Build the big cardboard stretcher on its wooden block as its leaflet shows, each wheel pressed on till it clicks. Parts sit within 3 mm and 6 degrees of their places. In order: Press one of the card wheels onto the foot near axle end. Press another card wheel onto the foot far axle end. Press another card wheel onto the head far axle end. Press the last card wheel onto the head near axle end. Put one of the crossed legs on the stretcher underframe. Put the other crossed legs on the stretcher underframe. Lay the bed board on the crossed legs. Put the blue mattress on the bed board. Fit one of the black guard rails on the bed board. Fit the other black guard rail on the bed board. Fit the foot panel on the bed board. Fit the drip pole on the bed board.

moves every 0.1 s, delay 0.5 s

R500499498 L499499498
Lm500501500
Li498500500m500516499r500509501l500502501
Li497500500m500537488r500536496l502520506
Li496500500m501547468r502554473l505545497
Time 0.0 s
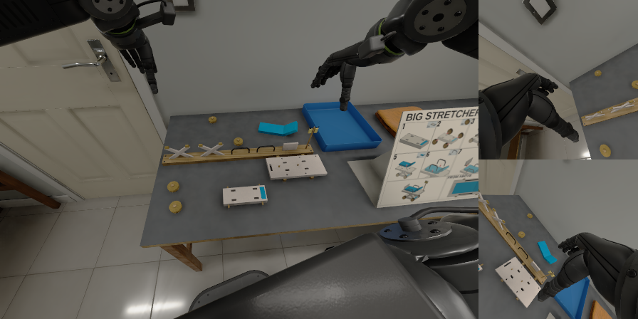C552 R552554340500600500466500594080t513490603i518589604m503589605r489590602l476588586e619527273 L452549348500600500534500406081t513510603i518411604m503410605r489410602l476412586e409515270

Li497500500m502536463r502545457l506552473
L500500499m501516473r502521461l504534460
Li499500500m501504488
Lm500502494l500500488
Lm500501496r500500498l501500497
Rm500499500 Lm500500497r500500498l501500498
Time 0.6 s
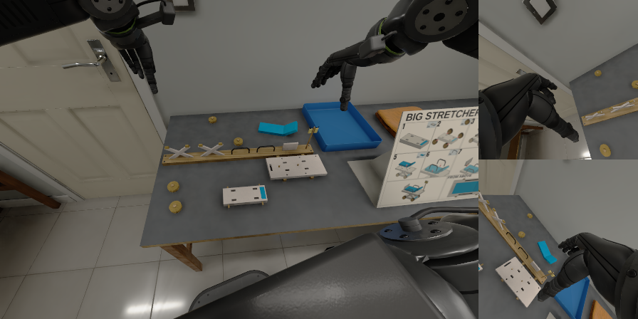C552 R552554339500600499466500594080t513490603i518589604m503589605r489590602l476588586e619527273 L452549348500600500534500406063t513510603i514411604m504459578r491463579l481457583e409515270

Ri498500500m500484499r500491501l500498501
Ri496500500m500463488r500464495l502480506
Ri496500500m501453468r502446473l505455497 Lr500499499
Ri497500500m502464463r502456456l506448473 Ll500499499
Rm502484473l504466460
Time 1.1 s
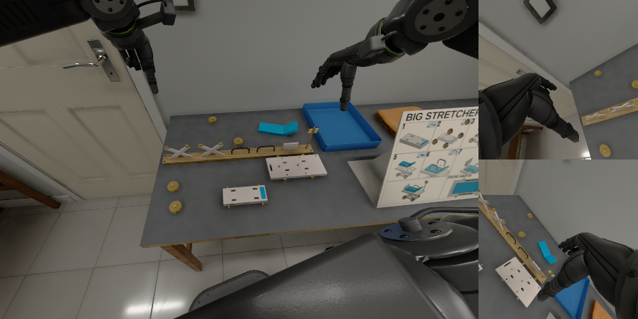C552 R552554339500600499466500594080t513490603i518589604m503589605r489590602l476588586e619527273 L452550348500600500534500406061t513511603i513411604m505464563r491467557l482468552e409515270

Rm501496488
Rm500499494l500500488
Rm500500496r500500498l501500497
Rm500500497r500500498l501500498 B500498495
B501492482
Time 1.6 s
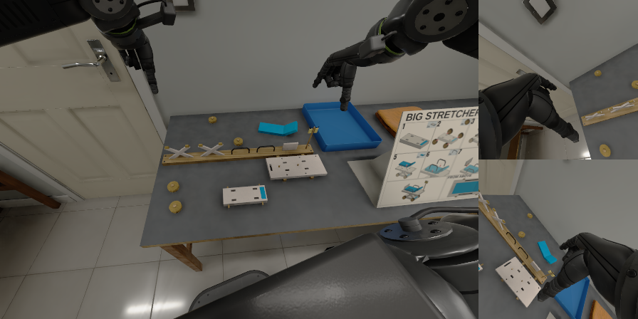C552 R552554339500600499466500594061t513490603i513589604m505537569r491533564l482532565e619527273 L452550348500600500534500406061t513511603i513411604m505463562r492466556l482467550e409515270

Rr500500498 B502484465
R503501500 L503499500 B503478449
Rl500501499 B503473438
B503471434
Rr500501499 B502471435
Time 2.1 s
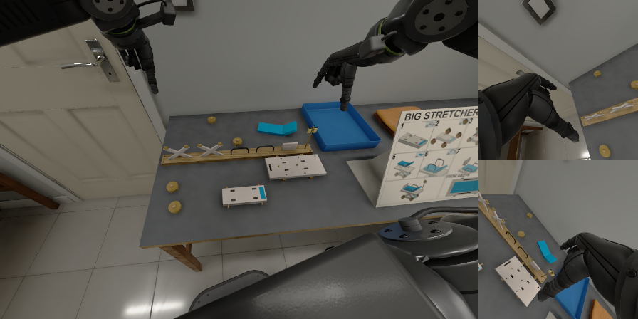C552 R553554340500600500466500594061t513489603i513589604m505537563r491533558l483532551e620527274 L452550348501600500534500406061t513511603i513411604m505463562r492466556l482467550e410515270

B502474441
B502480453
B502487469
B501494486
hold
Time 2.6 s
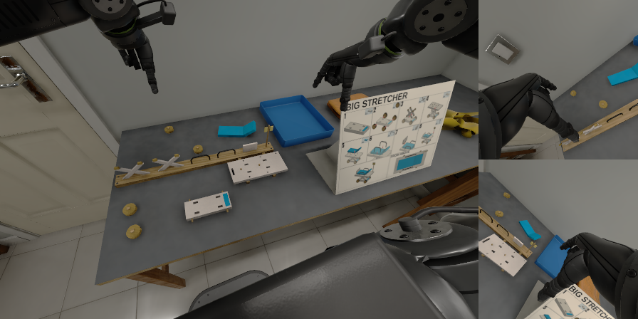C552 R552554339499600499466500594061t513489603i513589604m505537562r491533556l482533550e619527273 L452550348500600500534500406061t513511603i513411604m505463562r492466556l482467550e408515269

hold
hold
hold
hold
R500499499
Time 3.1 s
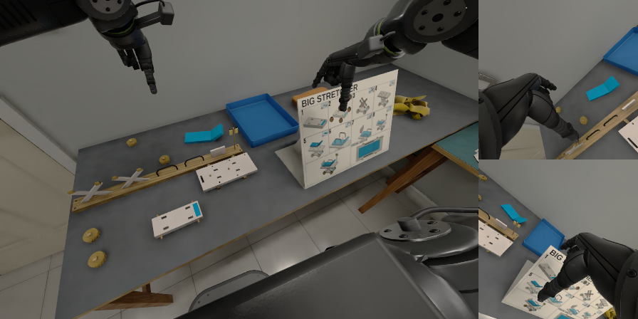C552 R552554339500600499466500594061t513489603i513589604m505537562r492534556l482533550e618527273 L451549348500600500534500406061t513511603i513411604m505463562r492466556l482467550e408515269

hold
hold
hold
hold
R494505495498498504500t500503501i500498501e501501499 L496504501501502502500t500497501i500503501e500498498
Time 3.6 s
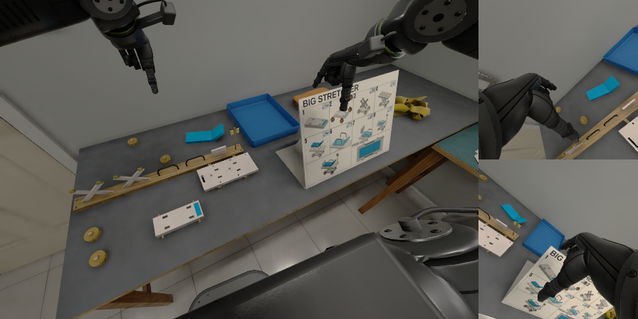C552 R552554339500600499466500594061t513489603i513589604m505537562r492534556l482533550e619527273 L452549348500600500534500406061t513511603i513411604m505463562r492466556l482467550e408515270

R487511490496496509500t500508501i500492501e502504497 L490510503501505505500t500492501i500508501e498497497
R477522483492493516500t500511501i500489501e505517499 L482519507502509509500t500489501i500511501e493506498
R468530478489491522500t500512500i500488500e507524500 L476526510503513512500t500488500i500512500
R462536476486490526500t500504501i500498500e506522500 L472532513503516514500t500496500i500505500
R459538476486489527500t500519500i500484500m500500498r500500498l500500499 L469533513503516515500t500495500i500504500
R457537479487490525500t500503500i500498500m500499500r500500499l500500501 L468534512503517516500
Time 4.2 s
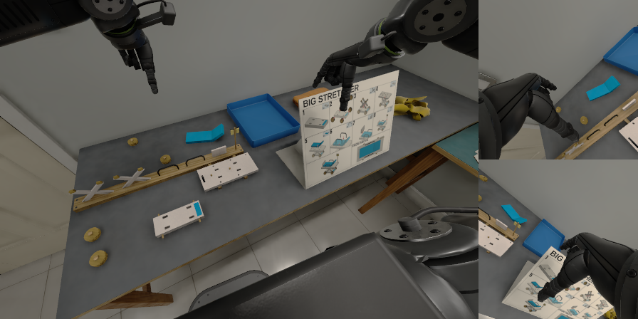C552 R551555339497600498465501594059t513491604i513588604m505537562r492534556l482533550e619528273 L451550349499600500533501406059t513509604i513413604m505463562r492466556l482467550e408515269

R455535483489491522500t501514499i501486499m500500499r500500499l500500499 L468533511504517516500
R452532491491493518500t500494499i500507499m500500501r500500501l500500501 L469534511504517516500
R450530499493495515500i500505499 L469533512504516516500
R446525508495497510500 L470534513504516516500e490516498
R444521515497498507500 L471533513504516515500
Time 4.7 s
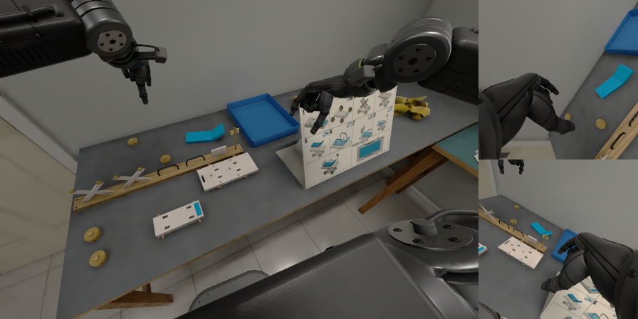C552 R536569329466592478451502587032t513509606i513570607m505537562r492534555l482533549e621536273 L440562354480598506512508401040t513497605i513426605m505463562r492466556l482467550e403521268

R440518521e448570552 L471533513504517515500
R438517524 L470534513503516515500
R436517526 L469534513503516515500
R436517526 L470534513503515515500
R438517527 L471534512504515514500
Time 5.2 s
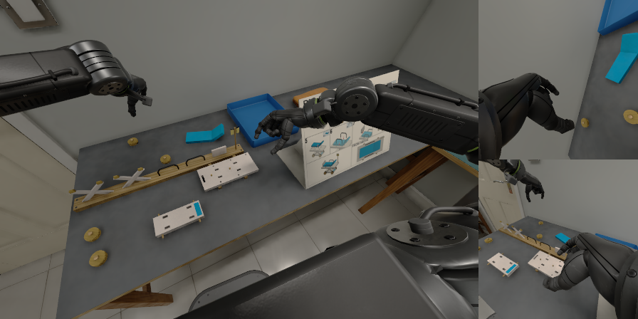C552 R514582328449578464443501582036t513506604i513573605m505537562r492534556l482533550e613563292 L426577361460590519484513402037t513495605i513427605m505463562r492466556l482467550e397529267

R440518527 L472535511504514513500
R442520526 L473536510503513512500
R443522525 L475538509503511511500
R446527524 L477538509502510510500
R448533524 L478538509502509509500
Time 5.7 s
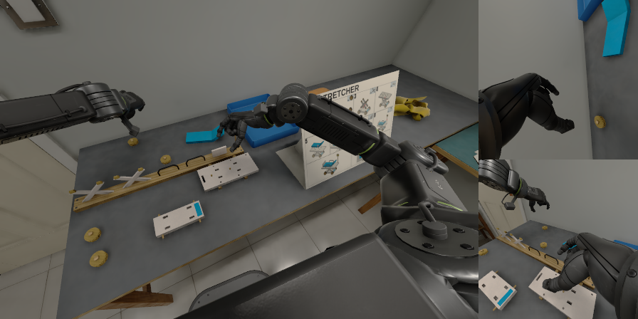C552 R487590339448576462442500581037t513505604i513573605m505537562r492534556l482533550e587583310 L412592368447578534458510410037t513495605i513427605m505463562r492466556l482467550e395539267

R452540522 L478537509502509508500
R455545521 L479536508502509508500
R459549519 L483530506502507507500
R462550517 L488522504502505505500
R469542513e459501496 L493512502
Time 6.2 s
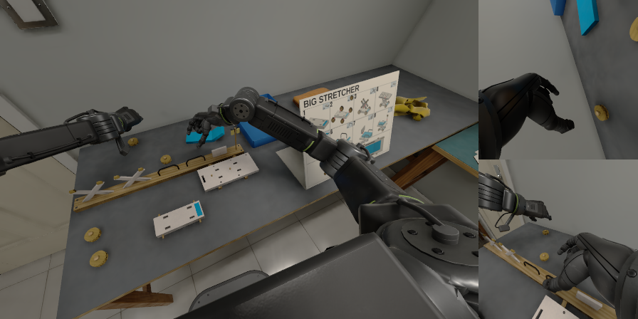C552 R462600350448576462442500581037t513505604i513574605m505537562r492534556l482533550e562588317 L401609373442567547441505419037t513495605i513427605m505463562r492466556l482467550e395551268

R477531510e467497498
R488517506
R496508503
L501499498
hold
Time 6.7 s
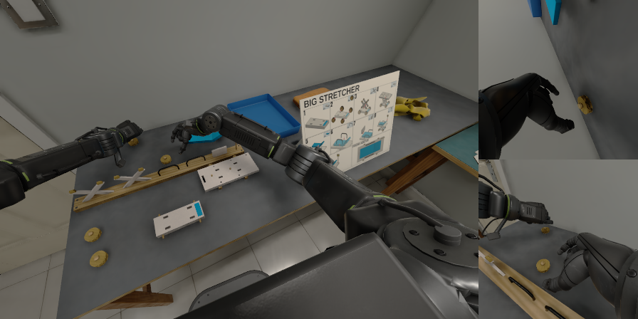C552 R443620359448576462442500581037t513505604i513574605m505537562r492534556l482533550e541592315 L393622377441560555432500426037t513495605i513427605m505463562r492466556l482467550e397562269

hold
L501499499
hold
hold
hold
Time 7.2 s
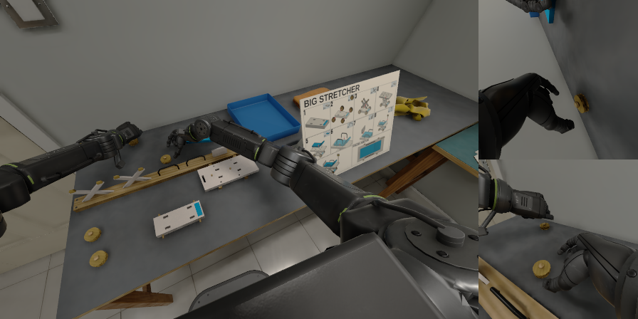C552 R438626361447577463442500582037t513505604i513573605m505537562r492534556l482533550e536591315 L392622377441559555432500427037t513495605i513427605m505463562r492466556l482467550e397562269

hold
R502498498 L502498498
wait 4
R496502496t500504500i500496500 L499504500i500501500
R492506493t500510500i500491500m500500499r500500499l500500499 L498510502t500496500i500506500m500500499r500500499
R486512490t500504500i500496500m500499500l500499500 L495518505t500499500i500503500m501500500r500500499
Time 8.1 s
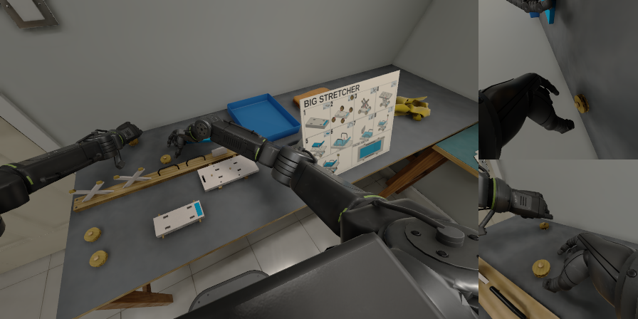C552 R438626361447577463443500582037t513505604i513573605m505537562r492534556l482533550e537591315 L393622377441559555432501427037t513495605i513427605m505463562r492466556l482467550e397562269

R483515489499500500500t500499500i500501500m500500501r500501500 L494522507t500498500i500503500m501500500
R485513490m500500501r500500501 L495520505500501501500i500499500m500500501r500500501
R490509492l501500500 L497515502
R496504495 L499507500m499500500
hold
hold
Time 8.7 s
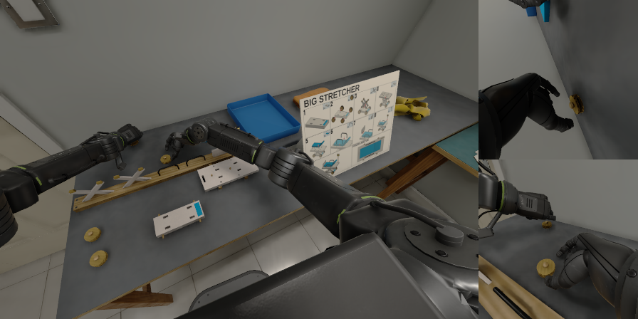C552 R434629358447576463443500582029t513511604i513568605m505536562r492534555l482532550e533592314 L391628378441559555432501427033t513493605i513430605m506463562r492466555l482467550e400567271

R501499499t500504500i500496500 Lt500498500i500503500
Rt500506500i500494500 Lt500495500i500505500
Li500505500
Rt500505500i500495500 Lt500496500i500505500
Rt500504500i500495500 Lt500496500i500505500
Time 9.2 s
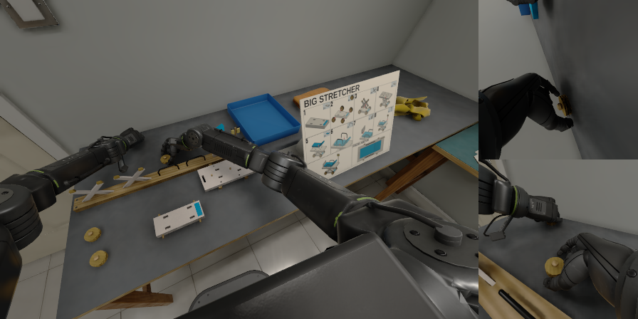C552 R431632357447576463443501582033t513508604i513570605m505537563r492534556l482532550e530593312 L390632379441559556431500427033t513492605i513430605m505463562r492466556l482467550e403570273

Rt500504500 Lt500496500
Rt500504500i500496500 Lt500496500i500505500
Rt500503500i500498500m500500499r500500499 Lt500496500
Rt500508499i500492499m500500498r500500498l500501499 Lt500496499i500505499r500500499
Rt501514497i501486497m500500497r500500497l500500498 Lt501490498i501510498m500500498r500500497l500500498
R501498499t501514497m500500497 Lt501485497i502514497m500500497
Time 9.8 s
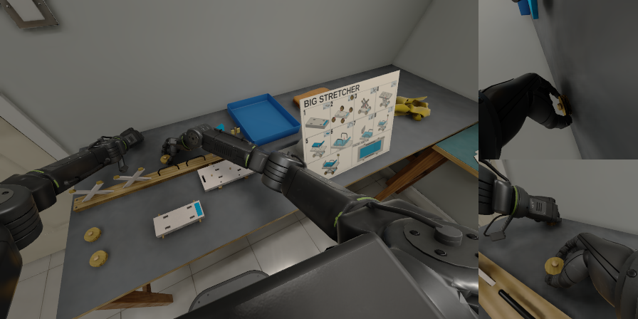C552 R431632357447576463443501582022t513515604i513562605m505537563r492534556l482532550e530593312 L390632379441559555431500427023t513486605i513437605m505463562r492466556l482467550e403570273

R501494499t501516496i502484496m500500497r500500498l501500498 L501494498
R502487499m500500497r500500498l501500498 L501486498t500484497i501515497m500500497r500500498l501500498
R502475498t501515497r500500498 L501474499i501515496r500500498
R502466498m500500497r500500498l500500498 L501466499t501485497m500500497r500500498l501500498
R501472498 L501472499r500500498l500500498
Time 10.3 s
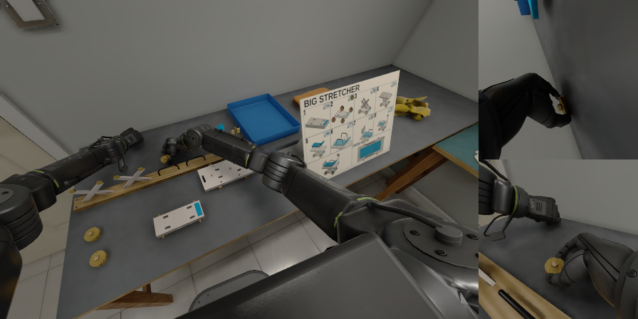C552 R431632357447576463443501582019t513517604i512561605m505537560r492534554l482533549e530593312 L390632379441559555431500427020t513484604i513439605m505463561r492466554l482467549e403570273

R501484499m500500498r500500498l500500498
Rm500500498r500500498 Lm501500498r500500498l500500498
L501499499
hold
Rm500501499r500501499l500501499 Lm500499498r500499498l500499499
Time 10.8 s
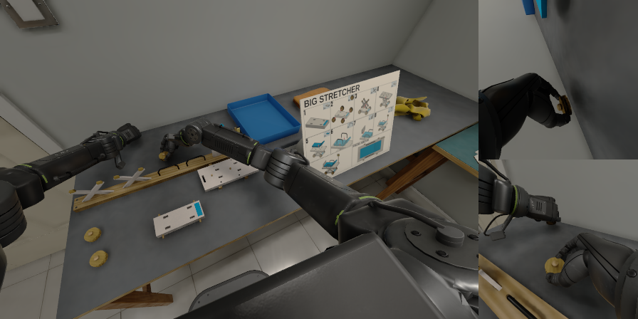C552 R431623356447576463443500582019t513517604i512561605m505537556r492534551l483533546e533590315 L390623380441558556431500427019t512483604i513440605m505463557r492466551l483467546e400562272

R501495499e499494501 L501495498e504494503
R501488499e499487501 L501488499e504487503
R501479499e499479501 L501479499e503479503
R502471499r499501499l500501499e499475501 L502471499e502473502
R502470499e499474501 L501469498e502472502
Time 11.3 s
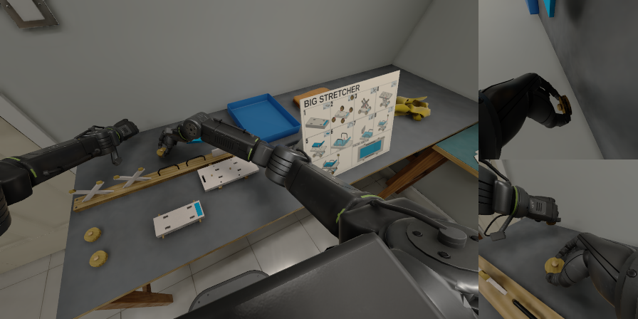C552 R431621356447576463443501582019t513517604i512561605m505537554r492534549l482533544e533590315 L390621379441559555431500427019t513483604i513440605m506463554r492466549l482467544e400561272

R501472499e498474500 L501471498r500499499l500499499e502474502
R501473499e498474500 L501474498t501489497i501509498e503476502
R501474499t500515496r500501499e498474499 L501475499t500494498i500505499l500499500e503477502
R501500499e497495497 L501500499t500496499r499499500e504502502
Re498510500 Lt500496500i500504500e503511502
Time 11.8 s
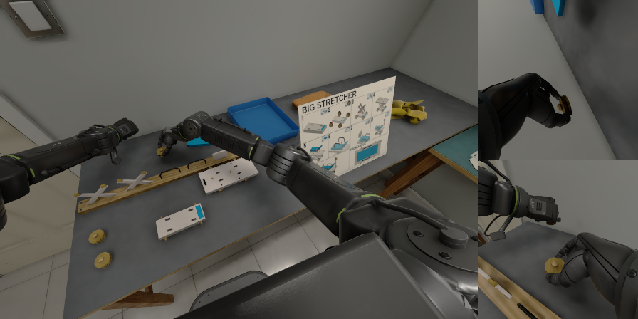C552 R432620356447576463443500582019t513517604i512561605m505538553r491535548l482535543e533589316 L390619379441559556431500427010t513477604i514447604m506462553r492466548l482466543e400558272

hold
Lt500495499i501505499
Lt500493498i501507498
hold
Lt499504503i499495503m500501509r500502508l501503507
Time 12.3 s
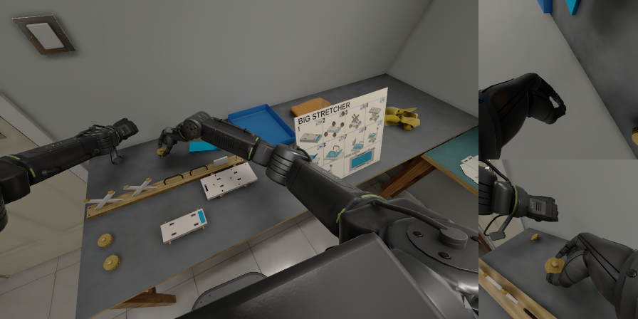C552 R431622357447576462442501582019t512517604i512561605m505538553r491536547l482535543e533590315 L390621379441559555431500427000t514466601i514456602m506462553r491464547l482465543e400560273

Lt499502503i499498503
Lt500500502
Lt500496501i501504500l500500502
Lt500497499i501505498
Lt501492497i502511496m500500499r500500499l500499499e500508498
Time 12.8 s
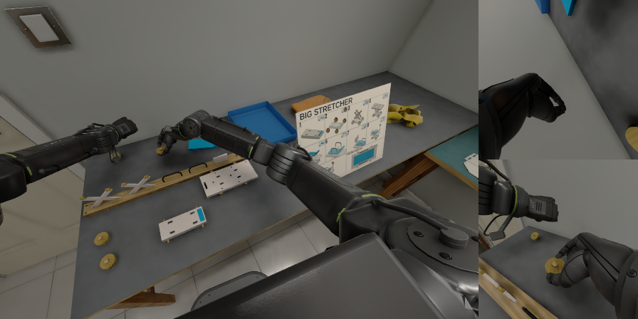C552 R431619357447576463443500582019t512517604i512561605m505538553r491536547l482535543e533589316 L390619379441559556431500427000t513466602i514456604m506463555r491465549l482465544e399558272

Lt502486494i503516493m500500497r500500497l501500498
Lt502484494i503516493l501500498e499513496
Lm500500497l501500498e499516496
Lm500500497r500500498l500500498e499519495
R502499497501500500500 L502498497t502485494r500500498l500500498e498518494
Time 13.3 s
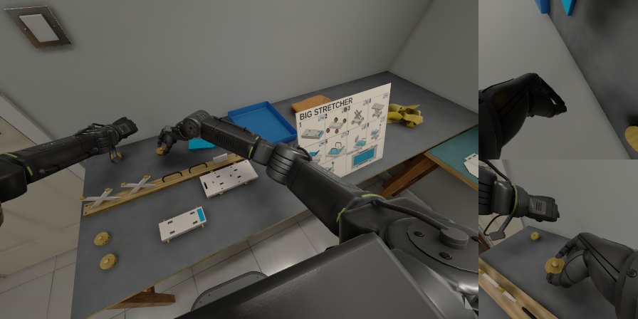C552 R431619356447576463443501582019t512517604i512561605m505538553r491536547l482535543e533589316 L390619379441559556431500427000t513466604i514457605m506463562r491466555l482467550e399559272

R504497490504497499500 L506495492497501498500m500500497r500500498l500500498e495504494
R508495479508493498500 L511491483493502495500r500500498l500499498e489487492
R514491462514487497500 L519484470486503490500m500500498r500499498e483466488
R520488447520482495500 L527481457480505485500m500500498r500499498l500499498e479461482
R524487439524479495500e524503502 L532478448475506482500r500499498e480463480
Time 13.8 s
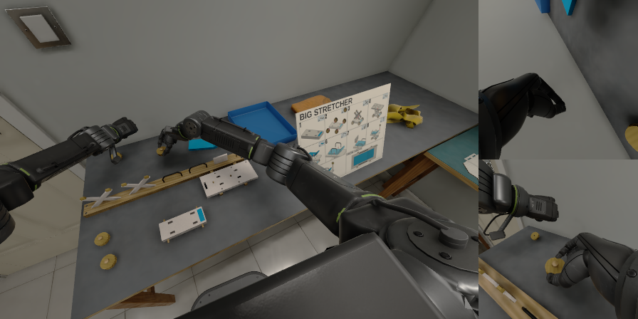C552 R432620356447576463443500582019t512517604i512561605m505538553r491536547l482535543e533589316 L390619379441559555432500427000t512465604i514458605m506463557r491466551l482467546e398565269

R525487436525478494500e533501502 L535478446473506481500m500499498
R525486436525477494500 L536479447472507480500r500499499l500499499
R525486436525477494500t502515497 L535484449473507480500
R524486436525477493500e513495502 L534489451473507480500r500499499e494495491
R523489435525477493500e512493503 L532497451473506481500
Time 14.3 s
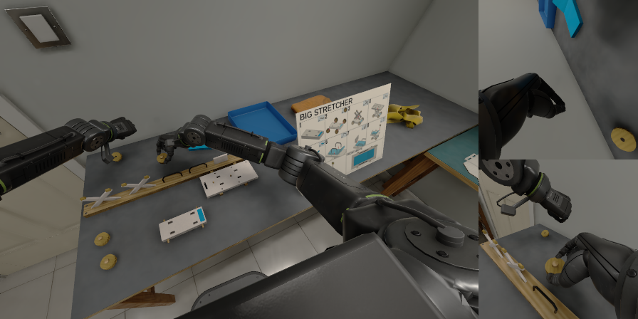C552 R438617341458587473428487568019t512517604i512561605m505538553r491536547l482535543e545591316 L398614366454577544428496431000t511465604i514458605m506463554r491465548l482466544e390554262

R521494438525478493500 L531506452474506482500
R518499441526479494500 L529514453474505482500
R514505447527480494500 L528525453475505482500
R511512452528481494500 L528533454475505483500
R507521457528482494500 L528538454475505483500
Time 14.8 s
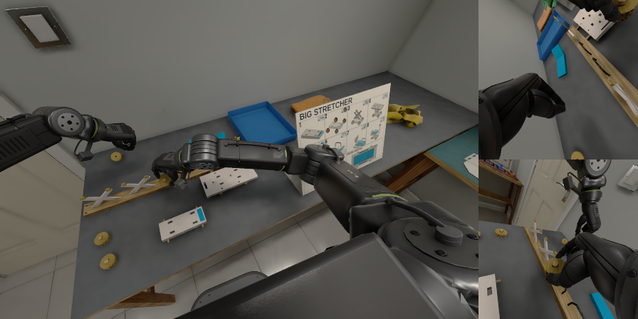C552 R448611314472596498409474533019t512517604i512561605m505538553r491536547l482535543e555590317 L414609344482598512420492441000t511465604i514458605m506462553r492464547l481465543e385549256

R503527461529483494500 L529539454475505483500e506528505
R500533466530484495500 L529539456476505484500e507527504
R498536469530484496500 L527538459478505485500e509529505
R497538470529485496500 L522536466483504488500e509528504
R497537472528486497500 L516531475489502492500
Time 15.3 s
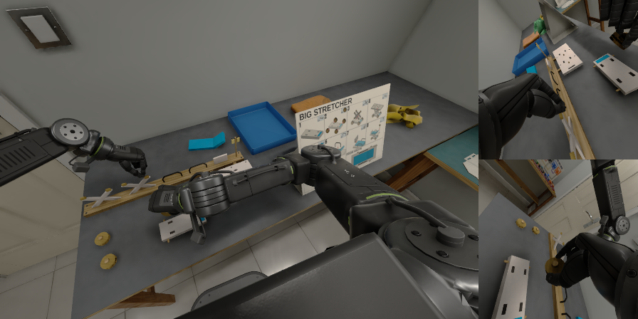C552 R454614293477592530403477494019t512517604i512561605m505538553r491536547l482535543e552592316 L427619323508597476413494450000t511465604i514458605m506462553r492464547l481465543e385557254

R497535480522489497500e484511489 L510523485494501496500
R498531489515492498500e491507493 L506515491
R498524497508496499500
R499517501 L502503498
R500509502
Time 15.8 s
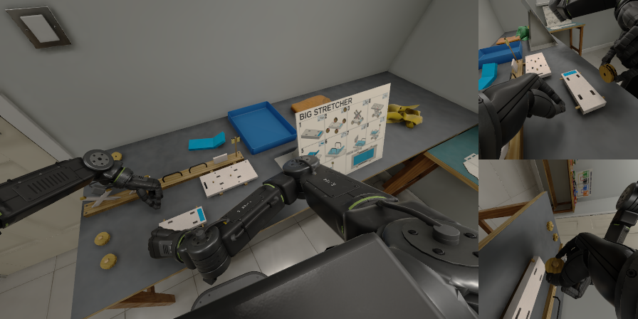C552 R453629280471573562407493465019t513517604i512561605m505538553r491536547l482535543e543599311 L438635306524582449410500457000t511465604i514458605m506462553r492464547l481465543e388569255

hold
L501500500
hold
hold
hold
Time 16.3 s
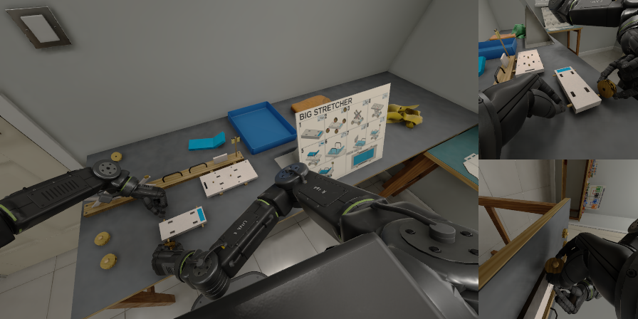C552 R451639278468564570409501458019t513517604i512561605m505538553r491536547l482535543e540602308 L439639303525581446409500458000t511465604i514458605m506462553r492464547l481465543e388571256

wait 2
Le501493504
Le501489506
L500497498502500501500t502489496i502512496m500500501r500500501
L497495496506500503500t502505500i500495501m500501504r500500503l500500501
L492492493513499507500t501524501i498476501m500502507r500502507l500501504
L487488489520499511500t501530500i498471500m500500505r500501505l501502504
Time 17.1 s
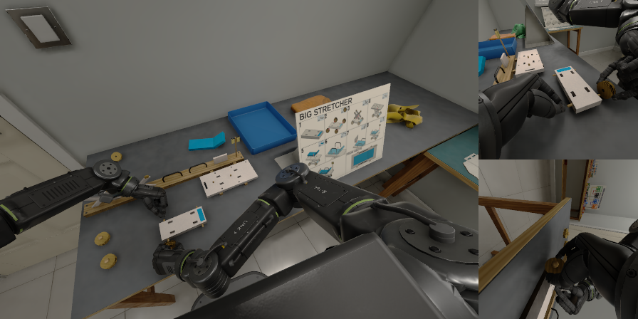C552 R451639279468564570409500458019t513517604i512561605m505538553r491536547l482535543e541601308 L439639304525581446409500458000t511465604i514458605m506462553r492464547l481465543e389571256

L483486486525498514500i499474499m500500503r500501502
L481486484528498515500t500513499m499500504r500500502l500500502
L479488483529499515500l500500501
L477491482529499515500l500500501e483482447
L474495480529499515500r500500502l500500501e487487444
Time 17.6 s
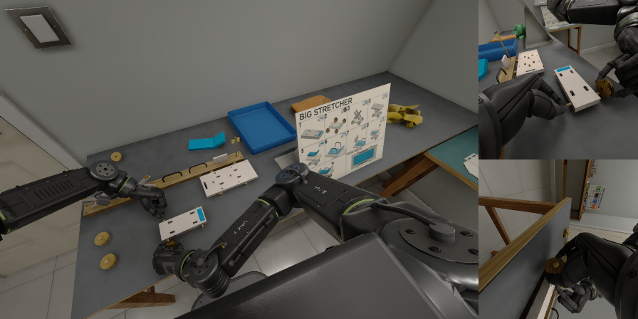C552 R451639278468564570409500458019t513517604i512561605m505538553r491536547l482535543e541601308 L437638302521587455410499457009t513476605i513446607m506464558r492466551l481466545e384565251

L472497479529498515500l500500501e491492441
L471499478529498516500l500500501e496498440
L470500478529499516500
L470501479528499515500l501500501
R501500500 L472501481526499514500
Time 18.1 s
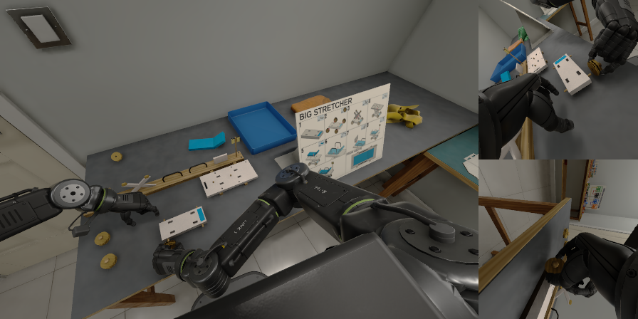C552 R451639279468564570409500458019t513517604i512561605m505538553r491536547l482535543e541601309 L427634297499600496411497454038t512495604i513426605m505464562r492466554l482467548e375556228

L474501484524499513500
L479500487519499511500
L484500489515500509500
L488500491512500507500
L489501492510500506500
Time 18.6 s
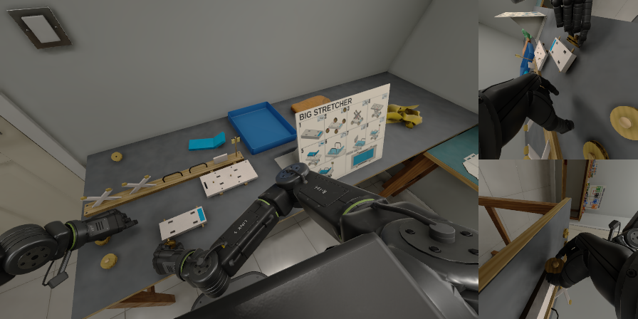C552 R451639279468564570409500458019t513517604i512561605m505538553r491536547l482535543e541601309 L412634289477590538413498450038t513495604i513426605m505464562r492466556l482467549e375556203

L489501492510499506500
L489501493510499506500
L490501493511500506500
L492500494510500505500
hold
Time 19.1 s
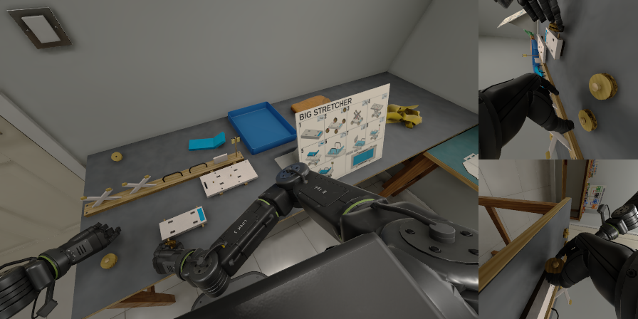C552 R451639279468564570409500458019t513517604i512561605m505538553r491536547l482535543e541601309 L403633285465573559414499449038t513495604i513426605m505464562r492466556l482467550e378555193

L499499498
L501499499501500501500
L501499499
hold
hold
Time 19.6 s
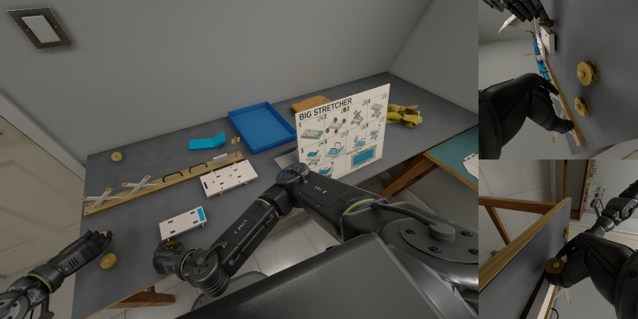C552 R451639279468564570409500458019t513517604i512561605m505538553r491536547l482535543e541601309 L398634282459560568415500448038t513495604i513426605m505464562r492466556l482467550e379556189

hold
L500504502t500499500i500502500
Rt500515497i502484496 L498510504t500494500i500507500m500500499r500500499
L497519507t500498500i500503500m501500500r500501500
L496524509500501500500t500496500i500504500
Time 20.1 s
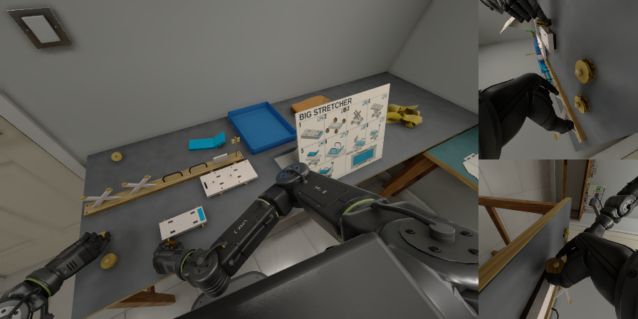C552 R451639279468564570409501458019t513517604i512561605m505538553r491536547l482535543e541601309 L398634282458559569415500448038t513495604i513426605m505464562r492466556l482467550e379556189

L497522508t500500501i500499500
L499516505t500498500i500503500e498508516
L500508502t500496500i500505500r500499500e499506508
Lt500497499
Lt500496500i500505500
Lt500496500i500505500
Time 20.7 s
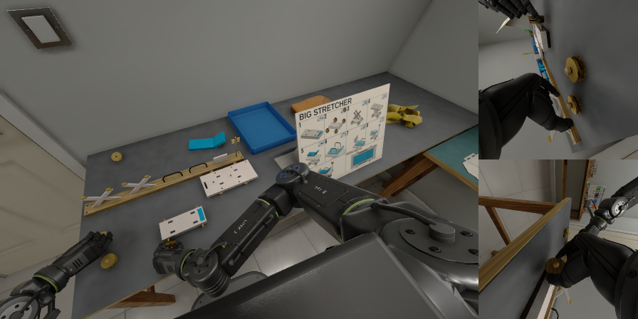C552 R451639279468564570409501458019t512517604i512560605m505538553r491536547l482535543e541601309 L397641285458559569414500449031t513492604i513431605m506464562r492467556l482467550e376558199

Lt500496500i500505500
Lt500496500i500504500
Lt500498500i500502500
Lt501492499i501507499m499500499r500500499l500500499
Lt501487498i502513497m500500497r500500497l500500498
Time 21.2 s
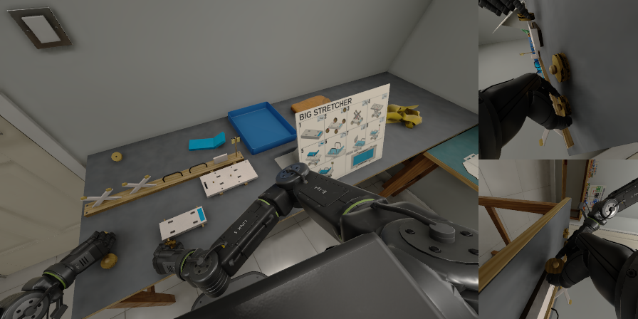C552 R451639279468564570409500458019t511517604i512560605m505538553r491536547l482535543e541601309 L396644286459559570414500449024t513487604i513437605m506464562r492466556l482467550e376559201

Lt501485497i502515496
L501493499t501484497i502516496m500500497l500500498
L501485499500500499500m500500497r500500498l500500498
L499470496496499498500r500500498
Rt502515497 L496461493492499497500m500500497r500500498l500500498
Re500500501 L494463490490499496500e509481468
Re500500501 L494471489489500495500m500500497r500500498l500499498e506478482
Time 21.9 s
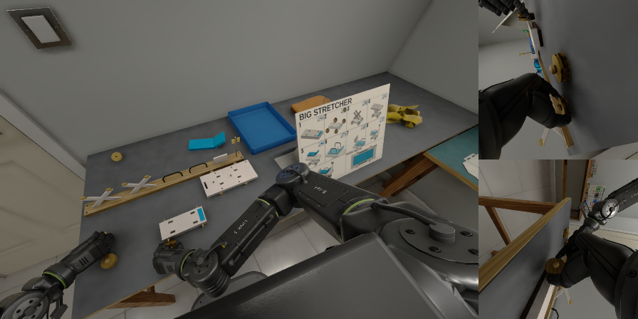C552 R451639279468564570409500458019t511517604i512560605m505538553r491536547l482535543e541601309 L396644286459559569414500449020t513484604i513441605m506464560r492466553l482467548e376559200

L495480489488500495500e502473494
Re500499499 L495482491489500495500e500470502
L494482490488500495500m500499499r500499498l500499499e501468505
L492478489483500493500e502465506
L491472489477500490500
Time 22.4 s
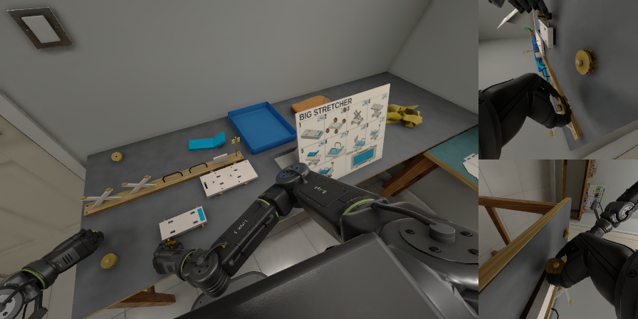C552 R451639279468564570409500458019t512517604i512560605m505538553r491536547l482535543e541601309 L394631283460566563415499448020t513485605i513441605m505464556r492466551l482466545e379552188

L492471494472499489500
L494473502469498488500m500499499r499499499l500500499
L503478513469498488500e488539518
L509483522471498487500e487589524
L515488526475497488500e494612534
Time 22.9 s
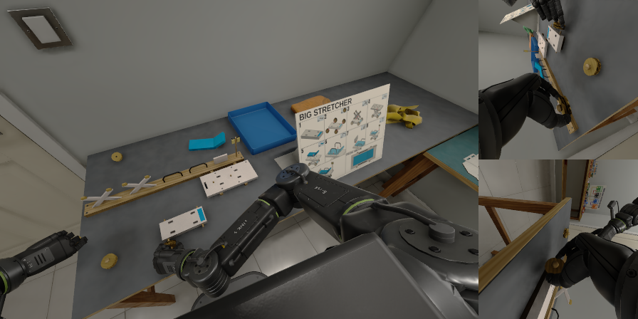C552 R451639279468564570409500458019t512517604i512560605m505538553r491536547l482535543e541602309 L391623277467582547414495448020t513485605i513441605m505463553r492465548l482465543e380537189

L521492529478498489500e501597549
L529495532480499490500e501553560
L538501537480501489500e499516568
L544507537481501489500e500499569
L548517533482501488500t502484496i501514496r500499500e505499564
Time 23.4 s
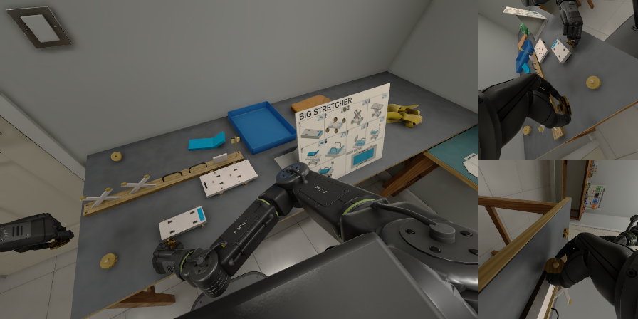C552 R451639279468564570409500458019t512517604i512560605m505538553r491536547l482535543e541601309 L392614280485599506413490451021t513485605i513441605m505462552r491464547l481465542e376557198

L552524527484501488500e509502556
L554530523485501487500e513504553
L554532521486501487500e517507551
L552533520487501488500e521508551
L548533518489501489500e524510547
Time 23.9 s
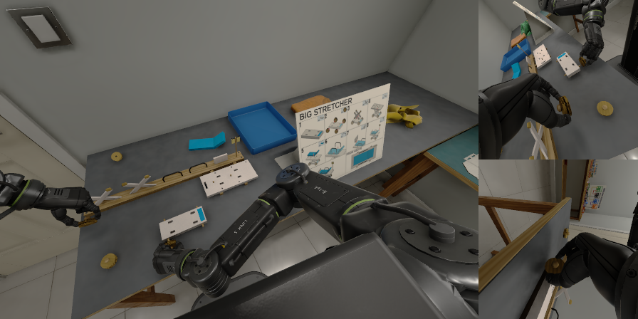C552 R451639279468564570409500458019t512517604i512560605m505538553r491536547l482535543e541601308 L407615293502597474412490454021t513485605i513441605m505462552r491464547l481465542e377570225

L538532513492500492500e522512536
L526529506495500494500
L515523500
L508516497
hold
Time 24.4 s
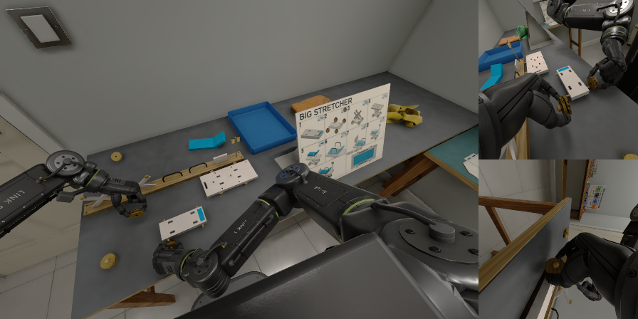C552 R451639279468564570409501458019t512517604i512560605m505538553r491536547l482535543e541601308 L430628302519586452410496457020t513484604i512441605m505462552r491464547l481465542e385573248

L502504498
hold
hold
hold
hold
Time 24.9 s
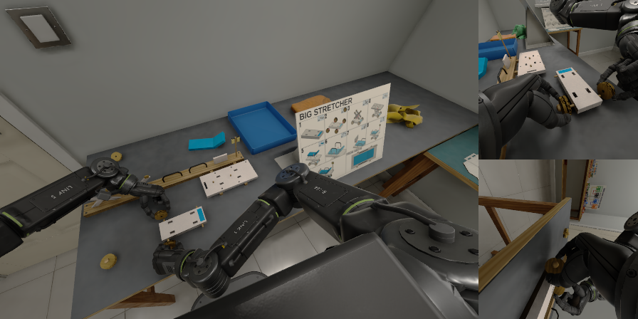C552 R451639279468564570409500458019t512517604i512560605m505538553r491536547l482535543e541602308 L439639304525581446409500458020t513484604i512441605m505462552r491464547l481465542e389578253

hold
R500501500
R500502500 L502500499
R498504501 L503502499500501500500
R498505501499500500500 L503503499t500485497i502515496
R497504503 L503502497
R498502504 L503501496500501500500
R498500504 L503500494
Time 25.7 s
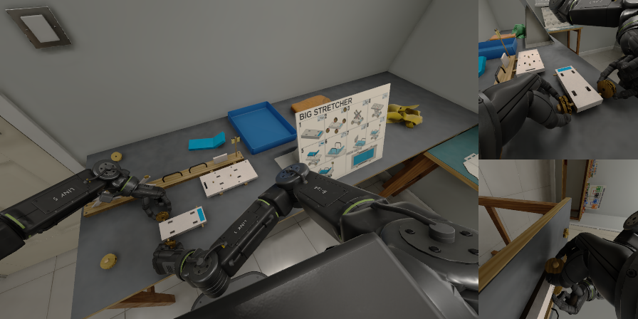C552 R451639279468564570409501458019t512517604i512560605m505538553r491536547l482535543e541602308 L439639304525581447409500458020t513484604i512441605m505462552r491464547l481465542e389578253

R498499504 L504499493
R498499505 L504499493
R498499505 L504499494
R499499504 L503499495
R499499503 L502499496
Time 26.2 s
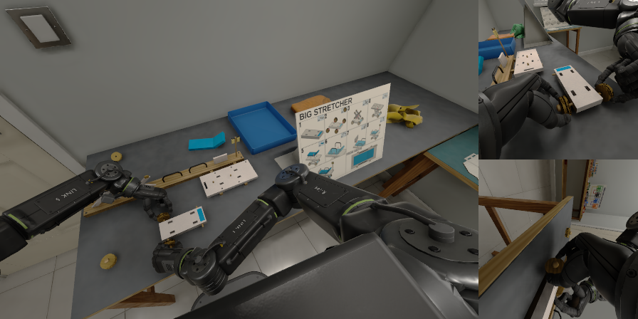C552 R450641280468565569409500458019t512517604i512560605m505538553r491536547l482535543e541602308 L440640303524581446409500459020t513484604i512441605m505462552r491464547l481465542e390578253

R500499503 L502499497
hold
hold
R500500502
hold
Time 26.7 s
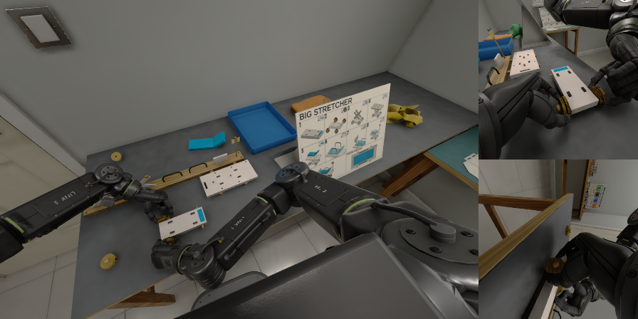C552 R449641282468565569409500458019t513517604i512560605m505538553r491536547l482535543e540601309 L441640301524581446409500459020t512484604i512441605m505462552r491464547l481465542e389578252

hold
L502500497
hold
hold
hold
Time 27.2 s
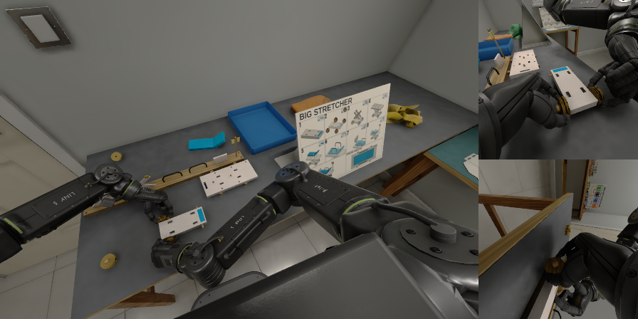C552 R449641282468565569409500458019t513517604i513560605m505538553r491536547l482535543e540601309 L441640301524581446409500459020t511484604i512440605m505462552r491464547l481465542e388578251

R501500501 L501501498
R501501500t499512498i502488497 L501501499t503489498i502512497
Rt500504499i501496499 Lt501496500i501504500
Rt500499500i500501500 L502501499t500501500i500499500
Rt500499500i499501500 Lt499501500
Rt500498500i499502500 Lt500501500i500498500
Rt500498500i500502500 Lt500502500i500498500
Rt500494500i500506500m500500501r500499501l500500501 Lt500505500i500493500m500501502r500501501l500500501
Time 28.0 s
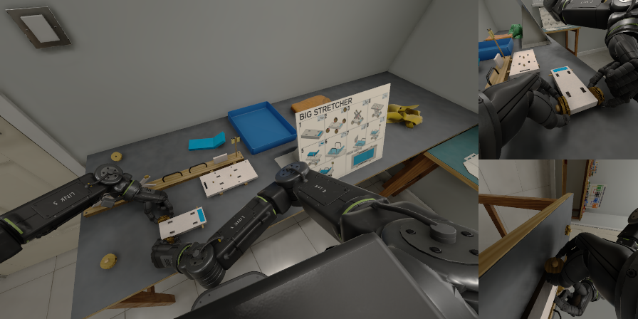C552 R449641282468565569409500458020t514516604i513560605m505538553r491536547l482535543e541601309 L441640301524581446409500459020t512484604i512440605m505462552r491464547l481465542e389578252

Rt499494500i500507500m500499505r500498503l501498502 Lt501507500i500492500m500501505r500500503l501502502
Rm500500505r500499505l500499503 Lt501505500m500502506r500501504l500501503
Ri500503500m500500505l501498504 Li501497500m500501506l501502505
Rm500500505r500500502l500499505 Lt501500500m500500505r500502504
Rr500501503 Lr500501504l500500503
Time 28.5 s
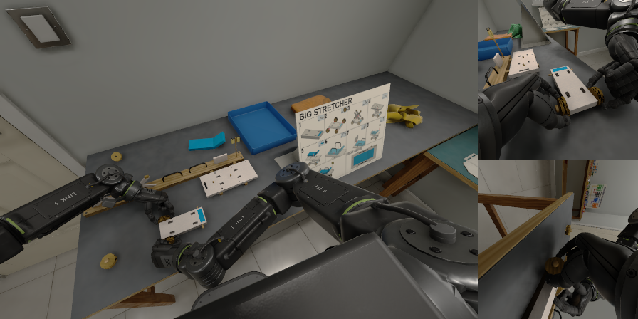C552 R449641282468565569409500458024t514514604i513564605m505538553r491536547l482535543e541601309 L441641301524581446409500459025t511487604i512437605m505462552r491464547l481465542e389578252

R502499499 L500499500m500500502r500501503l500500501
R504498495r500500502 L498497504m500500501l500500502
R506494489r500500501e498499500 L496493509r500500501
R509483483 L495484515
R510470481r500499501e498502498 L495473518500499500500e502482514
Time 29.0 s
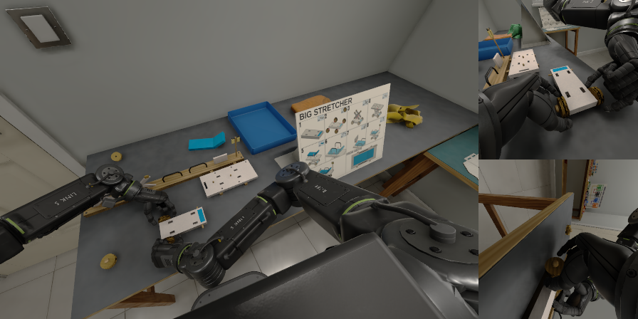C552 R449641282468565569409500458032t513508604i512570605m505537561r491534552l482532548e541601309 L441641301524581446409500459033t512492604i513430605m505464561r491466553l482467548e389578252

R508461487496502499500e501504497 L493461517500496501500e495475508
R505459496491504499500t500498500i500502500 L491455513501491501500t500502500i500498500
R503468507483507498500 L487458511502483500500
R502479513476510498500i500502500 L484466511503475500500i500498500
R502488518471513498500 L481473512503470500500
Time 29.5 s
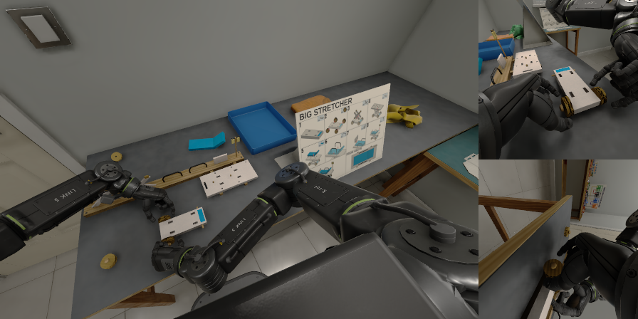C552 R451638279468565569409500458033t513508604i512570605m505537562r492535554l482532550e540601309 L439638304524581446409500459033t512492604i513430605m505464562r491466555l482467550e390576254

R502490520470514498500 L481477513503468500500
R502491521470514497500 L481479513503467499500
R502491520470513497500 L481482513504467499500
R502492520470513497500 L480485514504467500500
R502492520470513498500 L479488515504468500500
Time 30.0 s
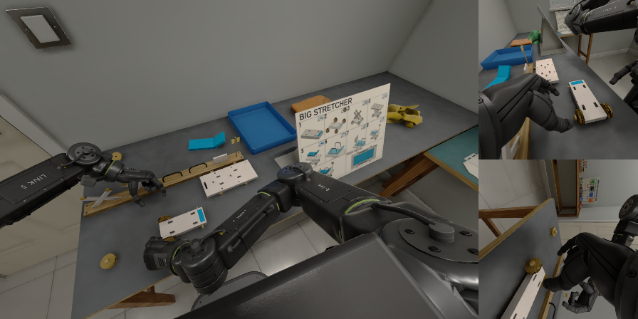C552 R453625279476580555406494467035t513506604i512572605m505537562r492534555l482532550e543600310 L434621311535582455420501440035t512494604i513428605m505464562r491466555l482467550e383567247

R503493520472512498500e513494505 L479493516504470500500
R503494518474511498500e512494504 L480499516503472500500e496478492
R503494518474511498500e508496502 L481503517503473500500e498460505
R503494519472512498500e510498501 L477506518503471500500e502448515
R504494520471513498500 L473509519504468500500
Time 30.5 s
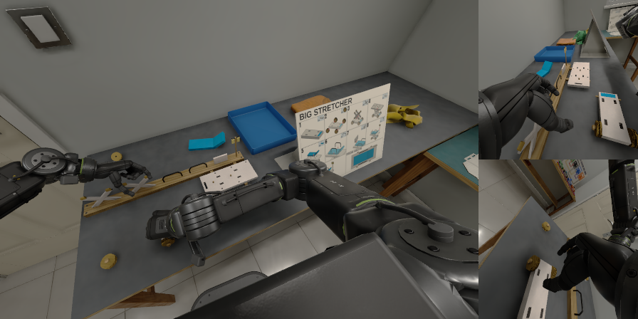C552 R454622287488598517401489491035t513506604i512572605m505537562r492534555l482532550e549599312 L426613318551584481459505409036t512494604i513428605m505464562r491466555l482467550e377561234

R504494520470514498500 L469511521504467501500
R504494520470513497500 L468513521503466502500
R504495520470513497500 L469514522503467502500e513483530
R504495519470513497500 L470514522503467502500e511497527
R504495519470514497500 L471514522503467502500e509507524
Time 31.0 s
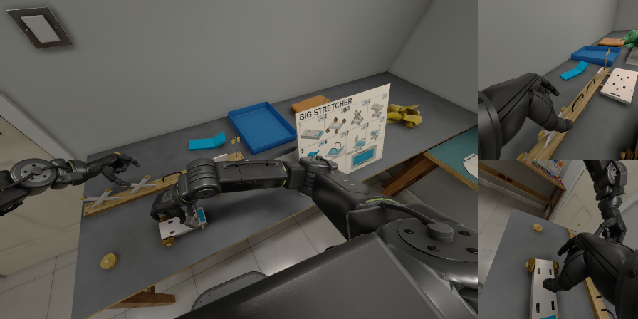C552 R455620294491597477401494513035t513506604i512572605m505537562r492534555l482532550e554597313 L417614327555583508501509400036t512494604i513428605m505464562r491466555l482467550e377546236

R504495518470513497500 L472514522503467502500e509512523
R504495518470513498500 L473514522503467501500e509519523
R505496518470513498500 L474514523503467501500e510527524
R505496518470513497500 L474514524503467501500e511532525
R505496518470513497500 L474515524503467501500e515535526
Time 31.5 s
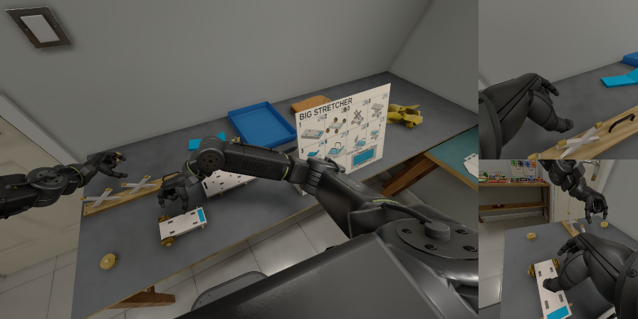C552 R456617301486577438406509532035t513506604i512572605m505537562r492534555l482532550e556598311 L402619338543582538549515414036t512494604i513428605m505464562r491466555l482467550e381540246

R505496517470513497500 L474515524503467501500e518539527
R504497515474512498500 L475515524503467501500e523541529
R504498511479509498500 L475515524504467500500e528543529
R502498507487506499500 L479513521503471500500e530541527
L484511515502477500500
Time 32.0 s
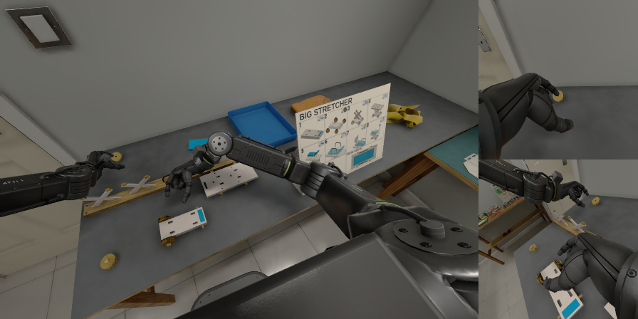C552 R457614309474543414414531541035t513506604i512572605m505537562r492534555l482532550e557601309 L388625349518580557584518448036t512494604i513428605m505464562r491466555l482467550e385550255

R501500500 L491508509501485500500
hold
R501500499500500500500
hold
L501499500
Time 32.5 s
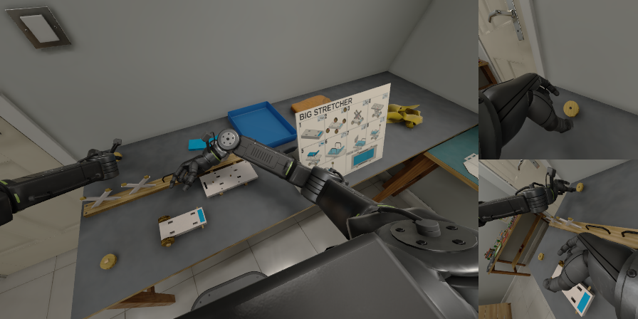C552 R458612314462514409422547540035t513506604i512572605m505537562r492534555l482532550e558603307 L376631359489577562598520493036t512494604i513428605m505464562r491466555l482467550e395567266

hold
hold
hold
L501503501501500500500t501499500i500501500
L500507503t501494500i500505500
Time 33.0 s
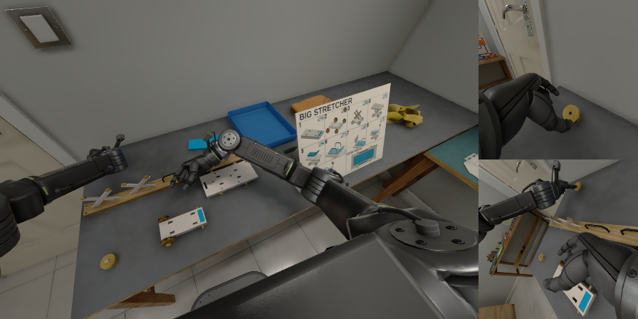C552 R458612314461513409422548540035t513506604i512572605m505537562r492534555l482532550e558603307 L374633361483577561598520502036t512494604i513428605m505464562r491466555l482467550e398569268

L499514507t500498500i500502500
L498518509
L499519510501500500500
L500515509i500499500
L500510506
L500506503
hold
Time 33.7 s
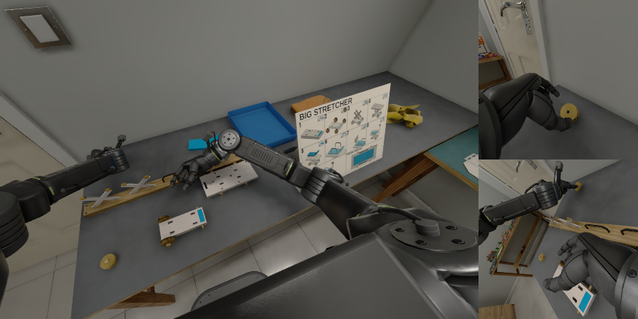C552 R458612314461513409422548540035t513506604i512572605m505537562r492534555l482532550e558603307 L373636363483577562598520502031t513491604i513431605m505464562r491466555l482467550e402573271

hold
hold
Lt500497500i500503500
Lt500494500i500505500
Li500505500
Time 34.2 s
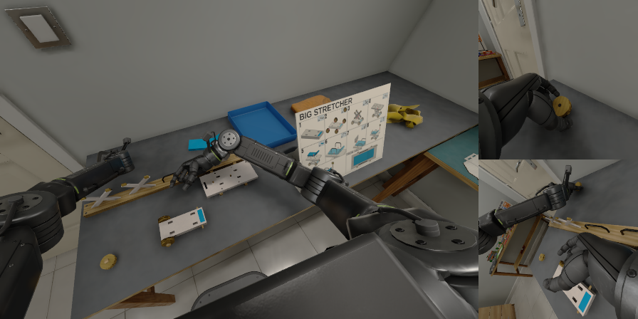C552 R458612314461513409422548540035t513506604i512572605m505537562r492534555l482532550e558603307 L373642367483576563598520503032t512492604i513430605m505464562r491466555l482467550e409578274

Lt500495500i500505500
Lt500496500i500505500
Lt500496500i500505500
Li500505500
Lt500499500i500502500
Lt501494499i501506499m500500499r500500499l501500499
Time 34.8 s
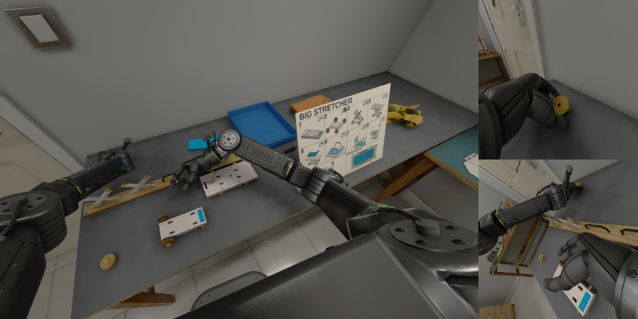C552 R458612314461513409422548540035t513506604i512572605m505537562r492534555l482532550e558603307 L373642367483576563598520503024t512486604i513435605m505464562r491466555l482467550e409578274

Lt501490498i501510498m500500497r500500497l501500498
Li501510498
L501496499t500489498i501511498m500500497l501500498
L501492499m500500497r500500498l501500498
L502485498r500500498
L502479496i501511498m500500497r500500498l500500498
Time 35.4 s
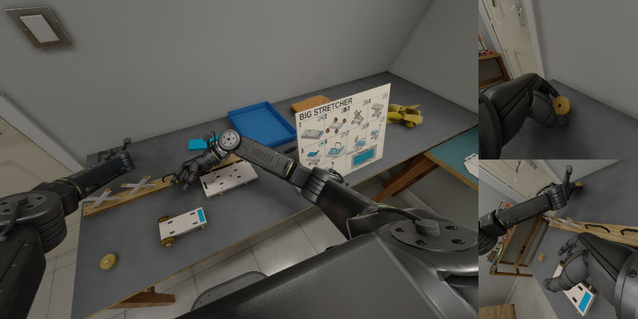C552 R458612314461513409422548540035t513506604i512572605m505537562r492534555l482532550e558603307 L373642367483576563598520503020t513484604i513439605m505463561r491466554l482467549e409578274

L501472494
L502470493m500500498r500500498l500500498e482478494
L502473494
L502480495m500499498r500499498l500499498
L500488497
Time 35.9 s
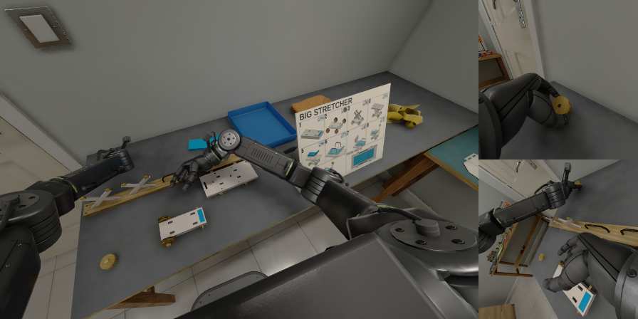C552 R458612314461513409422548540035t513506604i512572605m505537562r492534555l482532550e558603307 L373638367483576563598520503019t512483604i513439605m505463556r492466551l483467546e406575273

hold
hold
Lr500499499l500499499
hold
hold
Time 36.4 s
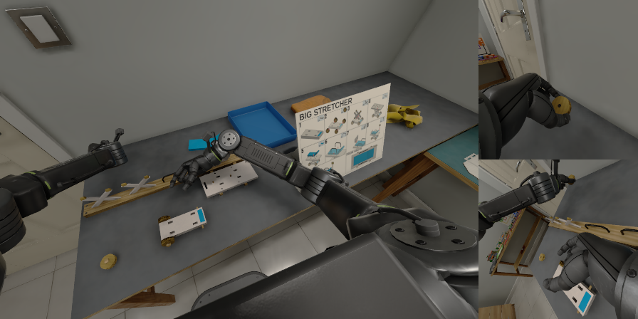C552 R458612314461513409422548540035t513506604i512572605m505537562r492534555l482532550e558603307 L374628365483576563598520503020t512483604i513439605m506463553r492466549l482466544e399567270

hold
R497500498 L505496493501504501500
R493501497 L511492485502509501500
R485502495 L520486473504518501500
R478503494 L527482463506525501500e458494446
R473503493 L533479456508530501500e458498436
R472503492 L535478454509532502500e464499433
R472503493500501500500 L536478455509533502500
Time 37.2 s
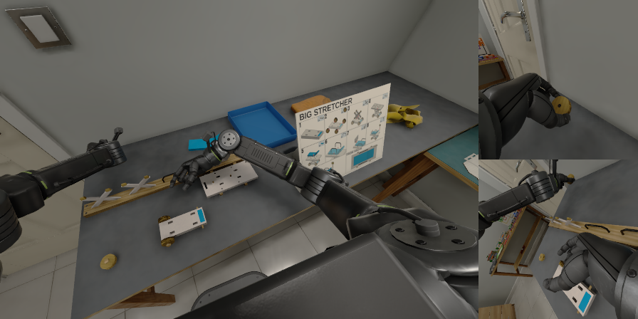C552 R457613314461513409422548540035t513506604i512572605m505537562r492534555l482532550e557603307 L374627363484576563598520500020t512483604i513439605m506462553r492465547l482465543e396566267

R473503494 L536478455508534502500
R472503494 L537478456508534501500
R473503494 L537477456508534501500
R479502495 L536477456509534501500
R486502497 L534477456508532501500e497501448
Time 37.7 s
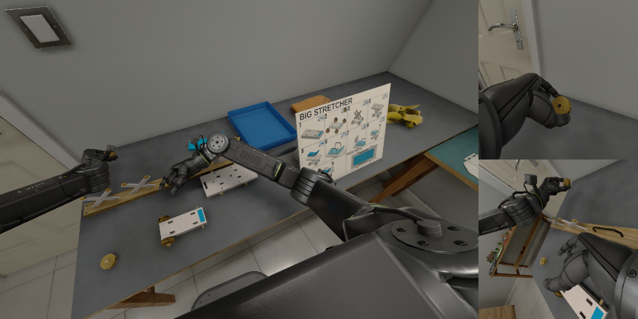C552 R447614312462513409422548540035t513506604i512572605m505537562r492534555l482532550e548604307 L387619348508569572591525466020t512483604i513439605m506462553r492465547l482465543e380563242

R494501498 L528482464506526502500e500504459
L521488474504520501500
L516492482504515501500
R501500500 L515494485503513500500
L515494486503512500500
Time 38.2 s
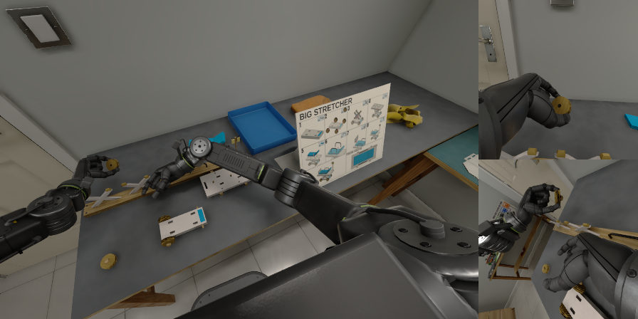C552 R436616310461513409422548540035t513506604i512572605m505537562r492534555l482532550e538603306 L404609329541561568564533431020t512483604i513439605m506462553r492465547l482465543e375561217

L516495485503512500500
L515498484503511501500
L514501483503511501500
L513503482503510501500e520543477
L512505481503510501500e520537480
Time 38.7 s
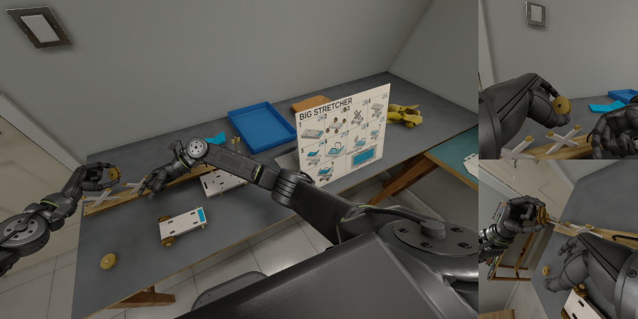C552 R434616310461513409422548540035t513506604i512572605m505537562r492534555l482532550e537603306 L412605318558558558543539419020t512483604i513439605m506462553r492465547l482465543e376564207

L518513477504513501500e522536482
L526524472504516501500e529542481
L528528472504516500500e531541484
L523524477503513500500
L514515485502509500500
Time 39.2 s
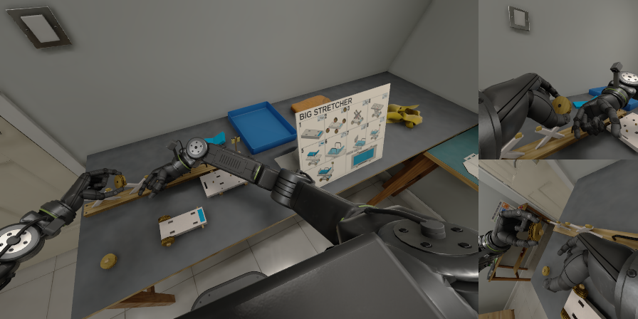C552 R434616310461513409422548540035t513506604i512572605m505537562r492534555l482532550e537603306 L419605311566556549528543414020t512483604i513439605m506462553r492465547l482465543e382581197

hold
hold
hold
hold
hold
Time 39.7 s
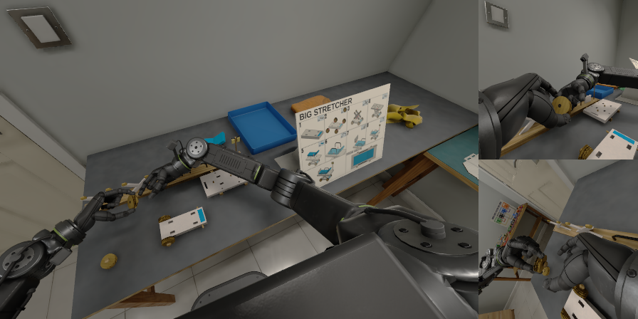C552 R434616310461513409422548541035t513506604i512572605m505537562r492534555l482532550e537603306 L428615300575555538510548413020t512483604i513439605m506462553r492465547l482465543e393595190

hold
R501500496499500500500t500502500i500498500
R500500492t500507500i500493500
R497501487498501501500t500502500i500498500
R495502483497501501500
R495501482
R496500484498501501500 Lt502490499r499499499
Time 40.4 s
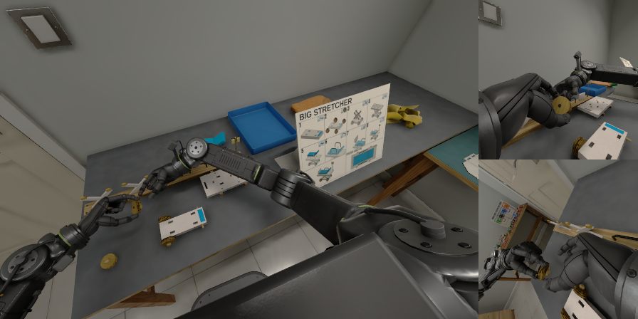C552 R434616310461513409422548540035t513506604i512572605m505537562r492534555l482532550e537603306 L429616299576555536507548413020t512483604i513439605m506462553r492465547l482465543e394596190

R498500488
R499500492
hold
R500499498
hold
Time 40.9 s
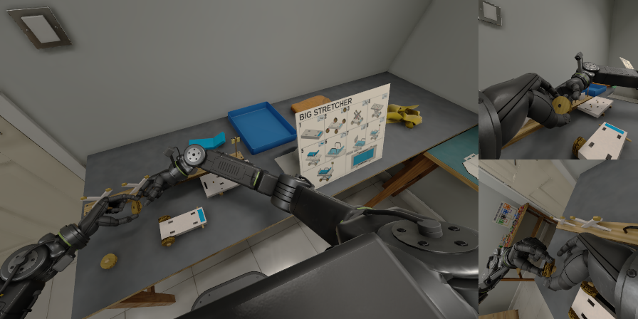C552 R432617303460510409422549540032t512509604i512570605m505537562r492534555l482532550e537606304 L429616299576555536507548413020t512483604i513439605m506462553r492464547l482465543e394596190

Rt500505500i500495500
Lt500489498
Ri500495500
Rt500504500i500495500
Rt500504500i500495500
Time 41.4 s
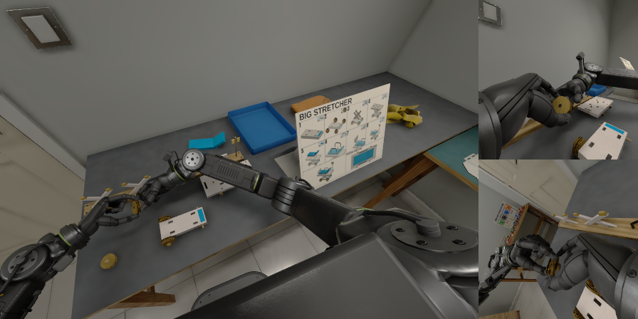C552 R431617301459509409422548540032t512509604i512570605m505537562r492534555l482532550e537607303 L429616299576555536507548413020t513483605i513439605m506462553r491464547l482465542e394596190

Rt500504500i500495500
Rt500504500i500501500
Rt500502500i500497500
Rt500507499i501491499m500500499r500500499l501501499
Rt501512498i502484497m500500497r500500497l501501498
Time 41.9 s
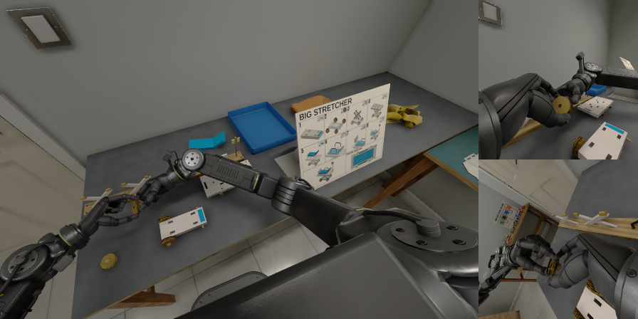C552 R431617301459509409422548540022t513515604i512563605m505537562r492534555l482532550e537606303 L429616299576555536507548413020t513483605i513439605m506462553r491464547l482465542e394596190

Rt501514497i502484496
Rt501515497i502483496m500500497l500500498
Rm500500497r500500498l500500498
Rr500500498
Rm500500497r500500498l501501498
hold
Rm500500498r500500498l500500498 Lt500494499i501505499
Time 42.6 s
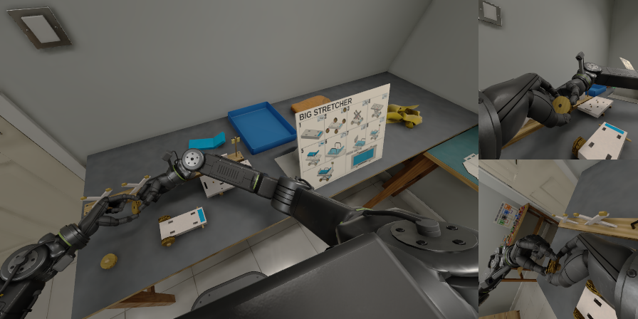C552 R431617301459509409422548540019t513517604i513561605m505537559r492534552l482533547e537606303 L429616299576555536507548413020t513483605i513439605m506462553r491464547l482465542e394596190

Rm500500498r500501498l500500498 Lt499500500i500501500
Lt500501500i500499500
Lt500502500i500498500
Lt500502500i500498500
Rt501516496m500501499r500501499l500501500 Lt500503500i500497500
Lt500507500i500492500m500501503r500501503l500501503
Lt500508500i500491500m500500505
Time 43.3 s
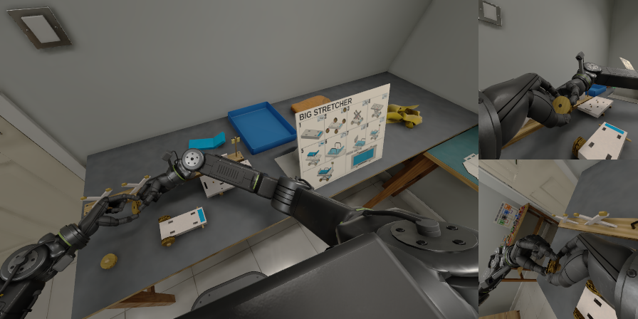C552 R431617301459509409422548540019t513517604i512561605m505537554r492534549l482534544e537606303 L429616299576555536507548413022t513485605i513438606m506462553r491464547l482465542e394596190

Lm500500505r500502506l500502505
Lm500500505r500500503l500501503
Lm500500504r500499503
Lm500501503r500500502l501500501
R502500500 L499498498m500500502r500500502l501500501
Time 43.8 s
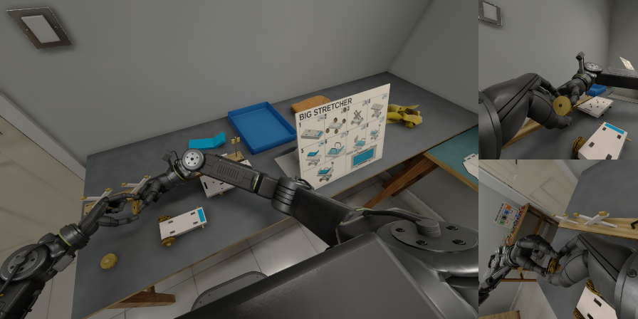C552 R431617301459509409422548540019t512517604i512561605m505538553r492535548l482535543e537606303 L429616299576555536507548413032t513491605i513430606m506463556r491465549l482466545e394596190

R503501501 L496495497l501500501
R506503502501499501500 L487493491499499501500r500500501l500500501
R509505504502497501500 L476491484497499502500l500500502
R512506506506494503500 L468500475491498503500i500499500r500501501
R515506508510488506500 L466515468485497504500
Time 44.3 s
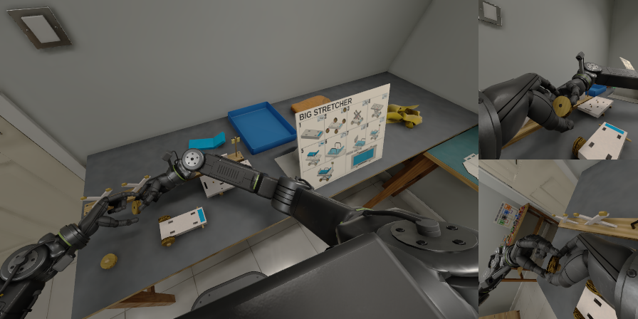C552 R431617301459509409422548540019t512517604i512561605m505538553r492535548l482535543e537607303 L429616299576555536507548413037t513495605i513427606m506464562r491465554l482467548e394595190

R519506510514483508500 L465529464480495505500e491465480
R521506511517479509500e495484515 L464536462478495505500
R522506511519478510500e497479520 L464538462477495506500
R522506511520477511500e497475522 L466539463477495506500
R522506511519477511500e497474520 L470535467479495506500
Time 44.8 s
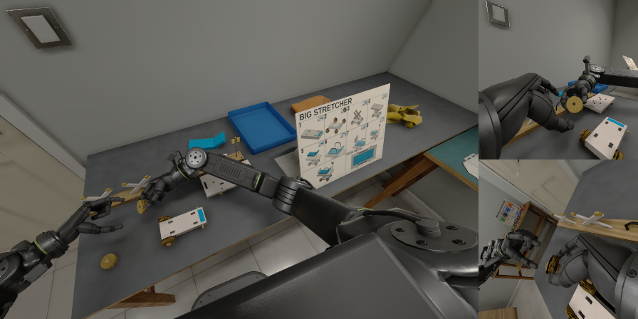C552 R435619304465513407418543537019t512517604i512561605m505538553r492535548l482535543e538606303 L418615291573560533508540409037t513495605i513427606m505463562r491466555l482467550e390586184

R523506511519477510500e496473519 L477527473484496505500
R523506510520477510500e497474518 L485517482489498503500
R523506509520477510500e498475516 L492509490494499502500
R522506509520477511500e498475515
R522506510519477511500e499475513
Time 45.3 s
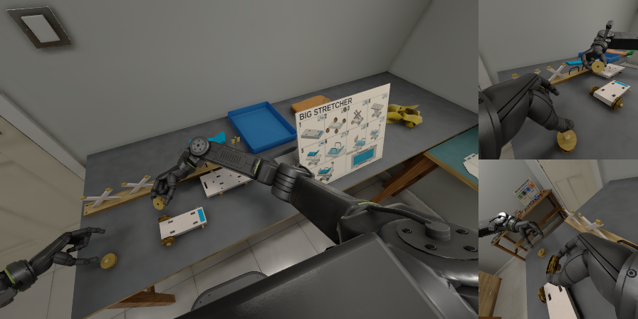C552 R445623309492536407404522516019t512517604i512561605m505538553r492535548l482535543e537598311 L403632275566573516514509401037t513495605i513426606m505463562r491466555l482467550e387573178

R522506510519477510500e500475512
R523506509519478510500e502476513
R520505507517480509500e504477511
R517504505513485507500e504481509
R511502503509490504500e502485506
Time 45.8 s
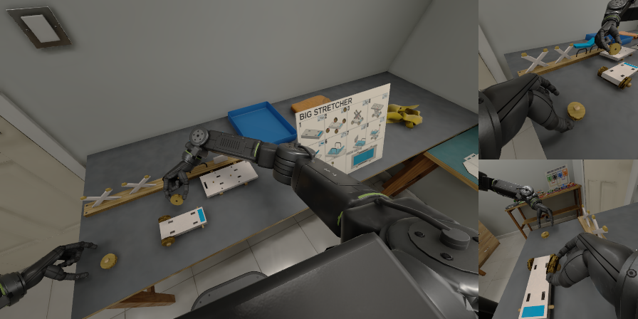C552 R455627314514562423401505486019t512517604i512561605m505538553r492535548l482535543e536587318 L398637270564576511516500401037t513495605i513426606m505463562r491466555l482467550e386570178

R507501502e500490504
Re498494502
hold
Rt502516496i502485496r499501499l500500499
hold
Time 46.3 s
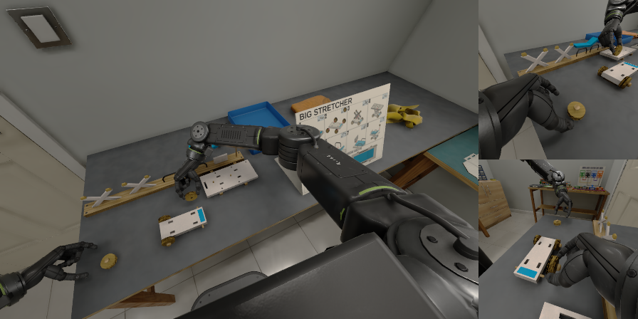C552 R463630318523580445408500461019t512517604i512561605m505538553r492535548l482535543e538578323 L398637270564577510516500401037t513495605i513426606m505463562r491466555l482467550e386570178

hold
hold
L506503499
L511507499t500496500i500505500l501500499
L517512500t500499500i500501500l501500500
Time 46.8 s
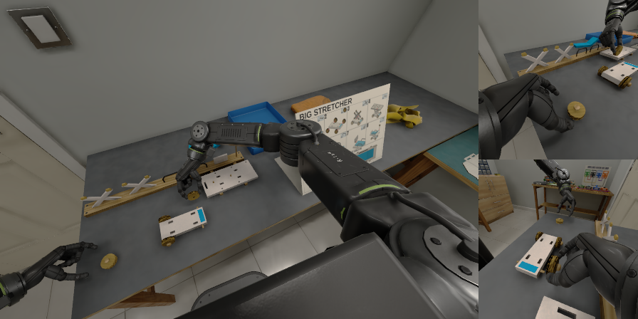C552 R463630318524581446409500459019t513517604i512561605m505538553r491536547l482535543e538576323 L398637270564577510516500401037t513495605i513426606m505463562r491466555l482467550e386570178

L521514501t500498500i500502500
L519513501t500492499i500508499m500500499r500500499l500500499
L515510501t500500499i500501500m499500500r501500500l499500500
Lt500493500i500506500m500500499r500500499l500500499
Lt500504500i500496500m500500501r500500501l500500501
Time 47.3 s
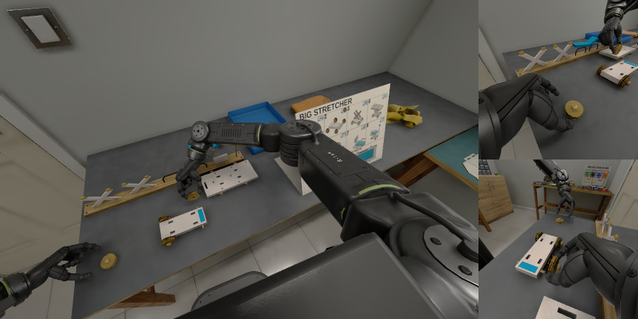C552 R463630318524581446409500459019t513517604i512561605m505538553r491536547l482535542e538576323 L401639270564577510516500401034t513493605i513429606m505463562r491466555l482467550e386570179

hold
Lt500498500i500503500
Lt500495500i500505500
hold
Lt500495500i500505500
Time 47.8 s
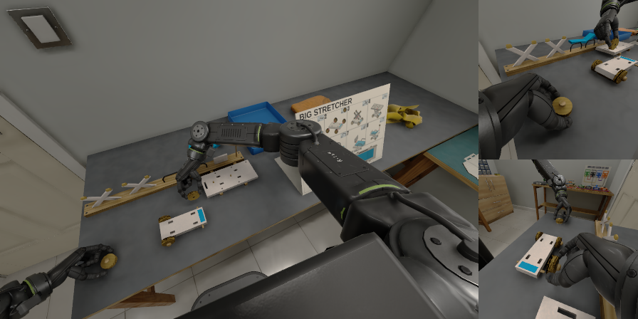C552 R463630318524581446409500459019t513517604i512561605m505538553r491536547l482535542e538576323 L407644271563577510516500401027t513488604i513434605m505463562r492466555l482467550e386572181

Lt500496500i500505500
Lt500496500i500505500
Lt500498500i500503500
L501494499t501492499i501508499m500500498r500500499l501500498
L501486499t501487497i502513497m500500497r500500497
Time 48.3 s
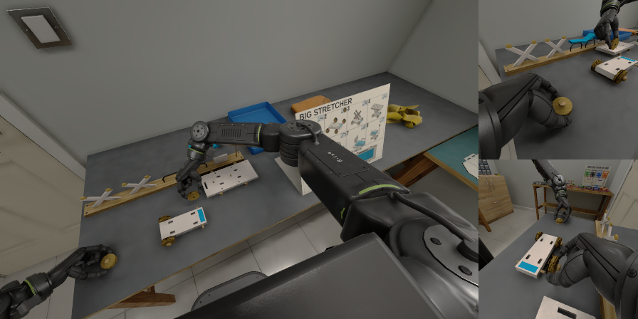C552 R463630318524581446409500459019t513517604i512561605m505538553r491536547l482535542e538576323 L407644271563577510516500401023t513485604i513437605m505463563r492466556l482467550e386572181

L502474499t501485497i502515496
L503467499t501484497i502516496m500500497l501500498e500484492
L503473499r500500498l501500498e502491493
Lt501483496i501515496m500500497r500500498e502497495
L501494500r500500498l500500498
hold
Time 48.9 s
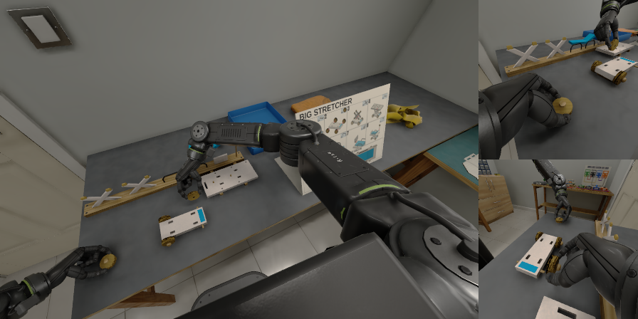C552 R463630318524581446409500459019t513517604i512561605m505538553r491536547l482535542e538576323 L406641271563577511516500401020t513483604i513439606m505463560r492466554l482467549e385569180

Lt501484496m500500498r500500498l500500498
hold
hold
R501497499 L501497499m500500498r500499498l500499499
R501491499e499491500 L501490499e500492501
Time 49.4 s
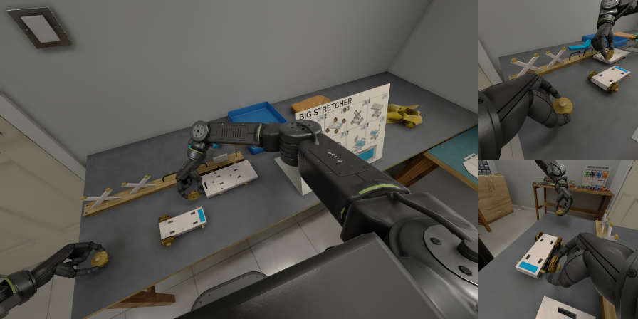C552 R463630318524581446409500459019t513517604i512561605m505538553r491536547l482535542e538576323 L407633271563577510516500401019t513483604i513440605m505463557r492466551l483467546e386566178

R501481499e499482500 L501481499e500483501
R501473499e499474500 L501473499e500475501
R502470499e499472500 L501470499e500473501
R501472499e498473500 L501471499m500499499r500499499l500499499e499473501
R501478500e497477499 L501478500e498476503
Re497486499 L501487500
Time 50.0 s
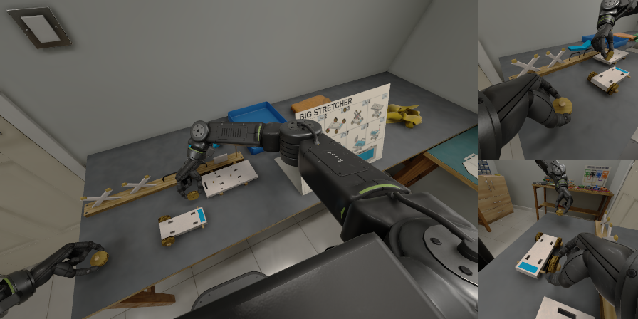C552 R463630318524581446409500460019t513517604i512561605m505538553r491536547l482535542e539575323 L407632271564576510516500401019t513483604i512440605m505463554r492465548l482466544e386565177

hold
hold
hold
R502498499
L502499499
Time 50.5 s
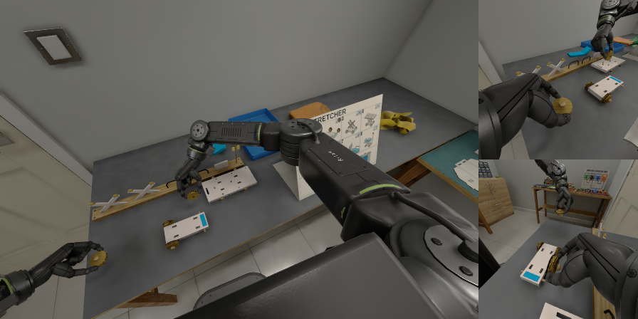C552 R463630318524581446409500459019t513517604i512561605m505538553r491536547l482535542e538575323 L407633271563577510516500401020t513483604i512440605m505462553r492465547l482465543e386565178

R501500499
R501508499 L505498500503501503500
R501518499 L509497502507502506500
R502533499 L517495504514504512500
R502545498500500501500 L524494506520505516500
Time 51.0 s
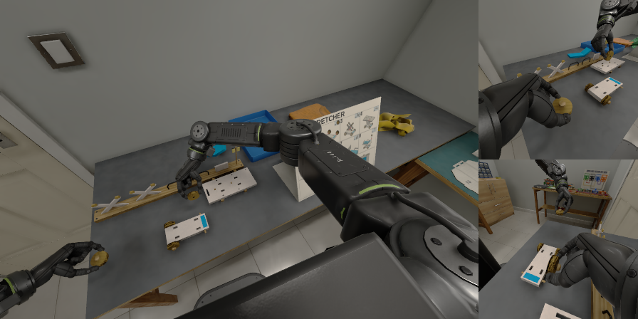C552 R463630318524581446409500460019t513517604i512561605m505538553r491536547l482535542e539576323 L407633271563577510516500401020t513483604i512440605m505462553r492464547l482465543e386566177

R503546495 L528494507523506520500
R503539493 L530496508523506521500
R503527494 L532498509522506523500
R502517495 L535500511521505524500e479486527
R502508498 L536503511518504525500e471483544
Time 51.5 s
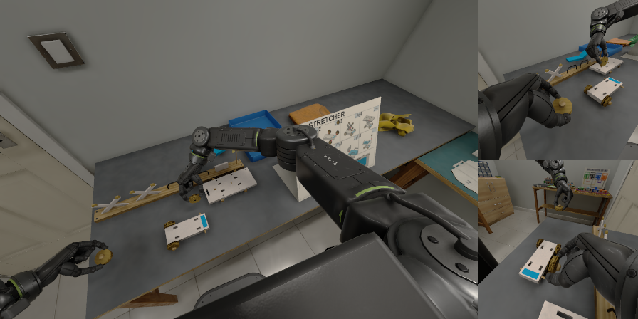C552 R463640318524581446409500459019t513517604i512561605m505538553r491536547l482535542e535582320 L411632273554582519511516402020t513483604i512440605m505462552r492464547l482465543e388568175

L533506510515503526500e482502535
L533509509512503528500
L538511509510505529500
L544511509507507530500
L547511510505509530500
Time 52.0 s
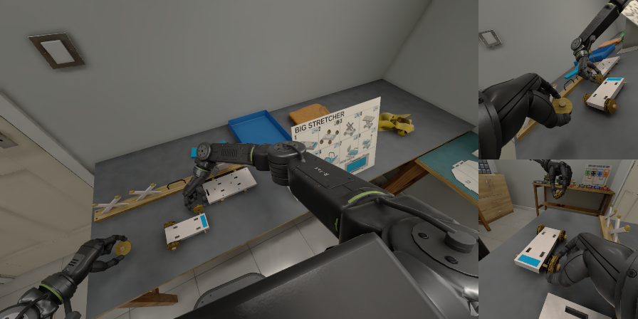C552 R464652316523581446409499460019t513517604i512561605m505538553r491536547l482535542e532588317 L425632278528586544491547412020t513483604i512440605m505462552r492464547l482465543e384567181

L547511509503511530500
L547512508501514529500
L548511506501516529500
L548511505500518528500
L547513504500520526500
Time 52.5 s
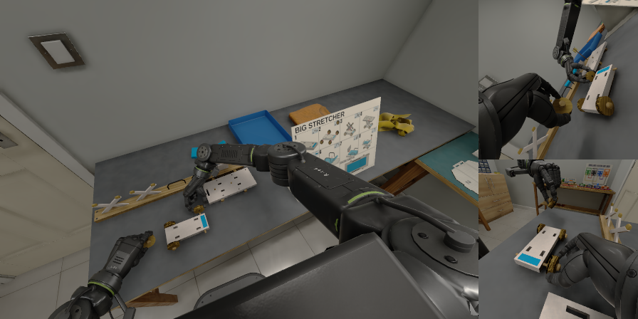C552 R464653316523581446409500460019t513517604i512561605m505538553r491536547l482535542e532588317 L439637283493583556464550421020t513483604i512440605m505462552r492464547l482465543e388585187

L545514503500521525500
L543516502500522524500e514522534
L541516501500521522500e513519534
L531518502499517518500
Rt500516497 L520520504499512512500
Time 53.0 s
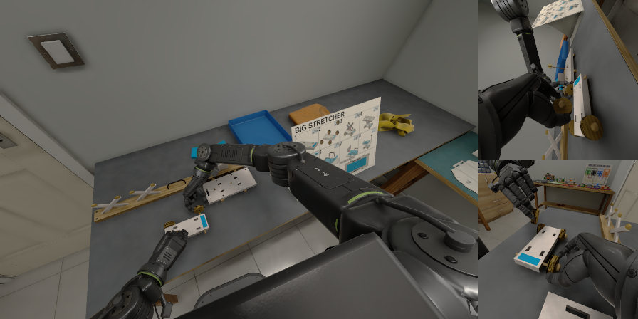C552 R464653316523581446409499460019t513517604i512561605m505538553r491536547l482535542e532588316 L459642286472574561429528435020t513483604i512440605m505462552r492464547l482465543e397603198

L510519505499507506500
L504514505
L501508503
L500504501500500500500
hold
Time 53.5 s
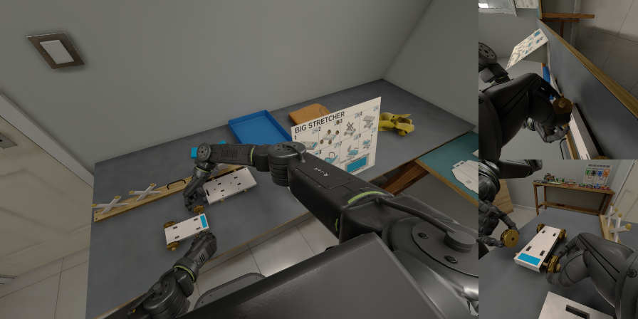C552 R464652316523581446409499460019t513517604i512561605m505538553r491536547l482535542e532588316 L474649288469565569410502457020t513483604i512440605m505462552r492464547l482465543e403611210

hold
hold
hold
hold
Rt502516496i502485497
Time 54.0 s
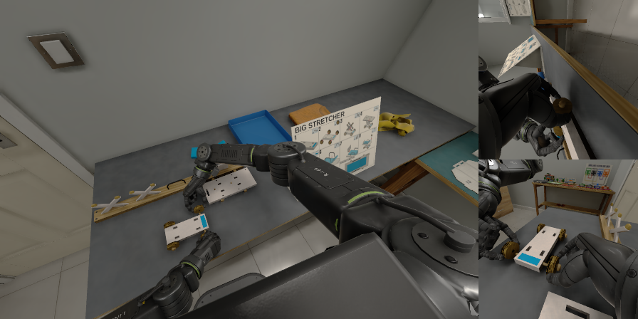C552 R464652316523581446409499460019t512517605i512561605m505538553r491536547l482535542e532588316 L475653289470564570408500460020t513483604i512440605m505462552r492464547l482465543e404612212

hold
hold
L500500500
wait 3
R500501499
R500502498 L500501499
R500503497499500500500 L500502500501501501500
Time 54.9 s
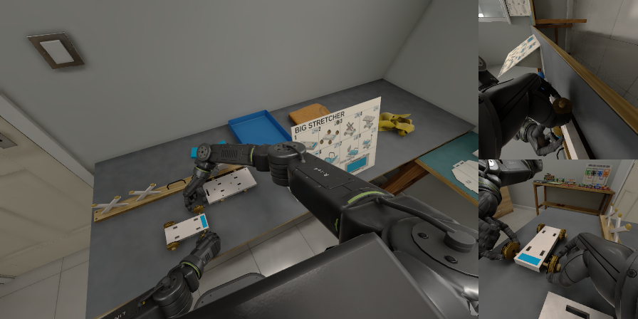C552 R464652316523581446409499460019t512518604i513561605m505538553r491536547l482535542e532588316 L475653290470565570408500460020t513483604i512440605m505462552r492464547l482465543e404612212

R501504497 L500503501502501501500
R502503496 L500503502
R503501494e502498502 L500501503
R503500493 L499500504
R503500494 L499499505t500484496i502516496r499499499
R503499494 L498499506
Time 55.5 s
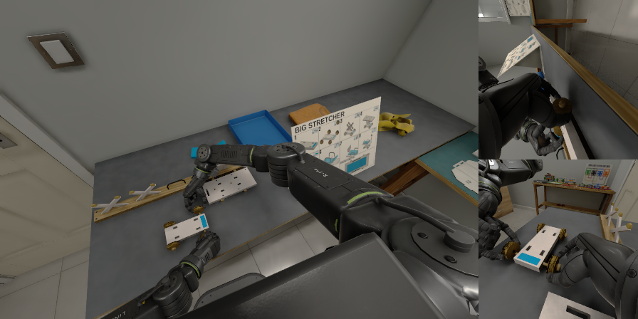C552 R464653315523581446409499460019t512518604i513561605m505538553r491536547l482535542e532589316 L475654290470564571408500460020t513483604i512440605m505462552r492464547l482465543e404612212

R503499494t503515496i502484496 L498500506
R502499494 L498500504
R502499496
hold
L500499501
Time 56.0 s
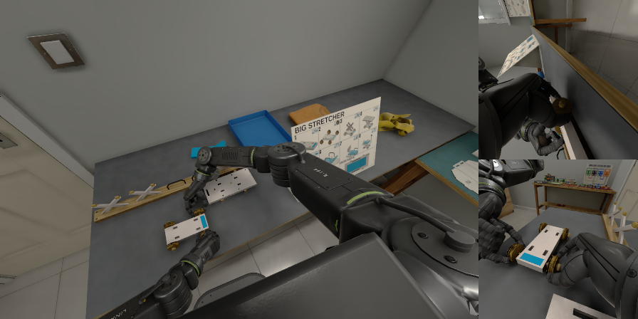C552 R465654313523580445409499460019t512518604i513561605m505538553r491536547l482535542e534589316 L474655292470563571408500461020t512483604i512440605m505462552r492464547l482465543e404612213

L500499501
hold
hold
hold
hold
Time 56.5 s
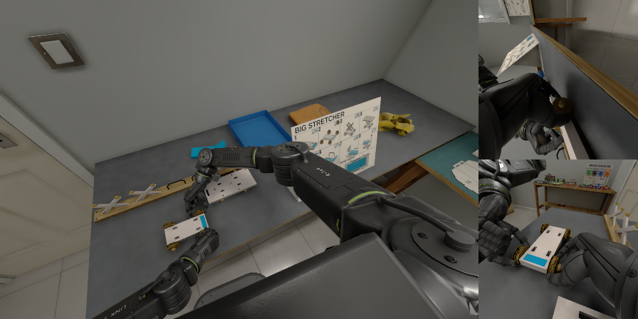C552 R465654312523581445409499460019t512517604i512561605m505538553r491536547l482535542e535589317 L473655293470563571408500461020t512483604i512440605m505462552r491464547l482465543e404612214

L500500500
R501501499t502512498i501489498 L500500499t500488498i502512498
Rt501504500i501496500 Lt500496499i501504499
Rt500499500i500501500 Lt500501500i500499500
Rt500499500i500501500 L501500500t500501500
Rt500498500i500502500 Lt500502500i499498500
Rt500498500i500502500 Lt500502500i500498500
Rt500494500i500506500m500500501r500499501l500500501 Lt500506500i500494500m500500501r500501501l500500501
Rt500494500i500507500m500499505l500499503 Lt500507500i500493500m500501505l501502502
Rt501495500r500498505l501498505 Lt500505500i500494500r500502505l500502504
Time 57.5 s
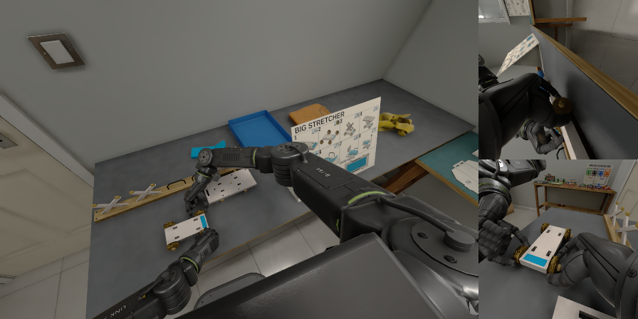C552 R465655312523580445409499460022t512516604i512562605m505538553r491536547l482535542e535589316 L473655293470563571408500461022t513484604i513438605m505462552r491464547l482465543e404612213

Rm500500505r500499503l500499503 Lm500500505r500501503l500501503
Rm500500505r501498504l500500502 Lm500500505r500501503l500500502
Rr500500504l500500501 Lr500500504l501500501
R500499500m500499503r500500504 L501499498m500501503l501500501
R499498503l501499502 L502498494r500500504l500500501
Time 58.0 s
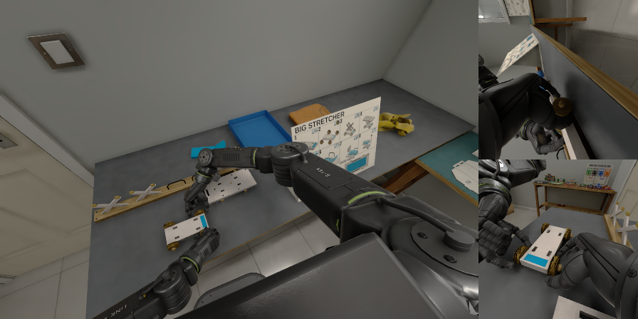C552 R465655312523580445409499460030t512510604i512569605m505537555r491535548l481534544e535589316 L473655293470563571408500461031t512491604i512431605m505463555r491465548l482466544e404612214

R497495508m500500501l501499502 L505495490m500500501r500500502l500500501
R494486514r500500501l500500501 L507485484l500500501
R493475518l500500501 L507473481l500500501
R494464516 L500466481499500500500l500500501
R496458510 L489467482498500500500l501500501
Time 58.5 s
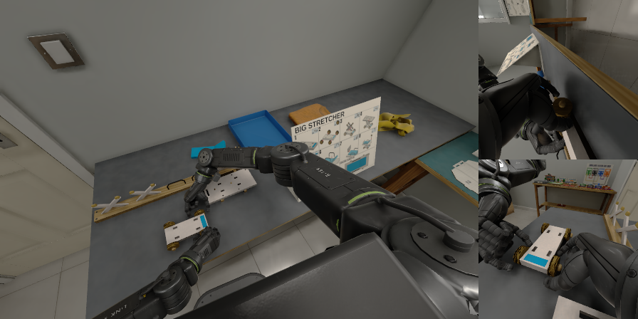C552 R465655312523580445409499460032t513508604i512570605m505537562r491534554l482533547e534589316 L474655293470563571408500461033t512492604i513430605m505463562r491466554l482467547e404612213

R499469504 L470481481497500500500l501500501
R500483501 L455495478496500499500
L444505476l500500501
L439505475497500499500
L438502476499500500500
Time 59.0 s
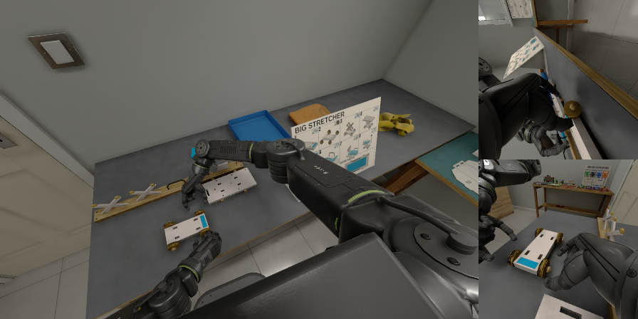C552 R462645318523580445409499460032t513508604i512570605m505537562r491534556l482532549e532583319 L475646286470564571408500461033t512492604i513430605m505463562r491466555l482467549e401609210

L438498477501500501500
L438493479503499501500
L441489481504500502500
L452489485504500502500
L465491490
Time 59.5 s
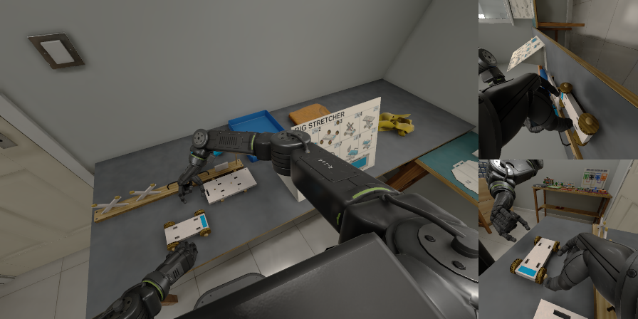C552 R462639319523580445409499460032t513508604i512570605m505537562r491534556l482532549e534582320 L454644276471568568408500461033t512492604i513430605m505463562r491466556l482467550e385586197

L481494494503500501500
hold
hold
hold
hold
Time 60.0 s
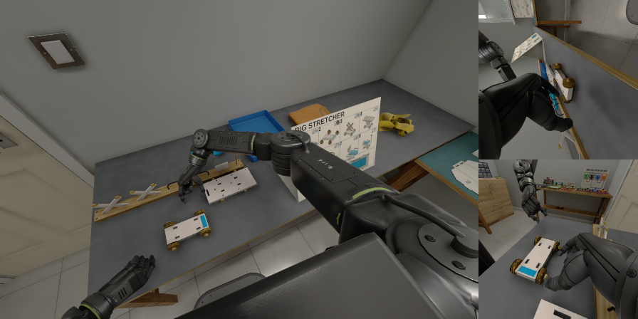C552 R462639319523580445409499460032t513508604i512570605m505537562r491534556l482532549e533582320 L429641268470564570408500461033t512492604i513430605m505463562r491466556l482467550e378560192

Lt500501500i500499500m500500501
Lt500504501i502494501m499499510
Lt500511501i504488501m499490528
Lt500515499i505487499m499465539
Lt500514498i506488498m501454532
Lm501458515
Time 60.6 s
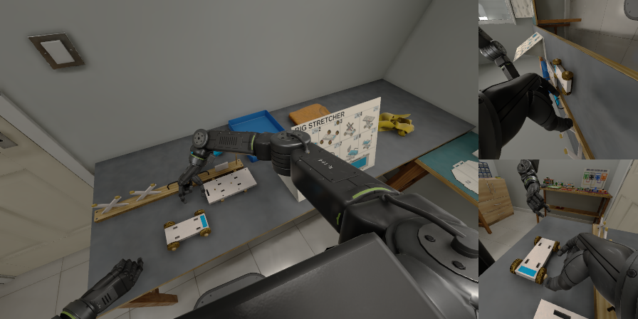C552 R462639319523580445409499460032t513508604i512570605m505537562r491534556l482532549e534582320 L425640267470563572408500461033t512492604i513429605m505463562r491466556l482467550e378558192

Lm501476502
Lm500489499
hold
hold
hold
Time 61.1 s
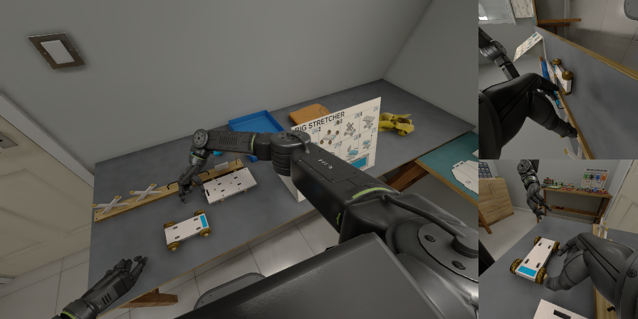C552 R462639319523580445409499460032t513508604i512570605m505537562r491534556l482532549e534582320 L425640267470563572408500461080t512509603i519413605m505421606r491466556l482467550e378558192

Rt500495501i501507499m500501504r500500501
Rt500482499i502520496m499509519r500501513l501499504
Rt499470492i504530490m498538534r497521536l499506525
Rt499468486i504528488m498566525r497556538l495535538
Rt499477486i503519489m499565508r498574518l490567521
Rt501489491i502511492r499557498l491564499
Ri501506496r501528490l497541482
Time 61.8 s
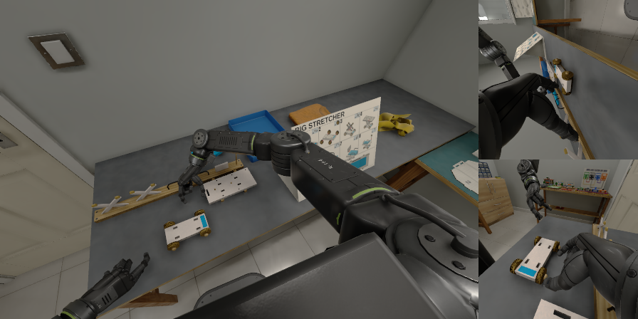C552 R462639319523580445409499460037t513505605i513574605m505537565r491534556l482532550e534582320 L425640267470563572408500461081t512511603i520411604m505410605r491466556l482467550e378558192

Rt501498498r501509494l502511491
Rl501506493 B499500501
B491496505
B477491512
L502498497500500500500 B464485520
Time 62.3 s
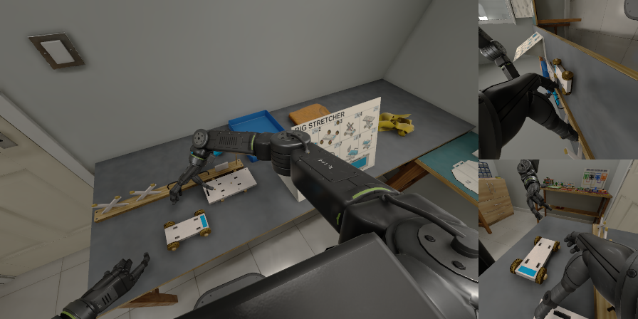C552 R462639319523580445409499460080t512470590i517608591m503609592r488605591l473596579e533582320 L425640267470563572408500461081t512511603i520411604m505410605r491466556l482467550e378558192

B456482524
B456481525
B463485520
B478491513
hold
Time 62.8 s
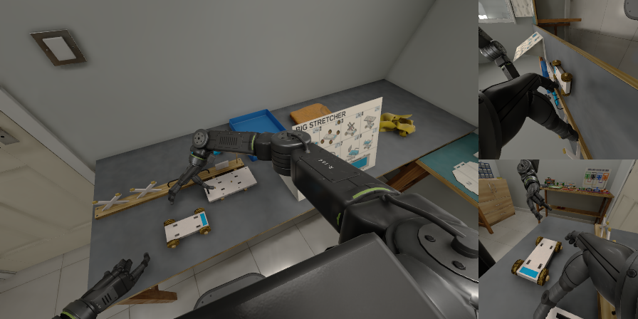C552 R463640318524580445409499460080t513469589i517610590m503610591r489611587l474605570e537581316 L426640266470563571408500461081t512511603i520411604m505410605r491466556l482467550e381557187

hold
hold
hold
hold
hold
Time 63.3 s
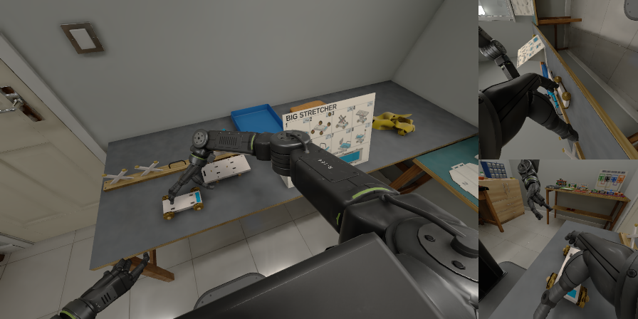C551 R461639320523581446409499460080t513469589i517610590m503610591r489611587l474605569e532582322 L424639268469562572408500461081t512511603i520411604m505410605r491466556l482467550e376558194

hold
hold
hold
hold
L502499499
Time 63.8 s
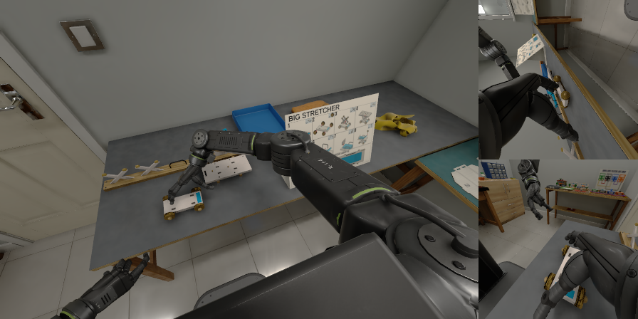C552 R462639319523581445409499459080t513469589i517610590m503610591r489611587l474605569e533582320 L425639267470563572408500461081t512511603i520411604m505410605r491466556l482467550e378557192

hold
L501499500t500493501i500502500m500503500
R505497501502503500500 L500497506499497498500t500488501i500508501m500509500
R509494502505508499500 L498494515498493496500t500484501i500512501m500513500
R518489505509515498500 L495490532496486491500t500487500i500513500m500513500
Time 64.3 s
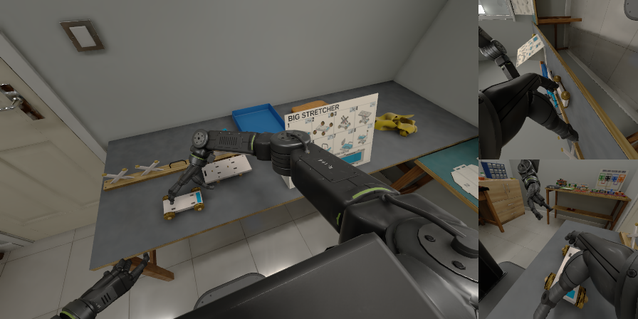C552 R462639319523580445409499460080t513469589i517610590m503610591r489611587l474605569e534582320 L425640267470563572408500461081t512511603i520411604m505410605r491466556l482467550e378558192

R525485506512521498500 L493485546495480488500t500487500i500512500m500513500
R529482507514525498500 L492481555494476485500t500486500i500512500m500512500
R531481506515527498500 L492478557493474484500t500492500i500512500m500512500
R531480506515527497500e555463503 L493479558493474483500t500494500i500512500m500512500
R532480506515527497500 L493481558493474483500t500497500i500505500m500505500
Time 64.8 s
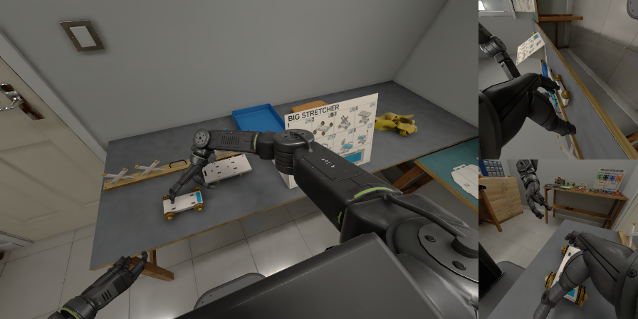C552 R464638320521582447406502465080t513469589i517610590m503610591r490611587l474605569e541580322 L424639271468565569410502456064t512497604i520421605m505420605r491466556l482467550e378560193

R531480506515527497500 L493485559493474483500i500504500m500505500
R529480505515527498500 L492488560493474483500t500497500i500502500
R528480504515527498500 L491492560493474483500m500501500
R528481505516527497500 L490495559493473484500t501493499i499505499m500503499r500500498l500500499e517531557
R528481506516527497500 L489499559492473484500t500499500i500501500m501500500r501500500l501500500e520527559
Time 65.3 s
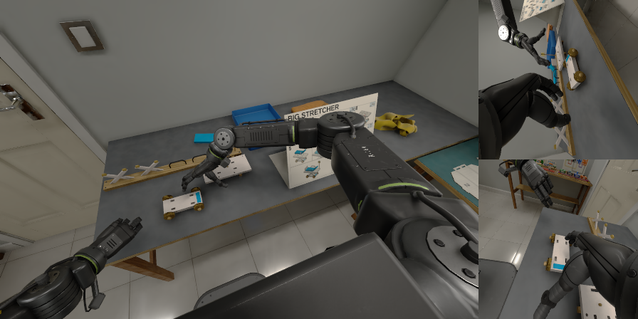C552 R476631324507592462401509504080t513469589i517610590m503610591r490611587l474605569e567566325 L419631294463579549434515426031t512483604i520440605m505439605r491466556l482467550e379575201

R527482507516527497500 L488503559493473484500r500500501e524523560
R523485507513522498500 L488507559493473483500m500499501r500500501
R517489506509516498500 L487510559493473484500t500501500i500499500
R510494503505509499500 L488512558493473484500
R504497500502505499500 L488513556494474485500
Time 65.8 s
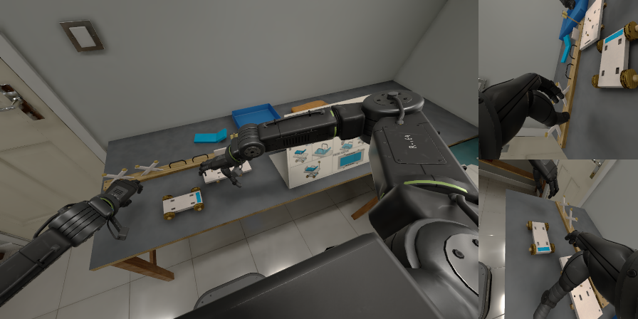C552 R488623327500599484411507546080t513469589i517610590m503610591r490611587l474605569e582557321 L415629319471592525473517405022t513478604i520444605m505443605r491466555l482467550e385590224

R501499499501502499500 L491511546495478488500
L494508533497484491500
L497504518498490495500
L498501508
hold
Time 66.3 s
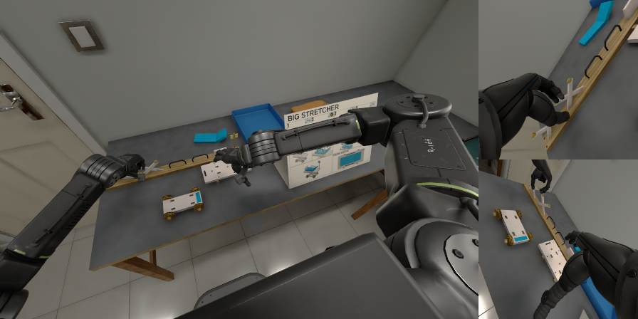C552 R496618330499600499427500568080t513469589i517610590m503610591r490611587l474605569e587557318 L410633345490599505515507401024t513479604i520443605m505442605r492466556l483467550e398596249

hold
hold
hold
hold
hold
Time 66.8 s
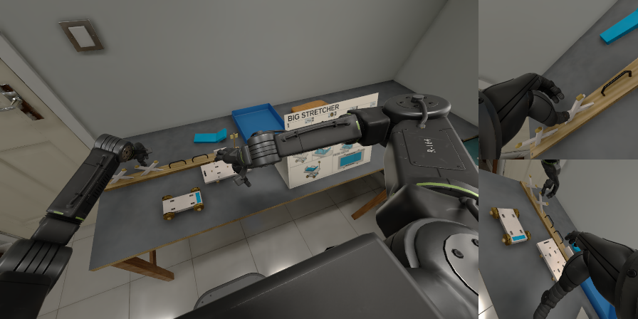C552 R496618329500600500428500569080t513469589i517610590m503610591r490611587l474605569e587557318 L409635356501600499534499406024t513479604i520443605m505442606r492466556l483467550e405595259

hold
L500499498
R500500499
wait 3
L499505499t500495500i500505500m500505500
L499513498
L500523498t500498500i500502500m500502500
L500529497501501500500t500497499i500501499m500502499r500500499l500500499
L500526498t500499500i500501500m500501500r500501500l499500500
L500518498t500498500m500502500r500500499
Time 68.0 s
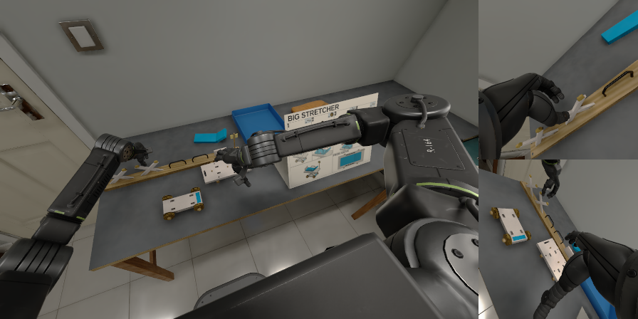C552 R496618329500600500428500569080t513469589i517610590m503610591r490611587l474605569e587557318 L408636356500600500534500406024t513479604i520443605m505442606r492466556l483467550e405595259

L500508499t500498500m500502500r500500498l500500499
Li500502499m500502499l501500498
L500500499t500501500i500499500m500499500r500500501l501500500
Lt500499500i500502500m500502500
Lt500497501i500503501m500504501
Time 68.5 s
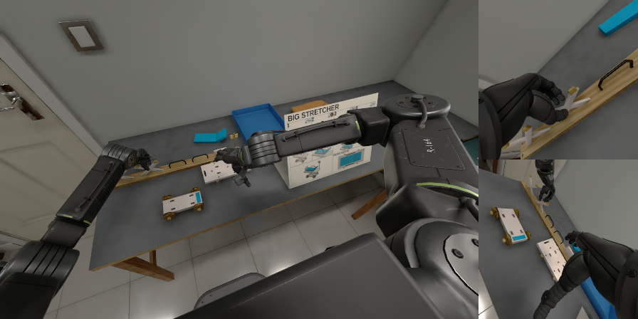C552 R496618329500600500428500569080t513469589i517610590m503610591r490611587l474605569e587557318 L408646356500600500533500406015t513474604i520447605m505447605r492467555l482467550e408598258

Lm500505500l500500501
Lt500496500i500504500
Lt500495499i500503499m500503499r500500499l500500499
Lt500498500i500502500m500501500r499500500l501500500
Lt500496499i500502499m500502499r500500499l500500499
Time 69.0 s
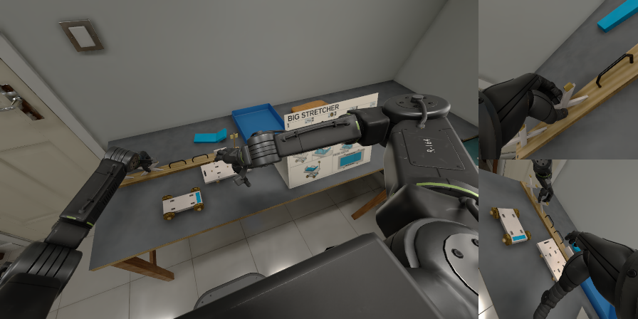C552 R496618329500600500428500569080t513469589i517610590m503610591r490611587l474605569e587557318 L408647356500600500533500406010t513472604i520449605m505450605r492466555l482467550e408598258

Lr500500498l500500499
Li499503499m500503499l500500498
L500496499t500496499
L500491499r500499499
L500479499r500499499l500499499
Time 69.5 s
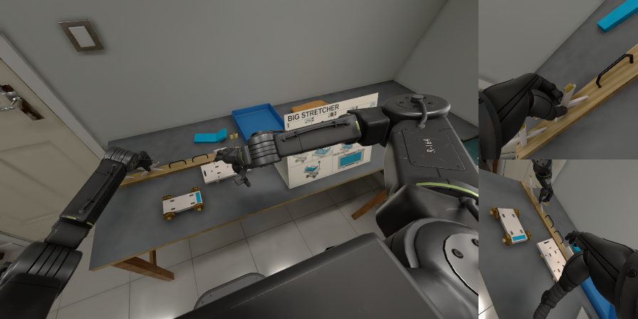C552 R496618329500600500428500569080t513469589i517610590m503610591r490611587l474605569e587557318 L408647356500600500533500406004t513469605i520453606m505453605r491466555l482467550e408598258

L503470497i500501500
L514470486t500497499m500501500e489496492
L528478473e489503483
L540487461r500500501l501501501e491510476
L546493454t500498499
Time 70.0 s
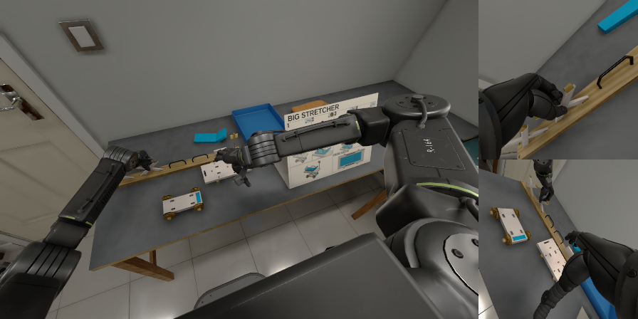C552 R496618329500600500428500569080t513469589i517610590m503610591r490611587l474605569e587557318 L408644356500600500533500406003t513469605i520453605m505453605r492466553l482467548e407598258

L548496452
L549498451499501500500l500500501e496510479
L550497452m500501499r500500501e485493489
L551497453499501499500t501497500m500502499e471465506
L546499456499501499500t501496499r500501500e468446521
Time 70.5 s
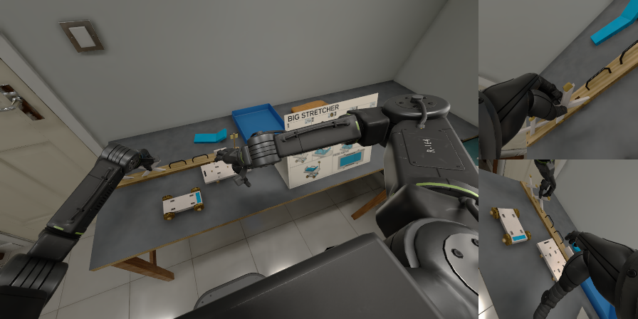C552 R496618329500600500428500569080t513469589i517610590m503610591r490611587l474605569e587557318 L420636345500600501533501406003t513469605i520453606m505453606r492466553l482467548e403600250

L538504459t501495499i500502499m500502499r500500499l500500499e474440529
L525510469t500496499e486454525
L515514480t500497499e496474517
L507514490t500498499e501490509
L503511496i500501500m500501499
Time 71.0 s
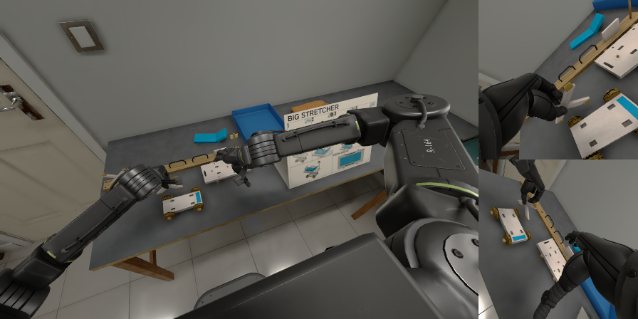C552 R496618330500600500428500569080t513469589i517610590m503610591r490611587l474605569e587557318 L442634325499600502532502405003t513469605i520453606m505453605r492466554l482467549e395593248

L501507498
L501504499t500495499m500502499
Li499502499
Lr500500499
hold
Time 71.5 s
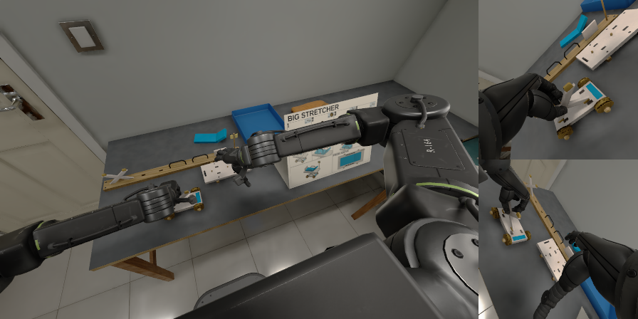C552 R496618329500600500428500569080t513469589i517610590m503610591r490611587l474605569e587557318 L449639317500600501532501405003t513469604i520453605m506453605r492466553l482467548e392582255

Lt501496499
Lt501497499
hold
hold
Lt500496499
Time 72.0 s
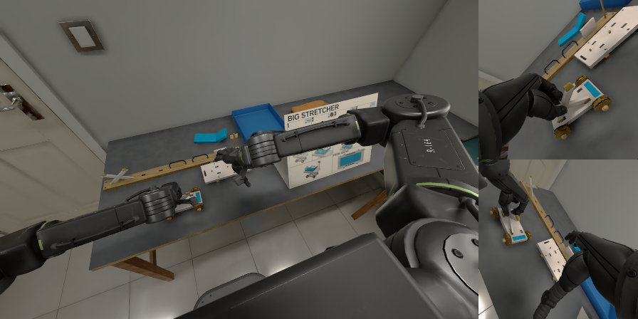C552 R496618329500600500428500569080t513469589i517610590m503610591r490611587l474605569e587557318 L449640317500600500532500405003t513469605i520453605m506453605r492466552l482467548e392582255

L501500500501500501500
L501501500502500502500l500499499
L501503501503500503500m499502499
L501505501
L501506500502500501500
L500505499
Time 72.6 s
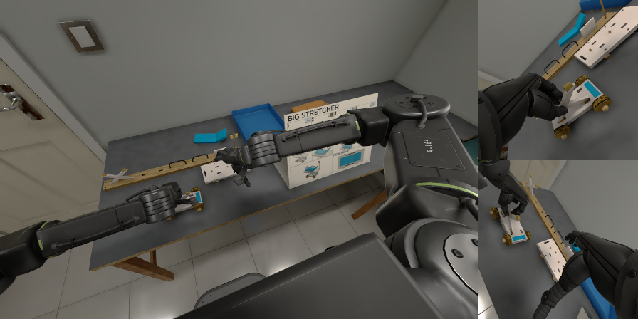C552 R496618329500600500428500569080t513469589i517610590m503610591r490611587l474605569e587557318 L449640317500600501532500405003t513469605i520453605m506453605r492466552l482467548e392582255

L500504499
hold
L500502499
hold
hold
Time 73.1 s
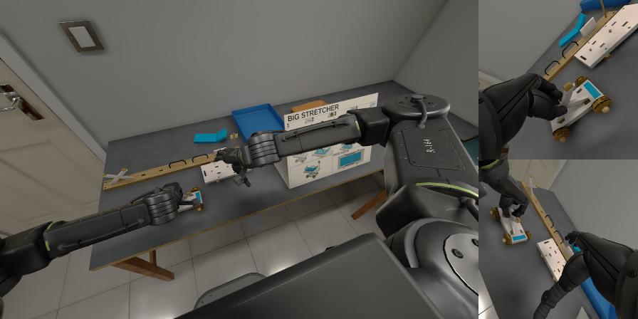C552 R496618329500600500428500569080t513469589i517610590m503610591r490611587l474605569e587557318 L449642317497600504532504405003t513469605i520453605m505453605r492466552l482466547e394584255

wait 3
L500500499
L500499499
L500498499
L500496499
hold
L500497499
L500498499
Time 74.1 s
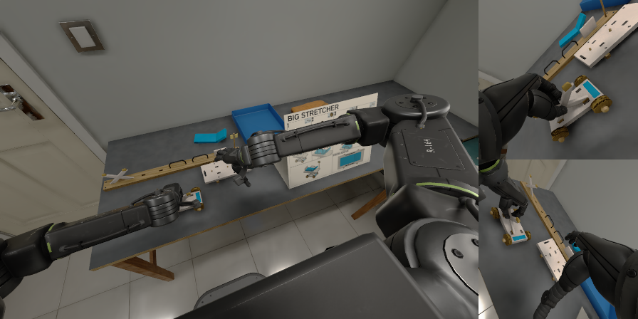C552 R496618330500600500428500569080t513469589i517610590m503610591r490611587l474605569e587557318 L449643317497600504532505405003t513469605i520453605m505454605r492466552l482466547e394584255

hold
hold
hold
hold
hold
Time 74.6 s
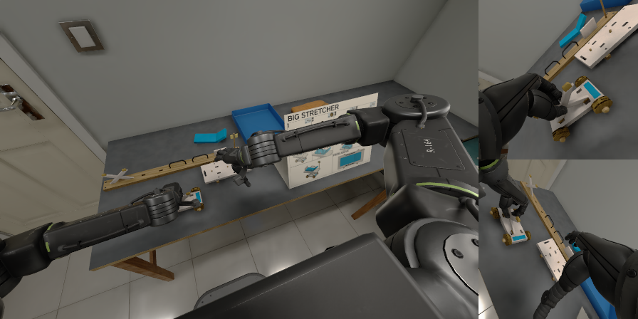C552 R496618329500600500428500569080t513469589i517610590m503610591r490611587l474605569e587557318 L449642317497600504532504405003t513469605i520453605m505454605r492466552l482466547e393584255

hold
L500500499500500501500
L500500499500501502500
L500501499499502503500
L501502499499502503500
L501503498
L501503498
L500502499
L500501499
Lt500495499m500501500
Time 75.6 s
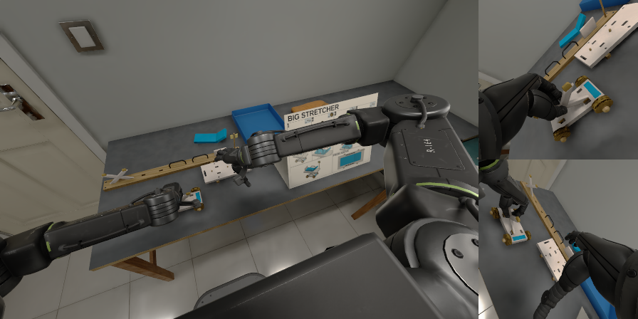C552 R496618329500600500428500569080t513469589i517610590m503610591r490611587l474605569e587557318 L449642317495600503530505405003t513469605i520453605m505454605r492466552l482466547e394584256

L500500499
hold
Lt500496499
Lt500497499i500501500
Ll501501501
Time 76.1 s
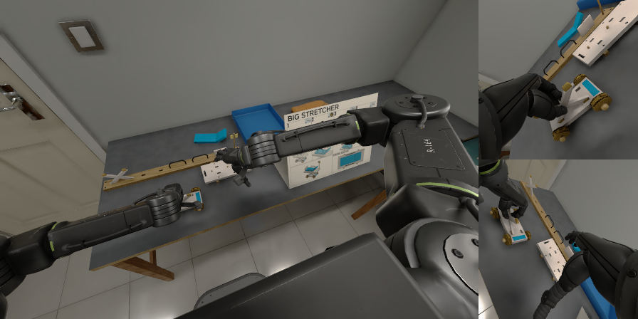C552 R496618329500600500428500569080t513469589i517610590m503610591r490611587l474605569e587557318 L449643317494600503529505405003t513469605i520453605m505454605r492466552l482466547e394584256

Lt500498499m500501500r500500501
hold
Lr500500501l500500501
Lr500500501
L500501499500500501500
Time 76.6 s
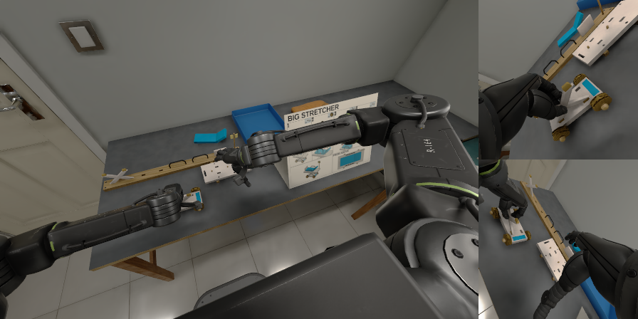C552 R496618329500600500428500569080t513469589i517610590m503610591r490611587l474605569e587557318 L449643317494600503529505405003t513469605i520452606m505453605r492466552l482466547e394584256

L500502499r500500501
L501503498t500498500
L501503498501500501500t500499500i500501500
Lm500501500
L500501499t500500499i500499500m500499500
Lt500501500i500498500m500498500
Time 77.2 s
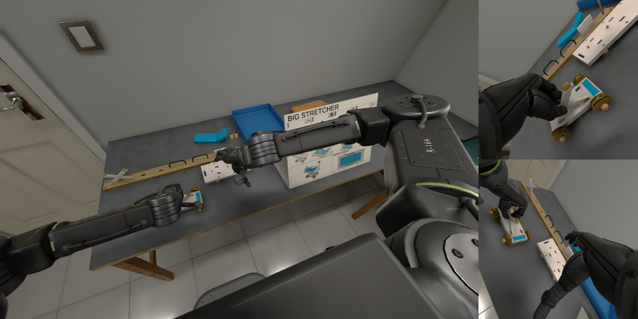C552 R496618329500600500428500569080t513469589i517610590m503610591r490611587l474605569e587557318 L449644317493600503529505405004t513469605i520453606m505453606r492466554l482467548e395585256

Lt500502500i500497500m500497500
Lt500503500i500497500m500497500
Lt500506500i500494500m500493500
Lm500495500r500500501l500500501
hold
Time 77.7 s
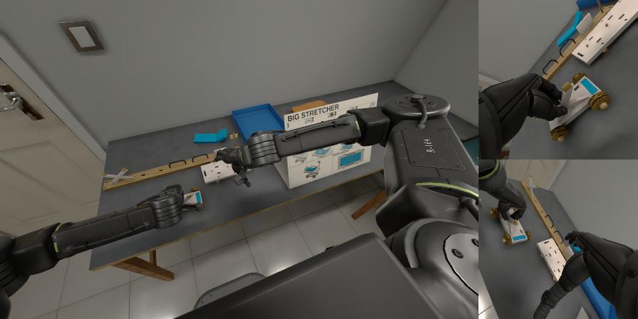C552 R496618329500600500428500569080t513469589i517610590m503610591r490611587l474605569e587557318 L450645317492600504529506405005t513470605i520452606m505452606r492466554l482467549e395585256

Lt500501500
R499500500t500503502i500497502m500497502r500497503l501498503 L500498499
R498504505500503500500t500508507i500491507m500492507r500492507l502494507 L500492500e498492504
R495511513500506500500t500512509i500488509m500488509r500489509l502491510 L500484500e496479511
R492521526500511500500i500489508m500489508r500489508l502491509 L496470501e491463514
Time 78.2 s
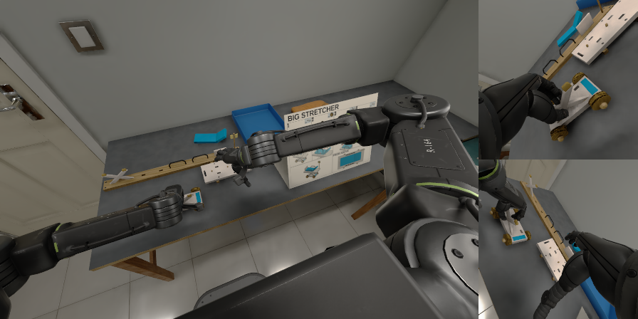C552 R496618329500600500428500569080t513469589i517610590m503610591r490611587l474605569e587557318 L450645317492600504529506405018t513476605i520445606m505446606r492466555l482467549e395585256

R489530538501516500500t500506504i500495504m500495504r500494504l501496504 L489460502t500501500i500499500m500498500e487451512
R487535545501519500500t500504502i500496502m500496502r500496502l501497503 L475459507t500503500i500497500m500497500e482446503
R486537547501520500500t500500501i500498501m500499501 L461465511499500499500e478453489
R486537547501520501500t500498498i500495502m500496501 L450470514e477464478
R486536545501520501500t500497498i500500501m500499500 L445474516e478472473
R489530537501516500500t500502500i500501500 L444478517e482481473
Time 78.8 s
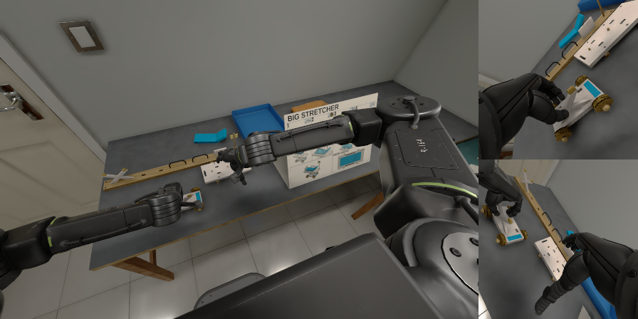C552 R494623336500600499434501575080t513480598i517598599m503599600r490599597l476596580e582561320 L449638317492600504529506405018t513476605i520445606m505445606r492466555l482467549e392575260

R493523526501512500500t500505502i500499500m500499500 L443482519500499499500e485489474
R497513515t500501500i500500499m500501500 L445488520e489493479
R499506506t500501500i500499500 L447495520500499499500
Ri500502499 L448502523500499499500
R501500500501501500500t501500501i500501500 L448508525499499498500
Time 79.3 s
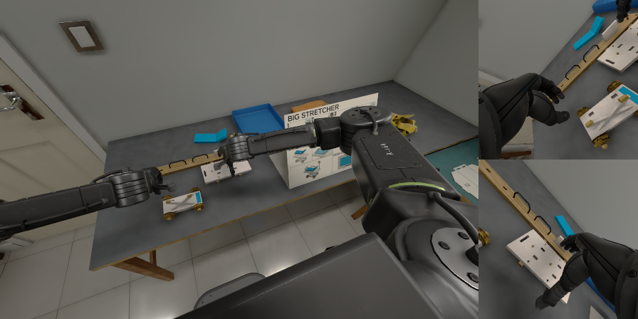C552 R488639356500600499459501591080t513480598i517595601m503595601r490597598l477594581e567570323 L431624323493600503529505405024t512479605i520442606m505443606r492466555l482467549e383559251

Rt500500501 L449516525499498498500
L450523524499498498500
Rt499500500 L451527524500498498500
L454528524500498498500
L463522519e512510520
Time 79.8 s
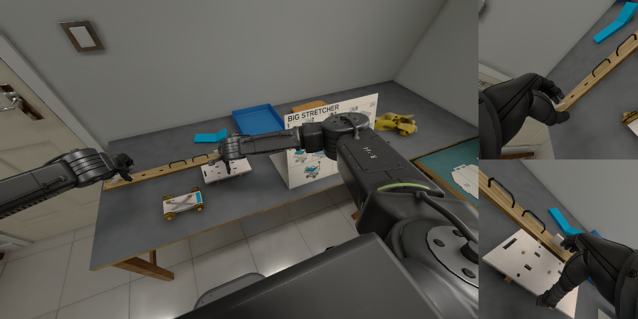C552 R487644361500600499466500594080t513483599i517595600m503596601r490597598l477594581e564572324 L407622333495600502530503405024t512479605i520442606m505443606r492466555l482467549e380557245

L475516513
L487508507
L495504502500500500500
hold
L501500499
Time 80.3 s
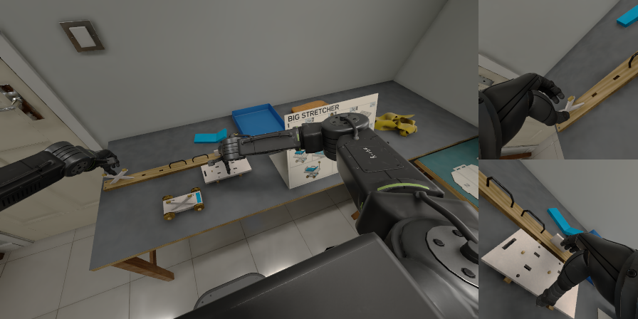C552 R487644361500600500466500594080t513483600i517596601m503596601r490597598l477594581e564572323 L385632344500600500533500406024t512479605i520442606m505443606r492466555l482467549e384562252

hold
hold
hold
hold
hold
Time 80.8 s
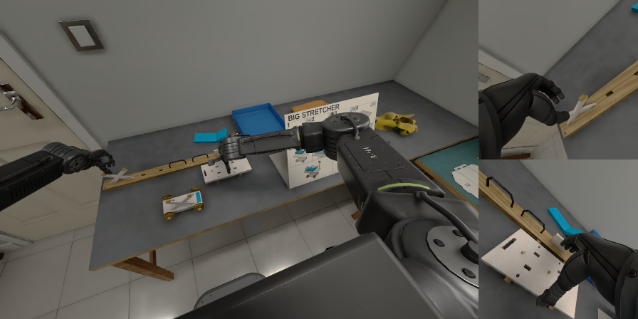C552 R487644361500600500466500594080t512483600i517596601m503596601r490597598l477594581e564572323 L380635346500600500533500406024t512479605i520442606m505443606r492466555l482467549e385562254

L502499499
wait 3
L501505498t500495500i500505500m500504500
L501513497t500495499i499503499m500503499
L501523497t500494499i499504499m500503499r500500499l500500499
L501530497t500498499m500502499r500500501l500500501
L501527498t500497500i500503500m500502500r500500499l501500499
L502520498t500498500m500502500r500500498
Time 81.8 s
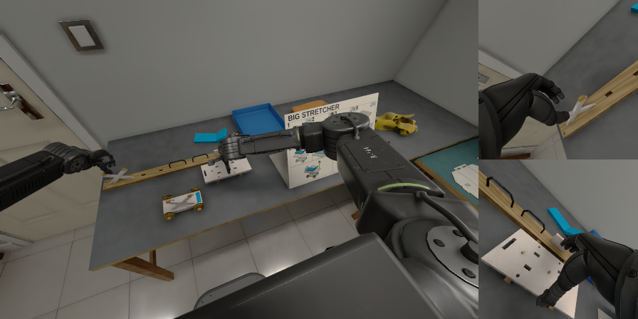C552 R487644361500600500466500594080t512483600i517596601m503596601r490597598l477594581e564572323 L380635346500600500533500406024t512479605i520442606m505443606r492466555l482467549e385563254

L502510498l500500498
Lt500502500i500499500r500500501l500500501
hold
L501499499t500499500i500502500m500502500
Lt500497500i500504500m500504500
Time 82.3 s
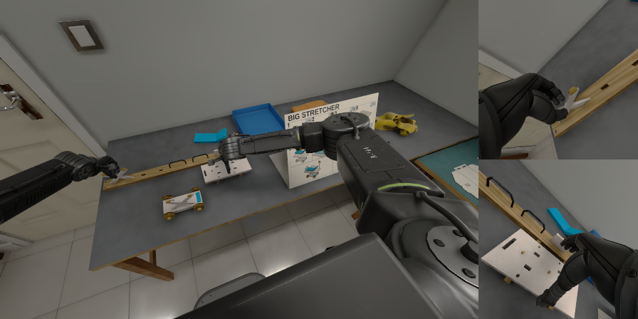C552 R487644361500600500466500594080t512483600i517596601m503596601r490597598l477594581e564572323 L380645346500600500533500406013t513473604i519448605m505447605r492466555l482467549e388569256

Lm500504500
Lt500497500i500504500m500504500
Lt500499500i501500500m501500500
Lt500498500i500501500m500501500r500500499l500500499
L501498499t500497499r500500498l500500498
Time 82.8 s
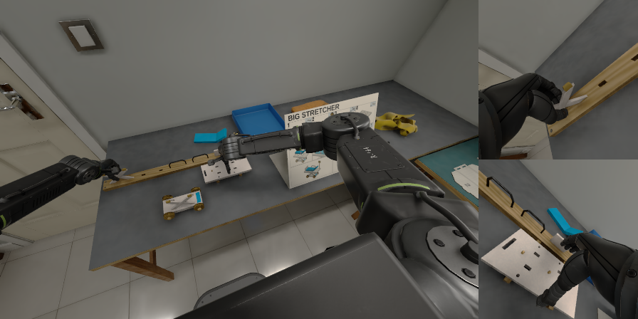C552 R487644361500600500466500594080t512483600i517596601m503596601r490597598l477594581e564572323 L380647346500600500533500406011t513473604i520449605m505449605r492466555l482467550e388569256

L501495499
L501490500i500502499m500502499r500500498l500500498
L502479500
L506470498e493483495
L522471493i500501500e492482494
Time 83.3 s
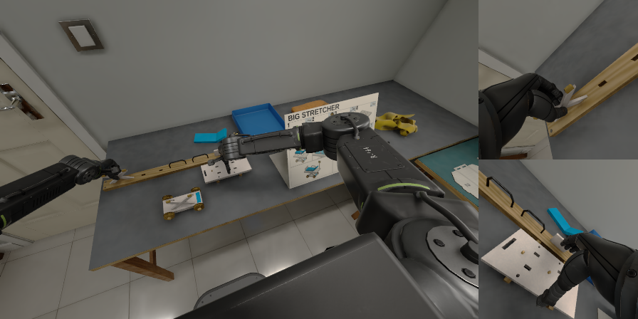C552 R487644361500600500466500594080t512483600i517596601m503596601r490597598l477594581e564572323 L380647346500600500533500406005t513470604i520452605m505452605r492466555l482467549e388569256

L541479487
L556489482500500500500
L563494480
L565498479
L566499479
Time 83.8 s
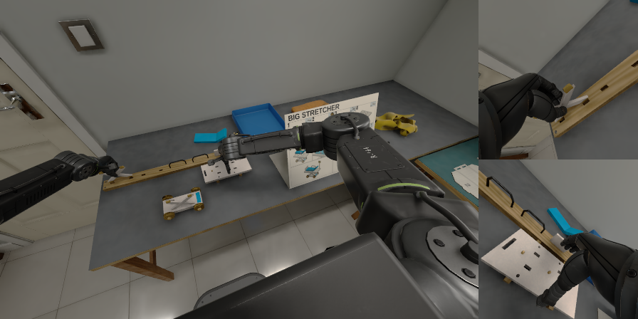C552 R487644361500600500466500594080t512483600i517596601m503596601r490597598l477594581e564572323 L381640345500600500533500406004t513469604i520453605m505453605r492466552l482467547e386564254

L567499479e507506510
L567498478e509507513
L568498479500501500500e513506519
L567498479
R500499499 L563500481
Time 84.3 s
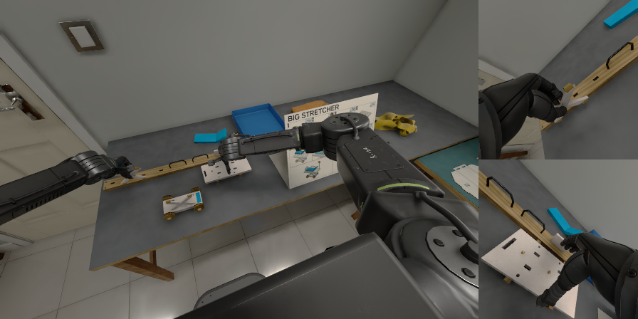C552 R487644361500600500466500594080t512483600i517596601m503596601r490597598l477594581e564572323 L405636338500600500533501406004t513469604i520453605m505453605r492466552l482467547e384565251

L555502483
L540508487
L525512491
L512514494499501499500
L504511497
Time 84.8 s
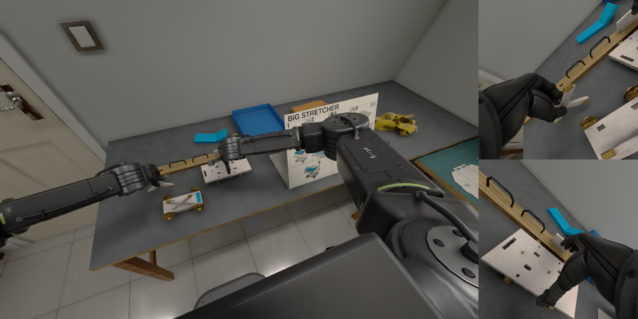C552 R487644361500600500466500594080t512483600i517596601m503596601r490597598l477594581e564572323 L434635329499600501533501406004t513469604i520453605m505453605r492466552l482467547e390568259

L500506498
L499502499
hold
hold
hold
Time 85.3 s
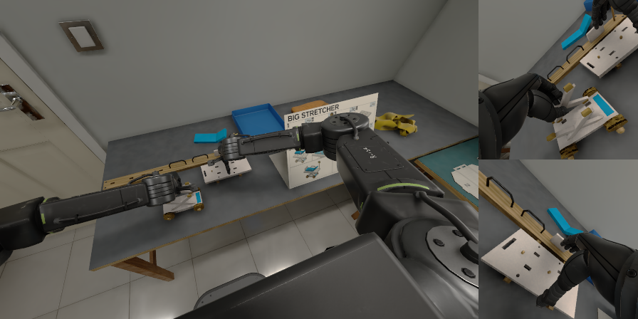C552 R487644361500600500466500594080t512483600i517596601m503596601r490597598l477594581e564572323 L448640325500600500532500405004t513469604i520453605m505453605r492466552l482467547e394573263

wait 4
L499500499
hold
hold
hold
L500499499501500500500
L499500499
L499500499502500501500
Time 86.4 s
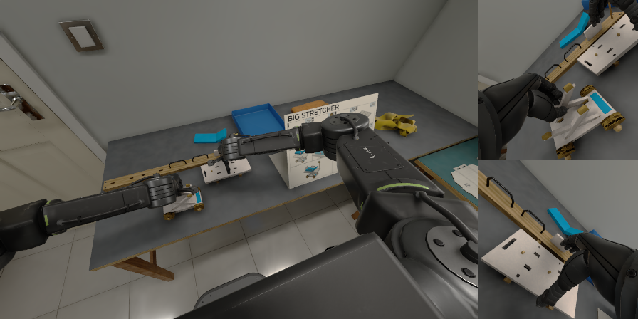C552 R487644361500600500466500594080t512483600i517596601m503596601r490597598l477594581e564572323 L448641325500600500532500405004t513469604i520453605m505453605r492466552l482467547e394574262

L498501499503500501500
L498503500
L498505499e500500500
L499505499
L500503499
L500502500
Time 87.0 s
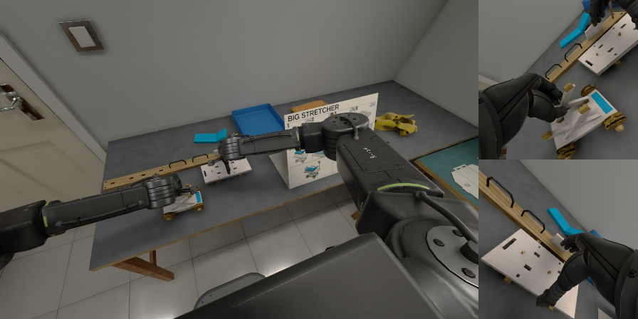C552 R487644361500600500466500594080t512483600i517596601m503596601r490597598l477594581e564572323 L447641325500600501532501405004t513469604i520453605m505453605r492466552l482467547e394574262

hold
hold
hold
hold
hold
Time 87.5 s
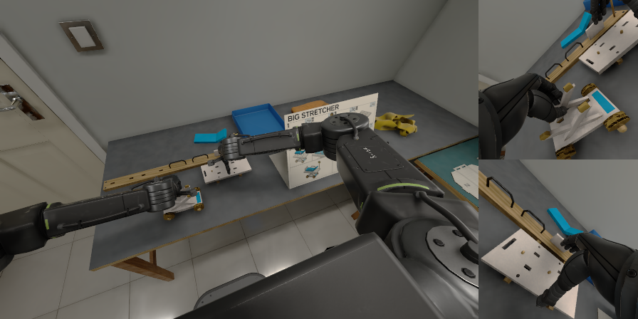C552 R487644361500600500466500594080t512483600i517596601m503596601r490597598l477594581e564572323 L447643325499600503532503405004t513469604i520453605m505453605r492466552l482467547e394574262

hold
R501506499 L500501498501500500500t502493499i499504499m500503499
R502514499 L500502498502500500500t502487495i498507497m500506497r500499498l500499499
R502524499 L500504498t503482493i498510496m499509496r500500498l501499498
R502529499 L501504498502500500500t502484493i498509496r500500498
R502526499 Lr500500498l500499498
R501518500 Lt502485494r500500498
R501509500 Lt502486495m500507497l500500498
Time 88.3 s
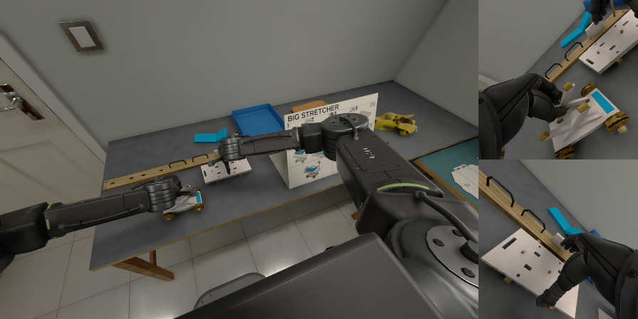C552 R487646361500600500466500594080t512483600i517596601m503596601r490597598l477594581e563573323 L446644325499600504532504405002t513468604i520453605m506453605r492466552l482467547e394575262

Li499508497r499499498l500500498
Lt501486495m500506497
Rt500503502i500497502m500498502r500498501l500498501 Lt501490496i499505498m500505498
Rt500505503i500494503m500496503r500496503l500496503 Lt500497499i499502499m500502499r500501501l500500501
Rt500507503i500494503m500495503l500496503 Lt500501500i499500500m500499500r501501501
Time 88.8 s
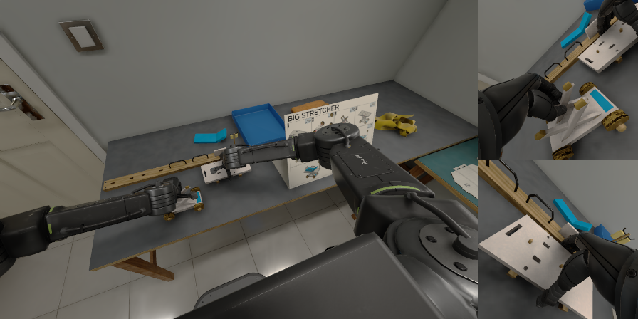C552 R488656362500600500466500594080t512483600i517596601m503596601r490597598l477594581e561579322 L447645325499600505532505405001t513468604i519454605m505454605r492466549l482465544e394576261

Rt500508503i500494503m500494502r500496503l500496503 Lt500501500i500499500
Rt500503501i500499500m500494501r500494502l500495503 Lt500501500i500498500m500498500
Ri500499500m500495501r500494501l500495503 Lt500502500i500497500m500497500
R500500499t500504501i500497501m500501500r500494500 Lt500505500i500495500m500494500r500500501l500500501
Rt500512503i500494502m500499500r500499500 Lt500505500i500495500m500494500r500501502l500500502
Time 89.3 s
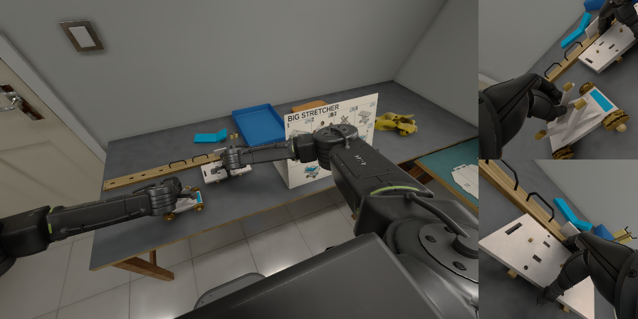C552 R488656362500600500466500594080t512486602i517592603m503593604r490594600l477591584e561579321 L447645325499600505532505405003t513469604i519453605m505454605r492466548l482465543e394576261

Rt500521505i500490504m500497501r500498501 Lt500504500r499501505l501501504
Rt500525505i500488504m500494501r500496501 Ll500501503
R500499499t500523504i500487504 L500498499i501499500r500500503l500500502
R500497499i500485504 L500492500r500500502l500500501
R500493499 L499483499l500500501
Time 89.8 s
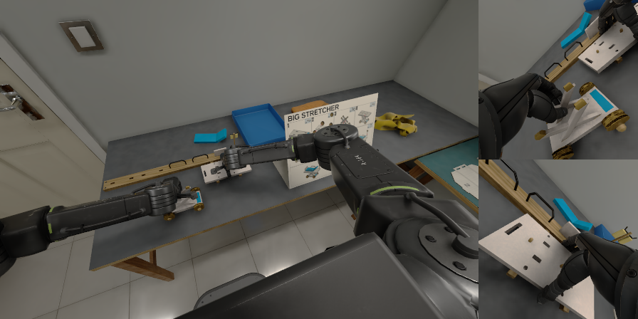C552 R488656362500600500466500594080t513487602i517591603m503590605r490588602l477585587e561579321 L447645325499600505532505405013t513474604i519448605m505448605r492466549l482465544e394576261

R500481499e504488504 L496469496500502500500r500499502l501501502
R500468498e506481506 L490460490500503501500
R494455493e505476507 L477462483499508501500
R487449485e500477507 L464471476498512500500
R477451476500500500500e491480507 L454479470498516500500
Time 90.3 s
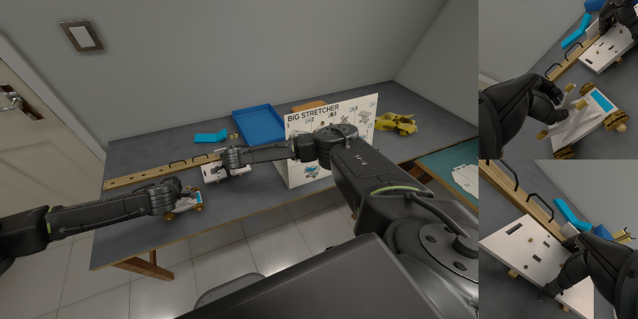C552 R488655361500600500466500594080t513489603i518591603m503589605r489589602l477585587e562579321 L447642325499600506532506405017t513475604i520446605m505446605r492467554l482466548e394575261

R470458469t499522504i499488504r501494502 L449482467498517500500
R464470462 L448483466498518500500
R460480458e463493505 L449482467498518500500
R458487456r500496501e454483506 L450483467498517500500
R458490455e447472505 L452484468498516500500
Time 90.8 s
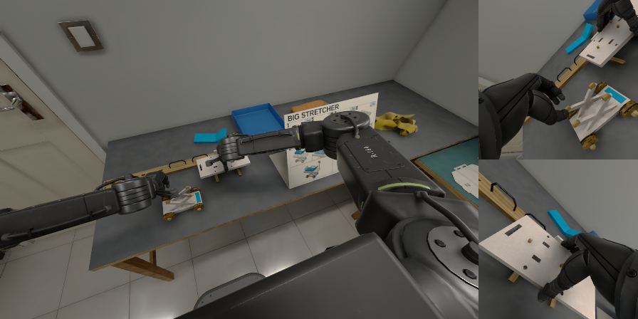C552 R484637358499600500467500594080t513489603i518591603m503589605r489589602l477585587e563570324 L436628318499600504519504402017t513475604i520446605m505446605r492466556l482467550e382564248

R458493455500501500500e442469501 L460487473498513499500
R458493456e438469495 L471490481499510499500
R462496459e442470491 L485493490
R468499464e449475488 L494496496
R478506474e463487489 L499498499499501501500
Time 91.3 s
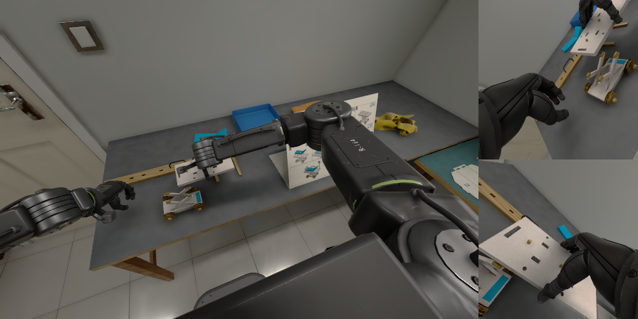C552 R467628340500600500467500594080t512488603i517591603m503589605r489588602l477585587e547563327 L414621304500600502493502400017t513475604i520446605m505446605r492466556l482467550e374554218

R487511485
R495512493
R499510498
hold
R501503499
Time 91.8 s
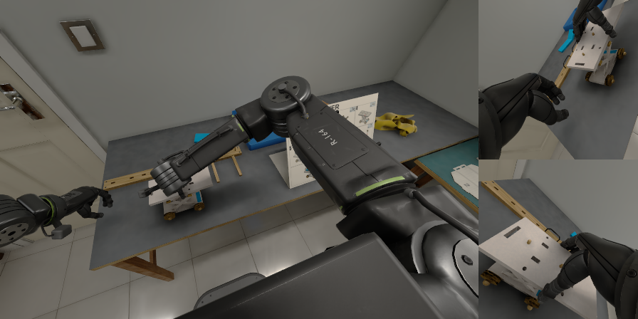C552 R451628324500600500468500595080t512488603i517591603m503589605r489588602l477585587e524552324 L406618299501600501484501401017t513475604i520446605m505446605r492466556l482467550e375553209

R501501499
hold
hold
hold
hold
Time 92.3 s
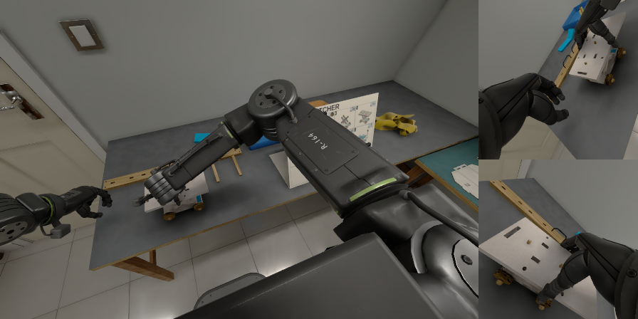C552 R449631322500600500467500595080t512488603i517591603m503589605r489588602l477585587e521554322 L406618299500600500484500401017t513475604i520446605m505446605r492466556l482467550e374553209

hold
L502499499
R502499500 L503499499
R503499500
L502499500
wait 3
R501501499500500501500
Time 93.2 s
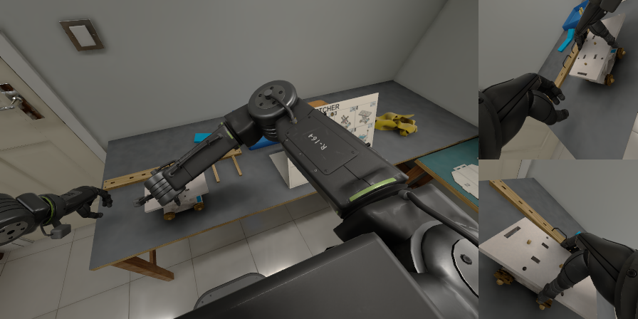C552 R449632322500600500467500595080t512488603i517591603m503589605r489588602l477585587e521554323 L406618299500600500484500401017t513475604i520446605m505446605r492466556l482467550e374553209

R501502498499500502500
R501504498499499505500
R501506497499499506500
R502507497499499505500
R502508498499499503500
R501506499i499488503m501496500r502496501
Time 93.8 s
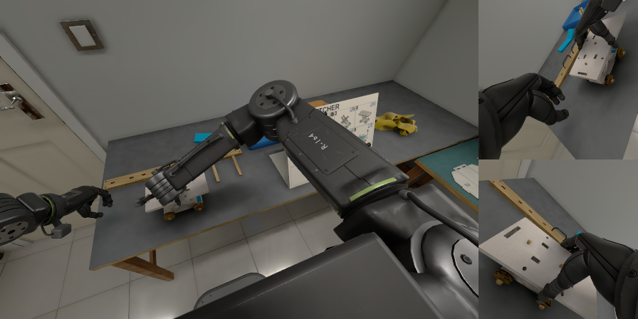C552 R449632322499600500467500595080t512488603i517591603m503589605r489588602l477585587e522554323 L406618299500600500484500401017t513475604i520446605m505446605r492466556l482467550e374553210

R501504499500500501500
hold
R501500499
hold
hold
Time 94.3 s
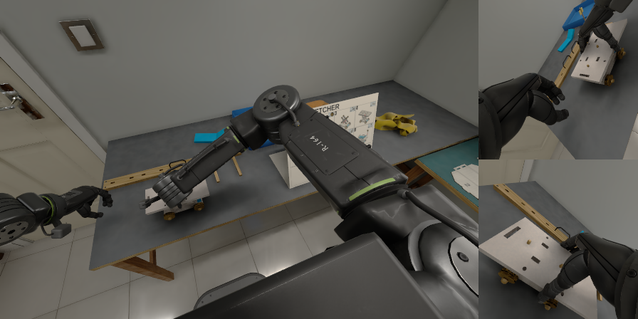C552 R449635321493600498466499594080t512488603i517591603m503588605r490588602l477585587e524557323 L406618299500600500484500401017t513475604i520446605m505446605r492466556l482467550e374553210

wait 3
R501501500500500501500
R501502499500500502500
R502503499
R502503499500500502500t501517504i499492503m500497501r500497501
Rt500506502i500498501m500499500r500499500
Rt500499500i500501500m500501500r500501500
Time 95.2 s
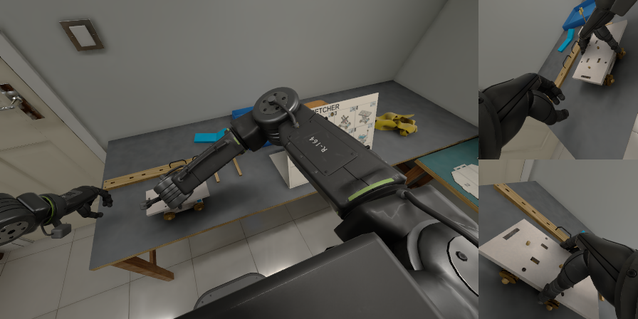C552 R449636321492600498466499594080t512488602i517591603m504588605r490588602l477585587e524558323 L406618299500600500484500401017t513475604i520446605m505446605r492466556l482467550e374553210

Rt500499499i500502499m500501500r500501500l500502499
Rt500499499i500502499m500502500r500502499l500503498
Rt500499499i500503498m500503499r500503499l500503498
Rt500496498i500506496m500507496r500507496l500506496
Rt499494497i500510494m500507496r500507496l500506496
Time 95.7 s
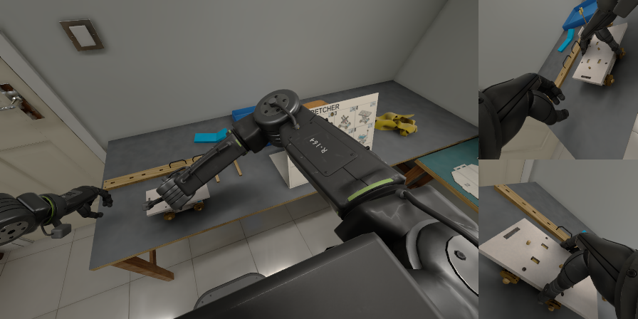C552 R449637321490599498466498594080t512486602i518591603m504589605r490588602l477585587e524559323 L406618299500600500484500401017t513475604i520446605m505446605r492466556l482467550e374553210

Rt500495497i500510494
Rt501499499i500506496l500503498
Rt501501500i500502498r500501499l500503498
Rt501503501
R501498500l499503497
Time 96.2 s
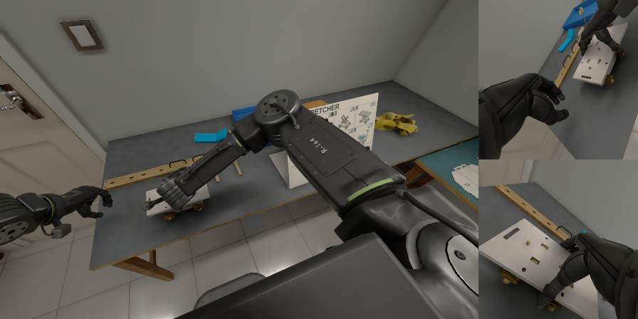C552 R449637321490599498466498594080t512482600i517594602m504594603r490594600l477589585e525559323 L406618299500600500484500401017t513475604i520446605m505446605r492466556l482467550e374553210

R501494500
R501488500e500489501
R501476499l499503498
R502465499l500502498
R502461500l500502498
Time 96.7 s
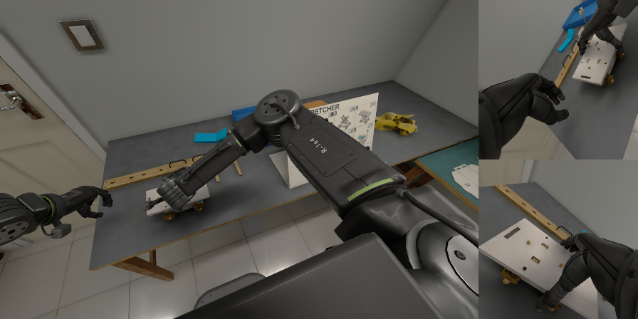C552 R449637321490599498466498594080t513481599i517597601m504598601r490598597l477593582e524559323 L406618299500600500484500401017t513475604i520446605m505446605r492466556l482467550e374553210

R502465501
R501478501
R500489499
hold
hold
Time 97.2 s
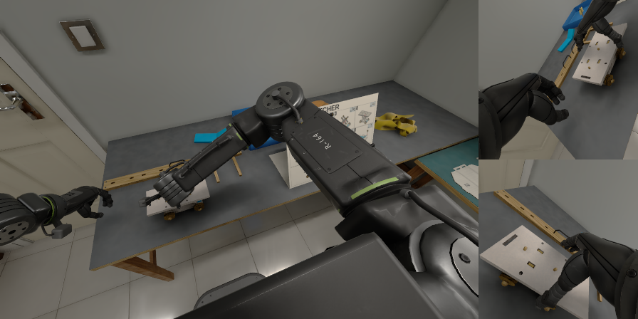C552 R449629321490599498466498594080t513482599i517597601m504598601r490598597l476595581e526552324 L406618299500600500484500401017t513475604i520446605m505446605r492466556l482467550e374553210

hold
hold
Ri501501499r500499501
Rt500503502i502497501m500498501r499485503l500493505
Rt500506504i502494503m501495503r500452494l502470510
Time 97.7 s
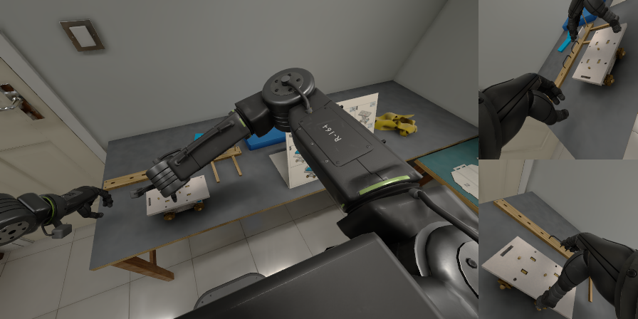C552 R449621321490599498466498594080t513482599i517597601m504598601r490598597l477595580e527549325 L406618299500600500484500401017t513475604i520446605m505446605r492466556l482467550e374553210

Rt500508504i502495502m502493504r501440469l505444495
Rt500506503m502494503r502456459l506446469
Rt500503501r501482468l503469463
Rl501492475
Rr501499496
Rl501500498
Rr500500498l501500498
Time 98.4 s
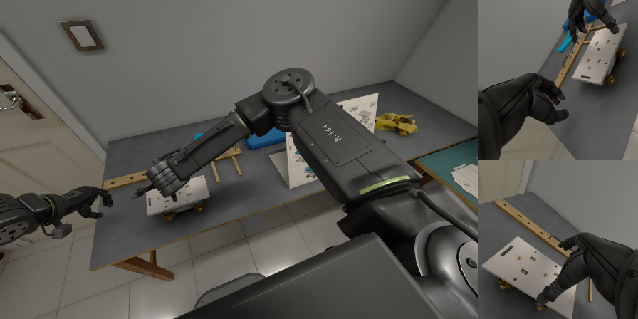C552 R449621321490599498466498594080t513488602i520590604m505592604r490542581l480551585e527549325 L406618299500600500484500401017t513475604i520446605m505446605r492466556l482467550e374553210

Rr500500497l500500498 B503499496
Rr500500498 B511495484
R502500501r500500498l500500499 B523490466
B534485450
B541481440
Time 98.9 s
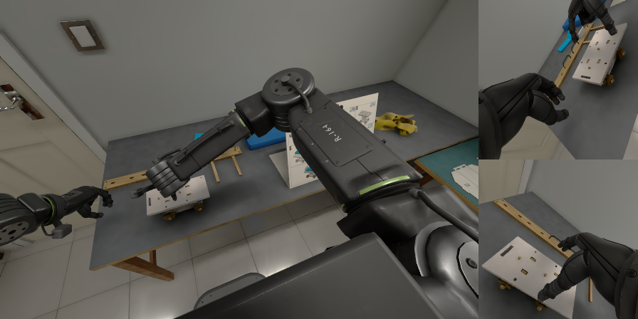C552 R449621321490599498466498594080t513489603i520589604m506590605r492534558l482533552e527549325 L406618299500600500484500401017t513475604i520446605m505446605r492466556l482467550e374553210

B542480439
B538482445
B529487457
B516493475
hold
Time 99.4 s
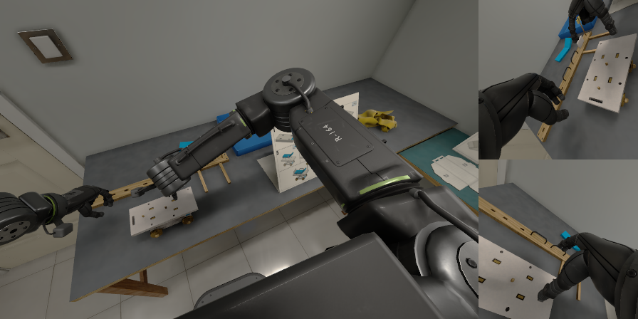C551 R450621322490599498466498594080t513489603i520589604m506590605r492534556l482532550e528549326 L407618300500600500484500401017t513475604i520446605m505446605r492466556l482467550e375553211

hold
hold
hold
hold
hold
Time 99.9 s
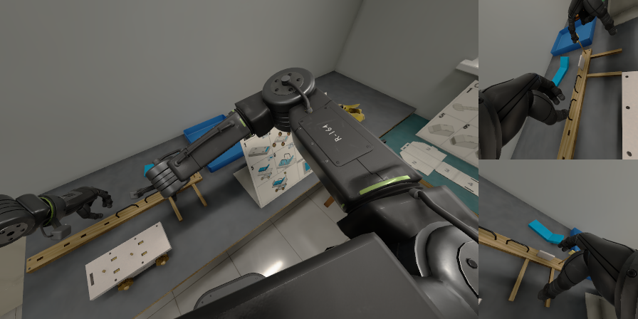C552 R449621320490599498466499594080t513489603i520589604m506590605r492534556l482533550e527549323 L406618298500600500484500401017t513475604i520446605m505446605r492466556l482467550e374552207

hold
hold
hold
hold
hold
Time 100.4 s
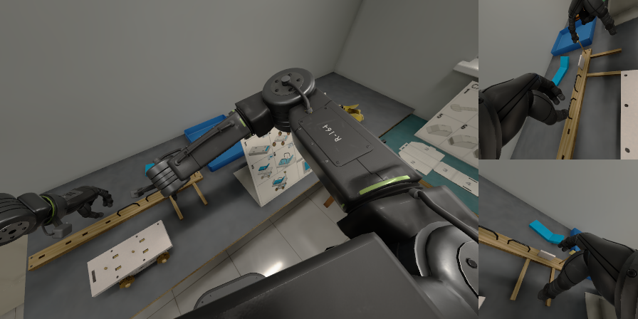C552 R449621321490599498466499594080t513489603i520589604m506590605r492534556l482532550e527549324 L406618299500600500484500401017t513475604i520446605m505446605r492466556l482467550e374553209

hold
hold
hold
hold
hold
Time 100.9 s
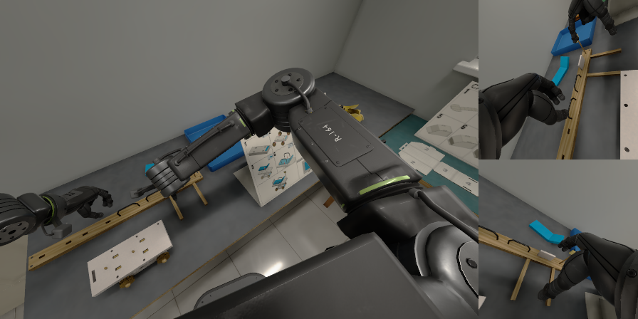C552 R449621321490599498466498594080t513489603i520589604m506590605r492534556l482532550e527549325 L406618299500600500484500401017t513475604i520446605m505446605r492466556l482467550e374553210

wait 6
R505498494500496500500 L503503508500498500500t500507500i500493500m500493500
R510497487501490499500 L504507520500496500500t500512500i500488500m500488500
R519495478501481498500 L506513537500493500500t500517500i500483500m500483500
R526494470502474497500e522485505 L508518552500490500500t500518500i500482500m500482500
R531493465502470496500 L510522560500488501500t500519500i500482500m500482500
R532493461502468496500 L512523564501487501500t500515500i499489500m500487500
R532493460502467496500 L511523563501487501500t500509500i499492500m500492500
R530493460501468496500e520483500 L511523563501487501500
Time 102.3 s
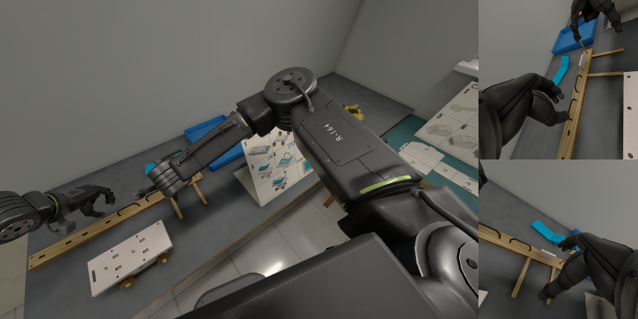C552 R451621319491600498460498592080t513489603i520589604m506590605r492534556l482532550e530548326 L407620303500600500486500401033t513483604i520438605m505437605r492466556l482467550e374553217

R525494467501474497500 L511523564501487501500i500498500e532518562
R519497476500481497500 L511524565501487501500e539519562
R511499486500489498500 L512524565501487501500e546520559
L513524562502488501500e551523554
L511519551502490501500
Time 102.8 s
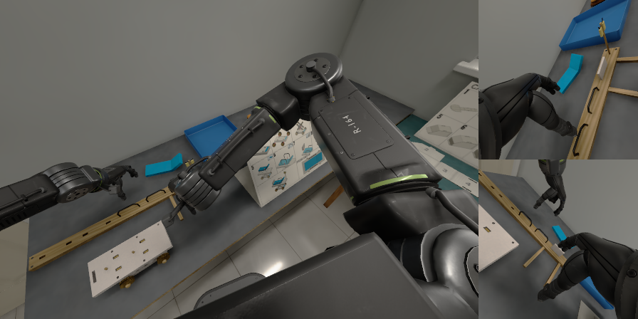C552 R464619303497600499423498564080t513489603i520589604m506590605r492533556l482532550e540542327 L410630329500600499504499400078t513506604i520416605m505416605r492466556l482467550e381560246

L508513536502493501500
L504507520501495501500
hold
hold
L500499500501500500500
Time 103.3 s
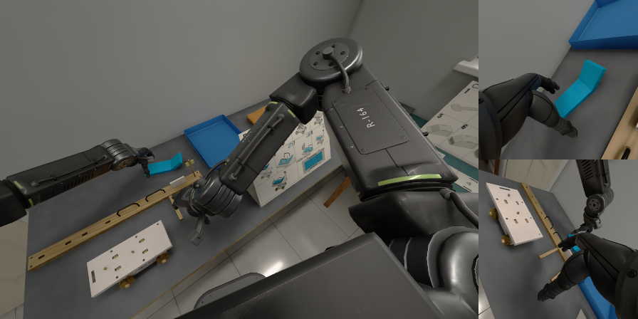C552 R469617296500600500411500546080t513489603i520589604m506590605r492533556l482532550e543538326 L415641357501600499522499403078t513506605i520415605m505415605r492466556l482467550e400568270

hold
hold
hold
hold
hold
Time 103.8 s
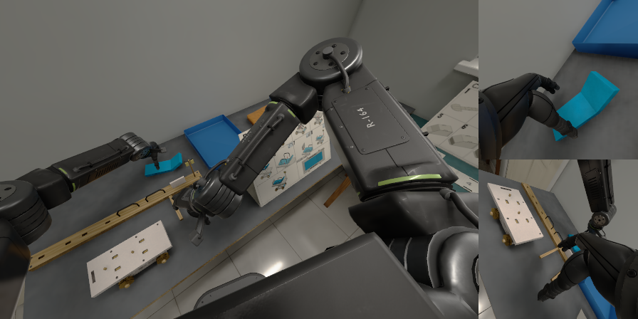C552 R469617296500600500411500546080t513489603i520589604m506590605r492533556l482532550e543538327 L416643365500600500528500404078t513506605i520415605m505415605r492466556l482467550e405570274

hold
R500500499 L500499498
hold
L500499498
hold
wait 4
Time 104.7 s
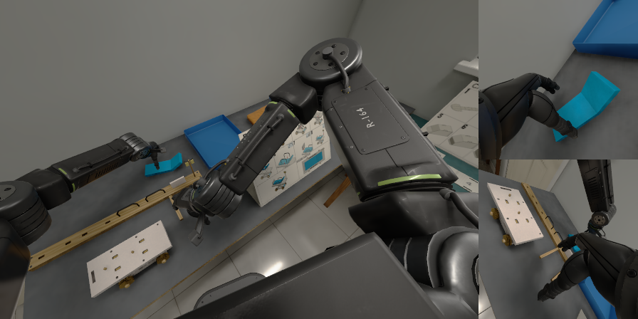C552 R469617296500600500411500546080t513489603i520589604m506590605r492533556l482532550e543538327 L416643365500600500528500404078t513506605i520415605m505415605r492466556l482467550e405570274

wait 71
L501503499t500496500i500503500
L501509499t500494501i500503501m500503500r500500499
L501518498t500499500i500502500m500502500r500501500
L501525498t500498500i500502500m500502500
L501528498t500490501i500506500m500505500r500500499l500500499
L501526499t500501500i500499500m500501500r500499500l500500501
L501520499t500493500i500503500m500505500r500499499l500500499
L500512499t500505499i500498500m500499500r500500501l500500501
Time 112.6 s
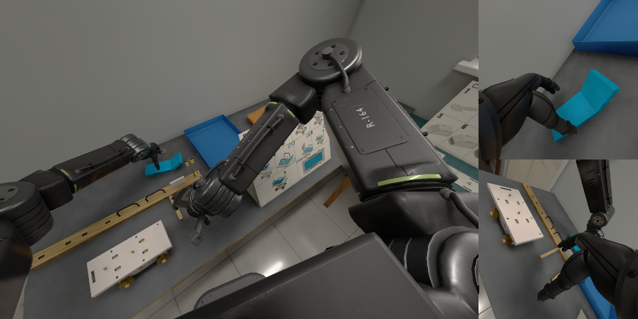C552 R469617296500600500411500546080t513489603i520589604m506590605r492533556l482532550e543538327 L416646365500600500528500404072t513502605i520418606m505417605r492466555l482467550e406572274

L501506499
Lm500498500
hold
Lt500499499i500501499m500503500
Lt500497499i500503499m500505500
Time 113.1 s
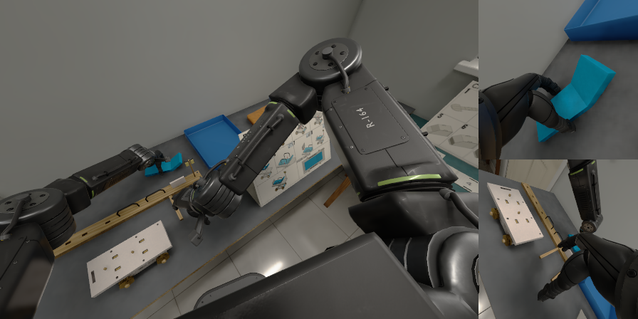C552 R469617296500600500411500546080t513489603i520589604m506590605r492533556l482532550e542538326 L416657365501600500527500404063t513497605i520421606m505421605r492466555l482467549e412579275

Lt500496500i500504500
Lt500494500i500506500m500505500
Lt500494500i500506500m500505500
Lt500495500i500505500m500505500
Lt500495500i500505500m500505500
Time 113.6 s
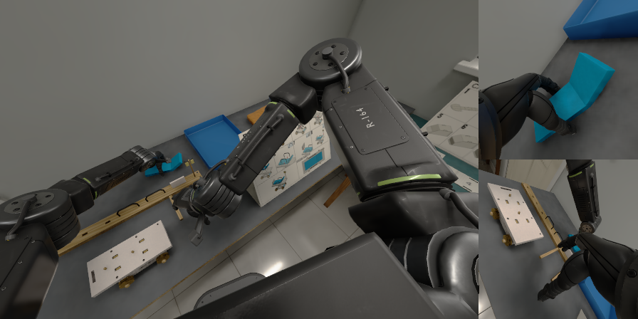C552 R469617296500600500411500546080t513489603i520589604m506590605r492533556l482532550e542538327 L416657365500600500528500404067t513500604i520421605m505421605r492466556l482467550e412579276

Lt499500500i500501500m500505500
L501499498m500505500
L501496498t500495500i500502500m500502500
L500490498t501486500i500506500m500504500r500500498l500500498
L500477499t502477498i499510500m500507499e490485500
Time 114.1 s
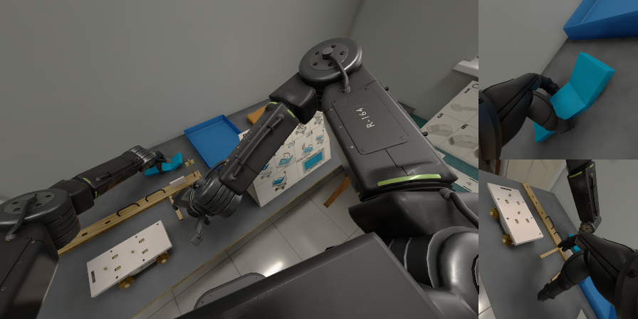C552 R469617296500600500411500546080t513489603i520589604m506590605r492533556l482532550e542538327 L416657365500600500528500404056t513495604i520427605m505426605r492466556l482467550e412579276

L500463499t502476498i499512500m500510499r500500497l501500498e484476499
L501449499t502477497i499513499m500511498l501500498
L501442499t501478497r500500498
L501447499r500500498l500500498
L502460499r500500498l500500498
L502477499
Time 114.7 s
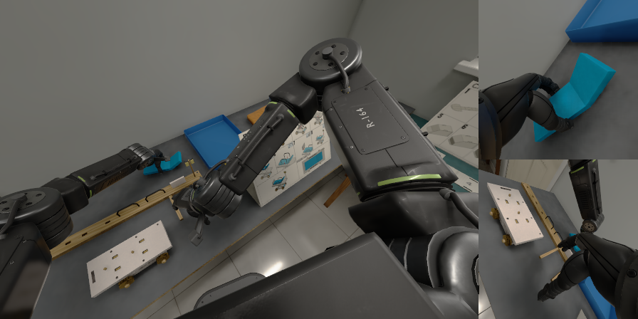C552 R469617296500600500411500546080t513489603i520589604m506590605r492533556l482532550e543538326 L416651365500600500528500404053t513493605i520427605m505427605r492466554l482467548e409575275

L501489499m500510499r500500498l500500498
hold
Lr500500498l500499498
hold
hold
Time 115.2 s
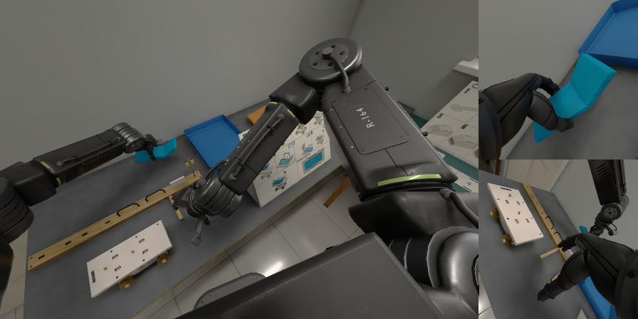C552 R469617296500600500411500546080t513489603i520589604m506590605r492533556l482532550e543538327 L416632365500600500528500404053t513493605i520428605m505428605r492466551l482467546e402564273

Lt502477497r499499499l500499499
hold
B494502508
B483506524
Lr500499499 B470511542
B460514555
R498498493 L498497494 B455516561
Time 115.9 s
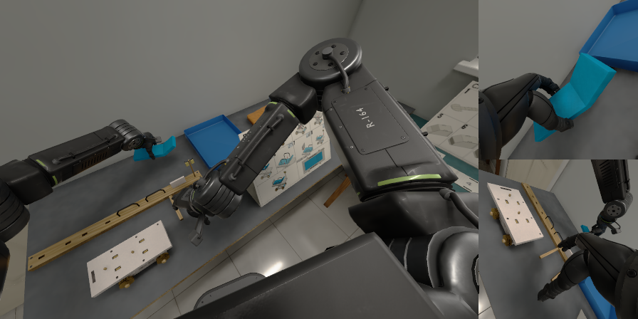C552 R469617296500600500411500546080t513489603i520589604m506590605r492533556l482532550e543538327 L416631365500600500528500404053t513493605i520428605m505428605r492466548l482465543e401564273

B456515559
B463513549
R503501504 B475509534
B490504516
hold
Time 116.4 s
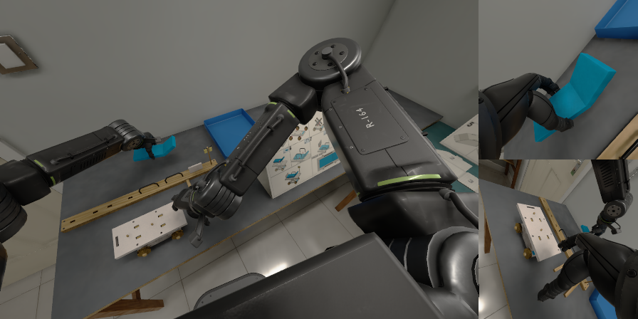C552 R470617295500600500411500546080t513489603i520589604m506590605r492533556l482532550e543538326 L416631364500600500528500404053t513493605i520428605m505428605r492465547l482465543e401564272

hold
hold
hold
hold
hold
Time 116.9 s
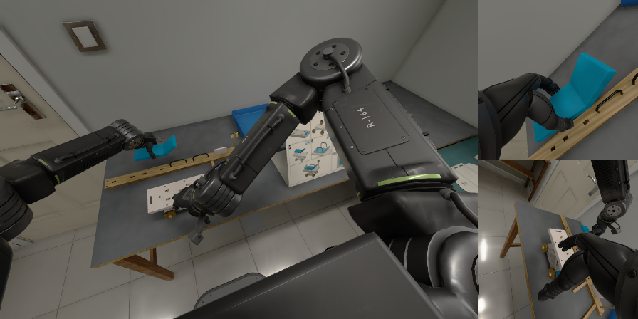C551 R469617296500600500411500546080t513489603i520589604m506590605r492533556l482532550e543538328 L416631366500600500527500404053t513493605i520428605m505428605r492465547l482465543e402564275

hold
hold
hold
hold
hold
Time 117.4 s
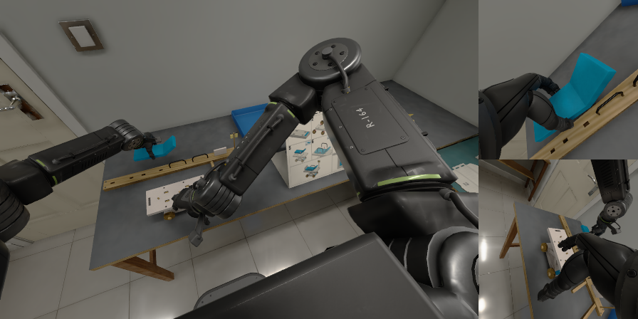C552 R469617296500600500411500546080t513489603i520589604m506590605r492533556l482532550e542538327 L416631365500600500528500404053t513493605i520428605m505428605r492465547l482465543e402564273

hold
hold
hold
hold
hold
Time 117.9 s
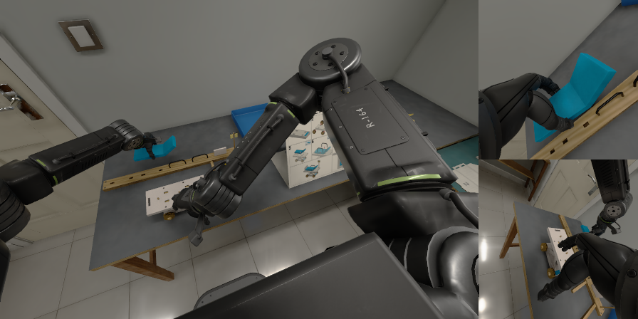C552 R469617295500600500411500546080t513489603i520589604m506590605r492533556l482532550e542538327 L416631365500600500528500404053t513493605i520428605m505428605r492465547l482465543e402564273

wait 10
R506499506500502500500 L506498491
R513499515500503500500 L513496481500499500500
R524500528500506500500 L522493466
R533501538500509500500e546497498 L530490455500498500500
R539501546501511500500e553495495 L534488446500497500500
R540500549501511500500e557500492 L537488442e482493481
R541499550501511500500e560507489 L537488440499497500500e484494483
R540499549500511500500e558514486 L537489441e489495488
R533499540500509500500e544512487 L536491445499498500500e493498493
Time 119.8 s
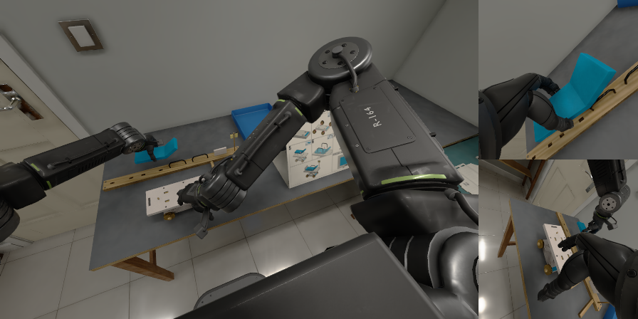C552 R475617302500600499413500550080t513489603i520589604m506590605r492533556l482532550e553538327 L421630358500600500528500404053t513493605i520428605m505428605r492465547l482465543e396563268

R524500528500507500500 L533495451499498500500e499493500
R513500516 L524502463e502489505
R505499507501502499500 L515509476e506490509
L507512488e506495508
L504511495e504501505
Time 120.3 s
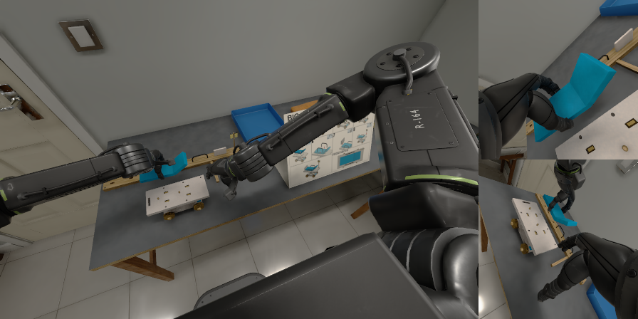C552 R491617324499600499423500564080t513489603i520589604m506590605r492533556l482532550e578540322 L436625333500600501532501405053t513493605i520428605m505428605r492465547l482465543e389560261

L501507498e501500502
hold
hold
R500500499
hold
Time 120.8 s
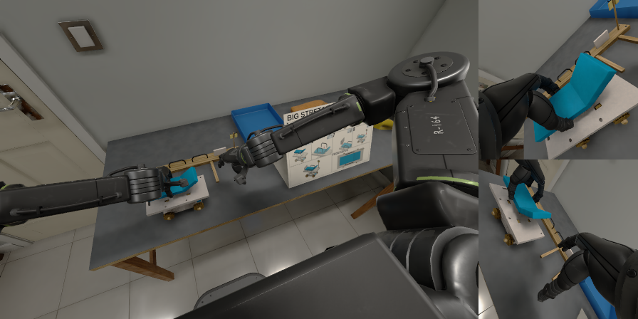C552 R496617330500600500426500567080t513489603i520589604m506590605r492533556l482532550e581541320 L445627321500600501534501406053t513493605i520428605m505428605r492465547l482465543e390558263

hold
hold
hold
hold
hold
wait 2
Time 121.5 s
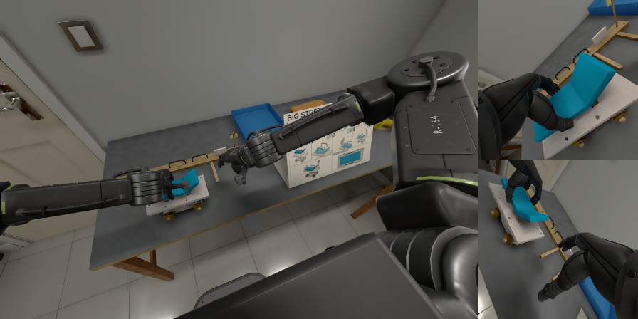C552 R496617330500600500426500567080t513489603i520589604m506590605r492533556l482532550e581541320 L445628321500600500534500406053t513493605i520428605m505428605r492465547l482465543e391558263

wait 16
Lt503477496i500512499m499511498r500499500
hold
hold
hold
hold
hold
Lt500478497
hold
hold
hold
hold
hold
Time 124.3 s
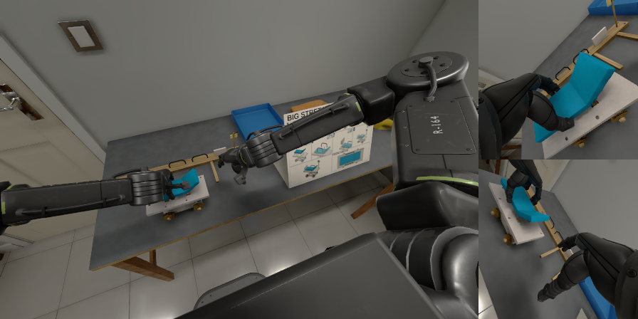C552 R496617330500600500426500567080t513489603i520589604m506590605r492533556l482532550e581541320 L445628321500600500534500406052t514493604i520428605m505428605r492464547l482465543e391558263

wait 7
L500500499
L500501498500499499500
L499503497
L499505496501499498500
L499507496
L499508496t499478497m500510499
L499508497501500499500
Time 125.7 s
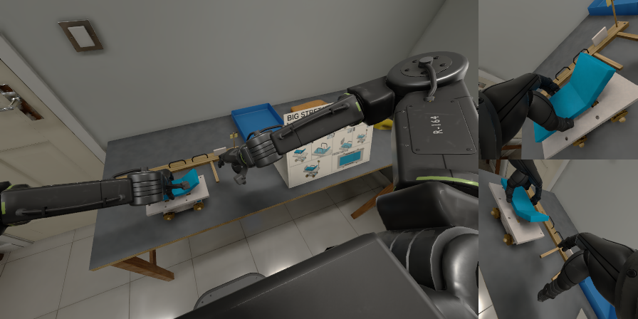C552 R496617330500600500426500567080t513489603i520589604m506590605r492533556l482532550e581541320 L445629321500600500534500406052t514493604i520428605m505428605r492464547l482465543e391558263

L499506498
hold
L500502499
Lt502478497
hold
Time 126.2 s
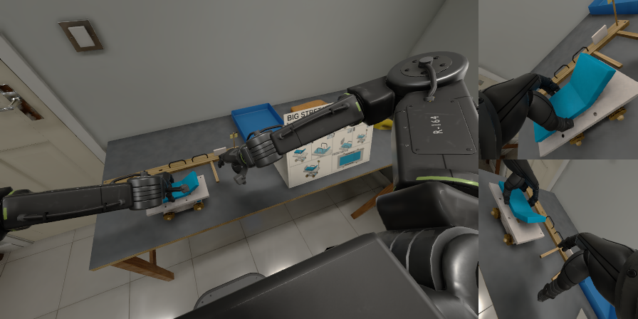C552 R496617330500600500426500567080t513489603i520589604m506590605r492533556l482532550e581541320 L445632320502600501535500406053t512493604i520428605m505427605r492464547l482465543e390560262

hold
hold
hold
hold
Lt503478497i498512499
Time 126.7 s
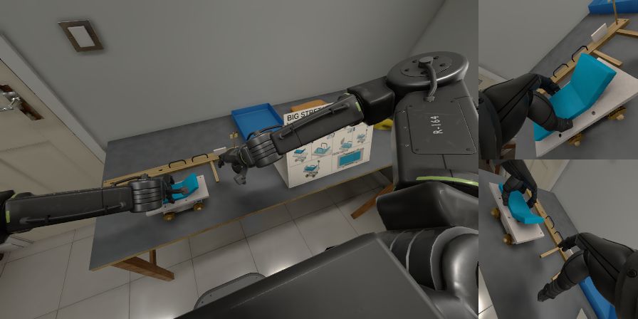C552 R496617330500600500426500567080t513489603i520589604m506590605r492533556l482532550e581541320 L445633320502600502535501406053t512493604i521428605m505427605r492464547l482465543e390561262

hold
hold
hold
hold
hold
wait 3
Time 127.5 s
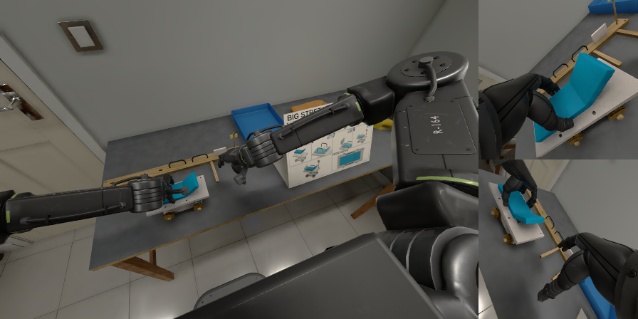C552 R496617330500600500426500567080t513489603i520589604m506590605r492533556l482532550e581541320 L445633320502600502535501406053t513493604i519428605m505428605r492464547l482465543e390561262

hold
hold
hold
hold
hold
hold
Lt500478497
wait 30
L500501499500500501500
L500502499501500502500t500483499i500509500m500508499
Lt500494500i500503500m500503500
Lt500501500i500499500m500499500
L500500499t500501500i500498500
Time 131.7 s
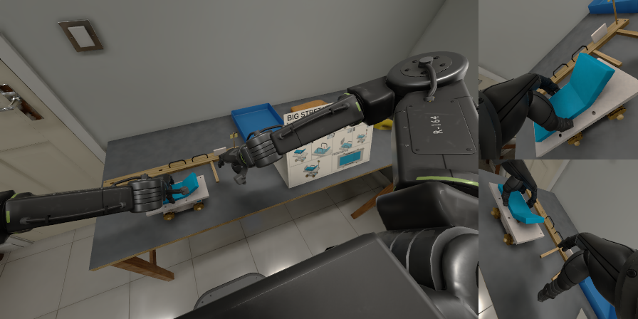C552 R496617330500600500426500567080t513489603i520589604m506590605r492533556l482532550e581541320 L445633320502600502535501406053t513493604i519428605m505428605r492464547l482465543e390561262

Lt500501500i500498500m500498500
Lt500502500i500498500m500497500
Lt500506500i500495500m500494500r500501501l500500501
Lt500511499i500491500m500490500r500502503l501502502
Lt500511499i500493500r500502505l500501503
Lr500500504l501502504
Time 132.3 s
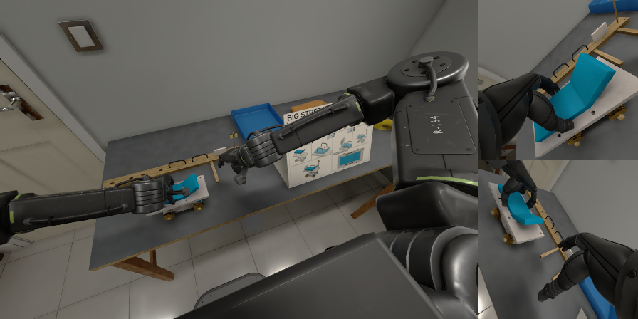C552 R496617330500600500426500567080t513489603i520589604m506590605r492533556l482532550e581541320 L444634320501600502535502406057t513495604i520426605m505426605r492464547l482465543e390562262

L500498499t500500501m500501500r500500503l500501505
L500492499t500497501
L500483500r500500502
L500468503e498479501
L501458507r500500502l500500501e502465506
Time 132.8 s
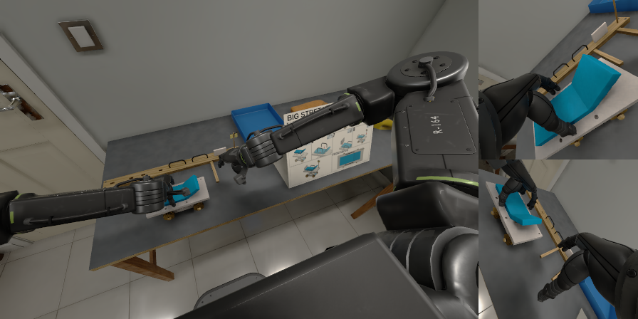C552 R496617330500600500426500567080t513489603i520589604m506590605r492533556l482532550e581541320 L444634320501600502535502406077t513506604i520417605m505416605r492466551l482467545e390562262

L505462520e508466514
L509475534499500500500t500498500i500503500m500502500e518478521
L512492548t500492500i500509500m500508500e525494528
L512503557t500489500i500512500m500512500e531503532
L513511559t500489500i500512500m500512500e537509533
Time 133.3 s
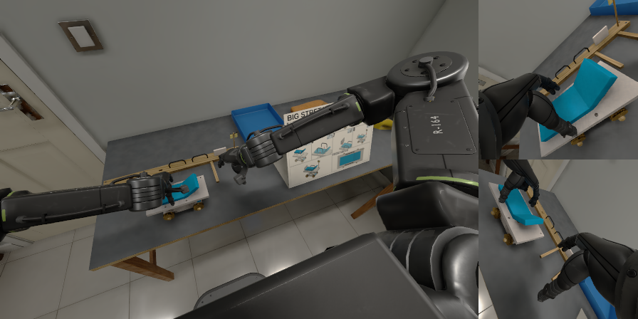C552 R496617330500600500426500567080t513489603i520589604m506590605r492533556l482532550e581541320 L444627320501600503535502406074t513504605i520417605m505418605r492466554l482468549e390555262

L513517558500500500500t500490500i500512500m500512500
L514522555t500490500i500512500m500512500
L514527554t500490500i500511500m500511500
L513530553t500490500i500505500m500506500
L512531550501500501500t500500499m500502500
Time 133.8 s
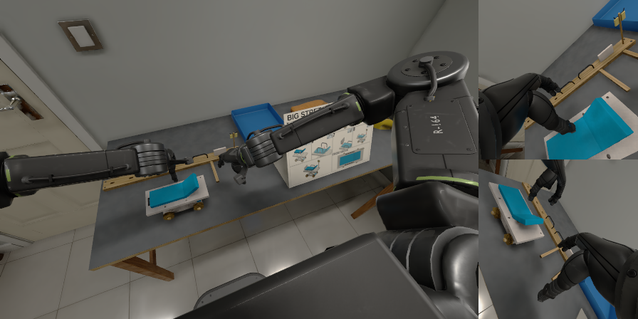C552 R496617330500600500426500567080t513489603i520589604m506590605r492533556l482532550e581541320 L448620338501600501535500406056t513496605i520427605m505427606r492466555l482468550e400551274

L510526541t500493498i500506499m500505498r500500499l501499499
L508519529t500497500i500502500m500502500r500500501l501500500
L504510516t500492499i500503499m500504499r500501500l500500499
L501505507t500501501i500498501m500499501r500500501l500500501
Lt500501500i500499500
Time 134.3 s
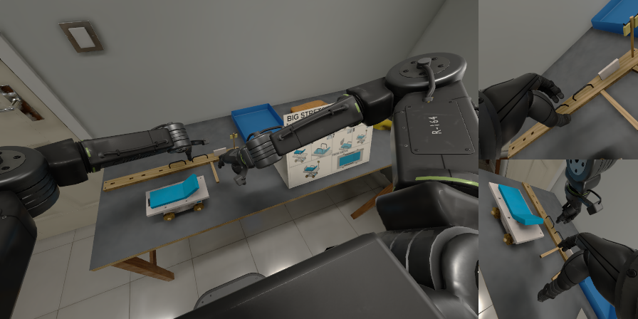C552 R496618330500600500426500567080t513489603i520589604m506590605r492533556l482532550e581541320 L454631363501600499535499406027t513481605i520442605m505442606r492466555l482468550e421562285

hold
Lm500499500
hold
hold
hold
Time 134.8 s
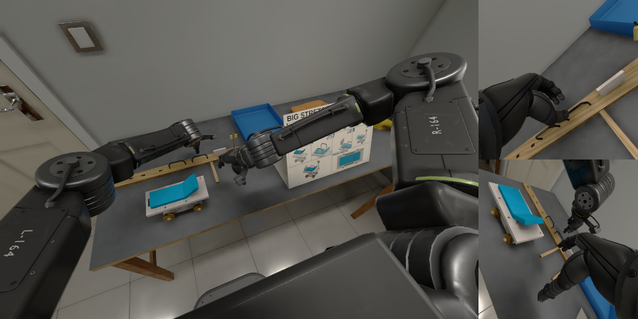C552 R496618329500600500426500567080t513489603i520589604m506590605r492533556l482532550e581541320 L457638374500600500535499406020t513477604i520444605m505445605r492466555l482467550e432568288

hold
L498499498
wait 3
L500499498
hold
hold
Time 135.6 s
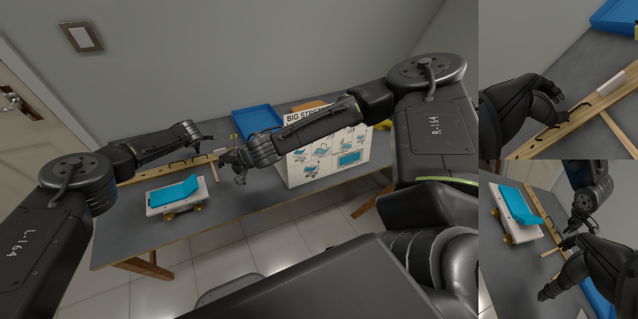C552 R496618330500600500426500567080t513489603i520589604m506590605r492533556l482532550e581541320 L456638374500600500535500406022t513478604i520444605m505443605r492466556l482467551e432568288

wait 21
L500505498500501500500t500496500i500504500m500505500
L500511498
L502520498500501499500t500496500i500504500
L502525498t500499500i500501500m500501500l500500499
L502523498t500497499i500502499m500502499r500500498l500500498e512521496
L501516498t500500501i500499500m500501500r500501500l500500499e509518497
L499508498t500497499i500501499m500502499r500500499
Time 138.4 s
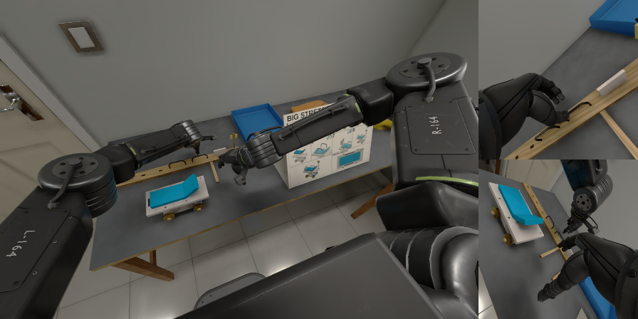C552 R496618330500600500426500567080t513489603i520589604m506590605r492533556l482532550e581541320 L457640374500600500534500406017t513476604i520447605m505447605r492466556l482467551e432569288

Li500501500r500500498l500500499
Lt500499500i500499501m501500500r500500501l500500501
Lt500498500i500500501m500501500r500500499l500500499
Lt500499501i500502501m500503501r500500502l500500501
Lt500497501i500505500
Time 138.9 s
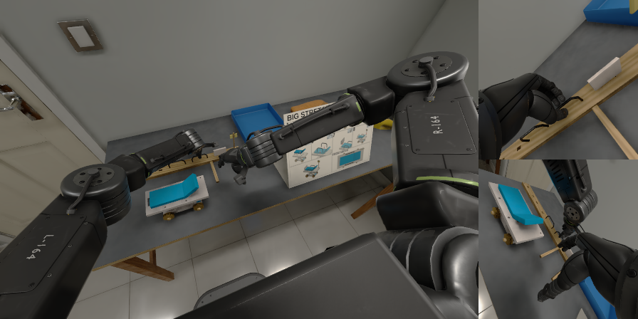C552 R496617330500600500426500567080t513489603i520589604m506590605r492533556l482532550e581541320 L457647374501600500534499406012t513474604i520448605m505449605r492467555l482467549e436575286

Lt499497501
Lt500497499i500503499m500502499r500500499
Lt500498500i500501500m500501500r499500500
Lt500499500
hold
Lt500496498i499502499m500502499r500500499l501500499
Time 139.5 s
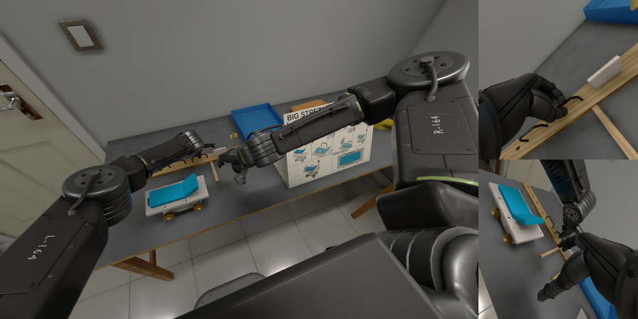C552 R496617330500600500426500567080t513489603i520589604m506590605r492533556l482532550e581541320 L457648374501600500534500406006t513470605i520451606m505452605r492466555l482467550e436576286

Lt500497499r501500498l501500498
Lt500497499i500502499m500503499
Lt500496499i500502500r500499498
hold
Lr500499498l500499499
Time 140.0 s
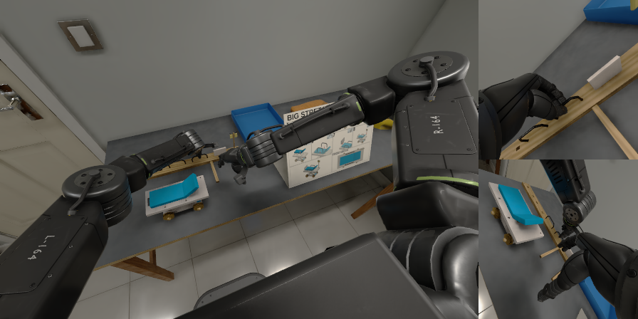C552 R496617330500600500426500567080t513489603i520589604m506590605r492533556l482532550e581541320 L457648374501600500534500406003t513469605i520453606m505453606r491466555l482467550e436576286

hold
Lt500497499
Li500501499r500500501
Lt500498500l500501501
Lm500501500
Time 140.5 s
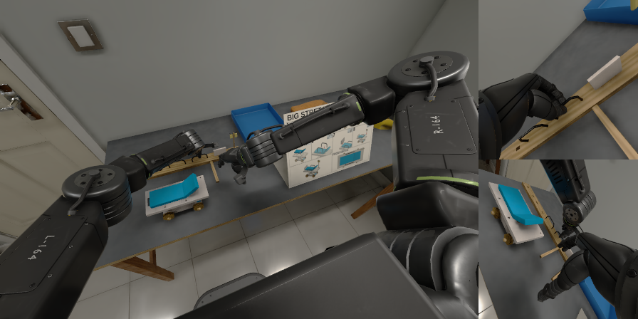C552 R496617330500600500426500567080t513489603i520589604m506590605r492533556l482532550e581541320 L457648374501600500534500406002t513468604i520454606m506454605r492466553l482467548e436576286

hold
Lr500501501l500500501
Lt501498499
hold
hold
Lr500500501
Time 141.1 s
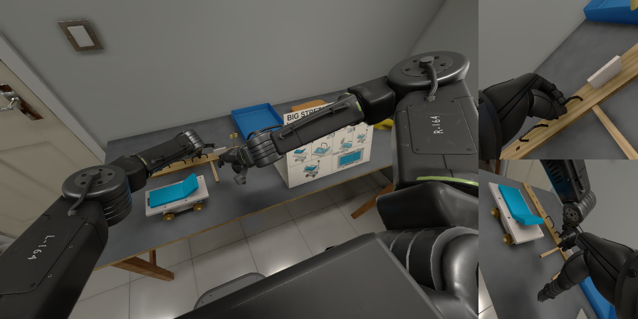C552 R496617330500600500426500567080t513489603i520589604m506590605r492533556l482532550e581541320 L457648374501600500534500406002t512469605i520454605m506454606r492465553l482467548e436576286

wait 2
L500495498
L500489498
L499475496e485493499
L497464491
L492459476
L487461459
L483463447e439475478
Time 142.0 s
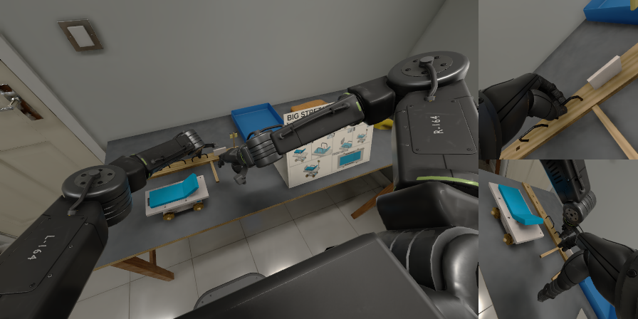C552 R496617330500600500426500567080t513489603i520589604m506590605r492533556l482532550e581541320 L457647374501600500534500406002t513469604i520454605m506454606r492466555l482467549e435575287

L482466441e443471475
L482467439
L482468437
L482467438e457473467
L482469439e464462469
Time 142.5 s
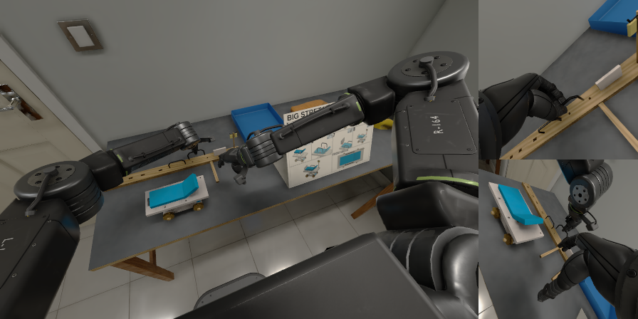C552 R496617329500600500426500567080t513489603i520589604m506590605r492533556l482532550e581541320 L455633365501600501534501406002t513469604i520454605m506454606r492466555l482467549e415567281

L486474440e474455473
L492482441e482455477
L503499444e490472486
L512514450e501485499
L514524463e507498508
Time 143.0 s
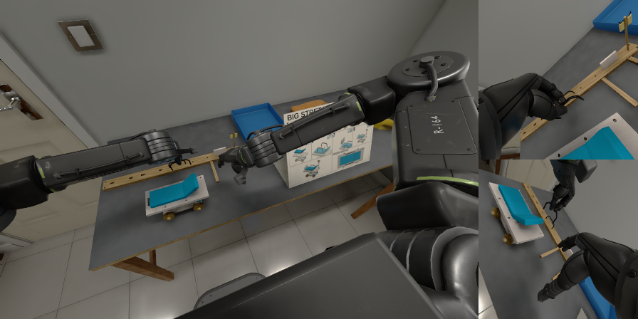C552 R496617330500600500426500567080t513489603i520589604m506590605r492533556l482532550e581540320 L447618339501600502534501406002t513468604i520454605m506454606r492466555l482467549e395554268

L511527476
L506522488
L502515495
L501507498
hold
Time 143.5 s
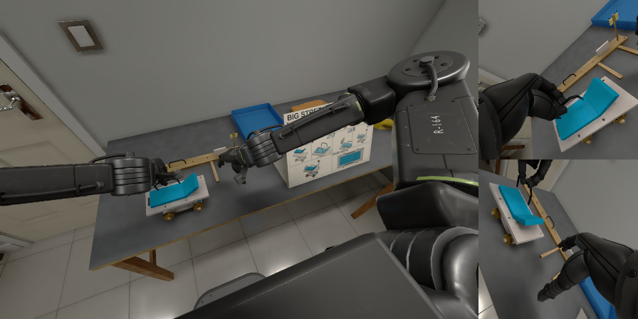C552 R496617330500600500426500567080t513489603i520589604m506590605r492533556l482532550e581541321 L447615316501600501534501406002t513468604i520454605m506454606r492466555l482467549e391543263

hold
L500500499
hold
hold
hold
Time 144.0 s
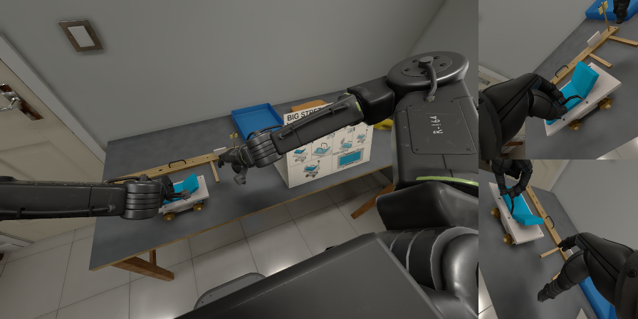C552 R496617330500600500426500567080t513489603i520589604m506590605r492533556l482532550e581541320 L449623311501600500534500406002t513468604i520454605m506454606r492466555l482467549e392547265

hold
hold
L501499500
hold
hold
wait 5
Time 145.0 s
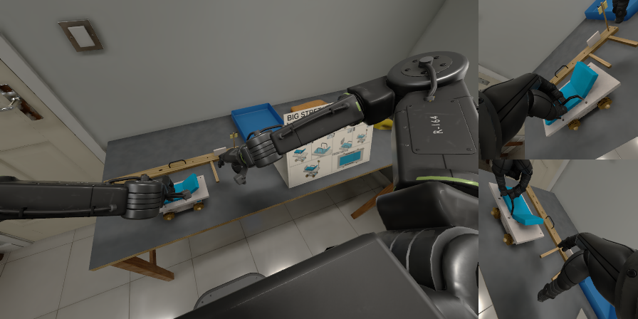C552 R496617330500600500426500567080t513489603i520589604m506590605r492533556l482532550e581541320 L449623312501600500534500406002t513468604i520454605m506454606r492466555l482467549e392547265

hold
hold
hold
hold
hold
Lt499499500
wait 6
Lt500498499
hold
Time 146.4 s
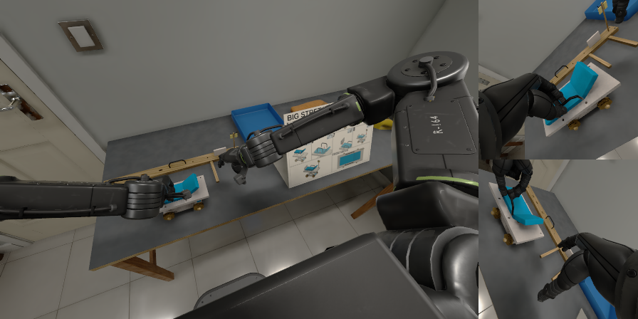C552 R496617330500600500426500567080t513489603i520589604m506590605r492533556l482532550e581541320 L449623312501600500534500406002t512469605i520454605m506454606r492466555l482467549e392547265

hold
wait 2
Lt501497500m500501499
Lr500500499
hold
Lt500498499
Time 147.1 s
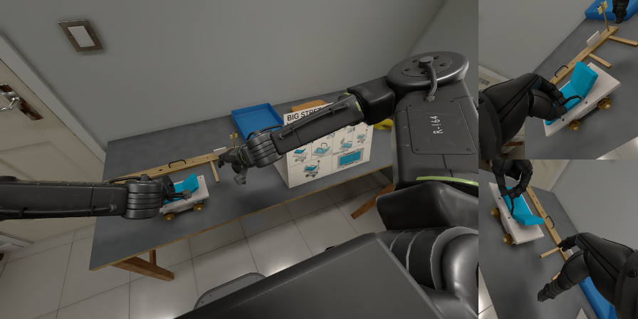C552 R496617330500600500426500567080t513489603i520589604m506590605r492533556l482532550e581541320 L449623312501600500534500406002t512468604i520454605m506454606r492466555l482467549e392547265

hold
hold
hold
hold
Lt500497499
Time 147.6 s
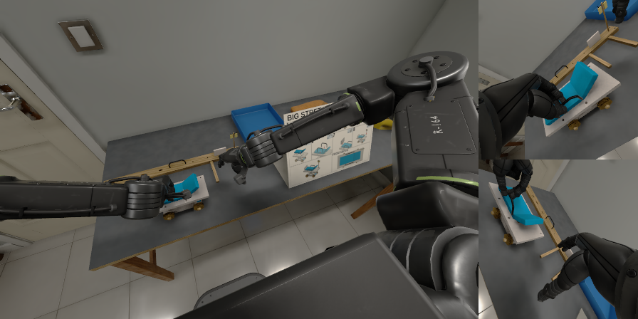C552 R496617330500600500426500567080t513489603i520589604m506590605r492533556l482532550e581541320 L449623312501600500534500406001t513468605i520454605m506454605r492466554l482467549e392547265

Li500501500m499502499
Lr500499499l500500499
Lt500497499
Lr500499499
L500500499r500500499l501500499
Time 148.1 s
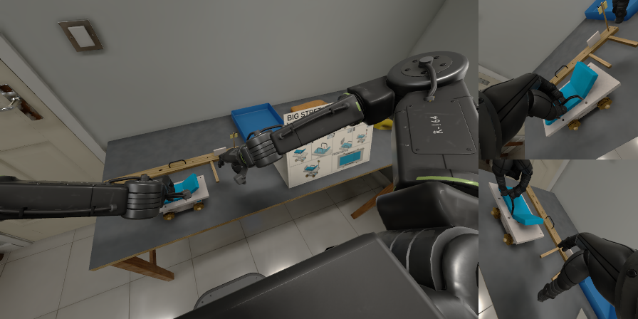C552 R496617330500600500426500567080t513489603i520589604m506590605r492533556l482532550e581541320 L449623312501600500534500406001t513468604i520454605m506454605r492466554l482467549e392547265

L501501499498500500500m500499500
L501503500496500499500
L501503500494501499500
L500503500494501499500t500499500
L500501499495500499500i499501500
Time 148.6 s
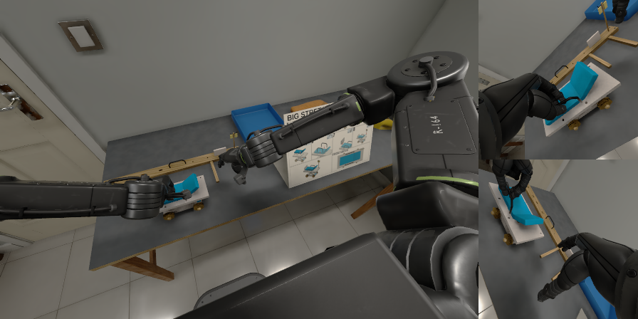C552 R496617330500600500426500567080t513489603i520589604m506590605r492533556l482532550e581541320 L449623312501600500534500406000t513465603i520455605m505456604r492465553l482467548e392547265

L500501499497500499500t500499500m500501500r500500499
Ll500499499
Lm501500500
Lt500501500i500500499
L500499499r500500501l500500501
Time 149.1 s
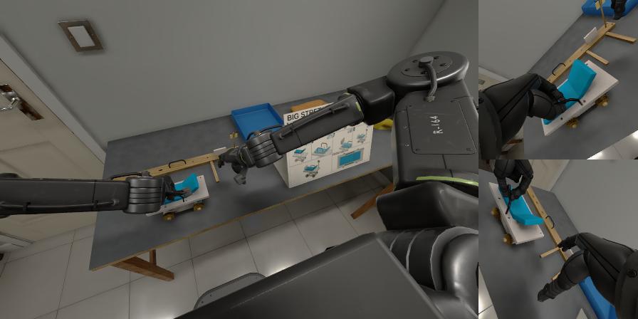C552 R496617330500600500426500567080t513489603i520589604m506590605r492533556l482532550e581541320 L449625312502600493533493406000t513465603i520455605m505455604r492466552l482467547e393547266

Li501499500m500499500
hold
Lt500498500i500501500m499500500
hold
Lm500501500r499500499l500500499
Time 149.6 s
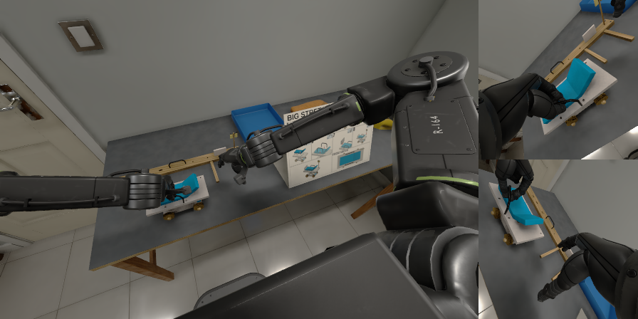C552 R496617330500600500426500567080t513489603i520589604m506590605r492533556l482532550e581541320 L449625312503600491533491406000t513465603i519455605m506455604r492466551l482466546e393547266

hold
Lt500501500
Li500499500
Lt500502500m500499500r500500501l501501501
hold
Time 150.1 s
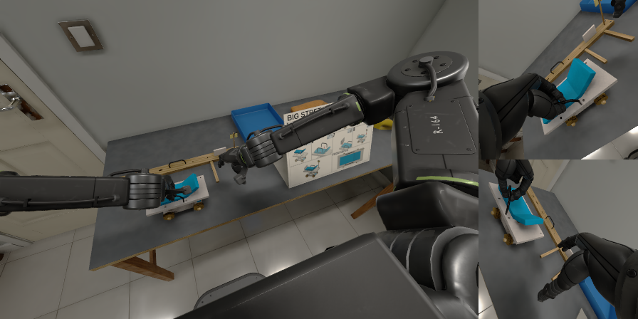C552 R496617330500600500426500567080t513489603i520589604m506590605r492533556l482532550e581541320 L449625312503600491533491406000t513464604i520455605m505455604r492466552l482466547e393547266

Lr500500502
Lt500499500r500500501l500500501
Lt500498500i500501500m500501500
Lr500500499l500499499
Lt500498500
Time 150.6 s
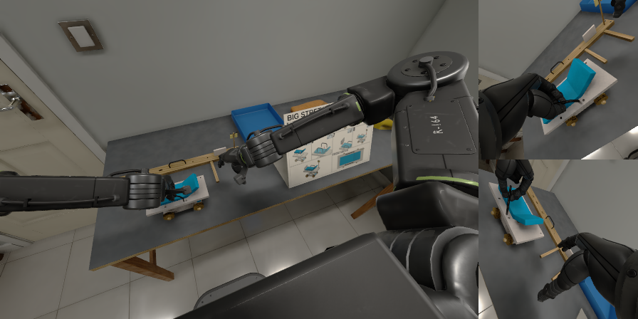C552 R496617330500600500426500567080t513489603i520589604m506590605r492533556l482532550e581541320 L449625312503600491533491406000t513466604i520454605m505455605r491466552l482467547e393547266

Lr500499498
Lt500501500r500500499
hold
Lm500499500r500500501l500501501
Lt500501500i500499500
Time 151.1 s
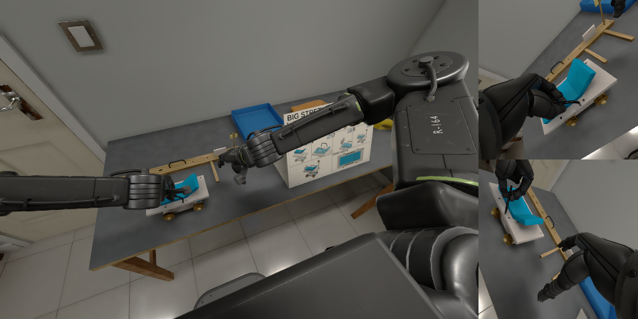C552 R496617330500600500426500567080t513489603i520589604m506590605r492533556l482532550e581541320 L449625312503600491533491406000t513465604i520455605m505455605r491466553l482466547e393547266

Lr500500502
Lt500501500l501500501
Lt500499500m500501500
Lt500498500i500501500r500500499
Ll500500499
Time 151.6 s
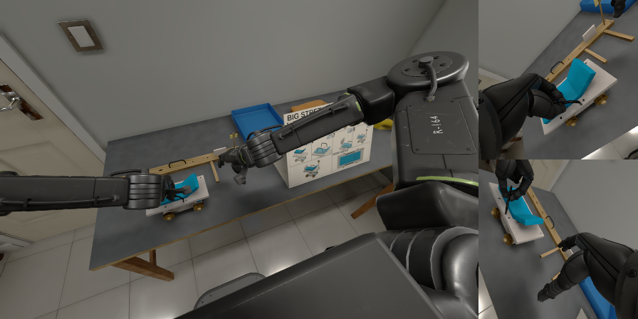C552 R496617330500600500426500567080t513489603i520589604m506590605r492533556l482532550e581541320 L449625312503600491533491406000t513465604i520455605m505454605r492466552l482467547e393547266

Lr500500498
hold
Lt500501500
Lr500500501
Lm500499500l500500501
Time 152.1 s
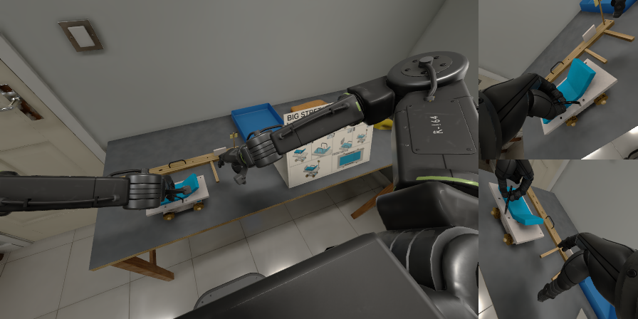C552 R496617330500600500426500567080t513489603i520589604m506590605r492533556l482532550e581541320 L449625312503600491533491406000t513465604i520454605m505455605r492466553l482467548e393547266

Lt500501500i500499500
Lt500501500r500500501
hold
Lr500500501
Lt500502501i500499501r500500502l500500501
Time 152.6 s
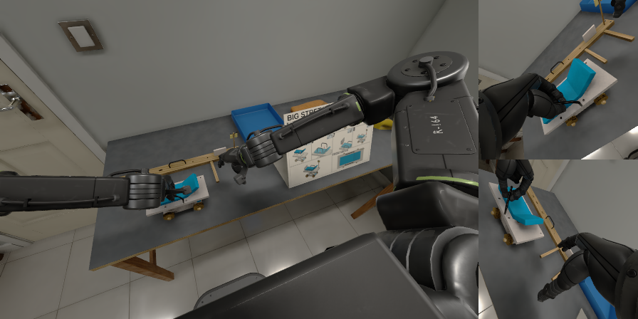C552 R496617330500600500426500567080t513489603i520589604m506590605r492533556l482532550e581541320 L449625312503600491533491406000t513465604i520455605m505455605r492466552l482467547e393547266

hold
Ll500500501
Ll501500501
hold
hold
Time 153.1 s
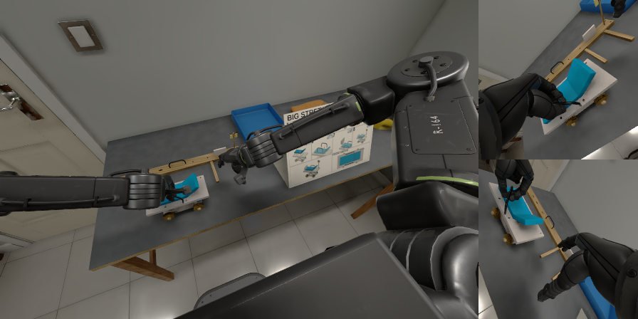C552 R496617330500600500426500567080t513489603i520589604m506590605r492533556l482532550e581541320 L449625312503600491533491406000t512466604i520454605m505454605r492466554l482467548e393547266

hold
hold
hold
hold
hold
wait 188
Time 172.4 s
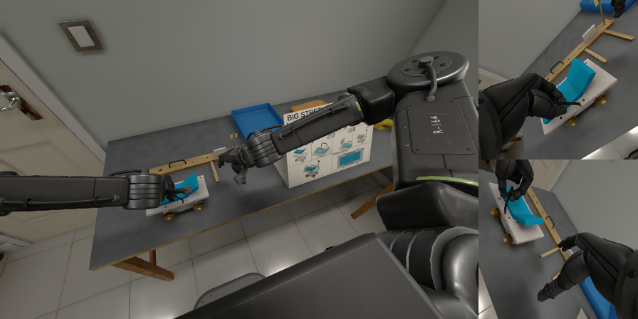C552 R496617330500600500426500567080t513489603i520589604m506590605r492533556l482532550e581541320 L449625312503600491533491406002t512468605i520453606m505454605r492466555l482467550e393547266

hold
hold
hold
hold
hold
hold
L500500499500499499500
L500500499500498498500
L500499499500500500500
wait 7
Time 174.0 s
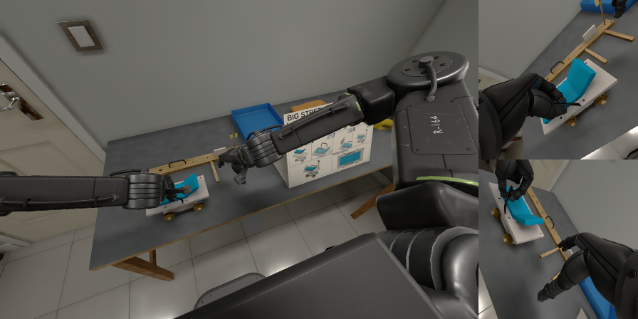C552 R496617330500600500426500567080t513489603i520589604m506590605r492533556l482532550e581541320 L449625312503600491533491406002t512468605i520453606m505454605r492466555l482467550e392547266

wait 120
L500500499
L500501499
L500502499
L500502499
L500502500
L500502500
L500502499
Lt500502500i500498500m500497501
Lt500504500i500496500m500495501
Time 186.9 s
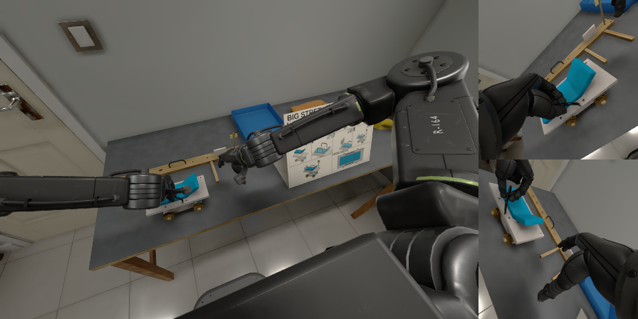C552 R496617330500600500426500567080t513489603i520589604m506590605r492533556l482532550e581541320 L449625312503600491533491406002t512468605i520453606m505454605r492466555l482467550e393547266

hold
Lm500498500
hold
hold
hold
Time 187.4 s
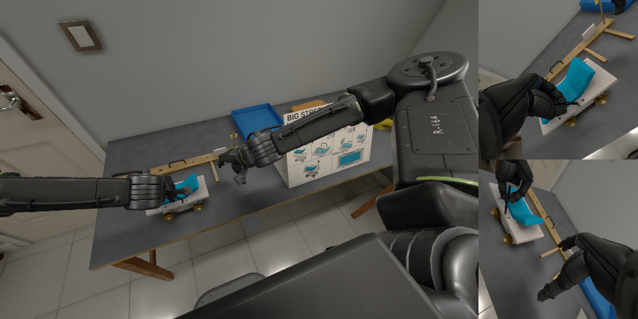C552 R496617330500600500426500567080t513489603i520589604m506590605r492533556l482532550e581541320 L449626312503600491533491406004t512469605i520452606m505452605r492466555l482467550e393548266

L500499499501503501500
L500499499501505502500
L500499499502510504500
L501499499503514505500
L501498499504516506500
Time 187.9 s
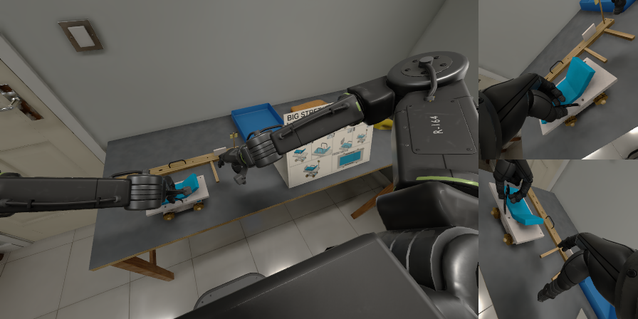C552 R496617330500600500426500567080t513489603i520589604m506590605r492533556l482532550e581541320 L449626312503600491533491406010t512472605i520449606m505449605r492466555l482467550e393548266

L500498500504517507500e499492499
L499498500504517507500
L499498500504517507500
L500499500504517506500
L500499500504517506500e496501495
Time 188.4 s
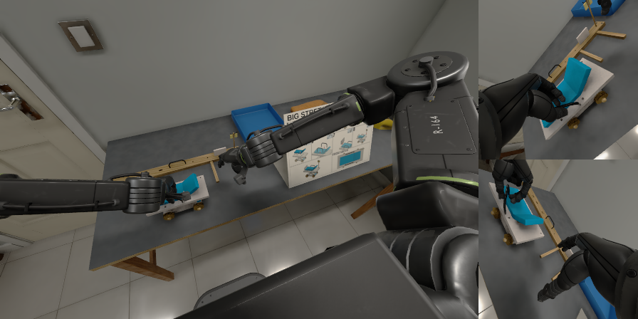C552 R496617330500600500426500567080t513489603i520589604m506590605r492533556l482532550e581541320 L449626312496600494519495402010t512472605i520449606m505449605r492466555l482467550e392547265

L500499500503516506500e493504493
L500498499502513505500
L500497499502508503500
L500497499501505502500
L501496499
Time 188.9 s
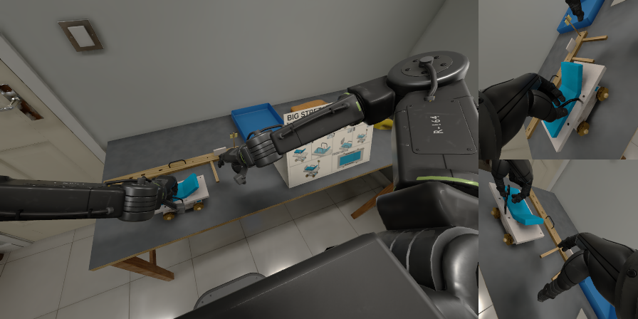C552 R496617330500600500426500567080t513489603i520589604m506590605r492533556l482532550e581541320 L449625313485599503493502400010t512472605i520449606m505449605r492466555l482467550e391544264

L501496499
L501496499
hold
L500498499
hold
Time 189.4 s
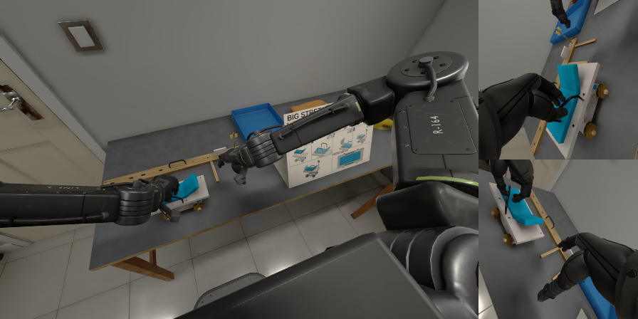C552 R496617330500600500426500567080t513489603i520589604m506590605r492533556l482532550e581541321 L448625313481598507480503402010t512472605i520449606m505449605r492466555l482467550e390545263

hold
hold
hold
hold
hold
hold
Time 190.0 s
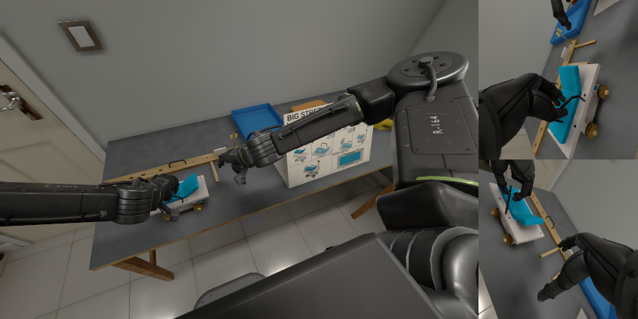C552 R496617330500600500426500567080t513489603i520589604m506590605r492533556l482532550e581541321 L449624313481598507479503402010t512472605i520449606m505449605r492466555l482467550e390544263

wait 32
L500499499501498500500
L500499498501496500500
L501499498501494500500
L501499499501492500500
L501499499501492500500
L501499499500494500500
hold
hold
hold
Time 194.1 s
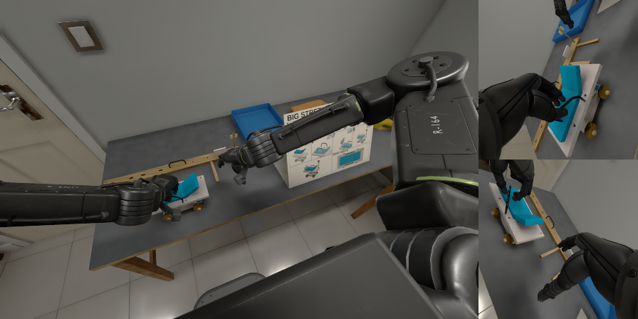C552 R496617330500600500426500567080t513489603i520589604m506590605r492533556l482532550e581541321 L449623313480598507486504401010t512472605i520449606m505449605r492466555l482467550e391545263

Lt500496500i500504500m500503500
Lt501495499i500503499m500502499
Lt501493498i500504499m500503499r500500498l500500498
Lt500498499r500500501l500500501
Lt500496499i500503500m500502500r500500499l500500499
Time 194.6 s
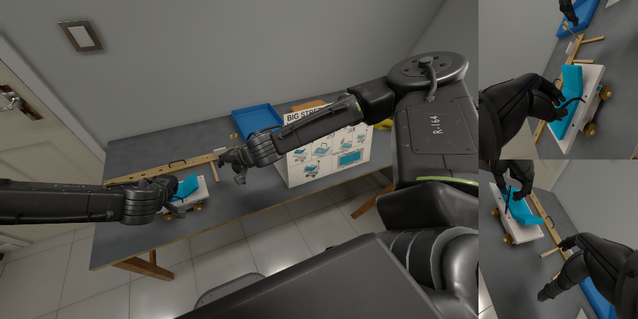C552 R496617330500600500426500567080t513489603i520589604m506590605r492533556l482532550e581541321 L449623313480598506491504400010t512472605i520449606m505449605r492466555l482467550e391546264

Lr500500498l500500499
hold
Lm500502499r500500498l500500498
Lr500499498l500499498
hold
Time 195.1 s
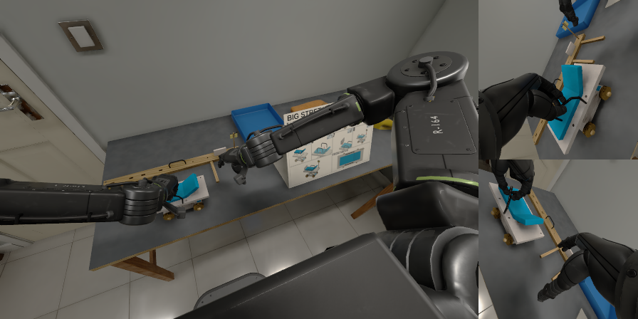C552 R496617330500600500426500567080t513489603i520589604m506590605r492533556l482532550e581541320 L449623313480598506491504400003t513468604i520453605m505452605r492466555l482467550e391546264

Lt501497499
hold
Lr500500501l500501501
hold
hold
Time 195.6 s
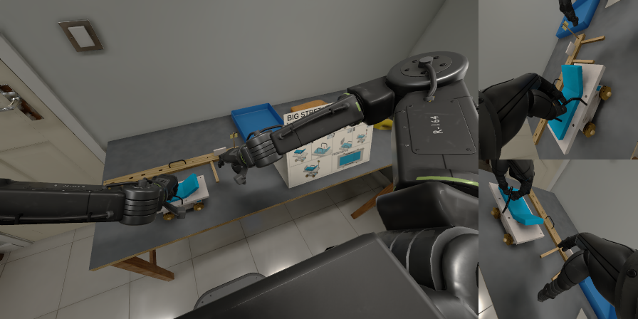C552 R496617330500600500426500567080t513489603i520589604m506590605r492533556l482532550e581541320 L449623313480598506491504400002t512468604i520453606m506452605r492465551l482466546e391546264

Li499502499
hold
Lr500500499
Lt500496499l501499499
hold
hold
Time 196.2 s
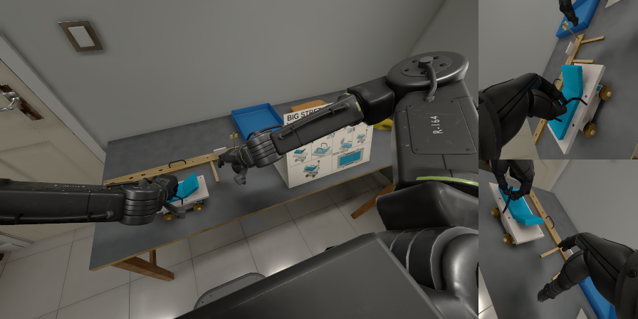C552 R496617330500600500426500567080t513489603i520589604m506590605r492533556l482532550e581541320 L449623313480598506491504400002t513468604i520453606m506452605r492465552l482467547e391546264

Lt501496499
hold
hold
hold
hold
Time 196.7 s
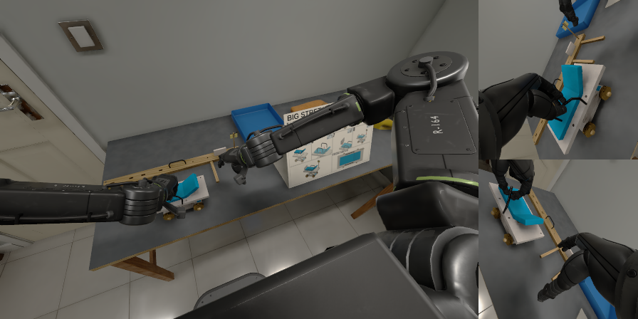C552 R496617330500600500426500567080t513489603i520589604m506590605r492533556l482532550e581541320 L449623313480598506491504400002t513468604i520453605m506452605r492465551l482466546e391546264

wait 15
L500498499
L500496499
L500494498501498499500
L500494498501496498500
L500495498502492497500
L500497498503489495500
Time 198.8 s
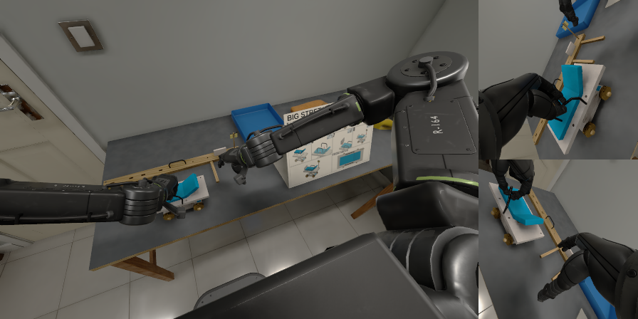C552 R496617330500600500426500567080t513489603i520589604m506590605r492533556l482532550e581541320 L449623313480598506491504400002t513467604i520453605m506452605r492465551l482466546e391546264

L500499498504486494500
L500500497504484493500
L500500497504484493500e503508503
L500500497504484493500e505504505
L500500497504484494500e507498508
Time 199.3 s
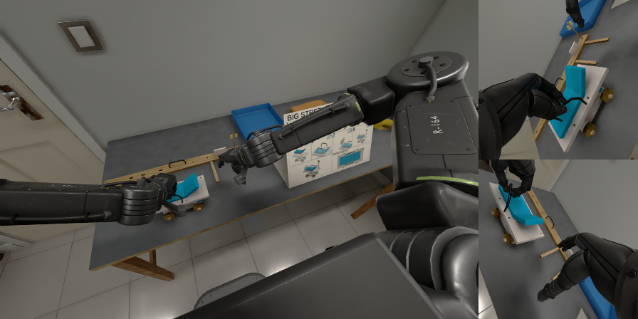C552 R496617330500600500426500567080t513489603i520589604m506590605r492533556l482532550e581541321 L449621312483598507499506400002t513467604i520453605m506452605r492465551l482466546e391547264

L500501497504484494500e509494510
L500503497503487495500e509493510
L500504498502491496500e509492509
L500504499501495498500e505494506
L500503499
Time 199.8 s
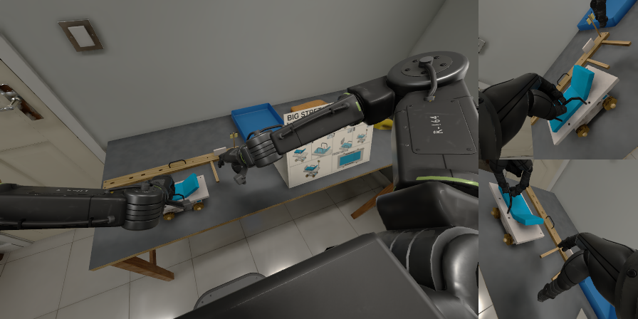C552 R496617330500600500426500567080t513489603i520589604m506590605r492533556l482532550e581541320 L449621312492599509524511404002t513467604i520453605m506452605r492465551l482466546e392549265

L500502499
hold
hold
hold
hold
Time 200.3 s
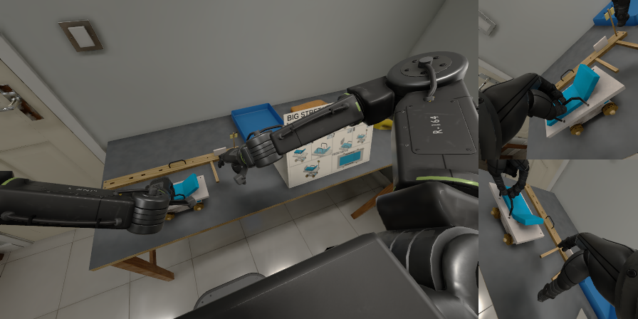C552 R496617330500600500426500567080t513489603i520589604m506590605r492533556l482532550e581541320 L449623311496599512537512408002t513467604i520453605m506452605r492465551l482466546e395547268

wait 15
Lt500497499m499503499
hold
hold
hold
hold
Lt500496499m500501499
hold
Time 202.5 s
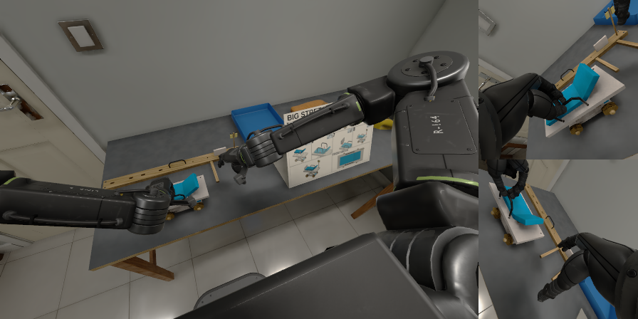C552 R496617330500600500426500567080t513489603i520589604m506590605r492533556l482532550e581541320 L449623311496599512537512408002t513468604i520453605m505453605r492465551l482466546e395547268

hold
hold
hold
hold
hold
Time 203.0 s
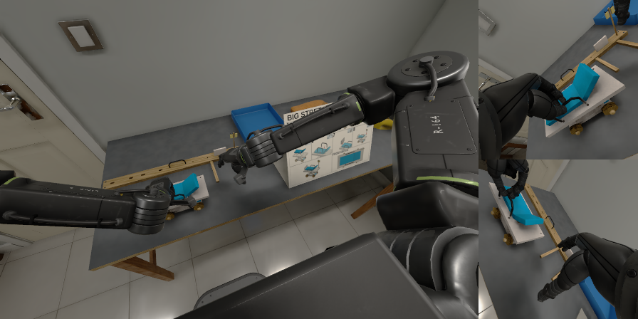C552 R496617330500600500426500567080t513489603i520589604m506590605r492533556l482532550e581541320 L449623311496599512537512408002t513468604i520453605m505453605r492465551l482466546e395547268

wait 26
Lt499496499i500503499m500501500
hold
hold
Lt500497499i500502499
Lt501498499
Li500501500m500501500l500500501
Lr500500501
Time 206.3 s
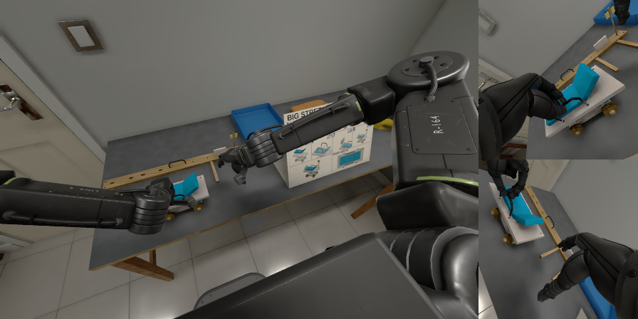C552 R496617330500600500426500567080t513489603i520589604m506590605r492533556l482532550e581541320 L449623311496599512537512408002t512468604i520454605m505452605r492465551l482466546e395547268

Lt501495499i499501500m500502499
Li499502499
Lr500500499l500500499
Lt501497499
Lm500501499
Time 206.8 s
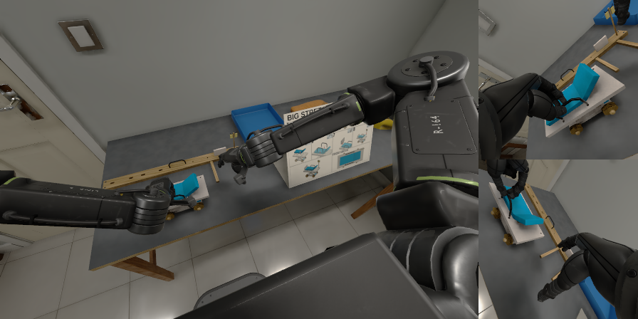C552 R496617330500600500426500567080t513489603i520589604m506590605r492533556l482532550e581541320 L449623311496599512537512408003t512468604i520454605m505452606r492465551l482466547e395547268

Lt501498500i500501500m500501500r500500501l500500501
Lt501497499
Lt501496499i500502500
Lt500496499i499503499m500502499
Lt500497499
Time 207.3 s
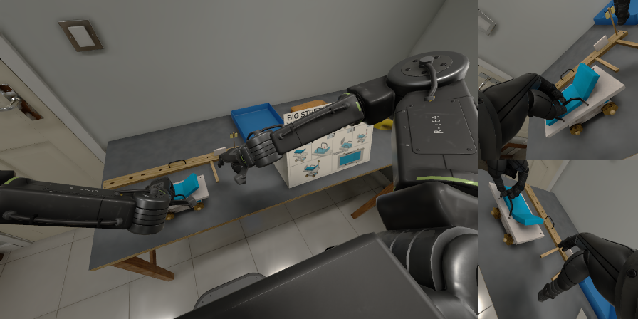C552 R496617330500600500426500567080t513489603i520589604m506590605r492533556l482532550e581541320 L449623311496599512537512408002t512468604i520454605m505453605r492465551l482466546e395547268

Lt500498499i500502499
Lm500501500
Li500501500r500501501l501501501
hold
Lt501496499m500502499
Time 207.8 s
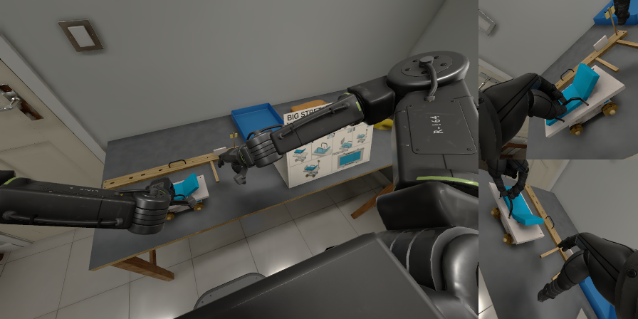C552 R496617330500600500426500567080t513489603i520589604m506590605r492533556l482532550e581541320 L449623311496599512537512408002t512468605i520454605m505452605r492465552l482466547e395547268

Ll500500499
Lt501497500
Lt500498500m500501499
Ll500500501
hold
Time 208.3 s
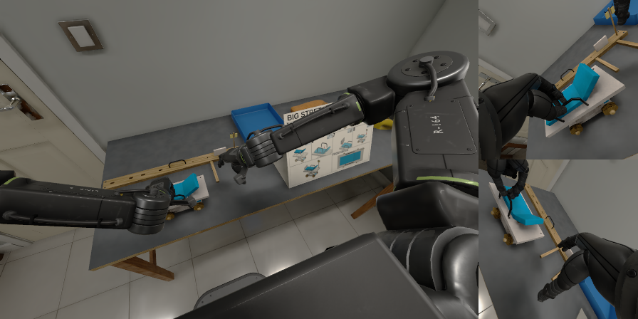C552 R496617330500600500426500567080t513489603i520589604m506590605r492533556l482532550e581541320 L449623311496599512537512408003t512468604i520453606m505452606r492466553l483467548e395547268

Lt500498499
Lr500500501
hold
hold
hold
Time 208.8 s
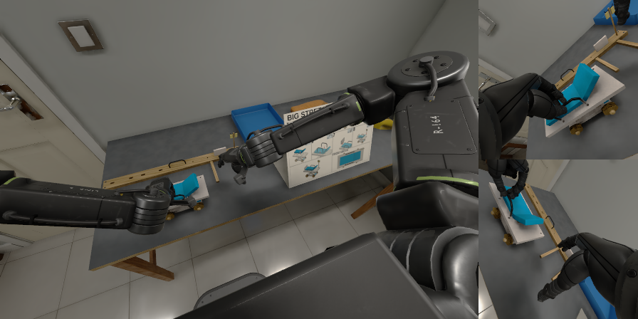C552 R496617330500600500426500567080t513489603i520589604m506590605r492533556l482532550e581541320 L449623311496599512537512408003t513468605i520453606m505453605r492466553l482467548e395547268

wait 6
L500500499500500499500
L500500500499500499500
L499501500498501497500
L499501501497501496500
L499501501497501496500
L499500500497501498500
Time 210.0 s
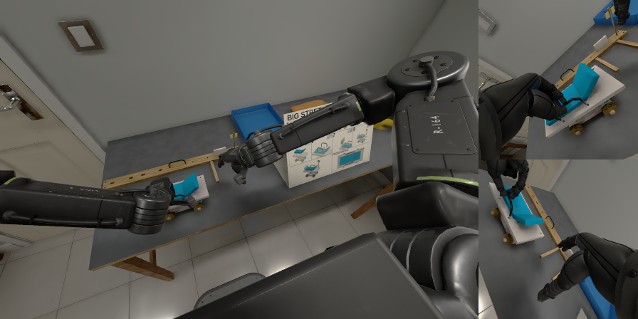C552 R496617330500600500426500567080t513489603i520589604m506590605r492533556l482532550e581541320 L449623311496599512537512408003t512468605i520454606m505453605r492466554l482467549e395547268

hold
hold
hold
hold
hold
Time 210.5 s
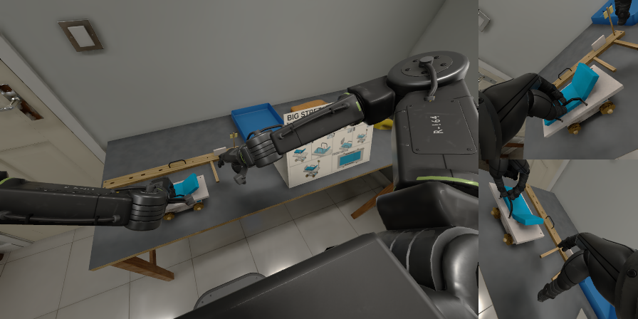C552 R496617330500600500426500567080t513489603i520589604m506590605r492533556l482532550e581541320 L449624312500600508537507407003t512468605i520454606m505453605r492466554l482467549e393547267

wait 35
L500500499500499499500
hold
L500500499499499498500
L500500499498499498500
L500501499
L500503499499499499500
L500503499
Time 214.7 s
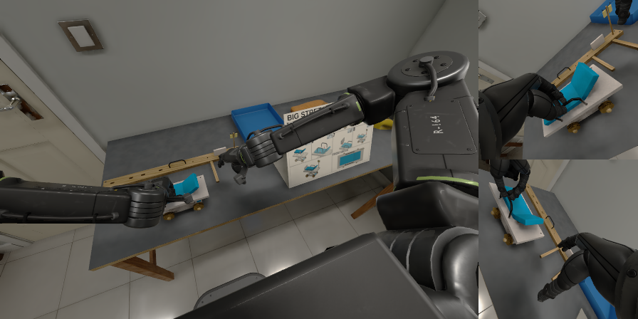C552 R496617330500600500426500567080t513489603i520589604m506590605r492533556l482532550e581541320 L449624312501600507537506407003t512468605i520454606m505453605r492466554l482467549e393547266

L500503499
hold
hold
L500500499
hold
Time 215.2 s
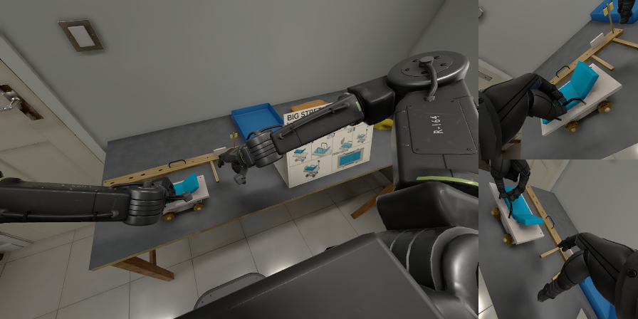C552 R496617330500600500426500567080t513489603i520589604m506590605r492533556l482532550e581541320 L449625312503600505538503408003t512468605i520454606m505453605r492466554l482467549e393547266

hold
hold
hold
hold
hold
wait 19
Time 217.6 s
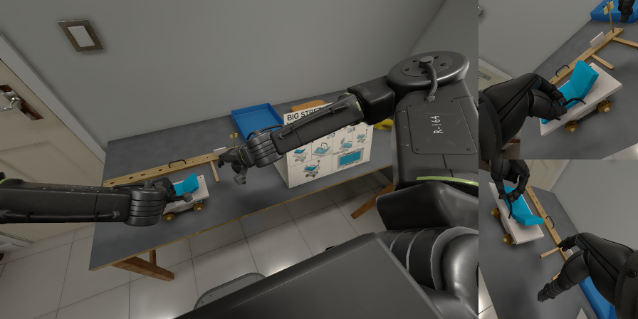C552 R496617330500600500426500567080t513489603i520589604m506590605r492533556l482532550e581541320 L449626312503600505538503408003t512468605i520454606m505453605r492466554l482467549e393548266

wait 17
L500501499
L500502499
L500503499
L500503499m500500501
Lt500499500i500501500m500500501
L500501499t500501500i500499500m500499500
Lt500502500i500498500m500499499
Lt500502500i500497500m500498499
Lt500503500i500497500m500497500
Lt500506500i500493500m500494500l500500501
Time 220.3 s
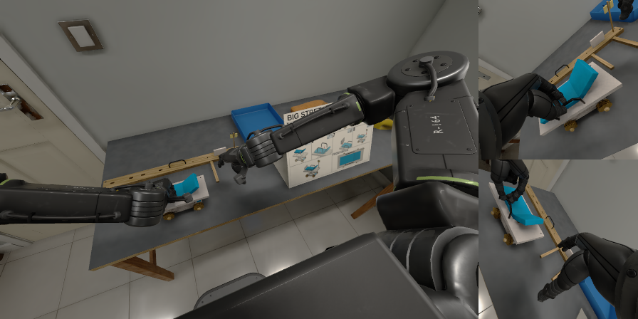C552 R496617330500600500426500567080t513489603i520589604m506590605r492533556l482532550e581541320 L449627312503600505538503408003t512468605i520453606m505452605r492466554l482467549e393549266

Lr500500501
hold
hold
L500498499
L500491499
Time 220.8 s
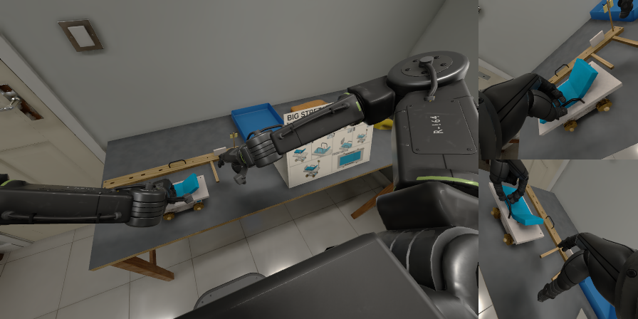C552 R496617330500600500426500567080t513489603i520589604m506590605r492533556l482532550e581541320 L449627312503600505538503408009t512471605i520450606m505450605r492466554l482467549e393549266

L499482501e498487497
L497477509e498480497
L494478521t500502500i500499500m500498501
L490492537499501500500
L486507550498501501500m500498500
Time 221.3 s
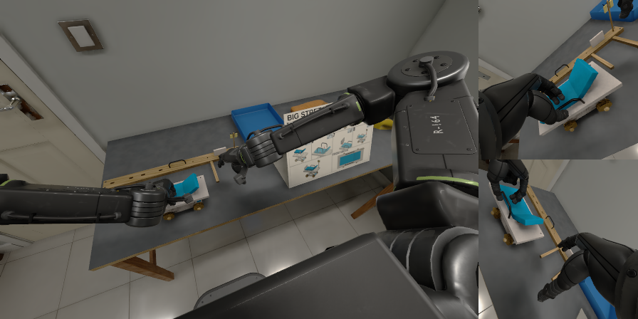C552 R496617330500600500426500567080t513489603i520589604m506590605r492533556l482532550e581541320 L449626312503600505538503408018t512476605i520445606m505445605r492466555l482467550e393548266

L483519558e515509517
L482523561499501501500e521512522
L482523563500502501500e522516522
L482523563500502501500e525520523
L481523563500502501500e530522524
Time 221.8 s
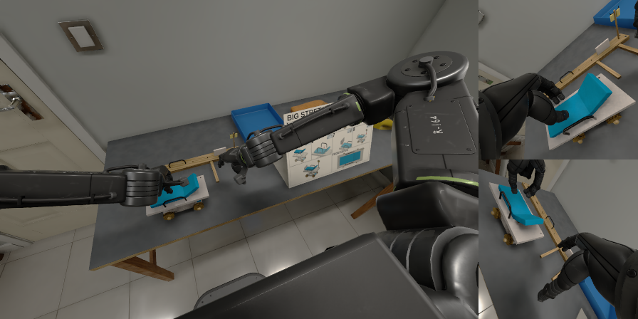C552 R496617330500600500426500567080t513489603i520589604m506590605r492533556l482532550e581541321 L446621323503600503538502407021t512477605i520444606m505444606r492466555l482467550e394543267

L481523560500502501500e534526525
L485519549e531525520
L490513534501501501500e525521515
L494507518
hold
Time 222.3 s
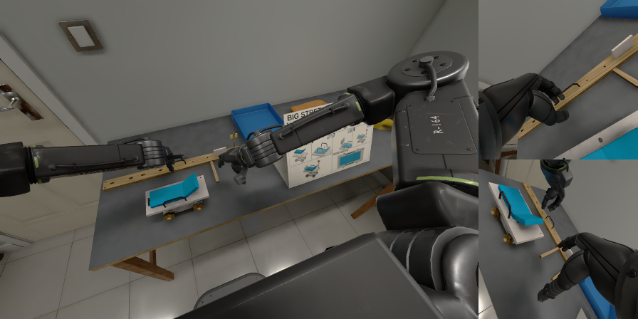C552 R496617330500600500426500567080t513489603i520589604m506590605r492533556l482532550e581541320 L438631351502600500535499407022t512478605i520444606m505443605r492466555l482467550e404550276

hold
hold
hold
hold
hold
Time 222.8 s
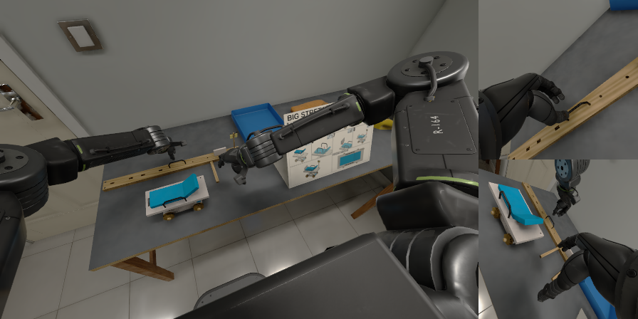C552 R496617329500600500426500567080t513489603i520589604m506590605r492533556l482532550e581541320 L433637365501600500534499406022t512478605i520444606m505443605r492466555l482467550e413557282

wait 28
Rt500510501i500491501m500495500 L500505499t500495500i500505499m500504500
Rt500515501i500486501m500490500 L500512499
Rt500516501i500485501m500488500 L501520499500500501500i500504500m500505500
Rt500513500i500487500m500488500 L501524499t501496499i500502500m500501500e508525500
Rt500513500i500487500m500488500 L501522498t500499500i500500501m500501500
Rt500513500i500488500m500488500 L501516498i500499500
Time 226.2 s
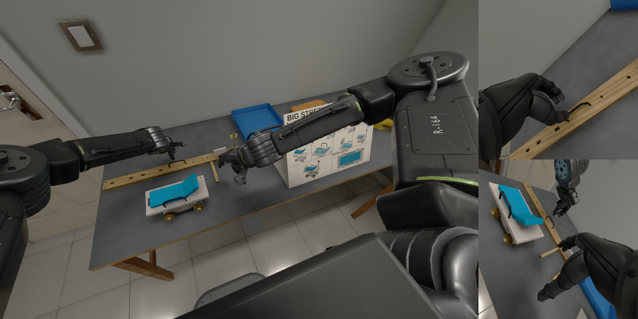C552 R496617330500600500426500567080t513490603i520589604m506590605r492533556l482532550e581541320 L433637365501600500534500406021t512478605i520444606m505443605r492466555l482467550e413557282

Rt500511500i500489500m500488500 L501508498t500501500i500499500m500501500
Rt500503500i500495500m500488500 Lt500501500
Rt500502500i500496500m500495500
Rt500502500m500495500 Lt500498500i500503500m500502500
Ri500498500m500499500r500500499l500500499 Lt500496500i500505500m500505500
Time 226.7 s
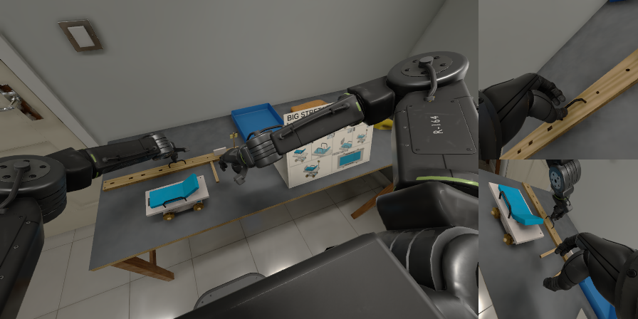C552 R496617330500600500426500567045t513512604i520567605m506572605r492533556l482532550e581541320 L434646365500600500534500406011t513472604i520449606m505448605r492466555l482467550e416565282

Rt500501500m500498500r500501500l500501500 Lt500497500i500504500m500503500
Rt500502500i500499500 Lt500496499i499503499m500502499r500500499
Rt500504499i500498499m500497499r500500498l500500499 Lt500499500i500502500m500501500r500500501
Rt500501500i500501500m500499500r500499500l500499500 Lt500498499i500502499r499500500
Ri500501500 Lt500497499i500502499m500502499r500500499l500500499
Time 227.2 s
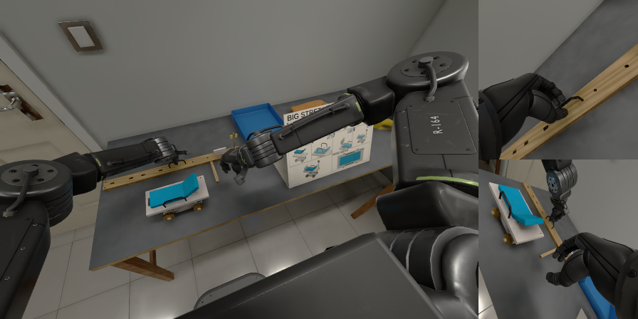C552 R496617330500600500426500567026t513519604i520558605m506559605r492533556l482533550e581541320 L434648365500600500534500406010t513472604i520449606m505449605r492466555l482467550e416566282

Rr500500501 Li499502499m500502499r500500497l500500498
hold
Lr500500498l501500498
Li500502500r500499498
Ll500499499
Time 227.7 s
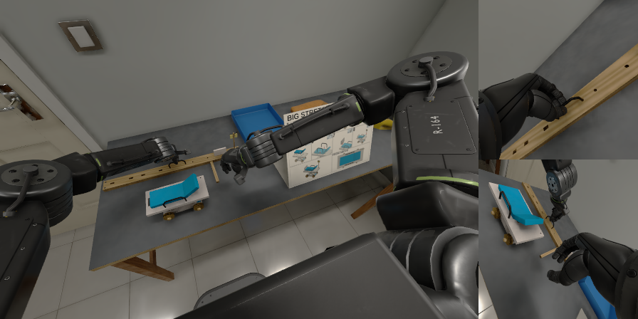C552 R496617330500600500426500567022t513522604i520557605m506557605r492533555l482533549e581541320 L434648365500600500534500406003t513469604i520453605m505452605r492466555l482467550e416566282

R499500500
R497503507500502500500 L500496499
R493507518500505500500 L500490499
R488513534500510500500 L500479498
R483518548500513500500e470509512 L500468494
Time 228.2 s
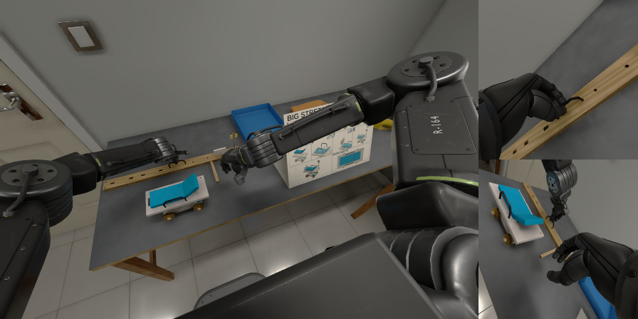C552 R496617330500600500426500567023t513521604i520557605m506557605r492534555l482532550e581541320 L434648365500600500534500406003t512469604i520454605m505453605r492466552l482467547e416566282

R480522556500515500500 L505463481
R478524559501516500500 L509462466
R478524560501517500500 L512465453e469468482
R478524560501517501500e455521509 L512466447e471471480
R479523560502517501500e453521506 L513468445e474473479
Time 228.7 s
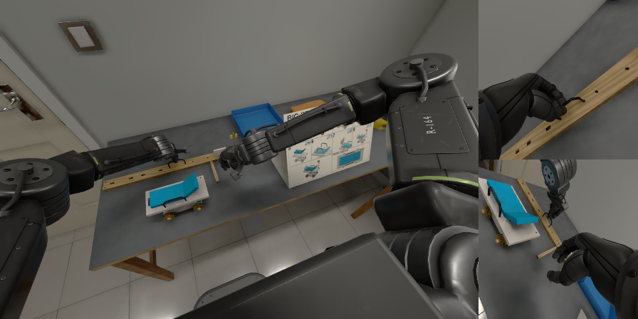C552 R493621338500600499431501572023t513521604i520557605m506557605r492534555l482532550e575543323 L434643365500600500534500406003t512469604i520454605m505453605r492465551l482466546e413562282

R479522558502516501500 L514469445e477476479
R483518547502513500500 L514474449e482482482
R488512534501510500500 L512481455e486487485
R494505519 L508493468e493495492
L506505479
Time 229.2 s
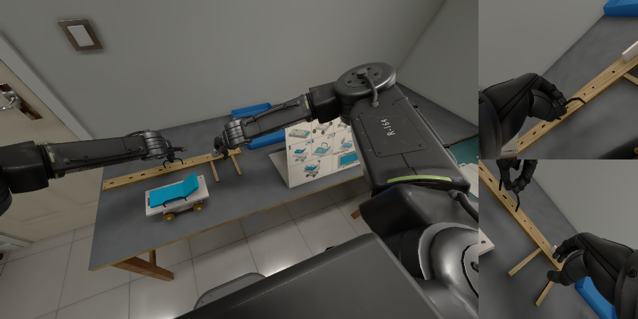C552 R484631364500600498451502587023t513521604i520557605m506557605r492534555l482532550e557550327 L438627349500600501534501406003t512469604i520454605m505453605r492465551l482466546e400549273

L503510490
L501510495
L500507498
hold
R500499499
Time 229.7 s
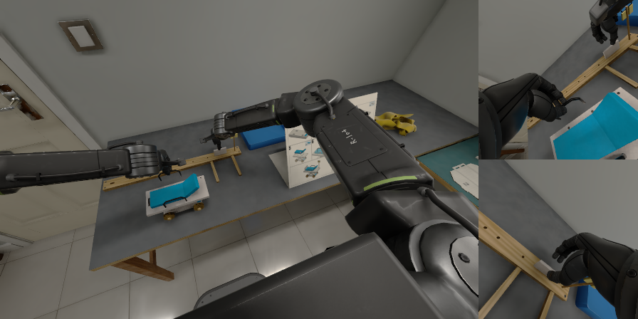C552 R478638381500600498465502594023t513521604i520557605m506557605r492534555l482532550e544557327 L443620331500600501534501406003t512469604i520454605m505453605r492465551l482466546e395544267

hold
hold
hold
hold
L500501499501499500500
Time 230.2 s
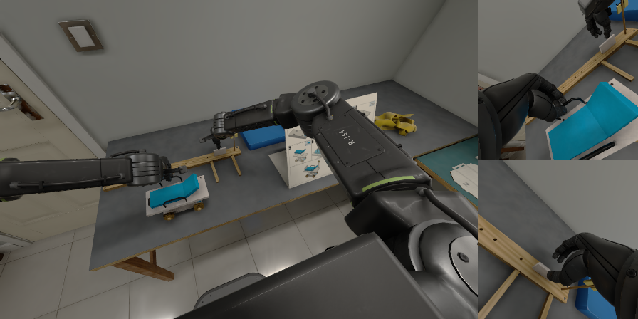C552 R478638381500600499465501594023t513521604i520557605m506557605r492534555l482532550e544557327 L443623329500600500534500406003t512469604i520454605m505453605r492465551l482466546e395546268

L500502499501498500500
L500503498501496500500
L500503499502495500500
L501505498
L501505498501498500500
L500504498
L500502499500499500500
hold
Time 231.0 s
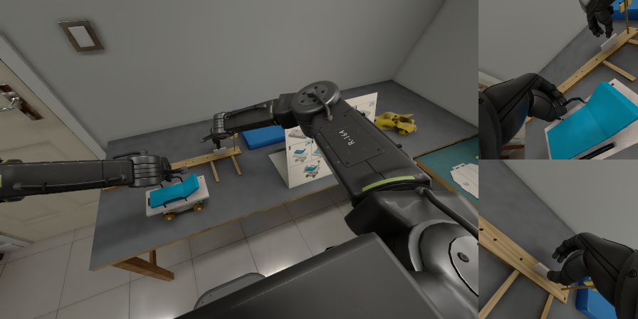C552 R478638381500600499465501594023t513521604i520557605m506557605r492534555l482532550e544557327 L443624329500600501538501407003t512469604i520454605m505453605r492465551l482466546e395547268

L501500499
hold
hold
hold
hold
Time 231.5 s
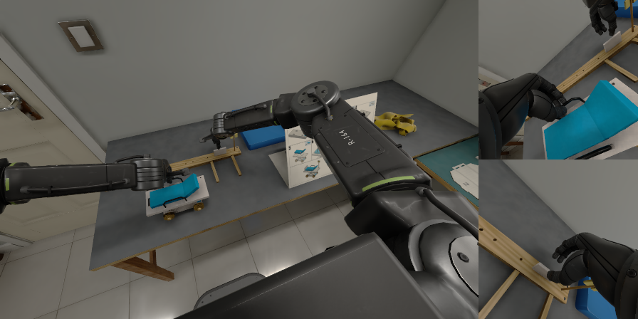C552 R478638381500600499465501594023t513521604i520557605m506557605r492534555l482532550e544557327 L443626329500600502540502408003t512469604i520454605m505453605r492465551l482466546e395549268

hold
R501505499501501500500t500505500i500496500m500495500 L500501499
R501512499 L500503499
R501520500i500496500 L500504499t501497499m500500501
R501523500t500503500i500499500 L500503499501500499500
R501520500t500503499i500499500m500498499r500500498l501501499 L500502499m500501500
R501513499t500503500i500496500m500497500r500501500l500501500 Lt500498500
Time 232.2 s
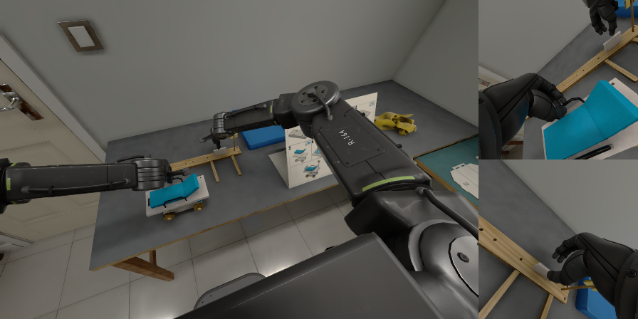C552 R478638381500600499465501594023t513521604i520557605m506557605r492534555l482532550e544557327 L443626329500600502540502408003t512469604i520454605m505453605r492465551l482466546e395549268

R500506499501500501500t500504500m500495500r500500501 Lt500499500i500501500m500500499
Ri500496500r500500501l500500501 Lt500501500i500499500m500499500
Rt499500500i500499500m499500500 Lt500501500i500498500m500498500
R501499499t500503499i500498499m500499499r500500499l501500499 Lt500502500i500498500m500498500
Rr500500498l500500498 Lt500503500i500497500m500497500
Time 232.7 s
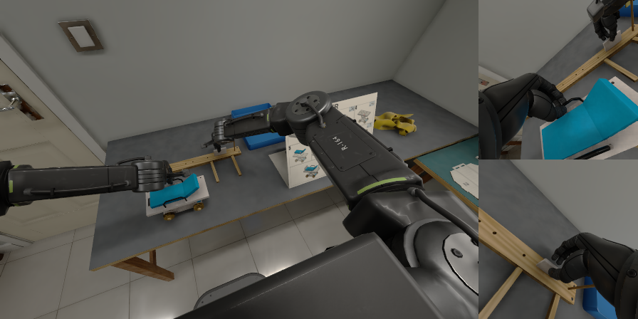C552 R478647381500600500466500594012t513528604i520553605m506552605r492534555l482533549e542563326 L443628329501600503540502408002t513468604i520454605m505453606r492465551l482466546e395550268

Ri500498500m500498500r500500497l500500498 L501499499t500506500i500493500m500494500r500500501l500500501
Rl500500498 Lr500500502
hold
Rr500501499 Lr500500502l500500501
R501498499 L500498499l500500501
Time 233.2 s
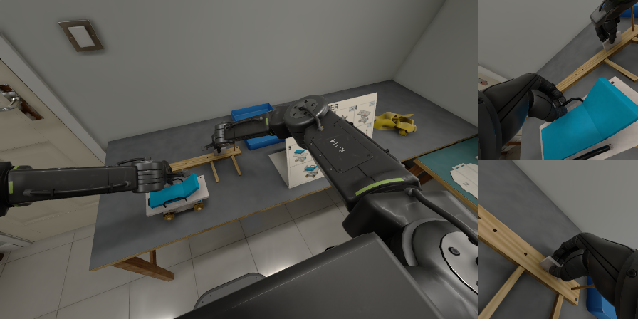C552 R478648381499600500466499594005t513531604i520549605m505548605r492534555l482533550e542564326 L443628329501600503540502408006t512470604i520452605m506451605r492465551l482466546e395550268

R500495499 L501490500r500500502l500500501
R500489498 L499481500500501500500l500500501e499487498
R499476497500499500500 L491473501500506501500r500501501l501501502e491479489
R496465493500496500500 L480471501500512501500r500501501e484477479
R484462481500487500500 L464479502499520500500e475482466
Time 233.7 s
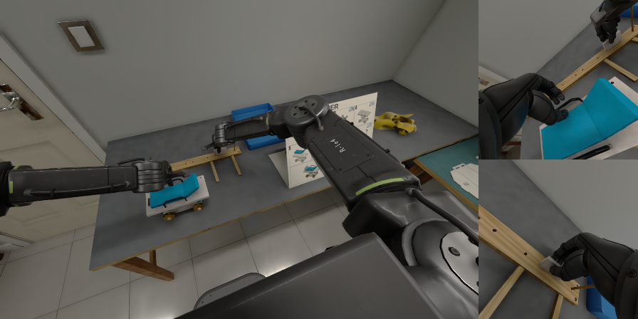C552 R478648381499600500466499594004t513531604i520548605m505548605r492534552l482533547e542564326 L443627329501600503540502408018t512475604i520445605m506445605r492465554l482466548e395550268

R472467467500478500500 L451490504499527500500e472486459
R462473456500470500500e494478501 L442497505499532500500e475495460
R458477451499467500500 L440499507499533500500e479502464
R458479451499467500500 L442499507500532500500e484505471
R460480453499468500500 L445499508501531500500e490509482
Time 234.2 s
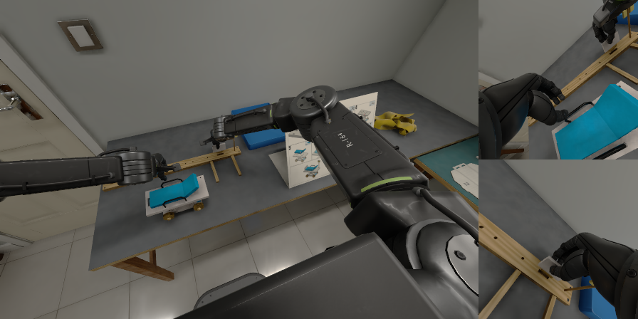C552 R476637379499600501461499592004t513531604i520548605m505548605r492535552l482533547e545557327 L437618329500600502528502404018t512476604i520445605m506445605r492466555l482467550e390542261

R460479454500469500500 L446498508501530501500e492521487
R460479455500468500500 L446499508501530501500
R459478454500467500500 L453499506501528500500
R457476452499466500500 L465499503501523500500
R457475450499465500500 L480499501501515500500
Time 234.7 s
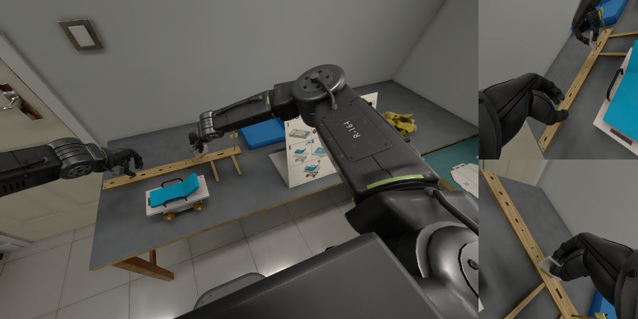C552 R459627360500600500424500565004t513531604i520548605m505548605r492535552l482533547e541548327 L412618332501600499481500402018t512476604i520445605m506445605r492466556l482467550e381542247

R457476450499465501500 L491499500
R461480450499466501500 L498499499500503501500
R466485449499468501500
R477497448500472501500e476517492
R490512449500477501500e484516494 L502499499500500500500
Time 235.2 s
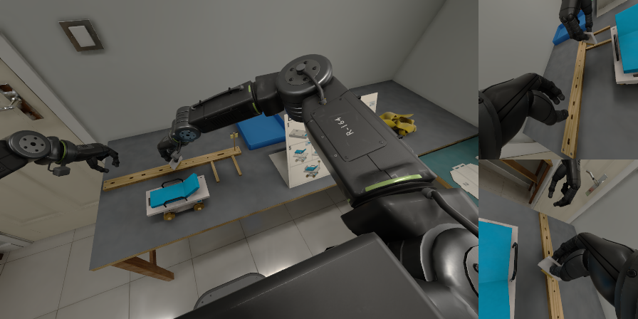C552 R441617341501600501402501521004t513531604i520548605m505548605r492535552l482533547e532545325 L393617335501600500446500416018t512476604i520445605m506445605r492466556l482467550e380553245

R499523458500483500500e490516495
R502526471500490500500
R502523484500495500500
R502517494
R501510499
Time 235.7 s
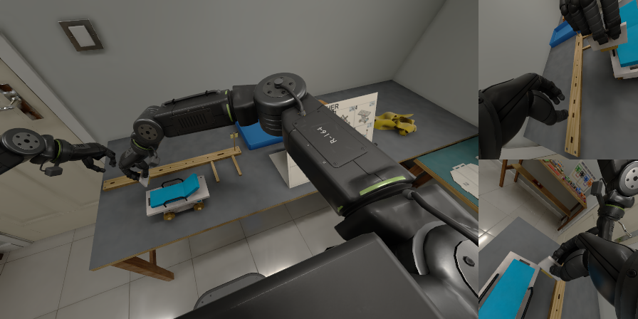C552 R427613319500600500403500475004t513531604i520548605m505548605r492535552l482533547e521551322 L392617335500600500444500417018t512476604i520445605m506445605r492466556l482467550e381553246

hold
R501501500
hold
hold
hold
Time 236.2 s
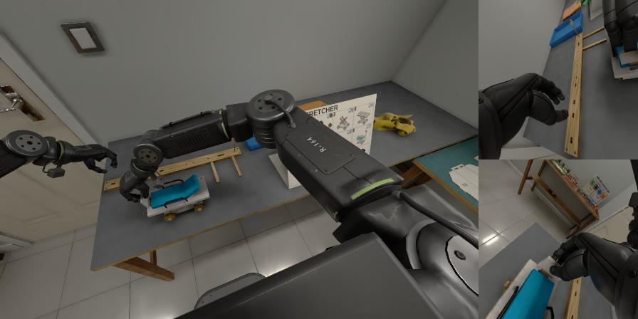C552 R427624312500600500406500466004t513531604i520548605m505548605r492535552l482533547e519559321 L393619335501600500444500417018t512476604i520445605m506445605r492466556l482467550e381554246

hold
hold
hold
R502499499
L503499500
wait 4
R502500500499500501500
R502500500499499503500
R503502500499499504500
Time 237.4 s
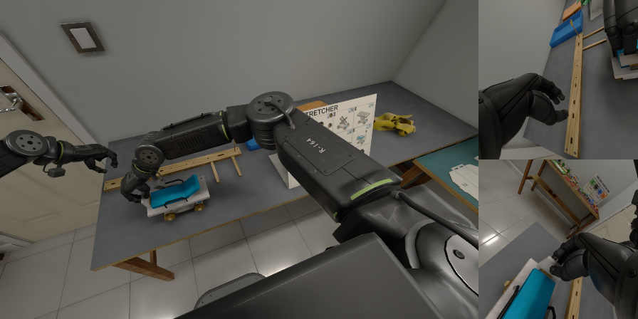C552 R427625312500600500406500466004t513531604i520548605m505548605r492535552l482533547e519559321 L393619335501600500444500417018t512476604i520445605m506445605r492466556l482467550e381554246

R503503499499498506500
R503503499498499505500
R502502499498499504500
R502501499
hold
R501499500500500501500
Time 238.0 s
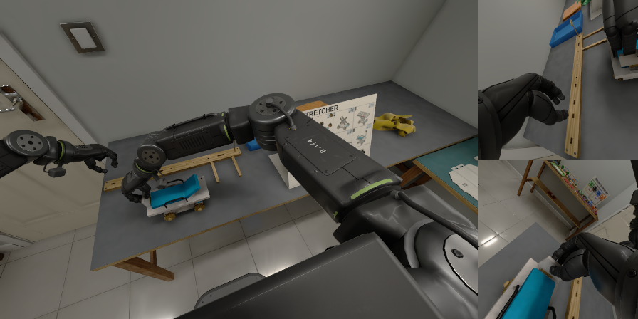C552 R427625312497600499406497465004t513531604i520548605m505548605r492535552l482533547e521561322 L393619335501600500444500417018t512476604i520445605m506445605r492466556l482467550e381554246

hold
hold
hold
hold
R502499499
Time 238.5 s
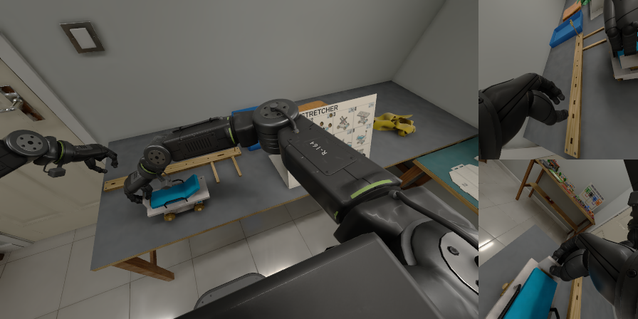C552 R427626312492600497407492464004t513531604i520548605m505548605r492535552l482533547e523563322 L393619335501600500444500417018t512476604i520445605m506445605r492466556l482467550e381554246

hold
R502500498501500501500
R502501498
R502502498
R502502499
R501502499
R501502499
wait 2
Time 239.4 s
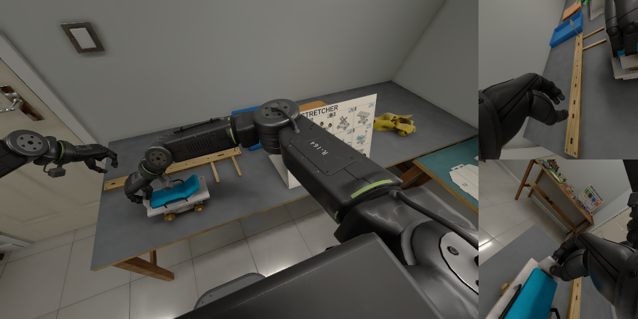C552 R427626312491600498407491464004t513531604i520548605m505548605r492535552l482533547e524564322 L393619335501600500444500417018t512476604i520445605m506445605r492466556l482467550e381554246

hold
hold
hold
hold
hold
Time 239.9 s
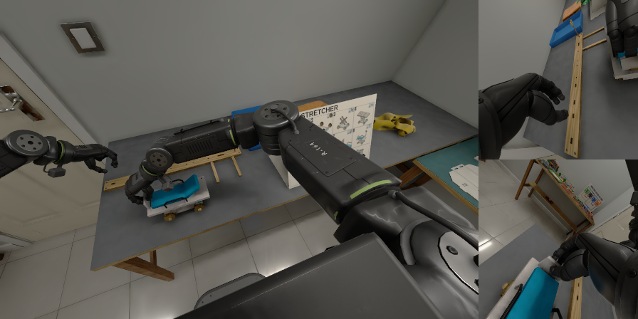C552 R427627312491600498407491464004t513531604i520548605m505548605r492535552l482533547e523564322 L393619335501600500444500417018t512476604i520445605m506445605r492466556l482467550e381554246

R502501499500499501500
R502503500500499502500
R502504500500500502500
R502503500500500502500
R502502499t500501500
Rt500499500i500501500m500501500
Rt500498500i500502500m500502500
Rt500498500i500503500m500503500
Rt500497500i500504500m500504500
Rt500496500i500505500m500505500r500500502l500500501
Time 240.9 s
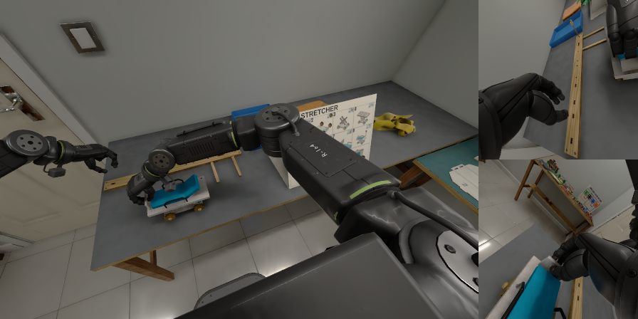C552 R428629312489599498408489464004t513531604i520548605m505548605r492535552l482533547e524566322 L393619335501600500444500417018t512476604i520445605m506445605r492466556l482467550e381554246

Rt500496500m500504500
Rr500499502
Rt500498500l500500501
R501498499r500500501l500500501
R502491499r500500501l500500501
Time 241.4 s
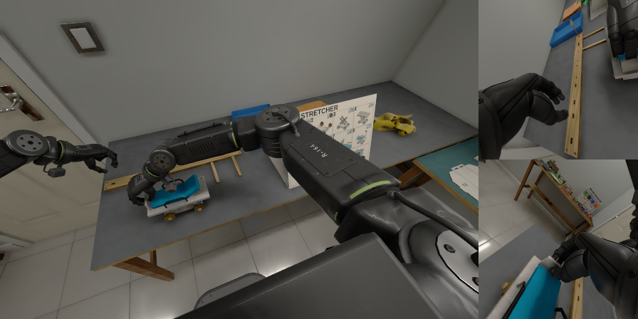C552 R428629312489599498408489463012t512528604i520552605m505552605r492535552l482533547e524566322 L393619335501600500444500417018t512476604i520445605m506445605r492466556l482467550e381554246

R503483500500501501500l500500501
R508474507499505501500
R516471515497509501500t500496500i500503500m500503500e519479509
R528478528495517501500e531479511
R538490538493523501500e541484511
R544499545492527501500e546489509
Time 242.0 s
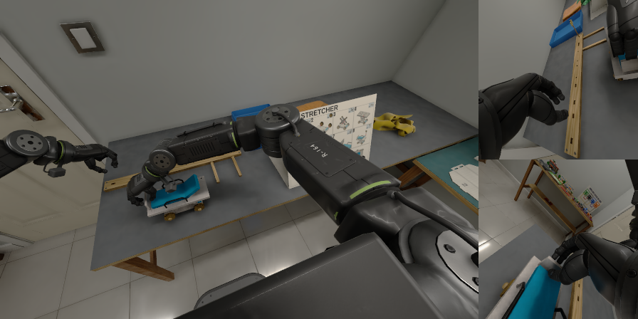C552 R428628312489599498408489464017t512525604i520554605m505554605r492534555l482533549e525565322 L393619335501600500444500417018t512476604i520445605m506445605r492466556l482467550e381554246

R546501548491528501500e545490506 L501499499
R546501549491529501500e540490504
R545501550491529501500e537492502
R544502549492529502500e534493500
R543501550492529502500 L501498499
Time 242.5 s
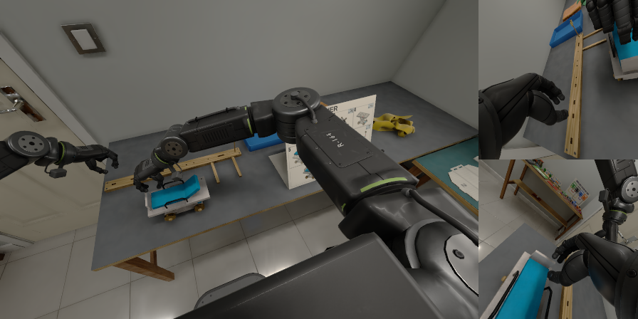C552 R438620322486599494402486485024t512521604i520557605m505557605r492534555l482533550e539557327 L393619335501600500444500417018t512476604i520445605m506445605r492466556l482467550e381555246

R544501548492528501500
R545503547491528501500
R546502547492529501500
R546502547492529501500e522501496
R546502547492529501500e518499496
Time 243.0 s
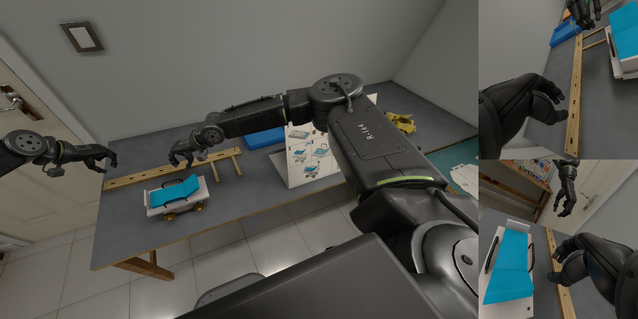C552 R457620344480597488406484531024t512521604i520557605m505557605r492534555l482533550e556552328 L393618335501600500444500417018t512476604i520445605m506445605r492466556l482467550e380554246

R545502547492529501500
R545503547492529501500
R544504545492527501500
R536503537494522501500
R526501526496516501500
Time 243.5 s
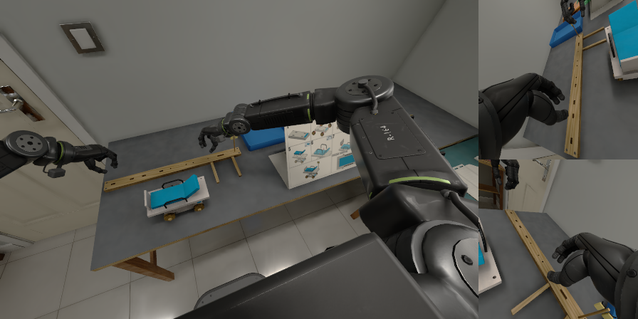C552 R476622365472595486429490569024t512521604i520557605m505557605r492534555l482533550e568553326 L393619335501600500444500417018t512476604i520445605m506445605r492466556l482467550e380554246

R514500514498509500500
hold
hold
hold
hold
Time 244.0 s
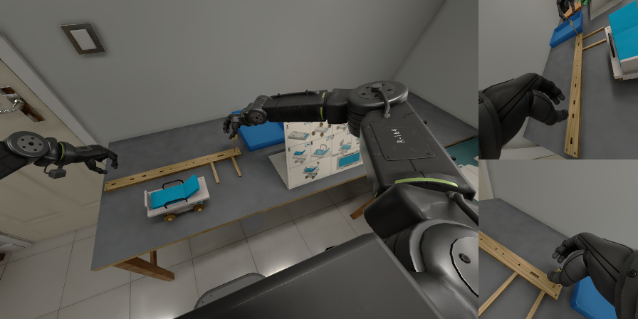C552 R494624384465593487461499592024t512521604i520557605m505557605r492534555l482533550e572555324 L392620335501600500444500417018t512476604i520445605m506445605r492466556l482467550e380555246

hold
hold
hold
hold
R499499498
hold
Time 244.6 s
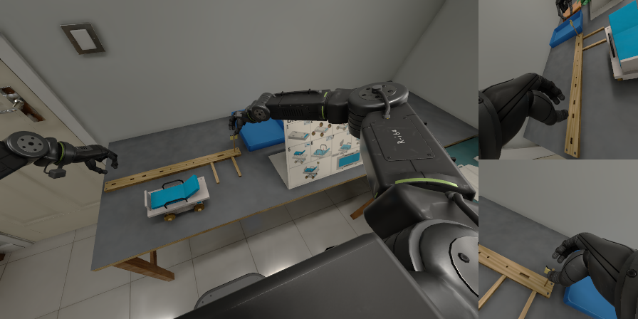C552 R496624387464593487466500594024t512521604i520557605m505557605r492534555l482533550e572555324 L393620335501600500444500417018t512476604i520445605m506445605r492466556l482467550e380555246

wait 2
R501505499t500502501i500498500m500497500e499509500 Le500506500
R501511499t500504501i500495500m500495500e498511500
R502519500500501500500m500495500e494513501
R501522501t500501500i500499500m500499500e492514501
R501520500t500504499i500499500m500498500r500500499e492512501
R501514500t500503500i500498500m500499500r500500501
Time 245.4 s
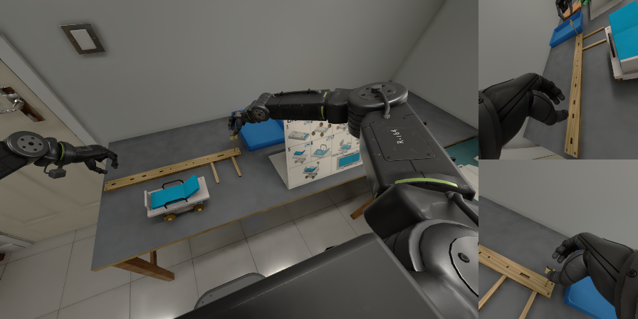C552 R496624387464593487466500594023t512521604i520557605m505557605r492534555l482533550e572555324 L393619335501600500444500417018t512476604i520445605m506445605r492466556l482467550e380554246

R501506499t500503500i500499500r500500499
Rt500502500i500499500m500499500l501500499
Rt500501500r499500500l501500501
Rt500503500i500497500m500497500r500500501
Rt500504500i500495500m500495500r500500501l500500501
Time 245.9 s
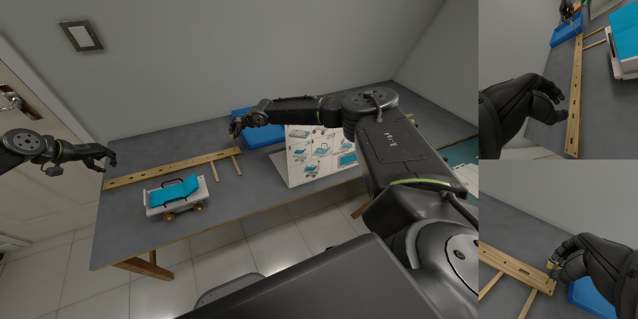C552 R496630387464593487467500594014t512526604i520553605m505552605r492534555l482533550e570559325 L393617335501600500444500417018t512476604i520445605m506445605r492466556l482467550e380554245

Rt500501500i500498500m500499500
Rt500503499i499499499m500499499r500500499l500500499
Rt500502500i500498500m500499500r499500500l500499500
R501495499t500503500i500498500m500498500r500500499l500500499
R501489498
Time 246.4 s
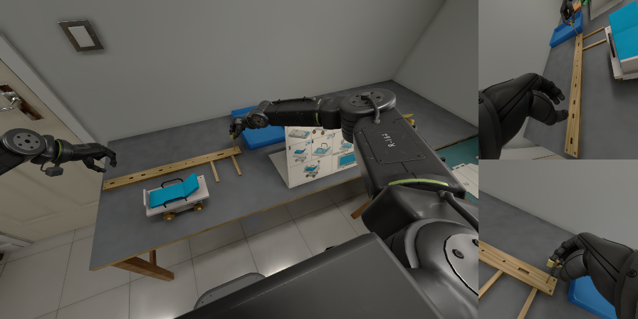C552 R496631388464593488467500594007t513529605i520550605m505549605r492534555l482533550e570559325 L393617335501600500444500417018t512476604i520445605m506445605r492466556l482467550e380554245

R500477496t500502499m500498499r500500499
R497466492t500503499i500498499m500498499r500500499l500500499
R488463477t500502499
R477467460m500498500
R470472448i499499500e504484499
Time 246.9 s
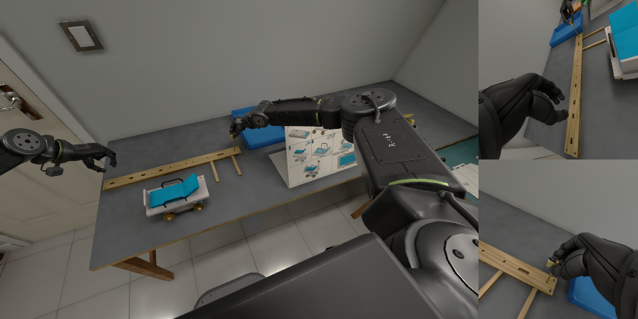C552 R496630387464593488467500594003t513532605i520547605m505547605r492534555l482533549e570558325 L393617335501600500444500417018t512476604i520445605m506445605r492466556l482467550e380554245

R466475443t500503499e500487500
R466477442e494491502
R467477441499499500500i500499500r500501499e490492503
R468477441e486492504
R468478442e483493505
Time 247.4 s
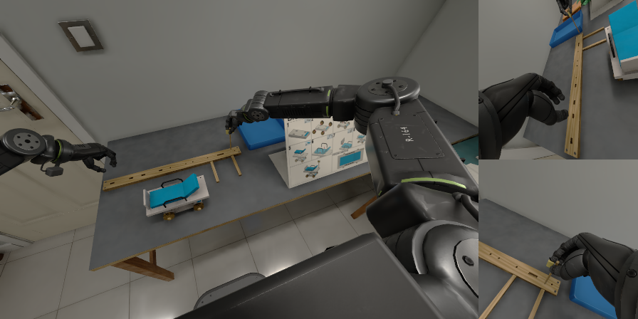C552 R490616377464593488467499594002t513531604i520547605m505547606r492534554l482533549e575551324 L392617335501600500444500417018t512476604i520445605m506445605r492466556l482467550e380554246

R469480445e477493506
R472485450e475495506
R479495463e478498505
R486505476t500502500e485504504
R493510488
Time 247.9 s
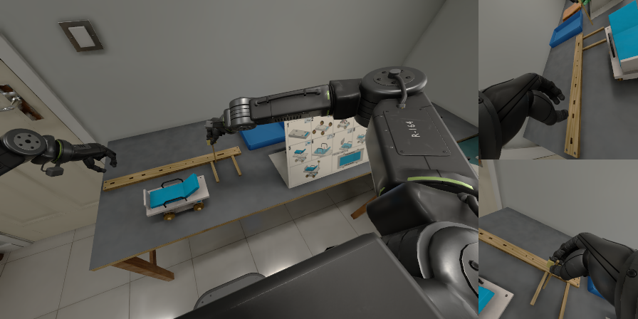C552 R475606352464593488467499594002t513532604i520547605m505547606r492535553l482533548e571547325 L393618335501600500444500417018t512476604i520445605m506445605r492466556l482467550e380554246

R498510494
R501508498r500500501
Rt500501499
R501501500
hold
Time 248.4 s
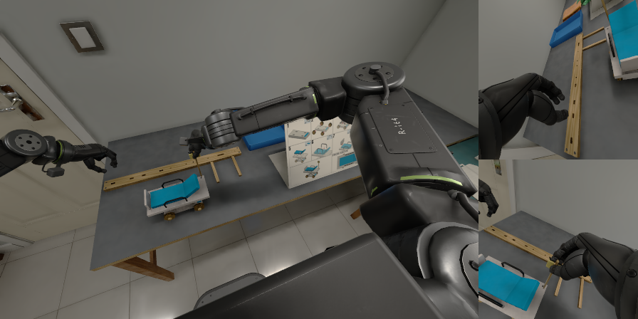C552 R466606337465593487466500594002t513532605i520547605m505547606r492535553l482533548e563548327 L393619335501600500444500417018t512476604i520445605m506445605r492466556l482467550e380554246

hold
Rt500503500
hold
hold
hold
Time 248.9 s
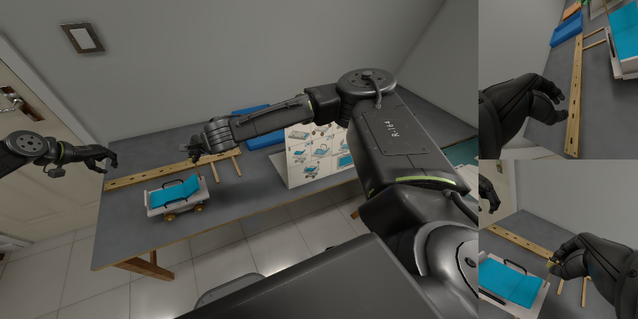C552 R466608337465593487466500594003t513531604i520547605m505546606r492535554l482533548e563550327 L393619335501600500444500417018t512476604i520445605m506445605r492466556l482467550e380555246

hold
Rt500502499
hold
R502500500t500501499
hold
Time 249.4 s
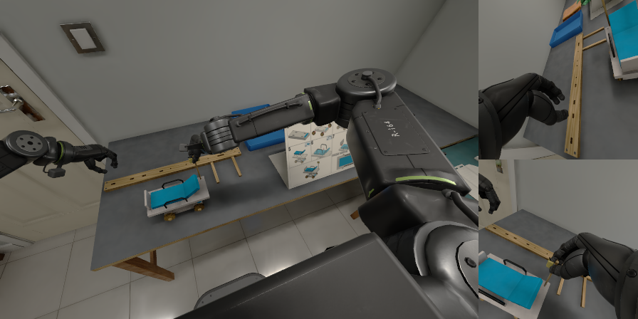C552 R466608337465593487466500594002t513531605i520547605m505546606r492535554l482533548e563550327 L393619335501600500444500417018t512476604i520445605m506445605r492466556l482467550e380555246

hold
Rl501500501
R501499499t501503499l501500500
hold
hold
R501500499501500501500r500500499
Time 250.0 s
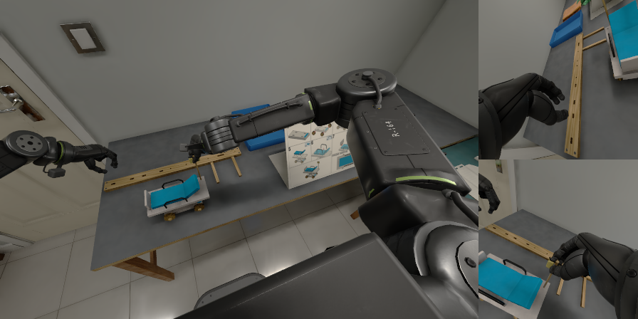C552 R466608337465593487466500594003t513531604i520547605m505546606r492535554l482533548e563550327 L393619335501600500444500417018t512476604i520445605m506445605r492466556l482467550e380555246

R501500500503500501500
R502501500504500502500
R503502500506500503500
R503502500505500503500
R502500499504500503500
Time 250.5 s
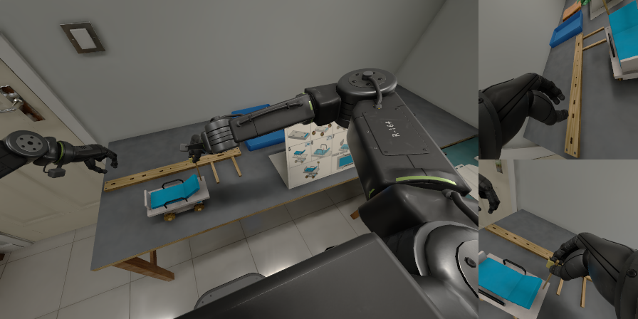C552 R466608337465593487466500594002t513531604i520547605m505546606r492535554l482533549e563550327 L393619335501600500444500417018t512476604i520445605m506445605r492466556l482467550e380555246

hold
hold
R501500499
hold
hold
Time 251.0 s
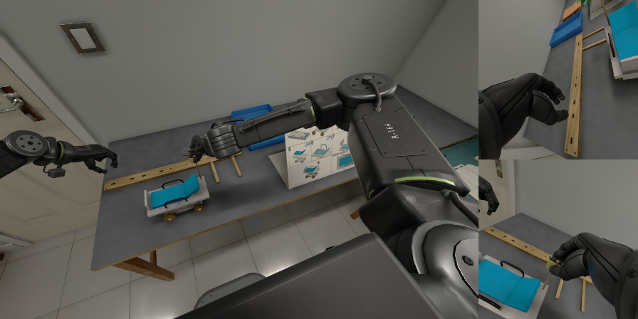C552 R467609338461592493466493594002t513532604i520547605m505546606r492534553l482533548e565552326 L393619335501600500444500417018t512476604i520445605m506445605r492466556l482467550e380555246

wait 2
R501500499502501500500
R501500499503501501500
R500500499503500501500
R501500499503500501500
R501500499
hold
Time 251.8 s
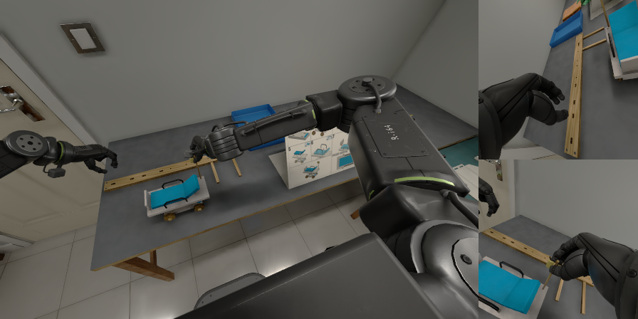C552 R467609338460592495467491594002t513532604i520547605m505546606r492534553l482533548e565553326 L393619335501600500444500417018t512476604i520445605m506445605r492466556l482467550e380555246

R501500499t499502500
hold
hold
hold
hold
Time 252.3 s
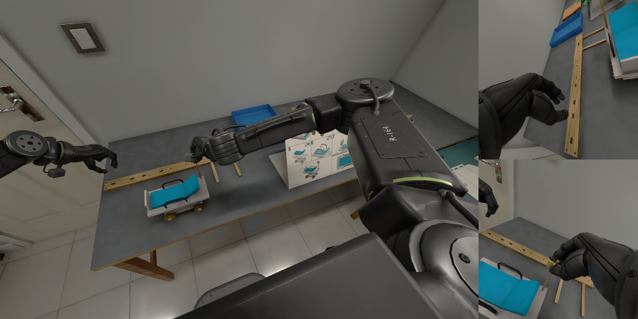C552 R467609337459591498467487594002t513532604i520547605m505546606r492534553l482533548e565554326 L393619335501600500444500417018t512476604i520445605m506445605r492466556l482467550e380555246

hold
Rt500501500r500500501
R501500498
hold
R501501498
R501502498
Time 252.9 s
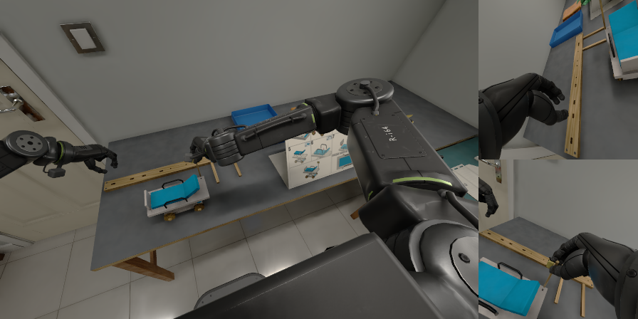C552 R467609337459591498467487594002t512531605i520547605m505546606r492534553l482533548e565554326 L393619335501600500444500417018t512476604i520445605m506445605r492466556l482467550e380555246

R501502498l500500501
R501502499
hold
hold
Rm500500499
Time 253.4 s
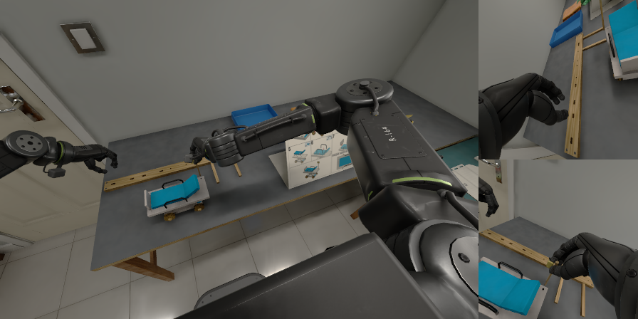C552 R467610337459591498467487594003t512531605i520547605m505546606r492534554l482533548e565555326 L393619335501600500444500417018t512476604i520445605m506445605r492466556l482467550e380555246

hold
hold
Rm500499500
Rt501502499
hold
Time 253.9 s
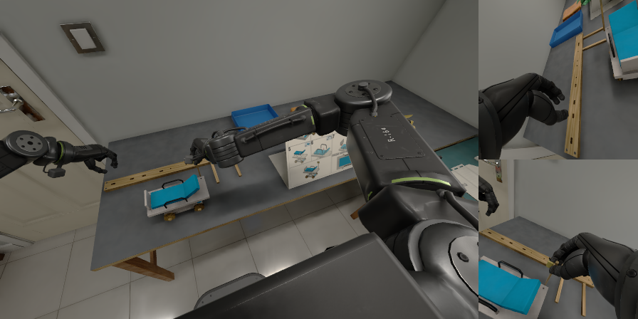C552 R467611337459591498467487594003t512531605i520547605m505546605r492535554l482533549e565555326 L393619335501600500444500417018t512476604i520445605m506445605r492466556l482467550e380555246

hold
R501499499
R501498499r500499500
R501496499t500503500
R501495499t500503499l500500499
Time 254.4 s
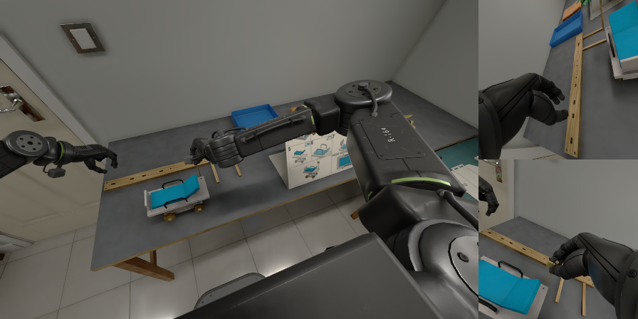C552 R467611337459591498467487594003t513531605i520547605m506547605r492535554l482533549e565555326 L393619335501600500444500417018t512476604i520445605m506445605r492466556l482467550e380555246

R501496499r500500499
R501497499
Rt500502500
hold
Rt500503499
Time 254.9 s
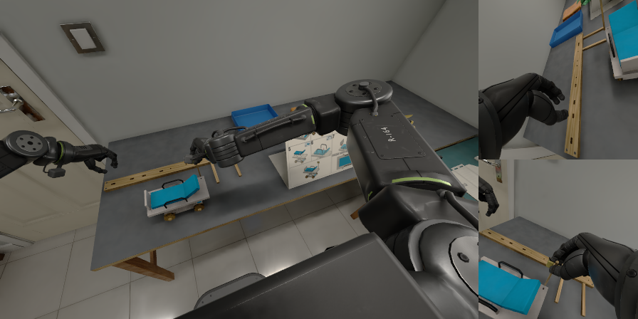C552 R467610337459591498467487594002t513531605i520547605m506547605r492534554l482533549e565555326 L393619335501600500444500417018t512476604i520445605m506445605r492466556l482467550e380555246

Rt500502499
hold
hold
hold
R501499500499500499500
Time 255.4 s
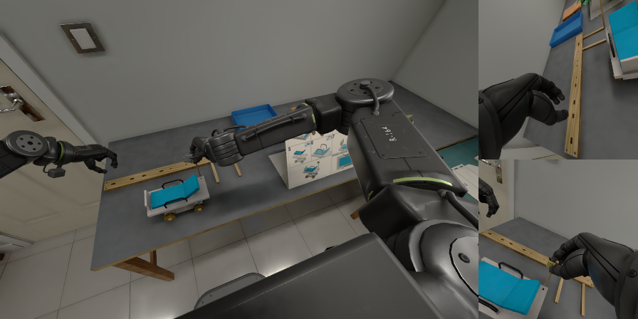C552 R467609337459591498467487594002t513532605i520547605m506547605r492534553l482533548e565554326 L393619335501600500444500417018t512476604i520445605m506445605r492466556l482467550e380555246

R501499500498500499500t500503499
R501499501496499498500
R501499501494499498500m500498499
hold
R501499500496500499500
Re498494501
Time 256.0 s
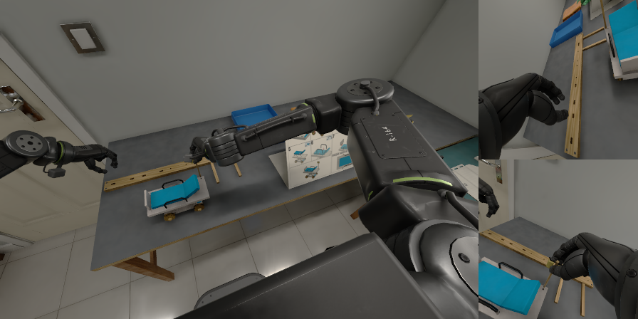C552 R467609337460592498467488594002t513531604i520547605m506547605r492534553l482533548e565554326 L393619335501600500444500417018t512476604i520445605m506445605r492466556l482467550e380555246

R501500500
R501500500
hold
hold
hold
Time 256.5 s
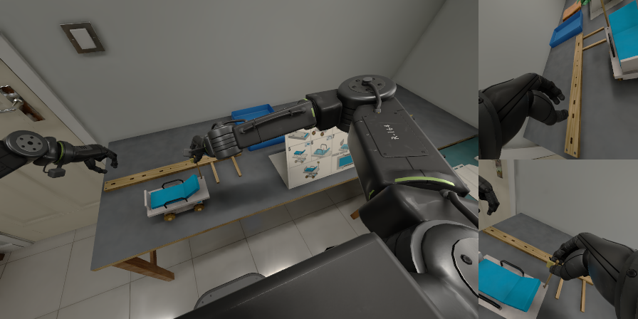C552 R467609337462592491466495594002t513532604i520547605m506546605r492534553l482533548e565552327 L393619335501600500444500417018t512476604i520445605m506445605r492466556l482467550e380555246

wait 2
R500500499
R499500500
R498501501
R498501501
R499502500
R500502499
R500502499
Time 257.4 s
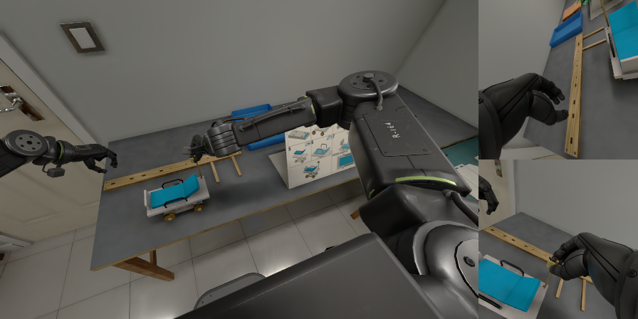C552 R467609338462592491466496594002t513532604i520547605m506546605r492534553l482533548e564551327 L393619335501600500444500417018t512476604i520445605m506445605r492466556l482467550e380554246

hold
hold
hold
hold
hold
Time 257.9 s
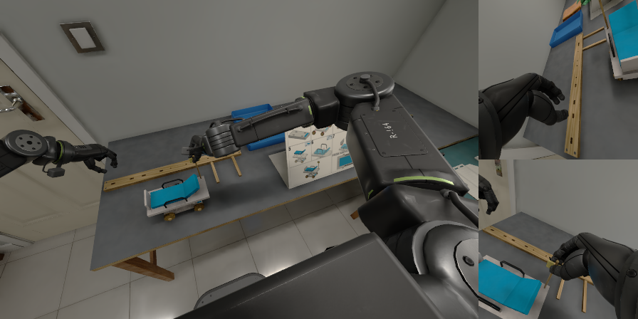C552 R466610338462592491466496594002t513532604i520547605m506546605r492534553l482533548e563552327 L393619335501600500444500417018t512476604i520445605m506445605r492466556l482467550e380554246

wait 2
R502500499
R502500499500500499500
R503501498
R503501498500500498500
R504501498501500498500
R505501498501500498500
R504501498501500498500
R503501499
hold
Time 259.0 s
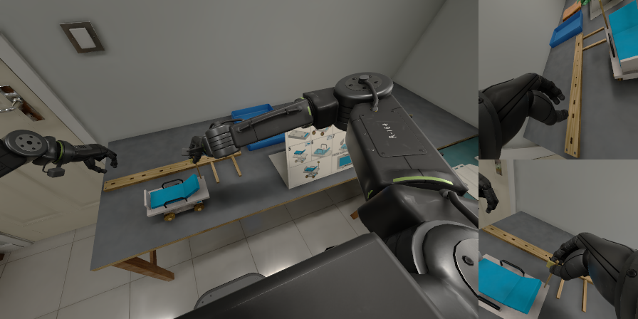C552 R466610338463593491466496594002t513532604i520547605m506546605r492534553l482533548e563552327 L393619335501600500444500417018t512476604i520445605m506445605r492466556l482467550e380554246

hold
R501500499
hold
R501501499
hold
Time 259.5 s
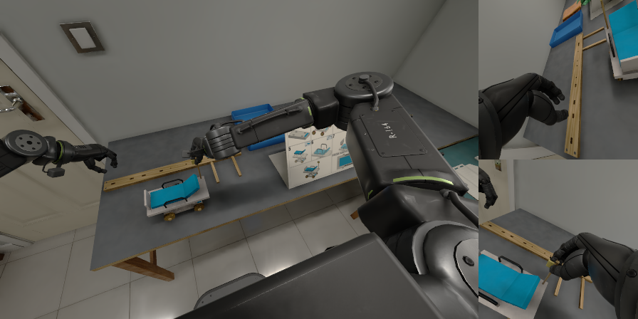C552 R467611337466594492466496594002t513532604i520547605m506546605r492534553l482533548e563551327 L393619335501600500444500417018t512476604i520445605m506445605r492466556l482467550e380554246

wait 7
Rt500501500m500499500
Rt500501500i500499500m500499500
Rt500499500i500501500m500501500
Rt500498500i500502500m500502500
Rt500497500i500503500m500503500
Rt500497500i500504500m500504500
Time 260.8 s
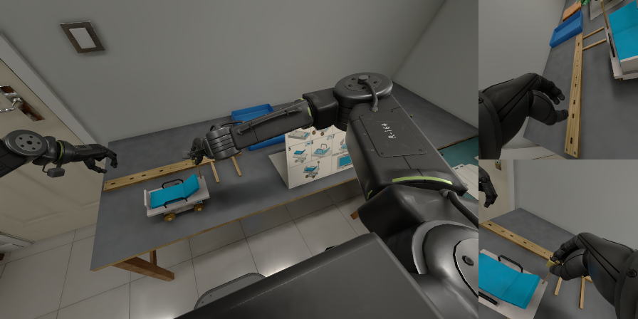C552 R467612337466594492466496594002t513532604i520547605m506547605r492534553l482533548e563552327 L393619335501600500444500417018t512476604i520445605m506445605r492466556l482467550e380554246

Rt500494500i500507500m500507500r500500501l500500501
hold
Rt500496500r500500502
Rl500500501
hold
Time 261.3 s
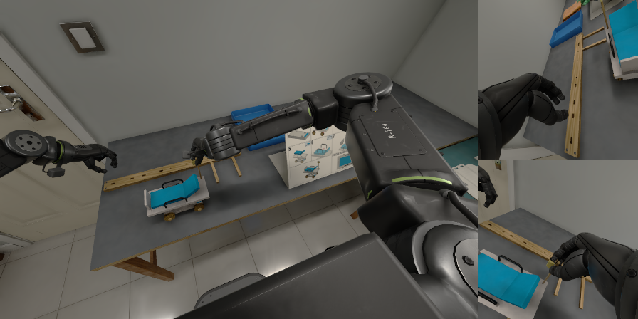C552 R467612337466594492466496594007t513529604i520549605m506549606r492534553l482533548e563552327 L393619335501600500444500417018t512476604i520445605m506445605r492466556l482467550e380554246

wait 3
R501495499
R501489498
R502476497
R506466495
R520466490e521478495
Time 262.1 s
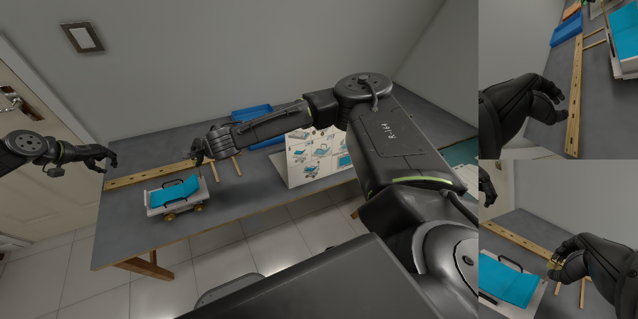C552 R467612337466594492466496594019t512524604i520555605m506555606r492534555l482533550e563552327 L393619335501600500444500417018t512476604i520445605m506445605r492466556l482467550e380554246

R536471483
R549478479
R552483477
R543488481
R531492486
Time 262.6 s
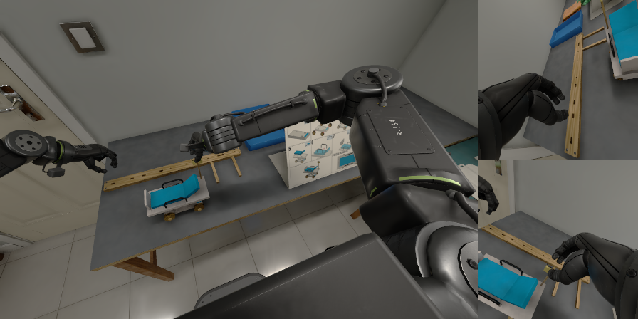C552 R470602336466594492466496594019t512524604i520555605m506555606r492534555l482533550e566547326 L393619335501600500444500417018t512476604i520445605m506445605r492466556l482467550e380554246

R517496491
R507499495
hold
hold
hold
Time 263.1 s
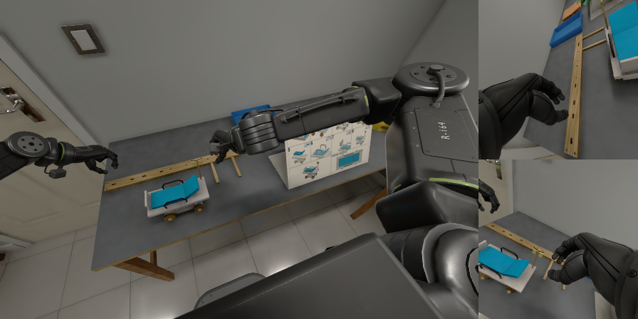C552 R488596328465593492466495594019t512523604i520555605m506555606r492534555l482533550e585544319 L392620335501600500444500417018t512476604i520445605m506445605r492466556l482467550e380555246

hold
hold
hold
hold
hold
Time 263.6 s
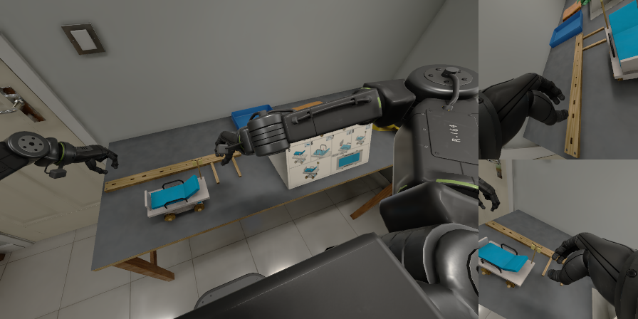C552 R490595327466594492466496594019t512524604i520555605m506555606r492534555l482533550e587544318 L393620335501600500444500417018t512476604i520445605m506445605r492466556l482467550e380555246

hold
hold
hold
hold
hold
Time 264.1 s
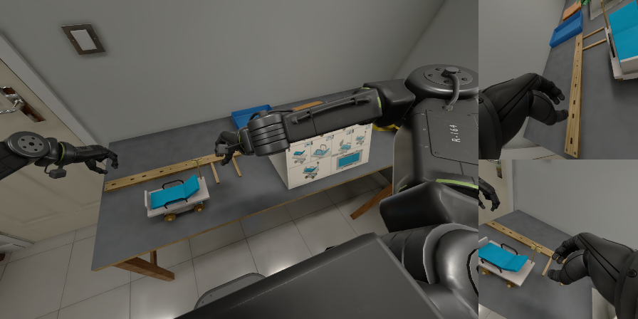C552 R490595327466594492466496594019t512524604i520555605m506555606r492534555l482533550e587544318 L392620335501600500444500417018t512476604i520445605m506445605r492466556l482467550e380555246

done
